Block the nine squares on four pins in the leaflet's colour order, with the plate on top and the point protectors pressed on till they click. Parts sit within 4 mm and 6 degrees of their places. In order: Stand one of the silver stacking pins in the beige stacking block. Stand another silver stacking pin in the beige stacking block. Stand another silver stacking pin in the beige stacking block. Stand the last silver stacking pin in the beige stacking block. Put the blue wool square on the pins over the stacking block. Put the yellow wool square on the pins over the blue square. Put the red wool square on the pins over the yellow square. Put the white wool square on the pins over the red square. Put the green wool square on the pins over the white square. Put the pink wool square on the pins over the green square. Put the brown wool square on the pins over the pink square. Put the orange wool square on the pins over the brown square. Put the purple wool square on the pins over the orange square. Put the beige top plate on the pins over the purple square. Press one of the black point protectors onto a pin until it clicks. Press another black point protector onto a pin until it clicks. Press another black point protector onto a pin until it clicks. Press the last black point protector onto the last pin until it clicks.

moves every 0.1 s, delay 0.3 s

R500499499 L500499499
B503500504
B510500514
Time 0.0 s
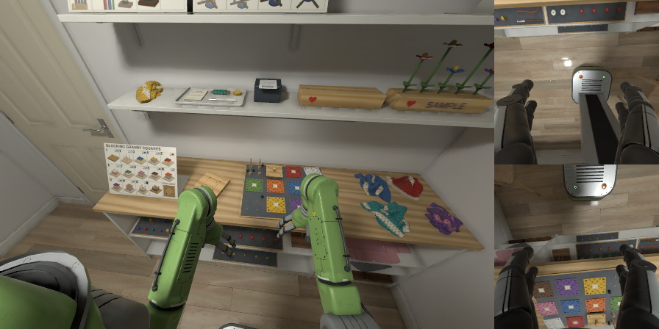C542 R550653328500600500402500518126t518426647i518574647m482574647r482426647e551618256 L470652318502600501598498482126t518574647i518426647m482426647r482574647e453617247 E510542

B519499527
R500501502 L500501502 B529499541
B538499554
B546500564
B551500572
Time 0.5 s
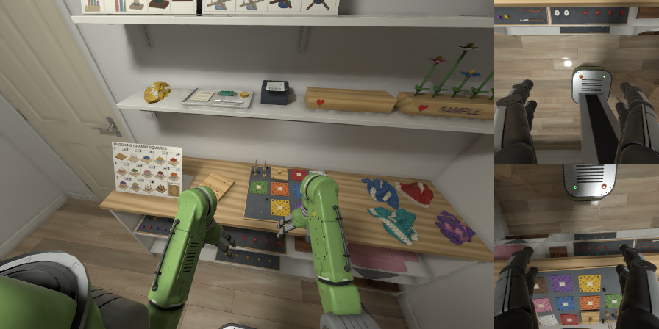C542 R546655329500600500401500515126t518426647i518574647m482574647r482426647e550620258 L467654316502600502599498485126t518574647i518426647m482426647r482574647e452619247 E510542

B554501577
B555501579
B555501578
B553501576
B549501570
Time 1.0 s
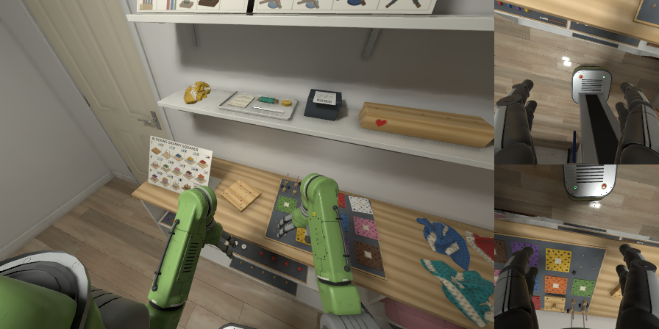C542 R541653333500600499401500511126t518426647i518574647m482574647r482426647e547618261 L463652318502600501599498488126t518574647i518426647m482426647r482574647e450616246 E510542

B543500561
B535499550
B526499537
B516500523
hold
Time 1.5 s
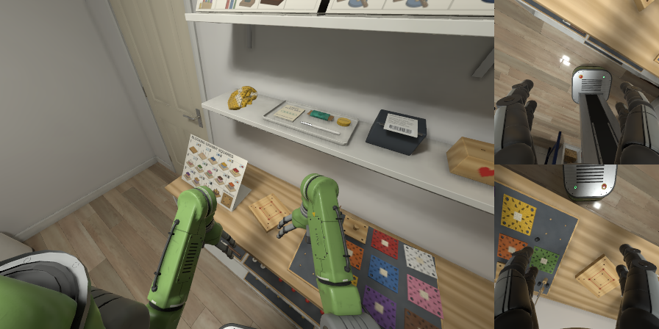C543 R543653330500600499401500514126t518426647i518574647m482574647r482426647e548617256 L465651316502600501599498486126t518574647i518426647m482426647r482574647e450615244 E510542

hold
hold
hold
hold
hold
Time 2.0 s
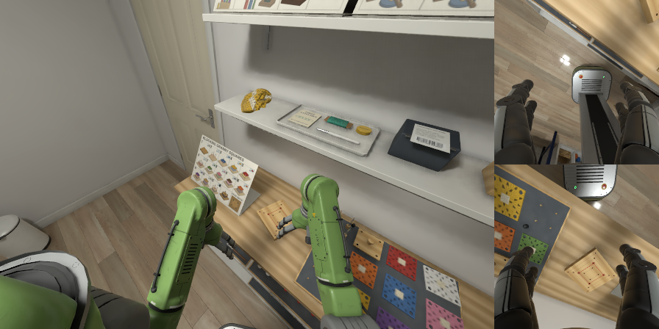C542 R548653323500600500401500517126t518426647i518574647m482574647r482426647e550618251 L469652312502600501598498483126t518574647i518426647m482426647r482574647e452616241 E510542

hold
hold
hold
hold
R500502499 L500502499
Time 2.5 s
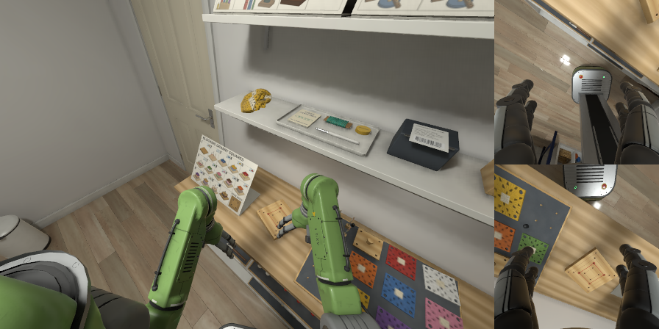C542 R548653325500600499401500517126t518426647i518574647m482574647r482426647e550618252 L469652314502600501599498483126t518574647i518426647m482426647r482574647e452616242 E510542

R500508500e500508501 L500508500e500508501
R500516500e500516500 L500516500e500516500
R500523499e500523500 L500523499e500523500
R500526499e500526500 L500526499e500526500
R500525499e500525500 L500525499e500525500
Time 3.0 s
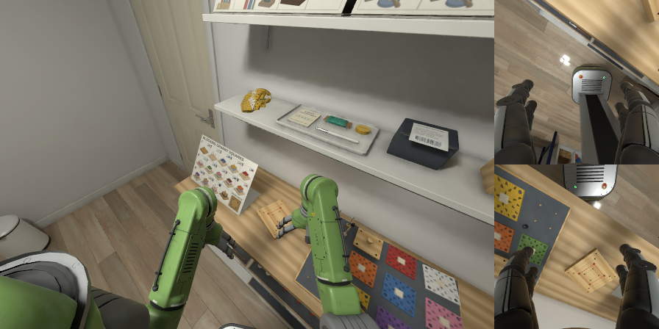C542 R547655323500600500402500517126t518426647i518574647m482574647r482426647e549620251 L468654313502600501598498482126t518574647i518426647m482426647r482574647e451618242 E510542

R500524499e500524500 L500524499e500524500
R500523498e500524500 L500523499e500523500
R500523499e500524500 L500523499e500524500
R500522499e500523500 L500522499e500523500
R500521499e500522500 L500521499e500522500
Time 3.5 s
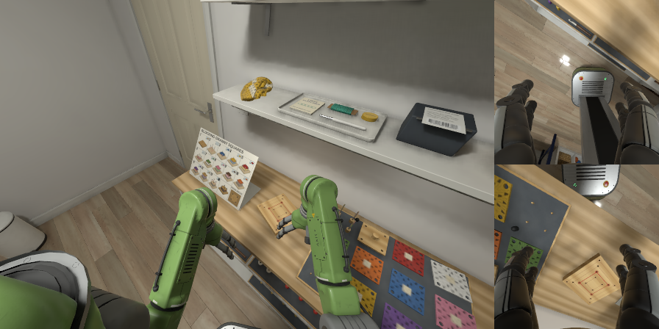C542 R547658325500600500402500518126t518426647i518574647m482574647r482426647e548622252 L467657315502600501598498482126t518574647i518426647m482426647r482574647e450620244 E510542

R500517499e500518500 L500517499e501519501
R500510499e499512501 L500510498e501513501
Re500504500 Le500504500
Re500501500 Le500500500
hold
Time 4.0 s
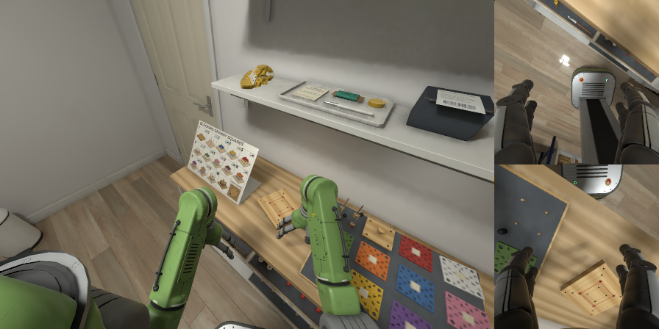C542 R547656325500600500401500516126t518426647i518574647m482574647r482426647e550621253 L468655314502600501599498483126t518574647i518426647m482426647r482574647e452619243 E510542

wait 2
E492502
E468507
E434514
E402520
E383524
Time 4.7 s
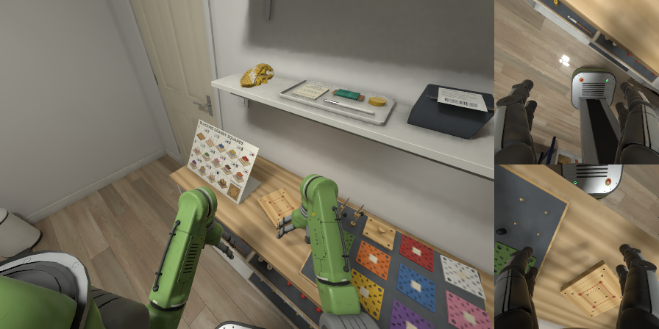C542 R547655325500600500401500516126t518426647i518574647m482574647r482426647e550620253 L468654314502600501599498483126t518574647i518426647m482426647r482574647e452618243 E509542

E385524
E406520
E441512
hold
hold
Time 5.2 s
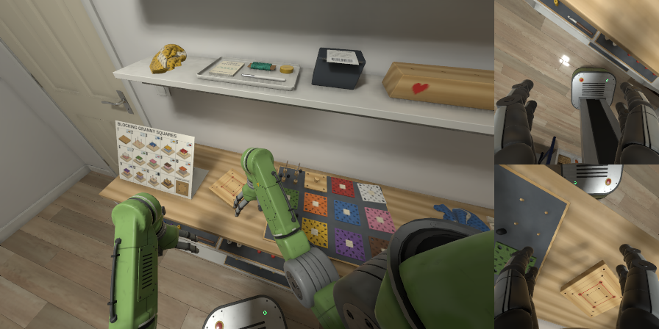C547 R506654339500600500403500478126t518426647i518574647m482574647r482426647e536618273 L437652298502600502598498522126t518574647i518426647m482426647r482574647e449617227 E478549

hold
hold
hold
hold
hold
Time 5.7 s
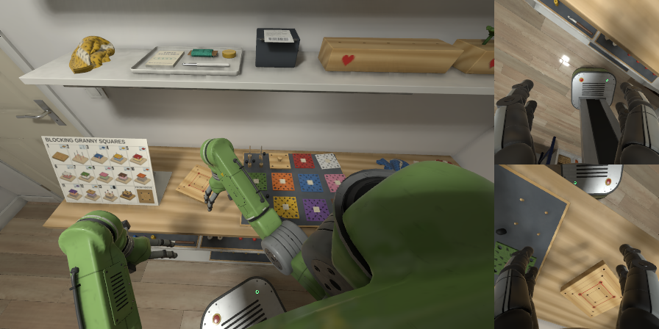C550 R479652336500600500412500453126t518426647i518574647m482574647r482426647e525617280 L424651278501600502588498547126t518574647i518426647m482426647r482574647e454615212 E472550

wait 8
R505497512500501500500t500503500i500497500m500497500r500503500
R510494524500503500500t500509500i500491500m500491500r500509500e497491513
R513493531500504500500t500512500i500488500m500488500r500512500
R514493532500504500500t500510500i500489500m500489500r500511500
R514494532501503500500t500508500i500489500m500489500r500511500
R513493531501503500500t500506500i500489500m500489500r500511500
R512493530501504500500t500505500i500489500m500489500r500511500
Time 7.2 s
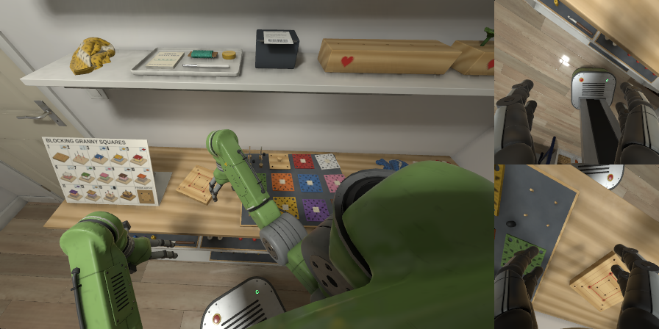C551 R483653344500600499410500456108t518438647i518562647m482562647r482438647e523616284 L423654275501600502588498548126t518574647i518426647m482426647r482574647e454618209 E472550

R512493531501504500500t500506500i500489500m500489500r500511500
R513494530501504500500t500507500i500489500m500489500r500511500
R513495530501503500500t500508500i500489500m500489500r500511500
R513497530501504500500t500508500i500489500m500489500r500511500
R514499532501504500500t500509500i500488500m500488500r500512500
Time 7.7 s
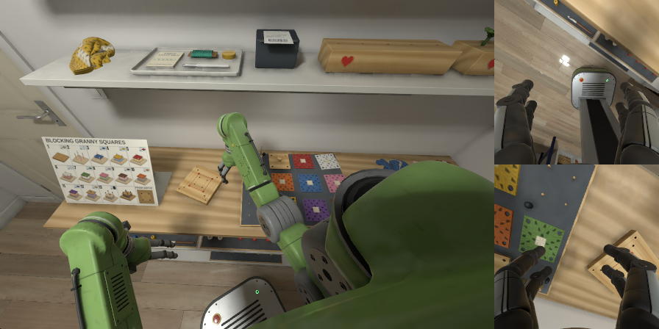C551 R490650362500600499407500463080t518449647i518544647m482544647r482456647e521613295 L423654275501600502588498548126t518574647i518426647m482426647r482574647e454618209 E472550

R515500532501504500500t500509500i500488500m500488500r500512500
R514499532501504501500t500508500i500488500m500488500r500512500
R514499533501505501500t500511500i500494500m500493500r500506500
R514499534501505500500t500512500i500494500m500494500r500506500
R513499533501504500500t500512500i500496500m500496500r500504500
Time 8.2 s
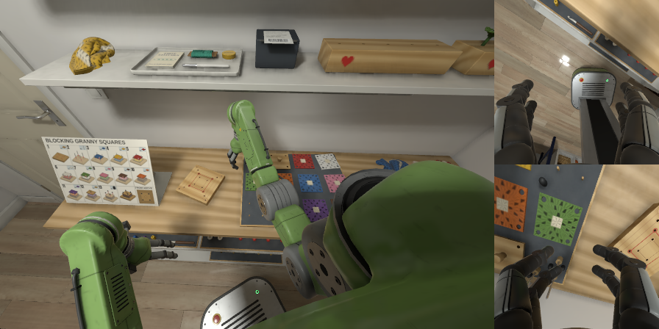C551 R496650377500600499405500468053t518461647i518530647m482530647r482470647e521610308 L423654274501600502588498548126t518574647i518426647m482426647r482574647e454618208 E472550

R512499530502504500500t500504499i500492498m500493498r500508498
R508500518t500515495i500476491m500476491r500524491
R504499506t500504500i500499500m500499500r500501500
Rt500511497i500489496m500489496r500511496
Rt500497502i500512504m500512504r500488504
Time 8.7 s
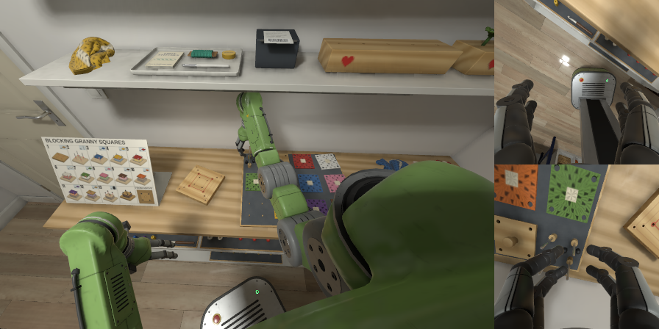C551 R502650393500600499403500475018t518479645i518512643m482512643r482488643e522607320 L423654274501600502588498548126t518574647i518426647m482426647r482574647e454618208 E472550

hold
R499499499500500500500t500495502
R498501501
R497504505
R496507507
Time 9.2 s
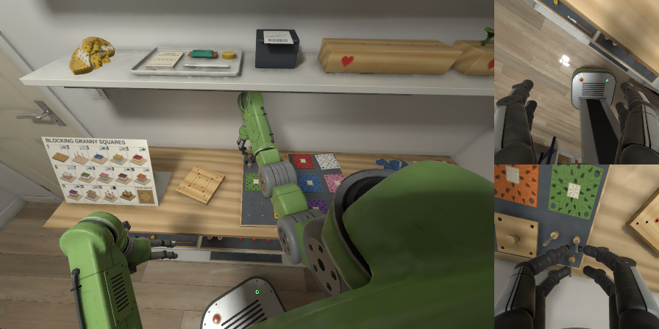C551 R502650393500600500403500475027t518478646i518521646m482521646r482479646e522607321 L423654274501600502588498548126t518574647i518426647m482426647r482574647e454618208 E472550

R496507507
R496510505
R499514501
R500517499
R501519498
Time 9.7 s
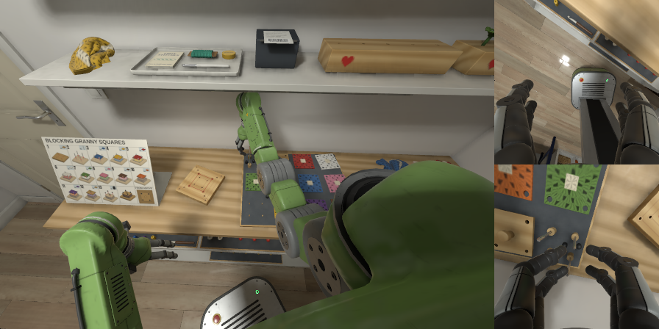C551 R500653396500600499403500475028t518478646i518522646m482522646r482478646e521607323 L423654274501600502588498548126t518574647i518426647m482426647r482574647e454618208 E472550

R501514498
R501507498
hold
hold
hold
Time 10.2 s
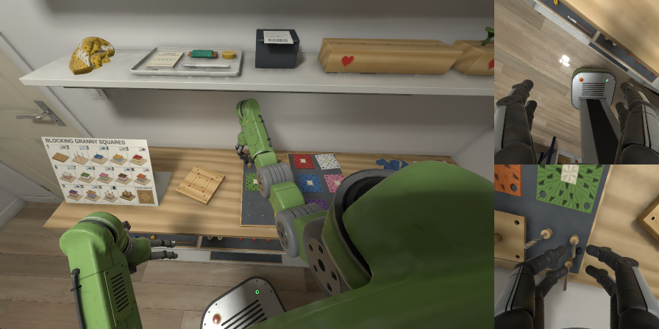C551 R500661396500600500403500475028t518478646i518522646m482522646r482478646e521612322 L423654274501600502588498548126t518574647i518426647m482426647r482574647e454618208 E472550

R500499499
hold
R500498498
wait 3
R502499499
R503499500
R503499500
hold
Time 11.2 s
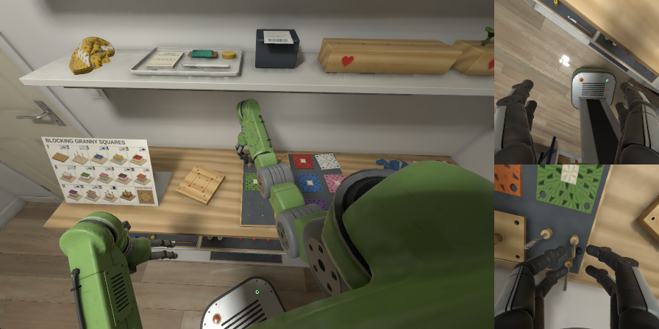C551 R500661396500600500403500475028t518478646i518522646m482522646r482478646e521612322 L423654274501600502588498548126t518574647i518426647m482426647r482574647e454618208 E472550

hold
hold
Rt500505500i500495500m500495500r500505500
hold
Rt500505500
Rt500505500i500495500m500495500r500505500
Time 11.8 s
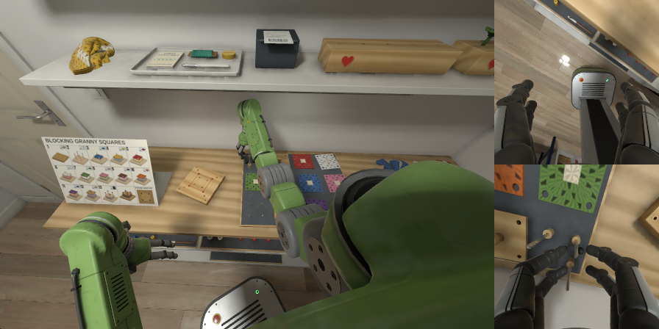C551 R501661396500600500403500475027t518478646i518522646m482522647r482478647e522612322 L423654274501600502588498548126t518574647i518426647m482426647r482574647e454618208 E472550

Rt500505500i500495500m500495500r500505500
Rt500505500m500495500r500505500
Rt500505500i500495500m500495500r500505500
Rt500505500i500495500m500495500r500505500
Rt500505500i500495500m500495500r500505500
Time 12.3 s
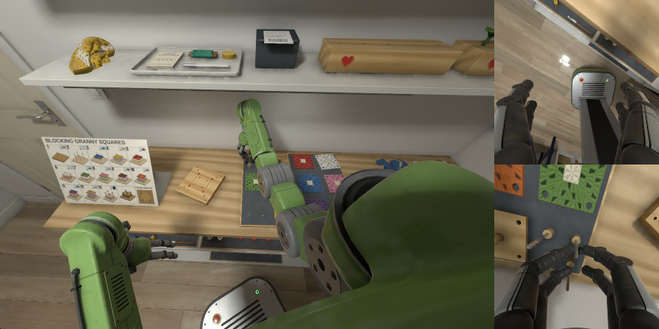C551 R501661396500600500403500475011t518487646i518514647m482514647r482486647e522612322 L423654274501600502588498548126t518574647i518426647m482426647r482574647e454618208 E472550

Rt500505500i500495500m500495500r500505500
Rt500499500i500499500m500495500r500505500
Rt500503499i500495498m500496499r500504499
Rt500510495i500485493m500488494r500512494
Rt500517491i500478488m500480488r500520488
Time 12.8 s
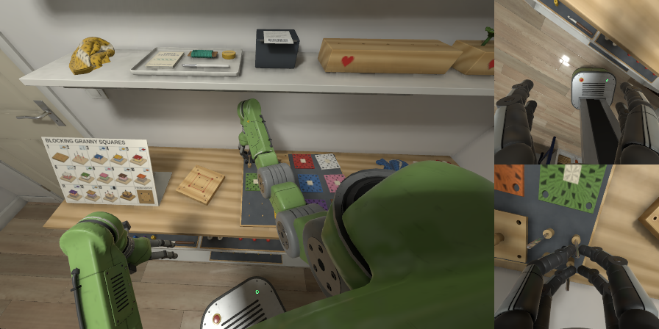C551 R501661396500600500403500475004t518491647i518511647m482507647r482493647e522612322 L423654274501600502588498548126t518574647i518426647m482426647r482574647e454618208 E472550

Rt500518491i500475487m500478487r500522487
hold
hold
Ri500475487
hold
hold
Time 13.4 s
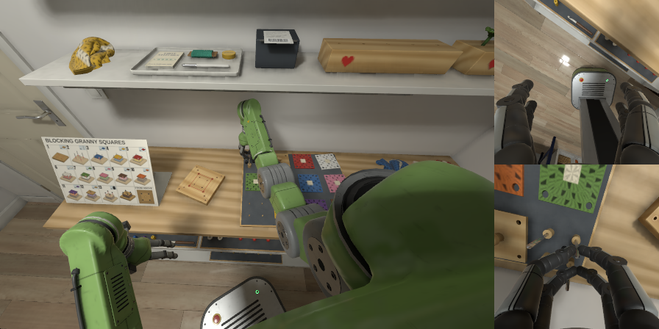C551 R501661396500600500403500475000t518493646i518509646m482505645r482495645e522612322 L423654274501600502588498548126t518574647i518426647m482426647r482574647e454618208 E472550

R500495499
R500490498
R500487499
R500486499
R500484499
R499484498
R493488495500499500500
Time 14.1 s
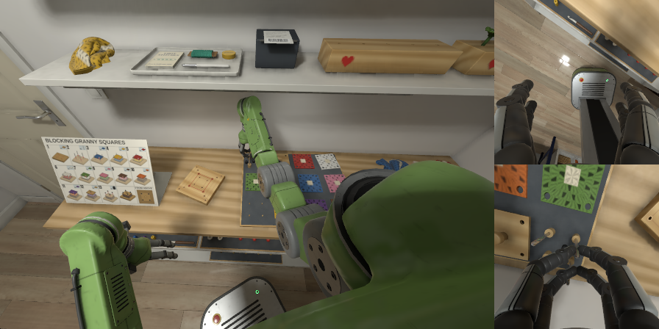C551 R501656396500600500403500475000t518493646i518509646m482505645r482495645e522610322 L423654274501600502588498548126t518574647i518426647m482426647r482574647e454618208 E472550

R486492492500498500500
R477495488500497500500
R469496485499496500500
R465498483500495500500
R465499483500495500500
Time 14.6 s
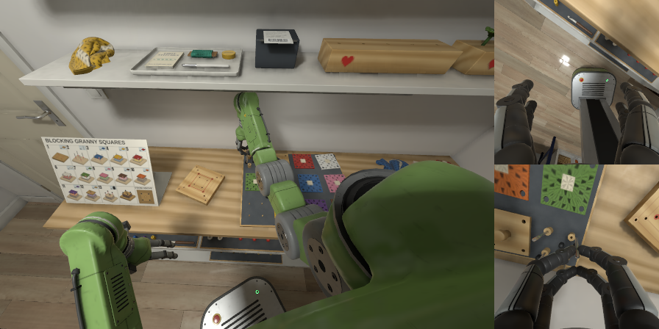C551 R494651392500600500404500472000t518493646i518509646m482505645r482495645e519608321 L423654274501600502588498548126t518574647i518426647m482426647r482574647e454618208 E472550

R465500483500495500500
R465500482500495500500
R466499482500495500500
R467498483500495500500
R466499484500495501500
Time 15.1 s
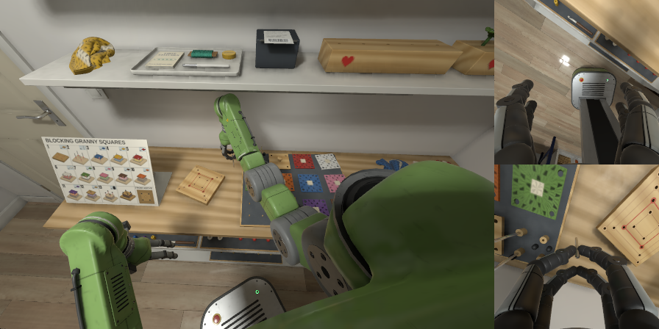C551 R478651385500600500407500464000t518493646i518509646m482505645r482495645e511608317 L423654274501600502588498548126t518574647i518426647m482426647r482574647e454618208 E472550

R465500484500495501500
R465499484500495501500
R464498484500495500500
R464499483500495500500
R465499482500495501500
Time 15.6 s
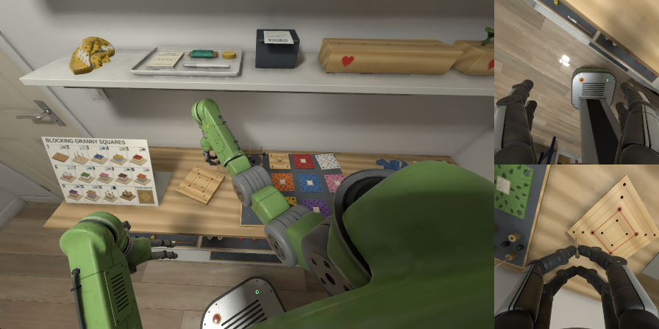C551 R460651377500600500410500456000t518493646i518509646m482505645r482495645e502608314 L423654274501600502588498548126t518574647i518426647m482426647r482574647e454618208 E472550

R466500482500495501500
R466499483500495501500
R466500483500496500500
R466500484500496500500
R471501487500496501500
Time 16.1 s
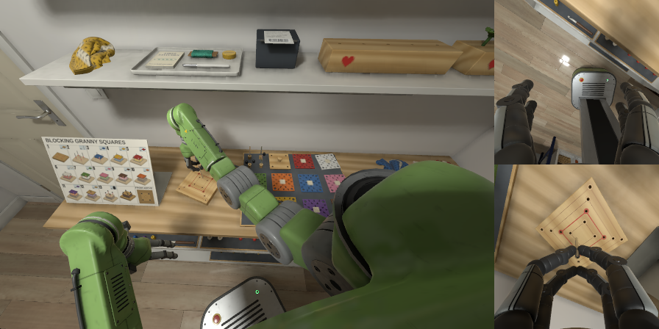C551 R442651368500600500414500448000t518493646i518509646m482505645r482495645e493605312 L423654274501600502588498548126t518574647i518426647m482426647r482574647e454618208 E472550

R479502490500497501500
R490501494
hold
hold
hold
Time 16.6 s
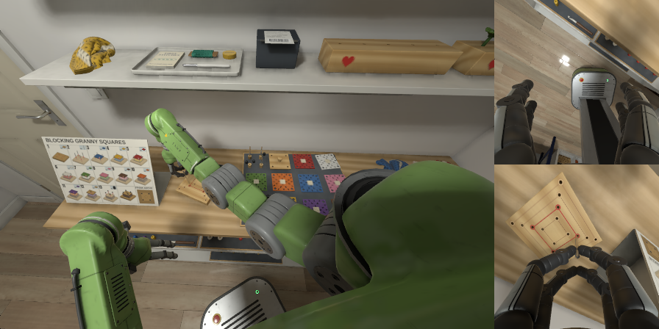C551 R429652362500600499417500444000t518493646i518509646m482505645r482495645e485602311 L423654274501600502588498548126t518574647i518426647m482426647r482574647e455618208 E472550

hold
hold
R502499500
hold
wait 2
R502503499e500507500
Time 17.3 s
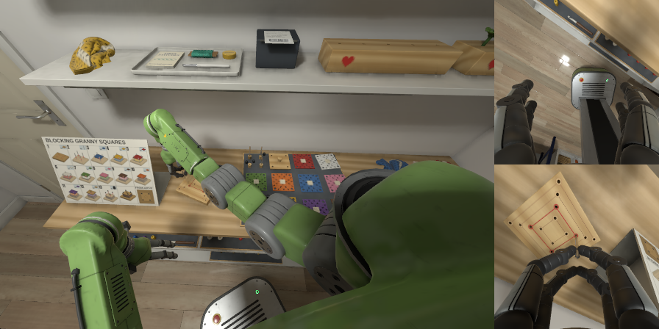C551 R429652363500600499417500444000t518493646i518509646m482505645r482495645e485602311 L423654274501600502588498548126t518574647i518426647m482426647r482574647e455618208 E472550

R502507498e500509499
R502509498
R501507498
R502505498
hold
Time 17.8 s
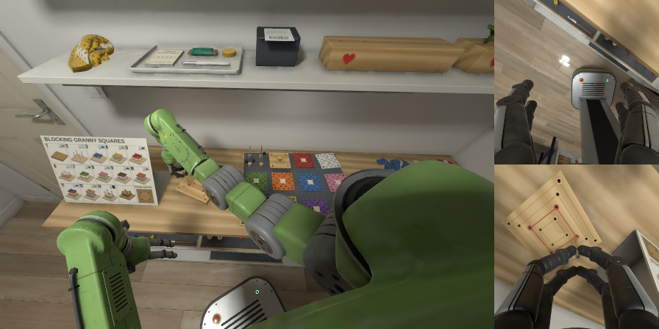C550 R430651366500600499417500444000t518493646i518509646m482505645r482495645e486601314 L424650278501600502588498547126t518574647i518426647m482426647r482574647e454614212 E472550

hold
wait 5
R500499500
hold
R501500499
R502501499
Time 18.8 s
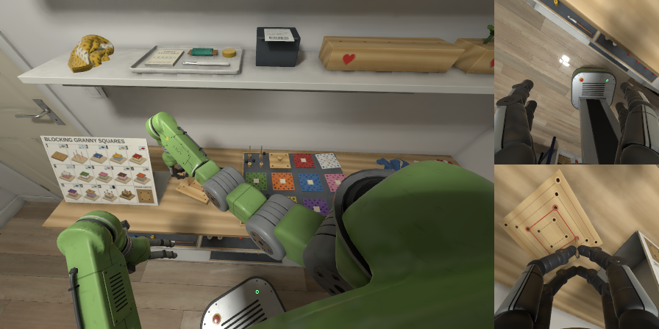C550 R430652366500600499417500444000t518493646i518509646m482505645r482495645e486602314 L424650278501600502588498547126t518574647i518426647m482426647r482574647e455615212 E472550

hold
hold
R501500500
hold
R501500499
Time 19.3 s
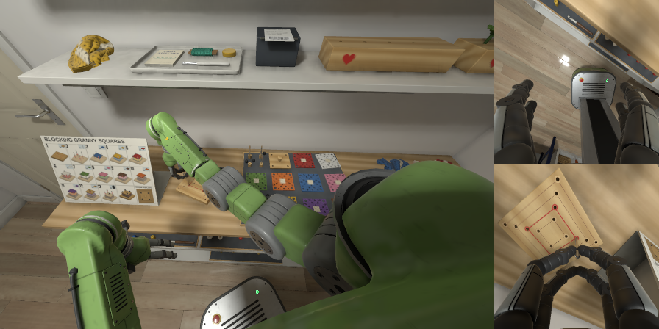C550 R430653366500600499417500444000t518493646i518509646m482505645r482495645e486602314 L424650278501600502588498547126t518574647i518426647m482426647r482574647e455615212 E472550

R501501499
R501502499
R501502499
R501503499
R501503499
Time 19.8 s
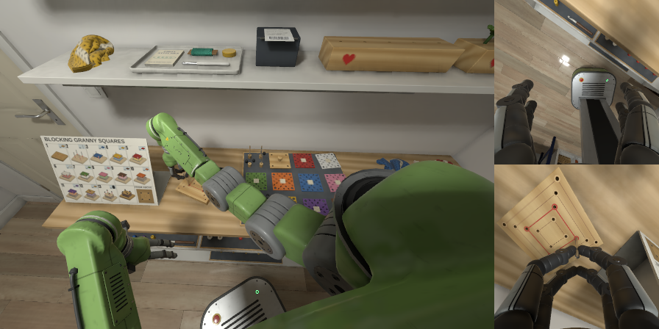C550 R430654366500600499417500444000t518493646i518509646m482505645r482495645e486602314 L424650278501600502588498547126t518574647i518426647m482426647r482574647e455615212 E472550

R501503499
R501503499
R502503499
R502502499
R501502500
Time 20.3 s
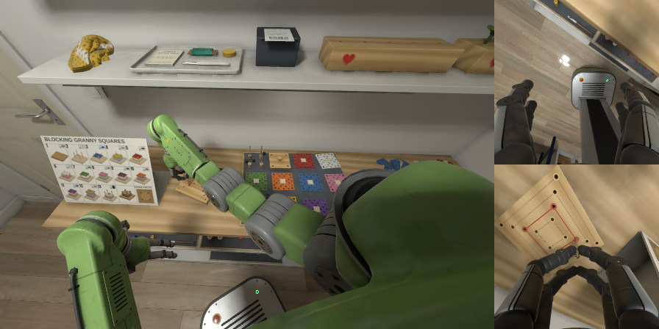C550 R430656366500600499417500444000t518493646i518509646m482505645r482495645e486603313 L424650278501600502588498547126t518574647i518426647m482426647r482574647e455615212 E472550

hold
R501500500
R501500499
R502501499
R501501499
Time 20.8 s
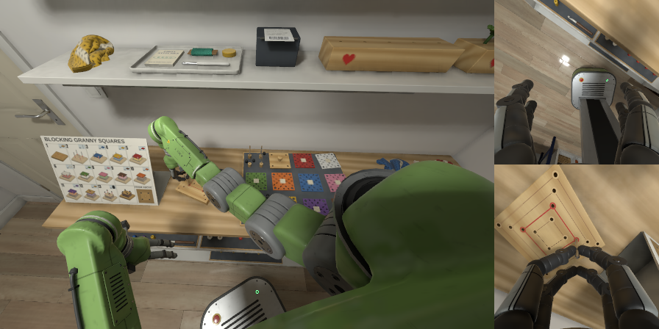C550 R430657366500600499417500444000t518493646i518509646m482505645r482495645e486603314 L424650278501600502588498547126t518574647i518426647m482426647r482574647e454615212 E472550

R501501499
R501500499
hold
R501501499
hold
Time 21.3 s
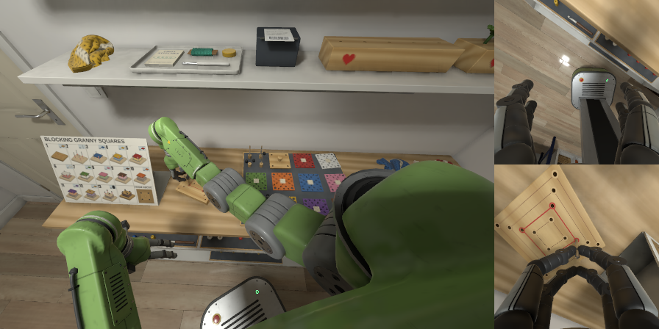C550 R430657366500600499417500444000t518493646i518509646m482505645r482495645e487603313 L424650278501600502588498547126t518574647i518426647m482426647r482574647e454615212 E472550

hold
hold
R501501500
R501502500
hold
R502503499
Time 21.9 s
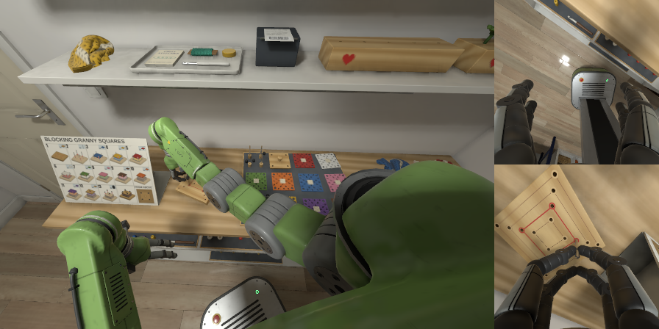C550 R430658366500600499417500444000t518493646i518509646m482505645r482495645e486603314 L424650278501600502588498547126t518574647i518426647m482426647r482574647e454615212 E472550

hold
hold
R501504499
hold
hold
hold
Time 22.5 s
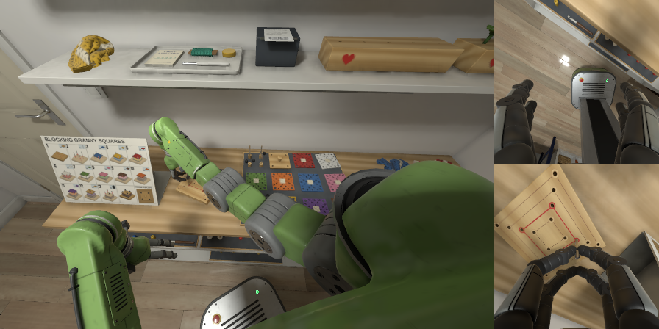C550 R430658367500600499417499444000t518493646i518509646m482505645r482495645e486603314 L424650278501600502588498547126t518574647i518426647m482426647r482574647e454615212 E472550

R501505499
hold
R501499500
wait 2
R501500499
hold
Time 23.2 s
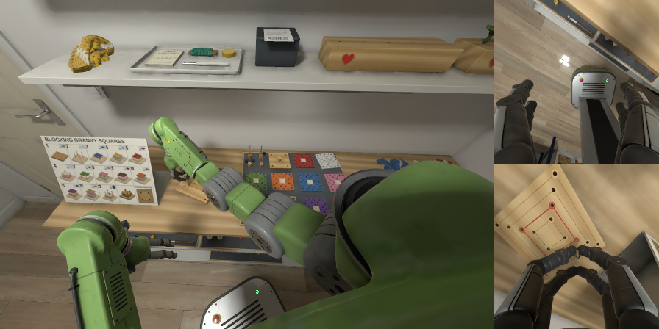C550 R429658367500600499417500444000t518493646i518509646m482505645r482495645e486603314 L423650278501600502588498547126t518574647i518426647m482426647r482574647e454615212 E472550

hold
Rt500513494i500480490m500483491r500517491
Rt500505498i500492497m500493497r500507497
Rt500499500i500501500m500501500r500499500
Rt500499500m500501500r500499500
Rt500498500i500502500m500502500r500498500
Rt500498500i500502500m500502500r500498500
Rt500495500i500505500m500505500r500495500
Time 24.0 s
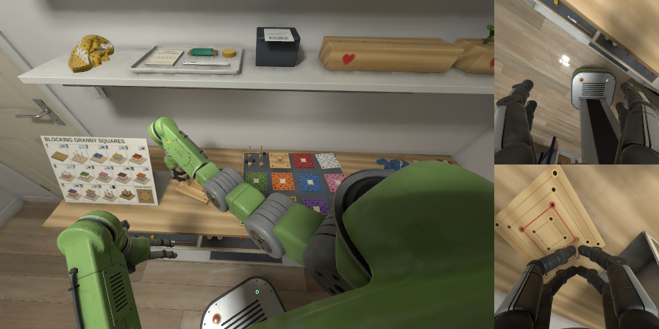C550 R430658366500600499417500444004t518491647i518511647m482507646r482493646e486603314 L424650278501600502588498547126t518574647i518426647m482426647r482574647e454615212 E472550

Rt500490500i500510500m500511501r500489501
R501499499t500489500i500510500m500513501r500487501
hold
Rt500496500m500506500r500494500
hold
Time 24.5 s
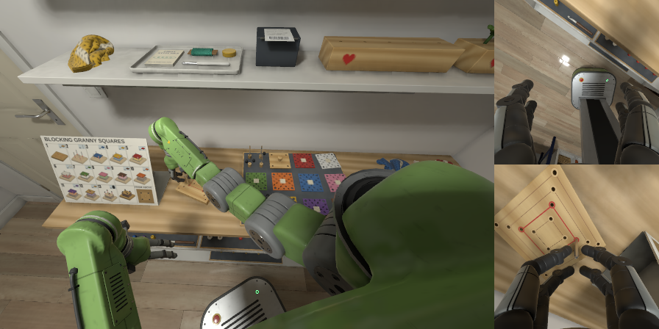C550 R430658366500600499417500444021t518482647i518519647m482516647r482484647e486603314 L424650278501600502588498547126t518574647i518426647m482426647r482574647e455615212 E472550

hold
Rm500501500r500499500
R501498499
R501493500
R502485500
R502476499
R502471498
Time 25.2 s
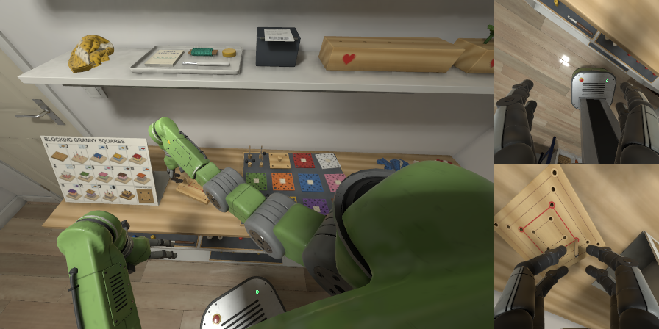C550 R430657366500600499417500444029t518478647i518522647m482522647r482478647e486603314 L424650278501600502588498547126t518574647i518426647m482426647r482574647e455615212 E472550

R501478499
R501490499
hold
hold
R519499507500502500500
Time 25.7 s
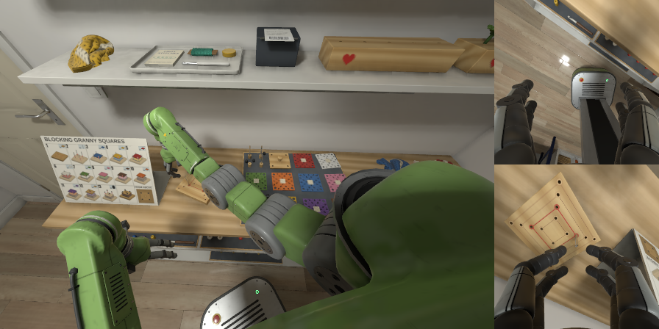C550 R430647366500600500417500444029t518478647i518522647m482522647r482478647e486599314 L424650278501600502588498547126t518574647i518426647m482426647r482574647e454615212 E472550

R538498514500504500500
R547498517500505500500
R546498516500505500500
R546499516500505500500
R547499516500505499500
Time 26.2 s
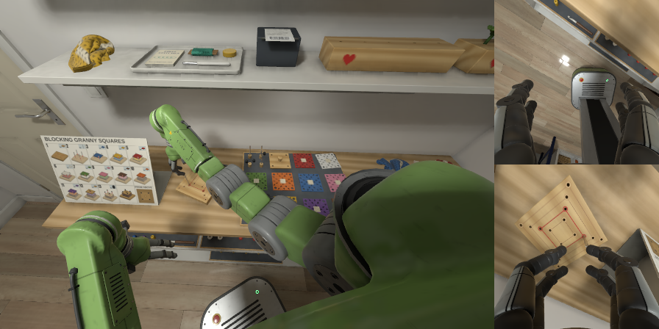C550 R442647371499600500415499448029t518478647i518522647m482522647r482478647e493603315 L424650278501600502588498547126t518574647i518426647m482426647r482574647e455615212 E472550

R547499517500505499500
R547500517500506499500
R547500516499506500500
R547500516499505500500
R546499516500505499500
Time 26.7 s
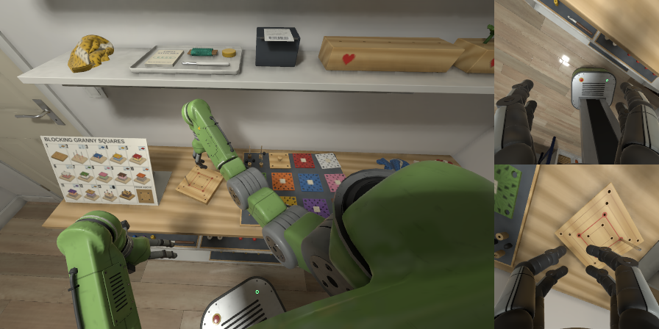C550 R465647380499600500410499456029t518478647i518522647m482522647r482478647e505607317 L424650278501600502588498547126t518574647i518426647m482426647r482574647e454615212 E472550

R546499516500505499500
R545499516500505499500
R545500516500505500500
R544500516500505500500
R545500516500505500500
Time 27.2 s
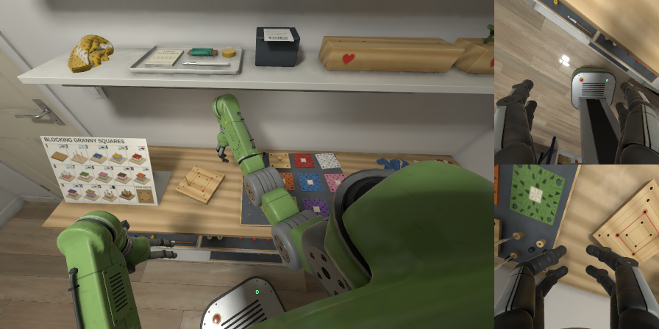C550 R486647387499600499407499464029t518478647i518522647m482522647r482478647e516607320 L424650278501600502588498547126t518574647i518426647m482426647r482574647e454615212 E472550

R545500516501505499500
R544500515501505499500
R534503512500504499500
R523507508500503500500
R511515504
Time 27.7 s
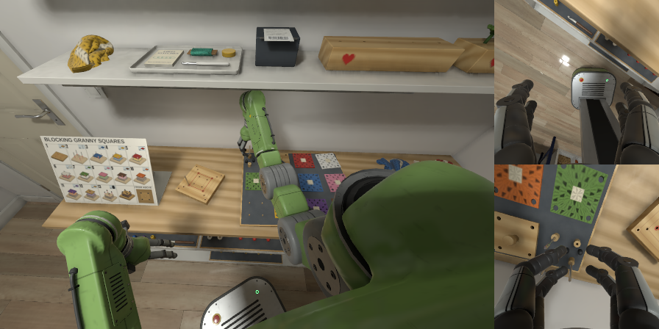C550 R509647396499600499404499472029t518478647i518522647m482522647r482478647e527607324 L424650278501600502588498547126t518574647i518426647m482426647r482574647e454615212 E472550

R504521500
R500521499
R499515499
R499507500
R500502499
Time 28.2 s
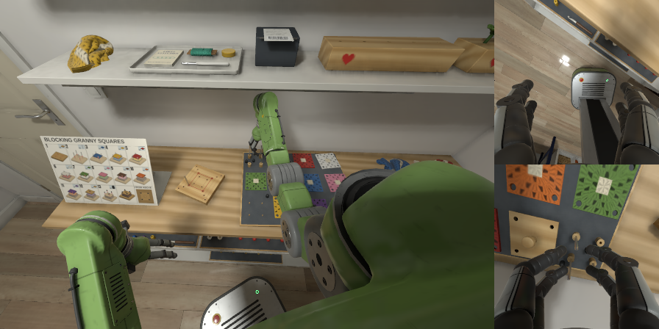C550 R517654400499600499403499476029t518478647i518522647m482522647r482478647e529610325 L423650278501600502588498547126t518574647i518426647m482426647r482574647e454615212 E472550

hold
hold
hold
hold
hold
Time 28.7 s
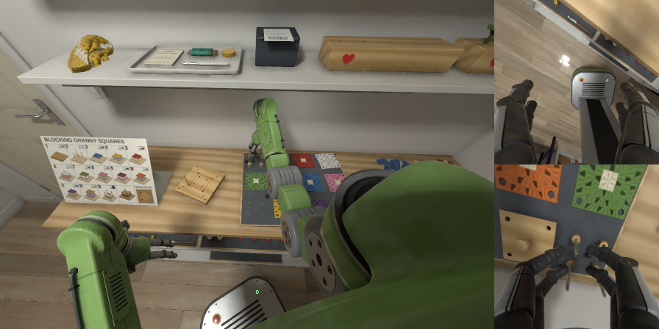C550 R517658400499600499403499476029t518478647i518522647m482522647r482478647e529612325 L424650278501600502588498547126t518574647i518426647m482426647r482574647e454615212 E472550

R499499498
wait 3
R501499498
R501499497
R501499497
hold
hold
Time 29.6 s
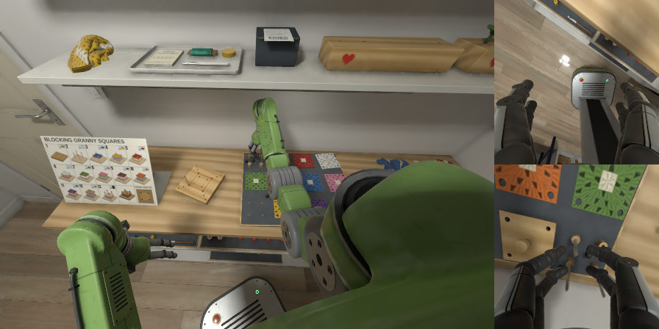C550 R517658399499600499403499476029t518478647i518522647m482522647r482478647e529612325 L424650278501600502588498547126t518574647i518426647m482426647r482574647e454615212 E472550

Rt500503500i500497500m500497500r500503500
Rt500505500i500495500m500495500r500505500
Rt500505500i500495500m500495500r500505500
Rt500505500i500495500m500495500r500505500
Rt500505500i500495500m500495500r500505500
Rt500505500i500495500m500495500r500505500
Rt500505500i500495500m500495500r500505500
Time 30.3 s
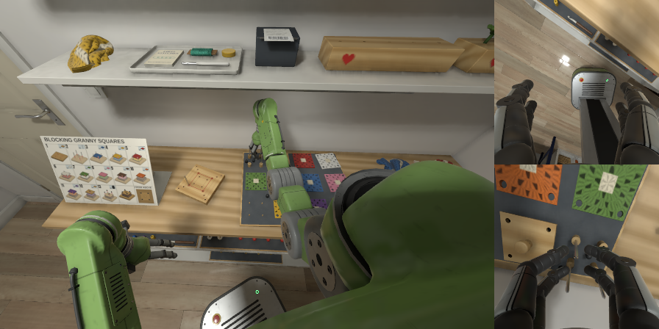C550 R517658399499600499403499476018t518483647i518518647m482518647r482482647e529612325 L424650278501600502588498547126t518574647i518426647m482426647r482574647e454615212 E472550

Rt500505500i500495500m500495500r500505500
Rt500505500i500495500m500495500r500505500
Rt500505500i500495500m500495500r500505500
Rt500501500i500499500m500494500r500506500
Rt500502499i500497499m500499499r500501499
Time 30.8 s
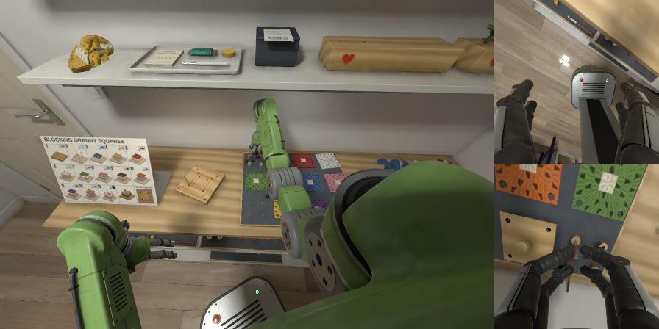C550 R517658399499600499403499476004t518491647i518511647m482511647r482489647e529612325 L424650278501600502588498547126t518574647i518426647m482426647r482574647e454615212 E472550

Rt500508496i500488494m500491495r500509495
Rt500514493i500479490m500483490r500517490
Rt500518490i500474486m500477487r500522487
Rt500517491m500479488
Rr500521489
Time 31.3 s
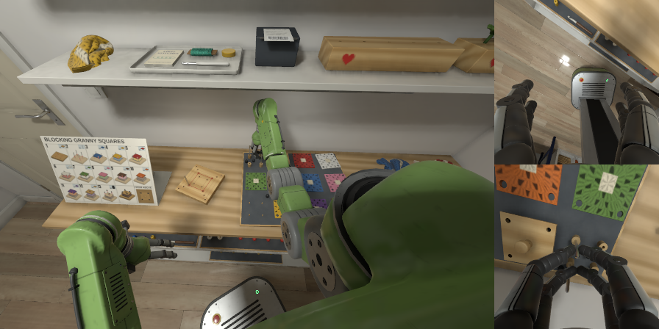C550 R517658399499600499403499476000t518493646i518509646m482505645r482495645e529612325 L424650278501600502588498547126t518574647i518426647m482426647r482574647e454615212 E472550

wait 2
R500495498
R500491498
R500486498
R500484499
R499483499
R498484499
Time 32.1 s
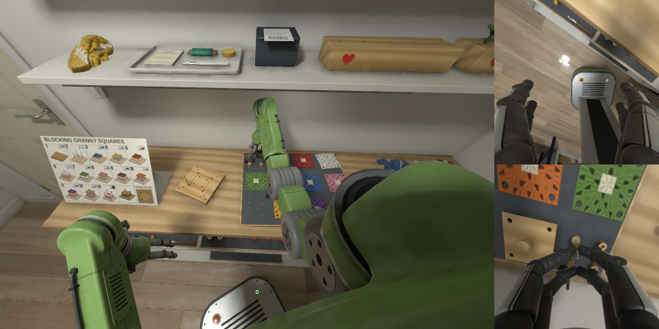C550 R517655399499600499403499476000t518493646i518509646m482505645r482495645e529611324 L424650278501600502588498547126t518574647i518426647m482426647r482574647e454615212 E472550

R493488498
R486491496
R473496493500498500500
R462499492500495500500
R457499491500494500500
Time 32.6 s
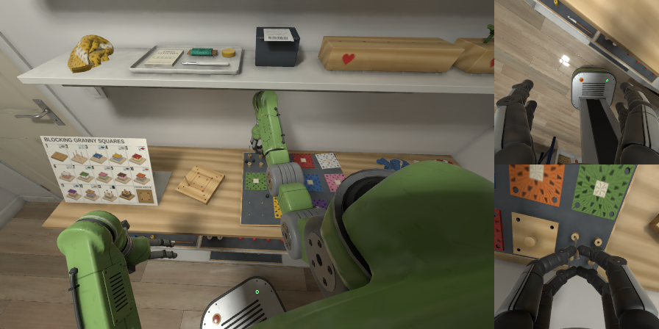C550 R514648398499600500403499476000t518493646i518509646m482505645r482495645e528607325 L424650278501600502588498547126t518574647i518426647m482426647r482574647e454615212 E472550

R456498490500494500500e479495497
R456498490500494500500
R456498491500494500500
R457500491500494500500
R457500490500494501500
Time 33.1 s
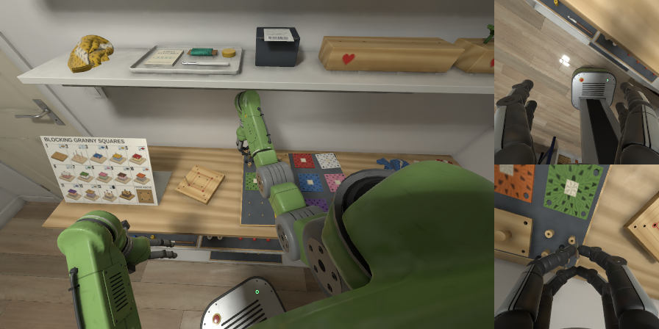C550 R496648395500600499405500468000t518493646i518509646m482505645r482495645e518606324 L424650278501600502588498547126t518574647i518426647m482426647r482574647e454614212 E472550

R456500489500494501500
R456499490501494501500
R456500491501494500500
R457501492500494500500
R457501491500494501500
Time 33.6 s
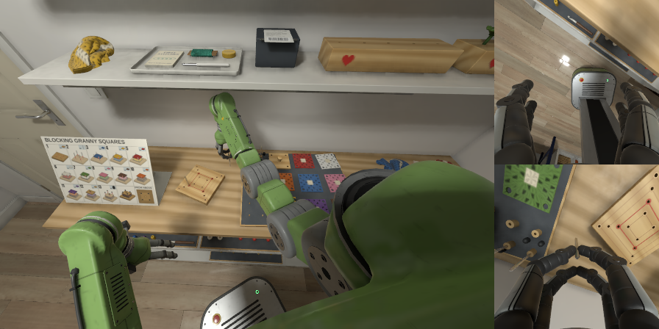C550 R471649390500600499410499457000t518493646i518509646m482505645r482495645e507604324 L424651278501600502588498547126t518574647i518426647m482426647r482574647e454615212 E472550

R456500490500494501500
R456498490501494501500
R458498491501494501500
R468502492
R479506494
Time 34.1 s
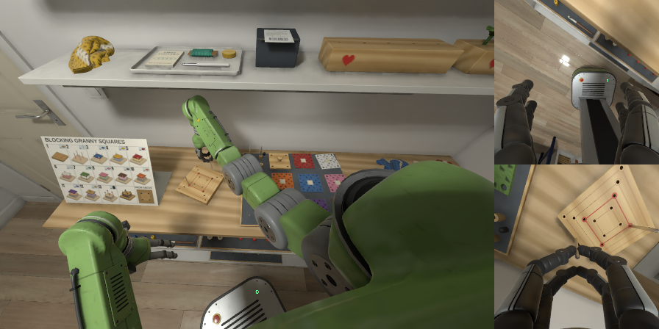C550 R448649386500600499415500447000t518493646i518509646m482505645r482495645e494597324 L424651278501600502588498547126t518574647i518426647m482426647r482574647e454615212 E472550

R491509497
R498508499
R501505499
hold
hold
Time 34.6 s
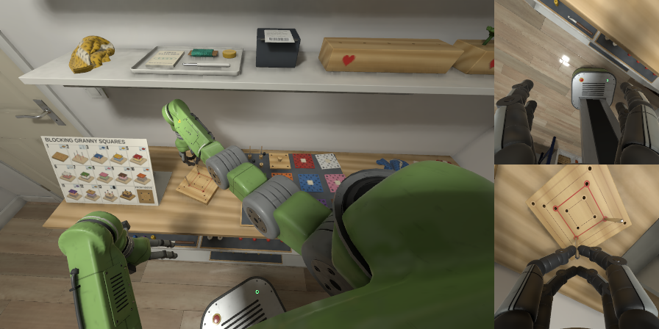C550 R438652383500600499417500445000t518493646i518509646m482505645r482495645e488592324 L424651278501600502588498547126t518574647i518426647m482426647r482574647e455615212 E472550

hold
hold
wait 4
R502499499
R503499499
hold
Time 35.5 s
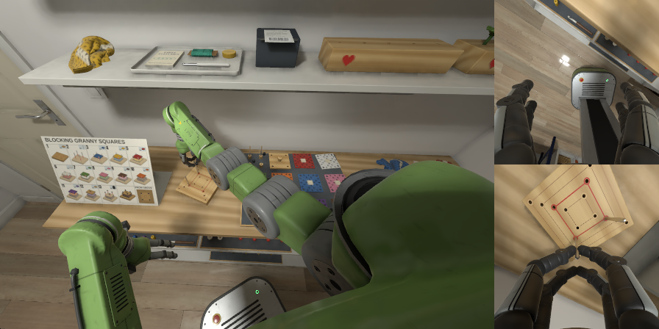C550 R438653383500600499417499445000t518493646i518509646m482505645r482495645e488593324 L424651278501600502588498547126t518574647i518426647m482426647r482574647e455615212 E472550

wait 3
R502499499
hold
hold
R502500499
hold
R502501499
hold
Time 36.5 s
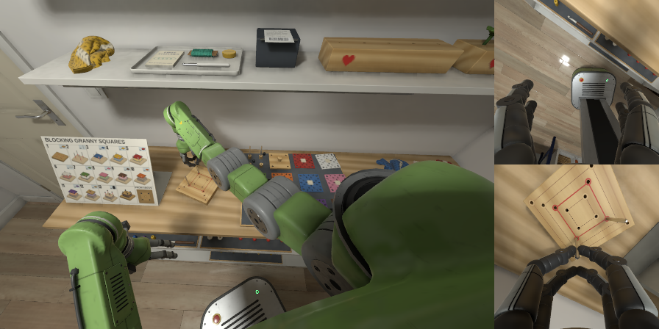C550 R438653384500600499417499445000t518493646i518509646m482505645r482495645e489593324 L424651278501600502588498547126t518574647i518426647m482426647r482574647e455615212 E472550

hold
R501500498
R501501498
R501502498
R502504499
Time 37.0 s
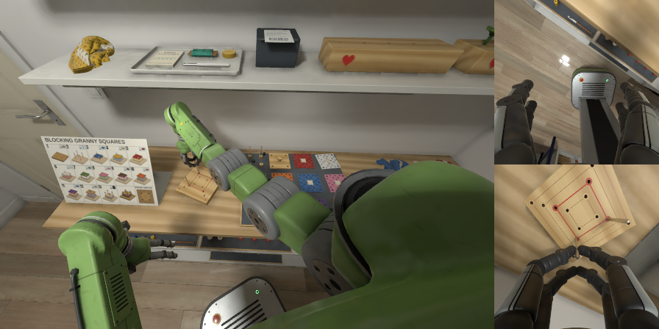C550 R439654383499600499417499445000t518493646i518509646m482505645r482495645e489594324 L424651278501600502588498547126t518574647i518426647m482426647r482574647e455615212 E472550

R502505499
R501499499
hold
hold
hold
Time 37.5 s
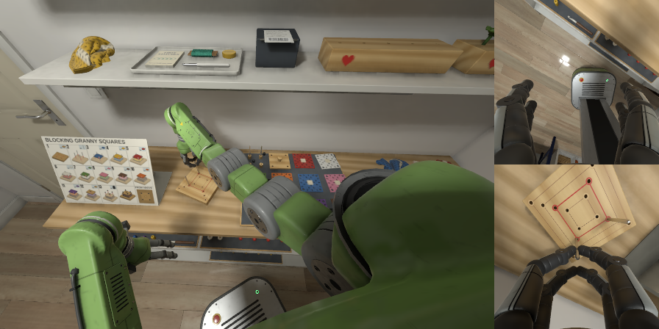C550 R438654384499600499417499445000t518493646i518509646m482505645r482495645e489594325 L424651278501600502588498547126t518574647i518426647m482426647r482574647e454615212 E472550

hold
hold
R502499499
R501498499
R500497500
R499497499
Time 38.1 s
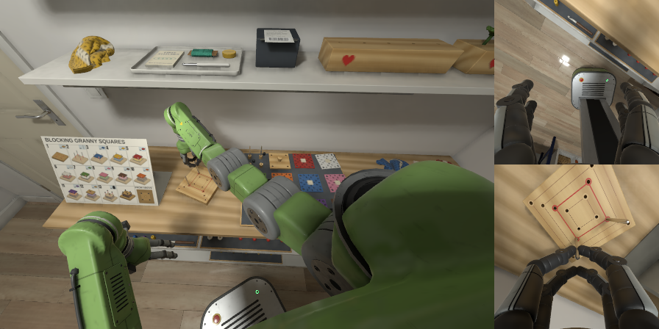C550 R438654383500600499417499445000t518493646i518509646m482505645r482495645e489594324 L424651278501600502588498547126t518574647i518426647m482426647r482574647e454615212 E472550

hold
hold
hold
R501499499
hold
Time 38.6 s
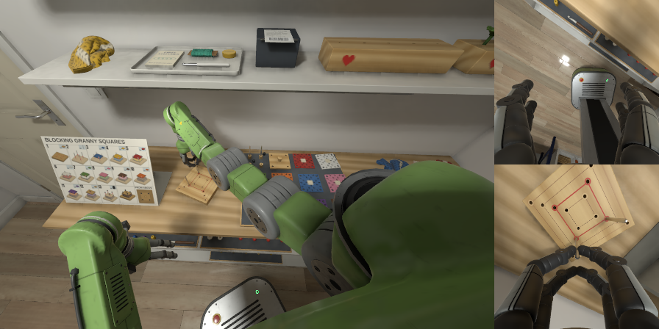C550 R438653383500600499417499445000t518493646i518509646m482505645r482495645e489593324 L424651278501600502588498547126t518574647i518426647m482426647r482574647e455615212 E472550

hold
hold
hold
hold
R501499499
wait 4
R501500499
hold
R501500499
R501500499
R501501499
R502501498
hold
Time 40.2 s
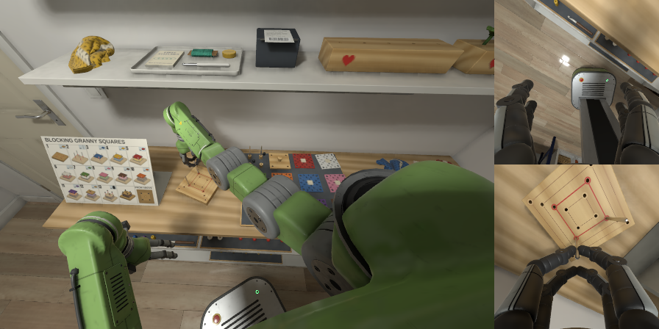C550 R438654384500600499417499445000t518493646i518509646m482505645r482495645e488593324 L424651278501600502588498547126t518574647i518426647m482426647r482574647e455615212 E472550

hold
R501500499
R501502499
R501503499
R501503499
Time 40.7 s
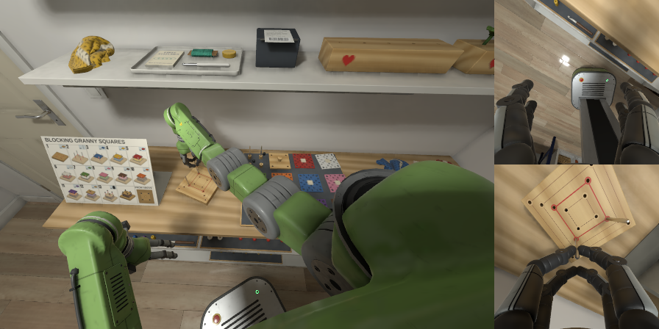C550 R438655383500600499417499445000t518493646i518509646m482505645r482495645e489594324 L424651278501600502588498547126t518574647i518426647m482426647r482574647e455615212 E472550

R501504499
R501504499
R502503499
R502503499
R501503499
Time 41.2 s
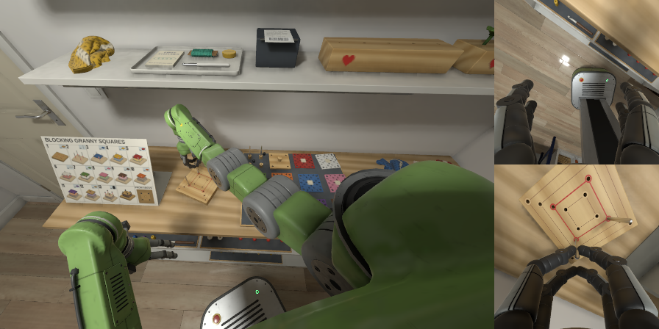C550 R438657383500600499417499445000t518493646i518509646m482505645r482495645e488594324 L424651278501600502588498547126t518574647i518426647m482426647r482574647e455615212 E472550

R501502499
hold
R501501499
R501501499
hold
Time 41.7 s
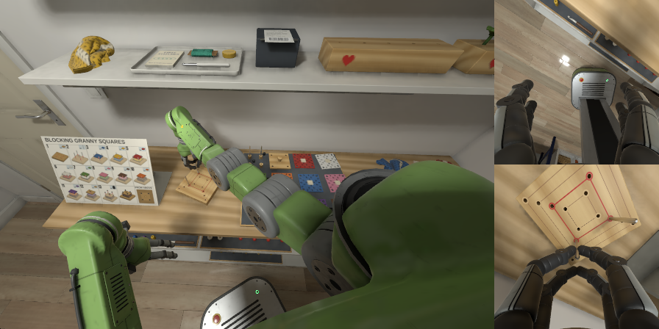C550 R438658384500600499417499445000t518493646i518509646m482505645r482495645e489594324 L424651278501600502588498547126t518574647i518426647m482426647r482574647e455615212 E472550

R502501499
hold
R501502499
hold
R501499499
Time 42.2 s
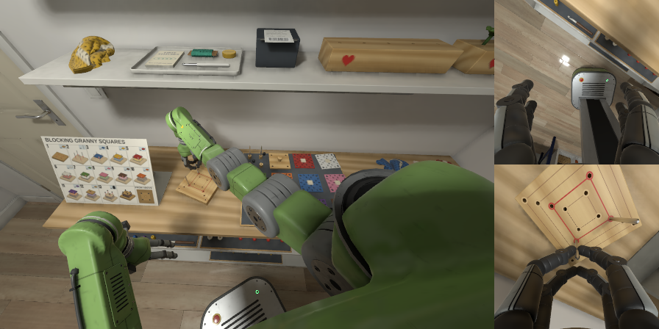C550 R438659384499600499417499445000t518493646i518509646m482505645r482495645e488594325 L424651278501600502588498547126t518574647i518426647m482426647r482574647e454615212 E472550

hold
hold
hold
hold
hold
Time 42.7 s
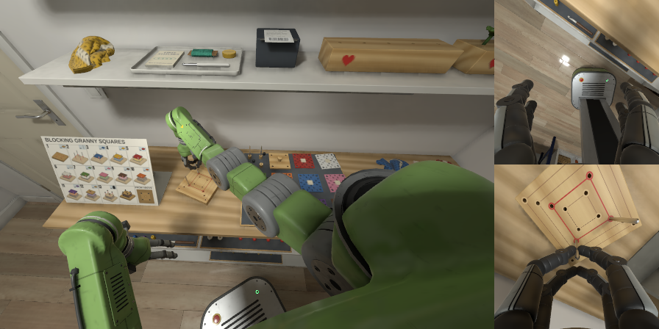C550 R438659384500600499417499445000t518493646i518509646m482505645r482495645e488593325 L424651278501600502588498547126t518574647i518426647m482426647r482574647e454615212 E472550

Rt500514494i500478489m500482491r500518491
Rt500506498i500491496m500492497r500508497
Rt500499500i500501500m500501500r500499500
R501500498
Rt500498500i500501500m500501500r500498500
Ri500502500m500502500r500498500
Rt500496500i500504500m500504500r500496500
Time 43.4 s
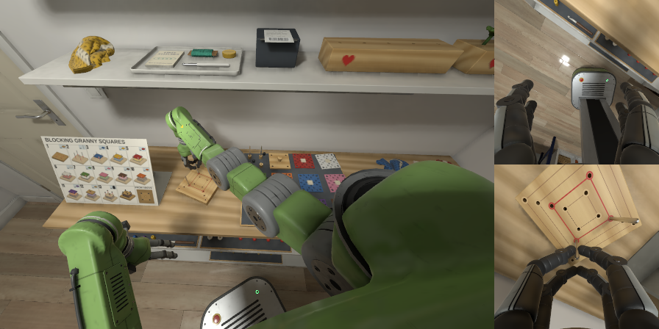C550 R438659384500600499417499445003t518492647i518510647m482507646r482493646e488594324 L424651278501600502588498547126t518574647i518426647m482426647r482574647e454615212 E472550

Rt500489499i500510499m500511500r500489500
Rt500488500i500510500m500513501r500487501
Rm500511501
Rm500507501
Rr500497500
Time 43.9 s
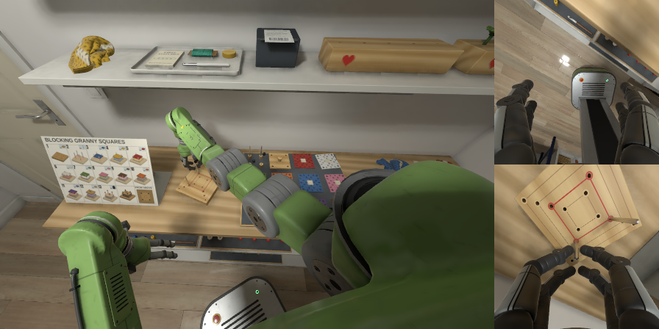C550 R438659383500600499417499445016t518484646i518516646m482513646r482487646e489594324 L424651278501600502588498547126t518574647i518426647m482426647r482574647e455615212 E472550

hold
hold
hold
R502493499
R502486499
R501477499
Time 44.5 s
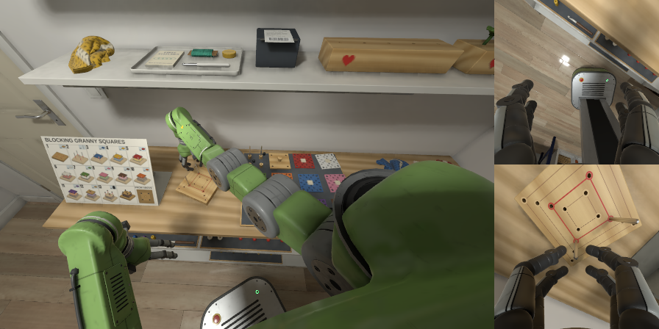C550 R438659384500600499417499445028t518478647i518522647m482522647r482478646e488594324 L424651278501600502588498547126t518574647i518426647m482426647r482574647e455615212 E472550

R501471498
R501476498
hold
hold
hold
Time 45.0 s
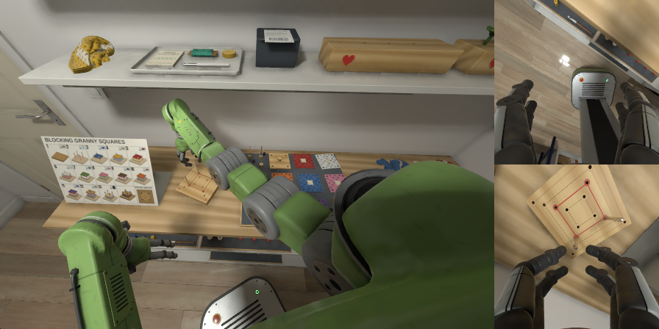C550 R438648383499600500417499445028t518478647i518522647m482522647r482478646e489592324 L424651278501600502588498547126t518574647i518426647m482426647r482574647e455615212 E472550

R518499508501503500500
R536499516502507501500
R546499520503509501500
R546499519503509501500
R544498519502509501500
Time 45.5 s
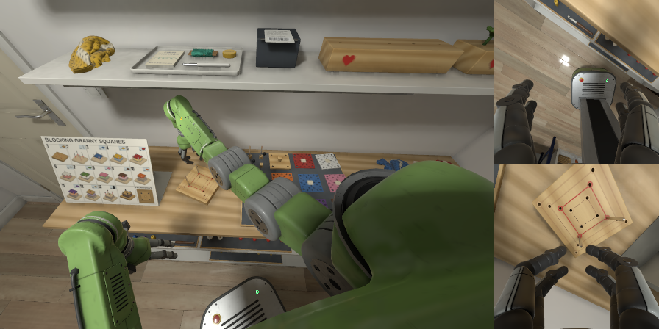C550 R445648387499600501414500448028t518478647i518522647m482522647r482478646e493595325 L424651278501600502588498547126t518574647i518426647m482426647r482574647e455615212 E472550

R543498518502509500500
R543497518503509500500
R544498517503509500500
R544498518503509501500
R544498519502509501500
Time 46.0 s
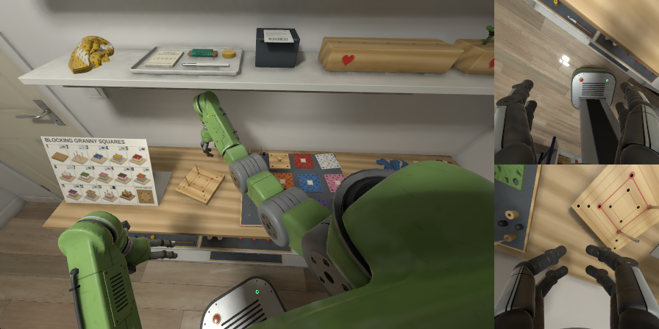C550 R467648397498600506407500463028t518478647i518522647m482522647r482478646e504603327 L424651278501600502588498547126t518574647i518426647m482426647r482574647e454615212 E472550

R544499519502509501500
R544499520503509500500
R543499520503509500500
R541499518503509501500
R533501514
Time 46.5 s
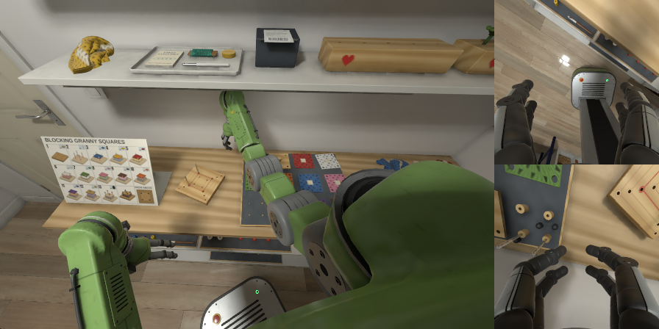C550 R489647408497599511402500478028t518478647i518522647m482522647r482478646e516605330 L424651278501600502588498547126t518574647i518426647m482426647r482574647e454615212 E472550

R523507508
R511514503
R503521499
R499520498
R499514498
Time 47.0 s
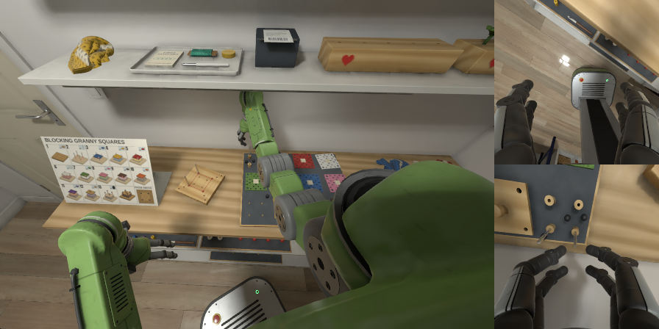C550 R504650414497599513401499486028t518478647i518522647m482522647r482478646e523606332 L424651278501600502588498547126t518574647i518426647m482426647r482574647e454615212 E472550

R500508498
hold
R500499499
hold
hold
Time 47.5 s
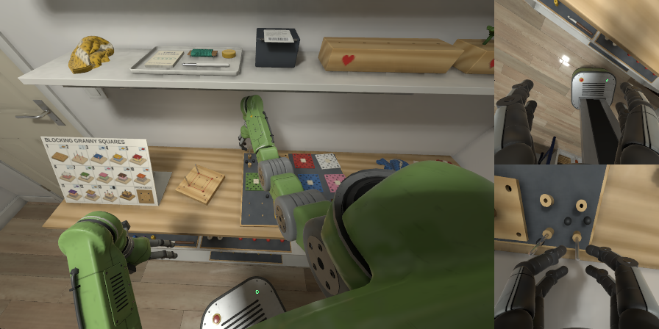C550 R504657414497599513401499486028t518478647i518522647m482522647r482478646e523609331 L424651278501600502588498547126t518574647i518426647m482426647r482574647e454615212 E472550

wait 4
R499499498
hold
hold
hold
Rt500505500i500495500m500495500r500504500
hold
Rt500505500i500495500m500495500r500504500
Rt500505500i500495500m500495500r500504500
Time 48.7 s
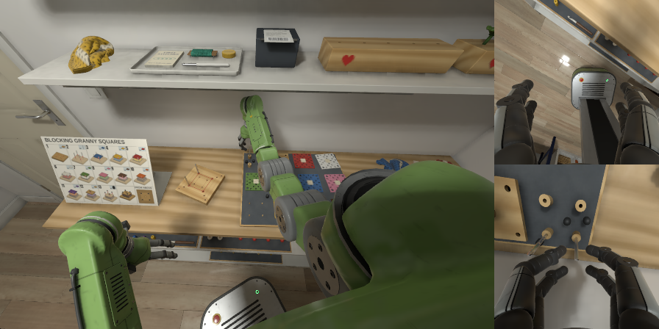C550 R503657414497599513401499486028t518478647i518522647m482522647r482478646e523609331 L424651278501600502588498547126t518574647i518426647m482426647r482574647e454615212 E472550

Rt500505500i500495500m500495500r500504500
Rt500505500i500495500m500495500r500504500
Rt500505500i500495500m500495500r500504500
Rt500505500i500495500m500495500r500505500
Rt500505500i500495500m500495500
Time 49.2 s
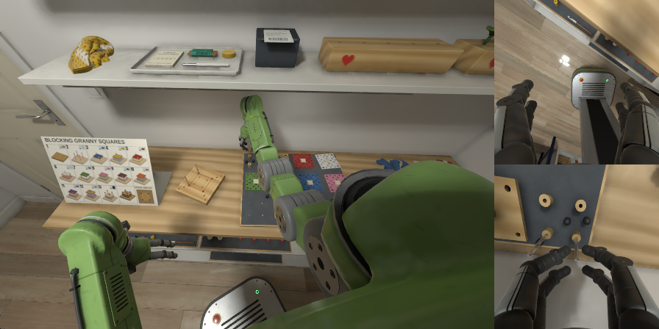C550 R503657414497599513401499486012t518486647i518514647m482515647r482484646e523609331 L424651278501600502588498547126t518574647i518426647m482426647r482574647e454615212 E472550

Rt500505500i500495500m500495500r500505500
Rt500500499i500499500m500495500r500505500
R500499499m500496500r500505500
Rr500505500
Rt500505498i500493497m500495497r500504498
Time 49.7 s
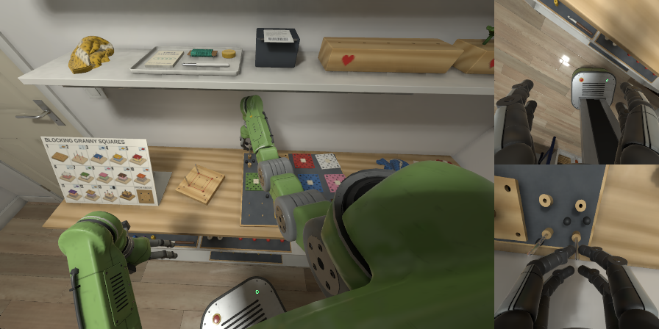C550 R503657414497599513401499486003t518492647i518510648m482508647r482490646e523609331 L424651278501600502588498547126t518574647i518426647m482426647r482574647e454615212 E472550

Rt500511496i500486493m500487493r500511494
Rt500510497i500486495m500488494
Ri500487495
hold
Ri500487494
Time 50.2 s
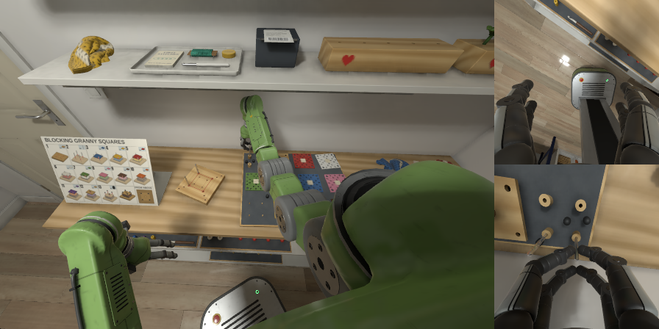C550 R503657414497599513401499486001t518492646i518509647m482505646r482493646e523609331 L424651278501600502588498547126t518574647i518426647m482426647r482574647e454615212 E472550

Rt500508496
hold
R500497499
R500493499
R500489499
R501486499
R501484499
R500483499
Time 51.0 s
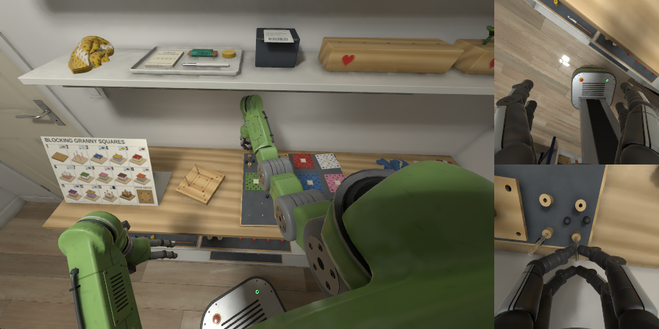C550 R503656414497599513401499486000t518492646i518509647m482505646r482493646e523608331 L424651278501600502588498547126t518574647i518426647m482426647r482574647e454615212 E472550

R496485496
R490489490
R483494481500499500500
R476497472500495500500
R471499466500492499500t500509496i500486493m500488494r500511495
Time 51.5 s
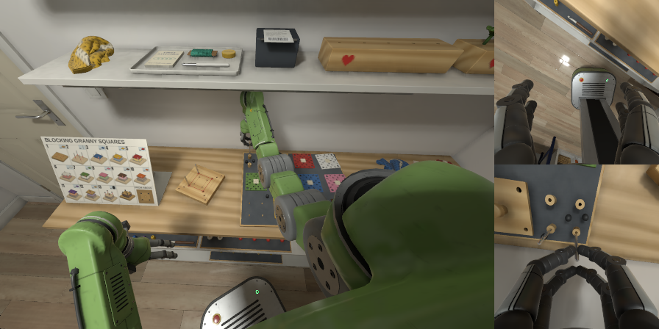C550 R502648413497599514401499486000t518492646i518509647m482505646r482493646e522606331 L424651278501600502588498547126t518574647i518426647m482426647r482574647e454615212 E472550

R468500465499491499500t500511495i500484492m500486493r500513494
R467500466499491500500t500512494i500481491m500483491r500515492
R468500467499491500500t500514493i500479490m500481490r500518491
R468500467499491500500t500516492i500477488m500479488r500520489
R467500467499491500500t500517491i500475486m500477487r500522488
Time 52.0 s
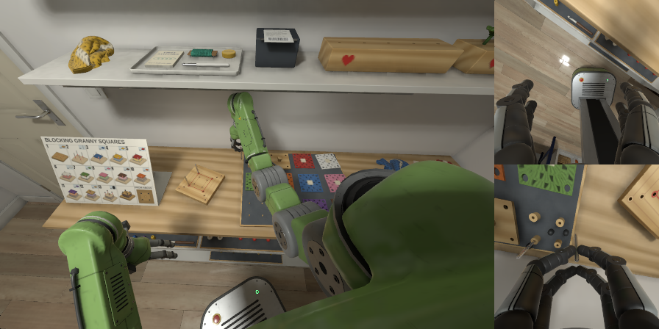C550 R489648399496599513403500476000t518493646i518508647m482505646r482493646e516613321 L424651278501600502588498547126t518574647i518426647m482426647r482574647e454615212 E472550

R468500467500490500500
R469499466500490500500t500511495i500482492m500485492r500515493
R469499466499491500500t500510495i500484491m500482490r500518491
R468498467499491500500t500512494i500481490m500480489r500520489
R468499467499491500500t500514493i500479488m500477487r500522488
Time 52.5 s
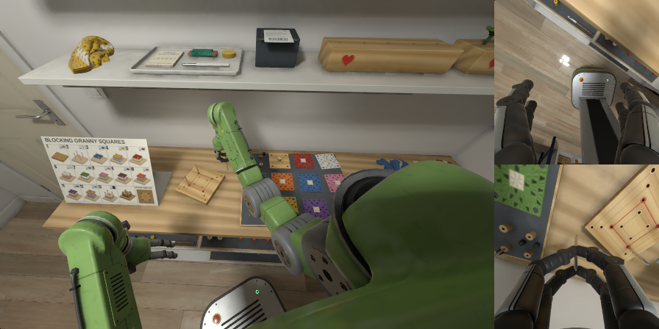C550 R471648380494599513409500458000t518496645i518504645m482504646r482493646e511617311 L424651278501600502588498547126t518574647i518426647m482426647r482574647e454615212 E472550

R468501466500491501500
R472501469500493501500
R478502475r500523488
R484504481
R488507486
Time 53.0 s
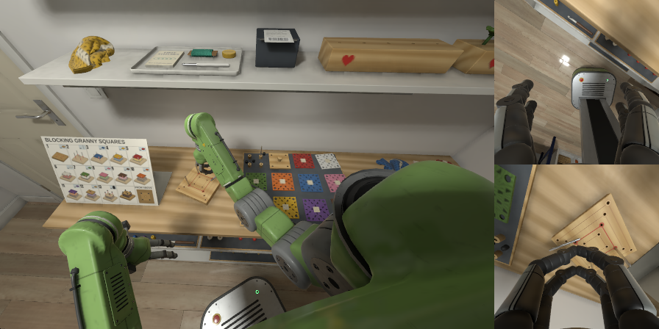C550 R455648365492599512416500446000t518496645i518504645m482504646r482493646e505619303 L424651278501600502588498547126t518574647i518426647m482426647r482574647e454615212 E472550

R492507492i500479488
R496508495
R499506497
hold
hold
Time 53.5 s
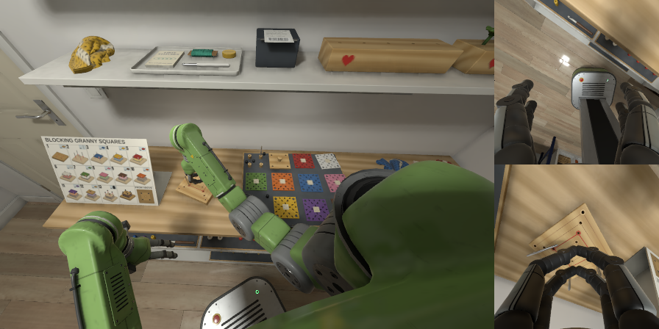C550 R448651358492599511417500445000t518496645i518504645m482504646r482494646e503621300 L424651278501600502588498547126t518574647i518426647m482426647r482574647e454615212 E472550

R501499500
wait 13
R501500500
hold
hold
R501499499
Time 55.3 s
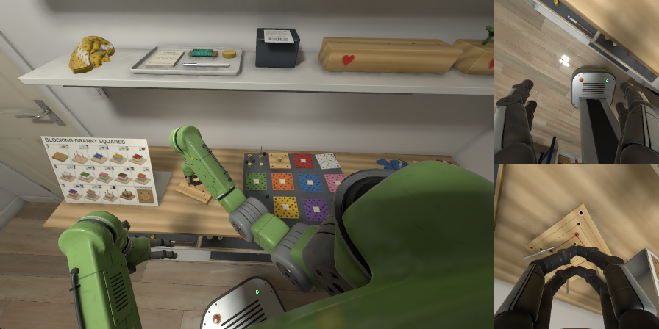C550 R448652358492599511417499444000t518496645i518504645m482504646r482494646e503622300 L424651278501600502588498547126t518574647i518426647m482426647r482574647e454615212 E472550

Rt500513493i500480489m500479488r500521489
Rt500502500i500490496m500489495r500511495
Rt500476507i500518506m500518506r500483505
Rt500450507i500546507m500541507r500458507
Rt500441502i500568501m500557503r500442502
Rt500456496m500557496r500455499
Rt500475494i500533493r500466493
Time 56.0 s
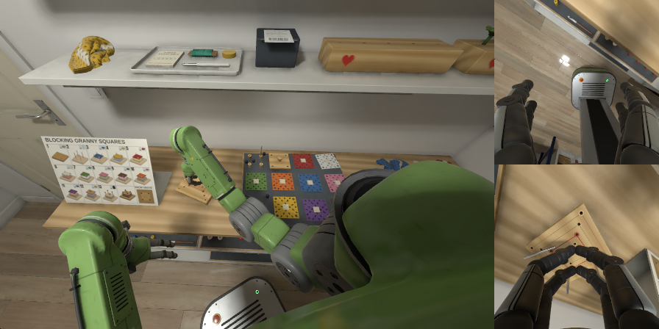C550 R448652358492599511417499444050t519463653i518529653m482527653r482470653e503622300 L424651278501600502588498547126t518574647i518426647m482426647r482574647e454615212 E472550

Rt500487496r500482495
hold
Rt500498499i500501500m500502499r500497499
R502496500499502499500t500514500i500494500m500495500r500506500
R505492501499506499500t500513500i500488500m500489500r500512500
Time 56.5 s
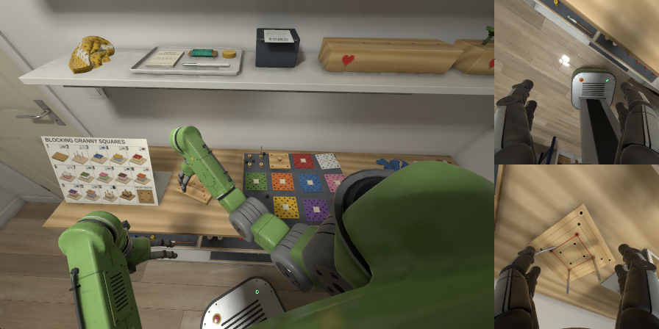C550 R448652358492599511417499444126t519426647i518573647m482573647r482428647e503622300 L424651278501600502588498547126t518574647i518426647m482426647r482574647e454615212 E472550

R507489502498509499500t500512500i500489500m500489500r500511500
R508489501498510499500t500506499i500490499m500490499r500510499
R507490503498511499500t500505499i500489499m500490499r500511499
R507495506498514499500i500489500m500490500r500511500
R508498508498516500500t500505500i500488500m500489500r500512500
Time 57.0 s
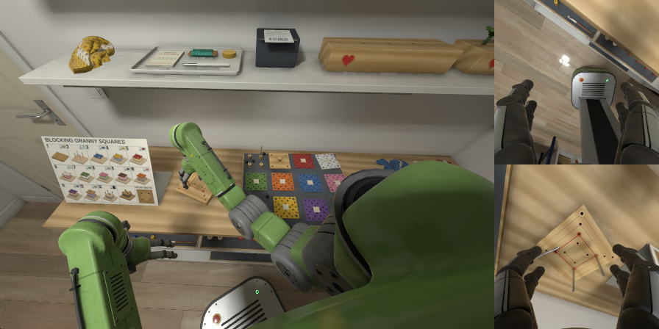C550 R451648359495599509410499455101t519442647i518559647m482560647r482441647e503619302 L424651278501600502588498547126t518574647i518426647m482426647r482574647e454615212 E472550

R509500508498517500500t500506500i500487496m500488499r500513496
R509500508498517500500t500508500i500488493m500489495r500512492
R508500508498517500500t500508500i500487487m500488490r500512487
R508499508498517500500t500508497i500488487m500487485r500511487
R508499508498517500500t500508494i500489491m500488488r500511491
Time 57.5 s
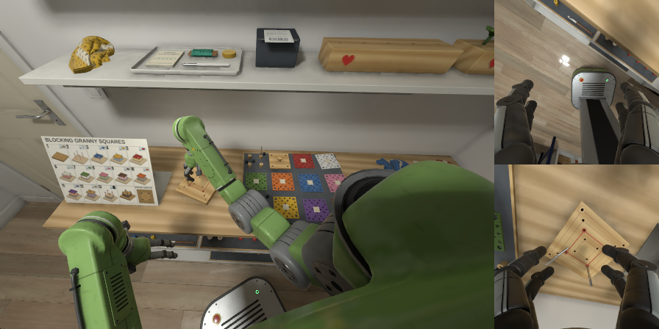C550 R455648363497600506401499483073t518451647i518540642m482542644r482461641e503617305 L424651278501600502588498547126t518574647i518426647m482426647r482574647e454615212 E472550

R508499508498517500500t500509491i500490496m500489493r500511496
R508499508498516500500t500510488i500490499m500490498r500510499
R509500508498517500500t500512490i500489500m500489500r500511500
R508500508498517500500t500509493i500495500m500495500r500505500
R508499508498517500500t500508497i500495500m500495500r500505500
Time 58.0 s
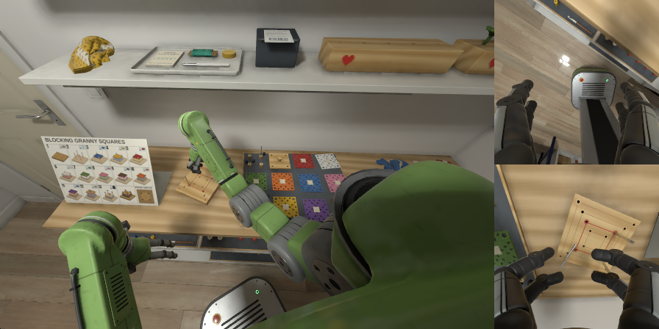C550 R459648367499600503401499513042t518466635i518523631m482525631r482477631e503615309 L424651278501600502588498547126t518574647i518426647m482426647r482574647e454615212 E472550

R508499508498516500500t500507499m500496500
R506503508499516500500t500506500
R504511507499517500500t500505500
R502516506500517500500t500505500
R501517506501517500500t500505500
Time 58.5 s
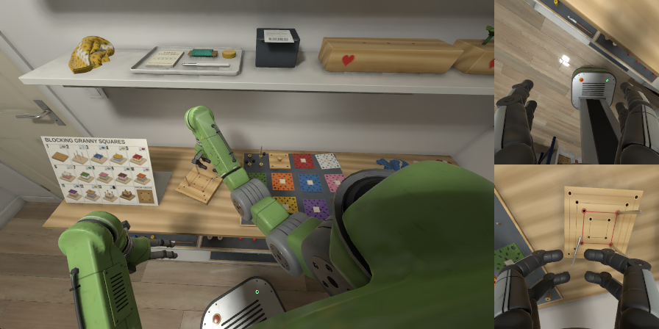C550 R462649371500600500408500539024t518477631i518517631m482518631r482483631e504614312 L424651278501600502588498547126t518574647i518426647m482426647r482574647e454615212 E472550

R501522504501513501500t500502499i500495498m500495498r500504498
R501528501t500502500i500499500m500500499r500501500
R501525499r500499500
R500512499i500502501m500502501r500498501
Re501486497
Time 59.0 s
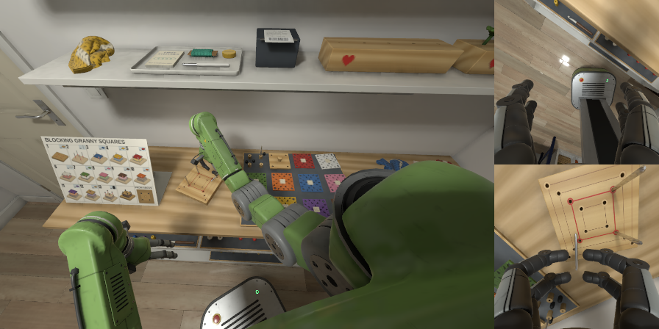C550 R463661374500600500420500560016t518483630i518515630m482515630r482485630e505621313 L424651278501600502588498547126t518574647i518426647m482426647r482574647e454615212 E472550

R500499499500500500500i500501500
hold
hold
R501499499
hold
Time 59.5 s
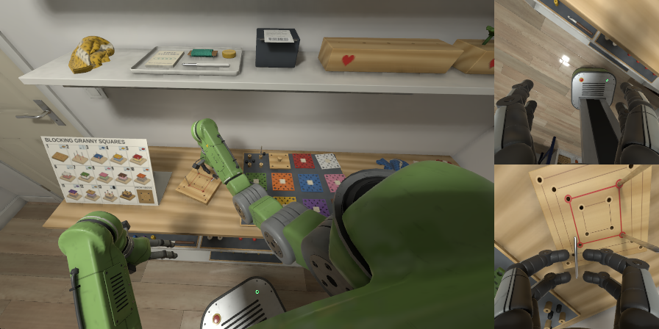C550 R462663374499600500420500560017t518483631i518516631m482517631r482484631e505622313 L424651278501600502588498547126t518574647i518426647m482426647r482574647e454615212 E472550

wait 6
R501502499
R501504499
R502506499500499500500
R502505499
R502505499
R501505499
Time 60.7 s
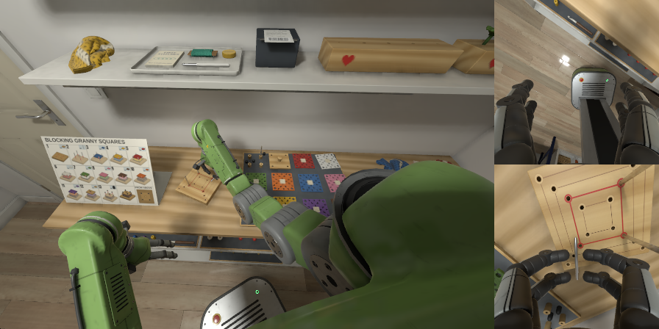C550 R463665374500600500419500559017t518483631i518516631m482517631r482484631e505623313 L424651278501600502588498547126t518574647i518426647m482426647r482574647e454615212 E472550

R500506499
R500506499
R500505499
R501505499
R501505499
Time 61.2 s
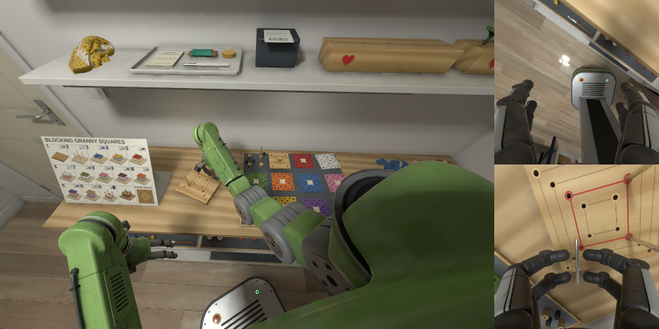C550 R463668374500600500419500559017t518483631i518516631m482517631r482484631e505624312 L424651278501600502588498547126t518574647i518426647m482426647r482574647e454615212 E472550

R501505499
R500504499
R501502499
R501501499
hold
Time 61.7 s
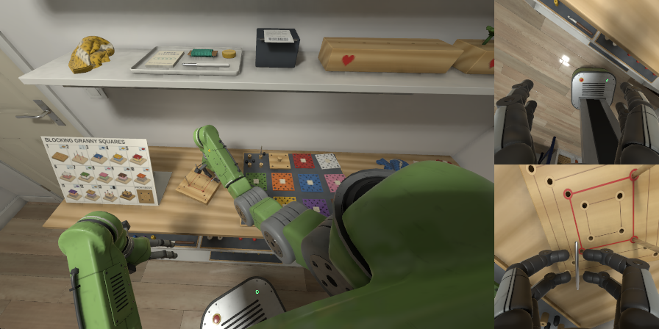C550 R463671374500600500419500559017t518483631i518516631m482517631r482484631e506625312 L424651278501600502588498547126t518574647i518426647m482426647r482574647e454615212 E472550

R500501499
R501501499
R501501499
R501501499
R500501499
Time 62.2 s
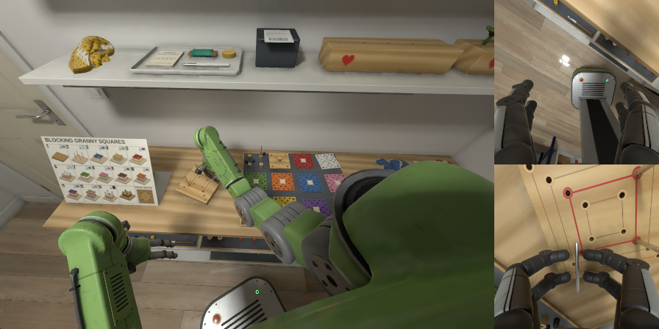C550 R463672374500600500419500559017t518483631i518516631m482517631r482484631e506625311 L424651278501600502588498547126t518574647i518426647m482426647r482574647e454615212 E472550

R500501499
R501501499
R501501499
R501502500
hold
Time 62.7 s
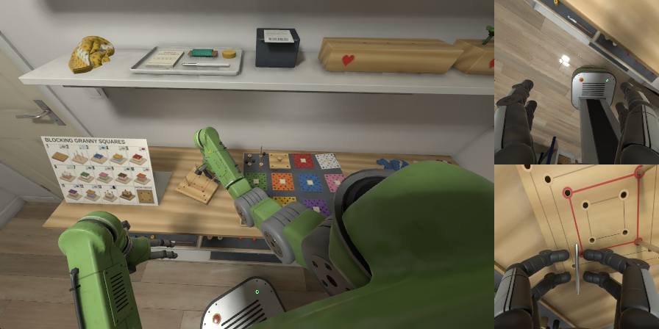C550 R463673374499600500419500559017t518483631i518516631m482517631r482484631e506625311 L424651278501600502588498547126t518574647i518426647m482426647r482574647e454615212 E472550

R501499499
hold
hold
hold
hold
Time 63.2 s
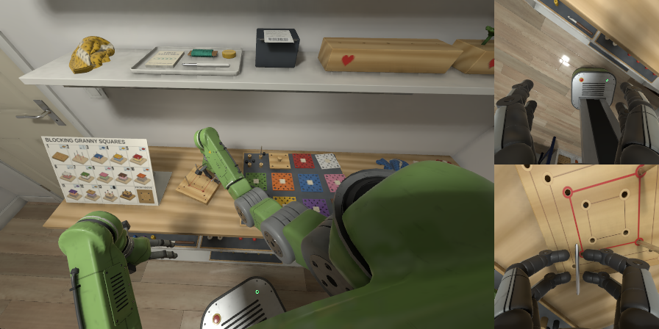C550 R463673374499600500419500559017t518484631i518516630m482516631r482483631e506625312 L424651278501600502588498547126t518574647i518426647m482426647r482574647e454615212 E472550

hold
Rt500503500i500497500m500497500r500503500
R500500500t500505500i500495500m500495500r500505500
Rm500495500
R501501499t500504500i500495500m500495500r500505500
Rt500503500i500495500m500495500r500505500
Rt500503500i500495500m500495500r500505500
Rt500503500i500495500m500495500r500505500
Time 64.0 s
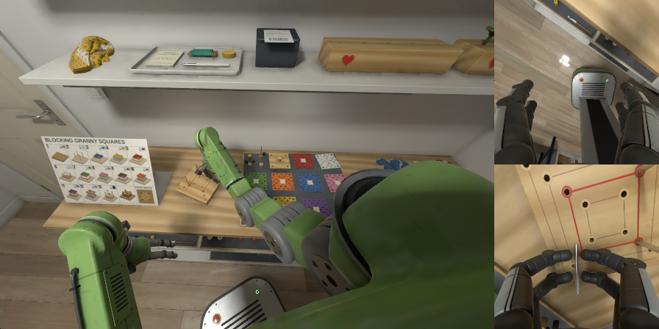C550 R463673374499600500419500559007t518489630i518512630m482511630r482488630e506625311 L424651278501600502588498547126t518574647i518426647m482426647r482574647e454615212 E472550

Rt500504500i500499500m500500501r500499500
Rt500500499i500498498m500497498r500503498
Rt500502497i500495496m500495496r500506496
R500501499t500501498
Ri500495498m500496498r500505498
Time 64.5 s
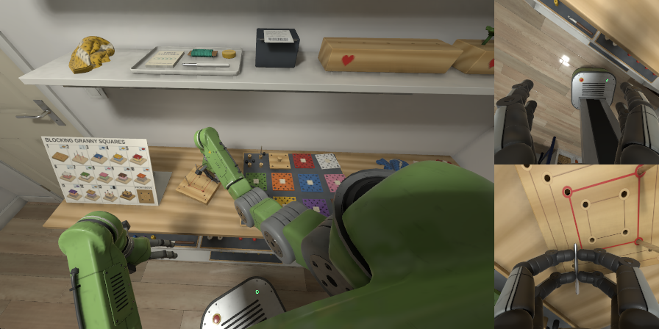C550 R463673374499600500419499559001t518492631i518508631m482508631r482491631e506625312 L424651278501600502588498547126t518574647i518426647m482426647r482574647e454615212 E472550

hold
hold
R501500499i500496498
hold
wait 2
R501498499
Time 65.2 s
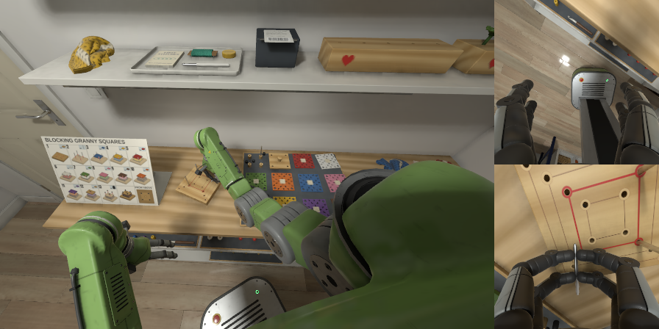C550 R463673374499600500419500559000t518491630i518507630m482508630r482492630e506625311 L424651278501600502588498547126t518574647i518426647m482426647r482574647e454615212 E472550

R501496499
R500493499
R500490499
R500489499
R501490499
R501494499
hold
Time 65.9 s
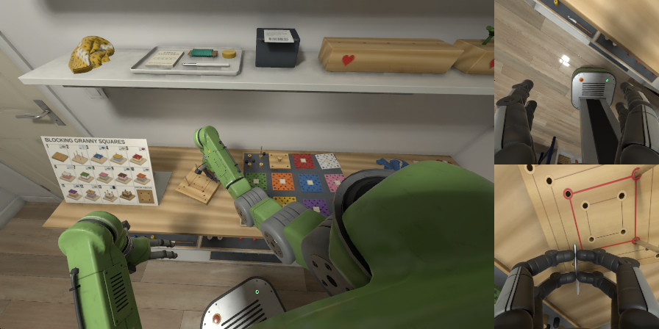C550 R463670374499600500419499559000t518491630i518507630m482508630r482492630e506624311 L424651278501600502588498547126t518574647i518426647m482426647r482574647e454615212 E472550

hold
R500493499
R500486499
R500479499
R501475499500499500500
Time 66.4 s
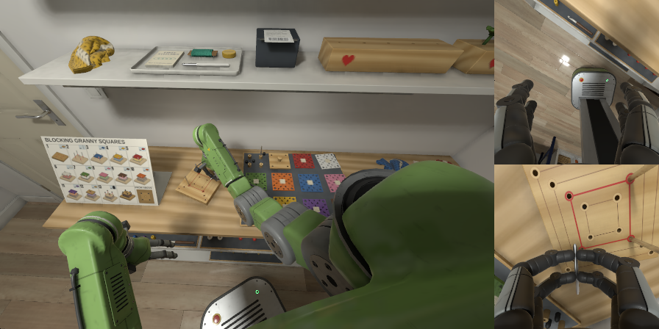C550 R463667374499600500419500559000t518491630i518507630m482508630r482492630e506624312 L424651278501600502588498547126t518574647i518426647m482426647r482574647e454615212 E472550

R504469498500496500500
R508469496500492500500
R510478495500487500500
R510489495499483499500
R509495496499481499500
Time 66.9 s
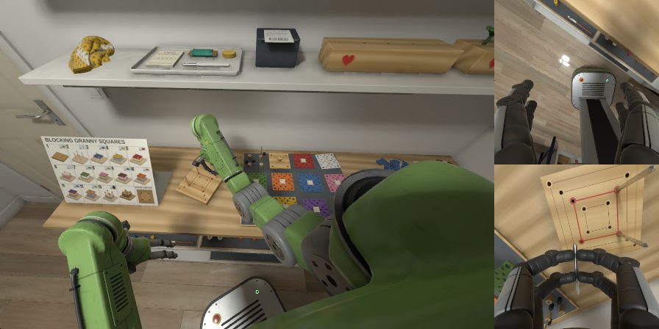C550 R464653373499600501415499553000t518491630i518507630m482508630r482492630e505619313 L424651278501600502588498547126t518574647i518426647m482426647r482574647e454615212 E472550

R508496496500481500500
R508497496500481500500
R508497496500481500500
R508497496500481500500
R508496495500481500500
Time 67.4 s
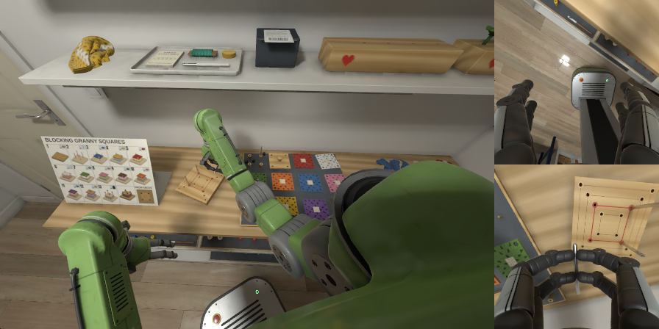C550 R468651371499600500403499525000t518491630i518507630m482508630r482492630e508616311 L424651278501600502588498547126t518574647i518426647m482426647r482574647e454615212 E472550

R508496495500481499500
R507496495500481499500
R506497496500481500500i500497498m500495497r500505497
R504498496499481500500
R503499496499481500500
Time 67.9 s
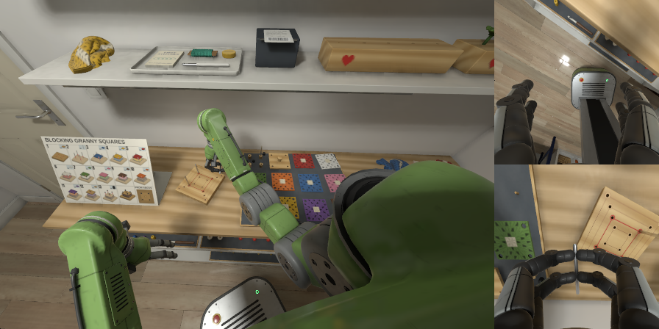C550 R471650369500600500400500491000t518491630i518507630m482508630r482492630e511614308 L424651278501600502588498547126t518574647i518426647m482426647r482574647e454615212 E472550

R503499496500481500500
R502499496500481500500
R502499496500481500500
R503499495500481500500
R503499495500481500500
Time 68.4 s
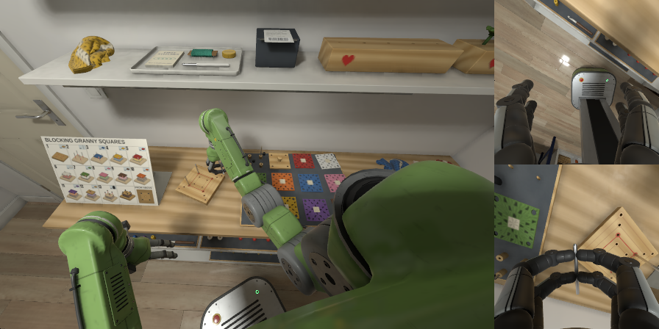C550 R473649367500600499411499455000t518491630i518507630m482508630r482492630e512613306 L424651278501600502588498547126t518574647i518426647m482426647r482574647e454615212 E472550

R503500495500481500500
R503499496500481500500
R503499496500481500500
R503500496500481500500t500501500
R502500496500481500500
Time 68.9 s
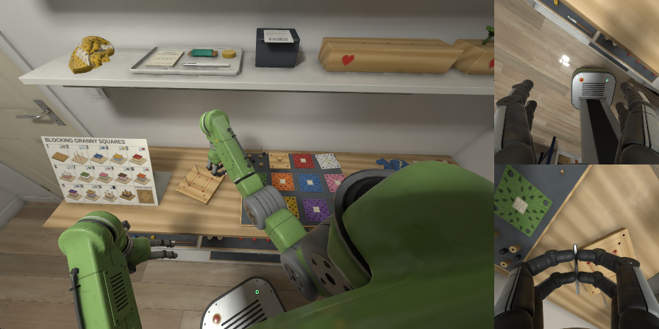C550 R474649365500600499431499427000t518491630i518507630m482508630r482492630e513611304 L424651278501600502588498547126t518574647i518426647m482426647r482574647e454615212 E472550

R502499496500481500500
R503498496500481500500
R503498497500481500500
R503499496500481500500
R502499496500481500500
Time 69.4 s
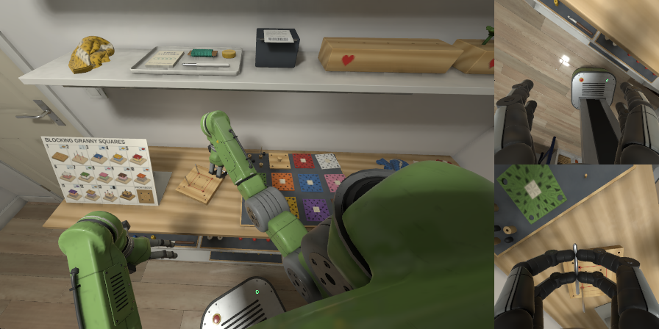C550 R475649364500600499456499410000t518491630i518507630m482508630r482492630e515610302 L424651278501600502588498547126t518574647i518426647m482426647r482574647e454615212 E472550

R503499496500480500500r500506496
R503499496500481500500
R503499496500481500500
R502499496500481500500
R502499496500481500500
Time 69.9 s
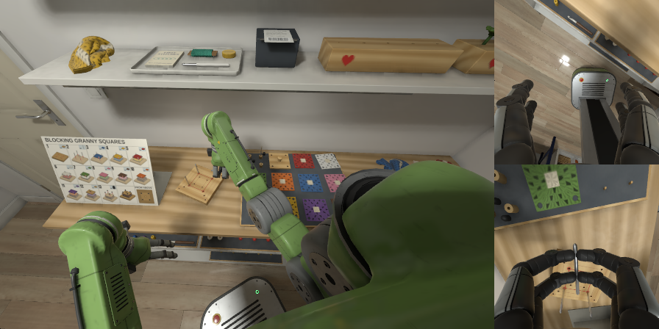C550 R476649362501600499493499400000t518491630i518507630m482508630r482492630e516608300 L424651278501600502588498547126t518574647i518426647m482426647r482574647e454615212 E472550

R503499496500482500500
R502499497500488500500
R501499498
Re503483495
Re503483495
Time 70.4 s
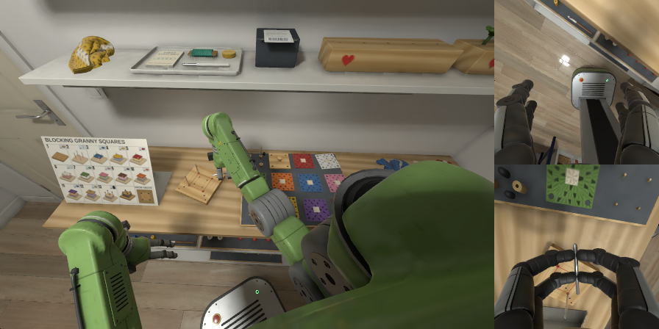C550 R477649360501600499521499402000t518491630i518507630m482508630r482492630e517607299 L424651278501600502588498547126t518574647i518426647m482426647r482574647e454615212 E472550

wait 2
R499499498502495496500
R498498497503489492500
R496498495503486490500
R496498495504486489500
R496498495505486489500
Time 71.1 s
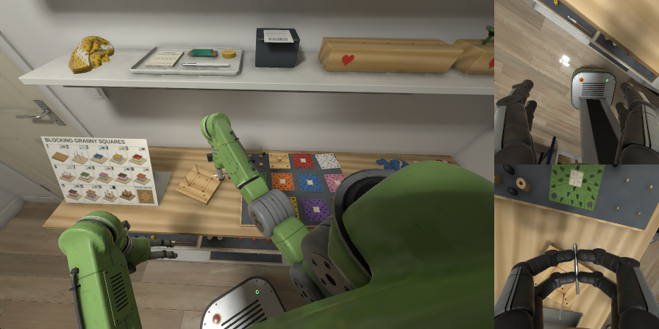C550 R477649360506600501528500404000t518491630i518507630m482508630r482492630e516605298 L424651278501600502588498547126t518574647i518426647m482426647r482574647e454615212 E472550

R496498495505486490500
R496498495505486491500
R497499496505487491500
R497498496506487491500
R497498495507486491500
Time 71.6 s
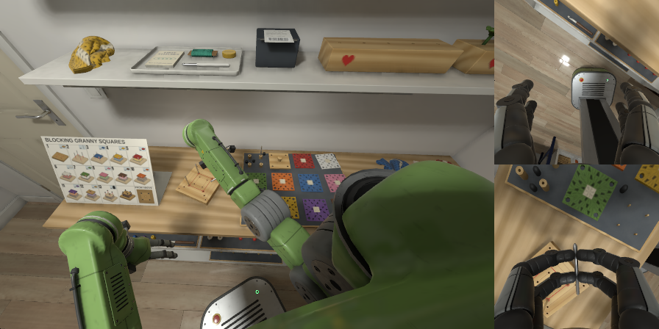C550 R475648358523596514553500415000t518491630i518507630m482508630r482492630e512603294 L424651278501600502588498547126t518574647i518426647m482426647r482574647e454615212 E472550

R496499494507486491500
R497500494507486492500e500511487 Le500499500
R497499495508486492500e502513487
R498499496509487492500
R498498496509487493500
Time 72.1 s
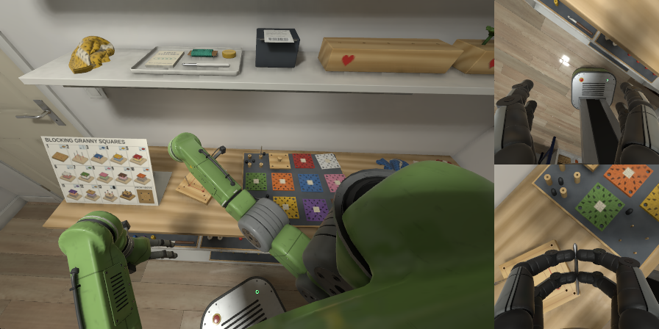C550 R474647356532589532572499430000t518491630i518507630m482508630r482492630e511605288 L424651278501600502588498547126t518574647i518426647m482426647r482574647e454615212 E472550

R499500495509486494500
R499500495509486494500
R499500495509486494500
R498499495510486495500
R498499495510486496500
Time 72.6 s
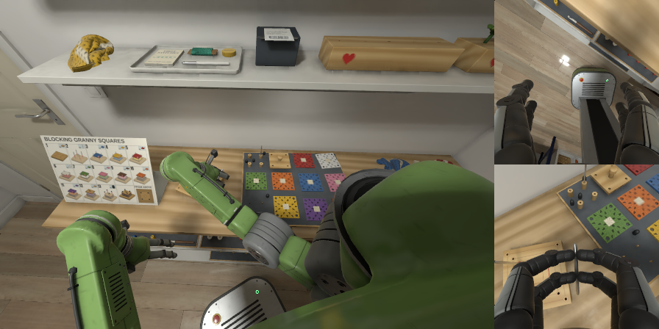C550 R473646355532579552585500448000t518491630i518507630m482508630r482492630e515610281 L424650278501600502588498547126t518574647i518426647m482426647r482574647e454614212 E472550

R498500495510487496500
R497500495510487496500
R494501497511486497500
R492503498511486497500
R490504498511486498500
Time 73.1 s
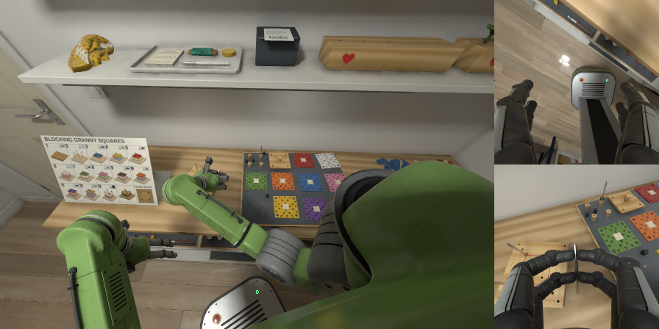C550 R471645354522565573596499472000t518491630i518507630m482508630r482492630e523616273 L424650278501600502588498547126t518574647i518426647m482426647r482574647e454614212 E472550

R489504499511486498500
R489503499512486499500
R490503499512486500500
R490504499511486501500
R490504499511486501500
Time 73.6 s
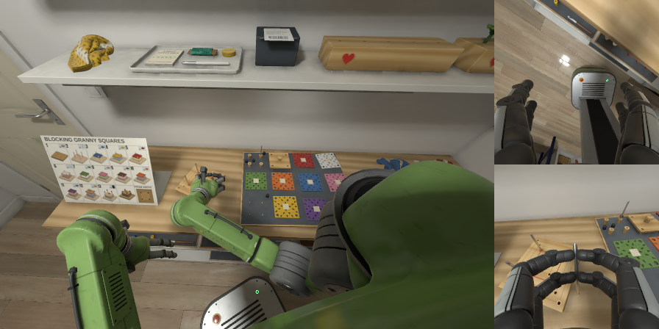C550 R464647354504549587600499496000t518491630i518507630m482508630r482492630e531621268 L423650278501600502588498547126t518574647i518426647m482426647r482574647e454614212 E472550

R490503499511486501500
R489503499511486502500
R490504499511486503500
R490505500511486503500
R490504500511486503500
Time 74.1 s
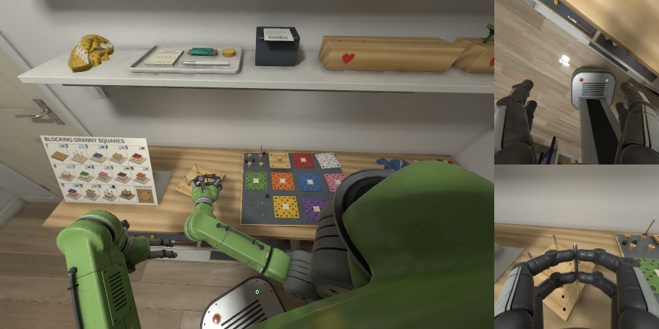C550 R459648355483533593598499518000t518491630i518507630m482508630r482492630e539626264 L423650278501600502588498547126t518574647i518426647m482426647r482574647e454614212 E472550

R491504500511487504500
R492504501511491504500i500497499
R493504502511496505500
R493504502510499506500
R493505502509500506500
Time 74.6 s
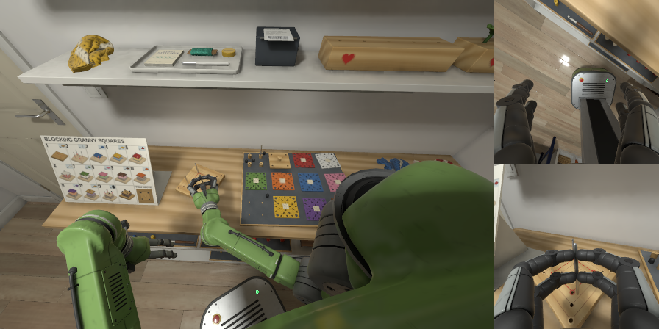C550 R453650355462514591592499539000t518491630i518507630m482508630r482492630e544631262 L423650278501600502588498547126t518574647i518426647m482426647r482574647e454614212 E472550

R496507501506500504500
R499510500
R500510499t500502499
R500509499
hold
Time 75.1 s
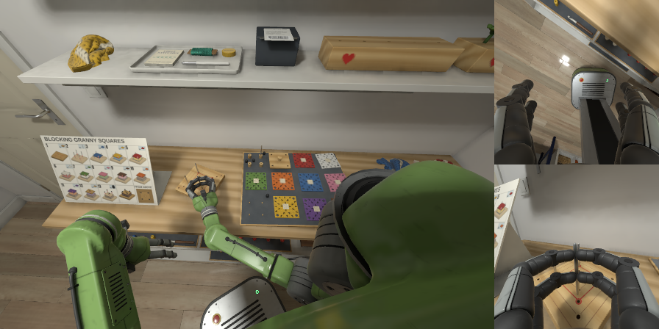C550 R450654356461500592592502539000t518491630i518507630m482508630r482492630e541637263 L424650278501600502588498547126t518574647i518426647m482426647r482574647e454614212 E472550

R501503500
R501500500
hold
hold
R501501500501500501500
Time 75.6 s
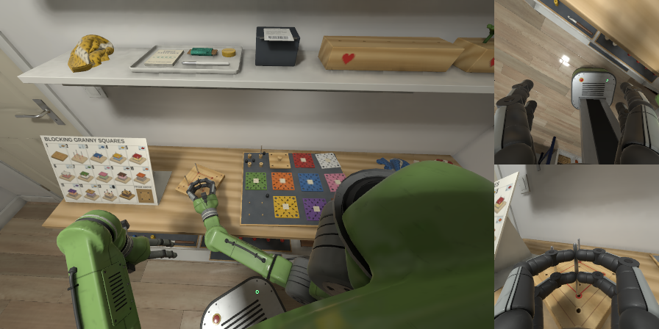C550 R450656356461499592592502539000t518491630i518507630m482508630r482492630e541638263 L423650278501600502588498547126t518574647i518426647m482426647r482574647e454614212 E472550

R502503500i500497498
R502502500501500501500
Rm500496498
hold
hold
hold
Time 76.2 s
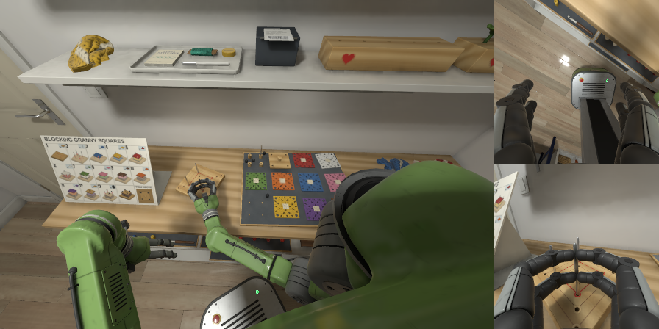C550 R450656356461498592592502540000t518491630i518507630m482508630r482492630e541638263 L423650278501600502588498547126t518574647i518426647m482426647r482574647e454614212 E472550

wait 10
R500500499
hold
R501501499r500505497
hold
hold
hold
R500500500
R500501500m500496499
hold
R501501499t500502498
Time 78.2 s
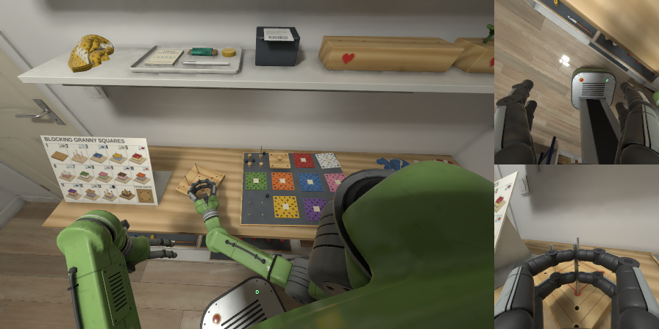C550 R450657356461498592592502540000t518491630i518507630m482508630r482492630e541638263 L423650278501600502588498547126t518574647i518426647m482426647r482574647e454614212 E472550

R500501499
R500502500
R500503500
R501503500
R500503500
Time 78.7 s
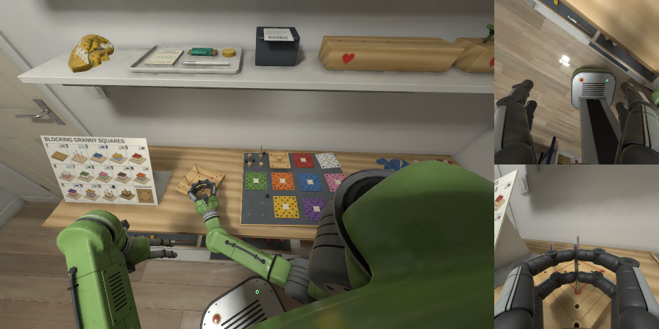C550 R450658356461498592592502539000t518491630i518507630m482508630r482492630e541638263 L423650278501600502588498547126t518574647i518426647m482426647r482574647e454614212 E472550

R500503500
R501504500t500502499
R501503500
R501502500
R500502499
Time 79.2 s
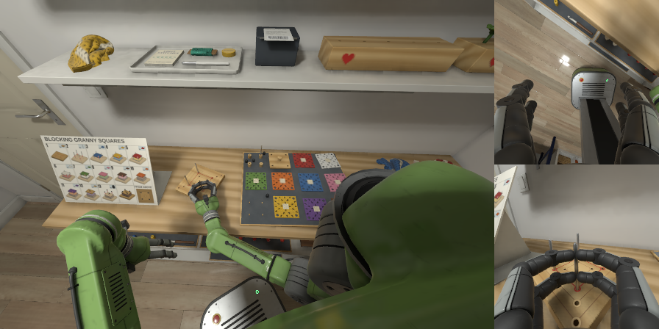C550 R450660356461498592592502540000t518491630i518507630m482507630r482492630e540639264 L423650278501600502588498547126t518574647i518426647m482426647r482574647e454614212 E472550

R500502499
hold
R500501500
hold
hold
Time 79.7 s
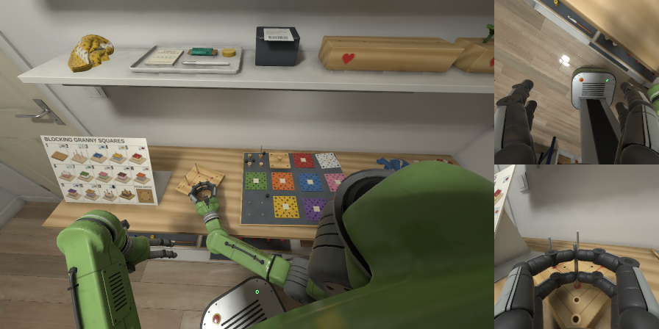C550 R450661356461498592592502539000t518491630i518507630m482507630r482492630e540639264 L423650278501600502588498547126t518574647i518426647m482426647r482574647e454614212 E472550

R500501500
R500502500
R500500500
hold
hold
hold
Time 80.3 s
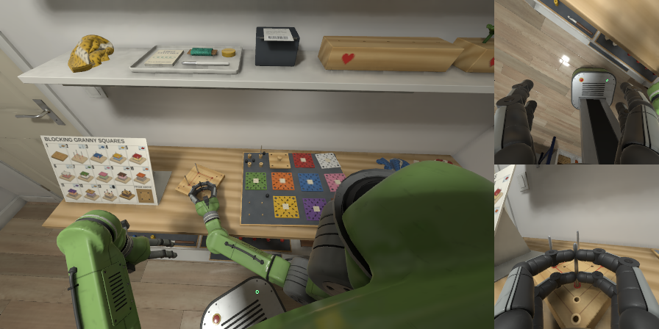C550 R450661356461498592592502540000t518491630i518507630m482508630r482492630e540639264 L423650278501600502588498547126t518574647i518426647m482426647r482574647e454614212 E472550

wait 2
Rm500497498r500504497
Rt500501499i500499499m500499499r500502499
Rt500499500i500501500m500501500r500499500
hold
Rt500497500i500502500m500502500r500497500
Rt500497500i500503500m500503500r500497500
Rt500494500i500507500m500507500r500494500
R501499499t500490501i500512500m500512500r500490500
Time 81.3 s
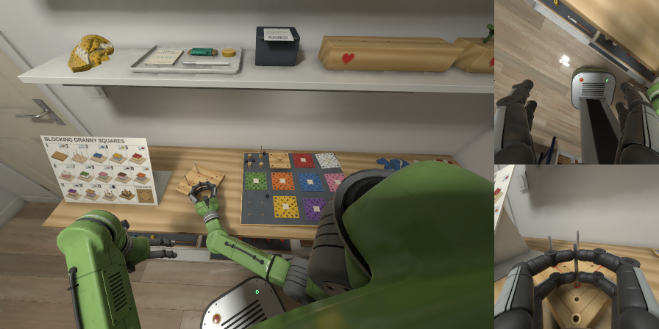C550 R450661356461498592592502540003t518489630i518508630m482509630r482490630e540639264 L423650278501600502588498547126t518574647i518426647m482426647r482574647e454614212 E472550

Rt500486501i500516500m500516500r500485500
Rt500488500i500514500r500487500
Rm500509501r500491501
hold
Rt500499500
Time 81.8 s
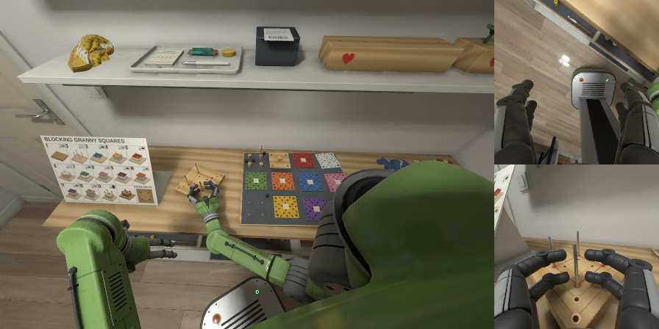C550 R450661356461498592592502540035t518474631i518525630m482525630r482475630e540639264 L424650278501600502588498547126t518574647i518426647m482426647r482574647e454614212 E472550

Rr500499500
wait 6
R501499499
R503498494
R505496487
R507491484
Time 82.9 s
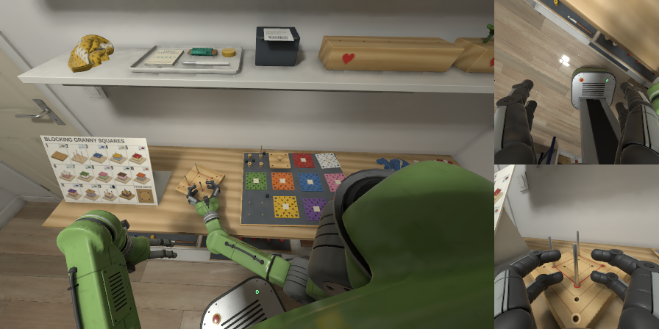C550 R450661356461498592592502539040t518472630i518527630m482528631r482472631e540639264 L423650278501600502588498547126t518574647i518426647m482426647r482574647e454614212 E472550

R507484485
R506480486
R506481486
R504487491
hold
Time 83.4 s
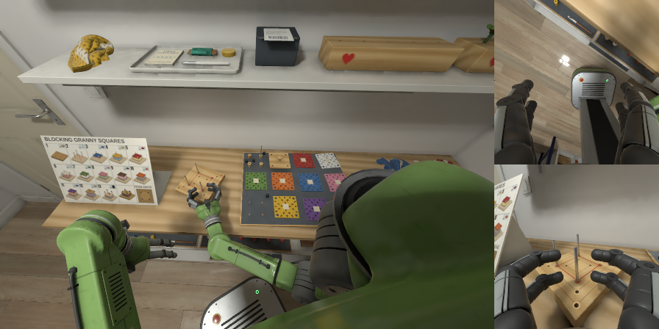C550 R453655348460498592592502540040t518472630i518528630m482528631r482472631e546637261 L424650278501600502588498547126t518574647i518426647m482426647r482574647e454614212 E472550

hold
hold
hold
hold
Rt500499502i500502502m500501501r500499501
Rt500491509i500510510m500510509r500490509
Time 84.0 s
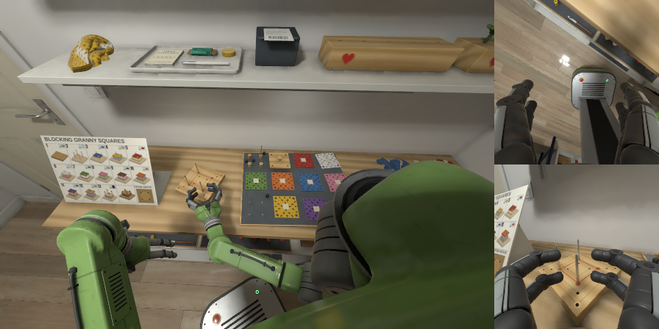C550 R454653347461498592592502539040t518472631i518528630m482528631r482472631e548636261 L423650278501600502588498547126t518574647i518426647m482426647r482574647e454614212 E472550

Rt500475516i500527516m500526516r500473516
Rt500464514i500539514m500539514r500461514
Rt500465507i500535507m500535507r500465507
Rt500478501i500522501m500522501r500478501
Rt500489499m500509499
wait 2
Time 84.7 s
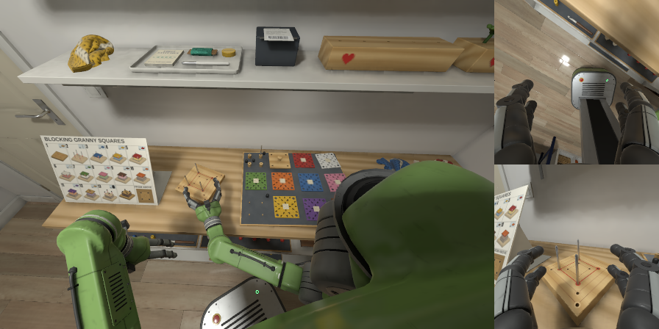C550 R454653347461498592592502540121t519433648i518569647m482569647r482431647e548636261 L423650278501600502588498547126t518574647i518426647m482426647r482574647e454614212 E472550

R505493498497505505500t500508500i500495500m500495500r500506500
R510487498494511510500t500513500i500489500m500489500r500511500
R513484498492514513500i500489500m500488500r500511500
R513486498491514513500t500509499i500490499m500489499r500510499
R513486498492514513500t500506500i500490500m500489500r500511500
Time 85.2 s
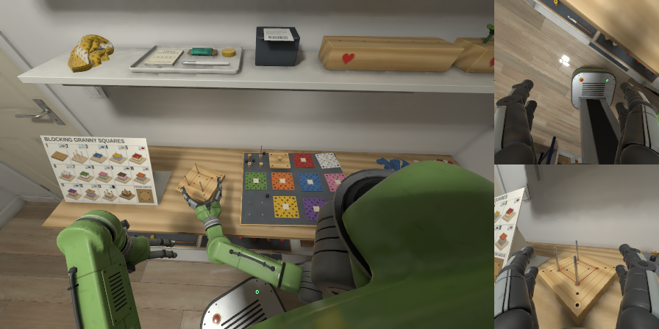C550 R457650347469500595594513530115t519436647i518566647m482566647r482434647e548636261 L423650278501600502588498547126t518574647i518426647m482426647r482574647e454614212 E472550

R514487500493514513500t500505500i500489500m500489500r500511500
R516489505493515514500t500504500i500488500m500488500r500512500
R518492509493515514500t500505500i500489500m500488500r500511500
R518493512493515514500t500507500i500489500m500488500r500511500
R518494512494514513500t500508500i500488500m500488500r500512500
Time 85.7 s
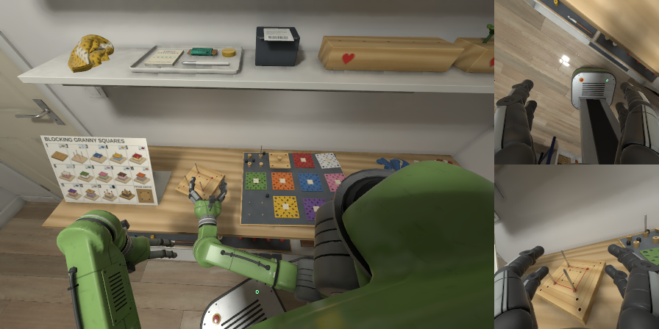C550 R464644347490508599593535507092t519444647i518552647m482551647r482448647e544635263 L423650278501600502588498547126t518574647i518426647m482426647r482574647e454614212 E472550

R518493512494514513500t500509500i500488500m500488500r500512500
R519493512494514513500t500509500i500488500m500488500r500512500
R519494512494514514500t500509500i500488500m500488500r500512500
R519496512494515514500t500509500i500488500m500489500r500512500
R519497513495515513500t500512500i500494500m500495500r500506500
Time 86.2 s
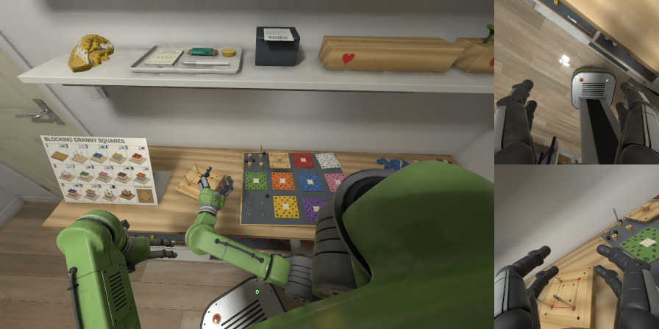C550 R474641353511519597580556480064t519456647i518536647m482534647r482465647e538634265 L423650278501600502588498547126t518574647i518426647m482426647r482574647e454614212 E472550

R517498515495514513500t500512500i500494500m500495500r500506500
R516500516495514513500t500512500
R516501517495514514500t500502500i500493499m500494499r500507499
R515501517496514514500t500504498i500490497m500490497r500510497
R515500518496514513500t500501500i500499500m500499500r500500499
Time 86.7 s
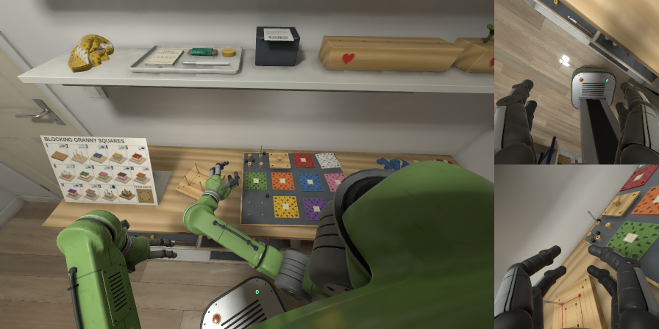C550 R483641361529533590557570456035t519473647i518524647m482523647r482476647e532633268 L423650278501600502588498547126t518574647i518426647m482426647r482574647e454614212 E472550

R515499518496514513500t500504500i500503501m500503501r500497501
R515499518496514513500
R515499517496514514500r500497501
R516499516496514514500i500501500
R516500516496514513500
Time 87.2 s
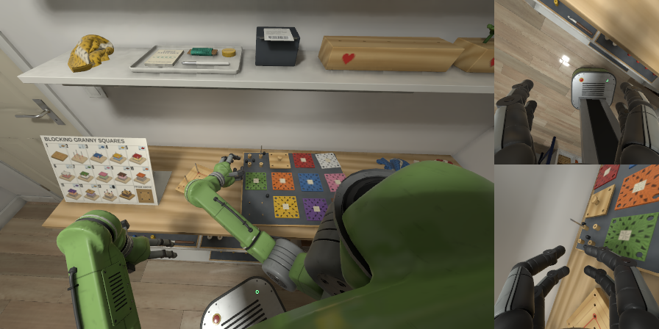C550 R492642371541549577523576439029t519477646i518522647m482522647r482478647e525631275 L423650278501600502588498547126t518574647i518426647m482426647r482574647e454614212 E472550

R516499517496514513500
R516499517496514513500
R516499517497514513500
R517499517497514513500
R517499517497513513500
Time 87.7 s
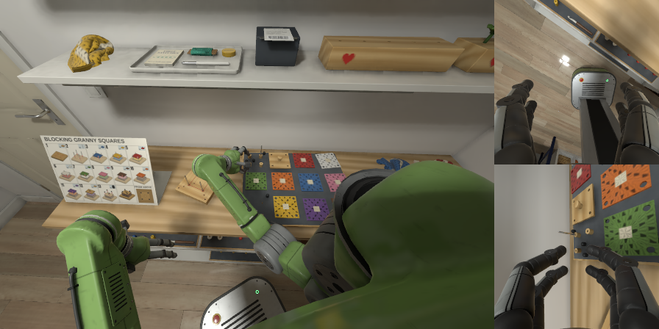C550 R500642379545565562488573432029t519477646i518522647m482522647r482477647e520627285 L424650278501600502588498547126t518574647i518426647m482426647r482574647e454614212 E472550

R515499516497513513500
R514500516497514513500
R511499516497514513500
R509499516497513513500
R508500515497513513500
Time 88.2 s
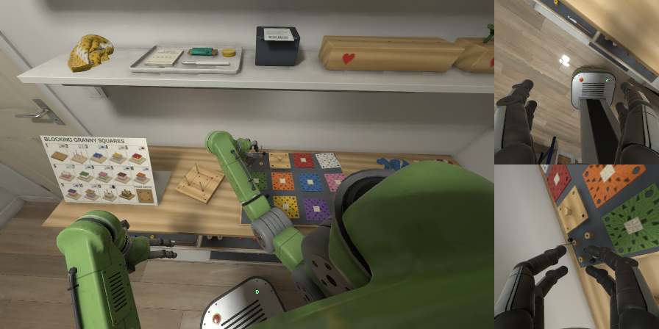C550 R507643388542578547456563436029t519477646i518522647m482522647r482477647e519623296 L424650278501600502588498547126t518574647i518426647m482426647r482574647e454614212 E472550

R508501514497513513500
R507501515497513512500
R507501516497513512500
R507500516497513513500
R508500515498513513500
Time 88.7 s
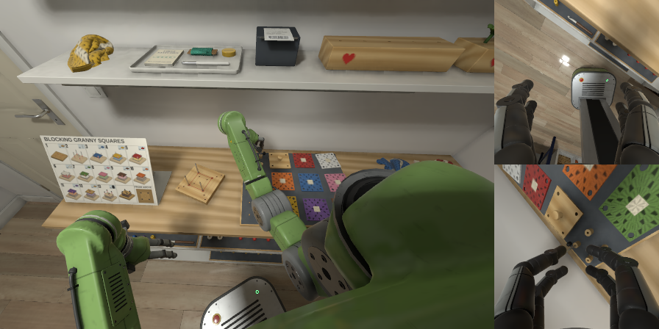C550 R511644396533588533429546446029t519477646i518522647m482522647r482477647e519617308 L424650278501600502588498547126t518574647i518426647m482426647r482574647e454614212 E472550

R508500515498512513500
R507500515497512512500
R507499515497512512500
R508500515498512512500
R509501515498512513500
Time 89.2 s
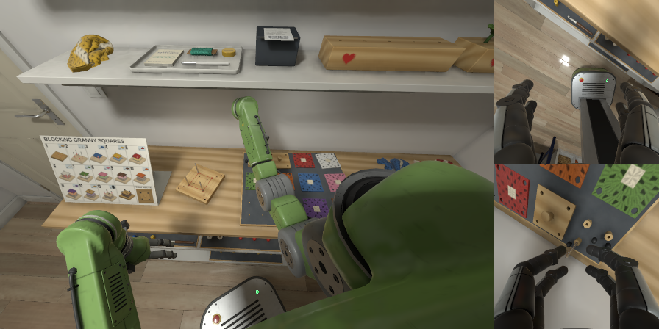C550 R514645404519596521411526463029t519477646i518522647m482522647r482477647e522611319 L424650278501600502588498547126t518574647i518426647m482426647r482574647e454614212 E472550

R508500515497512513500
R508500515497512512500
R507501514498511511500
R505500508499506508500
hold
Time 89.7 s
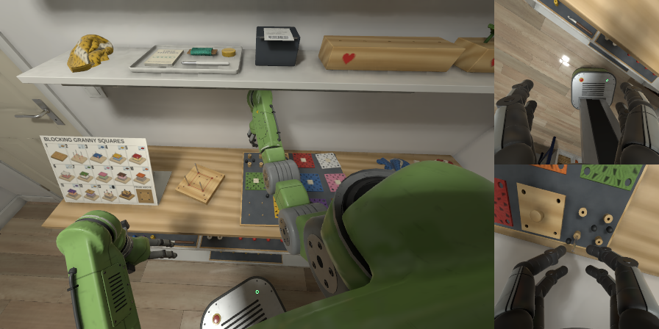C550 R517646412502599514402504483029t519477646i518522647m482522647r482477647e528606329 L424650278501600502588498547126t518574647i518426647m482426647r482574647e454614212 E472550

hold
hold
hold
hold
R499500499
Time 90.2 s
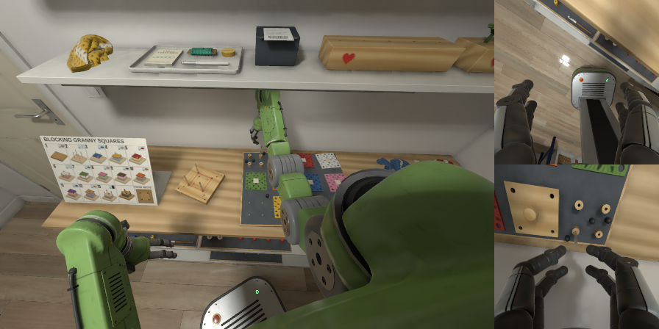C550 R518646413497599513401499486029t519477646i518522647m482522647r482477647e530605331 L423650278501600502588498547126t518574647i518426647m482426647r482574647e454614211 E472550

hold
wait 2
R500505500
R501511502
R501517502
R501518501
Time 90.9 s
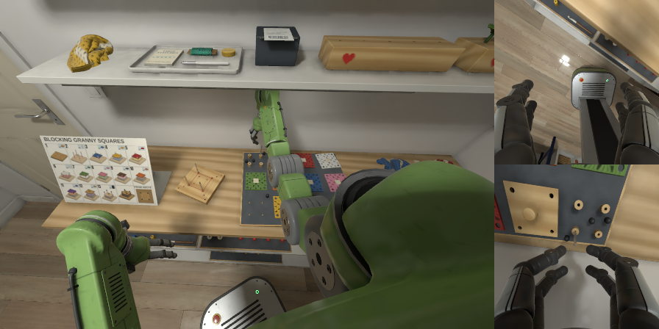C550 R518646414497599513401499486029t519477646i518522647m482522647r482477647e530605331 L424650278501600502588498547126t518574647i518426647m482426647r482574647e454614212 E472550

R501518499
R501513498
R500508498
R500502498
hold
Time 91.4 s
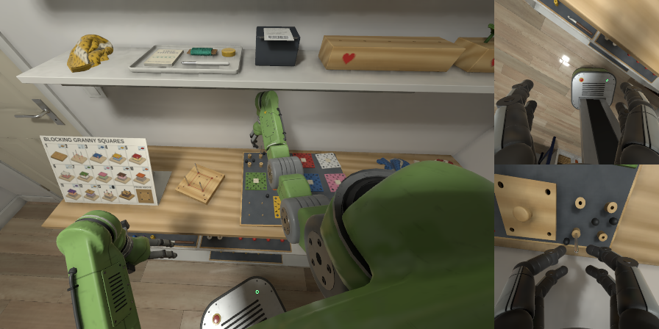C550 R518656415497599513401499486029t519477646i518522647m482522647r482477647e530608331 L424650278501600502588498547126t518574647i518426647m482426647r482574647e454614211 E472550

hold
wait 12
R500498498
hold
hold
hold
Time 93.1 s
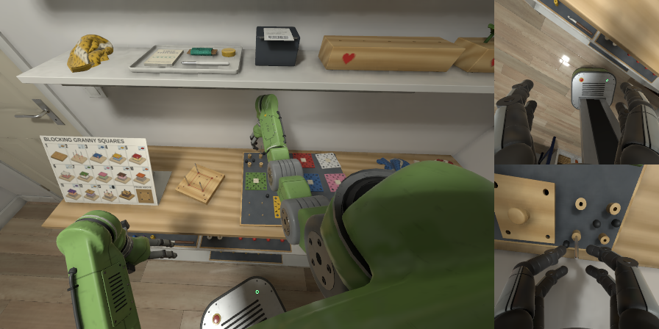C550 R518656414497599513401499486029t519477646i518522647m482522647r482477647e530609330 L424650278501600502588498547126t518574647i518426647m482426647r482574647e454614212 E472550

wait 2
Rt500505500i500495500m500494500r500505500
hold
Rt500505500i500495500r500505500
Rt500505500i500494500m500494500r500505500
Rt500505500i500494500m500494500r500505500
Rt500505500i500494500m500494500r500505500
Rt500505500i500494500m500494500r500505500
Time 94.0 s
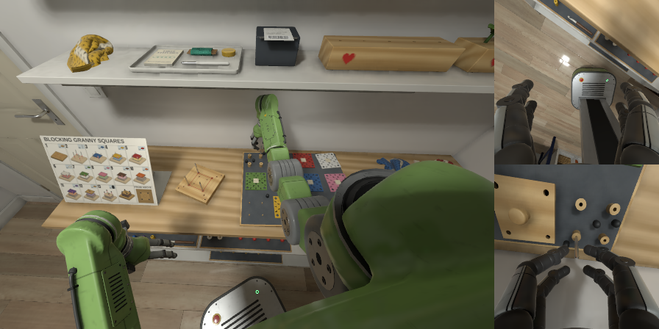C550 R518656414497599513401499486019t519483646i518518647m482517647r482482647e530609330 L424650278501600502588498547126t518574647i518426647m482426647r482574647e454614212 E472550

Rt500505500i500494500m500494500r500505500
Rt500505500i500494500m500494500r500505500
Rt500502500i500497500m500495500r500506500
Rt500499500i500499499r500506500
Rt500503498i500494497m500496498r500503498
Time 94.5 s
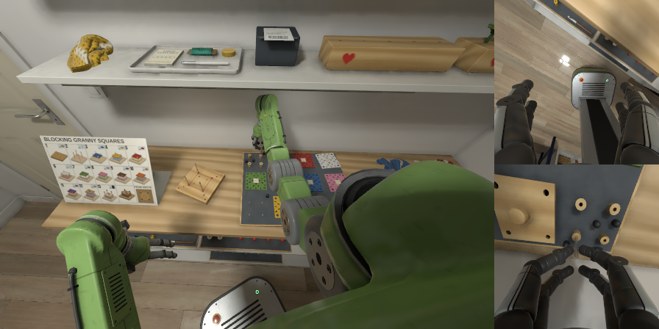C550 R518656414497599513401499486004t519490647i518510647m482508647r482489647e530609330 L424650278501600502588498547126t518574647i518426647m482426647r482574647e454614212 E472550

Rt500507497i500489495m500491495r500507496
Rt500511496i500485494m500486493r500511494
Rt500511496i500485494m500487493r500513494
R500499498r500512494
Ri500485493
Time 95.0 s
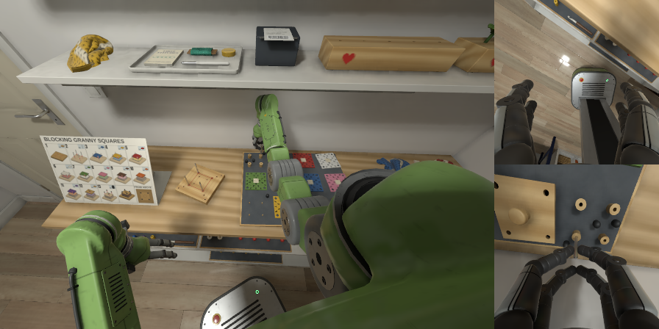C550 R518656414497599513401499486001t519491647i518508647m482504646r482493646e530609330 L424650278501600502588498547126t518574647i518426647m482426647r482574647e454614212 E472550

hold
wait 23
R500497499
R500496499
R500494499
R500493499
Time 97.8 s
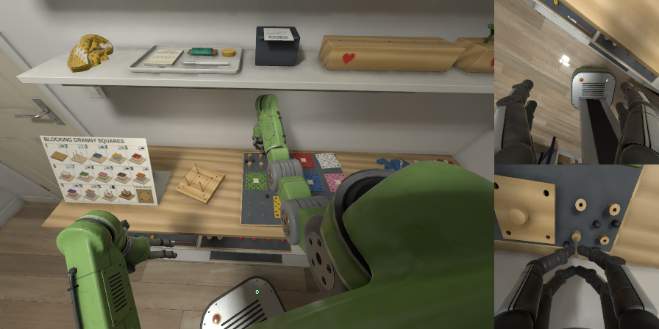C550 R518656414497599513401499486001t519492647i518508647m482504646r482493646e530609330 L424650278501600502588498547126t518574647i518426647m482426647r482574647e454614212 E472550

R500493498
R499494498
R499496498
hold
hold
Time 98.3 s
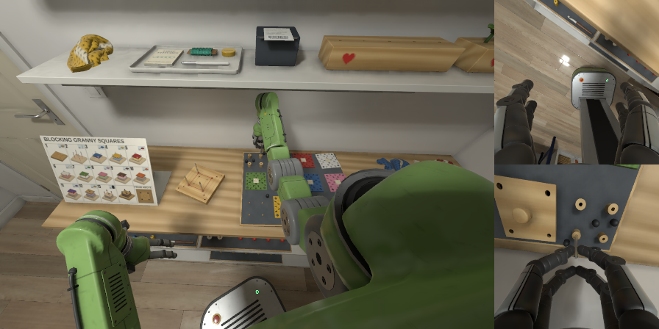C550 R518654414497599513401499486001t519491647i518508647m482504646r482493646e530608330 L424650278501600502588498547126t518574647i518426647m482426647r482574647e454614212 E472550

hold
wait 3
R500494499
R500489499
R500486499t500510495i500486494
R499487498
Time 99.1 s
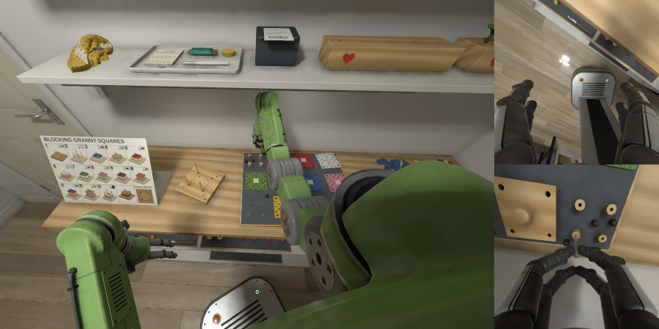C550 R518653414497599513401499486001t519491647i518508647m482504646r482493646e530608331 L424650278501600502588498547126t518574647i518426647m482426647r482574647e454614212 E472550

R495489495
R488492491
R480496487500498499500
R474497484500495500500
R472500482499493500500
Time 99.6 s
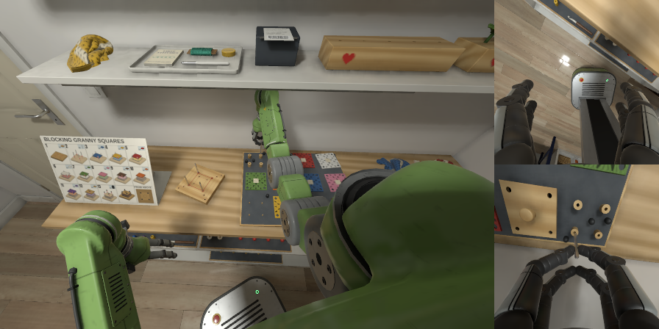C550 R516647412497599513401499486001t519492646i518508647m482504646r482493646e529606330 L424650278501600502588498547126t518574647i518426647m482426647r482574647e454614212 E472550

R471500482500493500500t500507497i500489495m500492496r500508496
R471499482500493500500t500504498i500493497m500495498r500505498
R472500481499493500500
R472499481499493500500t500505498r500505498
R473499481500493500500
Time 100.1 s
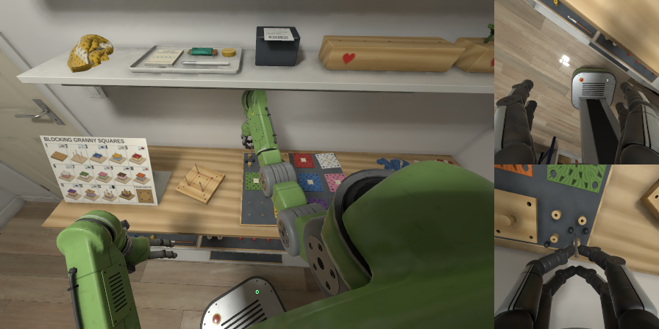C550 R502647404496599513403500475001t519492646i518509647m482504646r482492646e523610325 L424650278501600502588498547126t518574647i518426647m482426647r482574647e454614212 E472550

R472499481500493500500
R472499481499493500500
R472498482499493500500
R472499482499493500500
R471499482500493500500
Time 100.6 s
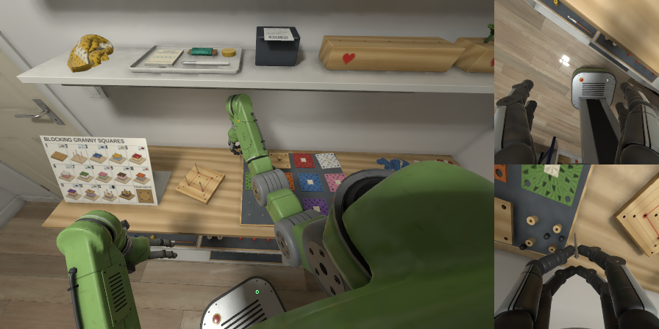C550 R486647394495599512407500462002t519491647i518509647m482504646r482492646e517612320 L424650278501600502588498547126t518574647i518426647m482426647r482574647e454614212 E472550

R471499482500493500500
R472499482500493501500
R473499482499493501500
R473499481499492500500
R473499482500493500500
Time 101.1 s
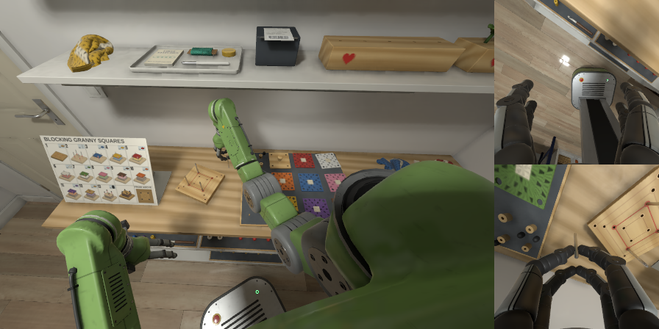C550 R471647385493599511413499451002t519491647i518509647m482504646r482492646e511612316 L424650278501600502588498547126t518574647i518426647m482426647r482574647e454614212 E472550

R476501484500496500500e490498493
R479502486e491498494
R483504489
R488507492
R493508495
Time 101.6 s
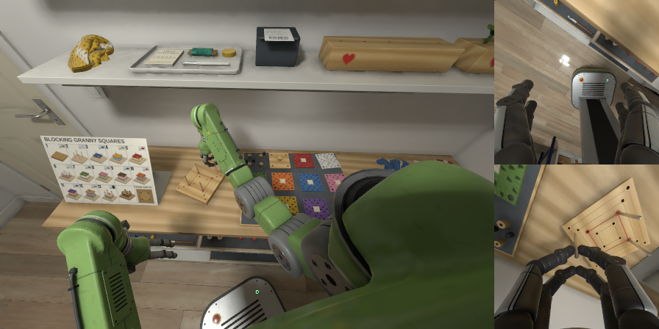C550 R458648377493599510417500444002t519491647i518509647m482504646r482492646e506612312 L424650278501600502588498547126t518574647i518426647m482426647r482574647e454614212 E472550

R497507497
R499504498
hold
hold
hold
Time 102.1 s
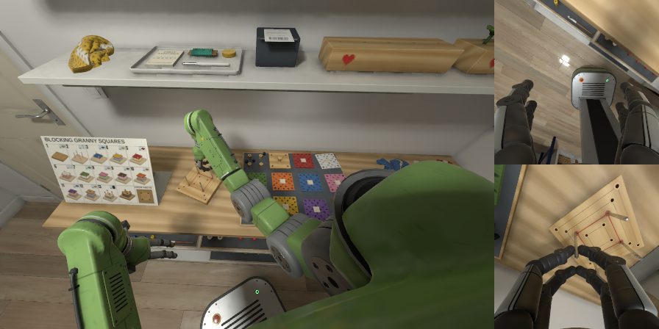C550 R456652376493599509417500445002t519491647i518509647m482504646r482492646e504614311 L424650278501600502588498547126t518574647i518426647m482426647r482574647e454614212 E472550

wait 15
R502499500
hold
hold
hold
R500500499
R500501500499500501500
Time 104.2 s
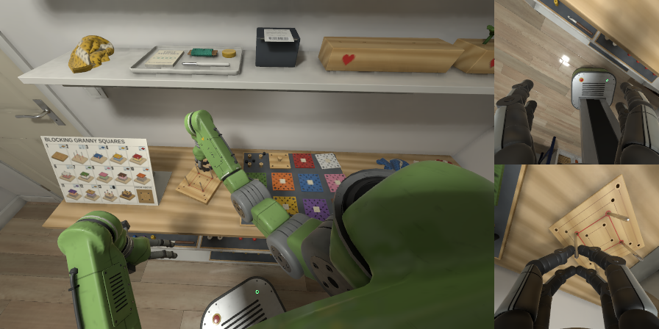C550 R456651376493599509417499445002t519491647i518509647m482504646r482492646e504614311 L424650278501600502588498547126t518574647i518426647m482426647r482574647e454614212 E472550

R499501500499500502500
R500501501499500502500
hold
hold
hold
hold
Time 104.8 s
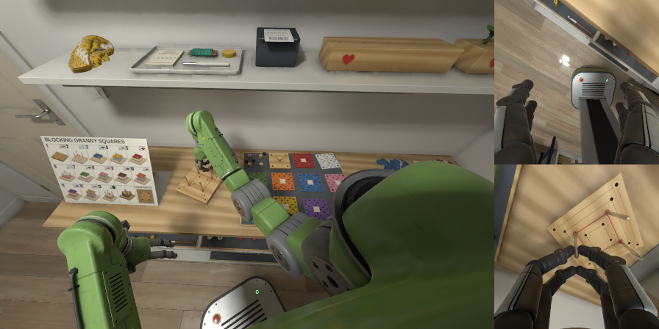C550 R455652376491599508417497445002t519491647i518509647m482504646r482492646e505614312 L424650278501600502588498547126t518574647i518426647m482426647r482574647e454614212 E472550

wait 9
R500500499
hold
hold
R501501499
hold
R501501499
R501499499t500507497i500491496m500493496r500507497
hold
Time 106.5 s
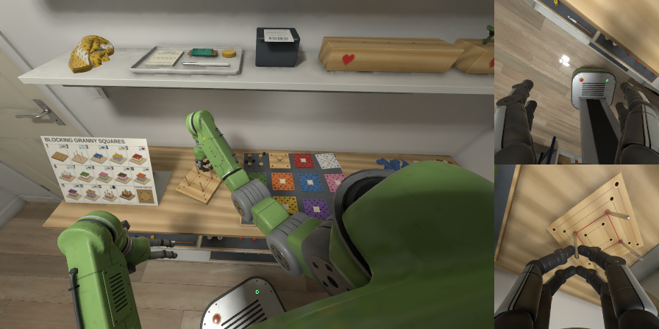C550 R455653376491599508417497444001t519491647i518509647m482504646r482492646e504614312 L424650278501600502588498547126t518574647i518426647m482426647r482574647e454614212 E472550

hold
Rm500493497
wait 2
R500499500t500505498i500493497m500495498r500505498
R500498500
R501498499
R501498498
hold
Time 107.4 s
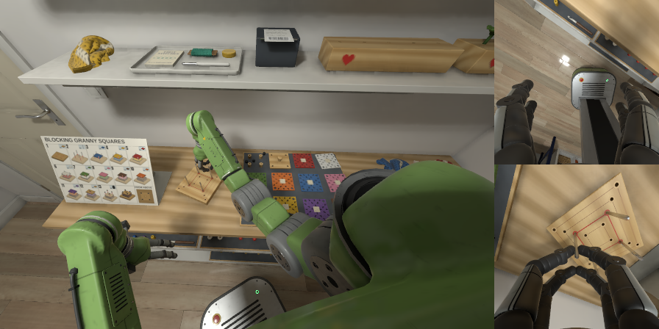C550 R455652376491599508417497445001t519491646i518509647m482505646r482492646e504614312 L424650278501600502588498547126t518574647i518426647m482426647r482574647e454614212 E472550

R501499498
hold
R501499499
hold
hold
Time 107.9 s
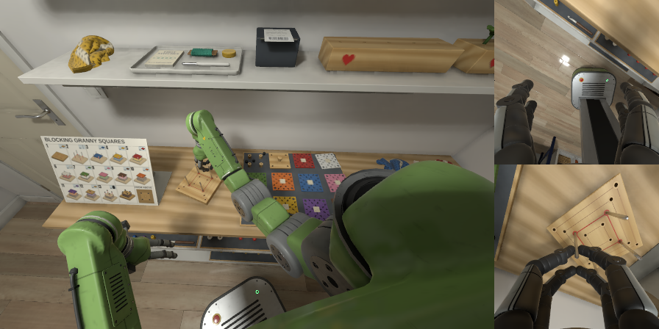C550 R455652376491599508417497444002t519491646i518509647m482505646r482492646e505614311 L424650278501600502588498547126t518574647i518426647m482426647r482574647e454614212 E472550

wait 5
R500500499
hold
R501500499
R501500499
R501501499
hold
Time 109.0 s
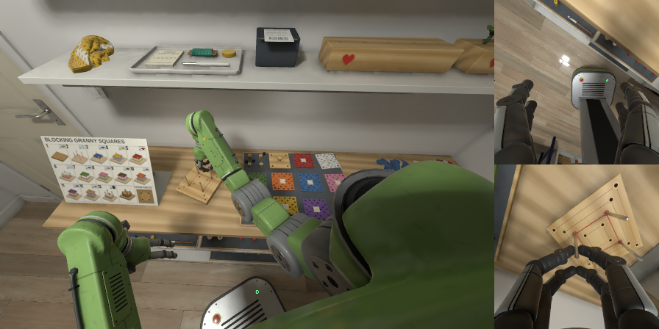C550 R455652376491599508417497445002t519491646i518509647m482505646r482492646e505614311 L424650278501600502588498547126t518574647i518426647m482426647r482574647e454614212 E472550

R501501499
hold
R501501500
R501502500
R501503500
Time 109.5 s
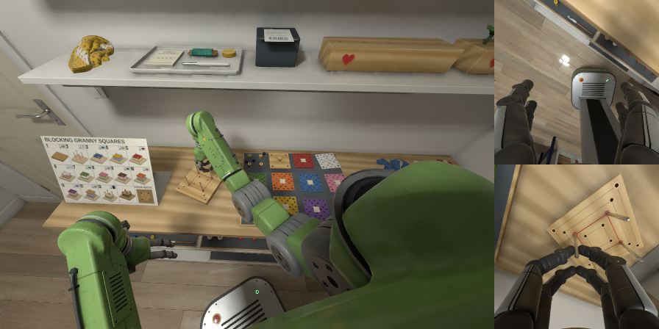C550 R455653376491599508417497444002t519491646i518509647m482505646r482492646e505615311 L424650278501600502588498547126t518574647i518426647m482426647r482574647e454614212 E472550

R500502499
R500502499
R500502499
R501503499
R501503499
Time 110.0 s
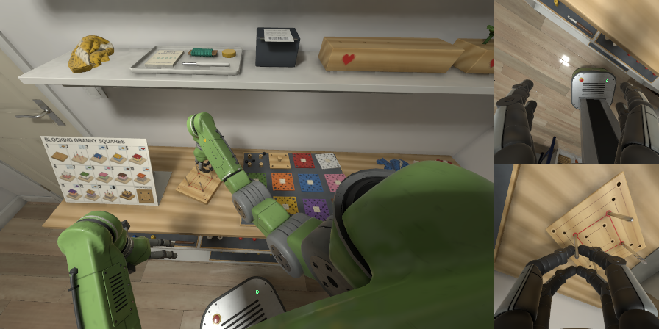C550 R455655376491599508417497445002t519491646i518509647m482505646r482492646e505615311 L424650278501600502588498547126t518574647i518426647m482426647r482574647e454614212 E472550

R501503499
R500502499
R500501500
R501501499
hold
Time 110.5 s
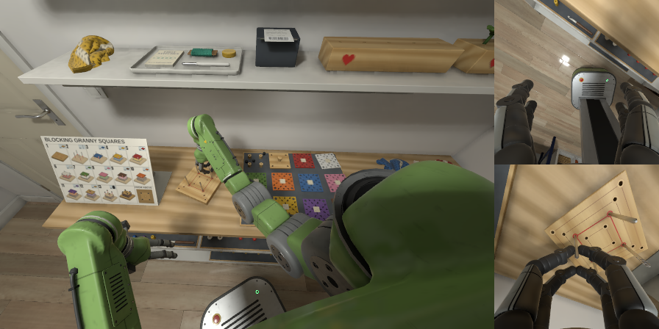C550 R455656376491599508417497445002t519491646i518509647m482505646r482492646e505616311 L424650278501600502588498547126t518574647i518426647m482426647r482574647e454614212 E472550

R501500499
R500500500
R500501499
R501501499
R501501499
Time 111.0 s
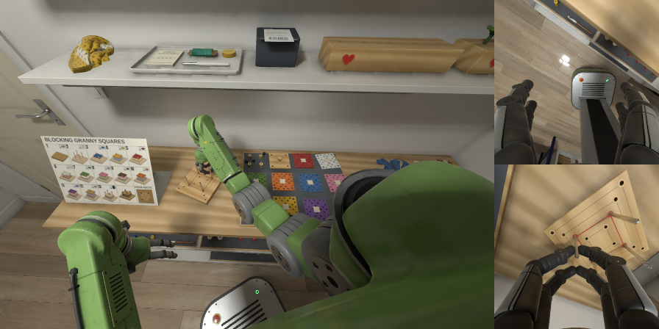C550 R455657376491599508417497445001t519491646i518509647m482505646r482492646e505617311 L424650278501600502588498547126t518574647i518426647m482426647r482574647e454614212 E472550

R501502499
Rm500494498r500506498
R501499499t500507497i500490496m500492496r500508497
hold
hold
hold
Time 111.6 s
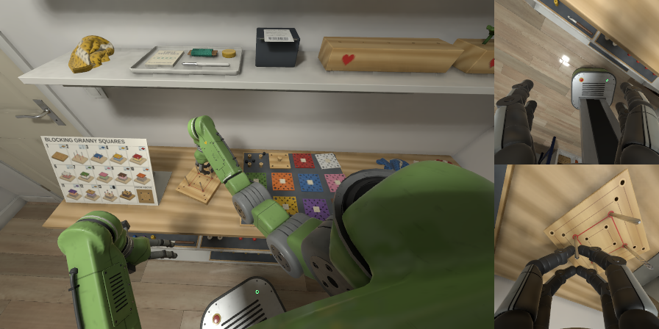C550 R455657376491599508417497444001t519492646i518509647m482505646r482492646e505617311 L424650278501600502588498547126t518574647i518426647m482426647r482574647e454614212 E472550

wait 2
Rt500504498i500494498m500495498r500505498
Rt500501500i500499500m500499500r500501500
Rt500499500i500501500m500501500r500499500
Rt500498500i500501500m500501500r500498500
Rt500498500i500502500m500502500r500498500
Rt500497500i500503500m500503500r500497500
Rt500493500i500507499m500510500r500493500
Rt500488500i500512499m500515500r500488500
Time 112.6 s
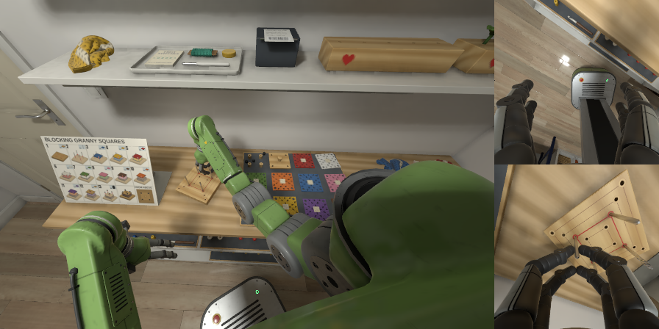C550 R455657376491599508417497445005t519490647i518511647m482506646r482491646e505617311 L424650278501600502588498547126t518574647i518426647m482426647r482574647e454614212 E472550

Rt500491500i500510499
hold
Rm500504500
Rt500499500
Rr500499500
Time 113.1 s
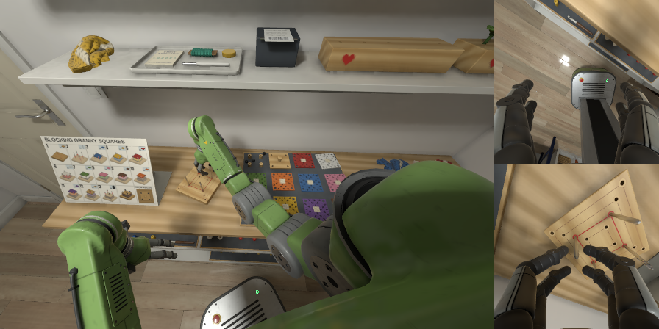C550 R455657376491599508417497445028t519478647i518522646m482521646r482479646e505617311 L424650278501600502588498547126t518574647i518426647m482426647r482574647e454614212 E472550

hold
R501496499
R501488499
R502478499499500499500
R502470498499502497500
R502471498499503496500
R501482498
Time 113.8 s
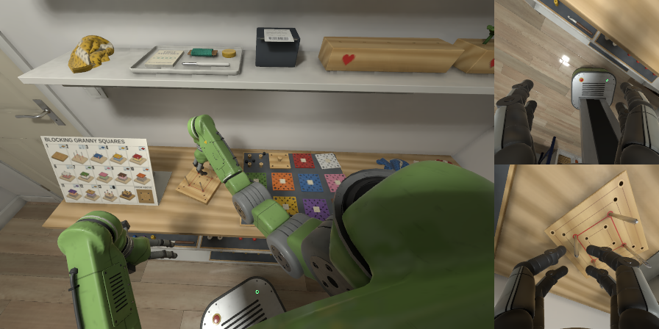C550 R456653376491599508417497445029t519477647i518523646m482522646r482478647e505615311 L424650278501600502588498547126t518574647i518426647m482426647r482574647e454614212 E472550

R501494499499501499500
hold
hold
Rt500499501i500501501m500502501r500499501
Rt500488503i500511503m500512503r500488503
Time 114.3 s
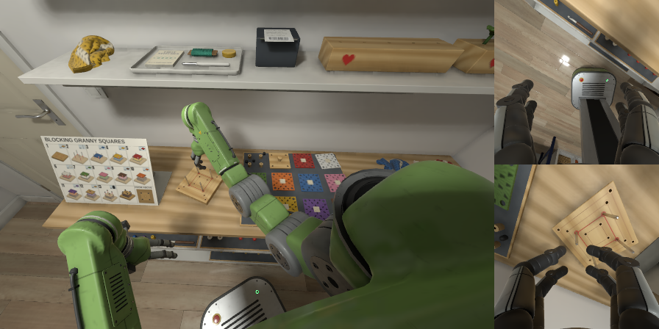C550 R456646376495600507415499447029t519477647i518523646m482522646r482477647e503609313 L424650278501600502588498547126t518574647i518426647m482426647r482574647e454614212 E472550

Rt500470504i500529504m500530504r500471504
Rt500460501i500543501m500543501r500457501
Rt500463498i500541497m500541497r500459497
Rt500479497
Rt500488497
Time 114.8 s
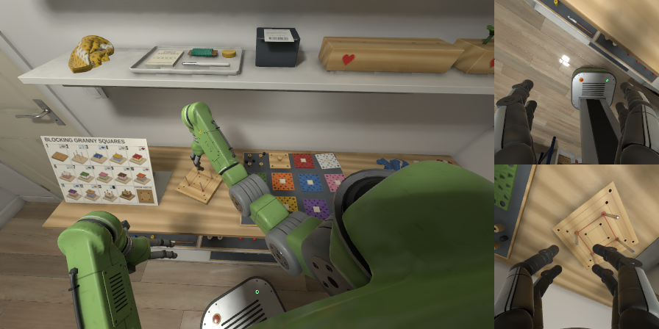C550 R456646376495600507415499447080t519451651i518547651m482548651r482453651e503609313 L424650278501600502588498547126t518574647i518426647m482426647r482574647e454614212 E472550

hold
hold
R518499498499502499500t500503500i500498500m500498500r500502500
R535498497499505499500t500507500i500495500m500495500r500505500
R545499496498506499500t500505500i500495500
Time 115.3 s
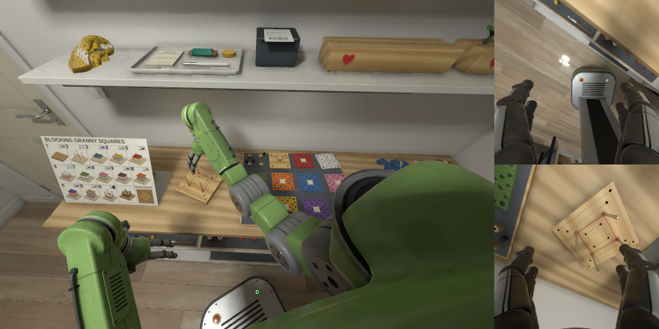C550 R456645375495600506415499447126t519427647i518573647m482574647r482426647e503609313 L424650278501600502588498547126t518574647i518426647m482426647r482574647e454614212 E472550

R545500495498506499500t500503500i500495500m500496500r500504500
R547502494498507499500t500502500i500495500m500496500r500504500
R549504494498508499500m500496500
R551505495498508499500r500503500
R552505496499507499500t500499500i500498500m500498500
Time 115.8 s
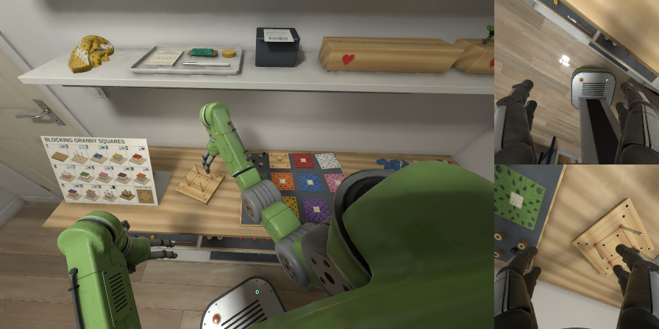C550 R476646374496600505410499456117t519433647i518566647m482567647r482433647e514612308 L424650278501600502588498547126t518574647i518426647m482426647r482574647e454614212 E472550

R552505496499507499500t500504501i500492502m500493502r500507502
R551506495499508499500t500500499i500499500m500500499r500499500
R550505496498508499500t500504500i500495501m500494501r500505501
R551505497498508499500t500499499i500504499m500503499r500497499
R550504497499507499500i500504499
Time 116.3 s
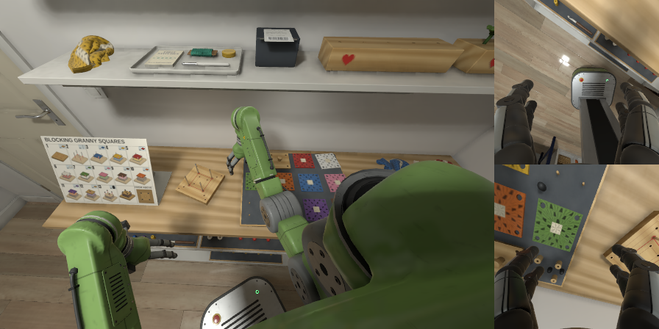C550 R505649371497600503405498470108t519436647i518560648m482561648r482438648e526615302 L424650278501600502588498547126t518574647i518426647m482426647r482574647e454614212 E472550

R549504496499507499500
R549504495499508499500r500499499
R550505496499508499500
R550505495499507499500
R550504495499507499500
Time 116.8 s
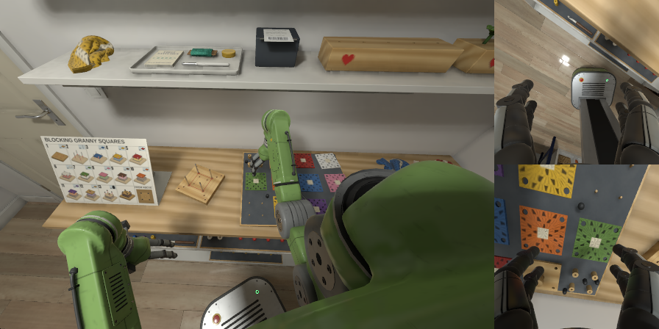C550 R528651370498600501402498482112t519436647i518564647m482564647r482436647e536616297 L423650278501600502588498547126t518574647i518426647m482426647r482574647e454614212 E472550

R551504494499508499500
R551505494499508499500
R550506496499507499500
R548507497500507499500
R543512497
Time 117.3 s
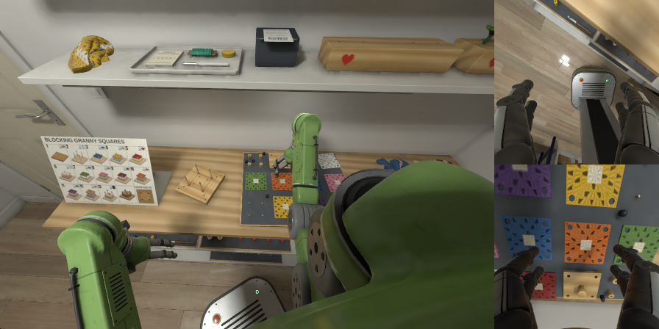C550 R554654368498600500400498495112t519436647i518564647m482564647r482436647e544617296 L423650278501600502588498547126t518574647i518426647m482426647r482574647e454614212 E472550

R536517496500502499500
R524518496
R513514498
R504508498
hold
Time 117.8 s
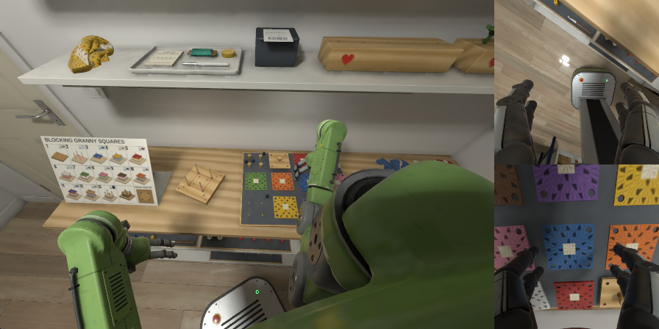C550 R574662367498600499400498502112t519436647i518564647m482564647r482436647e550621298 L423650278501600502588498547126t518574647i518426647m482426647r482574647e454614212 E472550

hold
hold
hold
hold
hold
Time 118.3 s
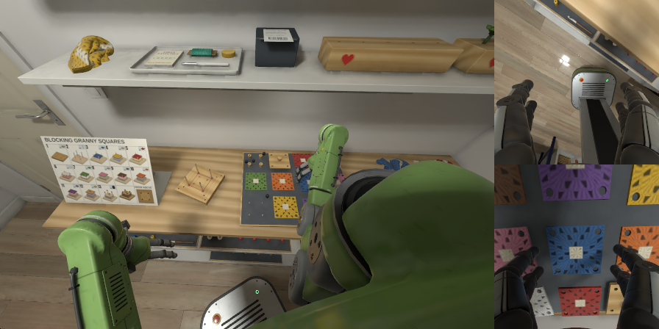C550 R575663367499600499400499502112t519436647i518564647m482564647r482436647e550622297 L423650278501600502588498547126t518574647i518426647m482426647r482574647e454614212 E472550

R499499499
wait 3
R500507499
R499514499
R499516498
R500513498
R500509498
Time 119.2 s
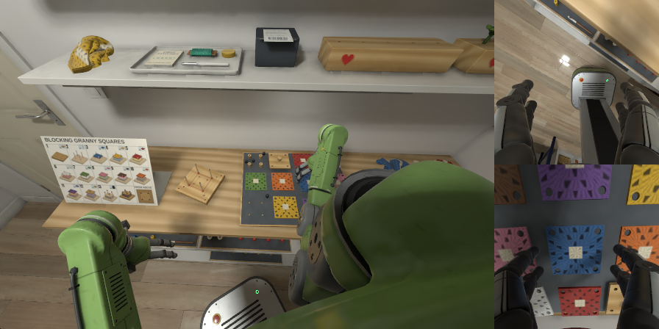C550 R575665367499600499400499502112t519436647i518564647m482564647r482436647e550624297 L423650278501600502588498547126t518574647i518426647m482426647r482574647e454614212 E472550

R500505498
R500502499
hold
R500499499
hold
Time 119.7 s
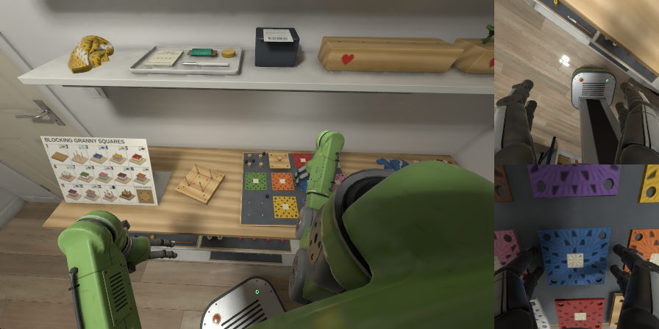C550 R575670366499600499400499502112t519436647i518564647m482564647r482436647e550627296 L423650278501600502588498547126t518574647i518426647m482426647r482574647e454614212 E472550

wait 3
Rt500506500i500495500m500496500r500505500
hold
hold
Rt500502500i500495500m500496500r500505500
Ri500495500m500496500r500505500
Rt500502500i500495500m500496500r500505500
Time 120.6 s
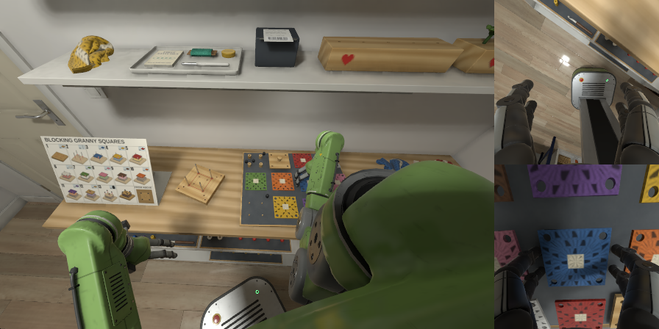C550 R575671367499600499400499502102t519441647i518559647m482560647r482441647e550627296 L423650278501600502588498547126t518574647i518426647m482426647r482574647e454614212 E472550

Rt500503500i500499500m500496500r500501500
Rt500503500m500501500
Ri500494501m500495501r500506501
Rt500507501i500484501m500486501r500515501
Rt500513501i500475500m500476500r500523500
Rt500514501i500476500m500477500r500524500
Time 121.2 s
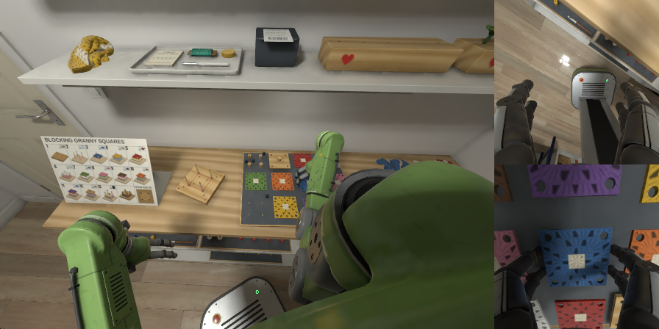C550 R575671367499600499400499502096t519443647i518556647m482556647r482444647e550627296 L423650278501600502588498547126t518574647i518426647m482426647r482574647e454614212 E472550

hold
Rt500515501r500525500
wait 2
R500496499
R499492499
R498484499
R496478499
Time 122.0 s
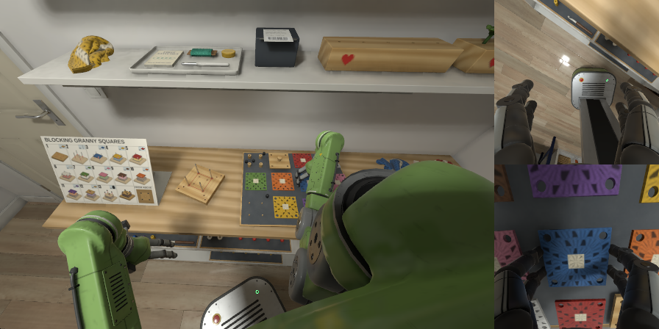C550 R575670367499600499400499502094t519444647i518554647m482555647r482444647e550626296 L423650278501600502588498547126t518574647i518426647m482426647r482574647e454614212 E472550

R486476499
R475477499
R464479499
R457482499
R451485499500501500500
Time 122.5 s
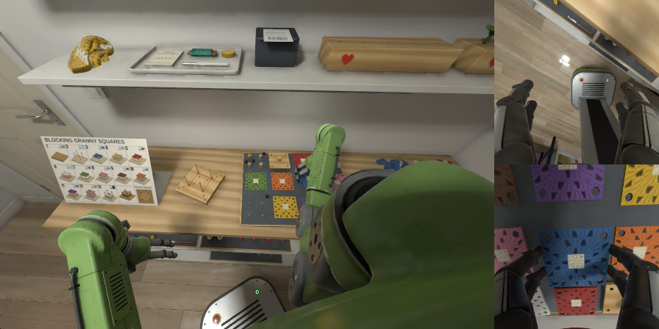C550 R569661367499600500400499502094t519444647i518554647m482555647r482444647e548622296 L423650278501600502588498547126t518574647i518426647m482426647r482574647e454614212 E472550

R447487500500503500500
R445488500499505501500
R445490499499506501500
R445491499500507501500
R445492499500509501500
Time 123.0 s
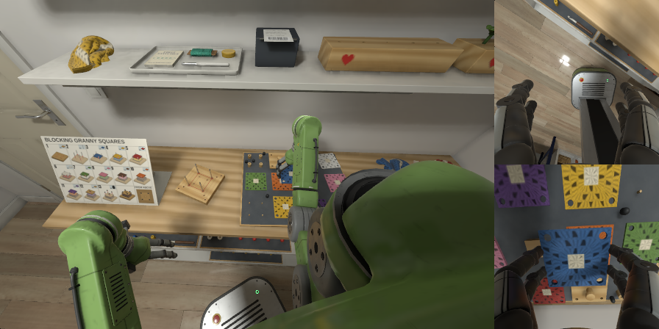C550 R544653367500600500400500506094t519444647i518554647m482555647r482444647e540618295 L423650278501600502588498547126t518574647i518426647m482426647r482574647e454614212 E472550

R445492500500510501500
R445492501500510501500
R445493501500509501500
R445494500500509501500
R445497498500509500500
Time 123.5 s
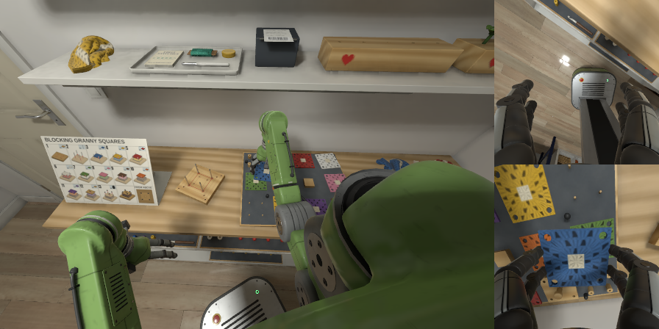C550 R516649367500600499402500521094t519444647i518554647m482555647r482444647e531614297 L423650278501600502588498547126t518574647i518426647m482426647r482574647e454614212 E472550

R444498498500509501500
R444499498500508501500
R445498499501507501500
R446497499501505501500
R449497499501504501500
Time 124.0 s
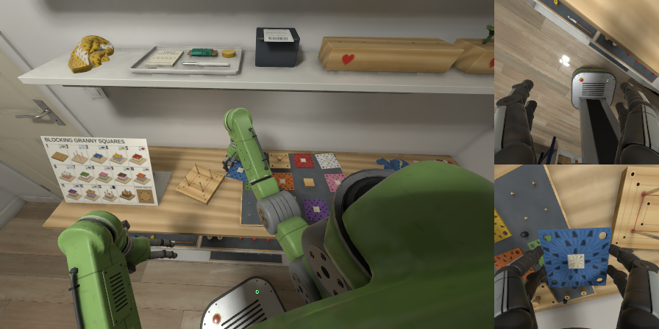C550 R485648367500600499407501537094t519444647i518554647m482555647r482444647e520612303 L423650278501600502588498547126t518574647i518426647m482426647r482574647e454614212 E472550

R452498500
R456499500
R460498500
R465499500
R472501500
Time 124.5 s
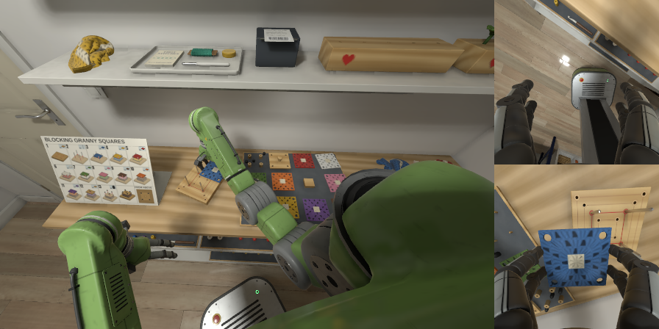C550 R462647367501600499409501542094t519444647i518554647m482555647r482444647e505611309 L424650278501600502588498547126t518574647i518426647m482426647r482574647e454614212 E472550

R478504499
R485507499
R490507500
R495505500500500501500
R498503500
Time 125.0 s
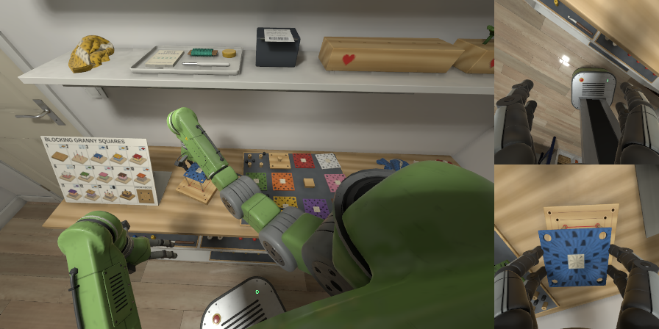C550 R447649367500600499409501542094t519444647i518554647m482555647r482444647e496610312 L424650278501600502588498547126t518574647i518426647m482426647r482574647e455614212 E472550

hold
hold
hold
hold
hold
hold
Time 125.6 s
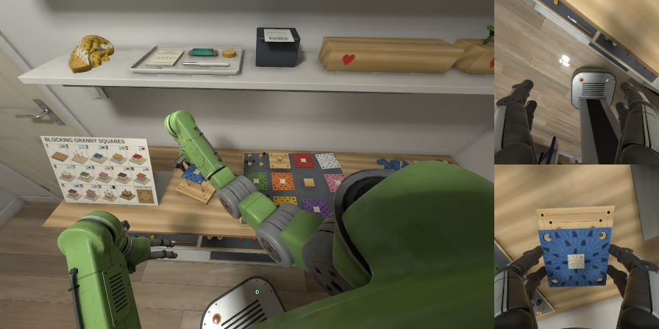C550 R446651367499600499409500542094t519444647i518554647m482555647r482444647e495611312 L424650278501600502588498547126t518574647i518426647m482426647r482574647e455614212 E472550

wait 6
R502499499
Re503479497
hold
hold
R501499500
R501500501
R501501501
R501502500
R501503500
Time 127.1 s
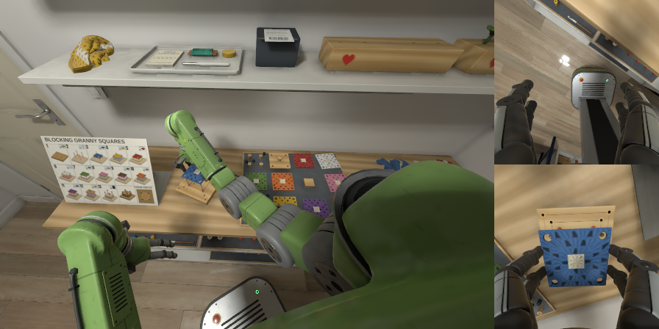C550 R446651367499600499409500542094t519444647i518554647m482555647r482444647e495611312 L424650278501600502588498547126t518574647i518426647m482426647r482574647e454614212 E472550

R501504500
R501504499
R501505499
R502506499
R501505499
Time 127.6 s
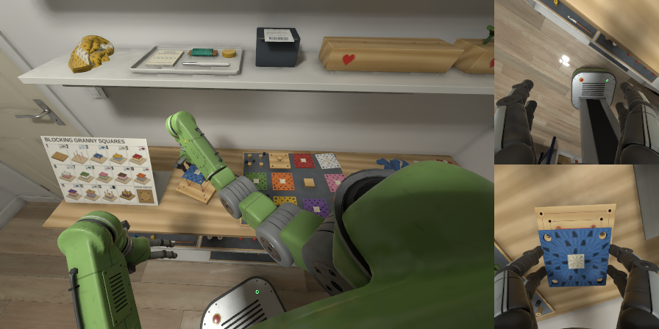C550 R446653368499600499409500542094t519444647i518554647m482555647r482444647e496612313 L424650278501600502588498547126t518574647i518426647m482426647r482574647e454614212 E472550

R501505499
R501505499
R501506500
R501506500
R501505499
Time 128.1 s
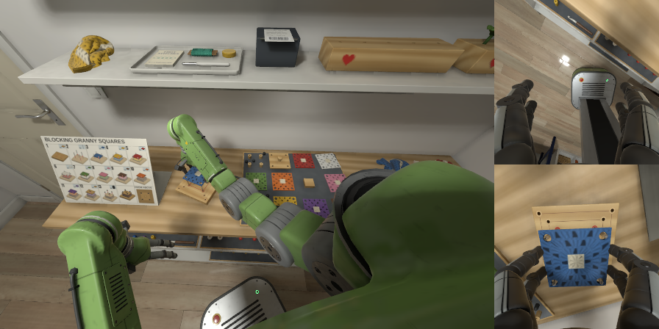C550 R446656368500600499409500542094t519444647i518554647m482555647r482444647e496614312 L424650278501600502588498547126t518574647i518426647m482426647r482574647e454614212 E472550

R501505499
R500505499
R500505499
R501505499
R501505500
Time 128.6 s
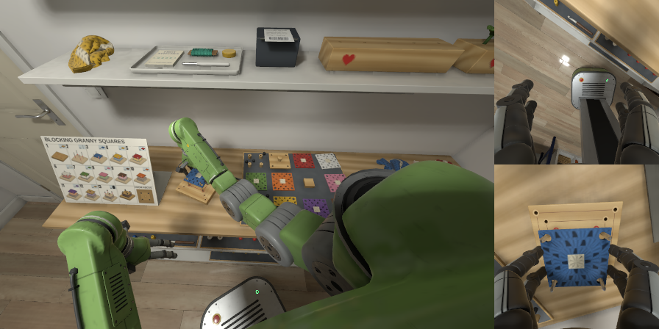C550 R446659368500600499409500542094t519444647i518554647m482555647r482444647e496615312 L424650278501600502588498547126t518574647i518426647m482426647r482574647e454614212 E472550

R501505500
R501505500
R501505499
R501505499
R501505499
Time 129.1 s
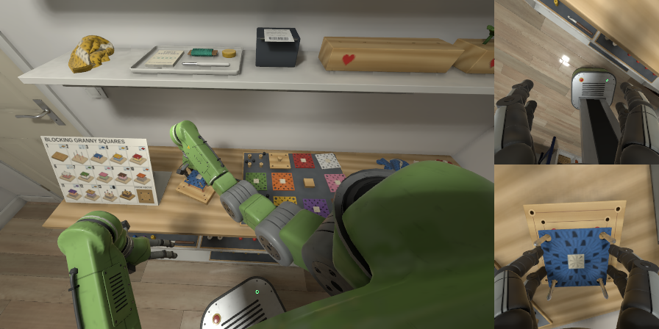C550 R446662368500600499409500542094t519444647i518554647m482555647r482444647e496616312 L424650278501600502588498547126t518574647i518426647m482426647r482574647e454614212 E472550

R501505499
R501505500
R501504500
R501504499
R501504498
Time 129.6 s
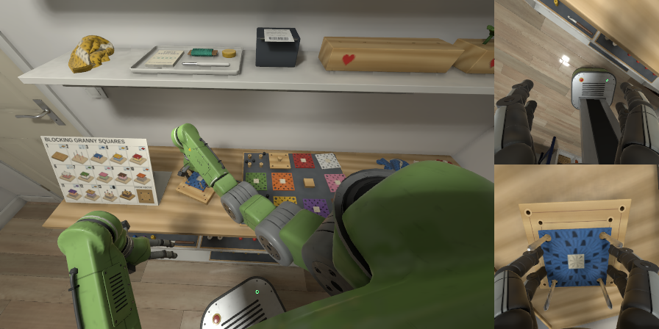C550 R446666368500600499409500542094t519444647i518554647m482555647r482444647e497617311 L424650278501600502588498547126t518574647i518426647m482426647r482574647e454614212 E472550

R501503499
R500501499
R500500499
hold
R501500499t500513500
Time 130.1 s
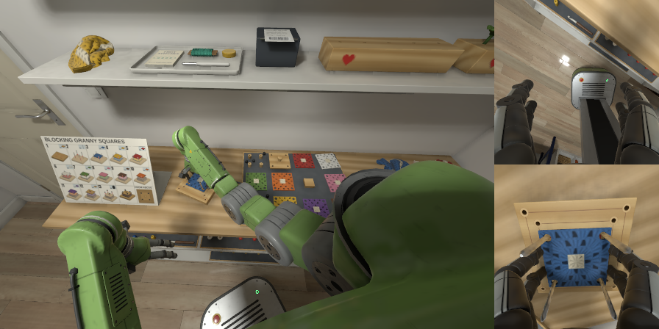C550 R446668368500600499409500542094t519444647i518554647m482555647r482444647e497618311 L424650278501600502588498547126t518574647i518426647m482426647r482574647e454614212 E472550

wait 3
Rt500508501i500486501m500487501r500515501
Rt500501500i500498500m500498500r500503500
Rt500499500i500501500m500501500r500499500
Rt500499500i500501500m500501500r500499500
Rt500498500i500502500m500502500r500498500
Rt500498500i500502500m500502500r500498500
Rt500493500i500507500m500507500r500493500
Rt500494500m500506500r500494500
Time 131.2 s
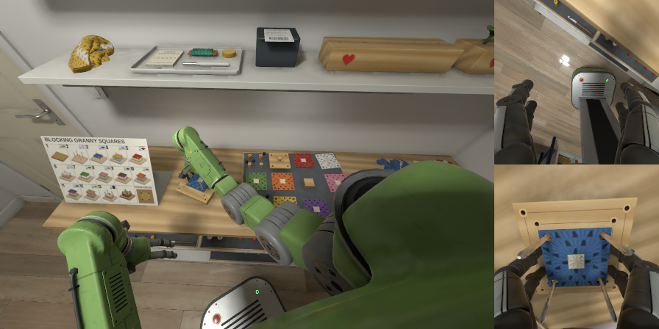C550 R446668368499600499409500542099t519442647i518557647m482557647r482442647e497618311 L424650278501600502588498547126t518574647i518426647m482426647r482574647e454614212 E472550

Rt500496500
hold
Ri500501500
hold
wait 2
R501497499
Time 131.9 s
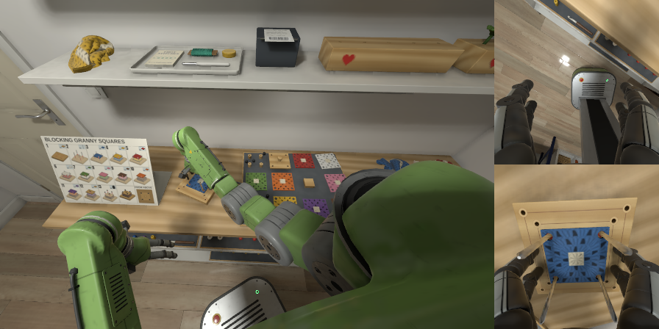C550 R446668368499600499409500542112t519435647i518564647m482563647r482436647e497618311 L424650278501600502588498547126t518574647i518426647m482426647r482574647e454614212 E472550

R500492499
R500484498
R500474498
R500468498
R500465500
R501469500
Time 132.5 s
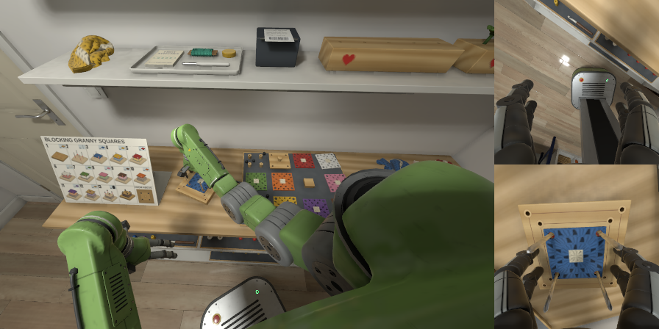C550 R446660367499600500409499542112t519435647i518564647m482563647r482436647e497616311 L424650278501600502588498547126t518574647i518426647m482426647r482574647e454614212 E472550

R501476500
R501485499
R501492499
hold
hold
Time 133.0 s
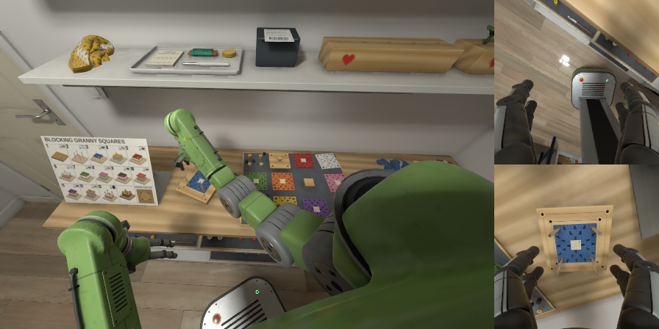C550 R446649368499600499409500542112t519435647i518564647m482563647r482436647e495610313 L424650278501600502588498547126t518574647i518426647m482426647r482574647e454614212 E472550

R505500498
R510500497
R518500494
R526500491
R534500489
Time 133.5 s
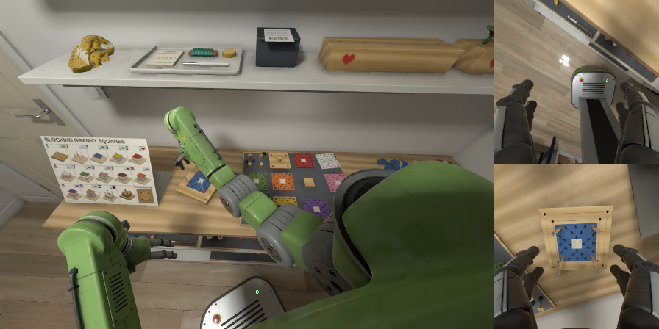C550 R448648367499600499409500542112t519435647i518564647m482563647r482436647e496610312 L424650278501600502588498547126t518574647i518426647m482426647r482574647e455614212 E472550

R540500487
R546500486500499499500
R550500484499497499500
R552499483499494499500
R552499481499492499500
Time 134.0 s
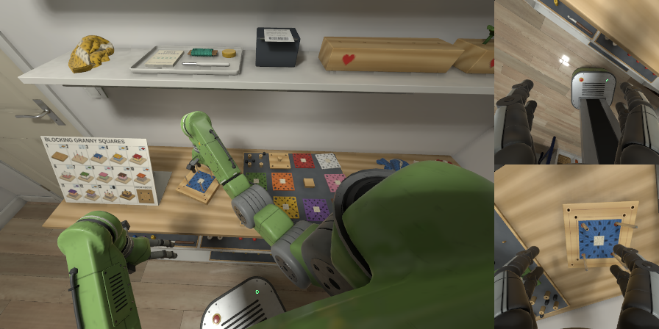C550 R464648362499600500409499541112t519435647i518564647m482563647r482436647e509614304 L424650278501600502588498547126t518574647i518426647m482426647r482574647e454614212 E472550

R551501481500489499500
R550503482500488499500
R551505483499487499500
R551507482499487499500e525495469 Le500501500
R551510482500487498500e522501470
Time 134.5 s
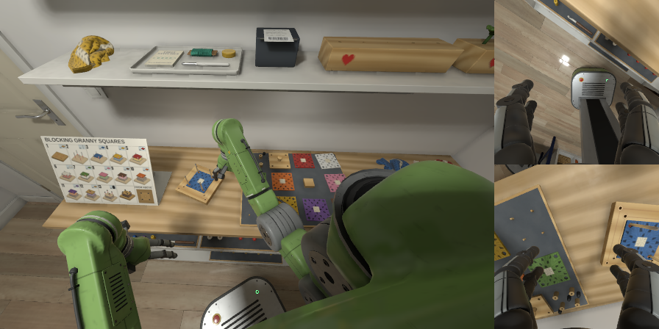C550 R490649353498600501404498527112t519435647i518564647m482563647r482436647e525614289 L424650278501600502588498547126t518574647i518426647m482426647r482574647e454614212 E472550

R544510485500489498500
R526507491
hold
hold
hold
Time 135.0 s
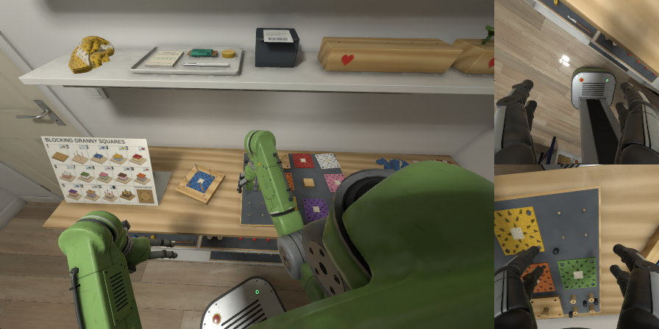C550 R512653346499600500400499508112t519435647i518564647m482563647r482436647e535616276 L423650278501600502588498547126t518574647i518426647m482426647r482574647e454615212 E472550

hold
hold
R501500499 L501498499
Re500500499 L500495499e500494500
R500501499e500499499 L500490499e501489499
R500500499e501497498 L500485499e501485499
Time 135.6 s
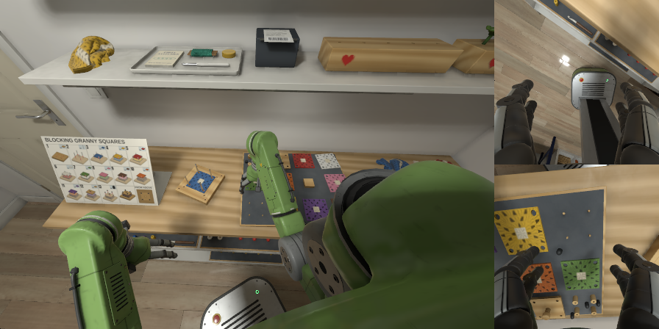C550 R512653346500600500400500508112t519435647i518564647m482563647r482436647e535615276 L424650278501600502588498547126t518574647i518426647m482426647r482574647e454615212 E472550

Re501497498 L501483499e500484500
Re501496498 L500482499e500483501
Re501495498 L500482499e500483500
Re501493498 L500484499e500484500
R500499499e501493497 L501488500e500487499
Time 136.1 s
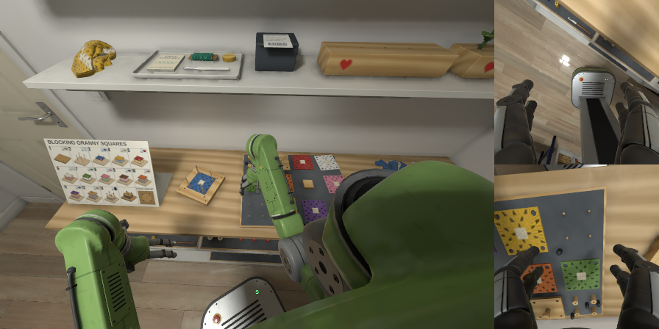C550 R511657347500600500400500509112t519435647i518564647m482563647r482436647e533618277 L422647280501600502589498546126t518574647i518426647m482426647r482574647e452612214 E472550

Re501496498 L500493500e500492500
L500497499
hold
hold
hold
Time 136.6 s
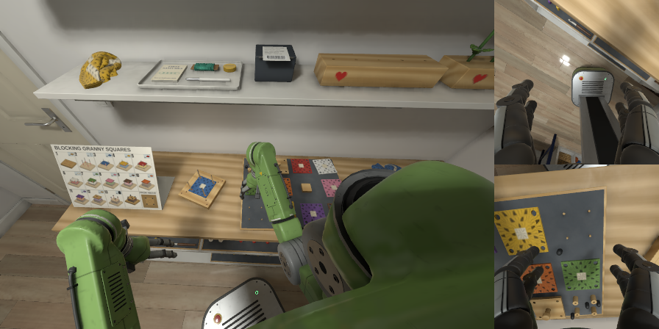C550 R511663345500600500400500508112t519435647i518564647m482563647r482436647e534621274 L423648277501600502588498547126t518574647i518426647m482426647r482574647e454612211 E472550

R510503497500499501500
R521508495
R535514491500497500500
R544517487500496500500 L501499499
R549518483500496500500e506514476
R547516481500496500500e503517478
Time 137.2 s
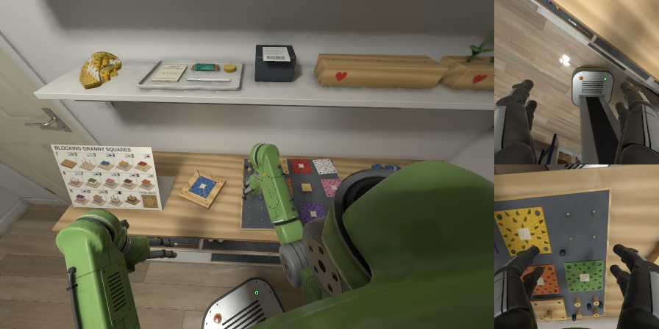C550 R516665344499600500400499507112t519435647i518564647m482563647r482436647e536623270 L423648277501600502588498548126t518574647i518426647m482426647r482574647e454612211 E472550

R539519482e501516481 Le500501501
R528523486
R515521492
R506516496
R501508499
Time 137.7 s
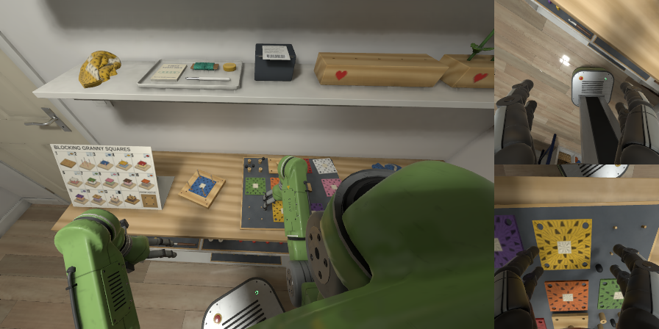C550 R539675335498600500400498500112t519435647i518564647m482563647r482436647e538629260 L423647277501600502588498548126t518574647i518426647m482426647r482574647e453612211 E472550

R500503499
hold
hold
hold
Rt500505500i500495500m500496500r500505500
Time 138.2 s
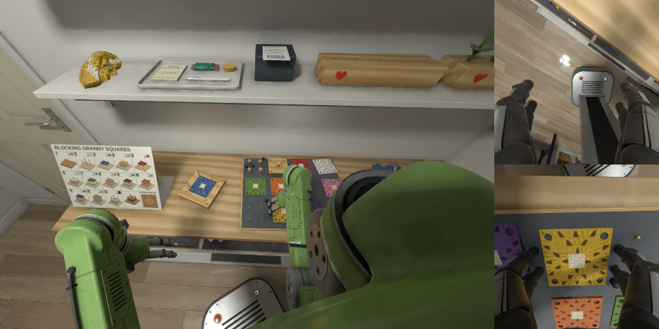C550 R541680334499600500400499500112t519435647i518564647m482563647r482436647e538631258 L423648277501600502588498548126t518574647i518426647m482426647r482574647e453612211 E472550

hold
Rt500505500m500496500r500505500
Ri500495500m500496500r500505500
Rt500502500i500495500m500496500r500505500
Rt500502500i500495500m500496500r500505500
Rt500503500i500500499m500496500r500501500
Rt500503500i500501500m500501500
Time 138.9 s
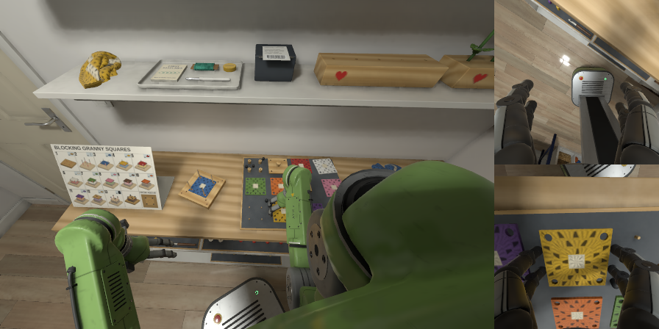C550 R540680334499600500400499500100t519441647i518557647m482558647r482443647e538631258 L423648277501600502588498548126t518574647i518426647m482426647r482574647e453612211 E472550

Rt500501500i500495501m500496501r500505501
Rt500506500i500485501m500487501r500514501
Rt500512500i500476500m500477500r500522500
Rt500515501i500476500m500476500r500524500
Rm500478500r500525500
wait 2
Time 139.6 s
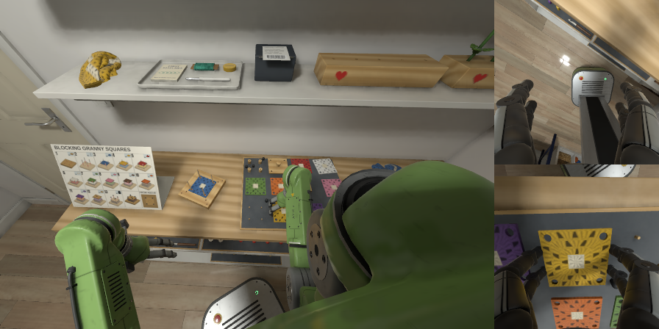C550 R540680334499600500400499500095t519444647i518554647m482555647r482444647e538631258 L423648277501600502588498548126t518574647i518426647m482426647r482574647e453612211 E472550

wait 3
R500500500
hold
hold
R500500499
hold
R500498499e500495499
R500494499
R498488502
R495482507
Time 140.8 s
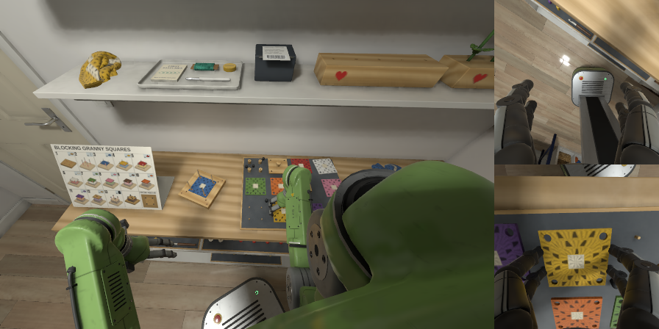C550 R540680334499600499400499500094t519444647i518554647m482555647r482444647e538630258 L423647277501600502588498548126t518574647i518426647m482426647r482574647e453612211 E472550

R489479515
R482482524
R473486528
R463486527500502500500
R456484520500504500500
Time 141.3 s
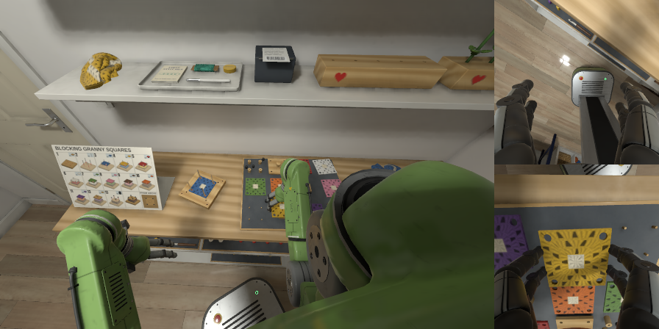C550 R535672342499600499400499500094t519444647i518554647m482555647r482444647e538628265 L423648277501600502588498548126t518574647i518426647m482426647r482574647e453613211 E472550

R452481513501506500500
R449481508501508501500e489489518
R448481505500510501500e487485517 Le500500500
R447483504500511501500
R446486505500512501500
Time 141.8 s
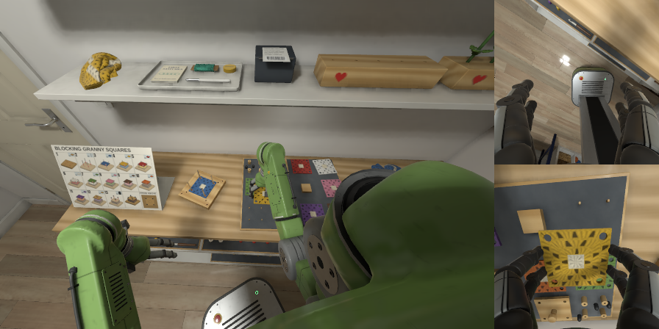C550 R514665349500600500400500508094t519444647i518554647m482555647r482444647e534625278 L423649277501600502588498548126t518574647i518426647m482426647r482574647e454613211 E472550

R447489507500512501500
R448491509500512501500
R448494511501511501500
R448496512501510501500
R449498514501507501500
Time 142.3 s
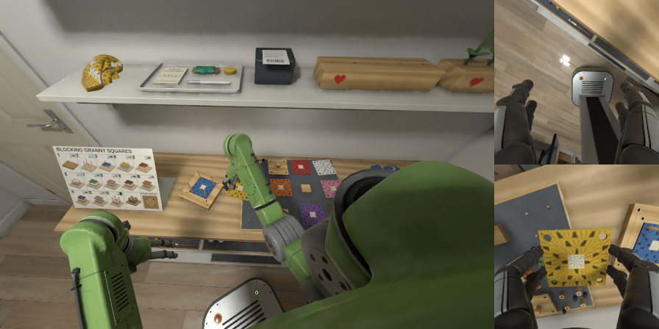C549 R485662357500600499405501532094t519444647i518554647m482555647r482444647e523623293 L423652281501600502589498546126t518574647i518426647m482426647r482574647e453616215 E472550

R451499515500505502500
R455500515500503502500
R459499515
R464499513
R470501511
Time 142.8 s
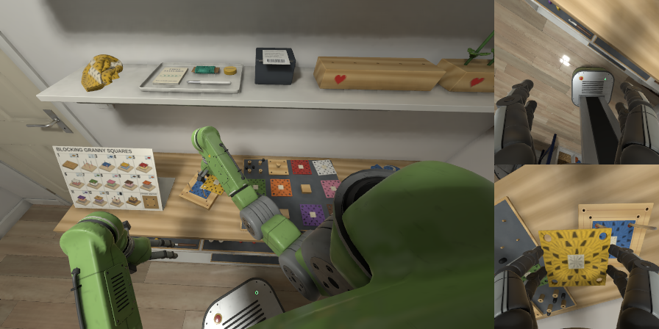C549 R462661364500600499409501541094t519444647i518554647m482555647r482444647e508620306 L423652281501600502589498546126t518574647i518426647m482426647r482574647e453616215 E472550

R477504508
R484507506
R491508504
R496506502
R499503501
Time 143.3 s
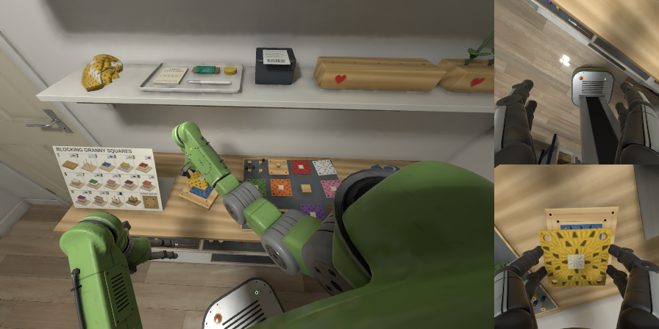C549 R447663369500600499409500542094t519444647i518554647m482555647r482444647e498615312 L423652281501600502589498546126t518574647i518426647m482426647r482574647e454616214 E472550

hold
hold
R501499499
hold
hold
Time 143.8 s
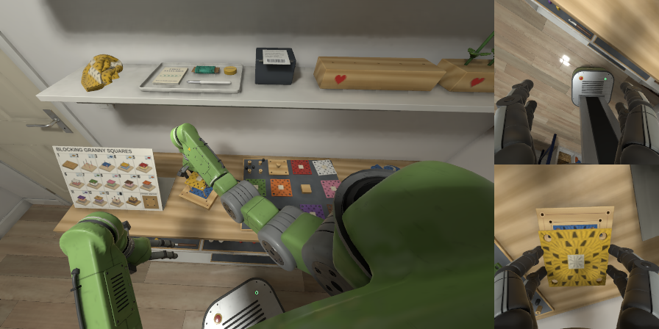C549 R446665370499600499409499541094t519444647i518554647m482555647r482444647e497615313 L423652281501600502589498546126t518574647i518426647m482426647r482574647e454616214 E472550

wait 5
R502499499
hold
hold
hold
R500500499
R501502499500501500500
R501503499
R501503500
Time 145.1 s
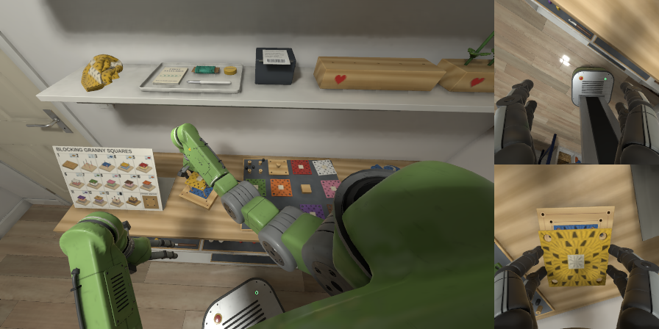C549 R446665370499600499409499541094t519444647i518554647m482555647r482444647e497616313 L423652281501600502589498546126t518574647i518426647m482426647r482574647e454616215 E472550

R501504500
R501505500
R501506499
R501505499501500500500
R501505499
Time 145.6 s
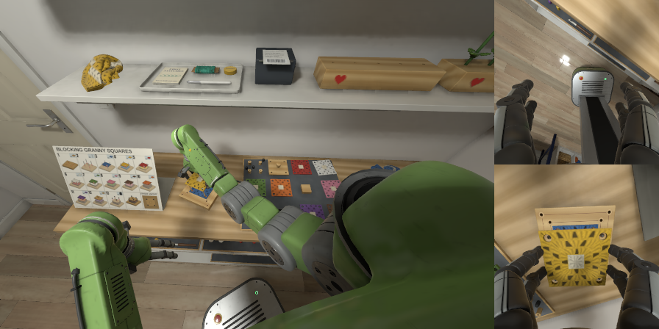C549 R446667370499600499409499542094t519444647i518554647m482555647r482444647e497616313 L423652281501600502589498546126t518574647i518426647m482426647r482574647e454616215 E472550

R500505499
R500506498
R501506499
R501505499
R501505500
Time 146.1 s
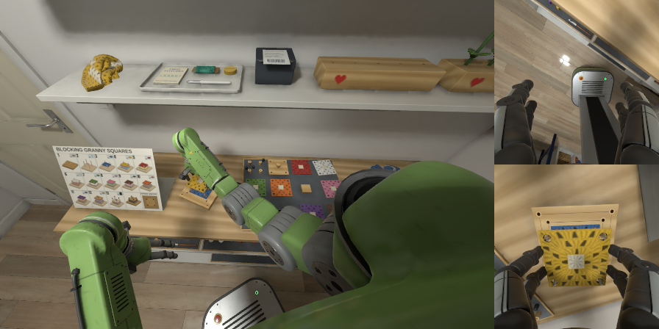C549 R446670370499600500409499542094t519444647i518554647m482555647r482444647e497618312 L423652281501600502589498546126t518574647i518426647m482426647r482574647e454616215 E472550

R501505499
R501505499
R501505499
R501505500
R501505499
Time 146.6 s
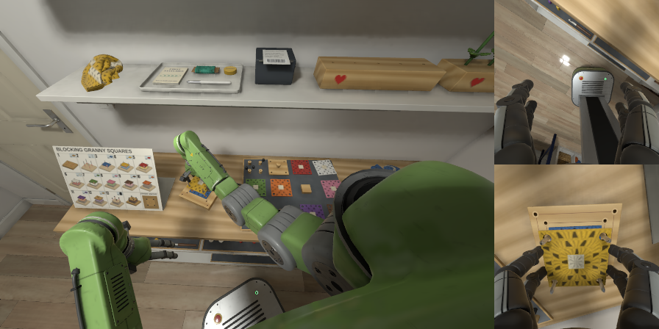C549 R446673370499600500409499542094t519444647i518554647m482555647r482444647e498619312 L423652281501600502589498546126t518574647i518426647m482426647r482574647e454616214 E472550

R501505499
R501505499
R501505499
R501505499
R501505499
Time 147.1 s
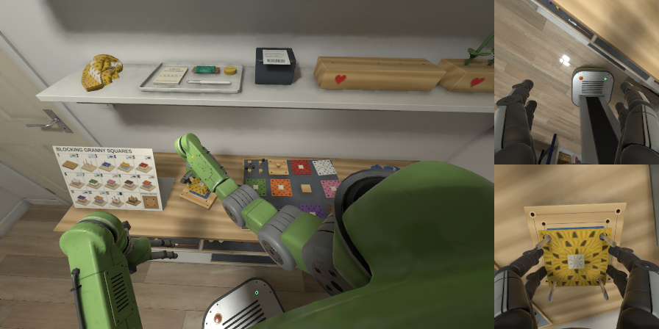C549 R446677370499600500409499542094t519444647i518554647m482555647r482444647e498619312 L423652281501600502589498546126t518574647i518426647m482426647r482574647e454616214 E472550

R501505500
R501506499
R500505499
R500505499
R500503499
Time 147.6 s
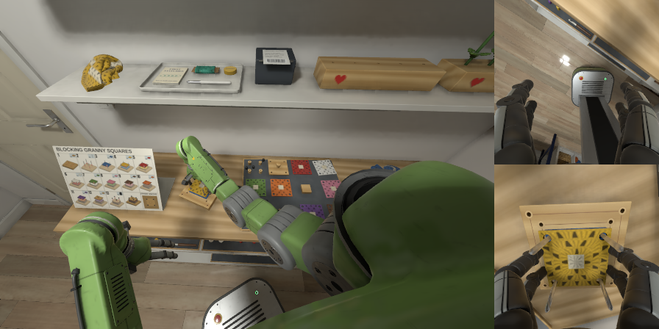C549 R446679370499600500409499542094t519444647i518554647m482555647r482444647e498620312 L423652281501600502589498546126t518574647i518426647m482426647r482574647e454616215 E472550

R501503499
R501502499
hold
hold
hold
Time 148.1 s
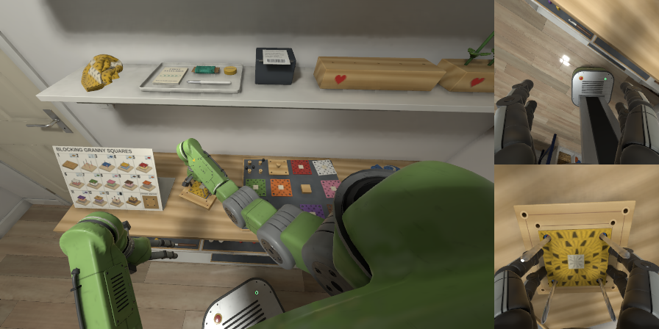C549 R446682370499600500409499542094t519444647i518554647m482555647r482444647e498620312 L423652281501600502589498546126t518574647i518426647m482426647r482574647e454616214 E472550

Rt500507501i500488501m500489501r500512501
Rt500499500i500500501m500500501r500500501
Ri500501500m500501500r500499500
Rt500498500i500501500m500501500r500499500
Rt500498500i500502500m500502500r500498500
Rt500497500i500502500m500502500r500498500
Rt500494500i500508500m500507500r500492500
Ri500507500r500494500
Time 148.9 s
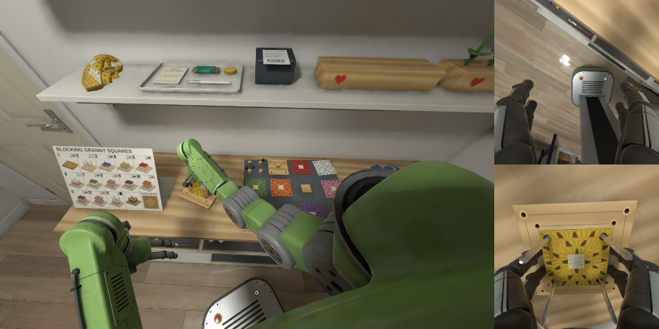C549 R446682370499600500409499542099t519442647i518557647m482557647r482442647e498621311 L423652281501600502589498546126t518574647i518426647m482426647r482574647e454616215 E472550

Ri500505500r500496500
hold
hold
hold
hold
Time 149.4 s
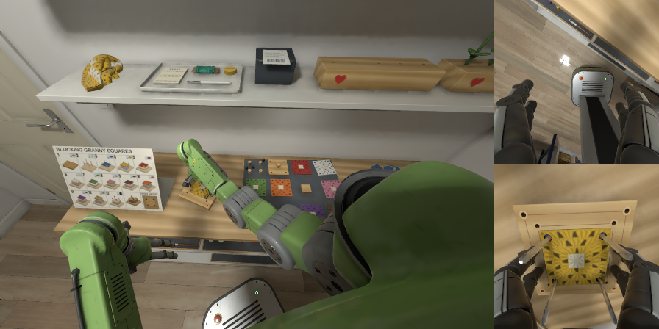C549 R446682370499600500409499542113t519435647i518564647m482564647r482436647e498621311 L423652281501600502589498546126t518574647i518426647m482426647r482574647e454616215 E472550

hold
R500496499
R500491499
R501482500
R501473500
R501467500
R501466499
R501470499
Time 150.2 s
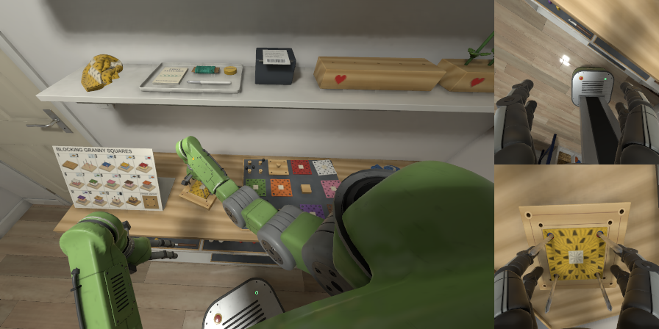C549 R446676370499600500409499542113t519435647i518564647m482564647r482436647e498619312 L423652281501600502589498546126t518574647i518426647m482426647r482574647e454616214 E472550

R500477499
R500486500
hold
R501498499
hold
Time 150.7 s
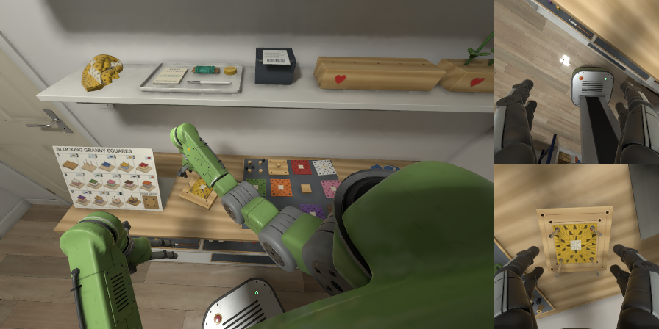C549 R446662370499600500409499542113t519435647i518564647m482564647r482436647e497615313 L423652281501600502589498546126t518574647i518426647m482426647r482574647e454616215 E472550

R501499499
R503499500
R506499501
R512500502
R519500504
R527500506
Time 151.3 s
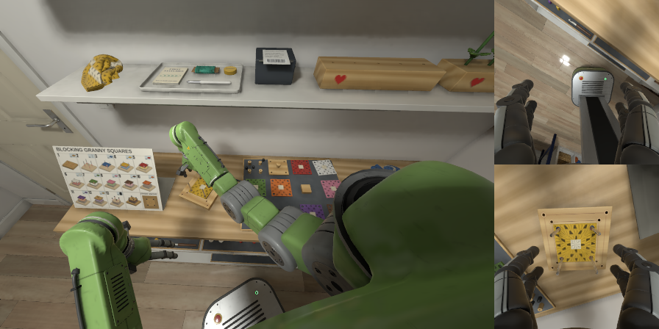C549 R447662370499600500409499542113t519435647i518564647m482564647r482436647e497615313 L423652281501600502589498546126t518574647i518426647m482426647r482574647e454616215 E472550

R534499509
R541499510
R546499511
R549499511499499499500
R552499512499497499500
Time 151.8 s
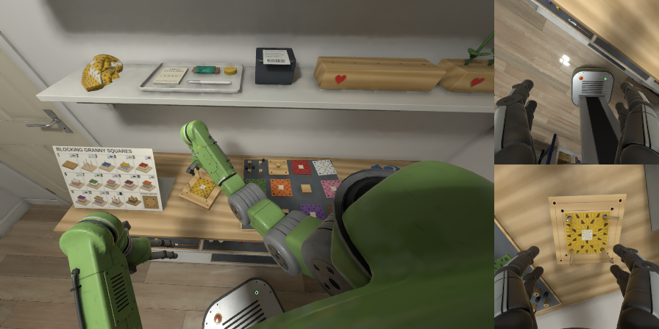C549 R461662374499600500409499542113t519435647i518564647m482564647r482436647e506619312 L423652281501600502589498546126t518574647i518426647m482426647r482574647e454616215 E472550

R554500513500496499500
R555501513500494500500
R554501513500492500500
R554502514500491499500
R554503514500490499500
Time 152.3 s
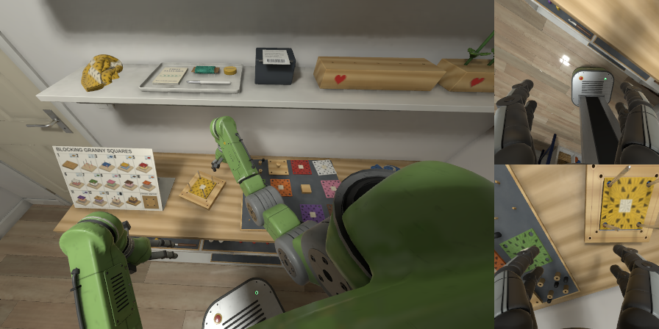C549 R487662380498600500407499537113t519435647i518564647m482564647r482436647e518621312 L423652281501600502589498546126t518574647i518426647m482426647r482574647e453616215 E472550

R553504513500490499500
R554504513500489499500
R555505513501489499500
R555506513501490499500
R553507512501491499500
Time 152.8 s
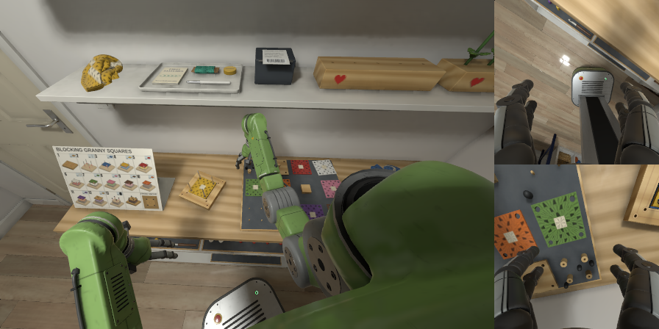C549 R515664388499600499402499520113t519435647i518564647m482564647r482436647e529621314 L423652281501600502589498546126t518574647i518426647m482426647r482574647e453616215 E472550

R552507512500492500500e520493509
R553507512500494500500
R553508512501496499500
R551510513501498499500
R549510513
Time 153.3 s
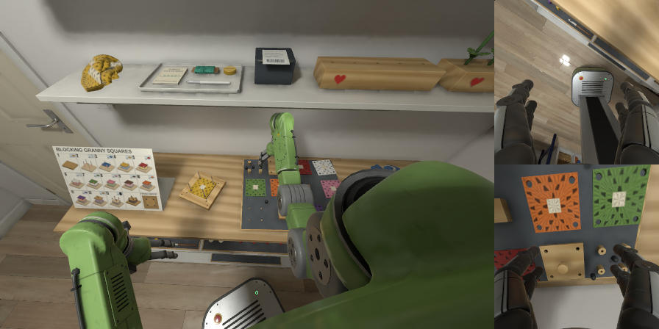C549 R542668394498600499400498504113t519435647i518564647m482564647r482436647e540618318 L423652281501600502589498546126t518574647i518426647m482426647r482574647e453616215 E472550

R546511513
R541512510501500499500
R535511508
R526513506
R515517503
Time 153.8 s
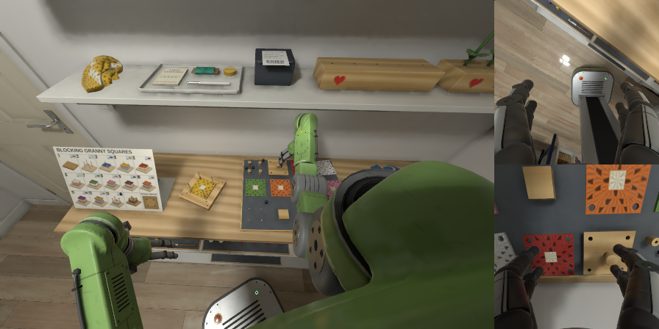C549 R567675401499600499400499502113t519435647i518564647m482564647r482436647e551615326 L423653281501600502589498546126t518574647i518426647m482426647r482574647e453617214 E472550

R506518500
R501515499
R499510499
R499506498
hold
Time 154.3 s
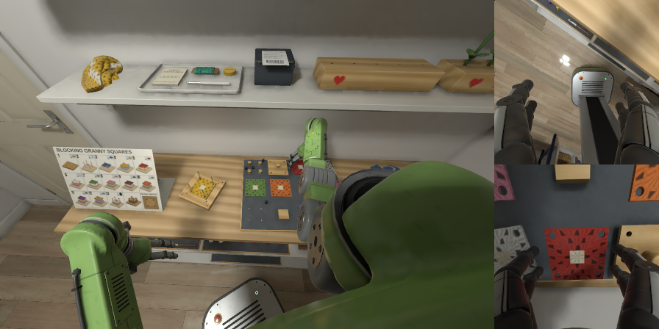C549 R575683403499600499400499502113t519435647i518564647m482564647r482436647e555614328 L423653281501600502589498546126t518574647i518426647m482426647r482574647e453617214 E472550

R500500499
hold
hold
hold
hold
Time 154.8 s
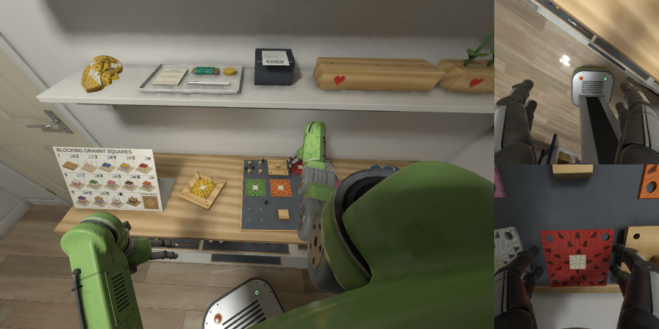C549 R575685403500600500400500502113t519435647i518564647m482564647r482436647e555615328 L423653281501600502589498546126t518574647i518426647m482426647r482574647e453617214 E472550

hold
hold
R498498498
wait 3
R499499498t500506500i500496500m500496500r500504500
R498498498
Ri500496500r500504500
R499498499i500496500m500496500r500504500
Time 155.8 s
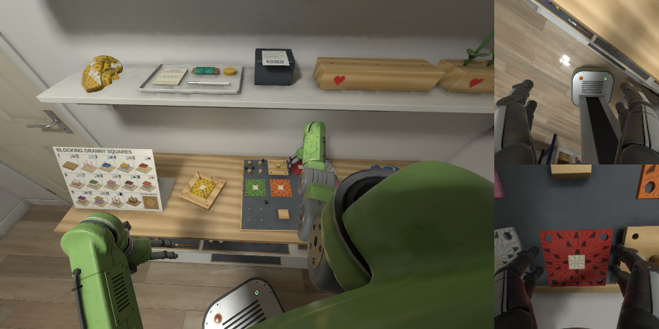C549 R575685403499600500400500502113t519435647i518564647m482564647r482436647e555615328 L423653281501600502589498546126t518574647i518426647m482426647r482574647e453617214 E472550

Ri500496500m500496500r500504500
Rt500501500i500496500r500504500
Rt500502500i500496500m500496500r500504500
Rt500503500i500496500m500496500r500499500
Rt500503500i500501500m500501500r500499500
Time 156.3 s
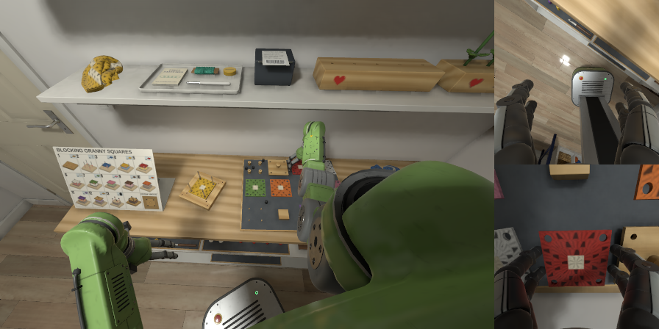C549 R574685402499600500400499502100t519442647i518557647m482557647r482442647e555616328 L423653281501600502589498546126t518574647i518426647m482426647r482574647e453617214 E472550

Rt500502500i500495501m500496501r500506501
Rt500508501i500486501m500487501r500515501
Rt500513500i500476500m500477500r500523500
Rt500515501i500476500m500477500r500523500
Ri500478500r500523500
hold
Rt500514500
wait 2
R500495499e500504501
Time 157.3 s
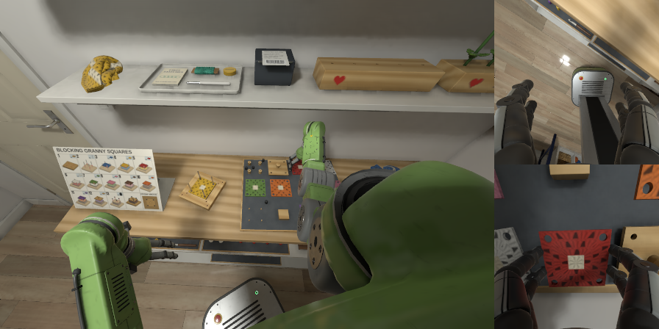C549 R574685402500600500400500502094t519444647i518555647m482555647r482444647e555616328 L423653281501600502589498546126t518574647i518426647m482426647r482574647e453617214 E472550

R499490499
R497483499
R494477498
R486475495
R476475492
R464479489
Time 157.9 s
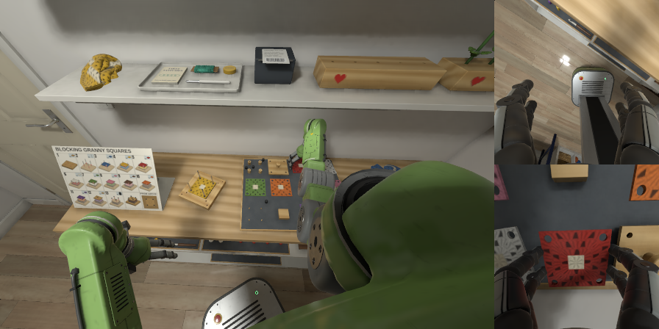C550 R572677400500600500400500500094t519444647i518555647m482555647r482444647e553613324 L423650277501600502588498548126t518574647i518426647m482426647r482574647e453614210 E472550

R456482487
R449485486499501500500
R446487486499503501500
R444490486499505501500
R444491485499506500500
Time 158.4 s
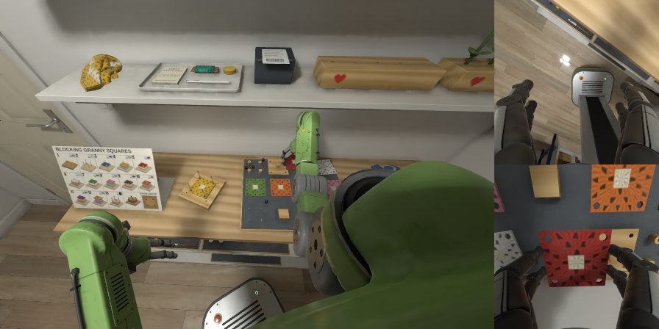C549 R558669398500600501400500502094t519444647i518555647m482555647r482444647e545618321 L423652281501600502589498546126t518574647i518426647m482426647r482574647e453616215 E472550

R444492483499507500500
R445492482500508501500
R445492483500509501500
R444493485499510501500
R444494486499510501500
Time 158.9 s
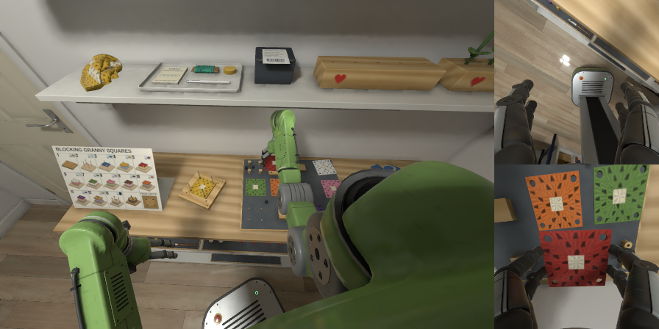C549 R530664391500600500401500512094t519444647i518555647m482555647r482444647e534621315 L423652281501600502589498546126t518574647i518426647m482426647r482574647e453616215 E472550

R444495485499510501500
R445496484500509500500
R446497483500508500500
R445497483500508501500
R445497484500507501500
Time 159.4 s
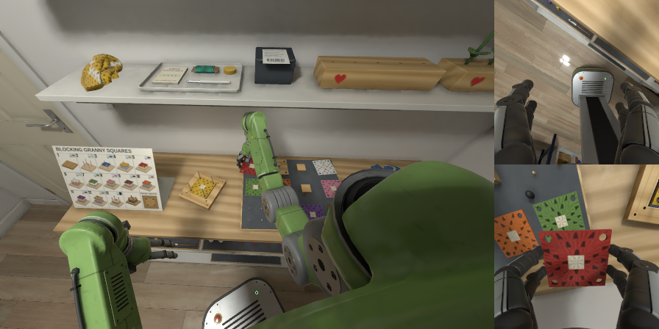C549 R498661384500600500405500531094t519444647i518555647m482555647r482444647e522621313 L423652281501600502589498546126t518574647i518426647m482426647r482574647e453616215 E472550

R447498485500505501500
R450500486500503501500
R454500488
R458500489
R462499490
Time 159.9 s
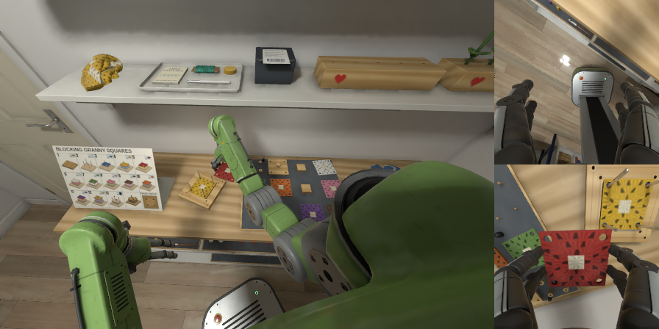C549 R473661377500600500409500541094t519444647i518555647m482555647r482444647e510621313 L423652281501600502589498546126t518574647i518426647m482426647r482574647e453616215 E472550

R466500490
R471501491
R477503492
R483505494
R488507495
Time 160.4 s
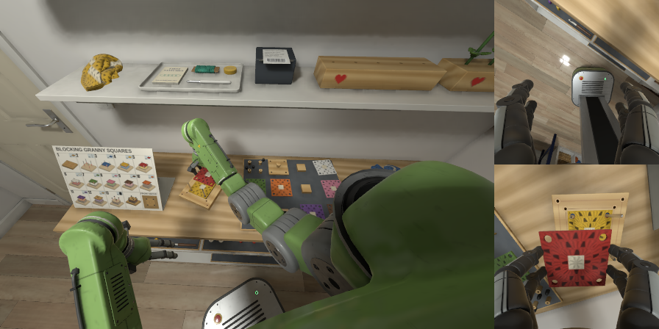C549 R453661372500600500409500541094t519444647i518555647m482555647r482444647e499618313 L423652281501600502589498546126t518574647i518426647m482426647r482574647e454616214 E472550

R494505497
R497502498
hold
hold
hold
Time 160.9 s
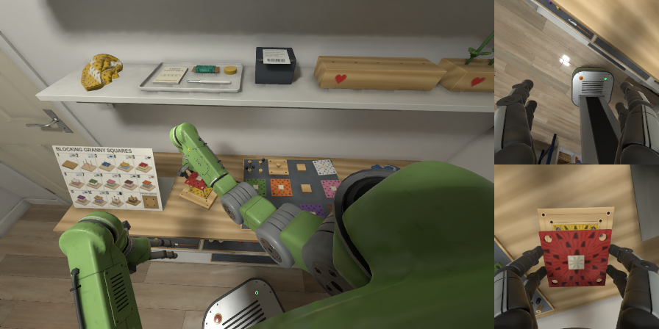C549 R446664370499600500409499541094t519444647i518555647m482555647r482444647e497617313 L423652281501600502589498546126t518574647i518426647m482426647r482574647e454616215 E472550

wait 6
R502500500
hold
hold
hold
hold
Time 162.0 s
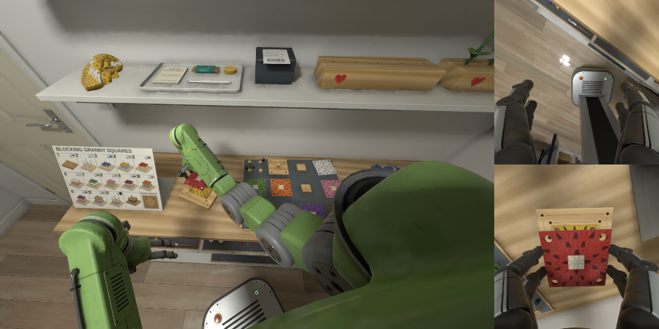C549 R446664370499600500409499541094t519444647i518555647m482555647r482444647e497618313 L423652281501600502589498546126t518574647i518426647m482426647r482574647e454616215 E472550

R502501500500501500500
R502503500
R502504499
R501504499
R501505499
R501505499
R501505499
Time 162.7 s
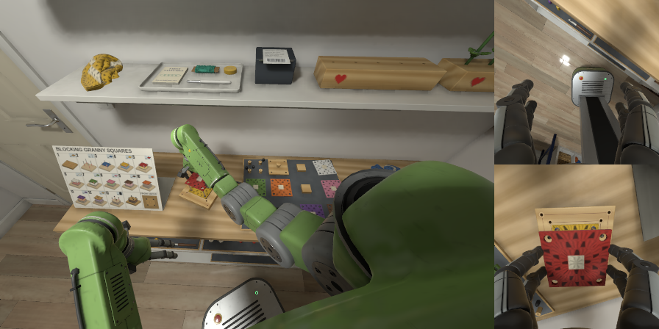C549 R446666370499600500409499542094t519444647i518555647m482555647r482444647e497618313 L423652281501600502589498546126t518574647i518426647m482426647r482574647e454616215 E472550

R501505499
R501505499
R501506499
R501506499
R501505499
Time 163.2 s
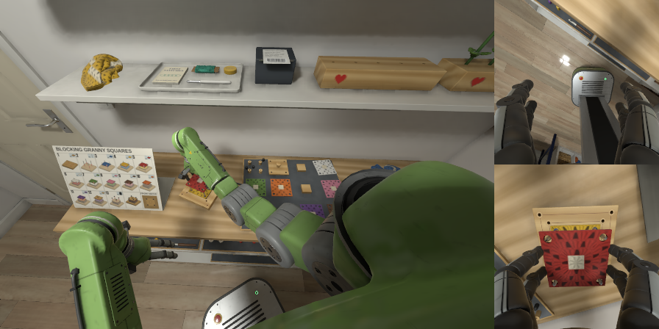C549 R446669370499600500409499542094t519444647i518555647m482555647r482444647e497619312 L423652281501600502589498546126t518574647i518426647m482426647r482574647e454616215 E472550

R501504500
R501505500
R501505499
R501506499
R501505500
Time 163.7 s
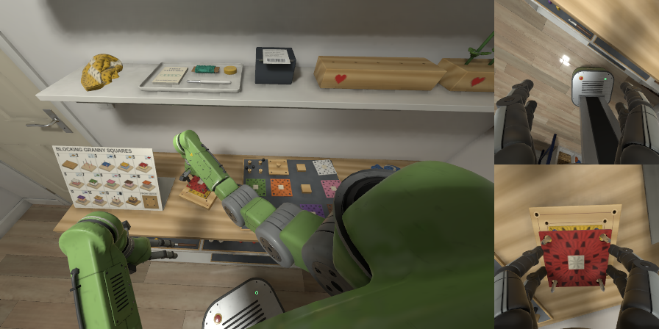C549 R446672370499600500409499542094t519444647i518555647m482555647r482444647e497620312 L423652281501600502589498546126t518574647i518426647m482426647r482574647e454616215 E472550

R501505500
R501505499
R501506499
R501506499
R500505499
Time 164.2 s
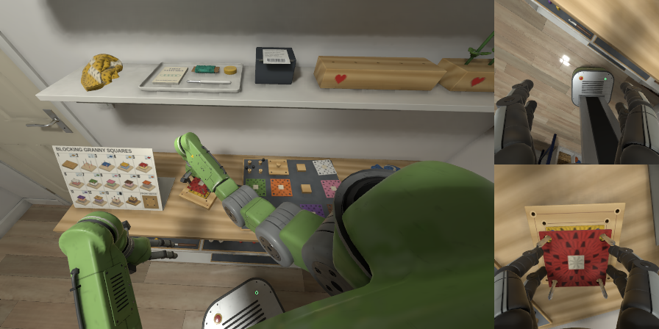C549 R446676370499600500409499542094t519444647i518555647m482555647r482444647e498621312 L423652281501600502589498546126t518574647i518426647m482426647r482574647e454616215 E472550

R500505499
R500505499
R501505499
R501505499
R501504499
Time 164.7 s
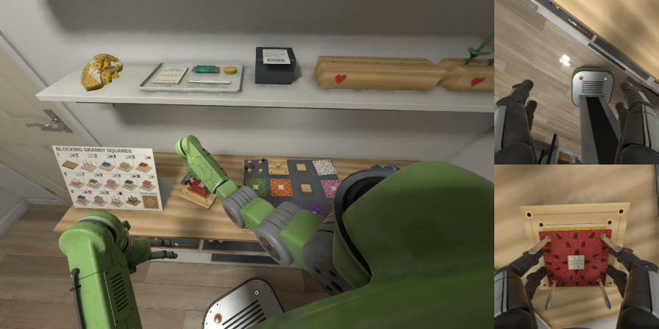C549 R446679370499600500409499542094t519444647i518555647m482555647r482444647e498621312 L423652281501600502589498546126t518574647i518426647m482426647r482574647e454616215 E472550

R501503499
hold
R501501499
hold
hold
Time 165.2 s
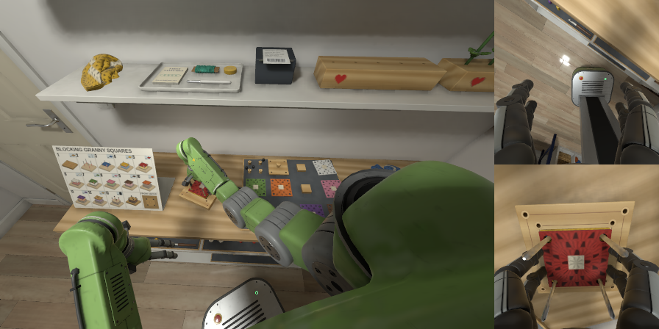C549 R446681370499600500409499542094t519444647i518554647m482555647r482444647e498622312 L423652281501600502589498546126t518574647i518426647m482426647r482574647e454616215 E472550

Rt500513501i500480500m500481500r500520500
Rt500506501i500491501m500491501r500509501
Rt500499500i500501500m500501500r500499500
Rt500499500
Rt500498500i500502500m500502500r500499500
Rt500498500i500502500m500502500r500498500
Rt500496500i500504500m500504500r500496500
Rt500494500i500507500m500507500r500493500
Rm500506500r500495500
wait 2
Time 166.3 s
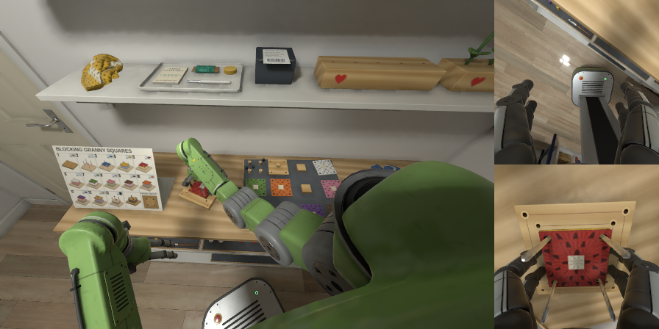C549 R446681370499600500409499542108t519437647i518561647m482562647r482437647e498622312 L423652281501600502589498546126t518574647i518426647m482426647r482574647e454616215 E472550

hold
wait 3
R501495499
R501489499
R501480499
R502473499
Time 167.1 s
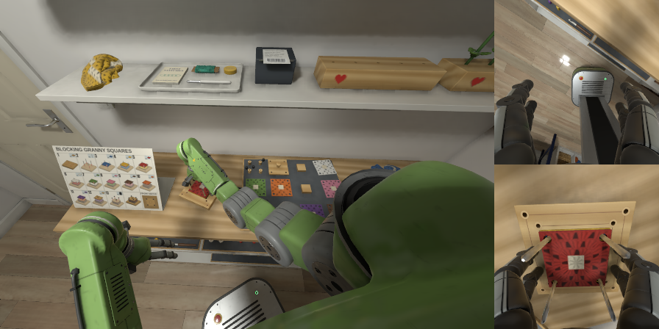C549 R446681370499600500409499542112t519435647i518564647m482564647r482436647e498622312 L423652281501600502589498546126t518574647i518426647m482426647r482574647e454616215 E472550

R501468500
R501467500
R500472500
R500480500
R500489499
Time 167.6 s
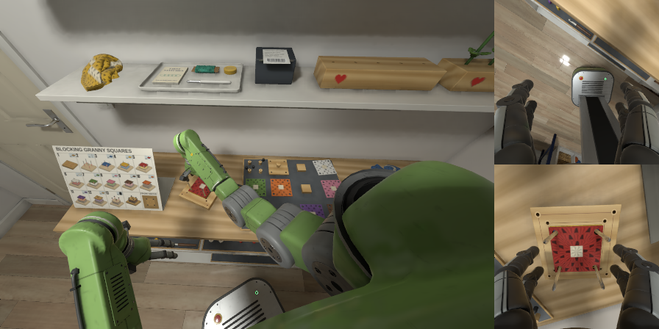C549 R446666370499600500409499542112t519435647i518564647m482564647r482436647e497619312 L423652281501600502589498546126t518574647i518426647m482426647r482574647e454616215 E472550

R500494499
hold
hold
R504500500
R508500501
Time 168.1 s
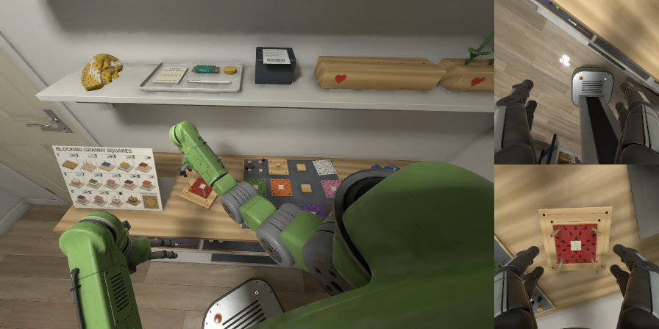C549 R446662370499600500409499542112t519435647i518564647m482564647r482436647e497617313 L423652281501600502589498546126t518574647i518426647m482426647r482574647e454616215 E472550

R513499501
R518499502
R525499504
R531499505
R537498506
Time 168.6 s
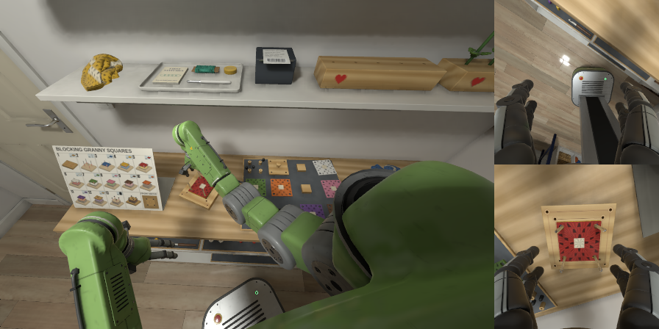C549 R452662371499600500409499542112t519435647i518564647m482564647r482436647e499618313 L423652281501600502589498546126t518574647i518426647m482426647r482574647e454616215 E472550

R541499507
R545499509
R548499510500499499500
R551498510500498499500
R552499510500496499500
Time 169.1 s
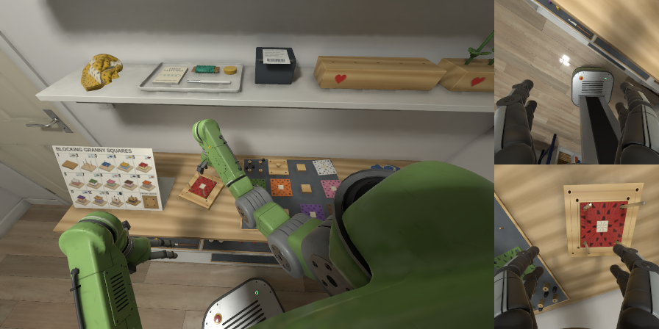C549 R472661375498600500409498542112t519435647i518564647m482564647r482436647e509622312 L423652281501600502589498546126t518574647i518426647m482426647r482574647e453616215 E472550

R554500510499495499500
R556501511500493499500
R556501511500492500500
R555502511500491500500
R554502511500490499500
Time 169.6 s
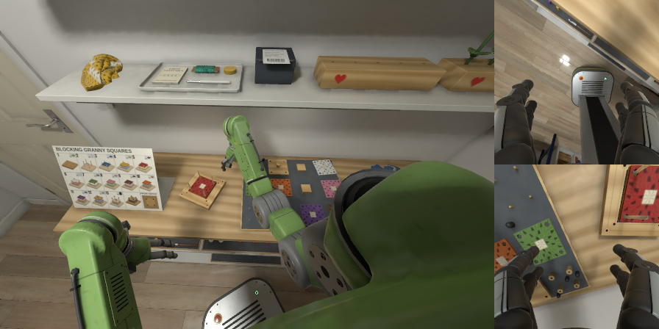C549 R496661380499600500406499535112t519435647i518564647m482564647r482436647e522624311 L423652281501600502589498546126t518574647i518426647m482426647r482574647e453616215 E472550

R555503510500489499500
R554503510500489499500
R554503510500489499500
R555502511500489499500
R555502511501489499500
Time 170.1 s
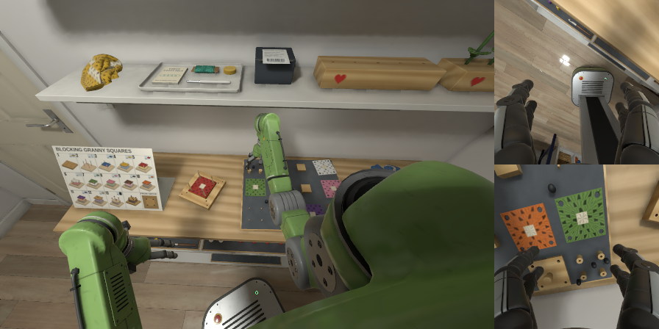C549 R527663386499600499401499515112t519435647i518564647m482564647r482436647e533623312 L423652281501600502589498546126t518574647i518426647m482426647r482574647e453616215 E472550

R555504510501489500500
R554505510501490500500
R554505511501492499500
R554506511501493499500
R553506511501495499500
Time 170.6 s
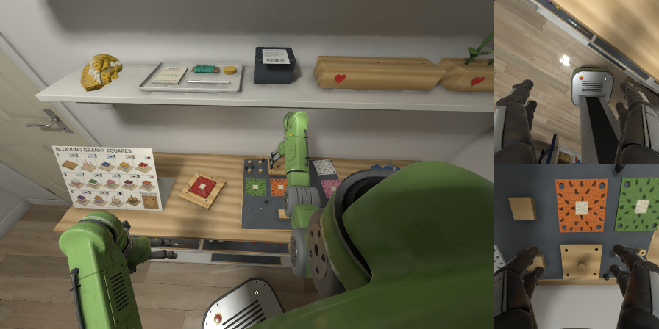C549 R552665391498600499400498497112t519435647i518564647m482564647r482436647e544621317 L423652281501600502589498546126t518574647i518426647m482426647r482574647e453616215 E472550

R552506511501496499500
R549507510
R546507508
R544507507
R542506506
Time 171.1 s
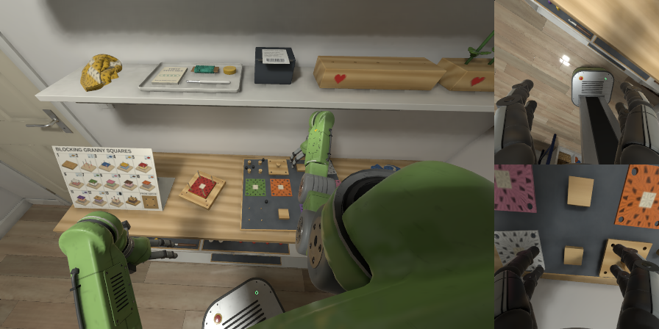C549 R582670397499600499401499488112t519435647i518564647m482564647r482436647e557615324 L423652281501600502589498546126t518574647i518426647m482426647r482574647e453616214 E472550

R538508505
R534509505
R528512504
R522513504
R512516502
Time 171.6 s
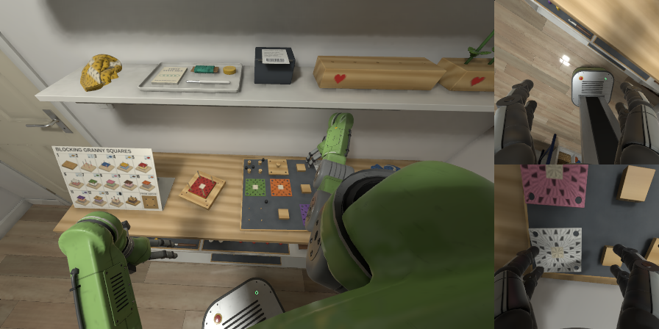C549 R600674400499600499401499488112t519435647i518564647m482564647r482436647e568607330 L423652281501600502589498546126t518574647i518426647m482426647r482574647e453616214 E472550

R503515502
R499514500
R499509500
R499505499
R499502499
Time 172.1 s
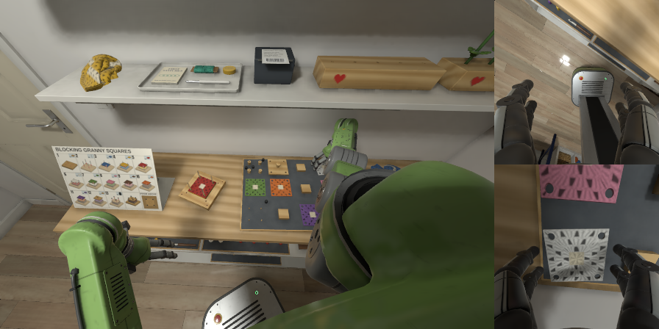C549 R606683402499600500401499488112t519435647i518564647m482564647r482436647e573599335 L423652281501600502589498546126t518574647i518426647m482426647r482574647e453616214 E472550

R500500498500500500500
hold
hold
hold
hold
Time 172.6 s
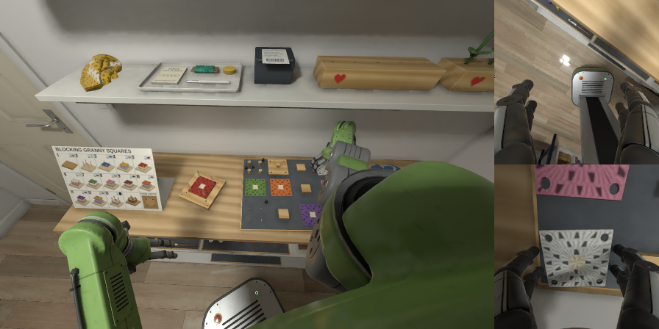C549 R607684402499600500401499488112t519435647i518564647m482564647r482436647e574595336 L423652281501600502589498546126t518574647i518426647m482426647r482574647e453616214 E472550

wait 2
Rt500506500i500496500m500497500r500504500
hold
Rm500497500r500504500
Rt500502500i500496500m500497500r500505500
Rt500501500i500496500m500497500
Rt500501500i500496500m500497500r500505500
Rt500502500i500496500m500497500r500505500
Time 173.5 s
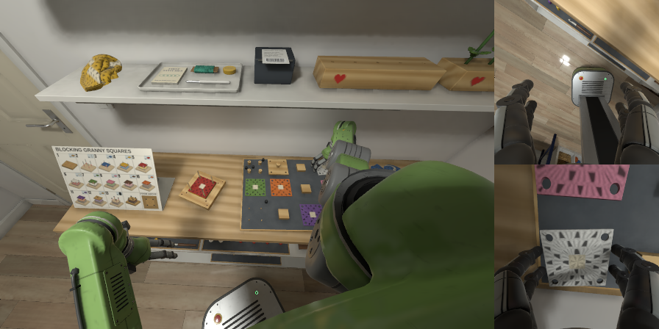C549 R607684402499600500401499488102t519441647i518559647m482560647r482442647e574596336 L423652281501600502589498546126t518574647i518426647m482426647r482574647e453616214 E472550

Rt500503500i500501500m500497500r500500499
Rt500503500i500501500m500496500r500499500
Rt500499500i500499500m500500499r500502500
Rt500504501i500490501m500492501r500512502
Rt500511501i500481501m500483501r500520501
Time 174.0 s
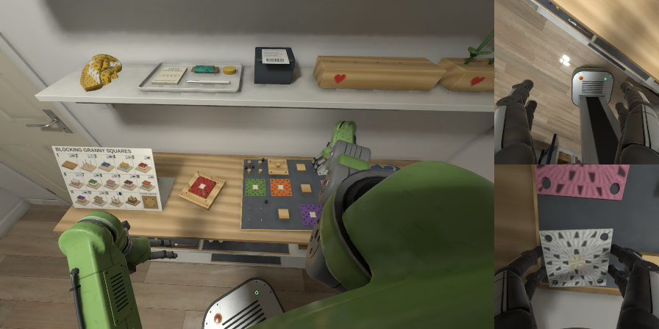C549 R607684402499600500401499488099t519444647i518558647m482557647r482443646e574596336 L423652281501600502589498546126t518574647i518426647m482426647r482574647e453616214 E472550

Rt500515500i500476500m500477501r500525500
hold
hold
hold
hold
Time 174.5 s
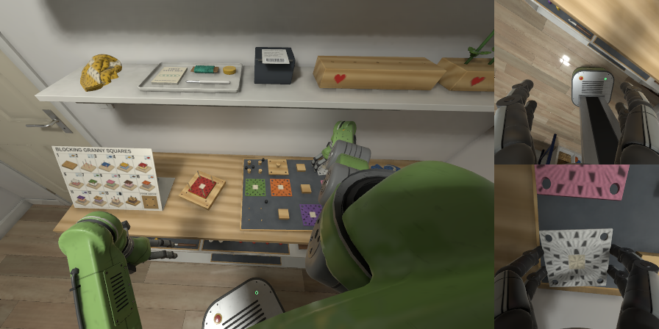C549 R607684402499600500401499488095t519445647i518555647m482556647r482445647e574596336 L423652281501600502589498546126t518574647i518426647m482426647r482574647e453616214 E472550

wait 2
R499496499e499505499
R498492499e498509497
R498487498
R496481498
R489478496
R480476495
R469480492
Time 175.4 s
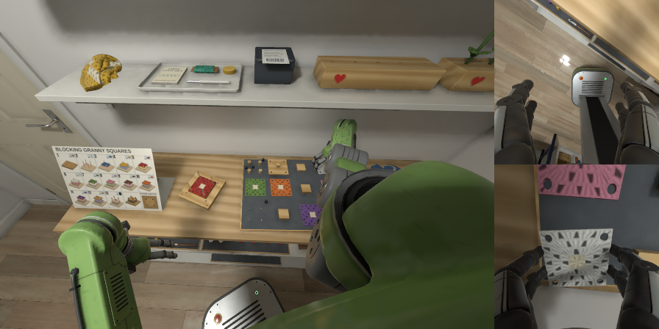C549 R606680402499600500401499488095t519445647i518555647m482556647r482445647e572601334 L423652281501600502589498546126t518574647i518426647m482426647r482574647e453616214 E472550

R462484491
R456487490
R452489489
R449491488499501500500
R448492487499503501500
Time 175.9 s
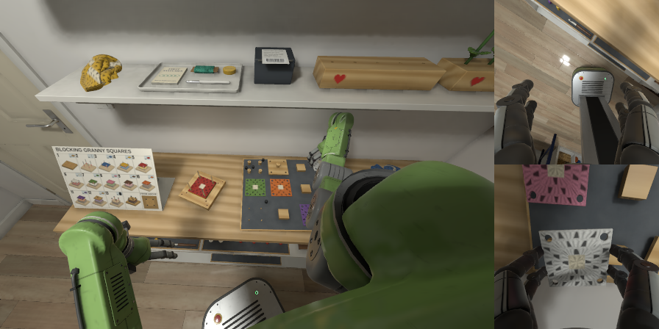C549 R591670399500600501401500489095t519445647i518555647m482556647r482445647e562614327 L423652281501600502589498546126t518574647i518426647m482426647r482574647e453616214 E472550

R446492487499505501500
R444493488499506501500
R444493488499507500500
R445493488499508500500
R445493488499509501500
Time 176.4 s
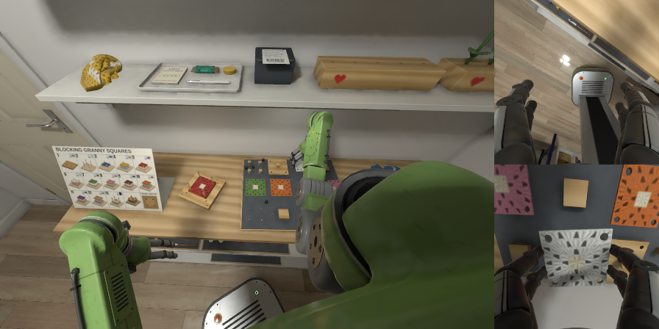C549 R567667394500600501400500493095t519445647i518555647m482556647r482445647e549622319 L423652281501600502589498546126t518574647i518426647m482426647r482574647e453616214 E472550

R444493487499510501500
R444494486499511501500
R445495486499511500500
R446495487500511500500
R447495487500510501500
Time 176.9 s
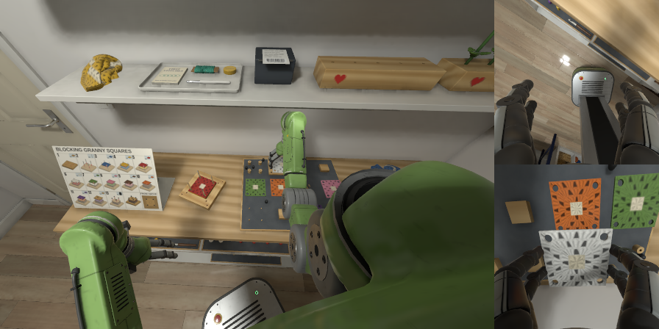C549 R536663388500600500401500511095t519445647i518555647m482556647r482445647e537625314 L423652281501600502589498546126t518574647i518426647m482426647r482574647e453616215 E472550

R446497487500510501500
R445499488499509501500
R445499488499509501500
R445499488500508501500
R445499488500507500500
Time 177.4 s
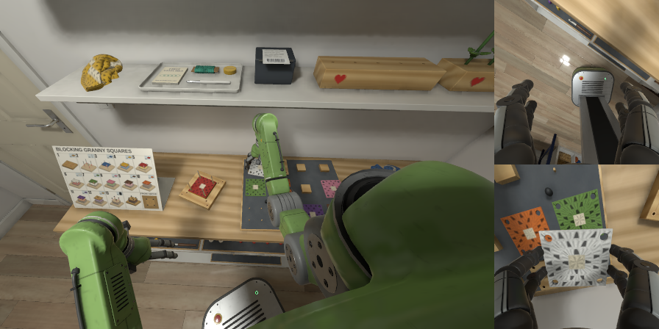C549 R508662382500600500404500529095t519445647i518555647m482556647r482445647e526627312 L423652281501600502589498546126t518574647i518426647m482426647r482574647e453616215 E472550

R446498488500505501500
R449497488500504501500
R452498488
R455498489
R457499490500501501500
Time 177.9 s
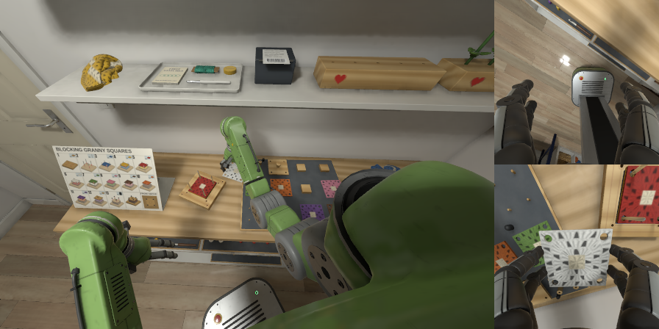C549 R480662377500600500409500540095t519445647i518555647m482556647r482445647e514626312 L423652281501600502589498546126t518574647i518426647m482426647r482574647e453616215 E472550

R460499491
R463499492
R468499493
R473499493
R479502494
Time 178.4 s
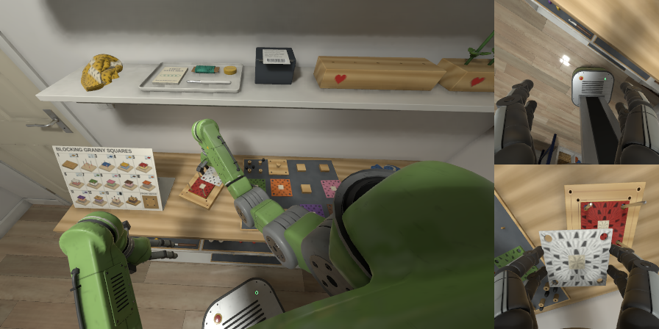C549 R459662372500600499409500542095t519445647i518555647m482556647r482445647e503623314 L423652281501600502589498546126t518574647i518426647m482426647r482574647e453616215 E472550

R484505496
R489506497
R493505497
R496503498
R498502498
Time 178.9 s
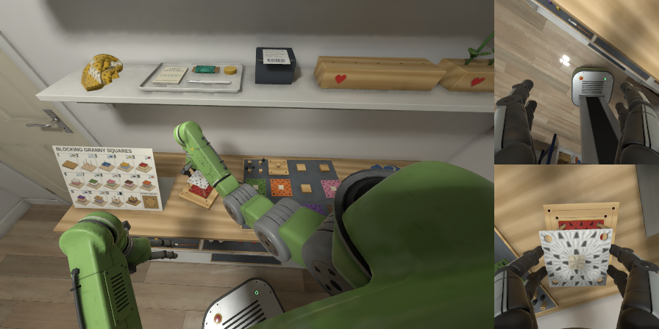C549 R448663370500600499409500542095t519445647i518555647m482556647r482445647e497620314 L423652281501600502589498546126t518574647i518426647m482426647r482574647e454616214 E472550

hold
hold
hold
hold
hold
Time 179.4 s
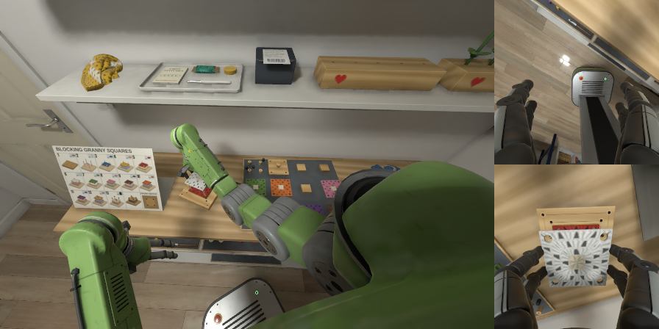C549 R446665370499600500409499542095t519445647i518555647m482556647r482445647e497620313 L423652281501600502589498546126t518574647i518426647m482426647r482574647e454616214 E472550

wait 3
R500501500
R500502500
R501504499
R501504499
R501505499
R500505500
R501506499
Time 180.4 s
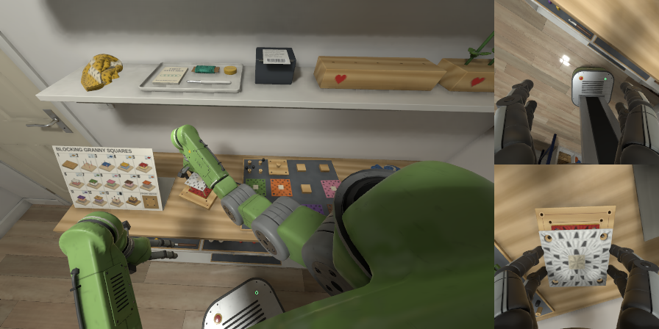C549 R446667370499600500409499542095t519445647i518555647m482556647r482445647e497621313 L423652281501600502589498546126t518574647i518426647m482426647r482574647e454616214 E472550

R501505499
R501505499
R501505499
R501505499
R501505499
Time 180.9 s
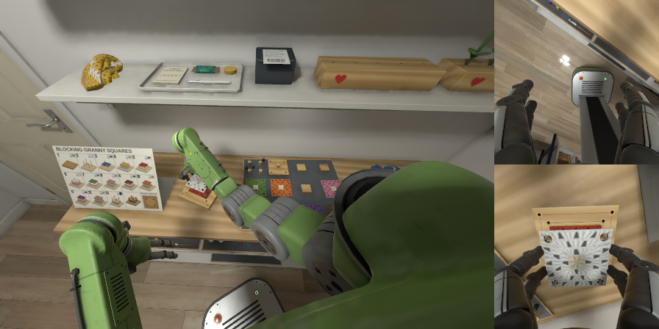C549 R446670370499600500409499542095t519445647i518555647m482556647r482445647e497621313 L423652281501600502589498546126t518574647i518426647m482426647r482574647e454616214 E472550

R501505500
R500505499
R500505499
R501505499
R501505500
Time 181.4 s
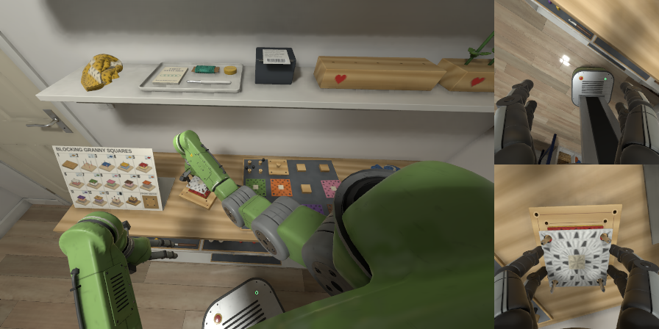C549 R446673370499600499409500542095t519445647i518555647m482556647r482445647e497622313 L423652281501600502589498546126t518574647i518426647m482426647r482574647e454616215 E472550

R501505499
R501504499
R501505499
R501505499
R501505499
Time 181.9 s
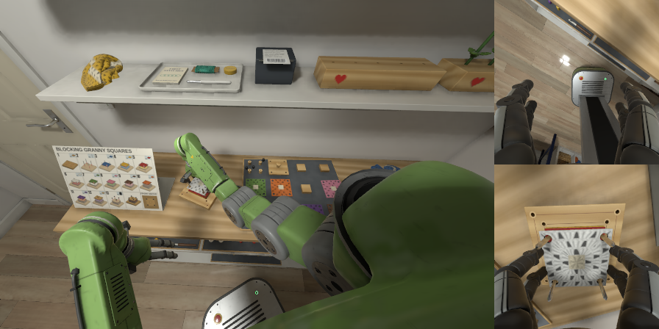C549 R446676370499600500409499542095t519445647i518555647m482556647r482445647e497622312 L423652281501600502589498546126t518574647i518426647m482426647r482574647e454616214 E472550

R501505499
R501504499
R501503499
R501502499
R501502499
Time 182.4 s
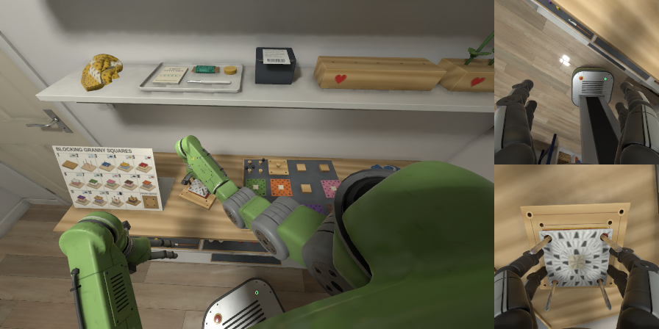C549 R446679370499600499409500542095t519445647i518555647m482556647r482445647e498623312 L423652281501600502589498546126t518574647i518426647m482426647r482574647e454616214 E472550

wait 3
Rt500507501i500489501m500490501r500512501
Rt500499500i500500501m500500501r500500501
Ri500501500m500501500r500499500
Rt500499500i500501500m500501500r500499500
Rt500498500i500502500m500502500r500498500
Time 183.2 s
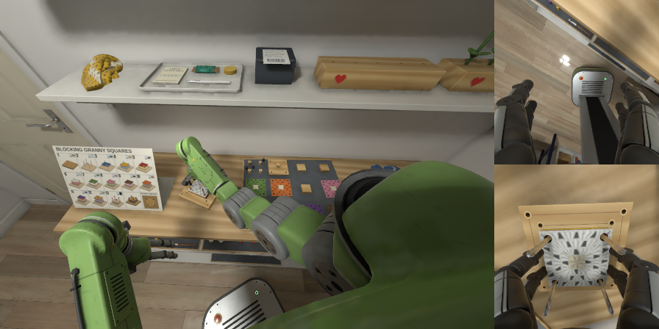C549 R446680370499600500409500542095t519444647i518556647m482556647r482445647e498623312 L423652281501600502589498546126t518574647i518426647m482426647r482574647e453616215 E472550

Rt500497500i500502500m500502500r500497500
Rt500493500i500507500m500507500r500493500
Ri500505500m500505500
hold
hold
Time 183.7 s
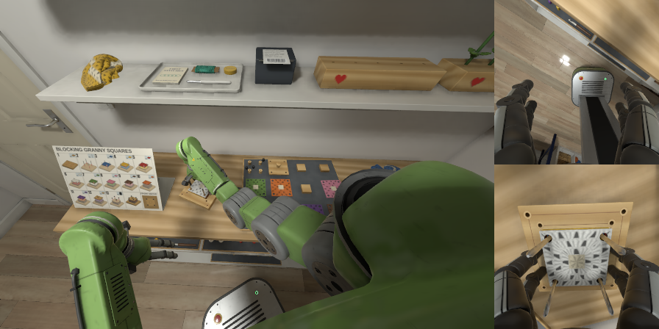C549 R446680370499600500409499542102t519441647i518559647m482559647r482441647e498623312 L423652281501600502589498546126t518574647i518426647m482426647r482574647e454616214 E472550

hold
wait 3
R501497499
R501492500
R501484500
R501476500
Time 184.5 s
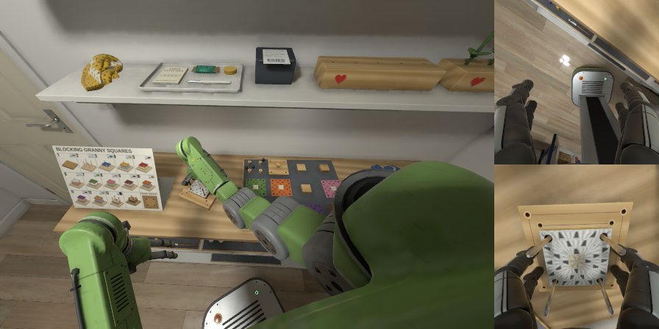C549 R446679370499600500409499542112t519435647i518563647m482563647r482436647e498623312 L423652281501600502589498546126t518574647i518426647m482426647r482574647e454616214 E472550

R501471499
R501469499
R501473499
R501479500
R501487500
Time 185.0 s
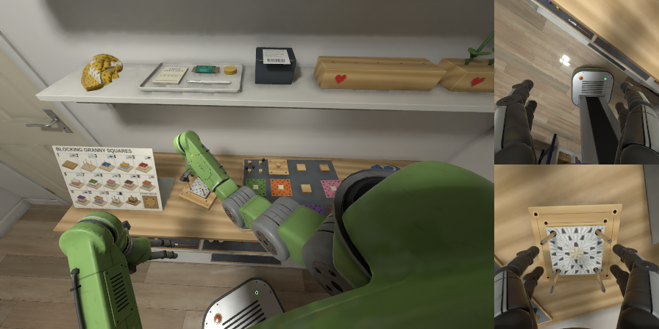C549 R446669370499600500409499542112t519435647i518563647m482563647r482436647e497621313 L423652281501600502589498546126t518574647i518426647m482426647r482574647e454616214 E472550

hold
hold
hold
R507499499
R515499499
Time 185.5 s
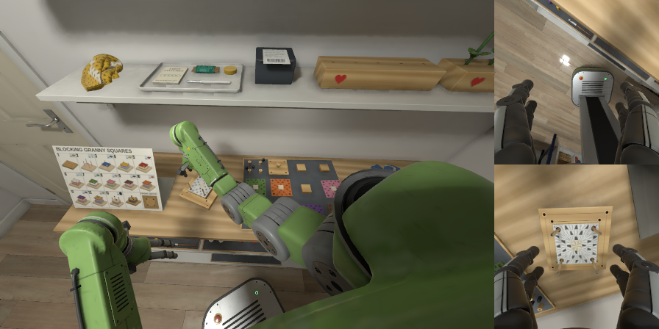C549 R446662370499600500409499542112t519435647i518563647m482563647r482436647e496619314 L423652281501600502589498546126t518574647i518426647m482426647r482574647e454616215 E472550

R528500499
R540501500500499500500
R550501500500496500500
R556500499500492500500
R558500499500487499500
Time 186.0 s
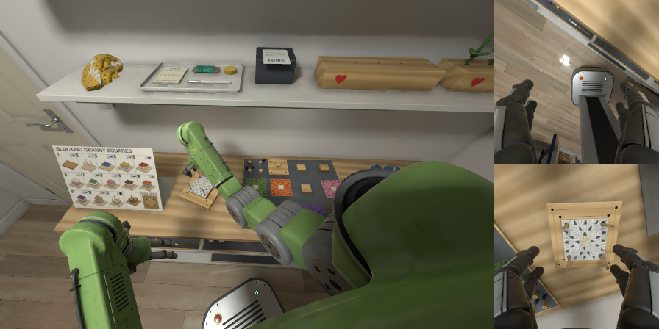C549 R459662370499600500409499541112t519435647i518563647m482563647r482436647e502624312 L423652281501600502589498546126t518574647i518426647m482426647r482574647e454616214 E472550

R558502500500484499500
R556511500499482499500
R554521500499482499500
R552527501500484499500
R549527501500488499500
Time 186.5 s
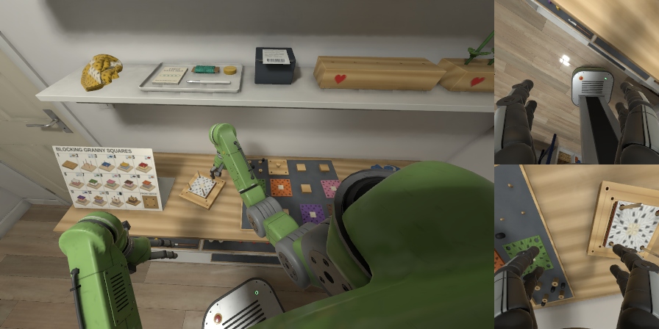C549 R487665370498600500401498516112t519435647i518563647m482563647r482436647e518629306 L423652281501600502589498546126t518574647i518426647m482426647r482574647e453616215 E472550

R547524500500493499500
R542521499
R528521499
R512522499
R502517500
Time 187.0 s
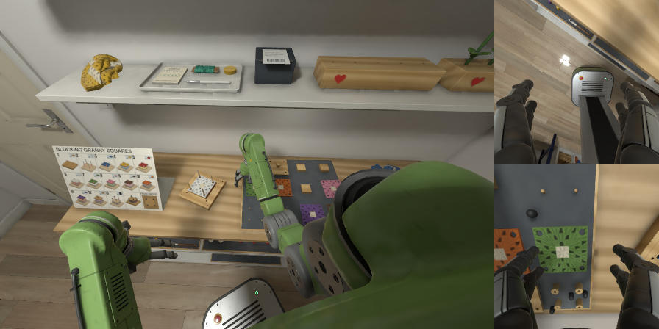C549 R510678370499600500400499501112t519435647i518563647m482563647r482436647e529637299 L423652281501600502589498546126t518574647i518426647m482426647r482574647e453616215 E472550

R500510500
R500504499
R500501498
hold
hold
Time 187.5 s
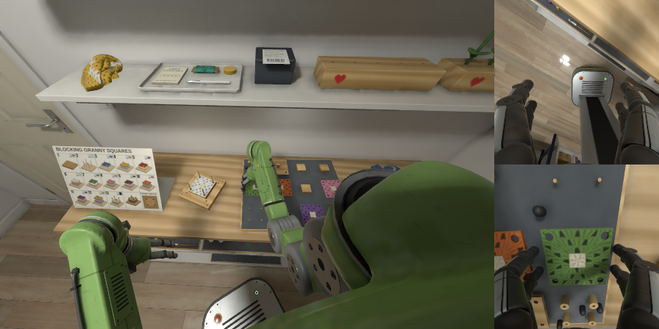C549 R512684370499600499400499502112t519435647i518563647m482563647r482436647e530639297 L423652281501600502589498546126t518574647i518426647m482426647r482574647e453616215 E472550

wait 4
R500499500
hold
hold
hold
Rt500506500i500497500m500497500r500504500
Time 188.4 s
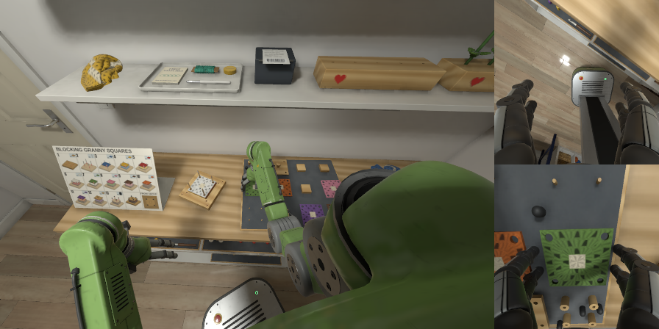C549 R512684371499600500400499502112t519436647i518563647m482563647r482436647e530639297 L423652281501600502589498546126t518574647i518426647m482426647r482574647e453616215 E472550

hold
Ri500497500r500504500
Rt500502500i500497500m500497500r500504500
Rt500501500i500497500m500497500r500504500
Rt500502500i500496500r500504500
Rt500502500m500497500r500504500
Rt500503500i500496500m500497500r500504500
Rt500503500i500501500m500497500r500499500
Rt500501500i500498500m500498500r500503500
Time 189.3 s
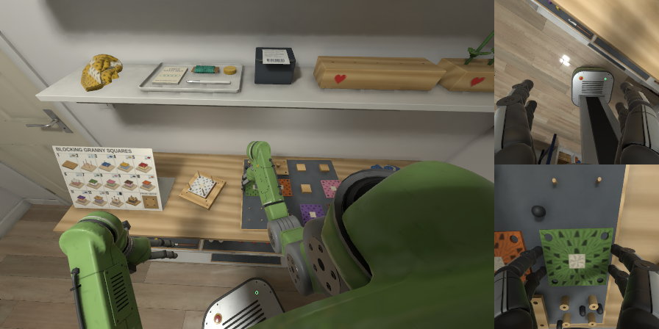C549 R512684371499600500400499502099t519443647i518558647m482558647r482444647e530639297 L423652281501600502589498546126t518574647i518426647m482426647r482574647e453616215 E472550

Rt500506501i500488501m500489501r500512501
Rt500512501i500479501m500480501r500522501
Rt500514500i500477500m500477500r500524500
Rt500514500
hold
hold
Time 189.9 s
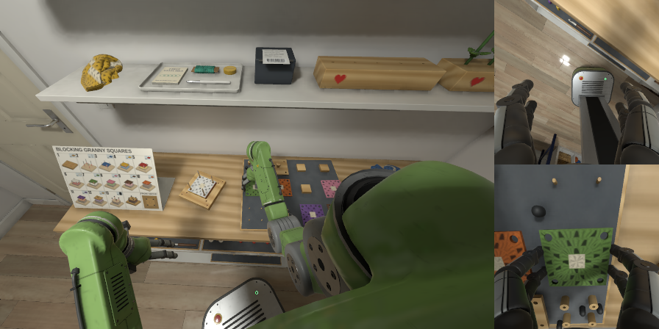C549 R512684371499600500400499502095t519445647i518555647m482556647r482445647e530639297 L423652281501600502589498546126t518574647i518426647m482426647r482574647e453616215 E472550

hold
R500494499
R498488499
R492480499
R484474498
R472471498500502500500
R463470498500504500500
R457470498500508500500
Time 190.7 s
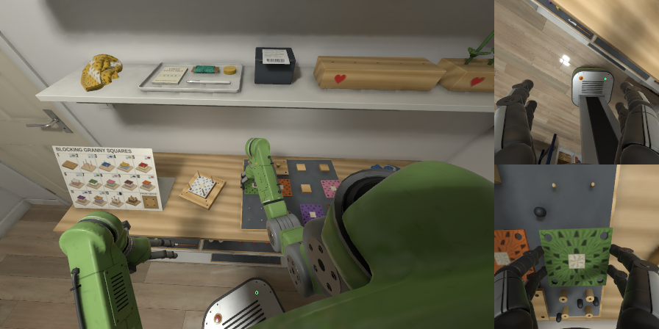C549 R508677370499600500400499502095t519445647i518555647m482556647r482445647e529637299 L423652281501600502589498546126t518574647i518426647m482426647r482574647e453616215 E472550

R456470499499511500500
R454477499499514500500
R452485499500516501500
R450493499500516501500
R450497499500515501500
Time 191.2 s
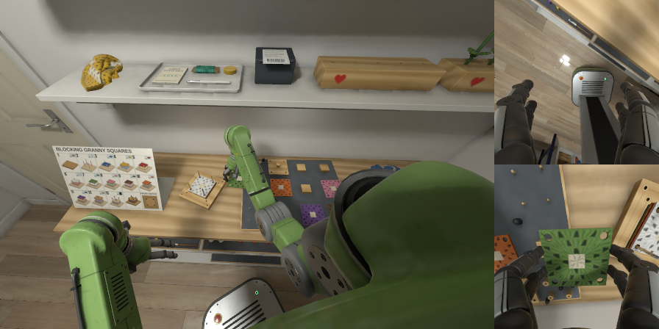C549 R485662370500600500402500520095t519445647i518555647m482556647r482445647e519628305 L423652281501600502589498546126t518574647i518426647m482426647r482574647e453616215 E472550

R450499499500512501500
R452499499500509501500
R457498499501505501500
R463500498
R471504498
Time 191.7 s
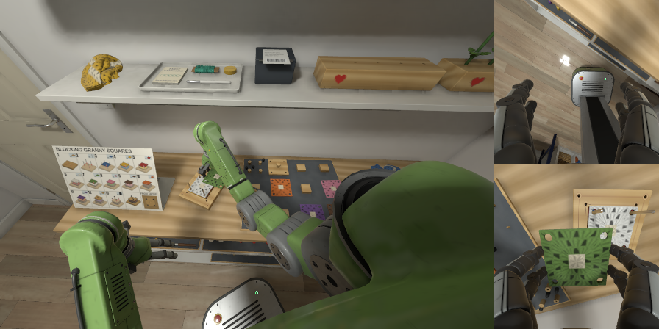C549 R461662371500600499408500540095t519445647i518555647m482556647r482445647e505624312 L423652281501600502589498546126t518574647i518426647m482426647r482574647e453616215 E472550

R478508498
R487508498
R494506499
R498502499
Re501489500
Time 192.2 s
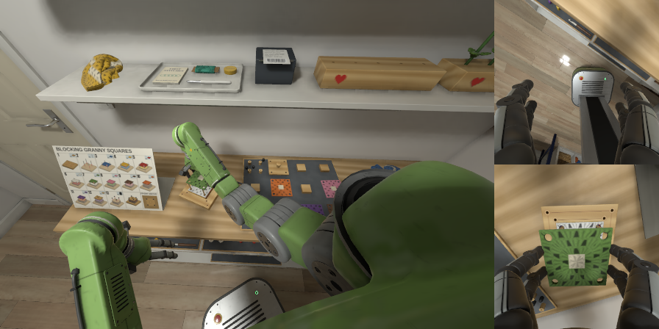C549 R447664370500600500409500542095t519445647i518555647m482556647r482445647e497620313 L423652281501600502589498546126t518574647i518426647m482426647r482574647e454616215 E472550

Re501489500
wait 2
Re500488500
Re500488500
Re500488500
Re500488500
Re500488500
Re500488500
Re500488500
hold
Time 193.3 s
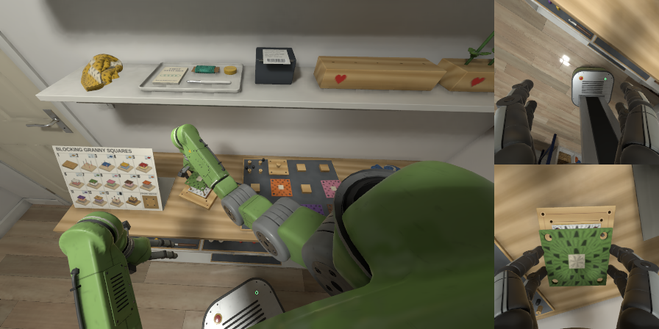C549 R446665370499600500409499541095t519445647i518555647m482556647r482445647e497620313 L423652281501600502589498546126t518574647i518426647m482426647r482574647e454616214 E472550

R502499500
hold
hold
Re500488500
Re500488500
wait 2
R500500499
R500502499
R500503499
R500503499
R500503500
R501505500
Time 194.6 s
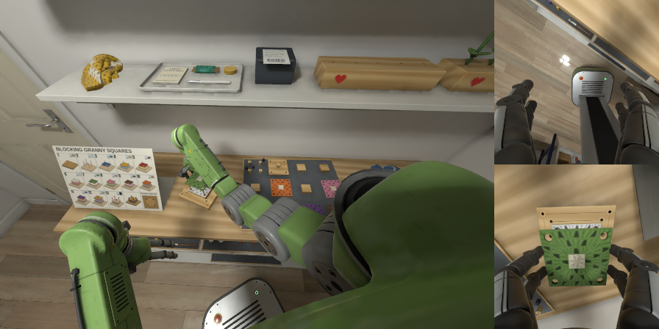C549 R446666370499600500409499541095t519445647i518555647m482556647r482445647e497621313 L423652281501600502589498546126t518574647i518426647m482426647r482574647e454616214 E472550

R501505500
R501505499
R500505499
R500506499
R500505499
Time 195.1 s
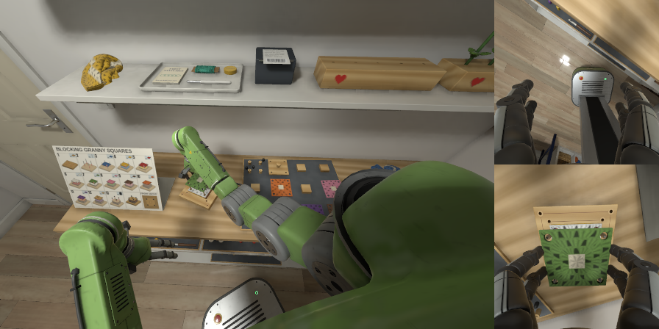C549 R446668370499600500409499541095t519445647i518555647m482556647r482445647e497621313 L423652281501600502589498546126t518574647i518426647m482426647r482574647e454616214 E472550

R501505499
R501505499
R501505498
R501505499
R501505499
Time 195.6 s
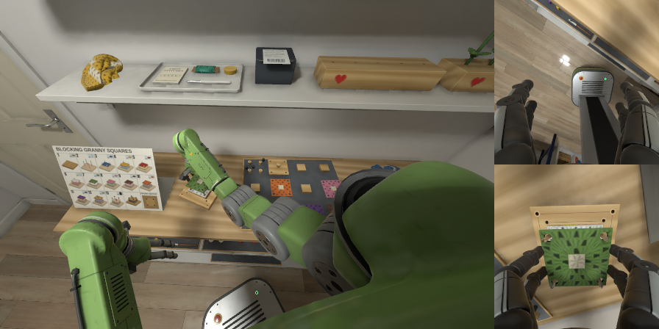C549 R446671370499600500409499541095t519445647i518555647m482556647r482445647e497622313 L423652281501600502589498546126t518574647i518426647m482426647r482574647e454616214 E472550

R501505499
R501505499
R501505499
R501505500
R501505499
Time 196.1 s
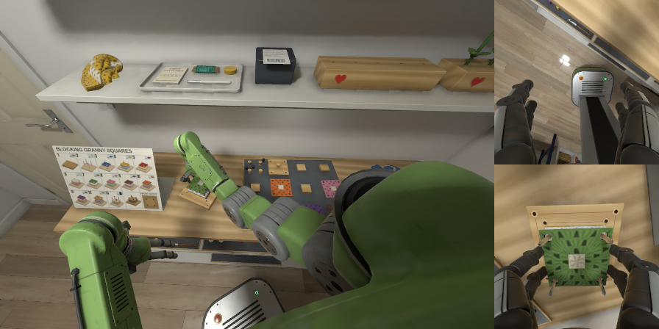C549 R446674370499600500409499541095t519445647i518555647m482556647r482445647e497622312 L423652281501600502589498546126t518574647i518426647m482426647r482574647e454616215 E472550

R501505499
R501505499
R501503499
R501502499
R501501499
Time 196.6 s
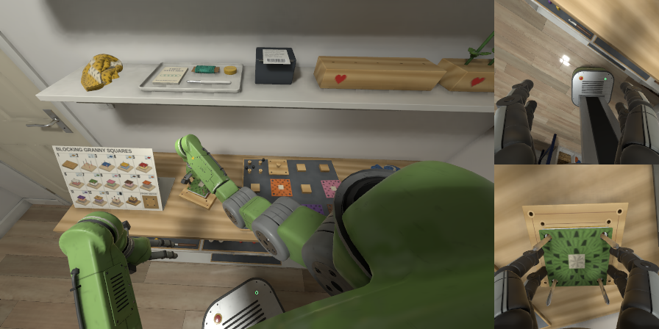C549 R446677370499600500409499541095t519445647i518555647m482556647r482445647e498623312 L423652281501600502589498546126t518574647i518426647m482426647r482574647e454616214 E472550

hold
hold
Rt500512501i500481501m500481501r500521500
Rt500505501i500491501m500491501r500509501
Rt500499500i500501500m500501500r500499500
hold
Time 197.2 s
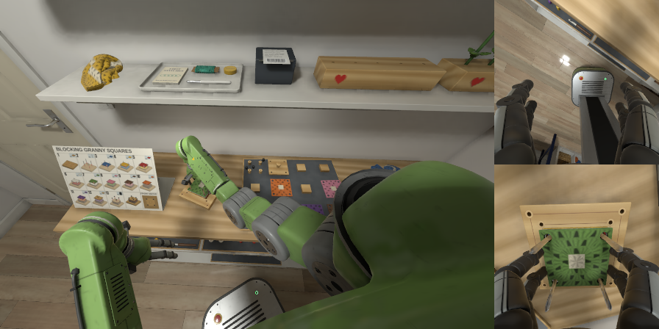C549 R446678370499600500409499541098t519443647i518557647m482557647r482443647e498623312 L423652281501600502589498546126t518574647i518426647m482426647r482574647e454616215 E472550

Rt500498500i500502500m500502500r500499500
Rt500498500i500502500m500502500r500498500
Rt500496500i500504500m500504500r500496500
Rt500494500i500506500m500507500r500493500
Rm500505500
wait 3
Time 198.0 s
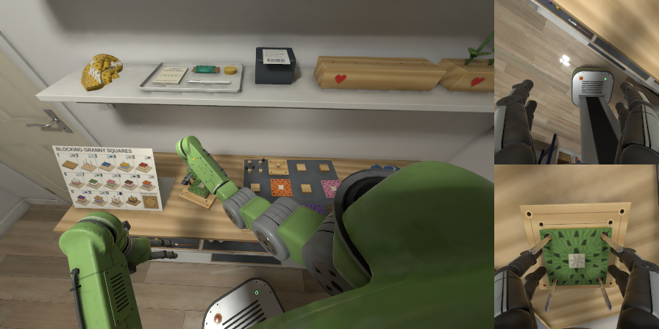C549 R446678370499600500409499541110t519437647i518563647m482564647r482437647e498623312 L423652281501600502589498546126t518574647i518426647m482426647r482574647e454616214 E472550

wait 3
R501496499
R501491500
R501483500
R501476499
R501473499
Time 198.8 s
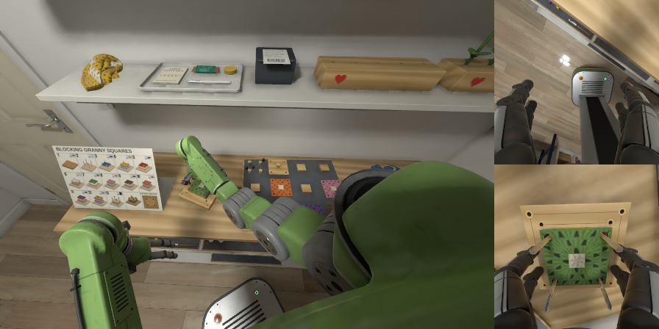C549 R446678370499600500409499541112t519436647i518564647m482564647r482436647e498623312 L423652281501600502589498546126t518574647i518426647m482426647r482574647e454616214 E472550

R500472499
R500476499
R500482499
R501490499
R501495500
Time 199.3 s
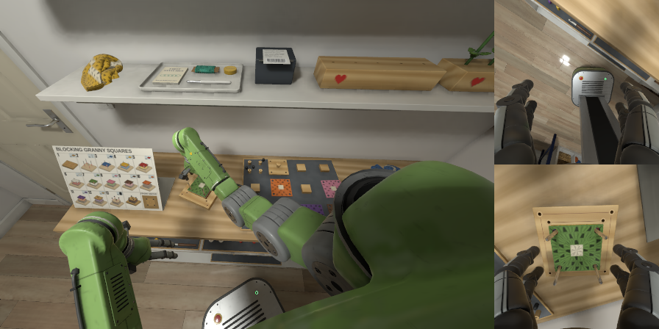C549 R446666370499600500409499541112t519436647i518564647m482564647r482436647e497620313 L423652281501600502589498546126t518574647i518426647m482426647r482574647e454616215 E472550

hold
hold
R504499499
R508498499
R514499499
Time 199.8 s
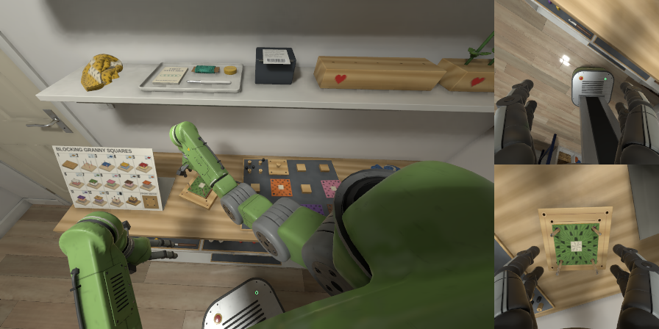C549 R446662370499600500409499541112t519436647i518564647m482564647r482436647e496619314 L423652281501600502589498546126t518574647i518426647m482426647r482574647e454616215 E472550

R519500499
R526500500
R532499500
R538500500
R541500499
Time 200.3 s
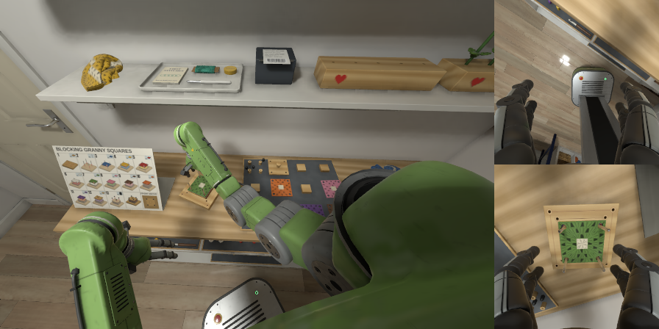C549 R452662370499600500409499541112t519436647i518564647m482564647r482436647e501623312 L423652281501600502589498546126t518574647i518426647m482426647r482574647e454616215 E472550

R546500499
R549499499
R553500499499499499500
R555500499499497499500
R556500499499496499500
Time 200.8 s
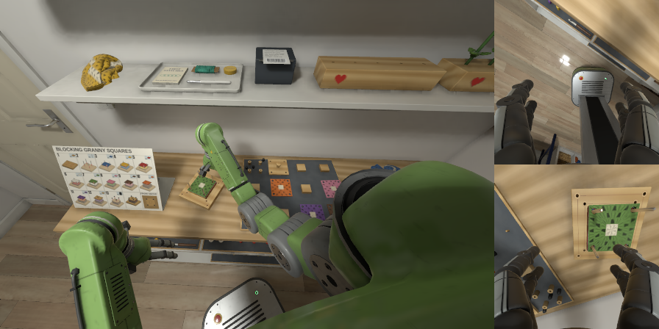C549 R472662370498600500409498541112t519436647i518564647m482564647r482436647e513628308 L423652281501600502589498546126t518574647i518426647m482426647r482574647e453616215 E472550

R555500498500494499500
R555501497500493499500
R555502497500492499500
R556502499500492499500
R556502500500491499500
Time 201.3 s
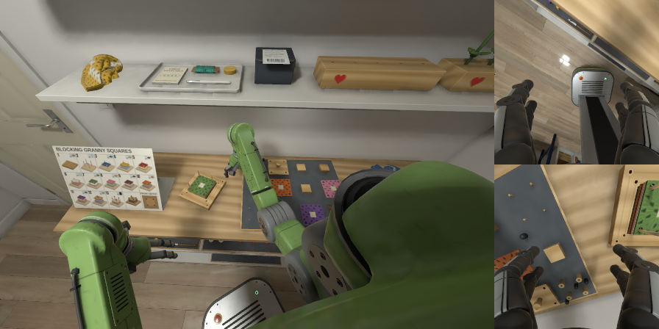C549 R500662369498600500406498535112t519436647i518564647m482564647r482436647e527628300 L423652281501600502589498546126t518574647i518426647m482426647r482574647e453616215 E472550

R556502499500490499500
R556503498500490499500
R555503498500491499500
R553503498500491499500
R554504497500491499500
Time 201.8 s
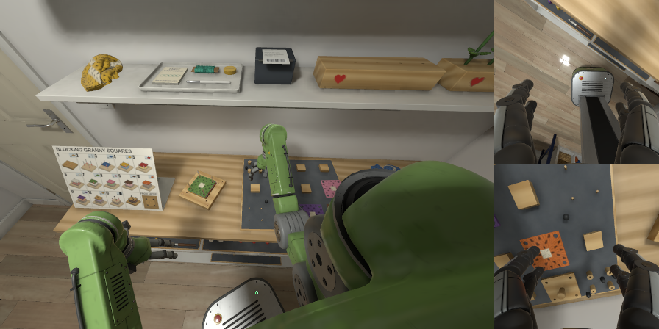C549 R528663369498600500402498519112t519436647i518564647m482564647r482436647e536627296 L423652281501600502589498546126t518574647i518426647m482426647r482574647e453616215 E472550

R554505498500492499500
R555505499500493499500
R555505500500494499500
R554506499500495499500
R552508498501497499500
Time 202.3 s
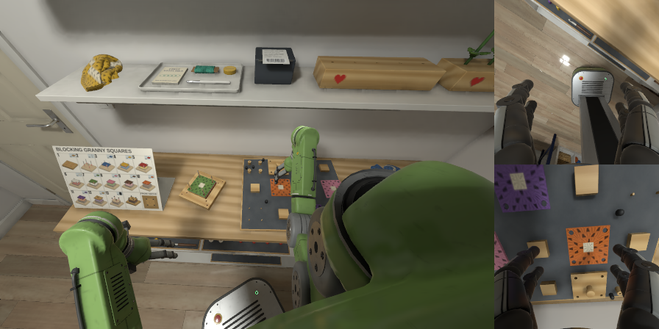C549 R559666368498600500400498503112t519436647i518564647m482564647r482436647e544627296 L423652281501600502589498546126t518574647i518426647m482426647r482574647e453616215 E472550

R550509499501498499500
R549508500
R546507500
R544507499
R540508499
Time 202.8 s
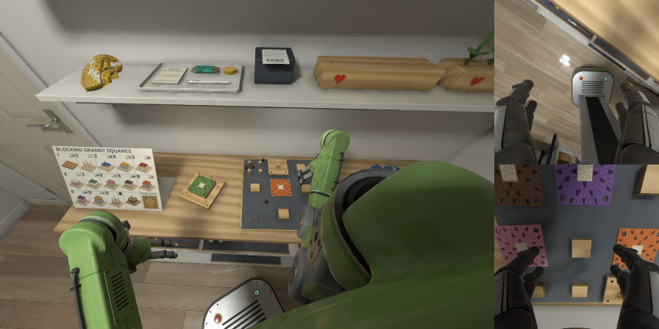C549 R583670368498600500400498497112t519436647i518564647m482564647r482436647e554626300 L423652281501600502589498546126t518574647i518426647m482426647r482574647e453616215 E472550

R536509500
R528512500
R520514499
R510516499
R504516499
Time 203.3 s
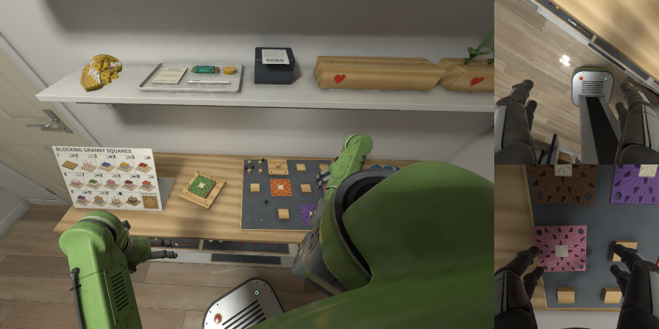C549 R604675368498600500400498497112t519436647i518564647m482564647r482436647e564625304 L423652281501600502589498546126t518574647i518426647m482426647r482574647e453616215 E472550

R500513499
R499510498
R499506498
R500503498
R500500499
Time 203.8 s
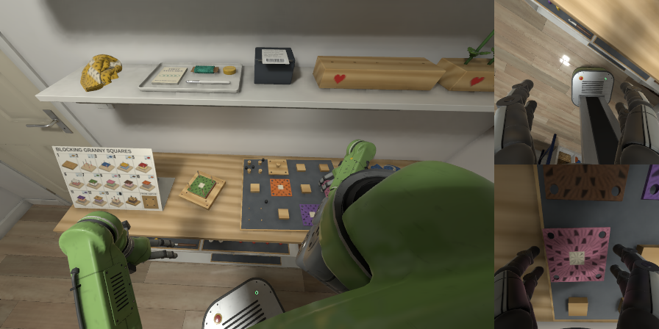C549 R608683368499600500400499497112t519436647i518564647m482564647r482436647e565627304 L423652281501600502589498546126t518574647i518426647m482426647r482574647e453616215 E472550

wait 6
R499499499
hold
hold
hold
R499499498t500505500i500496500m500496500r500504500
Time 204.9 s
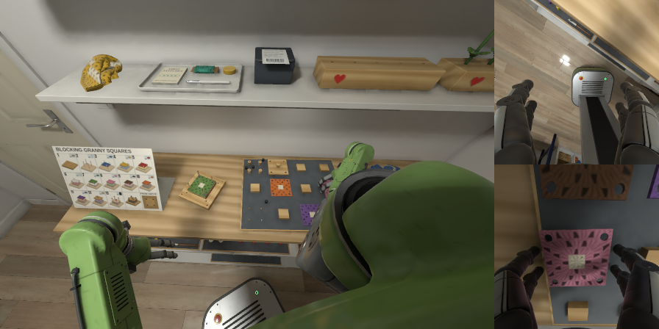C549 R608684368499600500400499497112t519436647i518564647m482564647r482436647e564627304 L423652281501600502589498546126t518574647i518426647m482426647r482574647e453616215 E472550

hold
Rr500504500
Rt500502500i500496500m500496500r500504500
Rt500502500i500496500r500504500
Ri500496500m500496500r500504500
Rt500502500i500496500m500496500r500504500
Rt500503500i500496500r500505500
Rt500501500i500501500m500501500r500499500
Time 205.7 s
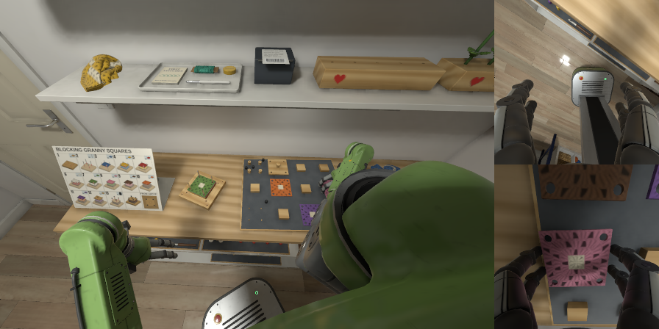C549 R608684367499600500400499497099t519442647i518557647m482557647r482443647e564627304 L423652281501600502589498546126t518574647i518426647m482426647r482574647e453616215 E472550

Rt500504501i500492501m500493501r500508501
Rt500510501i500483501m500483501r500517501
Rt500515500i500475500m500475500r500524500
Rt500514500i500477500m500477500
hold
Rr500523500
R500497499
R500494499
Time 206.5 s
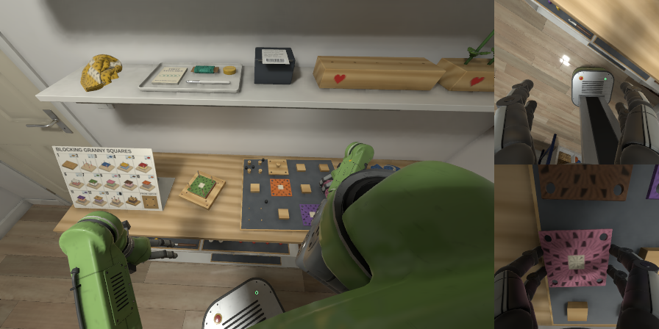C549 R608684367499600500400499497095t519444647i518555647m482555647r482444647e564627304 L423652281501600502589498546126t518574647i518426647m482426647r482574647e453616215 E472550

R499490499
R498485499
R493480499
R485476499
R475478499
R466481499
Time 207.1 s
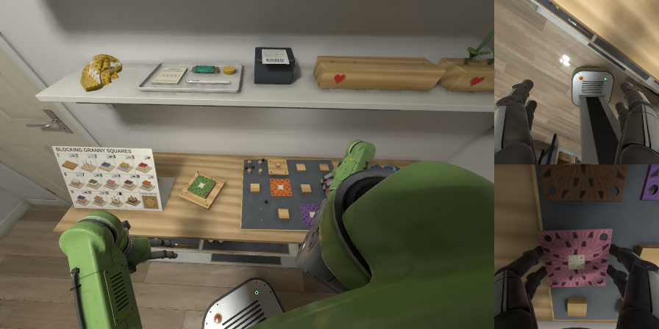C549 R607679367499600500400499497095t519444647i518555647m482555647r482444647e564626304 L423652281501600502589498546126t518574647i518426647m482426647r482574647e453616215 E472550

R459485499
R455487500
R451490501499501500500
R448491501499502500500
R446492499499503501500
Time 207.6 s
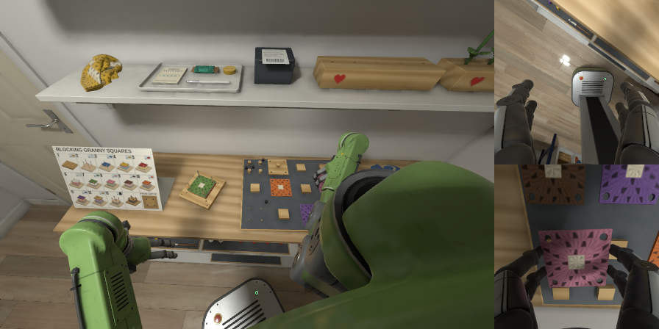C549 R592670368500600500400500497095t519444647i518555647m482555647r482445647e555626300 L423652281501600502589498546126t518574647i518426647m482426647r482574647e453616215 E472550

R445492498500504501500
R445493498500506501500
R444494499500507501500
R444494500500507501500
R443494500500508501500
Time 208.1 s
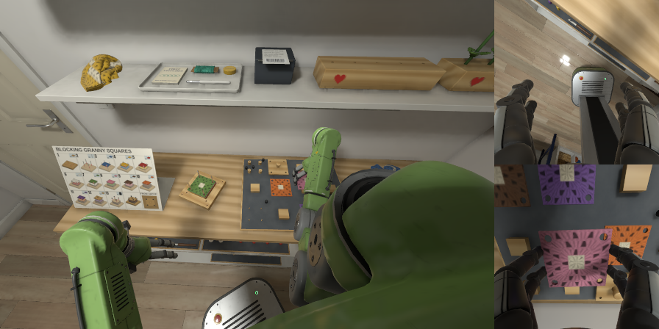C549 R565666368500600500400500502095t519444647i518555647m482555647r482445647e545627296 L423652281501600502589498546126t518574647i518426647m482426647r482574647e453616215 E472550

R443493500500509501500
R444494500499509501500
R445495500500508501500
R445496499500509501500
R444497498500509501500
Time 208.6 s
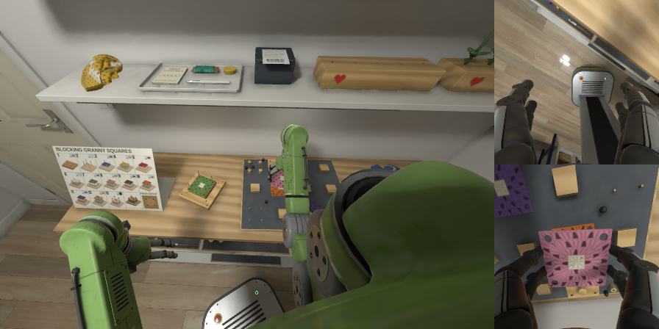C549 R533663369500600500402500518095t519444647i518555647m482555647r482445647e537627296 L423652281501600502589498546126t518574647i518426647m482426647r482574647e453616215 E472550

R444497498500508501500
R444498498500507501500
R445498498500507501500
R446498499500506501500
R446498501501505501500
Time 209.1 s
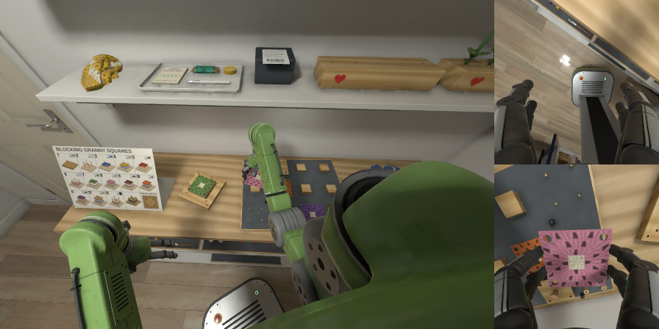C549 R508662369500600500405500532095t519444647i518555647m482555647r482445647e527627300 L423652281501600502589498546126t518574647i518426647m482426647r482574647e453616215 E472550

R447498502501504501500
R449499501500503501500
R452499500500502501500
R455499499
R459498499
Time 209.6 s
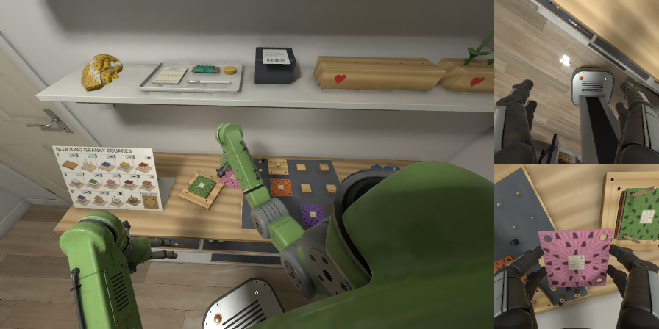C549 R480662370500600500409500541095t519444647i518555647m482555647r482445647e514626307 L423652281501600502589498546126t518574647i518426647m482426647r482574647e453616215 E472550

R462498499
R466498500
R471498500
R476500501
R482503500
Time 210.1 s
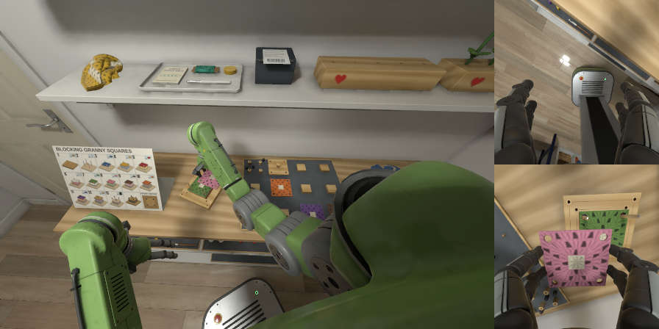C549 R456662369500600499409500542095t519444647i518555647m482555647r482445647e502622312 L423652281501600502589498546126t518574647i518426647m482426647r482574647e453616214 E472550

R487505499
R491506499
R494505499
R497503499
hold
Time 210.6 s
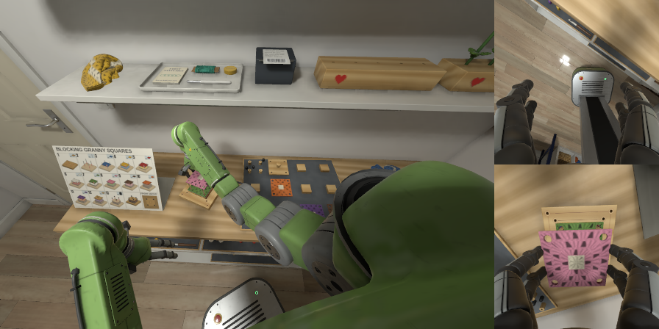C549 R446663370500600500409500542095t519444647i518555647m482555647r482445647e497619313 L423652281501600502589498546126t518574647i518426647m482426647r482574647e454616214 E472550

hold
hold
hold
hold
hold
hold
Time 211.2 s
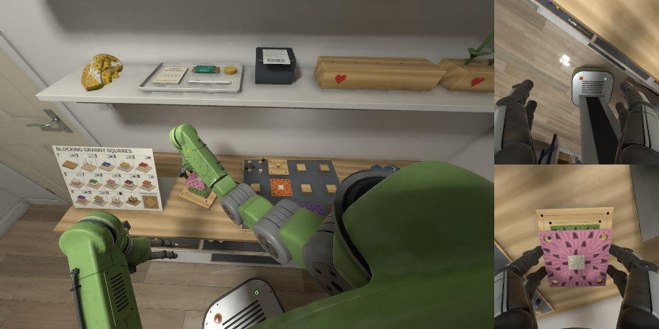C549 R445664370499600500409499542095t519444647i518555647m482555647r482445647e496619313 L423652281501600502589498546126t518574647i518426647m482426647r482574647e454616214 E472550

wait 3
R502499500
hold
hold
R501500499
hold
hold
R501500499
R502502499
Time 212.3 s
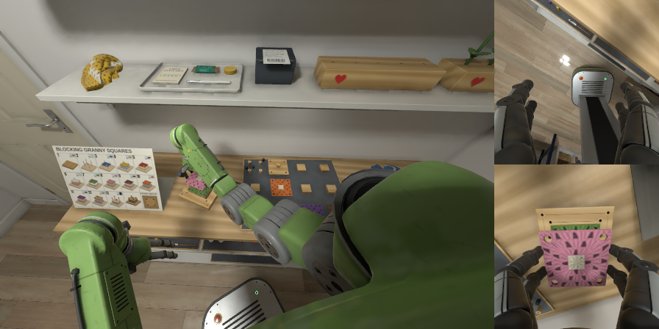C549 R446665370499600500409499542095t519444647i518555647m482555647r482445647e496619313 L423652281501600502589498546126t518574647i518426647m482426647r482574647e454616214 E472550

R502504499
R502504499
R501504499
R501505499
R501505499
R501505499
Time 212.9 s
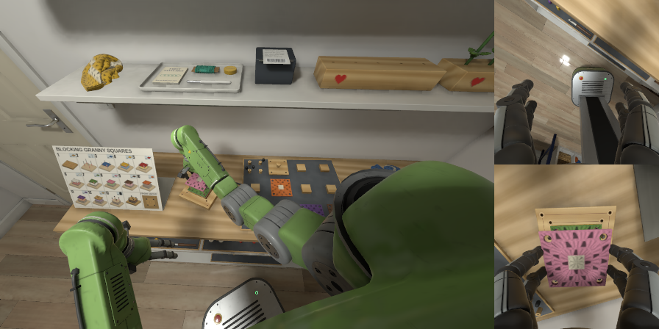C549 R446666370499600500409499542095t519444647i518555647m482555647r482445647e497620313 L423652281501600502589498546126t518574647i518426647m482426647r482574647e454616215 E472550

R501505499
R501505499
R501505500
R501505500
R501505499
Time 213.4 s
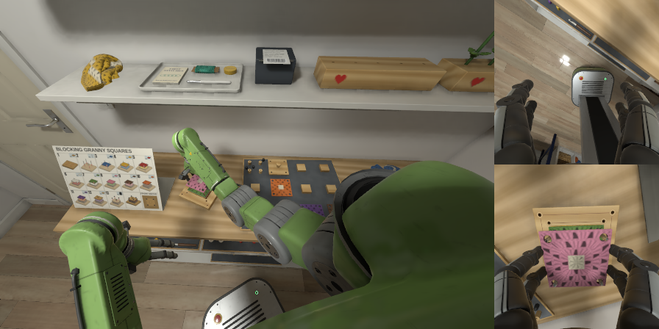C549 R446670370499600500409499542095t519444647i518555647m482555647r482445647e497621312 L423652281501600502589498546126t518574647i518426647m482426647r482574647e454616214 E472550

R501505499
R501505499
R501505500
R501505500
R501505499
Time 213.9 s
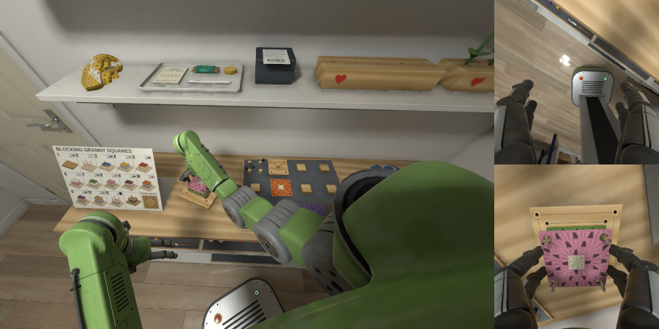C549 R446673370499600500409499542095t519444647i518555647m482555647r482445647e497622312 L423652281501600502589498546126t518574647i518426647m482426647r482574647e454616214 E472550

R501505499
R501506499
R501505499
R501503499
R501502499
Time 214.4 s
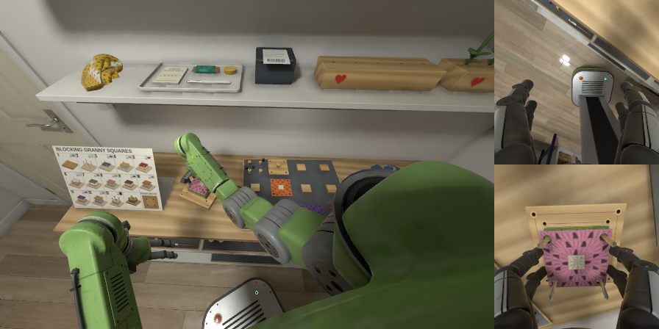C549 R446676370499600500409499542095t519444647i518555647m482555647r482445647e498622312 L423652281501600502589498546126t518574647i518426647m482426647r482574647e454616214 E472550

hold
R501501499
hold
hold
Rt500507501i500489501m500489501r500512501
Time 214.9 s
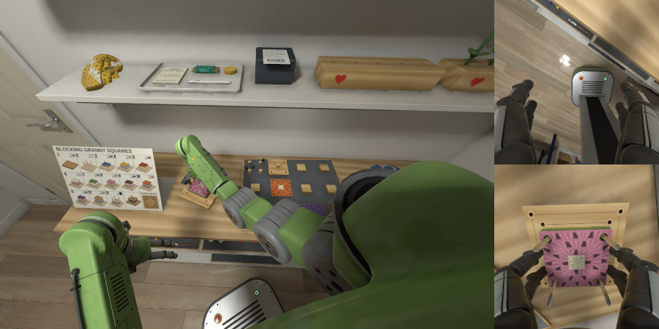C549 R446677370499600500409499542094t519444647i518555647m482555647r482445647e498623312 L423652281501600502589498546126t518574647i518426647m482426647r482574647e454616215 E472550

Rt500499500i500500501m500500501r500500501
Ri500501500m500501500r500499500
Rt500498500i500501500m500502500r500498500
Rt500498500i500501500r500498500
Rt500497500i500502500m500502500r500497500
Rt500493500i500507500m500507500r500494500
Rt500494500
Rm500504500
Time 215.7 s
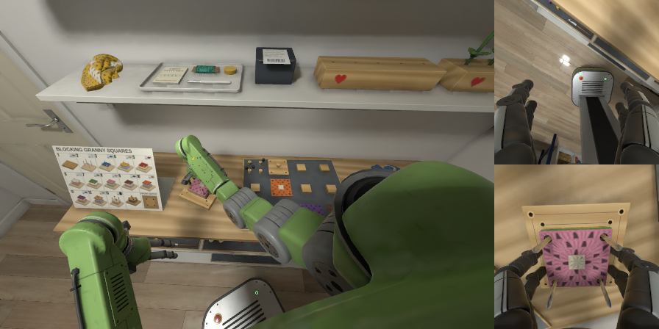C549 R446678370499600500409499542101t519441647i518558647m482558647r482442647e498623312 L423652281501600502589498546126t518574647i518426647m482426647r482574647e454616215 E472550

hold
hold
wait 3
R501497499
R501493499
R501486499
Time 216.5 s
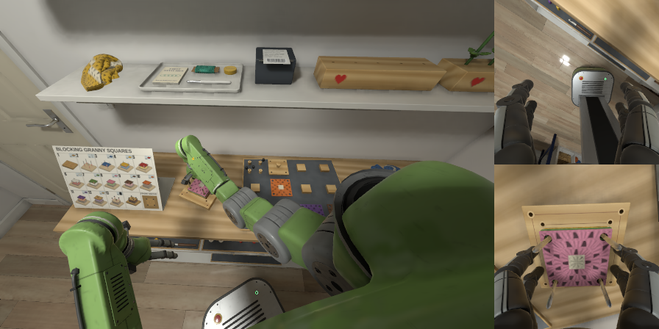C549 R446677370499600500409499542113t519435647i518564647m482564647r482437647e498622312 L423652281501600502589498546126t518574647i518426647m482426647r482574647e454616214 E472550

R501479499
R500474500
R500473500
R500476499
R501482499
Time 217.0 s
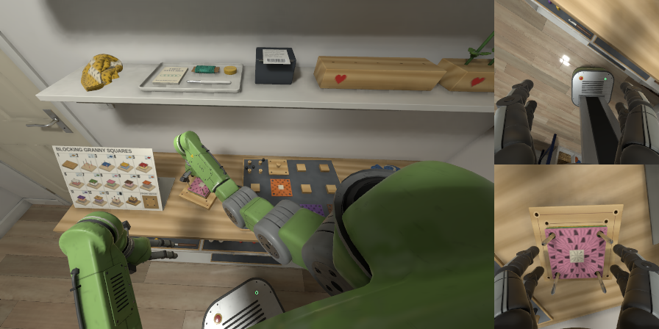C549 R446668370499600500409499542113t519435647i518564647m482564647r482437647e497621312 L423652281501600502589498546126t518574647i518426647m482426647r482574647e454616214 E472550

R501489499
hold
hold
hold
R503499499
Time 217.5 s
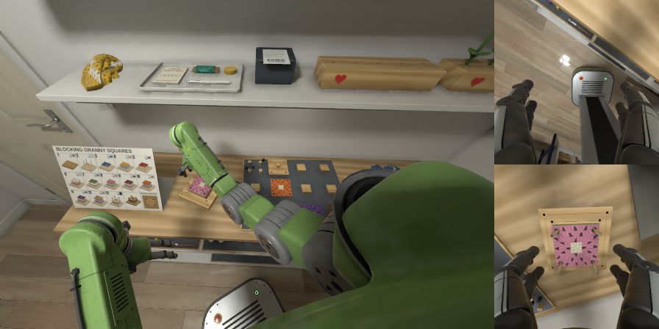C549 R446662370499600500409499542113t519435647i518564647m482564647r482437647e496619313 L423652281501600502589498546126t518574647i518426647m482426647r482574647e454616215 E472550

R507500499
R514500499
R520500499
R527499500
R532500500
R537499499
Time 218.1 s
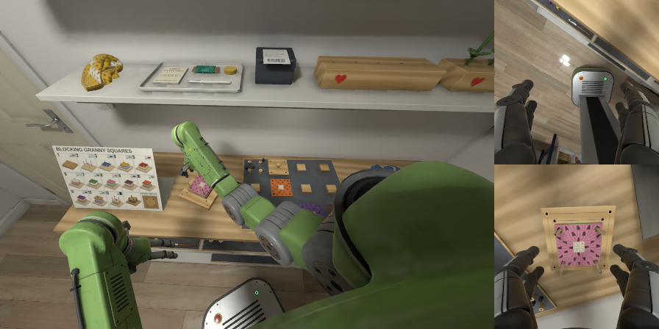C549 R450662370499600500409499542113t519435647i518564647m482564647r482437647e499621312 L423652281501600502589498546126t518574647i518426647m482426647r482574647e454616214 E472550

R541499498
R546499498
R549499497
R552500495500499499500
R555501494500497499500
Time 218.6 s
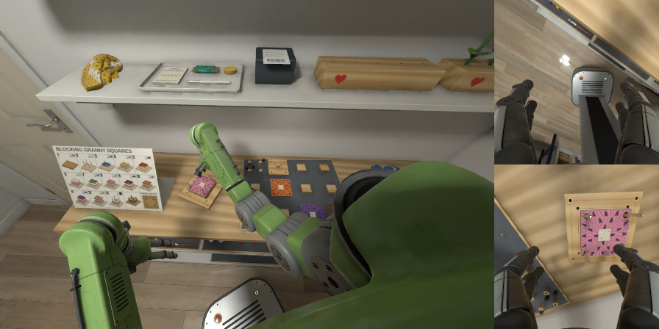C549 R470662369498600500409498542113t519435647i518564647m482564647r482437647e511627308 L423652281501600502589498546126t518574647i518426647m482426647r482574647e453616215 E472550

R557502492500496499500
R557502491499495499500
R555504491499494499500
R555505492499493499500
R555506492500492499500
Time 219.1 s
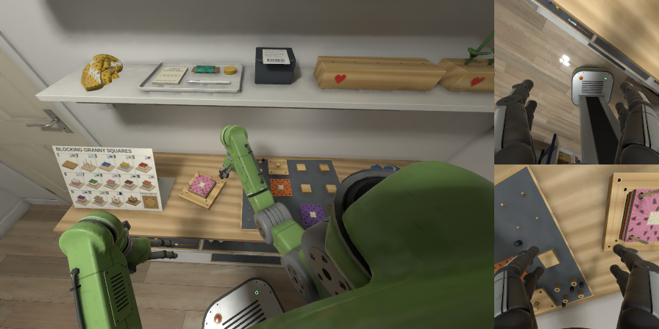C549 R497663366498600501407498537113t519435647i518564647m482564647r482437647e525628299 L423652281501600502589498546126t518574647i518426647m482426647r482574647e453616215 E472550

R556507492500491499500
R557506490500491499500
R557504489500491499500
R555504488500491499500
R554506488499492499500
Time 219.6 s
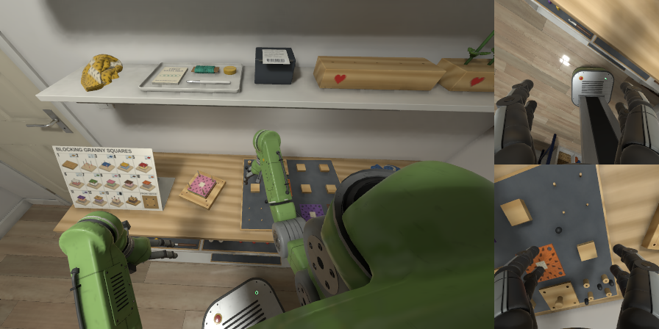C549 R522665362498600500403498525113t519435647i518564647m482564647r482437647e535630289 L423652281501600502589498546126t518574647i518426647m482426647r482574647e453616215 E472550

R554506487499492498500
R555506487500492498500
R555505485500493499500
R554505483500495499500
R553506482500496499500
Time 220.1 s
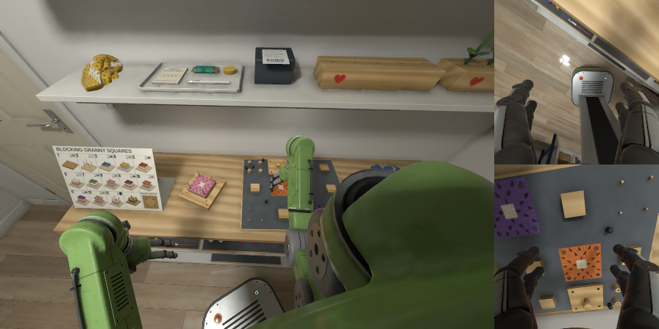C549 R553668356499600500400499509113t519435647i518564647m482564647r482437647e541630283 L423652281501600502589498546126t518574647i518426647m482426647r482574647e453616215 E472550

R552507482500497499500
R550507482
R547506482
R544506481
R540507481
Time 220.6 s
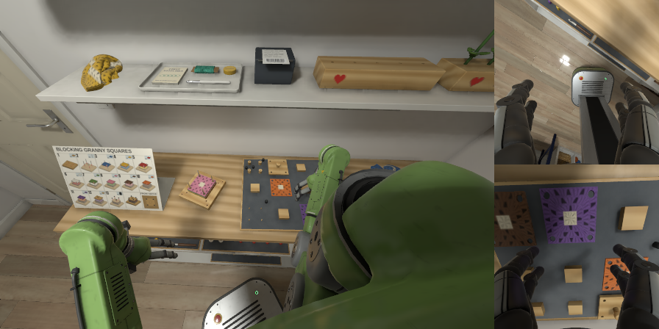C549 R577671348498600500400498502113t519435647i518564647m482564647r482437647e546630281 L423652281501600502589498546126t518574647i518426647m482426647r482574647e453616215 E472550

R536507482
R532507483
R526509484
R520511487
R512513491
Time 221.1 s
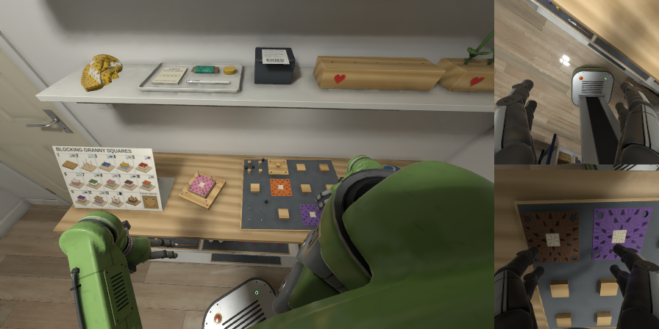C549 R598675338498600500400498502113t519435647i518564647m482564647r482437647e551630281 L423652281501600502589498546126t518574647i518426647m482426647r482574647e453616215 E472550

R505514496
R501514498
R500511499
R500506499
hold
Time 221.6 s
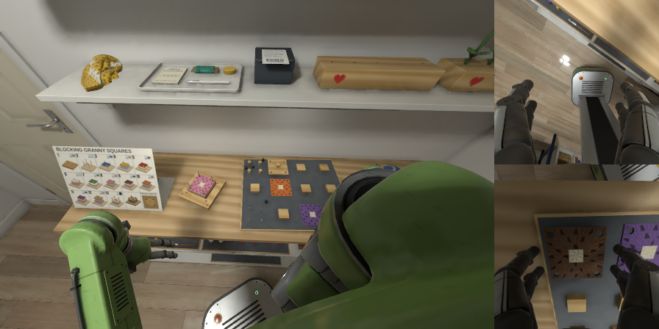C549 R605681334499600500400499502113t519435647i518564647m482564647r482437647e552633280 L423652281501600502589498546126t518574647i518426647m482426647r482574647e453616215 E472550

R500500499
hold
hold
hold
hold
hold
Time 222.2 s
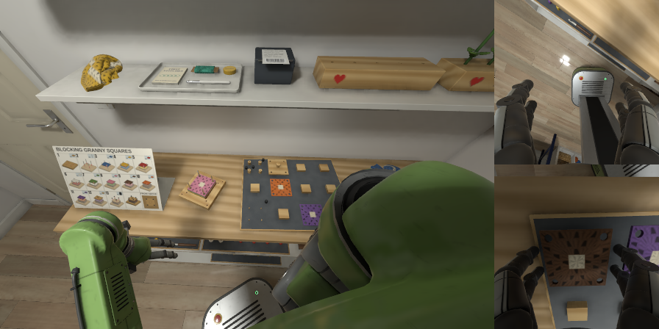C549 R605684334499600500400499502113t519435647i518564647m482564647r482437647e552634280 L423652281501600502589498546126t518574647i518426647m482426647r482574647e453616215 E472550

hold
R498499500
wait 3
Rt500505500i500496500m500497500r500504500
hold
Rm500497499
Rt500503499i500497499m500497499r500504499
Ri500496500m500497500r500504500
Rt500502500m500495500r500504500
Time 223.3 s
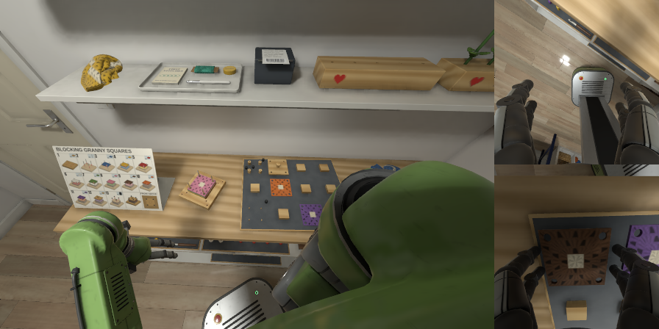C549 R605684334499600500400499502104t519440647i518560647m482561647r482440647e552634280 L423652281501600502589498546126t518574647i518426647m482426647r482574647e453616215 E472550

Rt500503500i500495500m500495500r500505500
Rt500503500m500495500r500501500
Rt500501500i500501500m500501500
Rt500504501i500493501m500491501r500509501
Rt500510501i500484501m500483501r500519501
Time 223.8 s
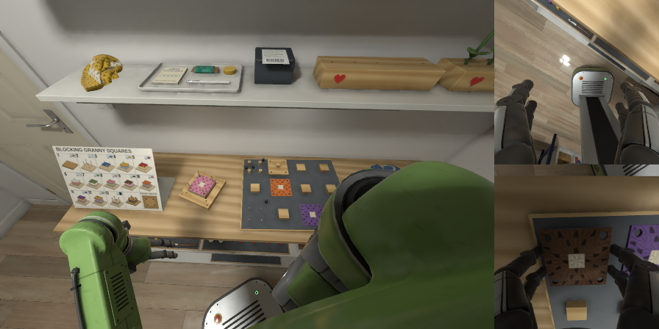C549 R605684334499600500400499502098t519443646i518556647m482557646r482444646e552634280 L423652281501600502589498546126t518574647i518426647m482426647r482574647e453616215 E472550

Rt500515501i500476500m500475500r500525500
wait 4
R500497499
R499493498
R498487499
R496482500
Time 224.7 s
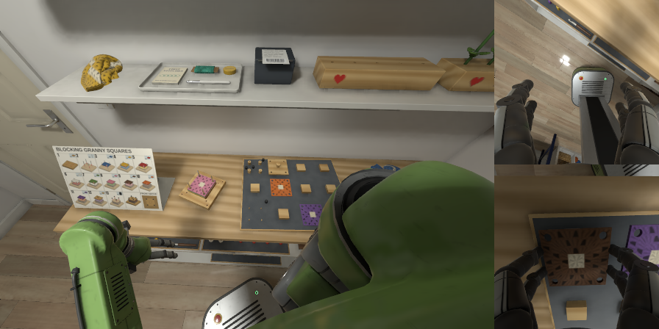C549 R605684334499600500400499502095t519444647i518555647m482555647r482445647e552633280 L423652281501600502589498546126t518574647i518426647m482426647r482574647e453616215 E472550

R490481506
R482482513
R473484518
R466487519
R460489519
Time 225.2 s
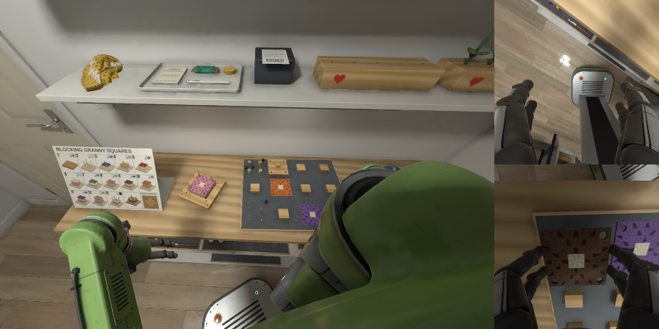C549 R600675338500600500400500502094t519444647i518555647m482555647r482445647e551631281 L423652281501600502589498546126t518574647i518426647m482426647r482574647e453616215 E472550

R457489519
R453490519500501501500
R449491519500502501500e489495501
R448493518500503501500
R447493517501504501500
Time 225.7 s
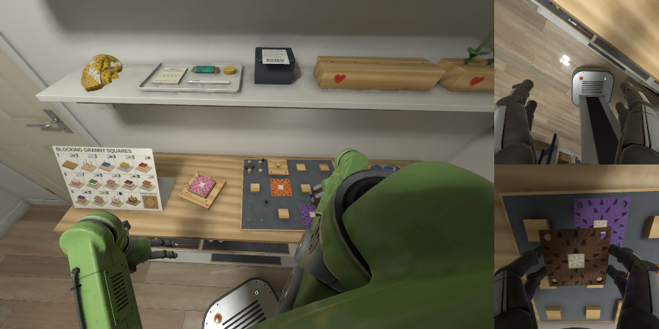C549 R578670348500600499400500503094t519444647i518555647m482555647r482445647e546629282 L423652281501600502589498546126t518574647i518426647m482426647r482574647e453616215 E472550

R447496515501506501500
R445496514500507501500
R445496512500507501500
R445495511500507501500
R446494510501508501500
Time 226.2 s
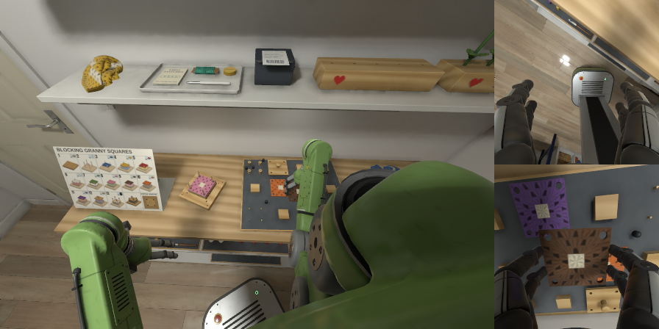C549 R551668357500600499401500512094t519444647i518555647m482555647r482445647e541630284 L423652281501600502589498546126t518574647i518426647m482426647r482574647e453617215 E472550

R447493509500508501500
R447494508500508501500
R447494509500508501500
R446494509501508501500
R445493509501508501500
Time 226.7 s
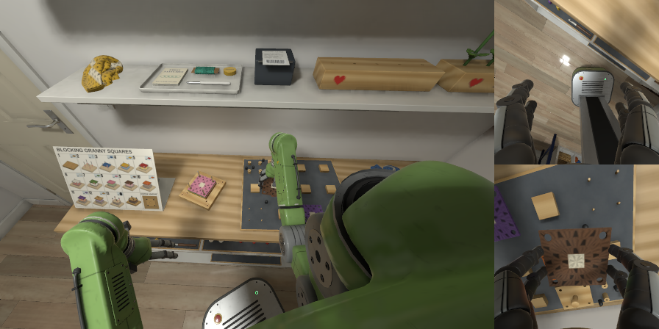C549 R526665362500600499403500525094t519444647i518555647m482555647r482445647e535629290 L423652281501600502589498546126t518574647i518426647m482426647r482574647e453617215 E472550

R445493507500507501500
R444493506500506501500
R444494506500505501500
R445496506501504501500
R448498505501503501500
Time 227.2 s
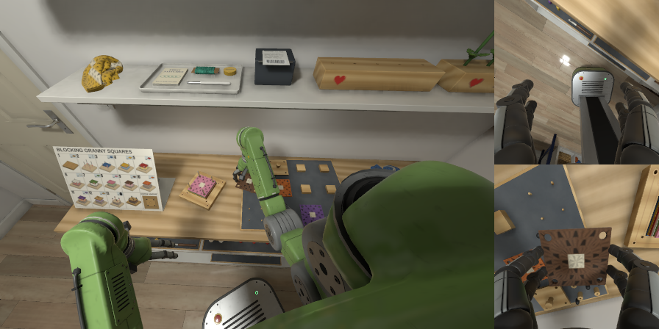C549 R498663366500600499407500537094t519444647i518555647m482555647r482445647e525627299 L423652281501600502589498546126t518574647i518426647m482426647r482574647e453617215 E472550

R450499504501502501500
R453499502
R456499501
R460499500
R464499500
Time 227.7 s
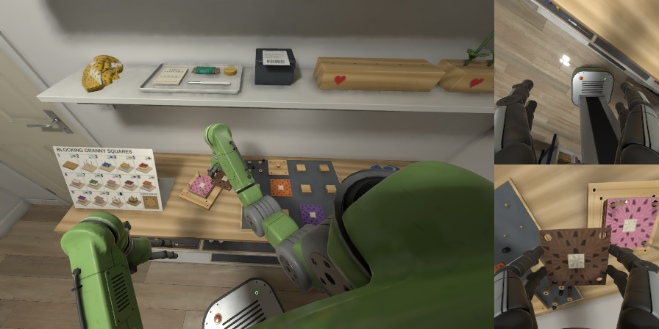C549 R471662369500600500409501542094t519444647i518555647m482555647r482445647e511626308 L423653281501600502589498546126t518574647i518426647m482426647r482574647e453617215 E472550

R469498501
R473498501
R477501502
R482505502500500501500
R488506502
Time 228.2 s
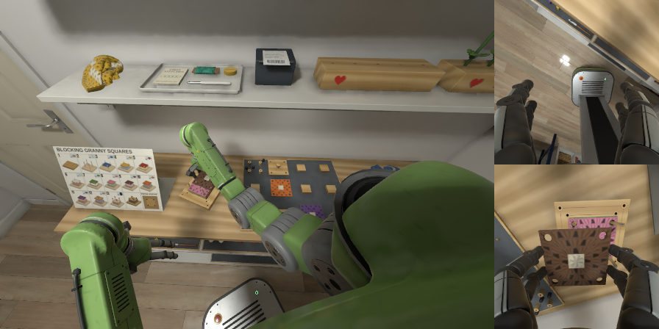C549 R453662369500600500409500542094t519444647i518555647m482555647r482445647e500621312 L423653281501600502589498546126t518574647i518426647m482426647r482574647e454617214 E472550

R493505502
R496504501
R498502500
hold
hold
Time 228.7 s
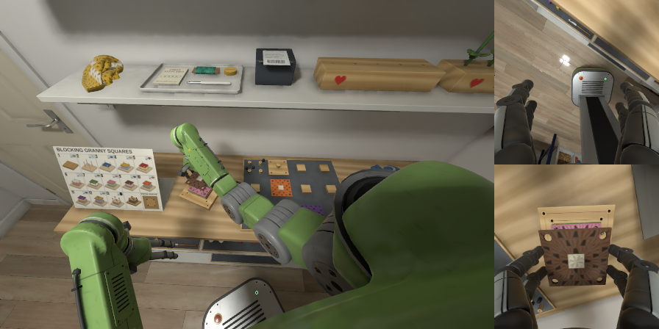C549 R446665371500600499409500542094t519444647i518555647m482555647r482445647e496619314 L423653281501600502589498546126t518574647i518426647m482426647r482574647e454617214 E472550

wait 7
R502499499
hold
hold
hold
R501500499
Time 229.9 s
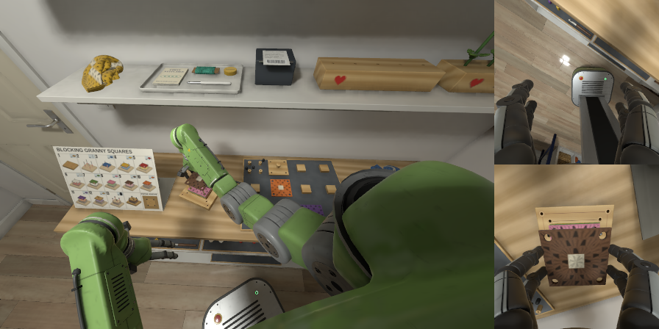C549 R446665371499600500409500542094t519444647i518555647m482555647r482445647e496619313 L423653281501600502589498546126t518574647i518426647m482426647r482574647e454617214 E472550

R502501498500501500500
R502503497
R501504498
R500504499
R500504499
R501505499
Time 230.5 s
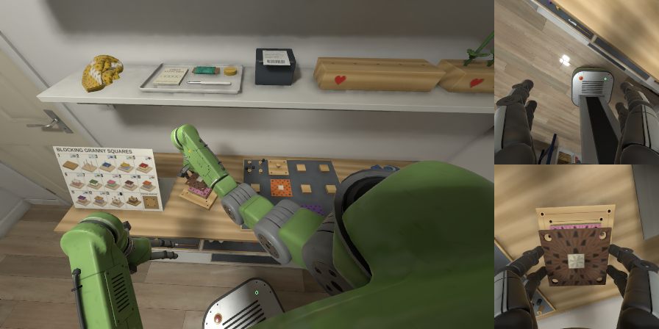C549 R446666370500600500410500543094t519444647i518555647m482555647r482445647e497620313 L423653281501600502589498546126t518574647i518426647m482426647r482574647e454617214 E472550

R501505499
R501505499
R501505499
R501505499
R501505499
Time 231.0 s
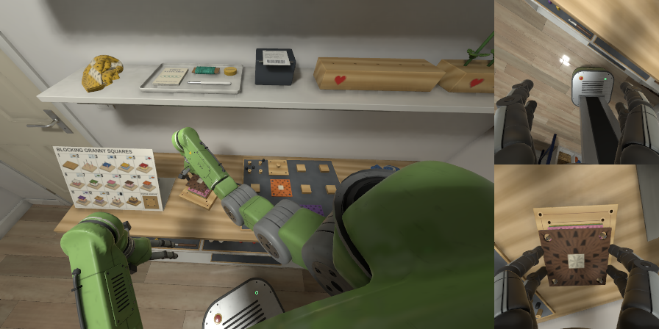C549 R446669370500600500410500543094t519444647i518555647m482555647r482445647e497620313 L423653281501600502589498546126t518574647i518426647m482426647r482574647e454617214 E472550

R501505500
R501505499
R501505499
R501505499
R501505499
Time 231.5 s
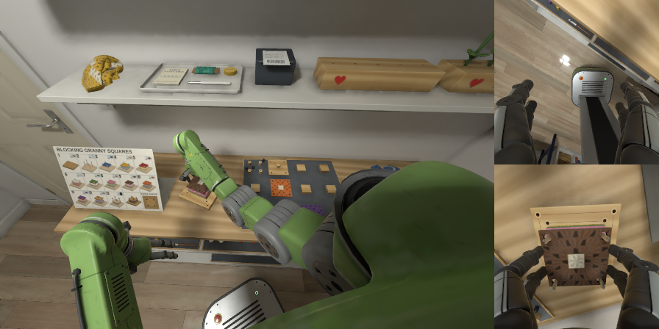C549 R446672370500600500410500543094t519444647i518555647m482555647r482445647e497621312 L423653281501600502589498546126t518574647i518426647m482426647r482574647e454617214 E472550

R501505499
R501505499
R500504500
R500503499
R501501499
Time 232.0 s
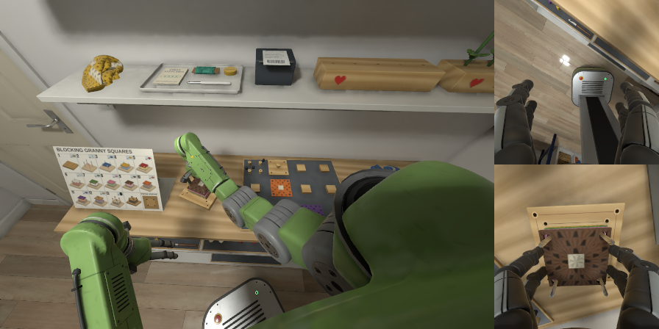C549 R446675370500600500410500543094t519444647i518555647m482555647r482445647e498622312 L423653281501600502589498546126t518574647i518426647m482426647r482574647e454617214 E472550

hold
hold
Rt500512500i500479500m500478500r500523500
Rt500506501i500490501m500489501r500511501
Rt500499500i500500501m500500501r500500501
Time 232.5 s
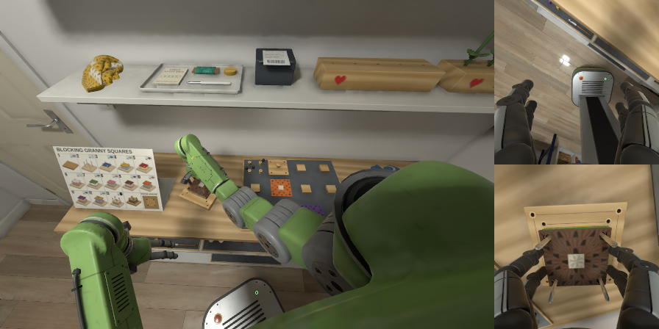C549 R446677370500600500410500543094t519444647i518555647m482555647r482445647e498622312 L423653281501600502589498546126t518574647i518426647m482426647r482574647e454617214 E472550

Ri500501500m500501500r500499500
Rt500498500i500502500m500502500r500499500
Rt500498500i500502500m500502500r500498500
Rt500497500i500503500m500503500r500497500
Rt500494500i500507500m500506500r500493500
Rr500495500
hold
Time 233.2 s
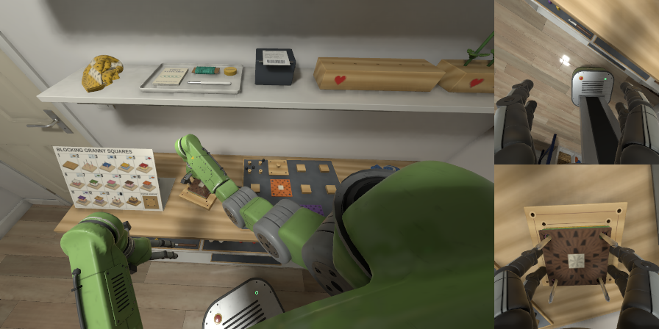C549 R446677370500600500410500543101t519441647i518558647m482559647r482441647e498622312 L423653281501600502589498546126t518574647i518426647m482426647r482574647e454617214 E472550

hold
hold
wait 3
R501497499
R501493499
R501486500
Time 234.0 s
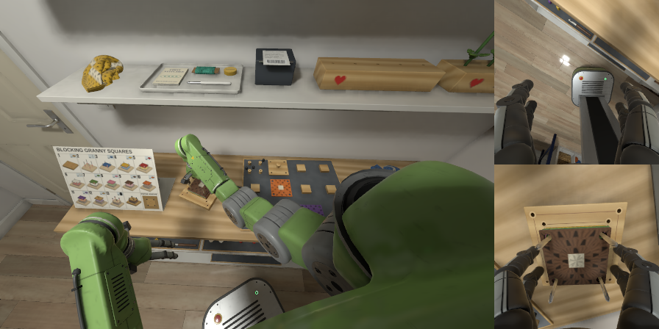C549 R446677370500600500410500543112t519436647i518564647m482563647r482437647e498622312 L423653281501600502589498546126t518574647i518426647m482426647r482574647e454617214 E472550

R501480500
R501477500
R501477500
R501480500500500500500
R501485500
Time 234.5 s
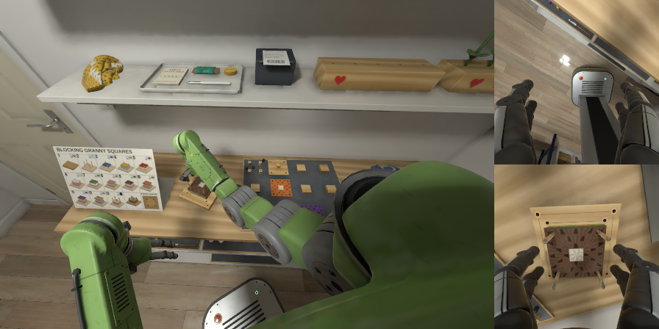C549 R446668370499600500410499543112t519436647i518564647m482563647r482437647e497621313 L423653281501600502589498546126t518574647i518426647m482426647r482574647e454617214 E472550

R501491499
hold
hold
R502500499
R505499499
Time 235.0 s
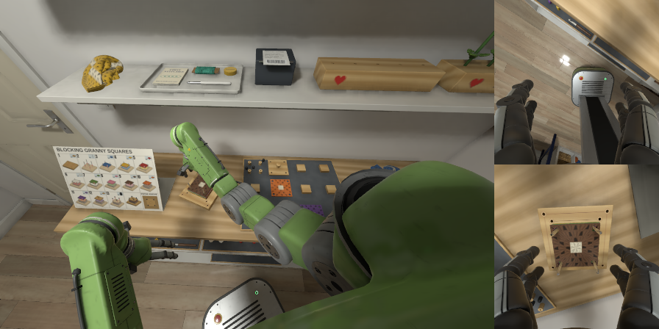C549 R446663370499600500410499543112t519436647i518564647m482563647r482437647e497619313 L423653281501600502589498546126t518574647i518426647m482426647r482574647e454617214 E472550

R511499500
R520499500
R529499500
R538500499
R545499499
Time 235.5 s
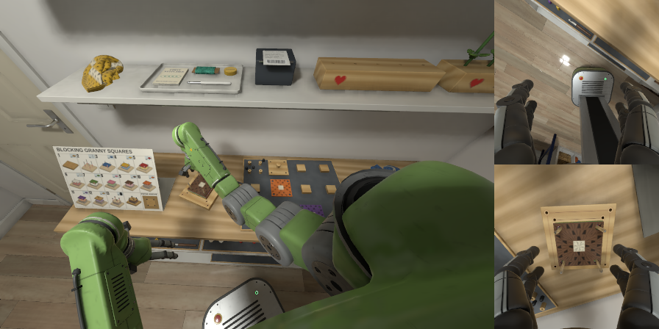C549 R450663370499600500410499543112t519436647i518564647m482563647r482437647e499620313 L423653281501600502589498546126t518574647i518426647m482426647r482574647e454617214 E472550

R550500500500498500500
R554501500500495499500
R556502500499492499500
R557503499499489499500
R556504499500487499500
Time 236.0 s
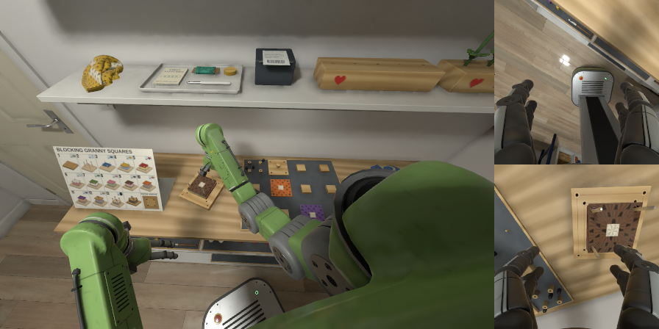C549 R473663370498600501408498540112t519436647i518564647m482563647r482437647e512627308 L423652281501600502589498546126t518574647i518426647m482426647r482574647e453617214 E472550

R555506500500486499500
R554508501500486499500
R554510501500486499500
R554512500500488499500
R554514499500490499500
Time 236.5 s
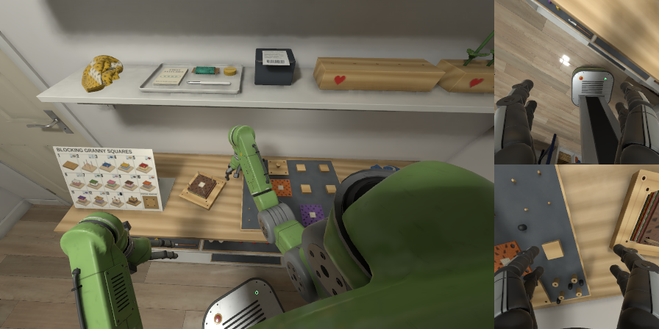C549 R501666370498600500402498519112t519436647i518564647m482563647r482437647e526630301 L423652281501600502589498546126t518574647i518426647m482426647r482574647e453617215 E472550

R552515499500492499500
R549515499500495499500
R546514499
R542513499
R534515499
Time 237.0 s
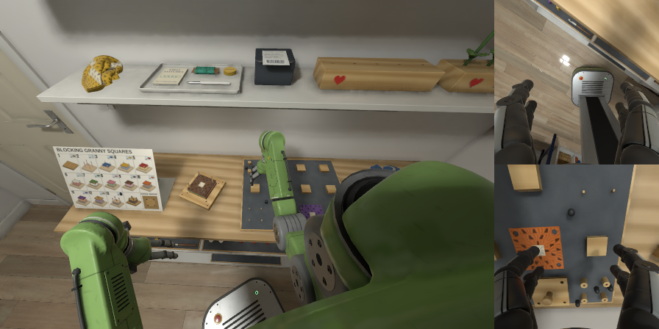C549 R527673370499600500400499502112t519436647i518564647m482563647r482437647e535634297 L423652281501600502589498546126t518574647i518426647m482426647r482574647e453617215 E472550

R524516499
R513518499
R505516499
R501512499
R500506499
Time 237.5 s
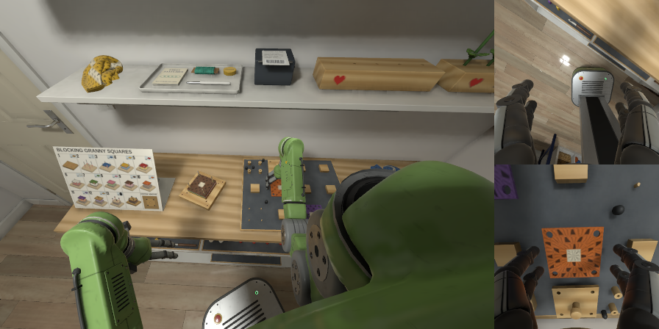C549 R543682370499600500400499502112t519436647i518564647m482563647r482437647e539637295 L423652281501600502589498546126t518574647i518426647m482426647r482574647e453617215 E472550

hold
hold
hold
hold
hold
hold
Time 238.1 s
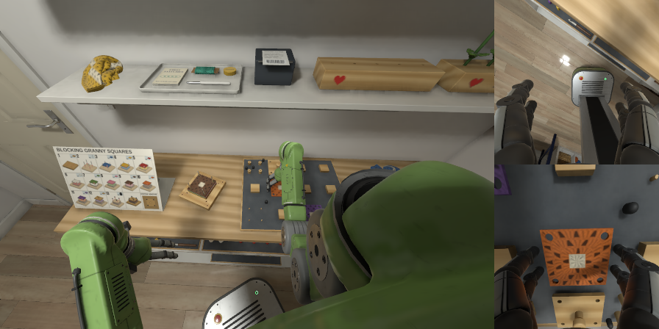C549 R543685370499600500400499502112t519436647i518564647m482563647r482437647e540638294 L423652281501600502589498546126t518574647i518426647m482426647r482574647e453617215 E472550

hold
R499500498
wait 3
Rt500506500i500496500m500496500r500504500
hold
Rm500496500
Ri500496500m500496500r500504500
Rt500501500m500495500r500504500
Rt500501500i500496500r500504500
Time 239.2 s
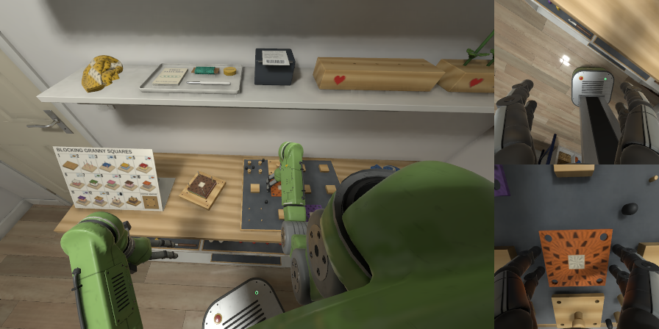C549 R543685370499600500400499502103t519441647i518560647m482560647r482440647e539638294 L423652281501600502589498546126t518574647i518426647m482426647r482574647e453617215 E472550

Rt500502500i500496500m500495500r500504500
Rt500503500i500496500m500501500r500499500
Rt500501500i500501500m500501500
Rt500504501i500493501m500491501r500509501
Rt500510501i500484501m500482501r500518501
Rt500515501i500476500m500475500r500524500
Rm500477500
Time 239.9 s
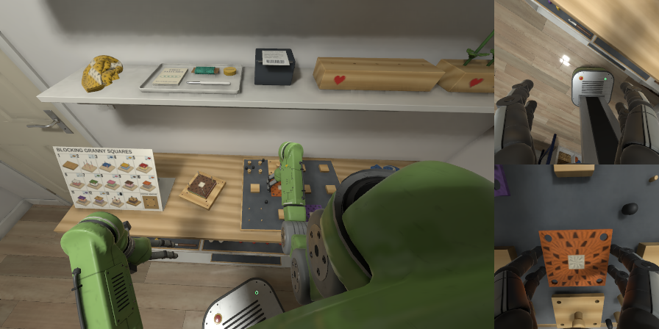C549 R543685370499600500400499502094t519444647i518555647m482555647r482444647e539638294 L423652281501600502589498546126t518574647i518426647m482426647r482574647e453617215 E472550

hold
Ri500479500
R500497499t500514500r500523500
R499493500
R496486499
R491479499
R481477498
R469477499
R459480498499501500500
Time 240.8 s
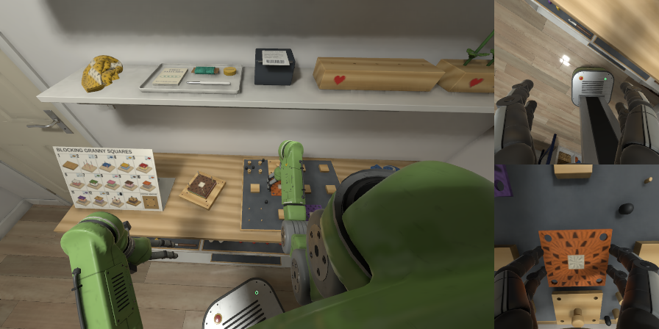C549 R542681370499600500400499502094t519444647i518555647m482555647r482444647e539637295 L423652281501600502589498546126t518574647i518426647m482426647r482574647e453617215 E472550

R452481499500503500500
R448483500500505500500
R446484500500507501500
R446485499500510501500
R447485499500512501500
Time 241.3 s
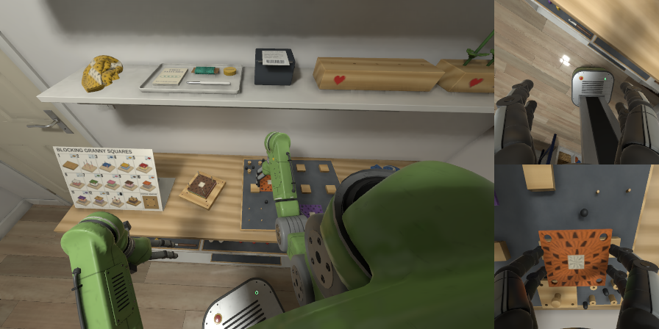C549 R523671370500600500400500505094t519444647i518555647m482555647r482444647e533633298 L423653281501600502589498546126t518574647i518426647m482426647r482574647e453617215 E472550

R447486498500512501500
R446487498500512501500
R445490498500512501500
R445494499500511501500
R446498499500509501500
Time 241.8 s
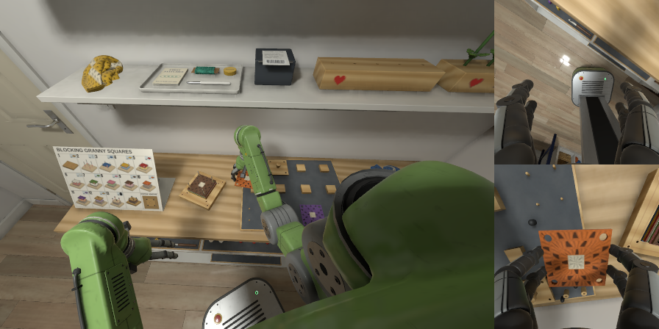C549 R493663370500600500403500525094t519444647i518555647m482555647r482444647e522628304 L423652281501600502589498546126t518574647i518426647m482426647r482574647e453617215 E472550

R447499499500507501500
R450500499501505501500
R453500499
R457500498501501501500
R463500499
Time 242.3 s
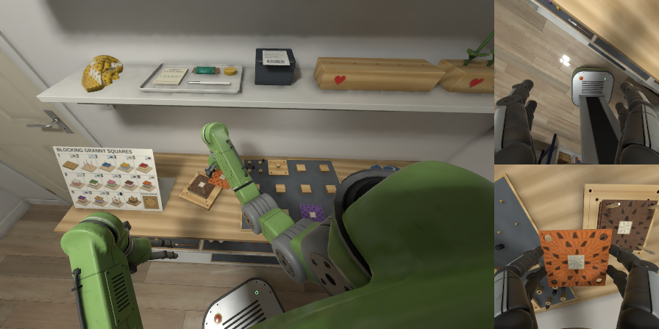C549 R467662370500600499408500539094t519444647i518555647m482555647r482444647e507625310 L423653281501600502589498546126t518574647i518426647m482426647r482574647e453617215 E472550

R472503499
R481506500
R489507500
R495504500
R498501499
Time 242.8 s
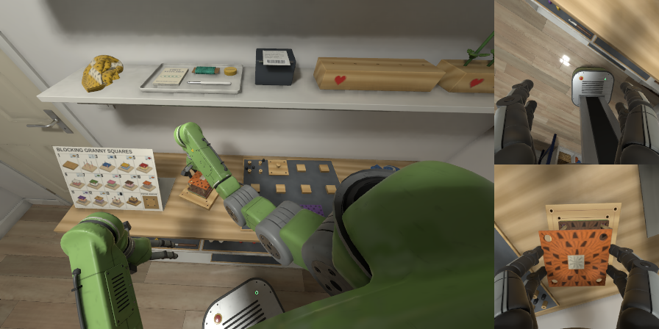C549 R447664370500600500409500541094t519444647i518555647m482555647r482444647e497620313 L423653281501600502589498546126t518574647i518426647m482426647r482574647e454617214 E472550

hold
hold
hold
hold
hold
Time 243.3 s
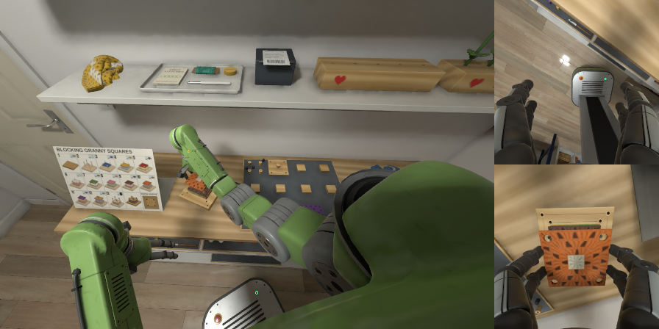C549 R445665370499600500409499541094t519444647i518555647m482555647r482444647e496620313 L423652281501600502589498546126t518574647i518426647m482426647r482574647e454617214 E472550

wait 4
R502499500
hold
hold
hold
R501500499
R502502499
R502503499
R502504499
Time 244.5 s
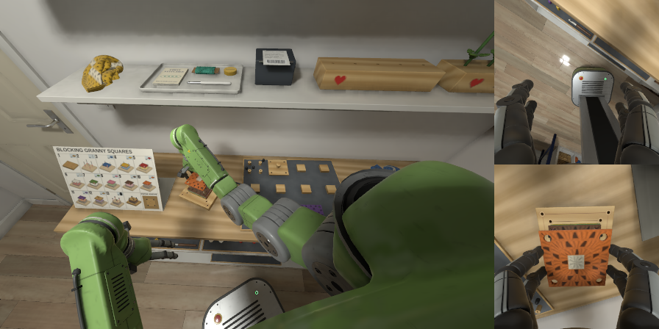C549 R446665370499600500409499541094t519444647i518555647m482555647r482444647e496620313 L423653281501600502589498546126t518574647i518426647m482426647r482574647e454617214 E472550

R502504499
R502505499
R501505499
R501505499
R501505499
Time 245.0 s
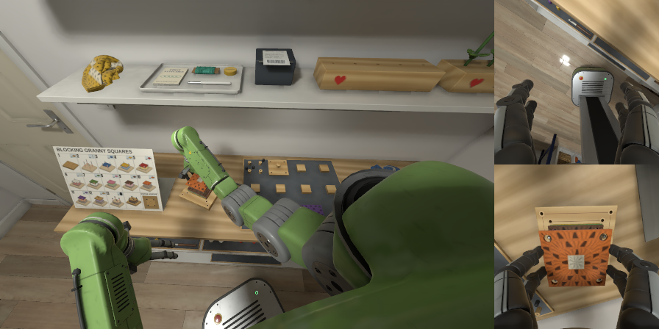C549 R446668370499600500409499541094t519444647i518555647m482555647r482444647e497621313 L423653281501600502589498546126t518574647i518426647m482426647r482574647e454617214 E472550

R501506499
R501506499
R501505499
R501504499
R500505500
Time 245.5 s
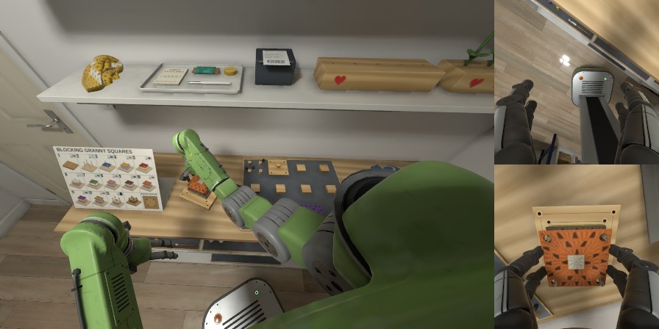C549 R446671370499600500409499541094t519444647i518555647m482555647r482444647e497622312 L423653281501600502589498546126t518574647i518426647m482426647r482574647e454617214 E472550

R500505500
R501505500
R501504499
R501504499
hold
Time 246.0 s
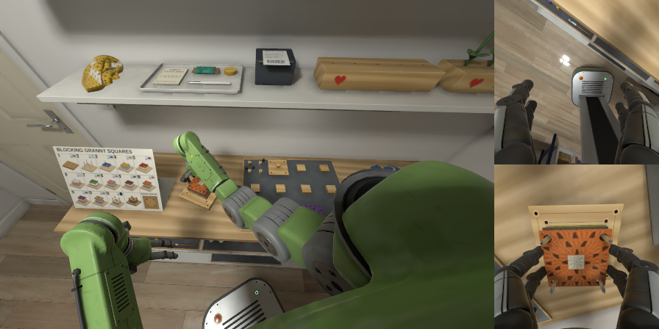C549 R446674370499600500409499541094t519445647i518555647m482555647r482444647e497622312 L423653281501600502589498546126t518574647i518426647m482426647r482574647e454617214 E472550

R501501499
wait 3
Rt500507501i500489501m500489501r500512501
Rt500499500i500500501m500500501r500500501
Ri500501500m500501500r500499500
Rt500499500i500501500m500501500r500498500
Rt500498500i500502500m500502500r500498500
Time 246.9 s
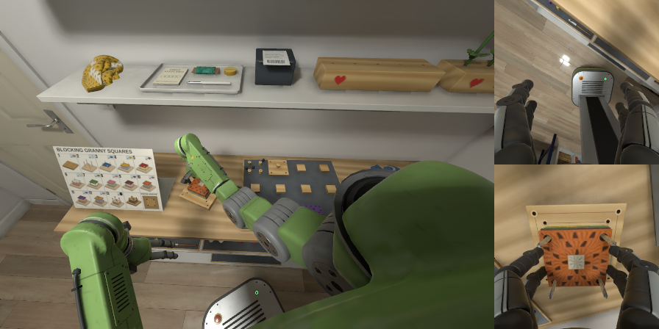C549 R446675370499600500409499541095t519444647i518555647m482555647r482444647e498622312 L423653281501600502589498546126t518574647i518426647m482426647r482574647e454617215 E472550

Rt500497500i500502500m500502500r500498500
Rt500493500i500507500m500507500r500494500
Rr500495500
Rt500496500
Ri500502499
hold
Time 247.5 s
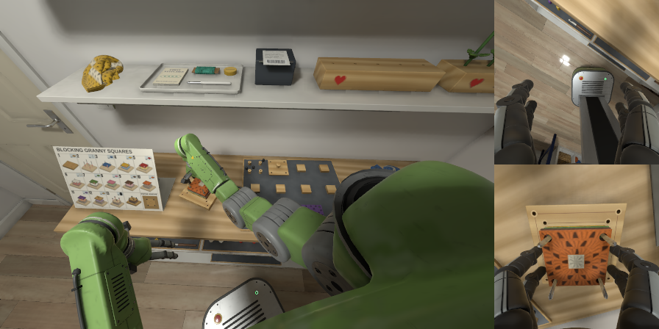C549 R446676370499600500409499541110t519436647i518562647m482562647r482437647e498622312 L423653281501600502589498546126t518574647i518426647m482426647r482574647e454617214 E472550

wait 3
R501497499
R501494499
R501488500
R501482500
R501479499
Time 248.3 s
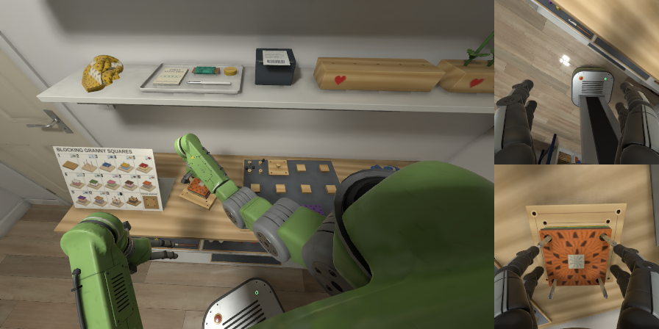C549 R446675370499600500409499541113t519435647i518564646m482564647r482436647e498622312 L423653281501600502589498546126t518574647i518426647m482426647r482574647e454617214 E472550

R500477498
R500480498
R501485499
R501491500
hold
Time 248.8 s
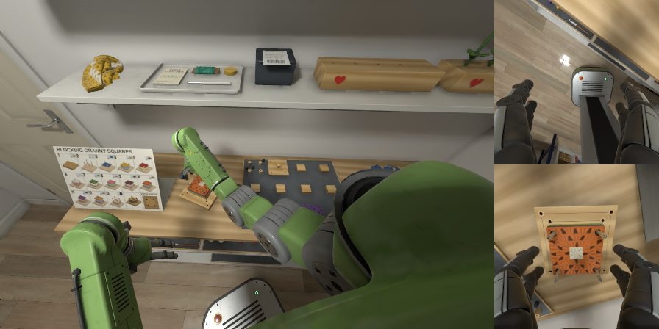C549 R446665370499600501409499541113t519435647i518564646m482564647r482436647e497620313 L423652281501600502589498546126t518574647i518426647m482426647r482574647e454617214 E472550

hold
hold
R505500498
R510500498
R517500498
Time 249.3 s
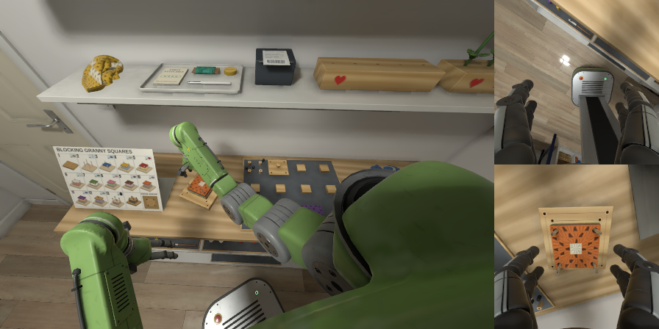C549 R446663370499600500409499541113t519435647i518564646m482564647r482436647e496619313 L423653281501600502589498546126t518574647i518426647m482426647r482574647e454617214 E472550

R524499498
R533500497
R538499497
R545499496
R550498496
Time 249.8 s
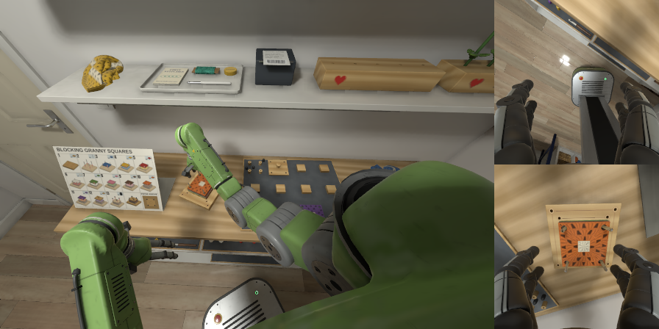C549 R454663369499600501409499541113t519435647i518564646m482564647r482436647e502624311 L423653281501600502589498546126t518574647i518426647m482426647r482574647e454617214 E472550

R554499494499498499500
R555500492499497499500
R557502490499495499500
R557503490500493499500
R555504490500491499500
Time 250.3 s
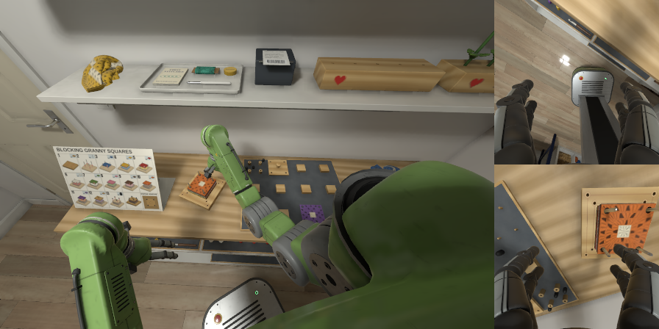C549 R478662367499600500408499539113t519435647i518564646m482564647r482436647e517628303 L423653281501600502589498546126t518574647i518426647m482426647r482574647e453617214 E472550

R555505489500491499500
R555506489499490499500
R556508488499489499500
R556509487500489499500
R556509485500490499500
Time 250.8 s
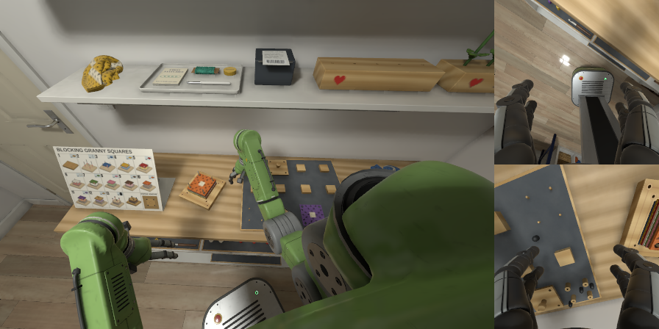C549 R506664362498600501404498527113t519435647i518564646m482564647r482436647e530630292 L423652281501600502589498546126t518574647i518426647m482426647r482574647e453617215 E472550

R555508483500491499500
R554507481500491499500
R553508479500493499500
R551509477500495498500
R549510476499496498500
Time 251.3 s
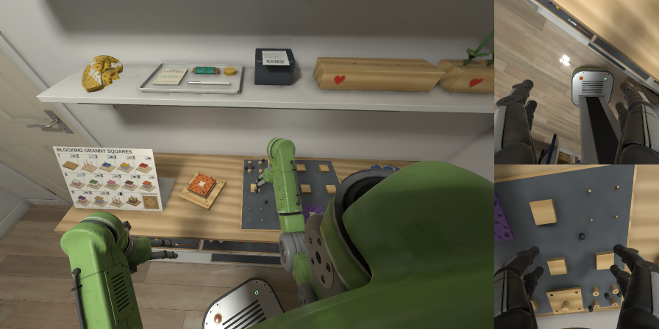C549 R533668354498600500400498509113t519435647i518564646m482564647r482436647e538632280 L423652281501600502589498546126t518574647i518426647m482426647r482574647e453617215 E472550

R546511476
R543511477
R539511477
R534510478
R529510480
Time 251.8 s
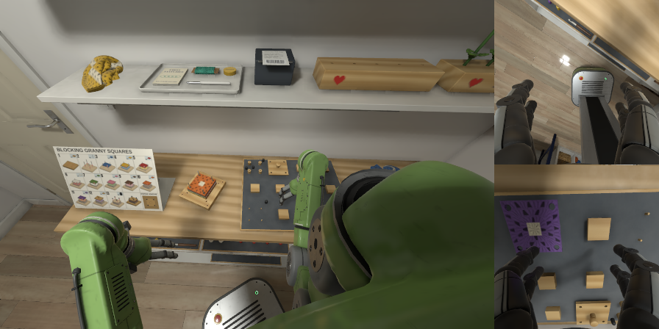C549 R558673343499600500400499502113t519435647i518564646m482564647r482436647e539633271 L423652281501600502589498546126t518574647i518426647m482426647r482574647e453617215 E472550

R521513486
R514516492
R506517497
R502514499
R500509500
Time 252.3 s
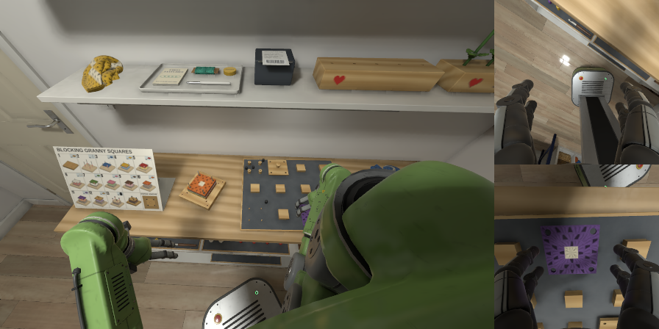C549 R573680334499600500400499502113t519435647i518564646m482564647r482436647e538635267 L423652281501600502589498546126t518574647i518426647m482426647r482574647e453617215 E472550

R500505500
hold
hold
hold
hold
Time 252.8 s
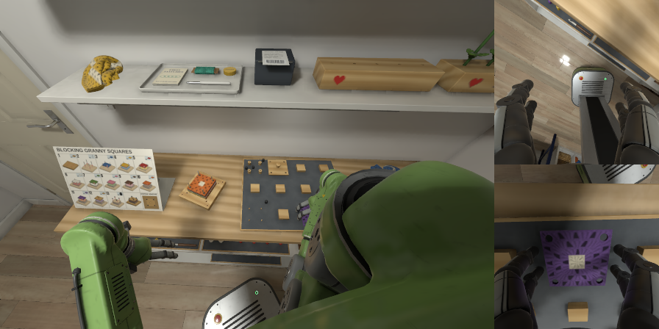C549 R574685333500600499400500502113t519435647i518564646m482564647r482436647e538637267 L423652281501600502589498546126t518574647i518426647m482426647r482574647e453617215 E472550

hold
hold
hold
R499500499
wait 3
Rt500505499i500494500m500496499r500504499
hold
hold
Rt500503500i500494500m500495500r500505500
Ri500494500m500494500r500506500
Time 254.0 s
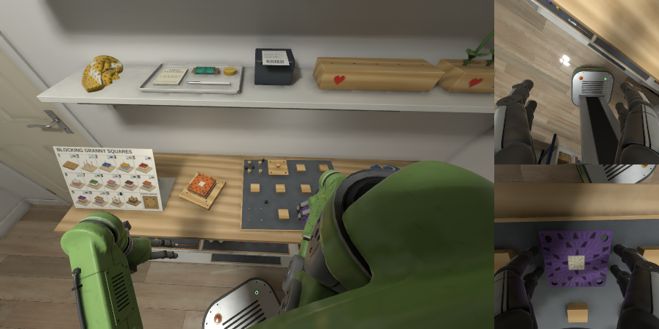C549 R574685334500600500400500502108t519438647i518561646m482562647r482438647e538637267 L423652281501600502589498546126t518574647i518426647m482426647r482574647e453617215 E472550

Rt500502500i500494500m500494500r500506500
Rt500503500i500499500m500494500r500501500
Rt500501501i500495501m500496501r500505501
Rt500507501i500487501m500488501r500514501
Rt500513502i500478501m500479501r500524501
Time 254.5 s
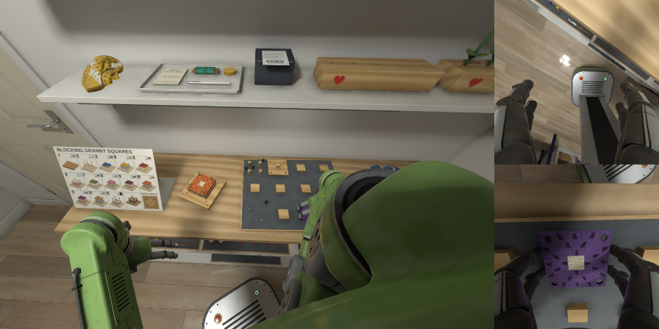C549 R574685334500600500400500502098t519442646i518555646m482556646r482443646e538637267 L423652281501600502589498546126t518574647i518426647m482426647r482574647e453617215 E472550

Rt500516501i500476500m500476500r500526500
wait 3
R500496500
R500492500
R499486502
R495482504
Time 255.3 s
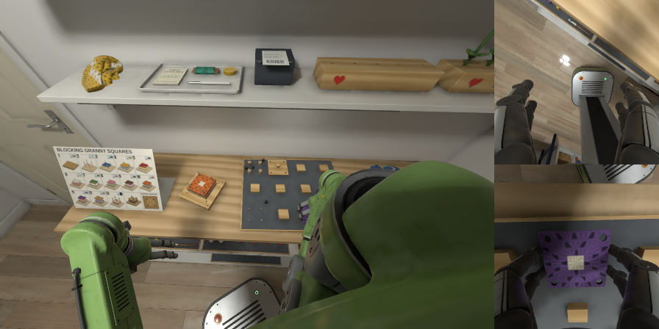C549 R574685334500600499400500502094t519443647i518554647m482554647r482444646e538637267 L423652281501600502589498546126t518574647i518426647m482426647r482574647e453617215 E472550

R487480510
R478482517
R470484521
R465487522500500501500
R460488522500501501500e500492511 Le500501500
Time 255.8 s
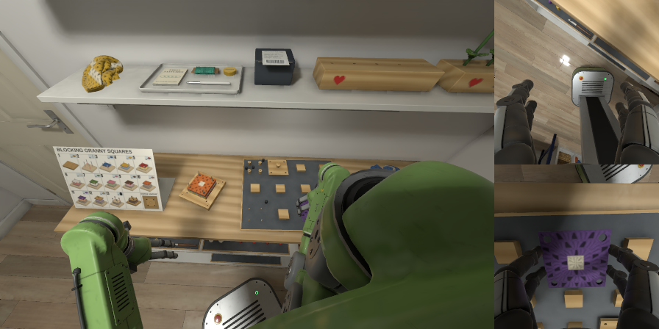C549 R569676338500600500400500502094t519443647i518554647m482554647r482444646e539634270 L423652281501600502589498546126t518574647i518426647m482426647r482574647e453617215 E472550

R456488522500502501500
R453489522501503501500
R451492522501505501500
R449493519500507501500
R449493515500508501500
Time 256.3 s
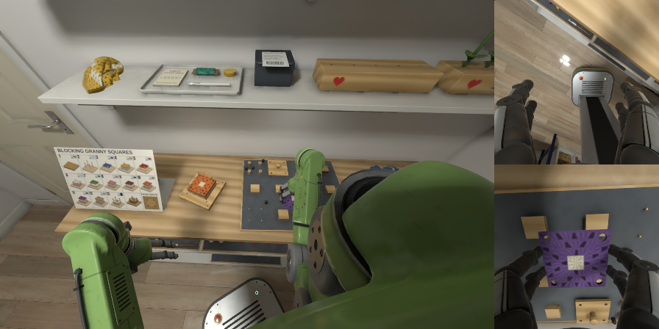C549 R545671351500600500400500505094t519443647i518554647m482554647r482444646e539632277 L423653281501600502589498546126t518574647i518426647m482426647r482574647e453618215 E472550

R448492513501508501500
R448491512501509501500
R449491511500509501500
R450491511500510501500
R449492510500510501500
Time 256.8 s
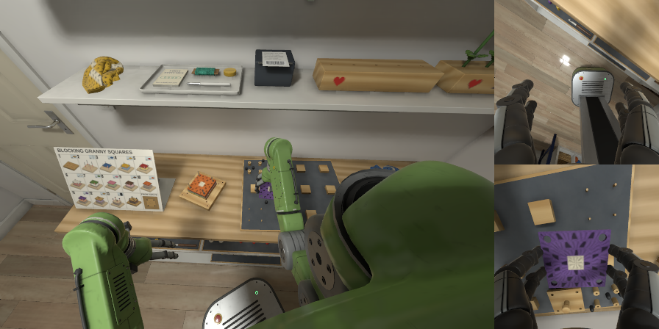C549 R522668358500600500402500518094t519443647i518554647m482554647r482444646e534631287 L423653281501600502589498546126t518574647i518426647m482426647r482574647e453618215 E472550

R447493509500509501500
R446493508500508501500
R446494506501508501500
R447496505501507501500
R448498505501505501500
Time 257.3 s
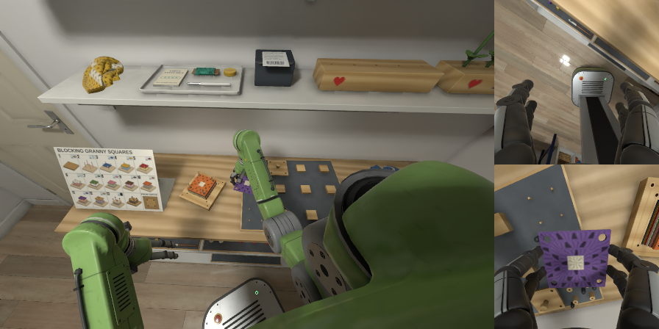C549 R492664364500600499406501535094t519443647i518554647m482554647r482444646e524628298 L423653281501600502589498546126t518574647i518426647m482426647r482574647e453618215 E472550

R450498505500504501500
R453498504
R456498503
R459499502
R463498502
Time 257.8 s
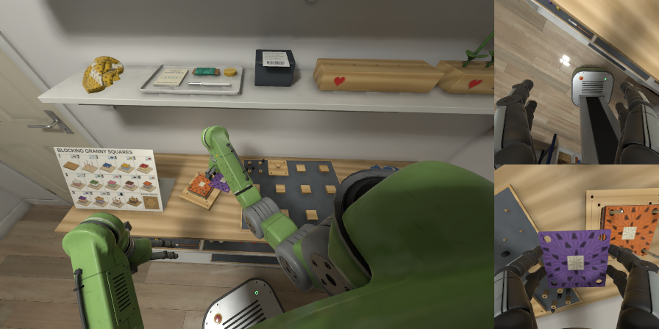C549 R466663367500600498409501542094t519443647i518554647m482554647r482444646e510626307 L423653281501600502589498546126t518574647i518426647m482426647r482574647e453618215 E472550

R468498502
R475500503
R480504503
R486507504
R491507503
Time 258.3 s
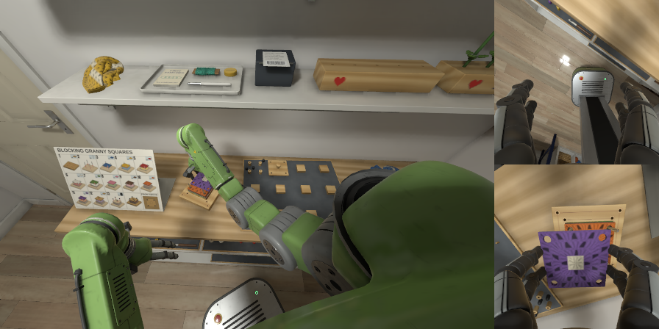C549 R449663368500600499409501542094t519443647i518554647m482554647r482444646e499621312 L423653281501600502589498546126t518574647i518426647m482426647r482574647e454618214 E472550

R496505502501500501500
R499503500
hold
hold
hold
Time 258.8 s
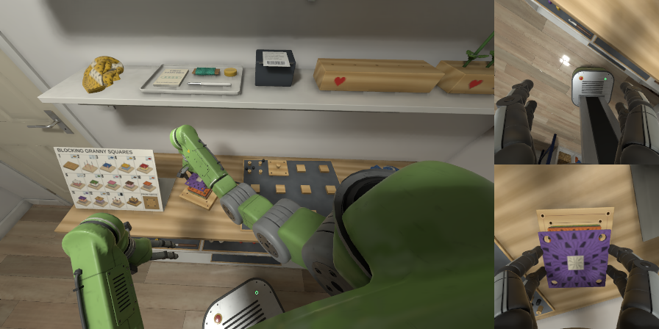C549 R445666370500600499409500542094t519443647i518554647m482554647r482444646e496619313 L423653281501600502589498546126t518574647i518426647m482426647r482574647e454618214 E472550

R501499500
hold
hold
hold
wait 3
R502499499
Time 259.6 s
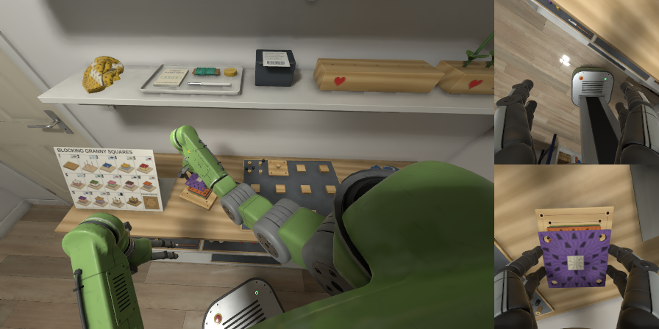C549 R445666370499600499409500542094t519443647i518554647m482554647r482444646e496619313 L423653281501600502589498546126t518574647i518426647m482426647r482574647e454618214 E472550

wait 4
R501500499
R501502499
R501503499
R501504499
R501505499
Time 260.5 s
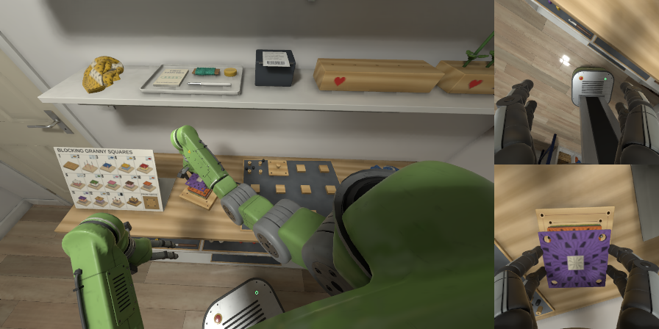C549 R446667370499600499409500542094t519443647i518554647m482554647r482444646e496620313 L423653281501600502589498546126t518574647i518426647m482426647r482574647e454618215 E472550

R501505499
R501505499
R501505500
R501505500t500514500r500526500
R500505500
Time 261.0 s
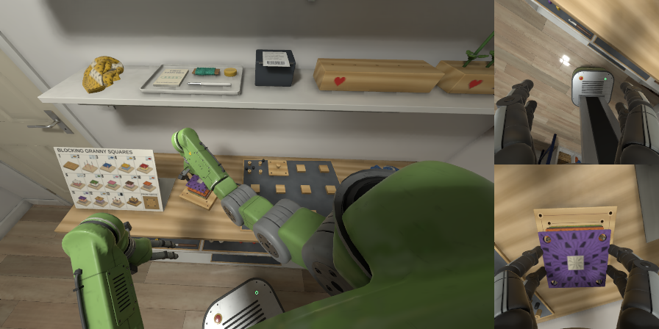C549 R446670370499600499409500542094t519443647i518554647m482554647r482444646e497620313 L423653281501600502589498546126t518574647i518426647m482426647r482574647e454618215 E472550

R500505499
R501505499
R502505499
R502505499
R501503499
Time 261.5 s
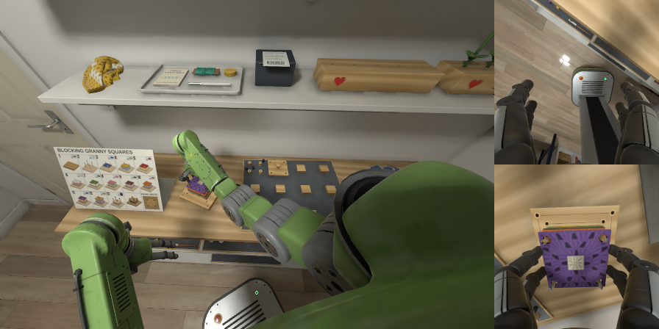C549 R446673370500600499409500542094t519443647i518554647m482554647r482444646e497621313 L423653281501600502589498546126t518574647i518426647m482426647r482574647e454618214 E472550

R501502499
R501501499
hold
hold
Rt500509501i500485500m500485501r500517501
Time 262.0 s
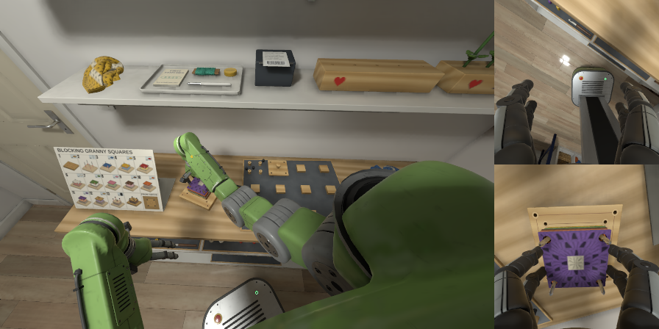C549 R446675370499600499409500542095t519443647i518554647m482555647r482443646e497621312 L423653281501600502589498546126t518574647i518426647m482426647r482574647e454618215 E472550

Rt500502500i500496500m500496500r500504500
Rt500499500i500501500m500501500r500499500
Rt500499500i500501500m500501500r500499500
Rt500498500i500502500m500502500r500498500
Rt500498500i500502500m500502500r500498500
Rt500494500i500508500m500507500r500493500
Rm500507500
Rr500496500
Rt500499500
hold
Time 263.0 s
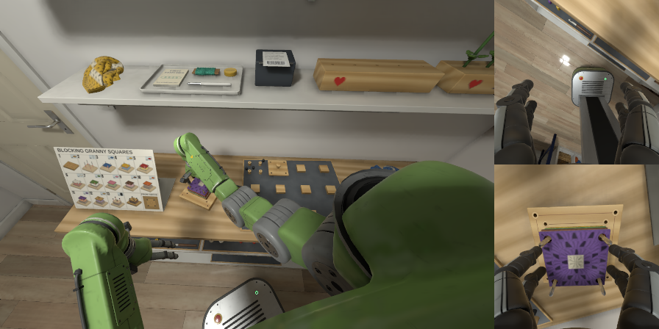C549 R446675370499600499409500542109t519436647i518562647m482562647r482436646e497621312 L423653281501600502589498546126t518574647i518426647m482426647r482574647e454618215 E472550

Rt500501500
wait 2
R501498499
R501492498
R501484498
R501476499
R502475500
R501479500
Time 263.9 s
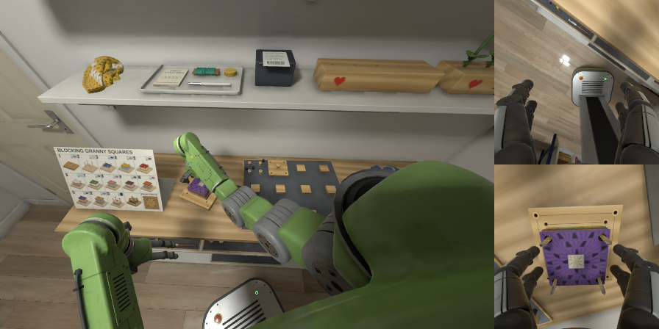C549 R446673369499600499409500542112t519436647i518564647m482564647r482435646e497621312 L423653281501600502589498546126t518574647i518426647m482426647r482574647e454618215 E472550

R501487499
R500494499
hold
hold
R501499499
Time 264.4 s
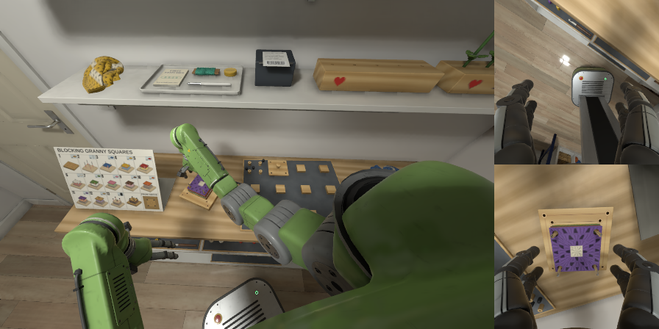C549 R446664370499600500409499542112t519436647i518564647m482564647r482435646e496619313 L423653281501600502589498546126t518574647i518426647m482426647r482574647e453618215 E472550

R502499499t500496500i500504500m500504500r500497500e500505502
R506499501
R511499503m500504500r500497500
R519499507
R527501509
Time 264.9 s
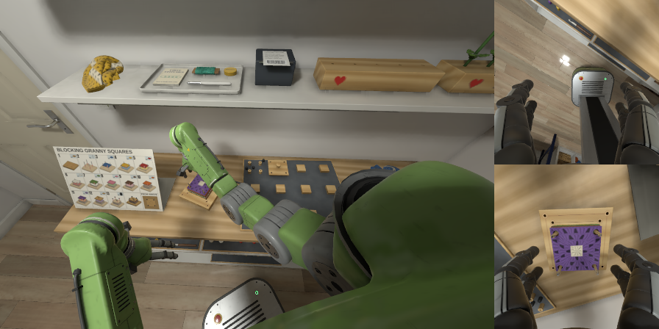C549 R447663370499600499409500542118t519433646i518567646m482567647r482433646e497620313 L423653281501600502589498546126t518574647i518426647m482426647r482574647e454618215 E472550

R536500511
R542499513
R548499515500499500500
R551499516500497500500
R552501517500494499500
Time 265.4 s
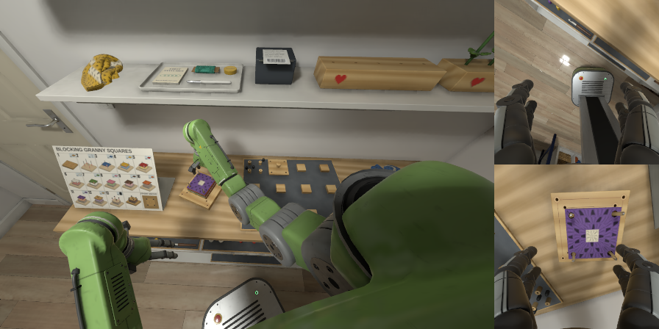C549 R463662376499600500409499542120t519432646i518568646m482568647r482432646e504622314 L423652281501600502589498546126t518574647i518426647m482426647r482574647e454616215 E472550

R552503517500491499500
R552504517500489499500
R552503518500488500500
R552504518500487500500
R552505518500487499500
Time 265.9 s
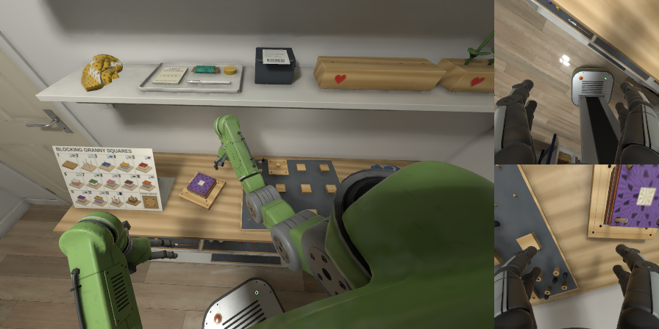C549 R487663384499600499405499531120t519432646i518568646m482568647r482432646e517625316 L423652281501600502589498546126t518574647i518426647m482426647r482574647e453616215 E472550

R552505518501488499500
R551505518501489500500
R550508518501491500500
R549512517500493499500
R547514516501496499500
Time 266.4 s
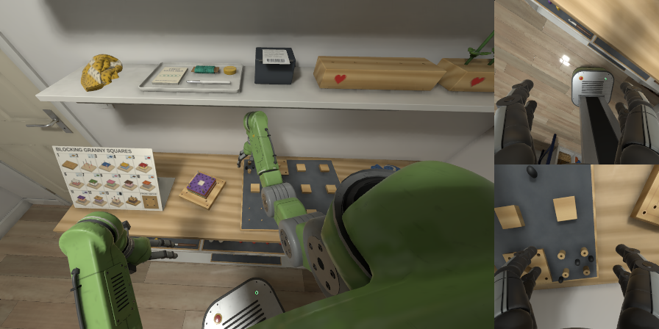C549 R514666393499600499400499509120t519432646i518568646m482568647r482432646e528624320 L423652281501600502589498546126t518574647i518426647m482426647r482574647e453616215 E472550

R544515514
R539516512
R532518510
R521522507
R512524503
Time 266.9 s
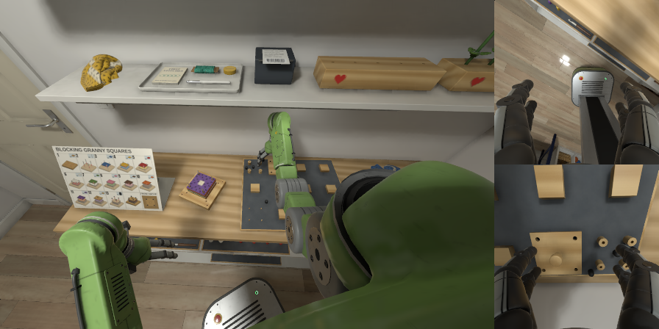C549 R537674401499600499400499502120t519432646i518568646m482568647r482432646e538623325 L423652281501600502589498546126t518574647i518426647m482426647r482574647e453616214 E472550

R504520500
R500515499
R499509499
R499505499
R500501499
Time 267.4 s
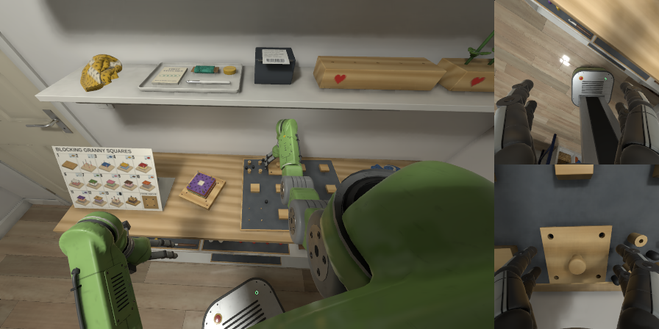C549 R543685403499600500400499502120t519432646i518568646m482568647r482432646e541623326 L423652281501600502589498546126t518574647i518426647m482426647r482574647e453616214 E472550

R500500499500500500500
hold
hold
hold
hold
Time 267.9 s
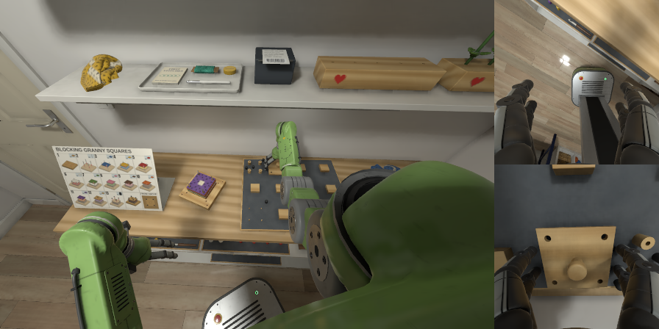C549 R544686404499600500400499502120t519432646i518568646m482568647r482432646e541623326 L423652281501600502589498546126t518574647i518426647m482426647r482574647e453616215 E472550

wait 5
R499498498
hold
hold
hold
Rt500505500i500496500m500496500r500505500
R499499499t500506500i500495500m500495500r500506500
Ri500495500m500495500r500506500
Rt500503500i500495500m500495500r500506500
Ri500495500m500495500r500506500
Ri500495500m500495500r500506500
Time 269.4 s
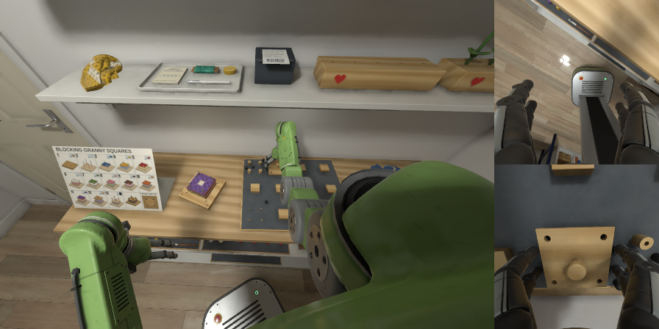C549 R543686404499600500400499502111t519437647i518564647m482564647r482437646e541623326 L423652281501600502589498546126t518574647i518426647m482426647r482574647e453616215 E472550

Rt500502500i500495500m500495500r500501500
Rt500503500i500501500m500501500
Rt500501500i500498500m500499500r500503501
Rt500505501i500490501m500490501r500513502
Rt500511501i500479501m500479501r500521501
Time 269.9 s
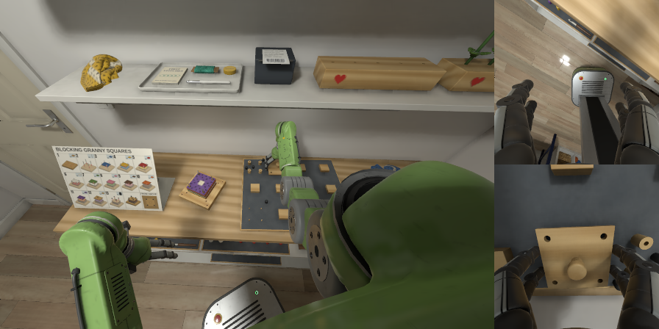C549 R543686404499600500400499502104t519439646i518559646m482560646r482440646e541623326 L423652281501600502589498546126t518574647i518426647m482426647r482574647e453616214 E472550

R500499499t500515502i500474501m500474501r500526501
Rt500515501
R500498499i500476501m500476501
R500494499m500477501
R499488498
R497480498
R491475496
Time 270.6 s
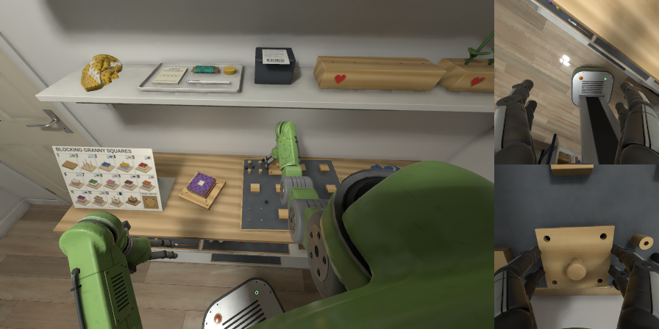C549 R543686404499600500400499502100t519441647i518557647m482558647r482442646e541623326 L423652281501600502589498546126t518574647i518426647m482426647r482574647e453616215 E472550

R480474492
R468476487
R459478484499501500500
R453479482499503500500
R450481481500505500500
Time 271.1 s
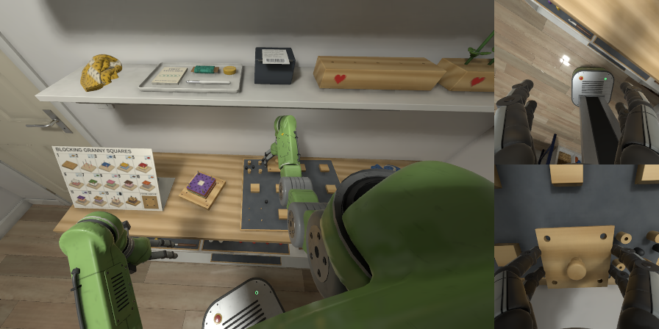C549 R538675402499600500400499502100t519441647i518557647m482558647r482442646e537623324 L423652281501600502589498546126t518574647i518426647m482426647r482574647e453616214 E472550

R449484481500507500500
R449487481499510500500
R449488480499511500500
R449488481499512501500
R448489481500512501500
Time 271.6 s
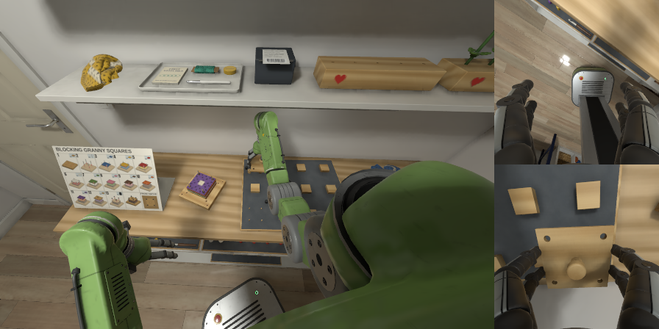C549 R511666392500600500401500513100t519441647i518557647m482558647r482442646e527625319 L423652281501600502589498546126t518574647i518426647m482426647r482574647e453616215 E472550

R447491482500512501500
R447495482500511500500
R448497481499510500500
R449500480499508501500
R451500480500506501500
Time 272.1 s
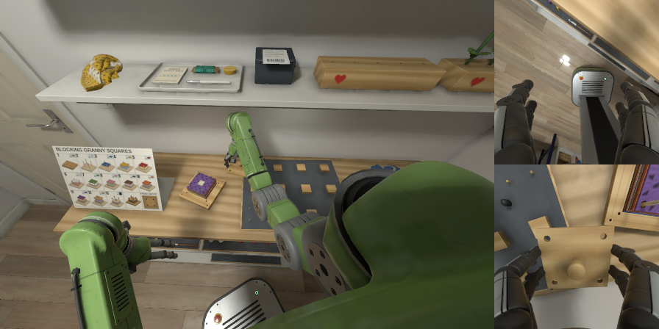C549 R487661385499600501405499531100t519441647i518557647m482558647r482442646e515624316 L423652281501600502589498546126t518574647i518426647m482426647r482574647e453616215 E472550

R454499481
R457498483500502501500
R462498485500501501500
R467499487
R473501489
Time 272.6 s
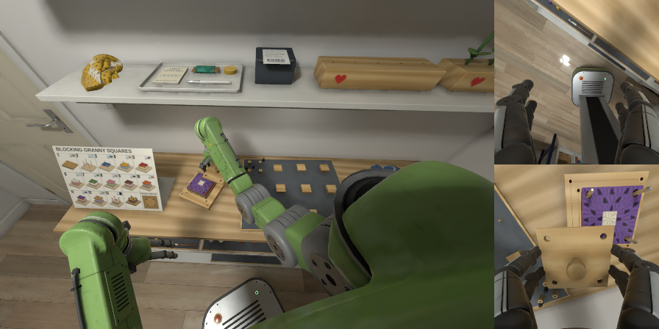C549 R460661375500600500409500542100t519441647i518557647m482558647r482442646e503622314 L423652281501600502589498546126t518574647i518426647m482426647r482574647e453616214 E472550

R481504492
R487506495
R493505497
R497502498
R500500498
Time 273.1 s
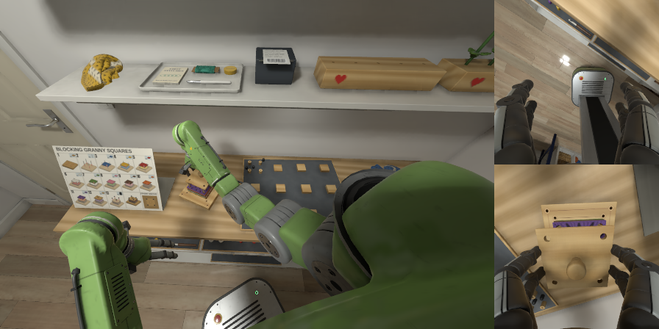C549 R447663370500600500409500542100t519441647i518557647m482558647r482442646e497619314 L423652281501600502589498546126t518574647i518426647m482426647r482574647e454616215 E472550

hold
hold
hold
hold
hold
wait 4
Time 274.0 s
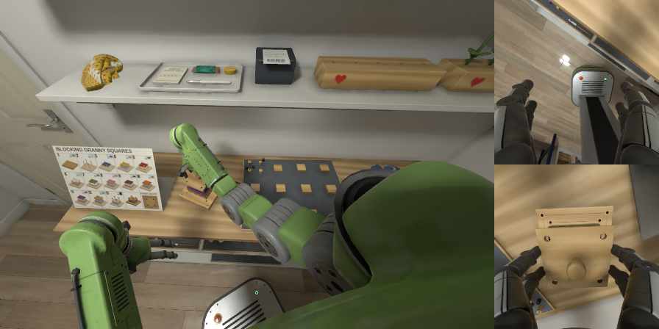C549 R446664370499600500409499542100t519441647i518557647m482558647r482442646e496619313 L423652281501600502589498546126t518574647i518426647m482426647r482574647e454616215 E472550

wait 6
R502499500
hold
hold
hold
R501500499
R502501499
R502501499
R502501500
R501501499
R501502499
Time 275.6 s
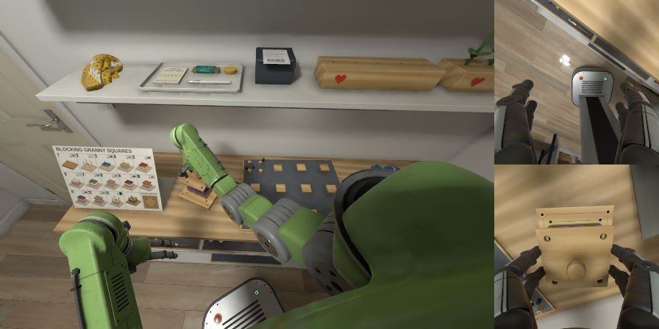C549 R446665370499600500409499542100t519441647i518557647m482558647r482442646e497620313 L423652281501600502589498546126t518574647i518426647m482426647r482574647e453616215 E472550

R501502499
R501503499
R501504499
R501505499
R501505499
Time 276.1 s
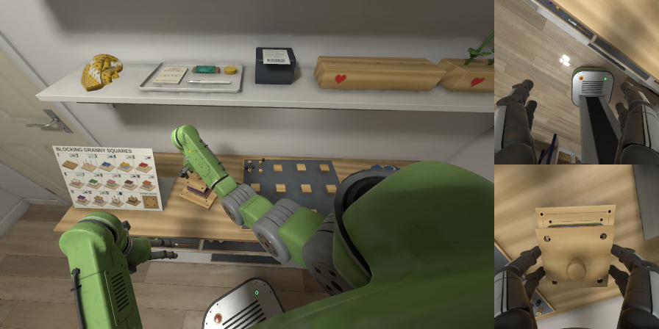C549 R446666370499600500409499542100t519441647i518557647m482558647r482442646e497620313 L423652281501600502589498546126t518574647i518426647m482426647r482574647e453616215 E472550

R501505499
R501505499
R501504499
R501504499
R501505499
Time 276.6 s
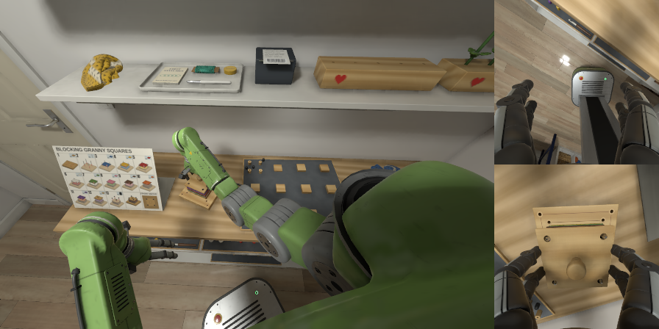C549 R446669370499600500409499542100t519441647i518557647m482558647r482442646e497621313 L423652281501600502589498546126t518574647i518426647m482426647r482574647e453616215 E472550

R501504499
R501503499
hold
hold
hold
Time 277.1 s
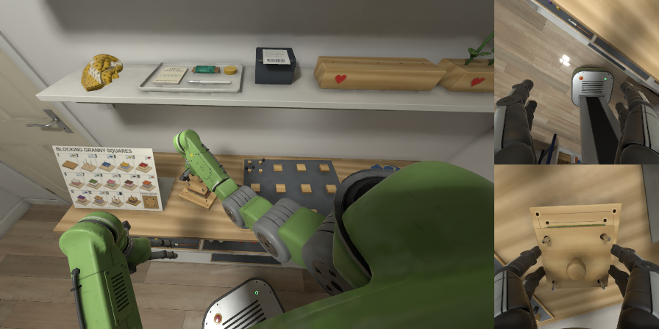C549 R446672370499600500409499543100t519441647i518557647m482558647r482442646e497622312 L423652281501600502589498546126t518574647i518426647m482426647r482574647e453616215 E472550

Rt500510501i500483501m500483501r500517501
Rt500503501i500495501m500495501r500505501
Rt500499500i500501500m500501500r500499500
Rt500499500i500501500m500501500r500499500
Rt500498500i500502500m500502500r500498500
Rt500498500i500502500m500502500r500498500
Rt500494500i500507500m500506500r500494500
Rt500494500i500508500m500507500r500493500
hold
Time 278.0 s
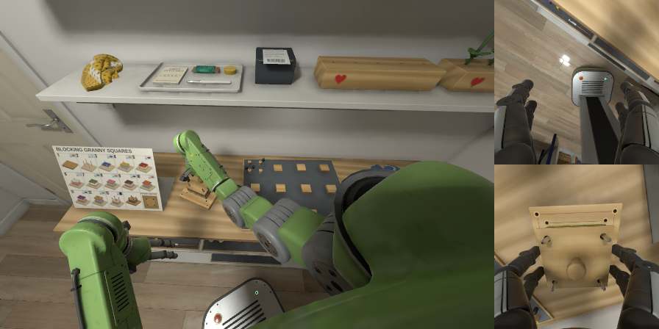C549 R446672370499600500409499542107t519437647i518561647m482561646r482438646e497622312 L423652281501600502589498546126t518574647i518426647m482426647r482574647e453616215 E472550

hold
hold
hold
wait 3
R500495499
R500490499
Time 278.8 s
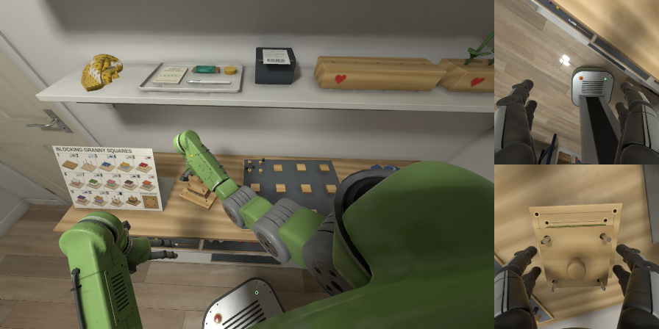C549 R446672370499600500409499542121t519432647i518568646m482568646r482432646e497622312 L423652281501600502589498546126t518574647i518426647m482426647r482574647e453616215 E472550

R500484499
R501480499
R501477500
R501479500
R501483500
R501487499
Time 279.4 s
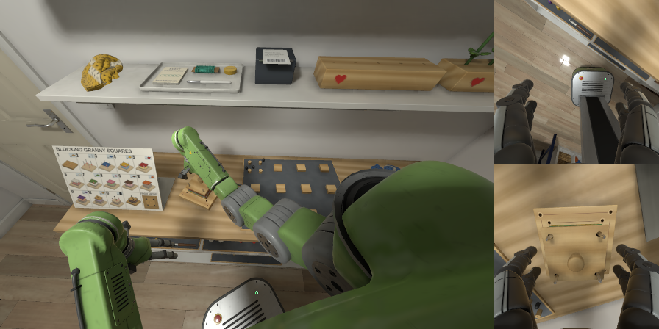C549 R446665370499600500409499542121t519432647i518568646m482568646r482432646e497620313 L423652281501600502589498546126t518574647i518426647m482426647r482574647e454616215 E472550

hold
hold
hold
R501499499t500501500i500499500m500499500r500501500
R506499498t500506500i500493500m500493500r500507500
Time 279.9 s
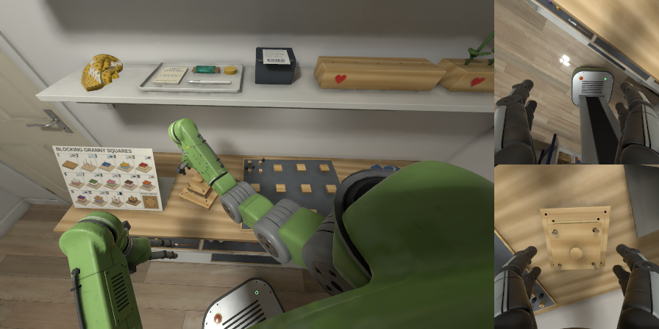C549 R446659370499600500409499542121t519432647i518568646m482568646r482432646e496618314 L423652281501600502589498546126t518574647i518426647m482426647r482574647e453616215 E472550

R513499497t500512500i500488500m500488500r500513500
R524500496i500488500m500488500r500513500
R533501495t500508500i500488500m500488500r500512500
R542501493t500504500i500488500m500488500r500513500
R549501491501499499500t500504500i500488500m500488500r500513500
R554501490502498499500t500506499i500488500m500488500r500513500
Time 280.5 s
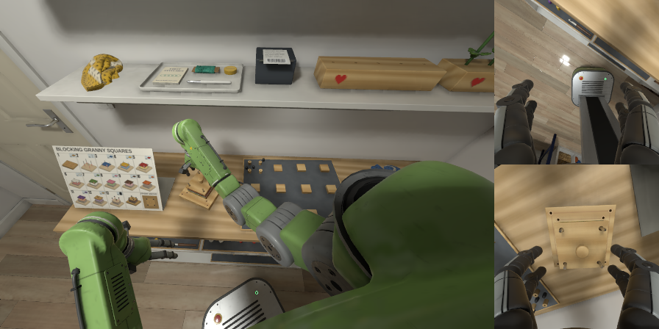C549 R455659369499600500409499542095t519444647i518555647m482555646r482446646e502622311 L423652281501600502589498546126t518574647i518426647m482426647r482574647e454616215 E472550

R557502490502496498500t500508499i500488500m500488500r500512500
R557506489503495497500t500509500i500488500m500488500r500512500
R556510489504495497500t500509500i500488500m500488500r500512500
R554514489505494497500t500509500i500488500m500488500r500512500
R553517489505494497500t500511500i500488500m500488500r500512500
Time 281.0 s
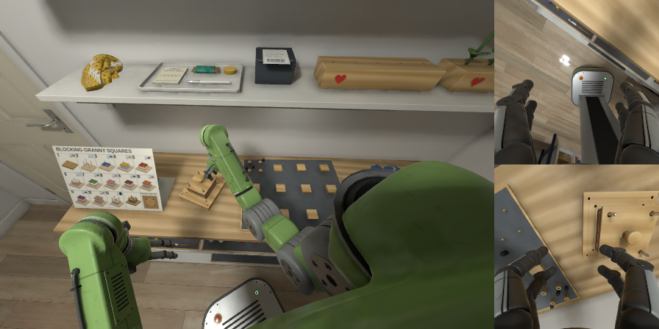C549 R478660365499600504408498539071t519452646i518539647m482539646r482462646e518628300 L423652281501600502589498546126t518574647i518426647m482426647r482574647e453616215 E472550

R552519490504495497500t500512500i500489500m500490500r500505500
R551520491503496497500t500512500i500495500m500495500r500505500
R549523491t500512500i500496500m500496500r500503500
R545525491501499499500t500501500i500497500
R537525492t500504499i500490498m500490498r500510498
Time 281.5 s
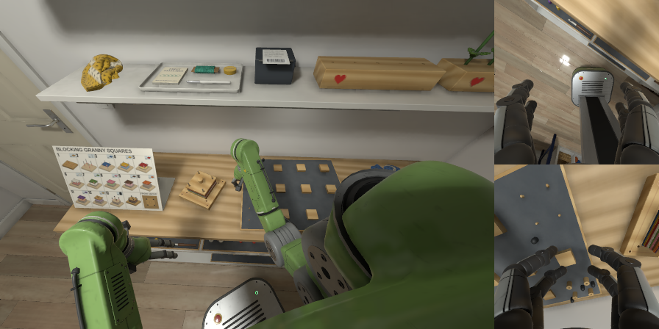C549 R505668360502599512405498530039t519468647i518523647m482523647r482477646e531638285 L423652281501600502589498546126t518574647i518426647m482426647r482574647e453616215 E472550

R528524493t500503500i500499500m500499500r500501500
R517523495t500504499i500496499m500496499r500504499
R507521498t500509498i500492497m500492497r500509497
R502515500t500502501i500503501m500503501r500497501
R500508499t500501501i500505501
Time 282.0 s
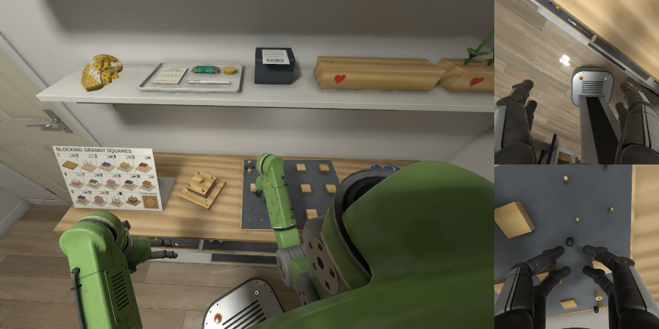C549 R524680356502599513404499528023t519477646i518516646m482517646r482483646e536643275 L423652281501600502589498546126t518574647i518426647m482426647r482574647e453616215 E472550

R500503499
hold
hold
Rm500501500
Rt500499501i500501501
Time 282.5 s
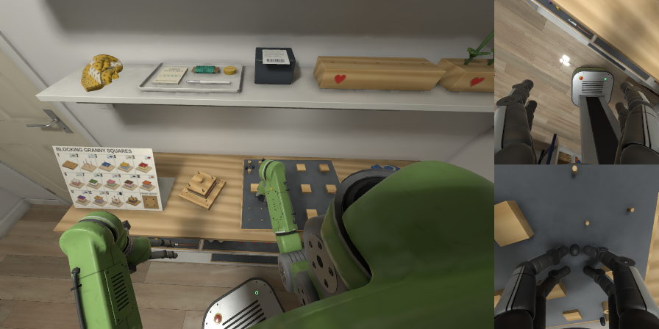C549 R525686356503599513404499528022t519480646i518519646m482519647r482481647e537644274 L423652281501600502589498546126t518574647i518426647m482426647r482574647e453616215 E472550

Ri500502501
hold
Rt500498500
Ri500502500
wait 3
R501499499t500499501
R502498499
hold
R502499499i500499500
Rt500501500i500499500
hold
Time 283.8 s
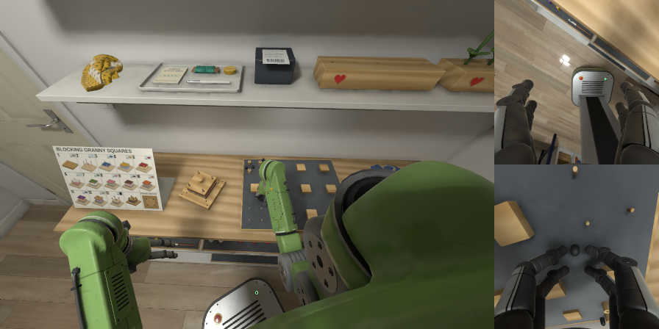C549 R526685356503599513404499528026t518479647i518521647m482520647r482480647e537644274 L423652281501600502589498546126t518574647i518426647m482426647r482574647e453616215 E472550

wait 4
R500499500
R500499501
hold
hold
hold
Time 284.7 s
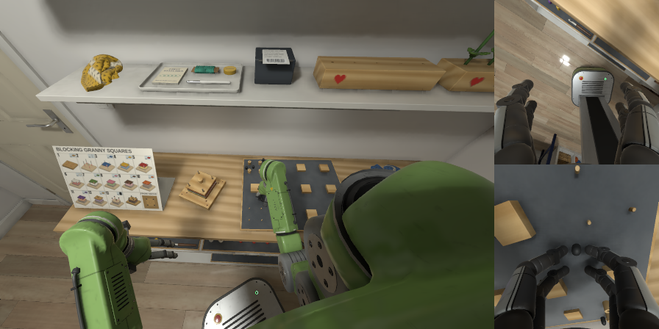C549 R526685356503599513404499528024t518480647i518520647m482520647r482480647e537644274 L423652281501600502589498546126t518574647i518426647m482426647r482574647e453616215 E472550

Rt500506500i500495500m500494500r500505500
hold
Rt500506500i500495500r500505500
Rt500506500i500495500m500494500r500506500
Rt500506500i500495500m500494500r500505500
Rt500501500i500499500m500494500r500506500
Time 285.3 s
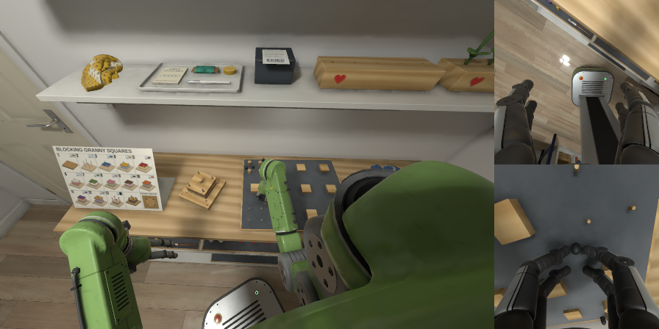C549 R526685356503599513404499528014t518486647i518516647m482515647r482485647e537644274 L423652281501600502589498546126t518574647i518426647m482426647r482574647e453616215 E472550

Rt500500499m500494500r500506500
Rm500494500r500506500
R501500499i500499499r500506500
Rt500509497i500490496m500492496r500508496
Rt500514494i500481492m500484491r500515491
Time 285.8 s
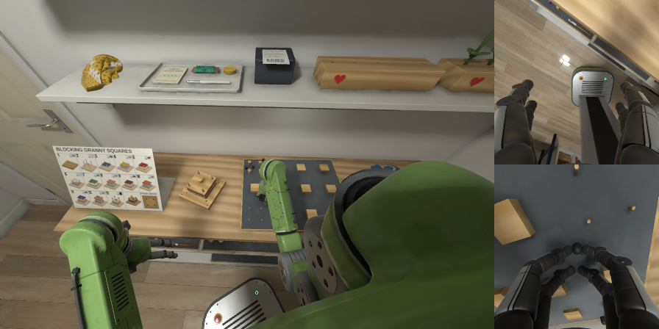C549 R526685356503599513404499528013t518487647i518516647m482507647r482492647e537644274 L423652281501600502589498546126t518574647i518426647m482426647r482574647e453616215 E472550

Rt500518492i500475489m500478487r500521487
hold
Rm500480488
hold
hold
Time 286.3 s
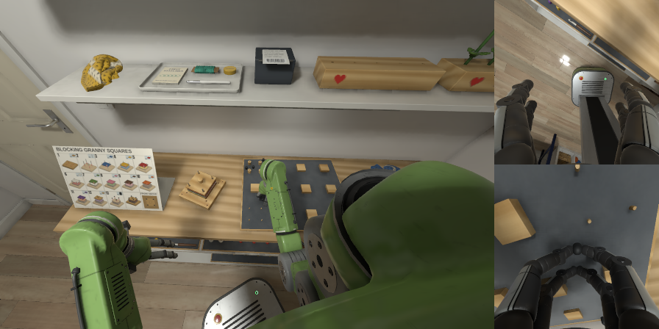C549 R526685356503599513404499528009t518489647i518514646m482505646r482494646e537644274 L423652281501600502589498546126t518574647i518426647m482426647r482574647e453616215 E472550

R500495499
R500490499
R497483500
R492478502
R483475505
R474474508
R468473510500501500500
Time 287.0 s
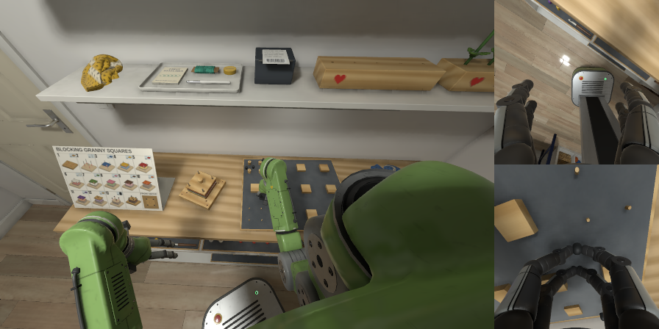C549 R524679357503599514404499528009t518489647i518514646m482505646r482494646e536643276 L423652281501600502589498546126t518574647i518426647m482426647r482574647e453616215 E472550

R466473511500502500500
R465475512500503500500
R464476513500504500500
R462481513500505500500
R460486513500505501500
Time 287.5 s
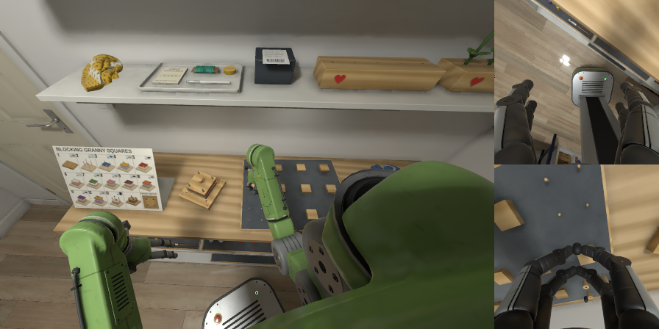C549 R509666362504599513405500531009t518489647i518514646m482505646r482494646e530637288 L423652281501600502589498546126t518574647i518426647m482426647r482574647e453616215 E472550

R458490513500504501500
R457492514500504501500
R457496514500503500500
R458498514501503501500
R459499513501502501500
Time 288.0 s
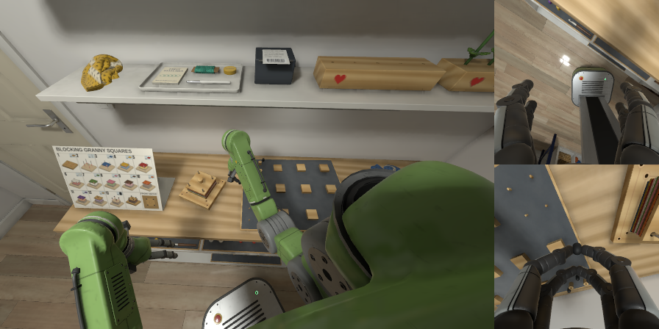C549 R488660370505599512408500538009t518489647i518514646m482505646r482494646e519630301 L423652281501600502589498546126t518574647i518426647m482426647r482574647e453616215 E472550

R463498512
R468498510
R473499508
R481503506
R488507503
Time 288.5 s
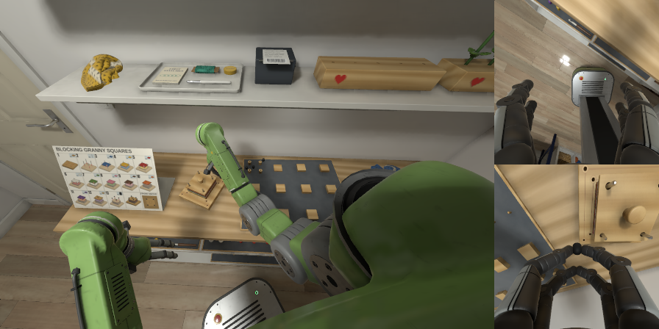C549 R470659376506599512409501541009t518489647i518514646m482505646r482494646e506625310 L423652281501600502589498546126t518574647i518426647m482426647r482574647e453616215 E472550

R494507501
R497504500
R499501500
hold
hold
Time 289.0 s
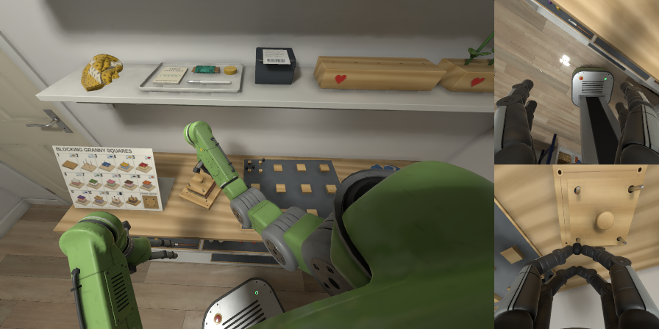C549 R461662379506599513409500541009t518489647i518514646m482505646r482494646e503623312 L423652281501600502589498546126t518574647i518426647m482426647r482574647e454616215 E472550

hold
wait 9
R501500499
R501501499
R501502499
R501502499
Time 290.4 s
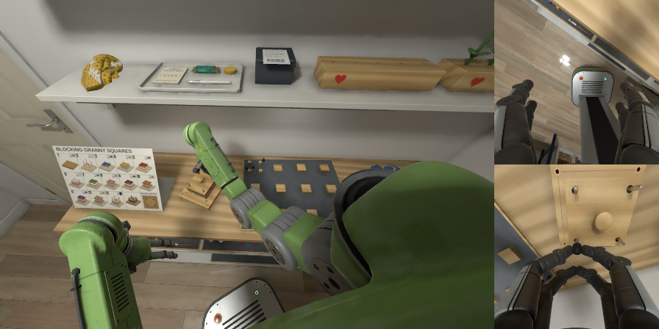C549 R461662379505599513409500541009t518489647i518514646m482505646r482494646e503623312 L423652281501600502589498546126t518574647i518426647m482426647r482574647e453616215 E472550

R500502499
R500503499
R500503499
R501502499
R501502499
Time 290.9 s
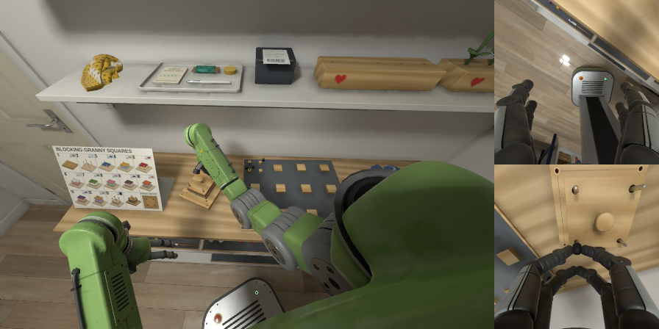C549 R461663379505599513409500541009t518489647i518514646m482505646r482494646e503624312 L423652281501600502589498546126t518574647i518426647m482426647r482574647e453616215 E472550

R501502499
R501503499
R501502499
R501502499
R501503499
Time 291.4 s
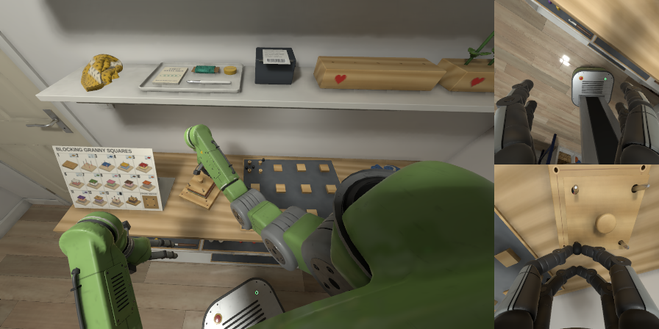C549 R461665379505599513409500541009t518489647i518514646m482505646r482494646e503624311 L423652281501600502589498546126t518574647i518426647m482426647r482574647e453616215 E472550

R501503499
R501499499
hold
hold
hold
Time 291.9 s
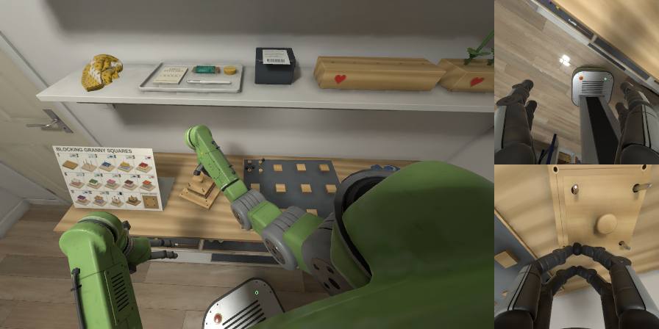C549 R461665379505599513409499541009t518489647i518514646m482505646r482494646e503624312 L423652281501600502589498546126t518574647i518426647m482426647r482574647e453617215 E472550

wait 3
R501500500
R501501500
hold
R501501499
hold
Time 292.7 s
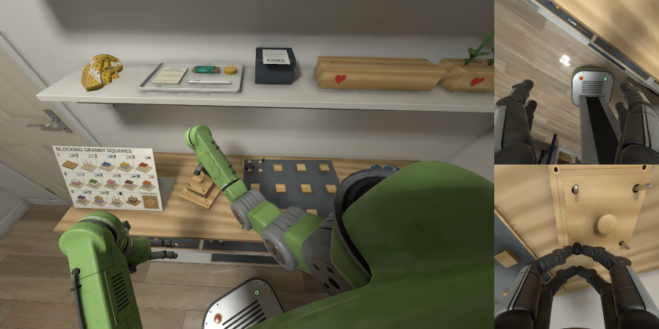C549 R461665379505599513409499541009t518489647i518514646m482505646r482494646e503624311 L423652281501600502589498546126t518574647i518426647m482426647r482574647e453616215 E472550

R500502499
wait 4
R501500499
R501498499
R501498500
R501498500
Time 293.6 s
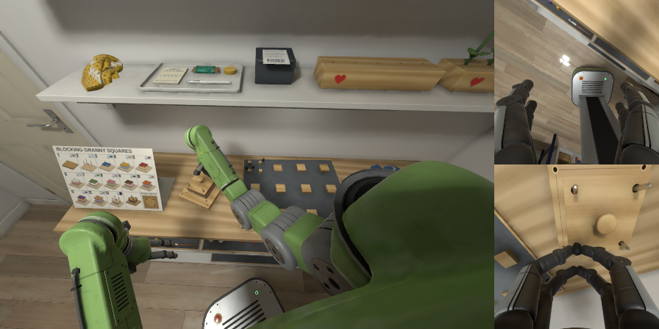C549 R461665379505599513409499541009t518489647i518514646m482505646r482494646e503624312 L423652281501600502589498546126t518574647i518426647m482426647r482574647e453617215 E472550

R501497499
hold
hold
R500499499
hold
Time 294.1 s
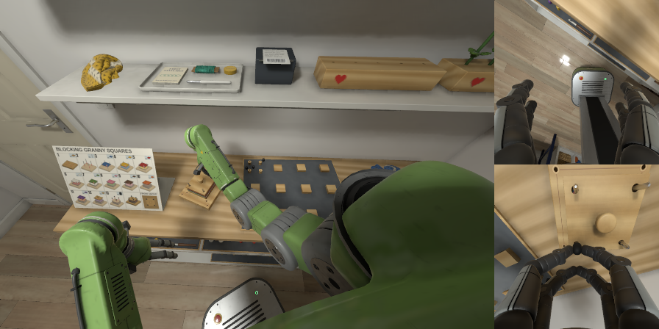C549 R461665379505599513409499541009t518489647i518514646m482505646r482494646e503624311 L423652281501600502589498546126t518574647i518426647m482426647r482574647e453616215 E472550

hold
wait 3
R501500499
R501501499
R501502499
hold
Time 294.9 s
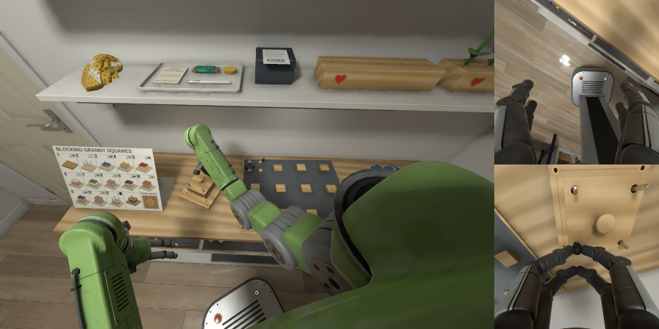C549 R461665379505599513409500541009t518489647i518514646m482505646r482494646e503624311 L423652281501600502589498546126t518574647i518426647m482426647r482574647e453616215 E472550

R501501499
R501502499
R500503499
R500503499
R501503499
R501504499
hold
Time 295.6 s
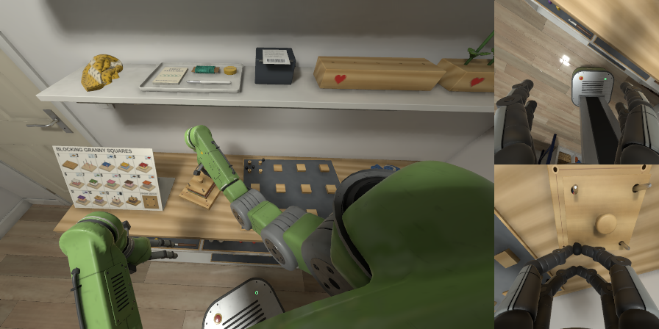C549 R461666379505599513409499541009t518489647i518514646m482505646r482494646e503624312 L423652281501600502589498546126t518574647i518426647m482426647r482574647e453616215 E472550

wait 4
R502501499
R502499499
R501499499
hold
hold
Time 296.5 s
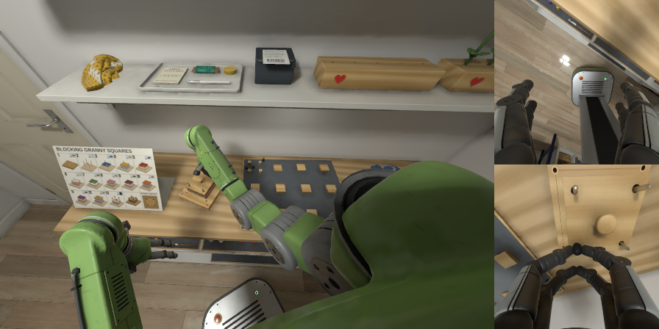C549 R461665379505599513409499541009t518489646i518514646m482505646r482494646e503624312 L423652281501600502589498546126t518574647i518426647m482426647r482574647e453617215 E472550

hold
Rt500508497i500487495m500490495r500510495
Rt500500499i500499500m500499500r500501500
Rt500499500i500501500m500501500r500499500
Rt500499500i500502500m500501500r500499500
Rt500499500i500502500m500502500r500498500
Rt500498500i500502500r500498500
Rt500492500i500507500m500511500r500490500
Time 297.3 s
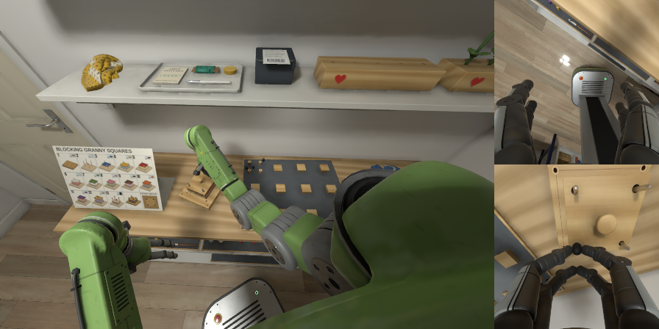C549 R461665379505599513409500541013t518487647i518516647m482507646r482492646e503624311 L423652281501600502589498546126t518574647i518426647m482426647r482574647e453616215 E472550

Rt500494500i500506500m500511500r500490500
Rt500496500i500503500
Ri500499500
hold
Ri500498500m500501500r500499500
R501498499
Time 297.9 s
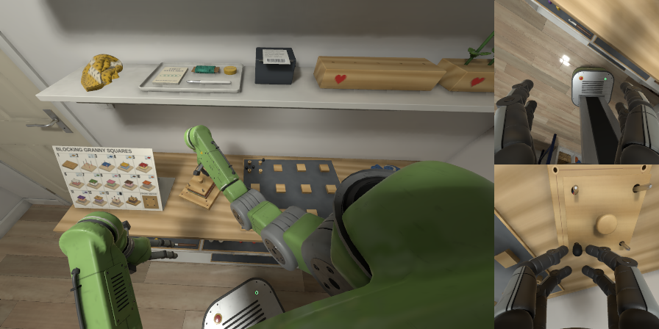C549 R461666379505599513409500541025t518480647i518522647m482518646r482482646e503624311 L423652281501600502589498546126t518574647i518426647m482426647r482574647e453616215 E472550

R501495500
R501492500
R501489499
R501487498
R501486498
R501487499
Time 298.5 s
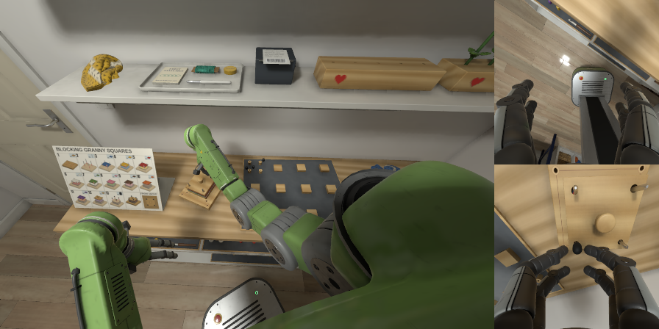C549 R461663379505599513409499541023t518480647i518519647m482519646r482481646e503624312 L423652281501600502589498546126t518574647i518426647m482426647r482574647e453616215 E472550

R501490500
R501493500
hold
hold
hold
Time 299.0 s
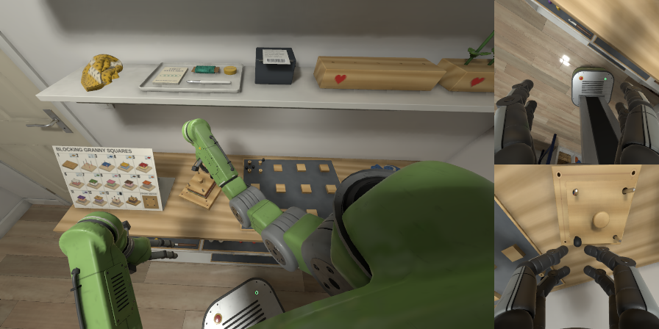C549 R461657379505599513409499541023t518480647i518519647m482519646r482481646e502622313 L423652281501600502589498546126t518574647i518426647m482426647r482574647e453616215 E472550

R504500502
R509500505
R517499510
R525499515
R533499520502501499500
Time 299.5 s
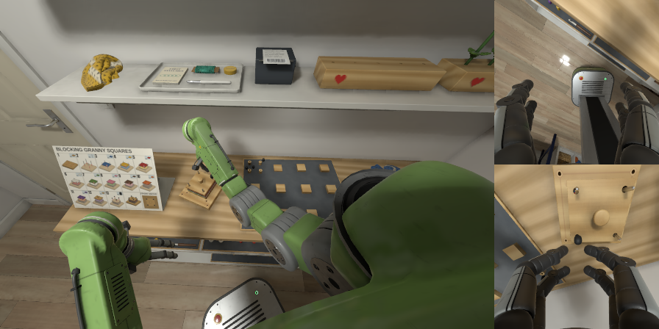C549 R463658380505599513409500541023t518480647i518519647m482519646r482481646e503622313 L423652281501600502589498546126t518574647i518426647m482426647r482574647e453616215 E472550

R539499522505501498500
R542500523508501496500
R543503522511502494500
R543507521514502493500
R542511520516502492500
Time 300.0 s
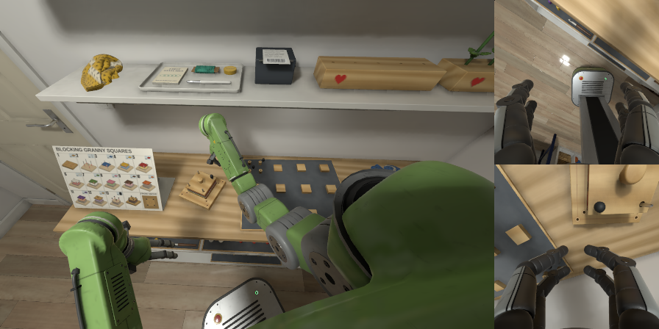C549 R479657390508598518409499542023t518480647i518519647m482519646r482481646e510624315 L423652281501600502589498546126t518574647i518426647m482426647r482574647e453616215 E472550

R542514520517502491500
R541515521517503492500
R540517523515502493500
R539518524513502493500
R536519525510501495500
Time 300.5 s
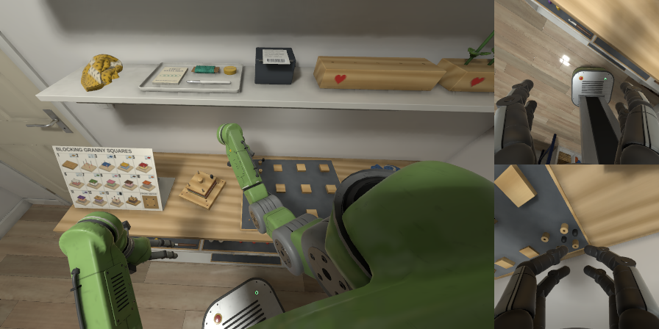C549 R504664403523587544411500546023t518480647i518519647m482519646r482481646e519633309 L423652281501600502589498546126t518574647i518426647m482426647r482574647e453616215 E472550

R532519524507501497500
R528518522
R524516520
R519513516
R515509511
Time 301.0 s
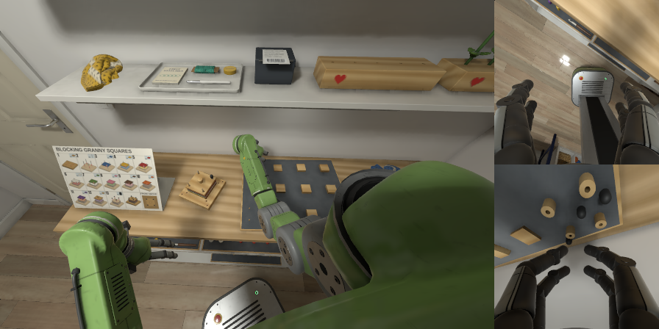C549 R521673416529579553412500547023t518480647i518519647m482519646r482481646e525636308 L423652281501600502589498546126t518574647i518426647m482426647r482574647e453616215 E472550

R510505506
R505502503
hold
hold
R500499499
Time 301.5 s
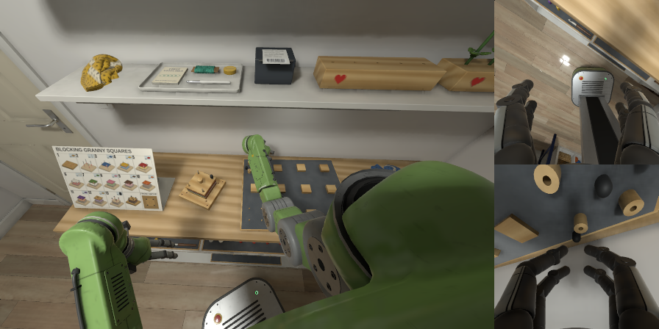C549 R526677421529579554412500547023t518480647i518519647m482519646r482481646e527634311 L423652281501600502589498546126t518574647i518426647m482426647r482574647e453616214 E472550

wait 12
R499499499
hold
hold
hold
R500500499
R500501500
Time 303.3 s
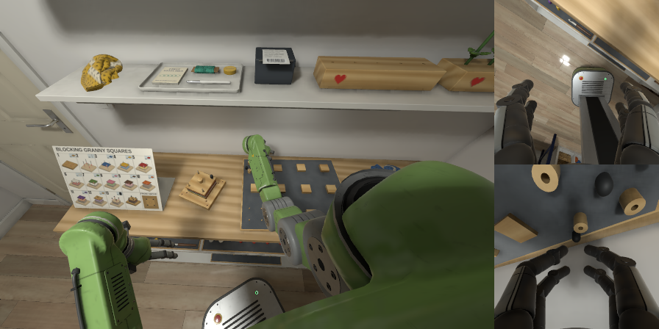C549 R526677421529579554412500547023t518480647i518519647m482519646r482481646e527634312 L423652281501600502589498546126t518574647i518426647m482426647r482574647e453616215 E472550

R500503500
R500504500
R500505499
R500505499
R500505498
R500505499
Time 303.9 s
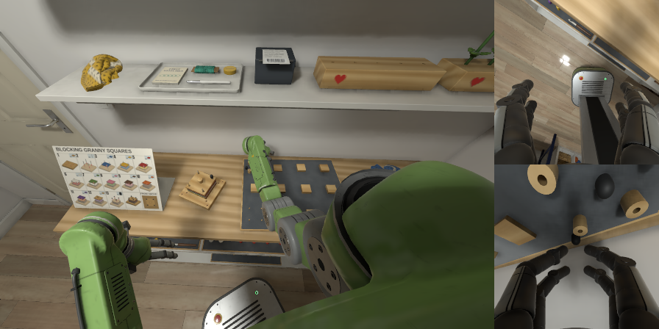C549 R526679421529579554412500547023t518480647i518519647m482519646r482481646e527634312 L423652281501600502589498546126t518574647i518426647m482426647r482574647e453616215 E472550

R499505499
R500504499
R500503499
R500502499
R500501499
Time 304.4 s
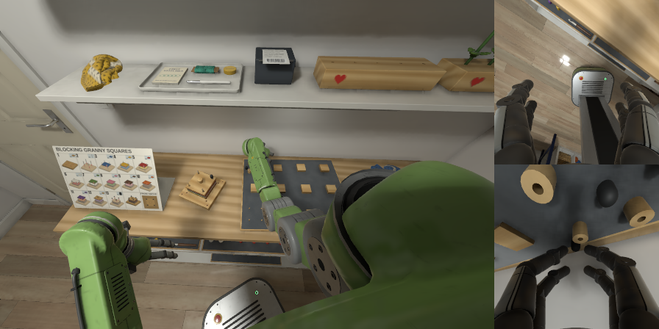C549 R526682421529579554412500547023t518480647i518519647m482519646r482481646e527634312 L423652281501600502589498546126t518574647i518426647m482426647r482574647e453616215 E472550

hold
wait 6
R501499499
hold
R501500499
hold
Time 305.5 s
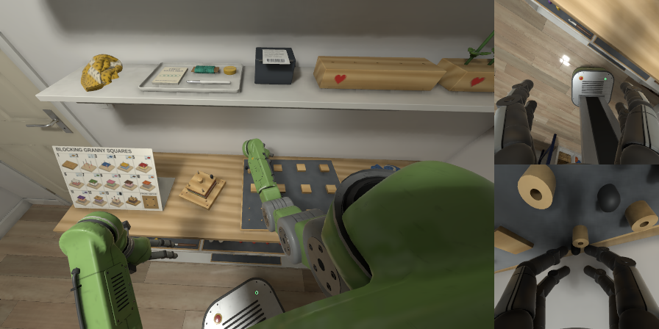C549 R526683421529579554412500547023t518480647i518519647m482519646r482481646e527635311 L423652281501600502589498546126t518574647i518426647m482426647r482574647e453616215 E472550

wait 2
Rt500506500i500495500m500496500r500504500
hold
Rt500506500i500495500m500496500r500504500
Rt500506500i500494500m500496500r500504500
Rt500506500i500494500m500496501r500504501
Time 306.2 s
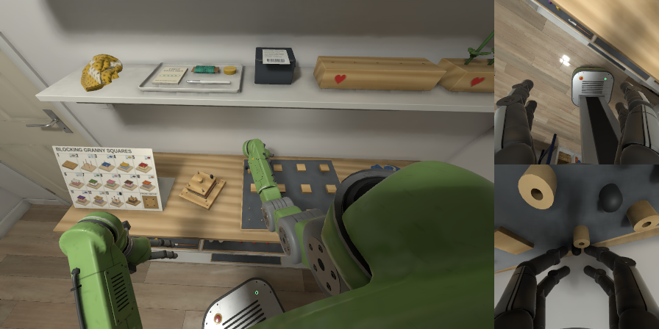C549 R526683421529579554412500547019t518483647i518518647m482517646r482483646e527635311 L423652281501600502589498546126t518574647i518426647m482426647r482574647e453616215 E472550

Rt500500499i500499499m500496500r500504500
Rm500495500r500505500
Rm500494500r500506500
hold
Rm500495500r500505500
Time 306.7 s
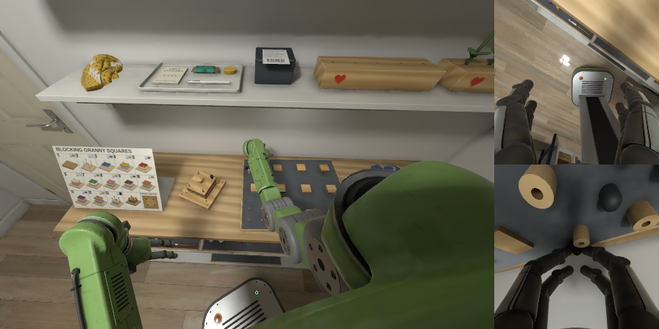C549 R526683421529579554412500547012t518487647i518515648m482512647r482488647e527635311 L423652281501600502589498546126t518574647i518426647m482426647r482574647e453616215 E472550

Rt500504499i500494498m500495497r500505497
Rt500510496i500486494m500487493r500513493
Rt500515493i500478490m500480488r500520488
Rt500515493i500478490m500480488r500520488
Rt500515493i500478490m500480489r500520489
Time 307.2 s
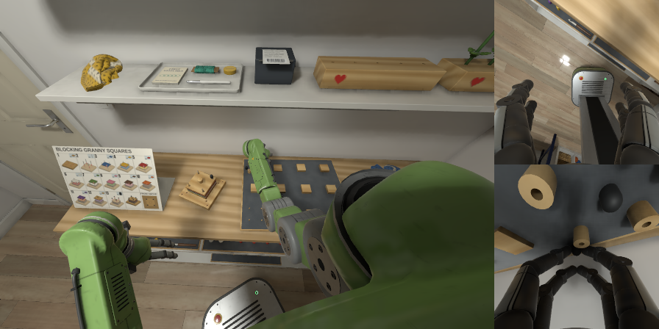C549 R526683421529579554412500547012t518486646i518514646m482506647r482494646e527635311 L423652281501600502589498546126t518574647i518426647m482426647r482574647e453616215 E472550

hold
hold
R500495499
R500491499
R500485499
R500481498
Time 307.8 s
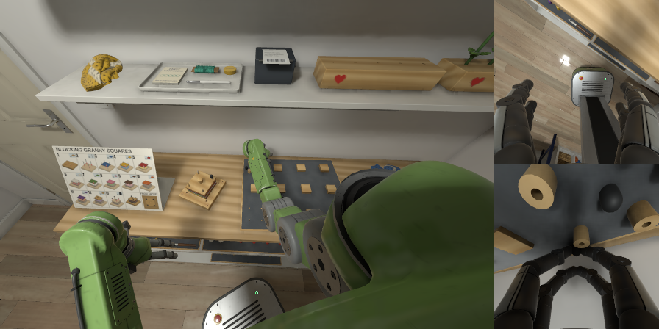C549 R526682421529579554412500547009t518488646i518513646m482505645r482495645e527635311 L423652281501600502589498546126t518574647i518426647m482426647r482574647e453616215 E472550

R495477493
R489476486
R482476479
R476477474
R473479470500499500500
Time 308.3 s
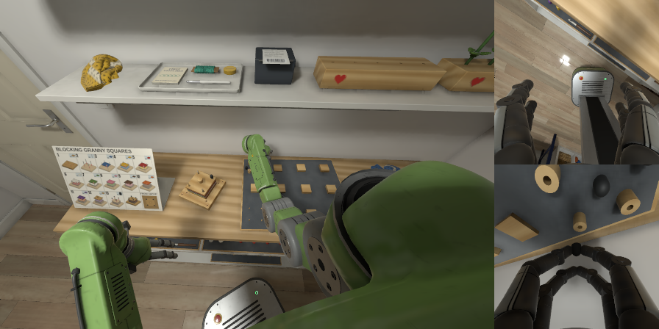C549 R523672417529579554412500547009t518488646i518513646m482505645r482495645e526635310 L423652281501600502589498546126t518574647i518426647m482426647r482574647e453616215 E472550

R472480469500498500500
R471482468500496499500
R470483468500495499500
R469486467500493500500
R468489468499491500500
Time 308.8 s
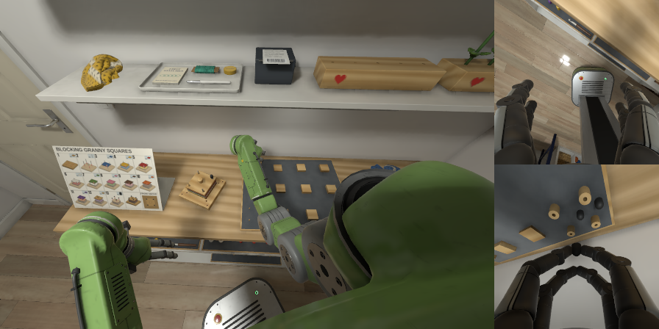C549 R511663404527579555410500544009t518488646i518513646m482505645r482495645e523638301 L423652281501600502589498546126t518574647i518426647m482426647r482574647e453616215 E472550

R467492467499490500500
R467493467500490500500
R466496466500489500500
R465496466500489500500
R464497467499490500500
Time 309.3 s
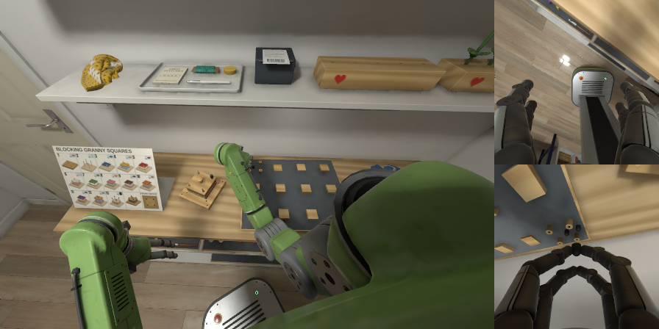C549 R492657386517579559404500528009t518488646i518513646m482505645r482495645e521640292 L423652281501600502589498546126t518574647i518426647m482426647r482574647e453616215 E472550

R464497470499492500500
R463498473500493500500
R464499476500495500500
R465499477500497500500
R466499479499498501500
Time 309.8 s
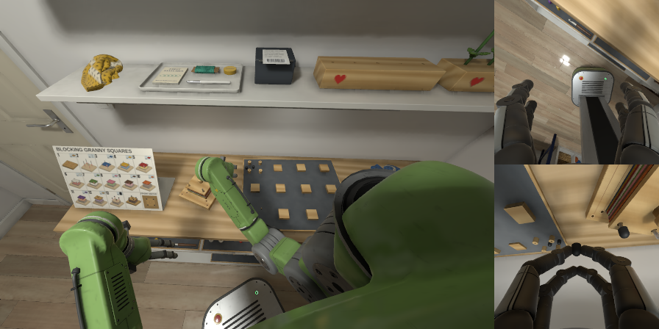C549 R473656371508579561401500513009t518488646i518513646m482505645r482495645e519641285 L423652281501600502589498546126t518574647i518426647m482426647r482574647e453616215 E472550

R468500481
R471501485
R477503488500500500500
R482504492
R487506494
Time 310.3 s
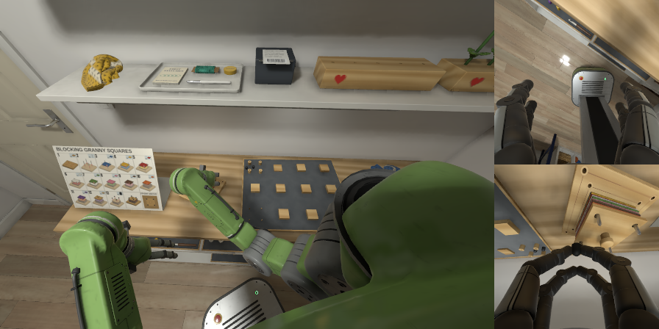C549 R456656362507579561401500511009t518488646i518513646m482505645r482495645e511639285 L423652281501600502589498546126t518574647i518426647m482426647r482574647e453616215 E472550

R492507496
R497506498
R499503499
hold
hold
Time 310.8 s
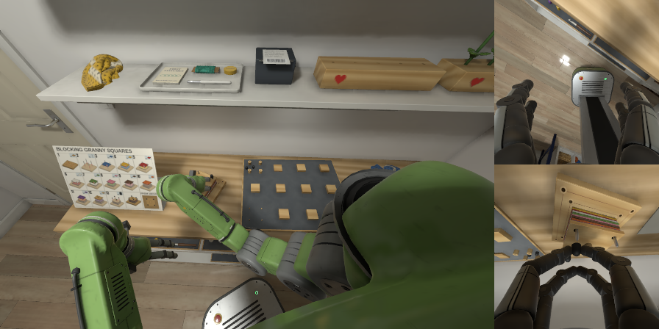C549 R451659360507579561401500511009t518488646i518513646m482505645r482495645e508639284 L423652281501600502589498546126t518574647i518426647m482426647r482574647e453616215 E472550

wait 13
R501500500
hold
hold
hold
R502500499
R502501499
R501502500
R501503500
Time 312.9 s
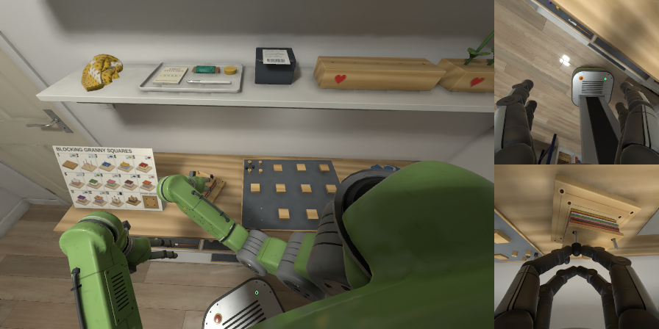C549 R451660360507579561401500511009t518488646i518513646m482505645r482495645e508639284 L423652281501600502589498546126t518574647i518426647m482426647r482574647e453616215 E472550

R501503499
R501503499
R500502499
R501502499
R501502498
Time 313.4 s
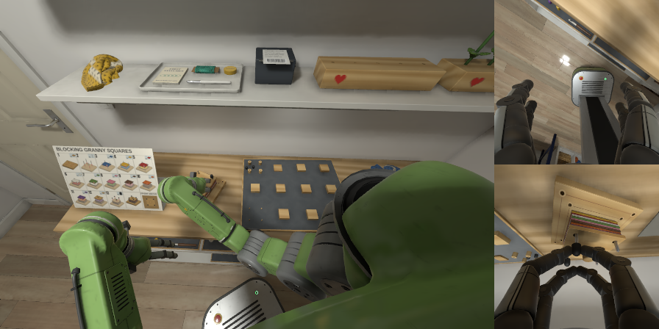C549 R451662360507579561401500511009t518488646i518513646m482505645r482495645e509639284 L423652281501600502589498546126t518574647i518426647m482426647r482574647e453616215 E472550

R501502499
R500502499
R500503500
R501503499
R501504499i500480491
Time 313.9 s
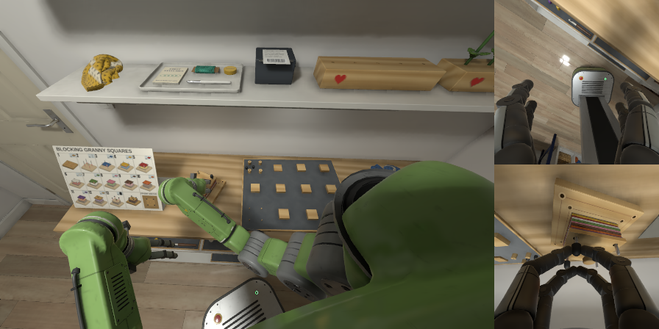C549 R451663360507579561401500511009t518488646i518513646m482505645r482495645e509639284 L423652281501600502589498546126t518574647i518426647m482426647r482574647e453616215 E472550

hold
R501499500
hold
hold
hold
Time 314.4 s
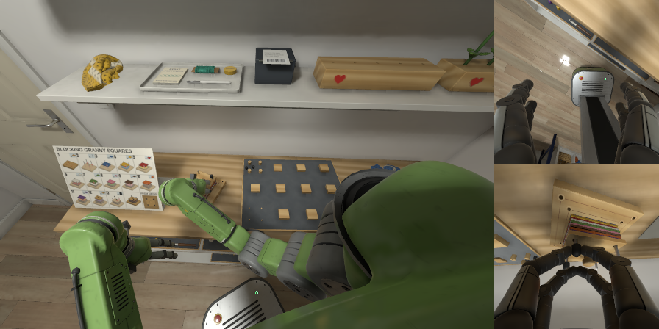C549 R451663360507579561401500511009t518488646i518513646m482505645r482495645e509640284 L423652281501600502589498546126t518574647i518426647m482426647r482574647e453617215 E472550

hold
R501500499
Rt500514494i500481492m500482491r500518491
Rt500506497i500491497m500492496r500508496
Rt500499500i500500501m500501500r500499500
Ri500501500
Rt500499500i500502500m500501500r500499500
Rt500498500i500502500m500502500r500498500
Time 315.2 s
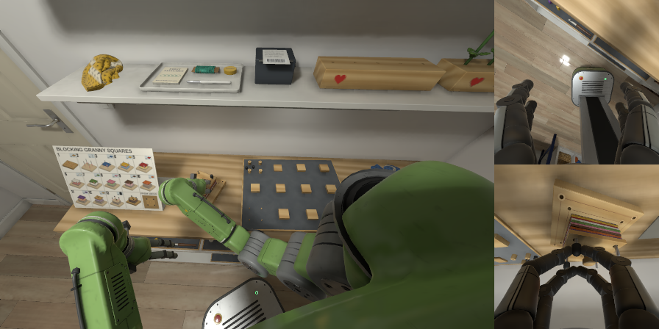C549 R451663360507579561401500511011t518486646i518514646m482507646r482493646e509640284 L423652281501600502589498546126t518574647i518426647m482426647r482574647e453616215 E472550

Rt500496500i500503500m500503500r500497500
Rt500494500i500506500m500510500r500490500
Ri500504500m500510501r500490501
Rt500499501i500502500
Rr500495501
Rm500502500
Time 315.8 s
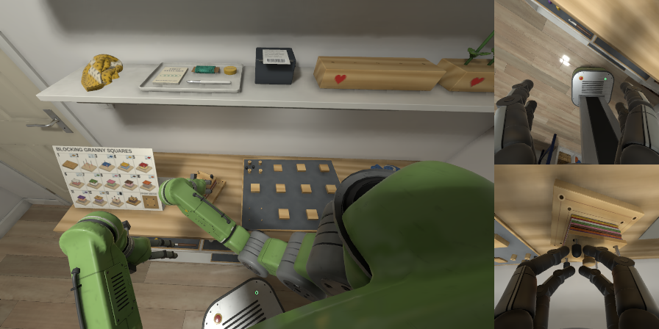C549 R451664360507579561401500511024t518480646i518520646m482516646r482484646e509640284 L423652281501600502589498546126t518574647i518426647m482426647r482574647e453616215 E472550

hold
R501498499m500501500
R501496499
R501492499
R501488499
R501486500
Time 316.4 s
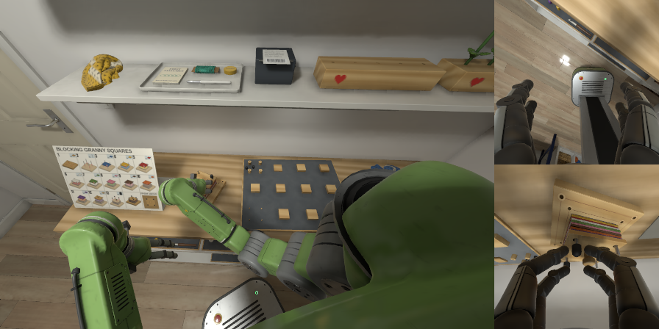C549 R451663360507579561401500511022t518481647i518520646m482519646r482481647e509639284 L423652281501600502589498546126t518574647i518426647m482426647r482574647e453616215 E472550

R501486500
R501488500
R501491500
R501495500
hold
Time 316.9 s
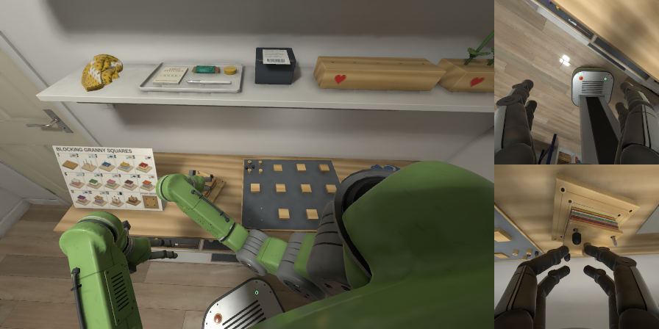C549 R451657360507579561401500511022t518481647i518519646m482519647r482481647e508638285 L423652281501600502589498546126t518574647i518426647m482426647r482574647e453616215 E472550

R501499499
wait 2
R502499501500499500500
R504499502500498500500
R507500504499496499500
R510500507499493499500
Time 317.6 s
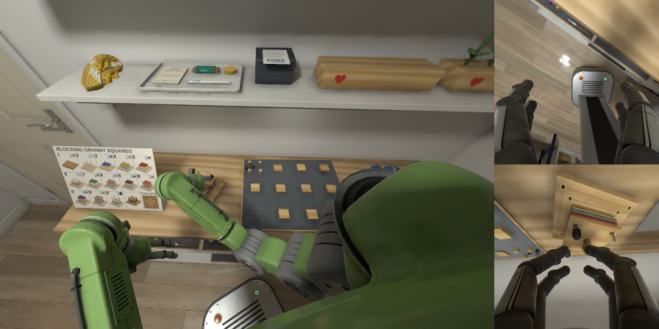C549 R451656360507579561401500511022t518481647i518519646m482519647r482481647e508638285 L423652281501600502589498546126t518574647i518426647m482426647r482574647e453616215 E472550

R513500509498490499500
R516500511498489498500
R518499513498487498500
R521499515497485497500
R522499517496483497500
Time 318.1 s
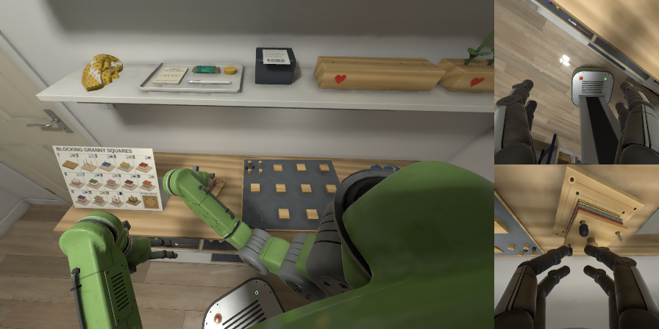C549 R455656364501580559400502499022t518481647i518519646m482519647r482481647e512639286 L423652281501600502589498546126t518574647i518426647m482426647r482574647e453616215 E472550

R523501519496482497500
R523501520497482497500
R524501520497482496500
R525502520496481496500
R526503520496481497500
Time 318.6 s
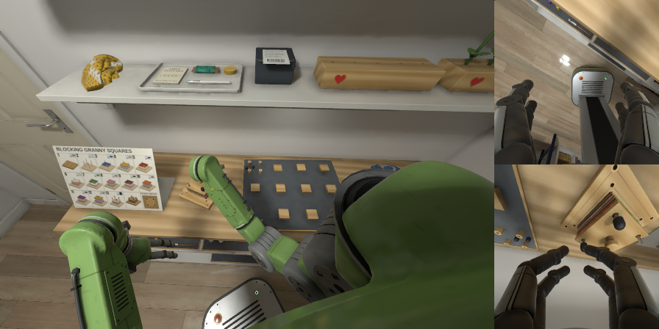C549 R465656372489584553405506471022t518481647i518519646m482519647r482481647e519640289 L423652281501600502589498546126t518574647i518426647m482426647r482574647e453616215 E472550

R525504519496481497500
R524505518497482497500
R523507518497482496500
R524509518496481496500
R523509519496481497500
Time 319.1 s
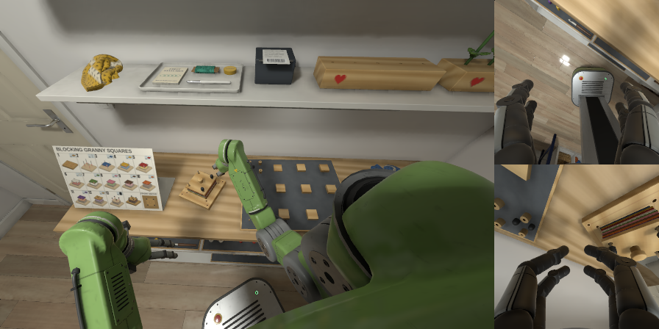C549 R478659383477589540422508438022t518481647i518519646m482519647r482481647e524638296 L423652281501600502589498546126t518574647i518426647m482426647r482574647e453616215 E472550

R523510519496481497500
R523510518497482496500
R522511517497482496500
R520512516497482497500
R518513516497483497500
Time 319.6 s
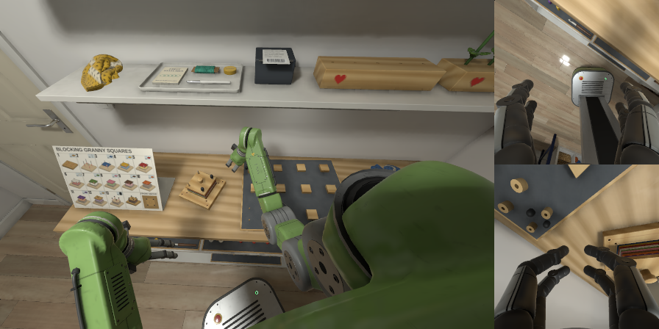C549 R489664391472592526445507417022t518481647i518519646m482519647r482481647e527634307 L423652281501600502589498546126t518574647i518426647m482426647r482574647e453616215 E472550

R517513514497484497500
R516513513497485497500
R515511511498486497500
R513510510498487497500
R511509509498489497500
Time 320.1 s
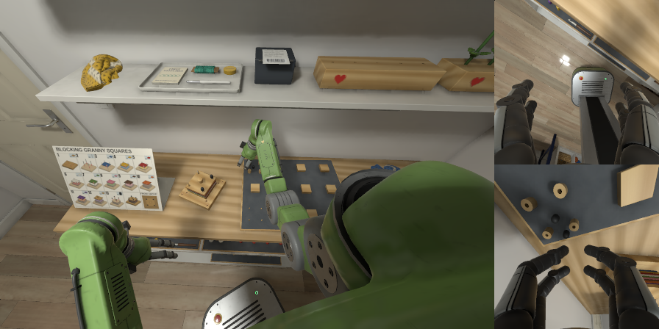C549 R498671399471595512473503404022t518481647i518519646m482519647r482481647e530627318 L423652281501600502589498546126t518574647i518426647m482426647r482574647e453616215 E472550

R508508508498491498500
R506506506499493499500
R505504504500495499500
R503503501500497499500
R502501501
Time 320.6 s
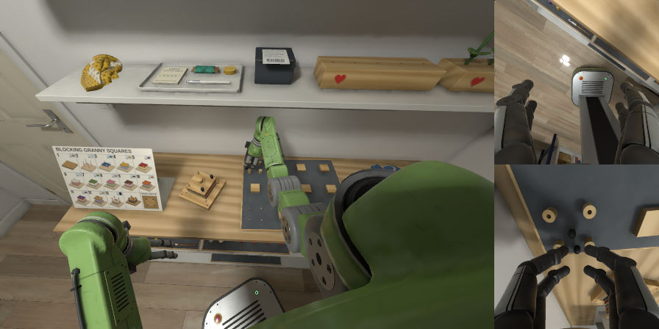C549 R504677404473596501495500400022t518481647i518519646m482519647r482481647e531620327 L423652281501600502589498546126t518574647i518426647m482426647r482574647e453616214 E472550

hold
hold
hold
hold
R499499498
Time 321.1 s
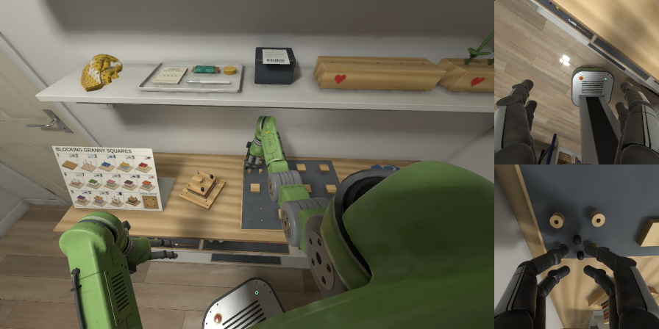C549 R505678405474597500497499400022t518481647i518519646m482519647r482481647e531619328 L423652281501600502589498546126t518574647i518426647m482426647r482574647e453616214 E472550

hold
R499499498
hold
R500499499500499500500
R500499499
Rm500506500r500495500
Rm500509502r500491502
Rm500509502r500491502
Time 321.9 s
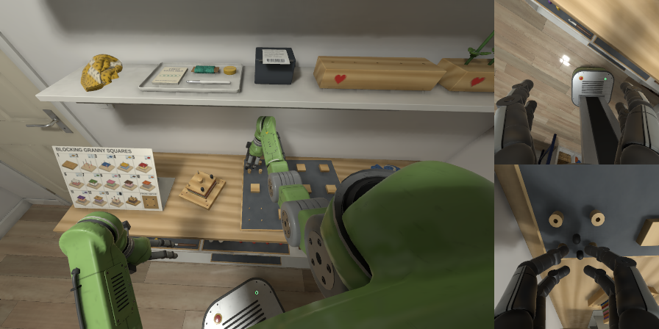C549 R505678405474597500498499400022t518481647i518519646m482519647r482481647e531619328 L423652281501600502589498546126t518574647i518426647m482426647r482574647e453616215 E472550

Rm500509502r500491502
Rm500510501r500490501
Rm500510501r500490501
Rm500510501r500490501
Rm500510500r500490500
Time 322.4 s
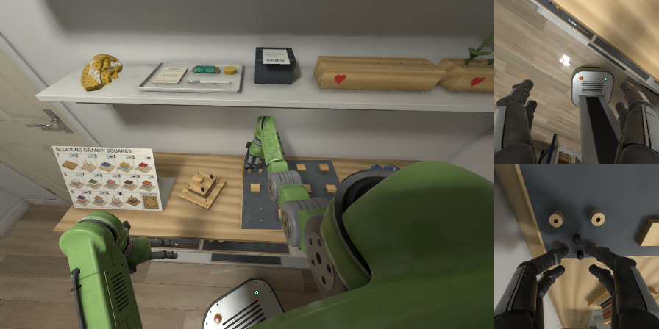C549 R505678405474597500498499400022t518481647i518519646m482531649r482469649e531619328 L423652281501600502589498546126t518574647i518426647m482426647r482574647e453616214 E472550

Rm500510500r500490500
Rm500510500r500490500
Rm500510499r500490499
Rm500510499r500490499
Rm500510499r500490499
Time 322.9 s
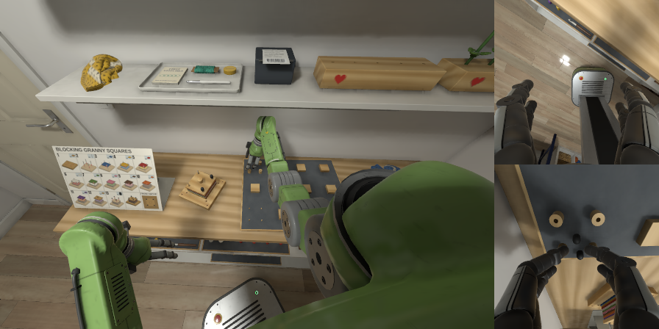C549 R505678405474597500498499400022t518481647i518519646m482547650r482453650e531619328 L423652281501600502589498546126t518574647i518426647m482426647r482574647e453616214 E472550

Rr500492499
R501501498m500506499r500494499
R502502498m500505499r500495499
R502504498m500504500r500496500
R500505499
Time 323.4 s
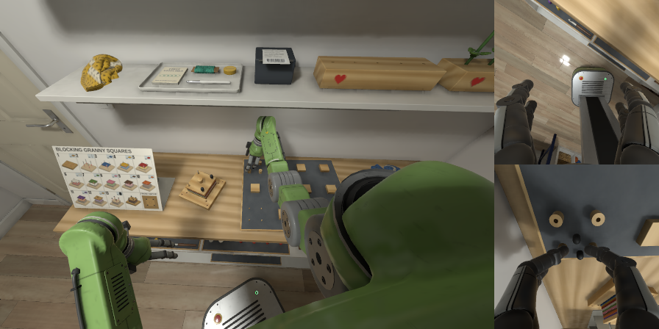C549 R505678405474597500498499400022t518481647i518519646m482558648r482442648e531619328 L423652281501600502589498546126t518574647i518426647m482426647r482574647e453616214 E472550

R500506499m500502500r500497500
R500505499m500503500r500497500
R500504499m500503500r500497500
R500504499m500503500r500497500
R500505499m500503500r500497500
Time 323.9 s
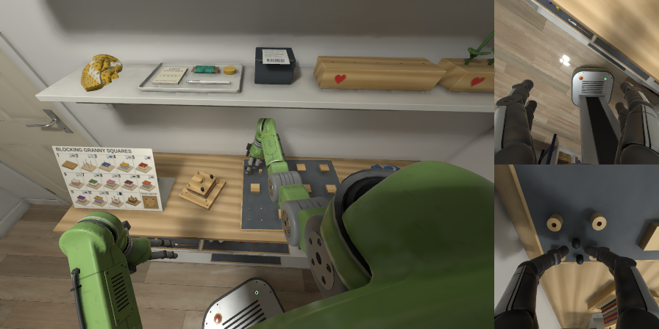C549 R506681404474597500498499400022t518481647i518519646m482563648r482436648e531620328 L423652281501600502589498546126t518574647i518426647m482426647r482574647e453616215 E472550

R500505499m500503499r500496499
R500504499m500504499r500496499
R500503498r500496499
R500502498
R499501499m500502500r500497500
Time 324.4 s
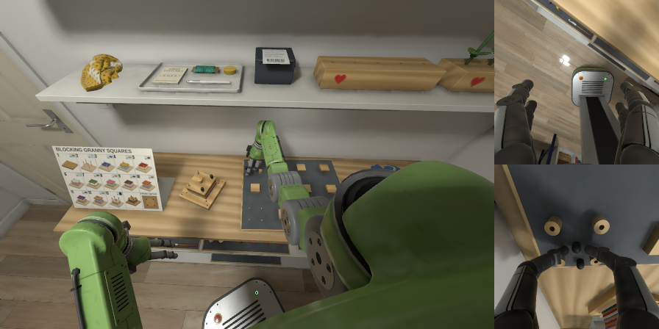C549 R506684405474597500498499400022t518481647i518519646m482568648r482431648e531620328 L423652281501600502589498546126t518574647i518426647m482426647r482574647e453616214 E472550

Rm500502500r500497500
Rm500502500
Rm500503499
hold
hold
Rm500501500
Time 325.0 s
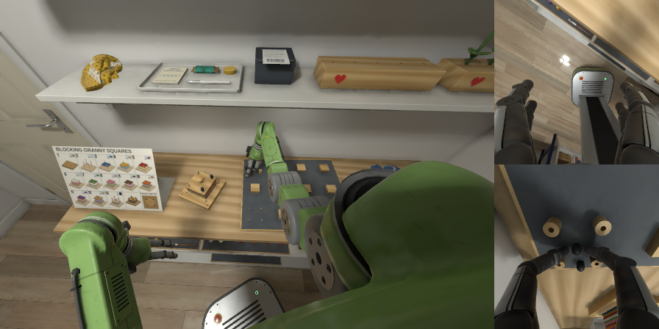C549 R505685405474597500498499400022t518481647i518519646m482573647r482426647e531620328 L423652281501600502589498546126t518574647i518426647m482426647r482574647e453616214 E472550

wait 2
Rt500507500i500496501
hold
Rt500508500i500496501
Rt500506500i500496501
Rt500507499i500496501
Rt501510498
Rt501511497i500494500
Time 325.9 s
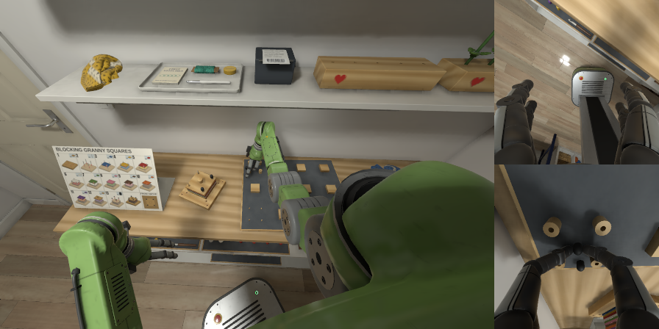C549 R505685405474597500498499400012t518489648i518517648m482574647r482426647e531620328 L423652281501600502589498546126t518574647i518426647m482426647r482574647e453616215 E472550

R500501498t501512495i500494499
Rt500511494
Rt499509494
Rt499506495
Rt499504496
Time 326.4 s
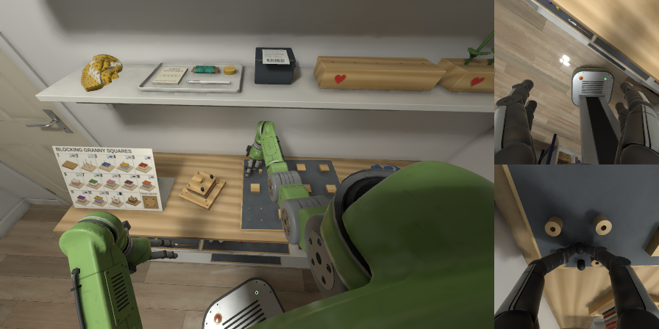C549 R505684405474597500498500400009t519494646i518520650m482574647r482426647e531620328 L423652281501600502589498546126t518574647i518426647m482426647r482574647e453616215 E472550

Rt499501498
Rt499499500
Rt500495498i500504499
Ri500504499
Rt501496498i500504499
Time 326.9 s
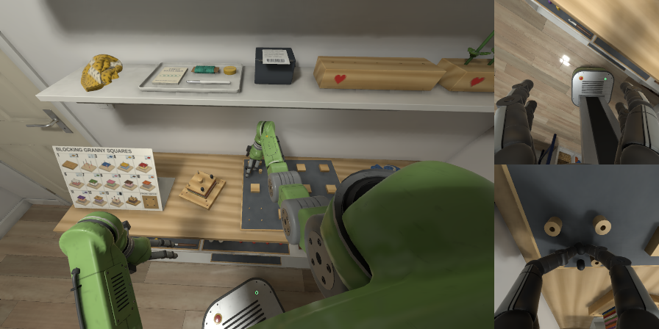C549 R505684405474597500498499400011t517492645i518519650m482574647r482426647e531620328 L423652281501600502589498546126t518574647i518426647m482426647r482574647e453616215 E472550

Rt501492500i500504499
Rt500495502i500504499
Ri500504499
Rt500501501i500504499
Ri500504499
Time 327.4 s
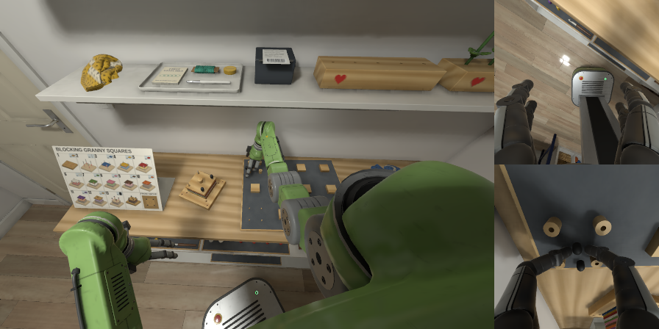C549 R506685404474597500498499400022t518483644i518521647m482574647r482426647e531620328 L423652281501600502589498546126t518574647i518426647m482426647r482574647e453616214 E472550

Ri500502499
Rt500498501i500499500
Rt500497502
Rt500497502
Rt500498501
hold
R500498499
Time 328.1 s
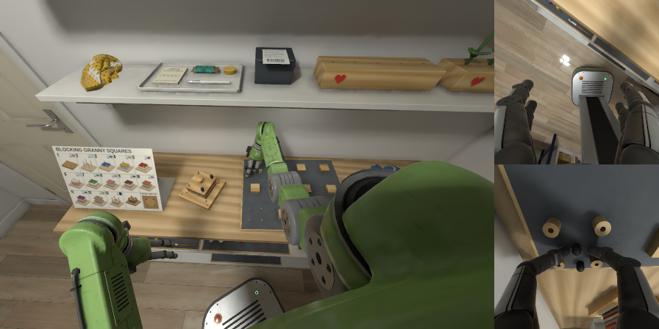C549 R505685404474597500498499400026t518481646i518523646m482574647r482426647e531620328 L423652281501600502589498546126t518574647i518426647m482426647r482574647e453616214 E472550

R500497498
hold
hold
R500499499
hold
Ri500495500
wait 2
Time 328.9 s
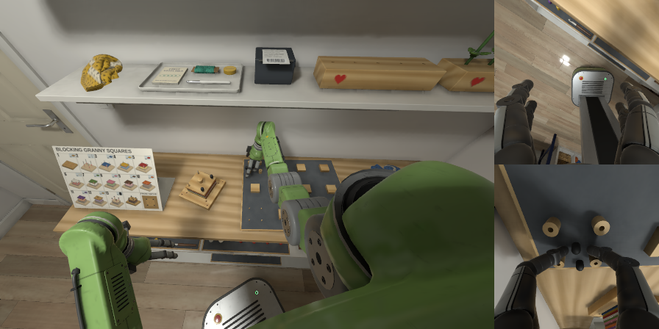C549 R505684404474597500498499400026t518481646i518523646m482574647r482426647e531620328 L423652281501600502589498546126t518574647i518426647m482426647r482574647e453616215 E472550

hold
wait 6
Rt500506502i500496501
hold
Rt500507501i500496501
Rt500507499i500495500
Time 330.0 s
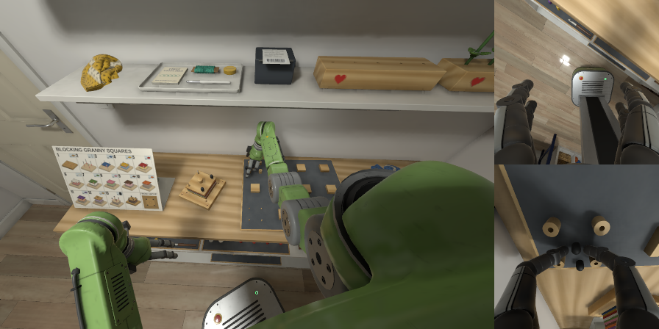C549 R506684404474597500498499400020t518482647i518518646m482574647r482426647e531620328 L423652281501600502589498546126t518574647i518426647m482426647r482574647e453616214 E472550

Rt500509497i500495500
Rt500513495i500495500
Rt500514494
Rt500514494i500493498
Ri500491498
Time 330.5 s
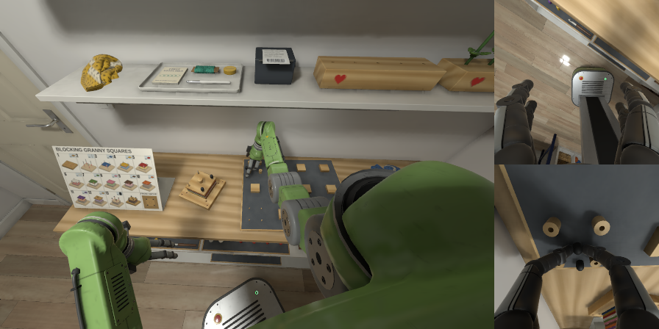C549 R506684404474597500498499400011t518490647i518517649m482574647r482426647e531620328 L423652281501600502589498546126t518574647i518426647m482426647r482574647e453616215 E472550

Rt500509496
hold
hold
Rt500493500i500504499
Rt500495498
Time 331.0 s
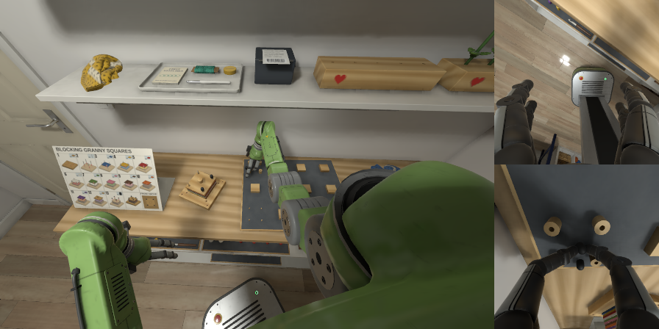C549 R506684405474597500498500400009t518496645i518521650m482574647r482426647e531620328 L423652281501600502589498546126t518574647i518426647m482426647r482574647e453616215 E472550

Rt500495498
Rt500493500i500504499
Rt500489503i500503499
Rt500492503i500501499
Ri500496498
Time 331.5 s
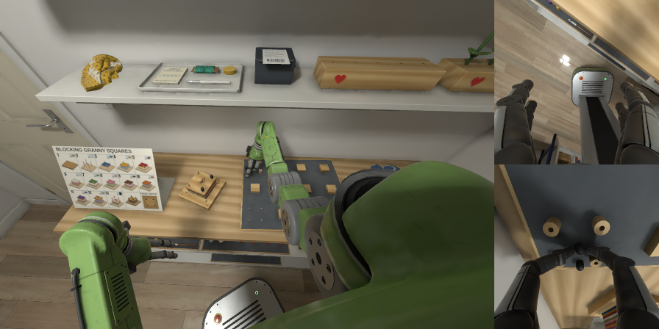C549 R506684404474597500498499400018t518489644i518523649m482574647r482426647e531620328 L423652281501600502589498546126t518574647i518426647m482426647r482574647e453616215 E472550

Ri500494498
Ri500494499
Rt500499500
hold
hold
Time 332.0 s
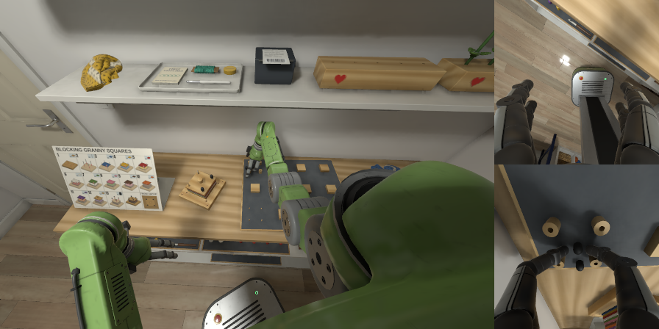C549 R506684404474597500498499400022t518481647i518519647m482574647r482426647e531620328 L423652281501600502589498546126t518574647i518426647m482426647r482574647e453616214 E472550

Rt500505500
hold
hold
hold
hold
hold
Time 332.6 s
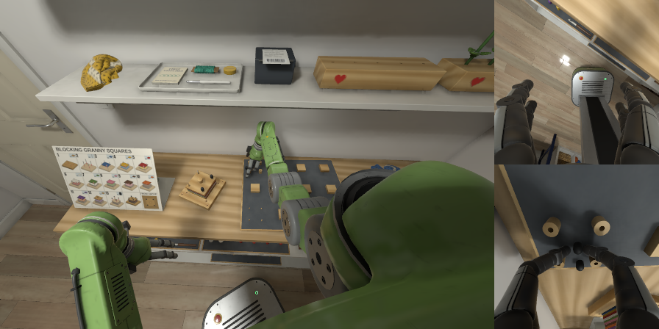C549 R506684404474597500498499400017t518485647i518518647m482574647r482426647e531620328 L423652281501600502589498546126t518574647i518426647m482426647r482574647e453616214 E472550

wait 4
R501500499
hold
hold
hold
Rt500502500i500496501
hold
Ri500496501
Ri500495500
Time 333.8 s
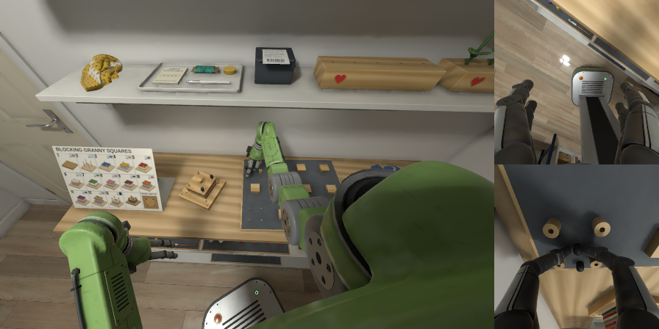C549 R506685404474597500498499400014t518486647i518517647m482574647r482426647e531620328 L423652281501600502589498546126t518574647i518426647m482426647r482574647e453616214 E472550

Ri500494499
Rt500502499i500494499
Rt500503499
Rt500504498
Rt500505498
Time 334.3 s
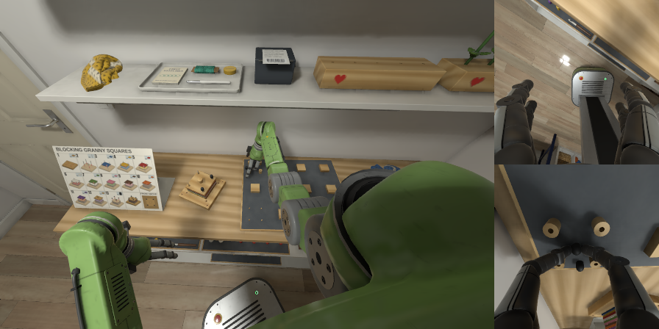C549 R506685404474597500498499400012t518486647i518514648m482574647r482426647e531620328 L423652281501600502589498546126t518574647i518426647m482426647r482574647e453616215 E472550

hold
Rt500505498
Rt500506498
hold
R500499498
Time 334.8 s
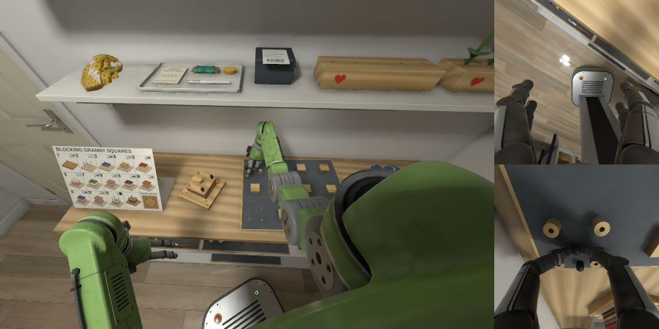C549 R506684404474597500498499400011t518487646i518514648m482574647r482426647e531620328 L423652281501600502589498546126t518574647i518426647m482426647r482574647e453616215 E472550

R500497498
R500495498
R500492499t500499500
R500490499t500498501
R500488499t500497501
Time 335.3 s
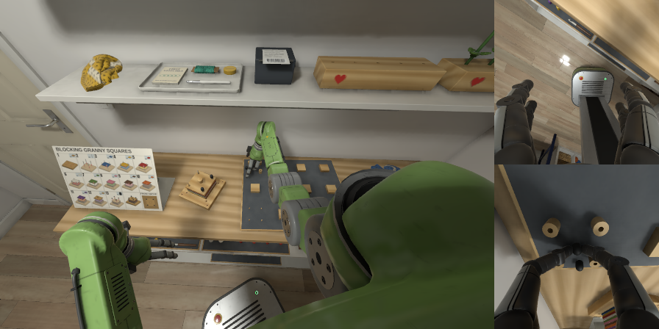C549 R506683404474597500498499400011t518488646i518515649m482574647r482426647e531620328 L423652281501600502589498546126t518574647i518426647m482426647r482574647e453616214 E472550

R500488499
R500489499t500502500i500496499
Rt500505498i500496499
hold
hold
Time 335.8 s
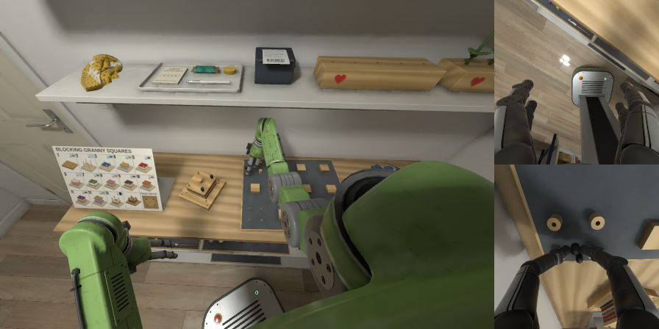C549 R506679404474597500498500400012t518484648i518512648m482574647r482426647e531620327 L423652281501600502589498546126t518574647i518426647m482426647r482574647e453616215 E472550

hold
Rt500503499
Rt500504499
Rt500505499
Rt500506499
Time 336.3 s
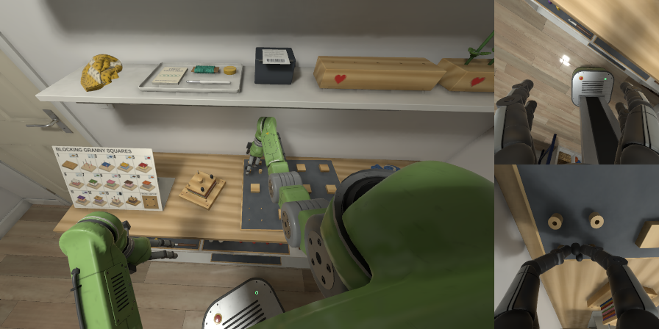C549 R506678404474597500498499400011t518486647i518513649m482574647r482426647e531619328 L423652281501600502589498546126t518574647i518426647m482426647r482574647e453616214 E472550

R499498498t500507498
R498496498
R497493497
R495488496
R491484494
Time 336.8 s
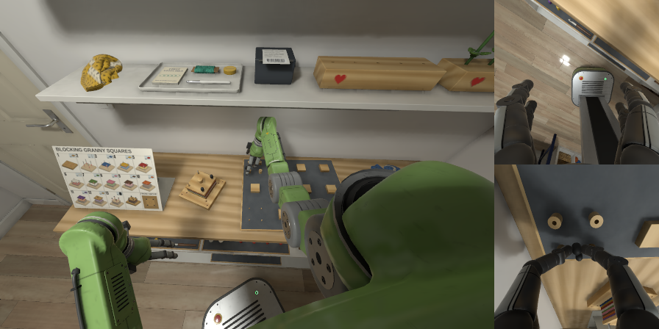C549 R505678404474597500498499400011t518488647i518514649m482574647r482426647e531620327 L423652281501600502589498546126t518574647i518426647m482426647r482574647e453616214 E472550

R486480492500502500500
R481478490500503500500
R476477488499505500500
R472478485499506500500
R468479483499507500500
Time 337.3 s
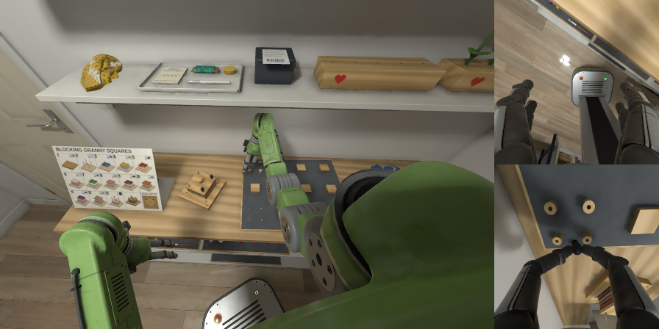C549 R500670401474597501496500400010t518488647i518515649m482574647r482426647e529620325 L423652281501600502589498546126t518574647i518426647m482426647r482574647e453616214 E472550

R466480482499508500500
R464484482498508501500
R463489481499508501500
R462494479499507500500
R462496478499508500500
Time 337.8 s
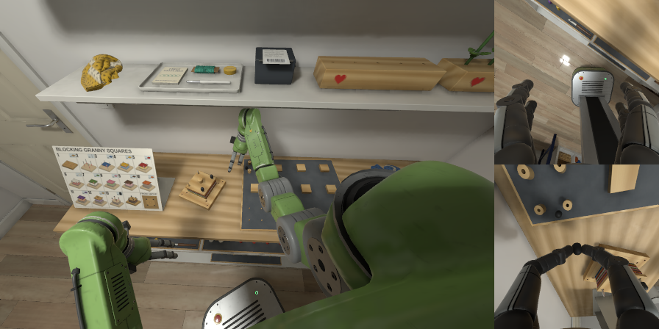C549 R482659393474597503481498402010t518488647i518515649m482574647r482426647e522621321 L423652281501600502589498546126t518574647i518426647m482426647r482574647e453616215 E472550

R462496478499508501500
R463497479499508501500
R463498479499508500500
R463498480499508500500
R463499480499507501500
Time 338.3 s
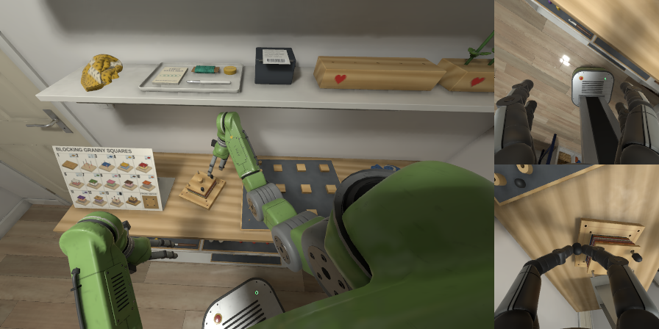C549 R462658383475597505467497406010t518488647i518515649m482574647r482426647e513623315 L423652281501600502589498546126t518574647i518426647m482426647r482574647e453616215 E472550

R464499481499507501500
R465500482499506501500
R466500483
R470500484
R473499485
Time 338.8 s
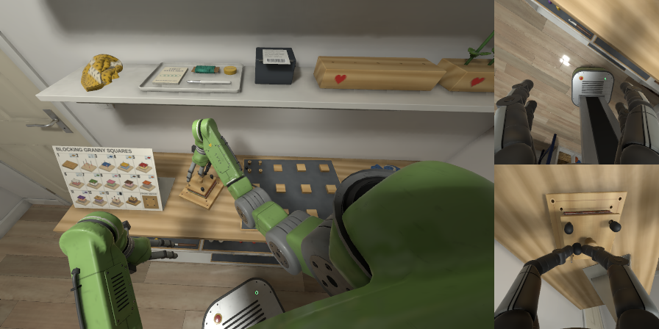C549 R443658374475597507456495410010t518489647i518515649m482574647r482426647e505623312 L423652281501600502589498546126t518574647i518426647m482426647r482574647e453616215 E472550

R478501488
R483504490
R488507493
R492506495
R495505496
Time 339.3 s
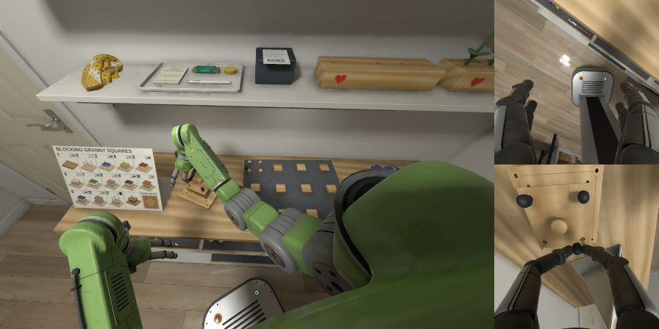C549 R431659367475597507456495410010t518489647i518515649m482574647r482426647e498621310 L423652281501600502589498546126t518574647i518426647m482426647r482574647e454616215 E472550

hold
R500500499
hold
hold
hold
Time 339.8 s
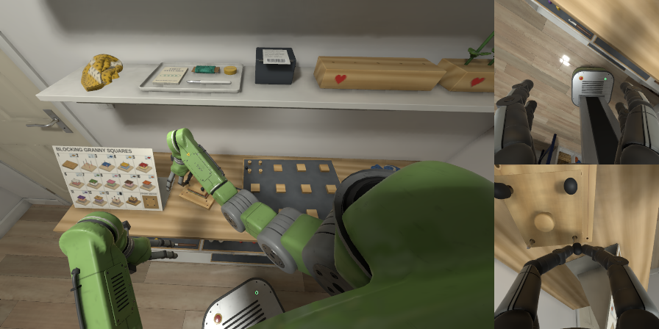C549 R429661366475597507456495410010t518489647i518515649m482574647r482426647e497621309 L423652281501600502589498546126t518574647i518426647m482426647r482574647e454616215 E472550

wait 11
R502500500
hold
hold
R501499499
hold
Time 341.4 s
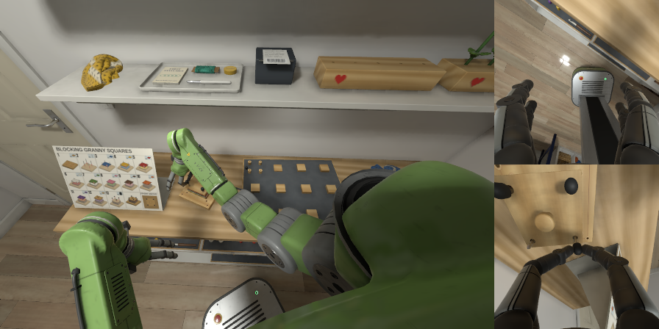C549 R429661367475597507456495410010t518489647i518515649m482574647r482426647e497621309 L423652281501600502589498546126t518574647i518426647m482426647r482574647e454616215 E472550

hold
R501499500498501499500
R500500501495501498500
R500501502494500497500
R501501502494500498500
R501500501496500499500
hold
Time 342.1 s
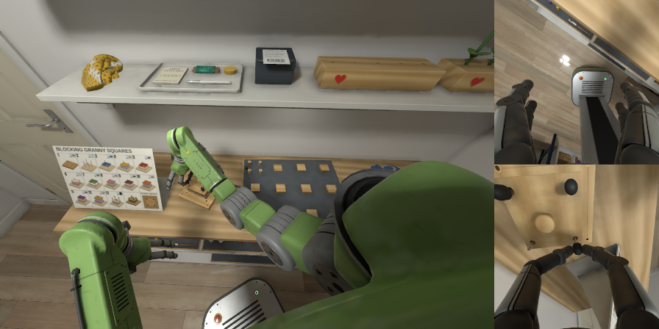C549 R429662367477597502455491411009t518489647i518515649m482574647r482426647e496618312 L423652281501600502589498546126t518574647i518426647m482426647r482574647e453616215 E472550

hold
hold
hold
hold
hold
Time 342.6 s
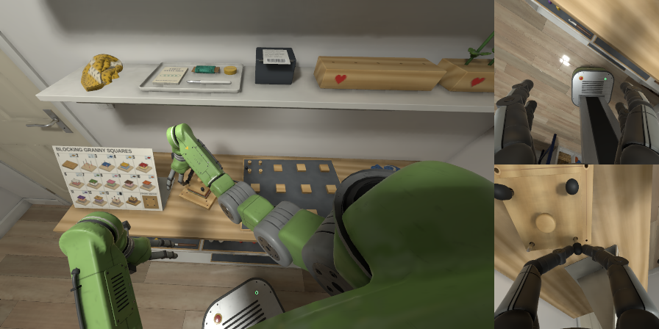C549 R429662367478598498455488411009t518489646i518515649m482574647r482426647e495617313 L423652281501600502589498546126t518574647i518426647m482426647r482574647e454616214 E472550

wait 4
R502500499
hold
R502500500
R502501500
R501502500
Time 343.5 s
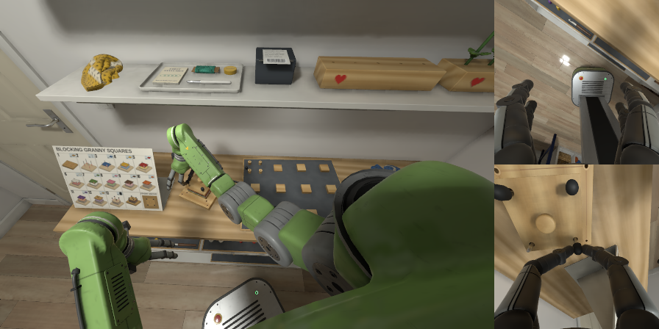C549 R429662367478598498455488411009t518489646i518515649m482574647r482426647e495617313 L423652281501600502589498546126t518574647i518426647m482426647r482574647e454616215 E472550

R501503499
R501502500
R501503500
R501502500
R501503499
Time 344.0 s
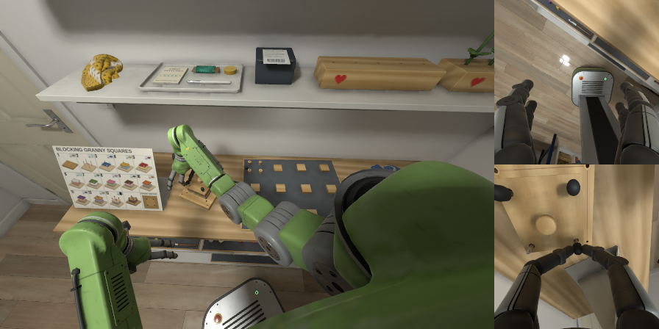C549 R429664367478598498455488411009t518489646i518515649m482574647r482426647e495617313 L423652281501600502589498546126t518574647i518426647m482426647r482574647e453616215 E472550

R501503499
R501503499
R501503499
R501504499
hold
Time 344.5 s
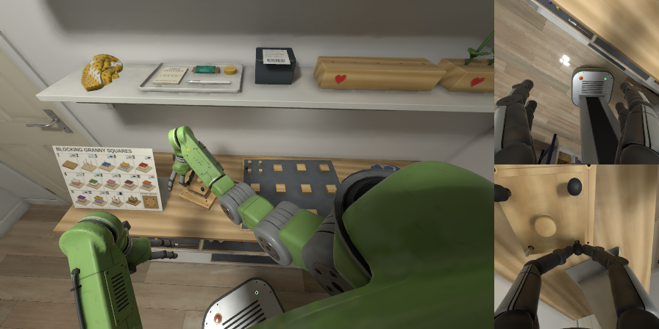C549 R429665368478598498455488411009t518489646i518515649m482574647r482426647e495618313 L423652281501600502589498546126t518574647i518426647m482426647r482574647e453616215 E472550

hold
R501499499
hold
hold
hold
hold
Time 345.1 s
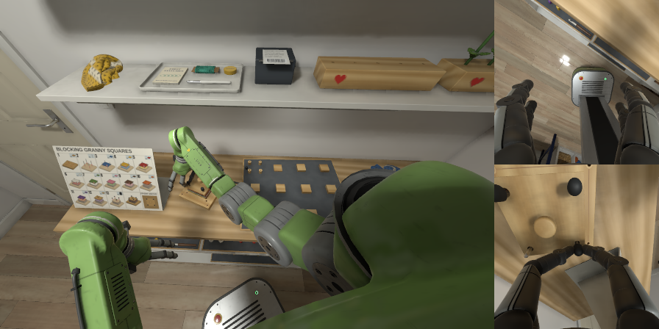C549 R429665368478598498455488411009t518490646i518515649m482574647r482426647e495618313 L423652281501600502589498546126t518574647i518426647m482426647r482574647e453617215 E472550

hold
Rt500499500i500493497m500496500r500505499
Rm500490500r500510499
Rm500488500r500511500
Ri500495498m500489499r500511499
Rt500501500m500489500r500512500
Rm500489500r500511500
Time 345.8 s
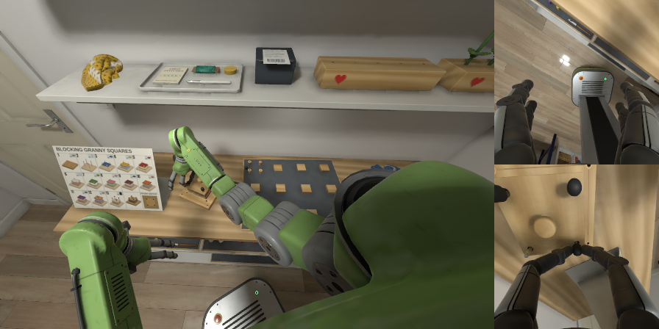C549 R429665368478598498455488411010t518487647i518513648m482565647r482435647e495618313 L423652281501600502589498546126t518574647i518426647m482426647r482574647e453616215 E472550

Rm500488500r500512500
Rt500501500m500488500r500512500
Rm500488500r500512500
Ri500496499m500488500r500512500
Rm500488500r500512500
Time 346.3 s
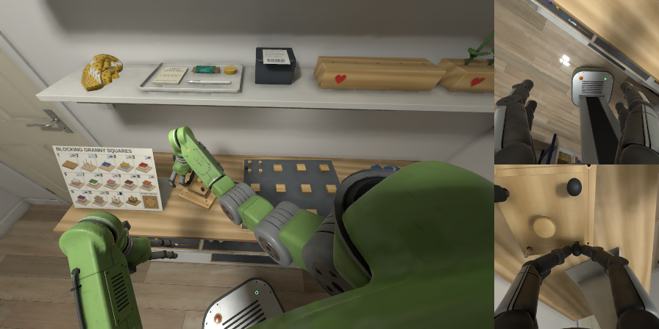C549 R429665368478598498455488411010t518487647i518513648m482546647r482454647e495618313 L423652281501600502589498546126t518574647i518426647m482426647r482574647e453616215 E472550

Rm500488500r500512500
Rm500488500r500512500
Rm500488500r500512500
Rm500488500r500512500
Rt500506498i500489496m500496499r500504499
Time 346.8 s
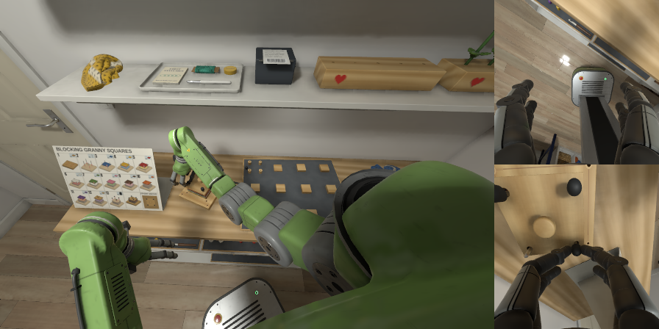C549 R429665368478598498455488411010t518486647i518513648m482529647r482471647e495618313 L423652281501600502589498546126t518574647i518426647m482426647r482574647e453616215 E472550

Rt500510496i500484493m500494497r500506497
Rt500508497i500486494m500498498r500502498
Rt500506497i500489495m500501499r500499499
Rt500505498i500491496m500505501r500495501
Rt500504498i500493497m500506501r500494501
Rt500503499m500505501r500495501
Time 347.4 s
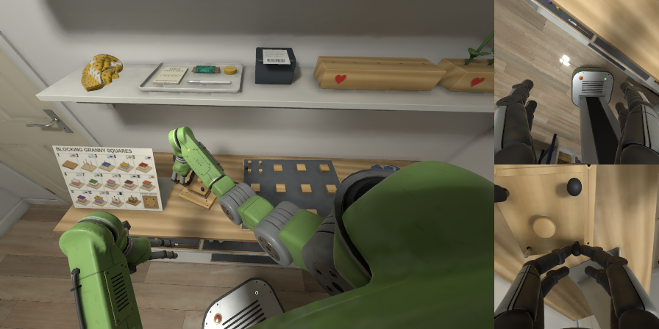C549 R429665368478598498455488411008t518487647i518512648m482521645r482480645e495618313 L423652281501600502589498546126t518574647i518426647m482426647r482574647e454616215 E472550

Rt500502499i500496498m500501500r500499500
Rt500501500i500499500m500498500r500502500
Rt500499500i500501500
Rt500499500i500501500m500499500r500501500
Rt500498500i500502500m500501500r500499500
Rt500497500i500502500m500503500r500497500
Rt500497500i500503500m500502500r500498500
Rt500496500
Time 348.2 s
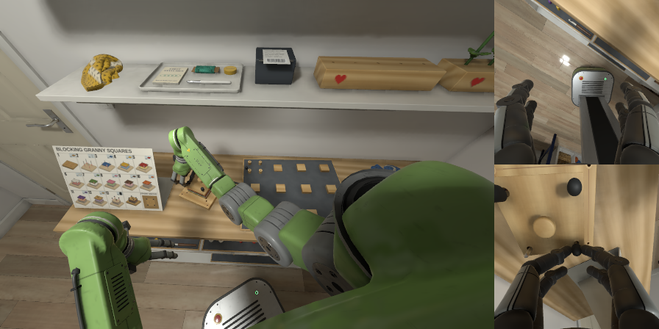C549 R429665368478598498455488411014t518484647i518515648m482524646r482476646e495618313 L423652281501600502589498546126t518574647i518426647m482426647r482574647e453616215 E472550

Rt500495500i500507499m500499501r500501501
hold
Rt500498500i500504499m500498501r500502501
Rm500497500r500503500
Rm500496500r500503500
Rm500497500
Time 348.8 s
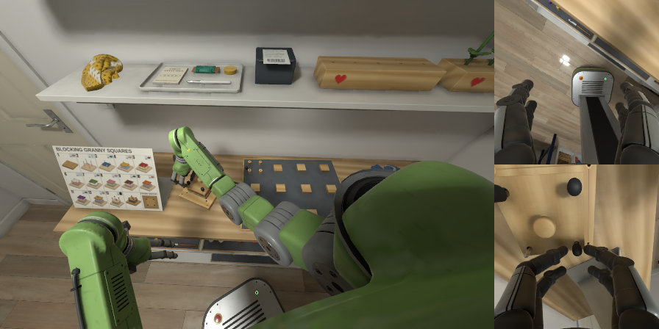C549 R429665368478598498455488411026t518479647i518521647m482525646r482475646e495618313 L423652281501600502589498546126t518574647i518426647m482426647r482574647e454616215 E472550

hold
hold
R501497500
R501494500
R501490500
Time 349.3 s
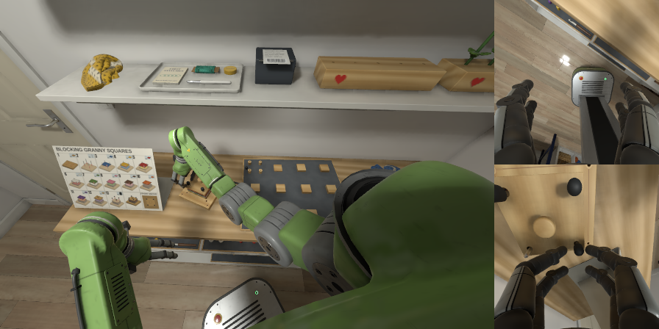C549 R429665368478598498455488411027t518479647i518521647m482521646r482478646e495618313 L423652281501600502589498546126t518574647i518426647m482426647r482574647e454616215 E472550

R501487499
R501485499
R501486498
R501489499
R501492499
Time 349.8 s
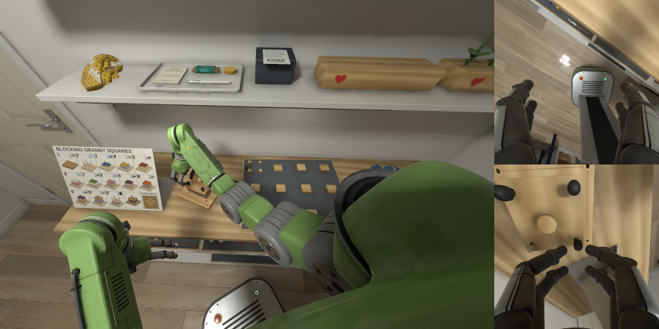C549 R429660368478598498455488411027t518479647i518521647m482521646r482478646e495616313 L423652281501600502589498546126t518574647i518426647m482426647r482574647e454616215 E472550

hold
hold
R501499499
hold
R502499499t500503500i500497500m500498500r500502500
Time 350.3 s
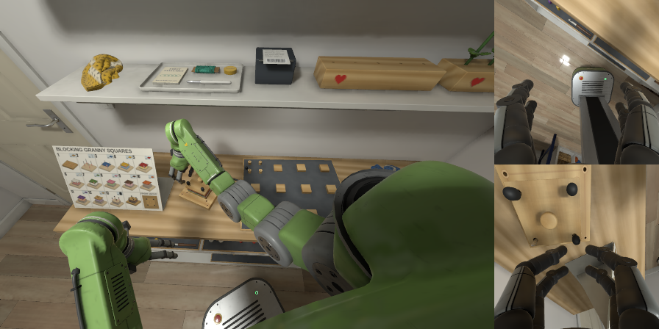C549 R429657367478598498455488411026t518479647i518521647m482521646r482478646e495615314 L423652281501600502589498546126t518574647i518426647m482426647r482574647e454616215 E472550

R505499502t500504499i500495499m500496499r500504499
R511499505t500509497i500488496m500489497r500511497
R519499510t500502500i500498500m500499500r500501500
R527499514501501500500t500498501i500502501r500499501
R536499519502505501500
R541499522504508502500
R544500522505510502500
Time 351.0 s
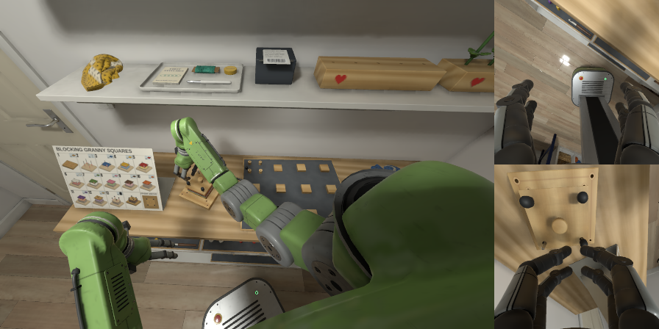C549 R438657372478597499454489412018t518483647i518516646m482517646r482482646e498617315 L423652281501600502589498546126t518574647i518426647m482426647r482574647e454616215 E472550

R545499522506511502500
R546500523506511502500
R547501525505511502500
R546506525505511502500
R544511524505511502500
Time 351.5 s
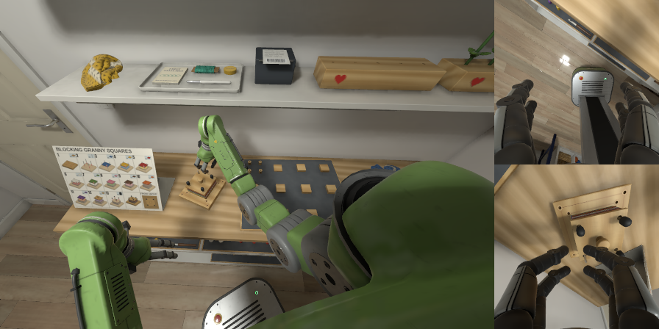C549 R461657385475596513439495421021t518481647i518518647m482518646r482482646e511624314 L423652281501600502589498546126t518574647i518426647m482426647r482574647e453616215 E472550

R542517522506511502500
R540520521506511502500
R538523518506510502500
R535522517506510502500
R531523515504508502500
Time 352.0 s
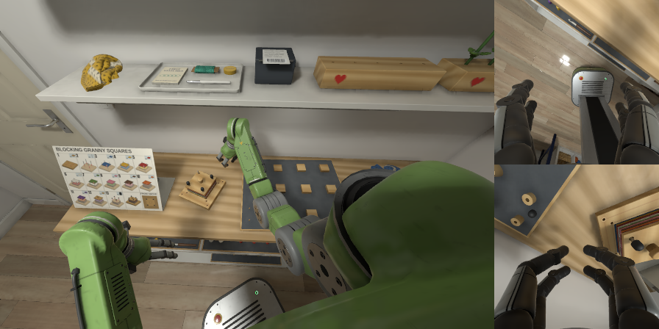C549 R481663396475593525426498432021t518481647i518518647m482518646r482482646e522630312 L423652281501600502589498546126t518574647i518426647m482426647r482574647e453616215 E472550

R526521514503505502500
R520518511502503501500
R515514508
R509509505
R505505502
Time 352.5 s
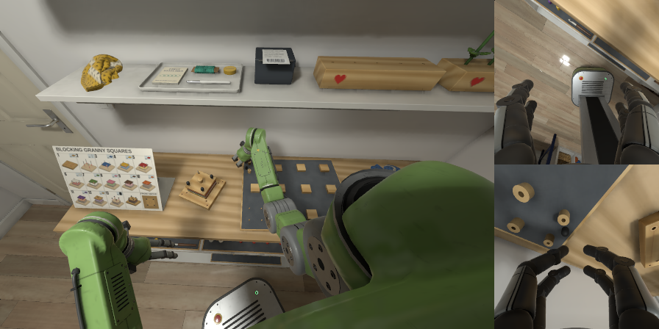C549 R495675405475591533419499441021t518481647i518518647m482518646r482482646e528634310 L423652281501600502589498546126t518574647i518426647m482426647r482574647e453616215 E472550

R502501500
hold
hold
hold
hold
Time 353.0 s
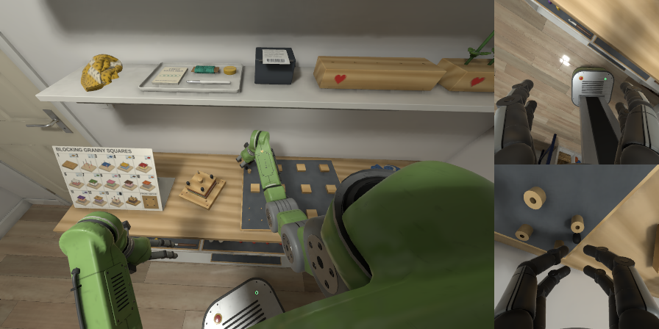C549 R498677406475591534419499442021t518481647i518518647m482518646r482482646e529634310 L423652281501600502589498546126t518574647i518426647m482426647r482574647e453616215 E472550

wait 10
R499499498
hold
hold
hold
R500500500
R500501500
R500503500
R500504499
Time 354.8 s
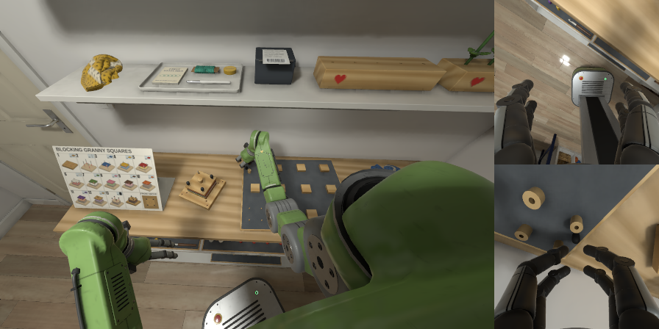C549 R498678406475591534419499442021t518481647i518518647m482518646r482482646e529634310 L423652281501600502589498546126t518574647i518426647m482426647r482574647e453616215 E472550

R500505499
R500505499
R500505499
R500505499
R500505499
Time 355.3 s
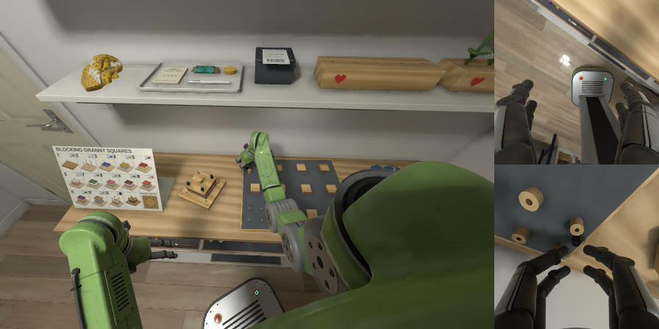C549 R498680407475591534419499442021t518481647i518518647m482518646r482482646e529634310 L423652281501600502589498546126t518574647i518426647m482426647r482574647e453616215 E472550

R500505499
R500504499
R500503499
R500502499
hold
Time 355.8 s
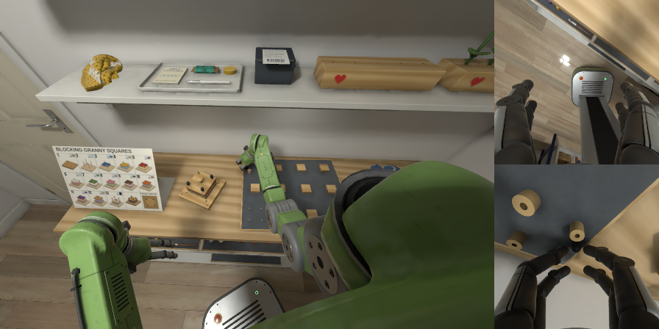C549 R498683407475591534419499442021t518481647i518518647m482518646r482482646e529635310 L423652281501600502589498546126t518574647i518426647m482426647r482574647e453616215 E472550

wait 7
Rt500505500i500495500m500496500r500504500
Rt500506500r500505500
Rt500506500i500495500m500496500
Rt500506500i500494500m500496500r500505500
Rt500501499i500499499m500496500r500505500
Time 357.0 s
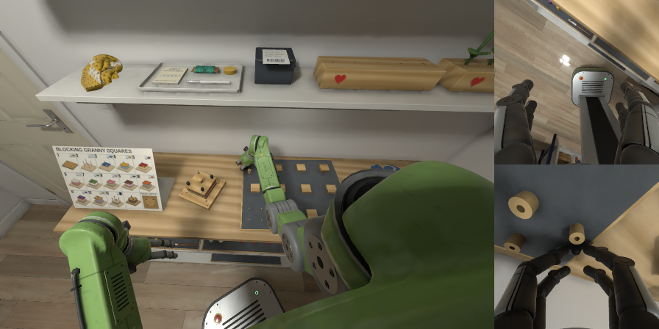C549 R498684407475591534419499442017t518483647i518516647m482517646r482483647e529635310 L423652281501600502589498546126t518574647i518426647m482426647r482574647e453616215 E472550

Rt500500499i500499499m500496500r500505500
Rm500496500r500505500
Rm500496500r500505500
Rm500496500r500505500
Rm500495500
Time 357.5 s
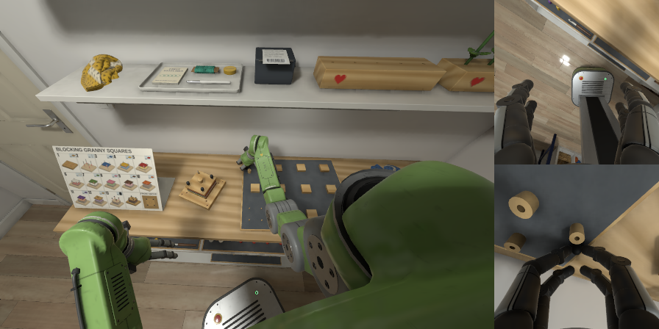C549 R498684407475591534419499442013t518486647i518515647m482511646r482490647e529635310 L423652281501600502589498546126t518574647i518426647m482426647r482574647e453616215 E472550

Rm500495500
Rt500506498i500492497m500493497r500508496
Rt500512495i500483493m500485492r500516491
Rt500517492i500476488m500479487r500523486
Ri500477489r500522487
Rr500522488
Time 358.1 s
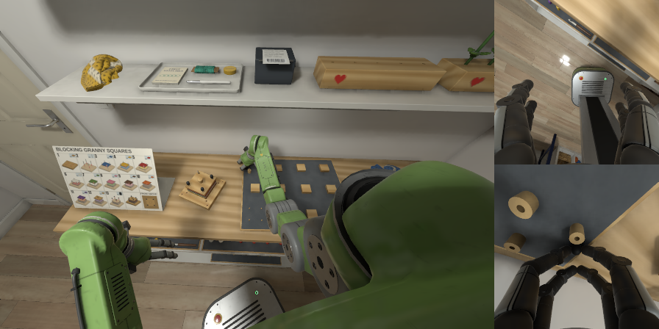C549 R498684407475591534419499442010t518487646i518513646m482506646r482495646e529635310 L423652281501600502589498546126t518574647i518426647m482426647r482574647e453616215 E472550

hold
R500498499
R500495499
R500490499
R501483499
R499477498
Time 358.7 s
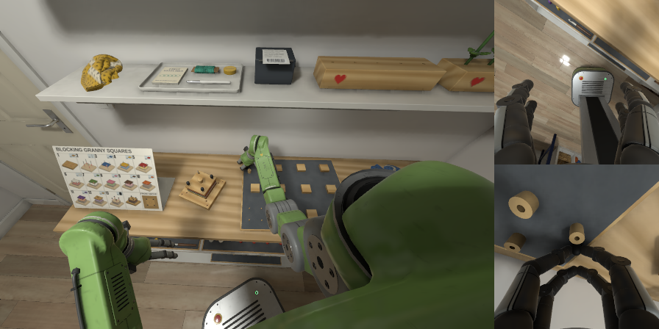C549 R498683407475591534419499442009t518488646i518513646m482506646r482496646e529635310 L423652281501600502589498546126t518574647i518426647m482426647r482574647e453616215 E472550

R493473496
R485472494
R477473492
R471475490
R468476488
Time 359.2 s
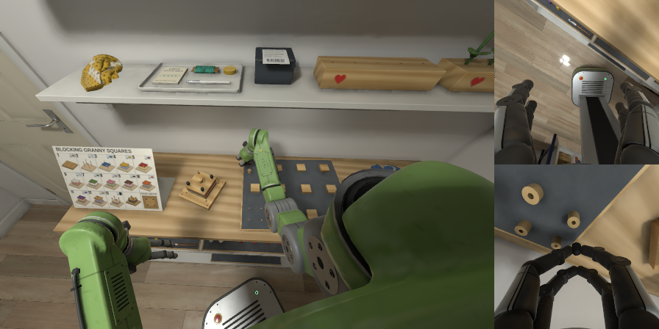C549 R495672405475591534419500442009t518488646i518513646m482506646r482496646e528633310 L423652281501600502589498546126t518574647i518426647m482426647r482574647e453616215 E472550

R467477487500498500500
R466481487500494500500
R465485486500491500500
R464490485500489500500
R463493484500488500500
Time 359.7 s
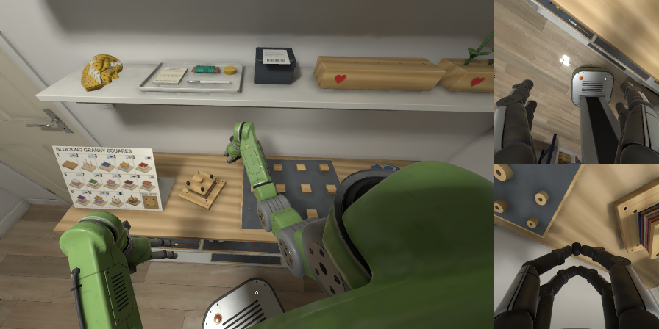C549 R479661400474591533421500439009t518488646i518513646m482506646r482496646e521631311 L423652281501600502589498546126t518574647i518426647m482426647r482574647e453616215 E472550

R462496485500488500500
R462496486500488500500
R462497486500488501500
R464498486500488501500
R466499486500489500500
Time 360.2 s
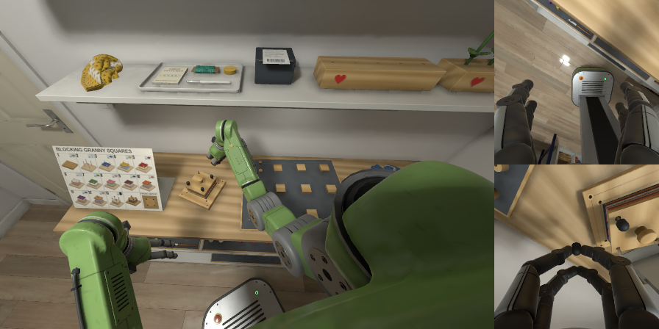C549 R457657392468591527436500423009t518488646i518513646m482506646r482496646e514628312 L423652281501600502589498546126t518574647i518426647m482426647r482574647e453616215 E472550

R470500487500491500500
R475502489500494501500
R480503491500496501500
R486505493
R491506495
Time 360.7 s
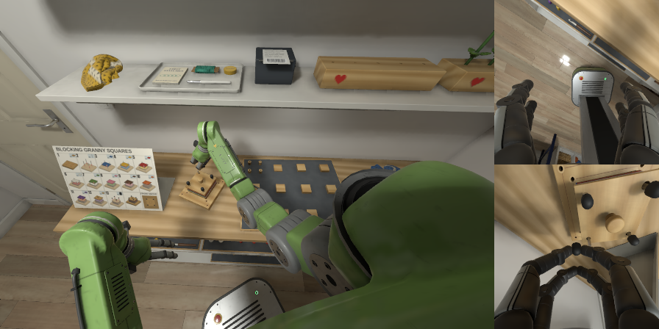C549 R442658386464591522448500414009t518488646i518513646m482506646r482496646e507625312 L423652281501600502589498546126t518574647i518426647m482426647r482574647e453616215 E472550

R495504497
R498502499
R500500499
hold
hold
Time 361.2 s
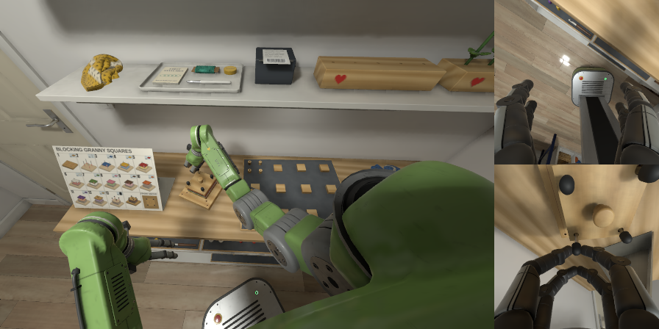C549 R437660385464591521450500414009t518488646i518513646m482506646r482496646e505624311 L423652281501600502589498546126t518574647i518426647m482426647r482574647e453616215 E472550

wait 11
R501501499
R501502499
R501503499
R501502499
R501503499
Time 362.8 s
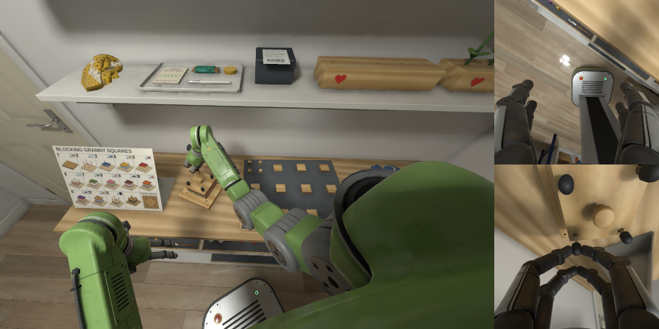C549 R438661384463591521450500414009t518488646i518513646m482506646r482496646e505625311 L423652281501600502589498546126t518574647i518426647m482426647r482574647e453616215 E472550

R501503500
R501503500
R501502499
R501502498
R501502498
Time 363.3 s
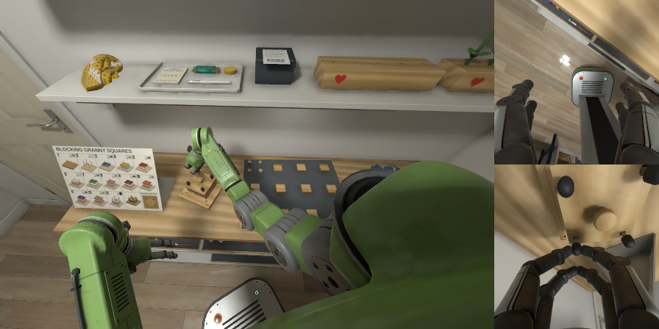C549 R438663385463591521450500414009t518488646i518513646m482506646r482496646e505625311 L423652281501600502589498546126t518574647i518426647m482426647r482574647e453616215 E472550

R500503499
R500503500
R500503500
R501503499
hold
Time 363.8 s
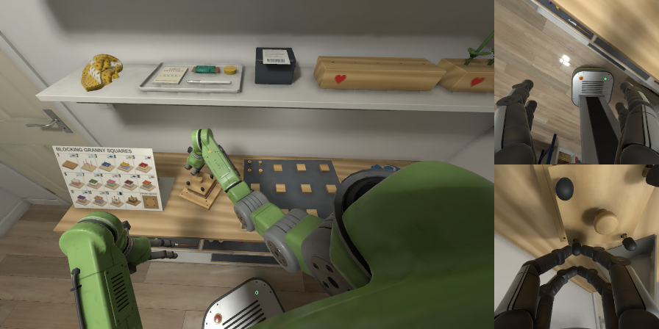C549 R438664384463591521450500414009t518488646i518513646m482506646r482496646e506626311 L423652281501600502589498546126t518574647i518426647m482426647r482574647e453616215 E472550

R501499500
R500499500
hold
hold
hold
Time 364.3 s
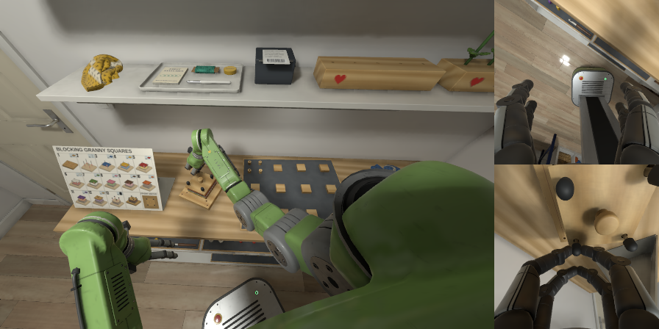C549 R437664385464591521450500414009t518488646i518513646m482506646r482496646e505626311 L423652281501600502589498546126t518574647i518426647m482426647r482574647e453617215 E472550

hold
R501500499
R501500499t500509497i500486495m500487494r500514494
Rt500502499i500497499m500498499r500502499
R501500499t500499500i500501500m500501500r500499500
Rt500499500i500502500m500501500r500499500
Rt500498500i500502500m500501500r500498500
Rt500498500i500502500m500502500r500498500
Rt500493500i500506500m500509500r500491500
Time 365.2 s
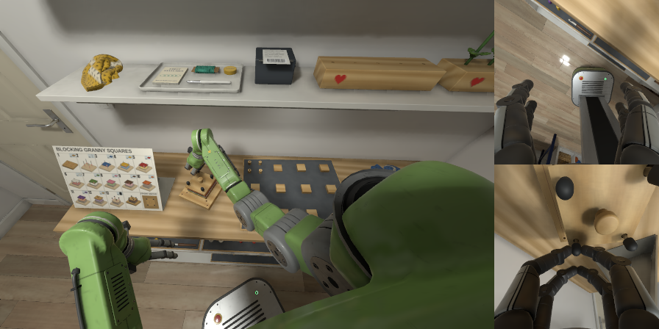C549 R438664384464591521450500414012t518486646i518514646m482508646r482494646e506626311 L423652281501600502589498546126t518574647i518426647m482426647r482574647e453616215 E472550

Rt500494500i500505500m500510500r500489500
Rt500497500i500503500m500509500r500490500
hold
Ri500499500
hold
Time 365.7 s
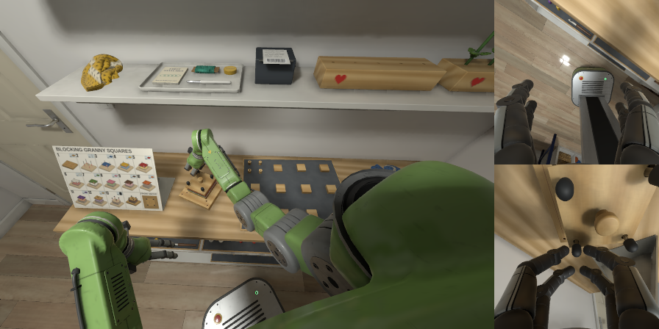C549 R438664384464591521450500414024t518480646i518520646m482515646r482485646e506626311 L423652281501600502589498546126t518574647i518426647m482426647r482574647e453616215 E472550

R501498499
R500495500
R500491500
R500487500
R501484500
R501482499
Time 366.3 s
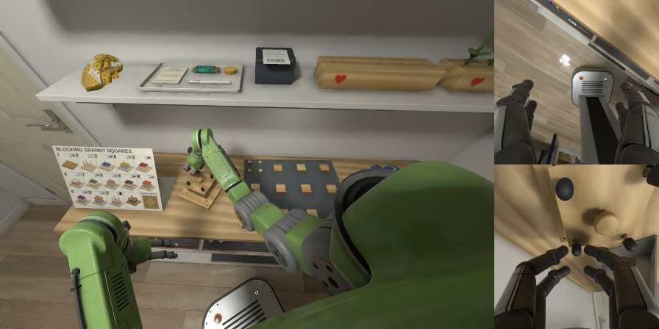C549 R437663385463591521450500414023t518480646i518519646m482519646r482481646e505625311 L423652281501600502589498546126t518574647i518426647m482426647r482574647e453616215 E472550

R501483499
R501488499
R501492499
R501496499
hold
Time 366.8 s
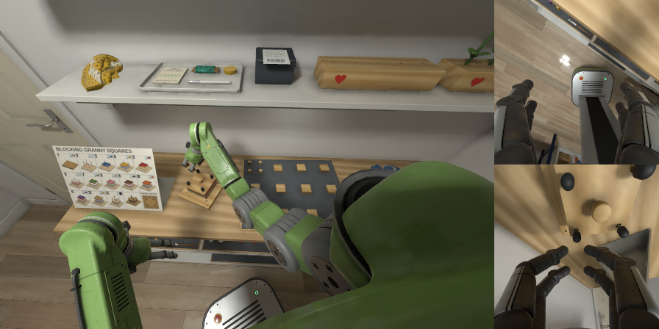C549 R438656385463591521450500414023t518480646i518519646m482519646r482481646e505623312 L423652281501600502589498546126t518574647i518426647m482426647r482574647e453616215 E472550

hold
hold
R506499499t500498500i500503500m500503500r500497500
R513499497t500492500i500508500m500508500r500491500
R525498496t500487500i500514500m500514500r500486500
R536498495t500483500i500517500m500517500r500483500
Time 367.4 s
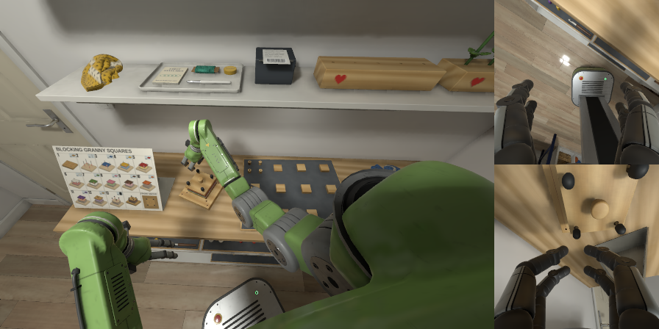C549 R438654384463591521450500414023t518480646i518519646m482519646r482481646e505623312 L423652281501600502589498546126t518574647i518426647m482426647r482574647e453616215 E472550

R545498494t500482500i500519500m500519500r500482500
R549498493t500482500i500519500m500519500r500481500
R550498492499502499500t500482500i500519500m500519500r500481500
R551499491498504497500t500482500i500519500m500519500r500481500
R551500489497505496500t500482500i500519500m500519500r500481500
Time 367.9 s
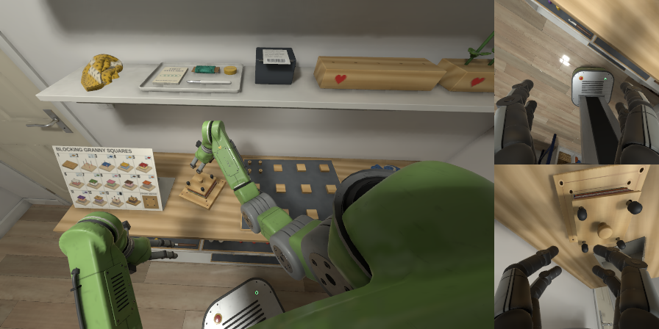C549 R457654382463590521450500414069t518457646i518542647m482542647r482459647e515629307 L424652281501600502589498546126t518574647i518426647m482426647r482574647e454616215 E472550

R550499489497506496500t500483500i500519500m500519500r500481500
R550499488497507496500t500487500i500515499m500515499r500485499
R549499486497507496500t500491500
R545499485497506496500i500503500m500503500
R541499485497505497500t500499500
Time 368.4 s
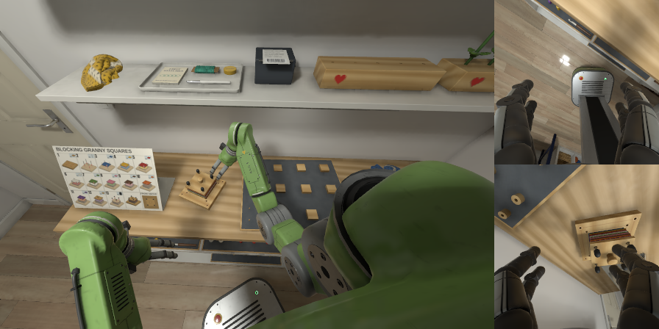C549 R482653377469593521442500419125t518430647i518571647m482571647r482429647e525633301 L423652281501600502589498546126t518574647i518426647m482426647r482574647e453616215 E472550

R535499486498504497500
R528499488498503497500
R518499492499502498500
R510500496499502499500
R504500498499501499500
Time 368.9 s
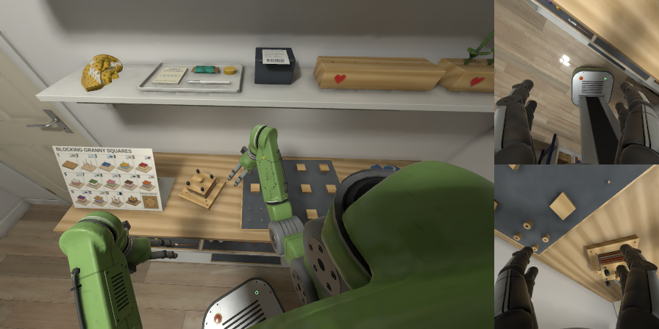C549 R501653370475595521435500424126t518426647i518574647m482574647r482427646e532634293 L423652281501600502589498546126t518574647i518426647m482426647r482574647e453616215 E472550

hold
hold
hold
hold
hold
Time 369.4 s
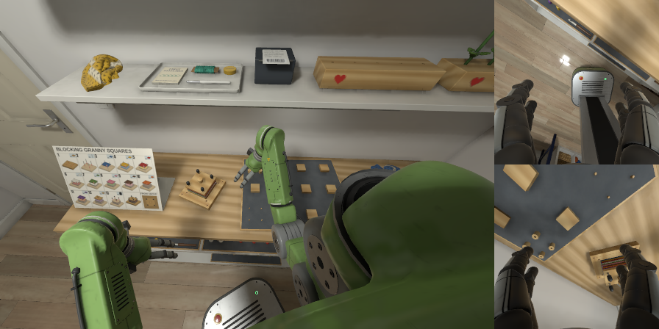C549 R504653369477595520434499425126t518426647i518574647m482574647r482427646e533634292 L423652281501600502589498546126t518574647i518426647m482426647r482574647e453616215 E472550

hold
R500500499
hold
hold
hold
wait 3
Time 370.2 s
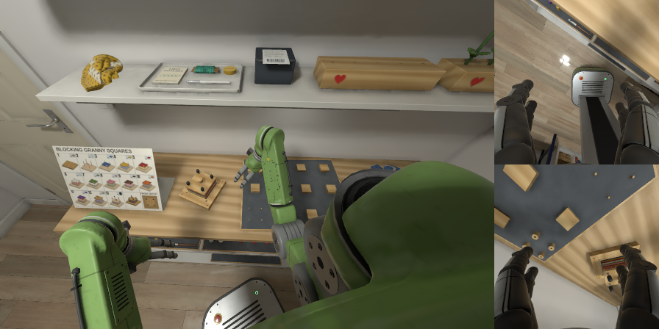C549 R504653369477595520434500425126t518426647i518574647m482574647r482427646e533634292 L423652281501600502589498546126t518574647i518426647m482426647r482574647e453616215 E472550

hold
hold
hold
hold
hold
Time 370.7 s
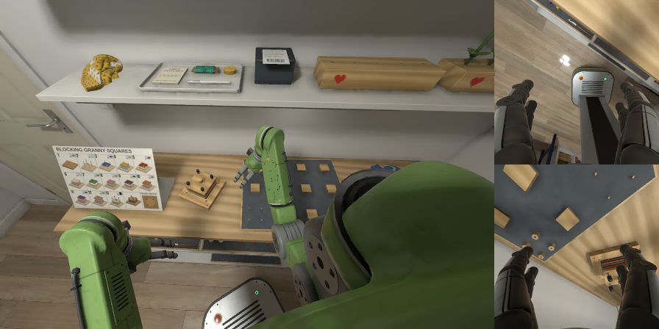C549 R504653369477595520434500425126t518426647i518574647m482574647r482427646e533634292 L423652281501600502589498546126t518574647i518426647m482426647r482574647e453616215 E472550

done
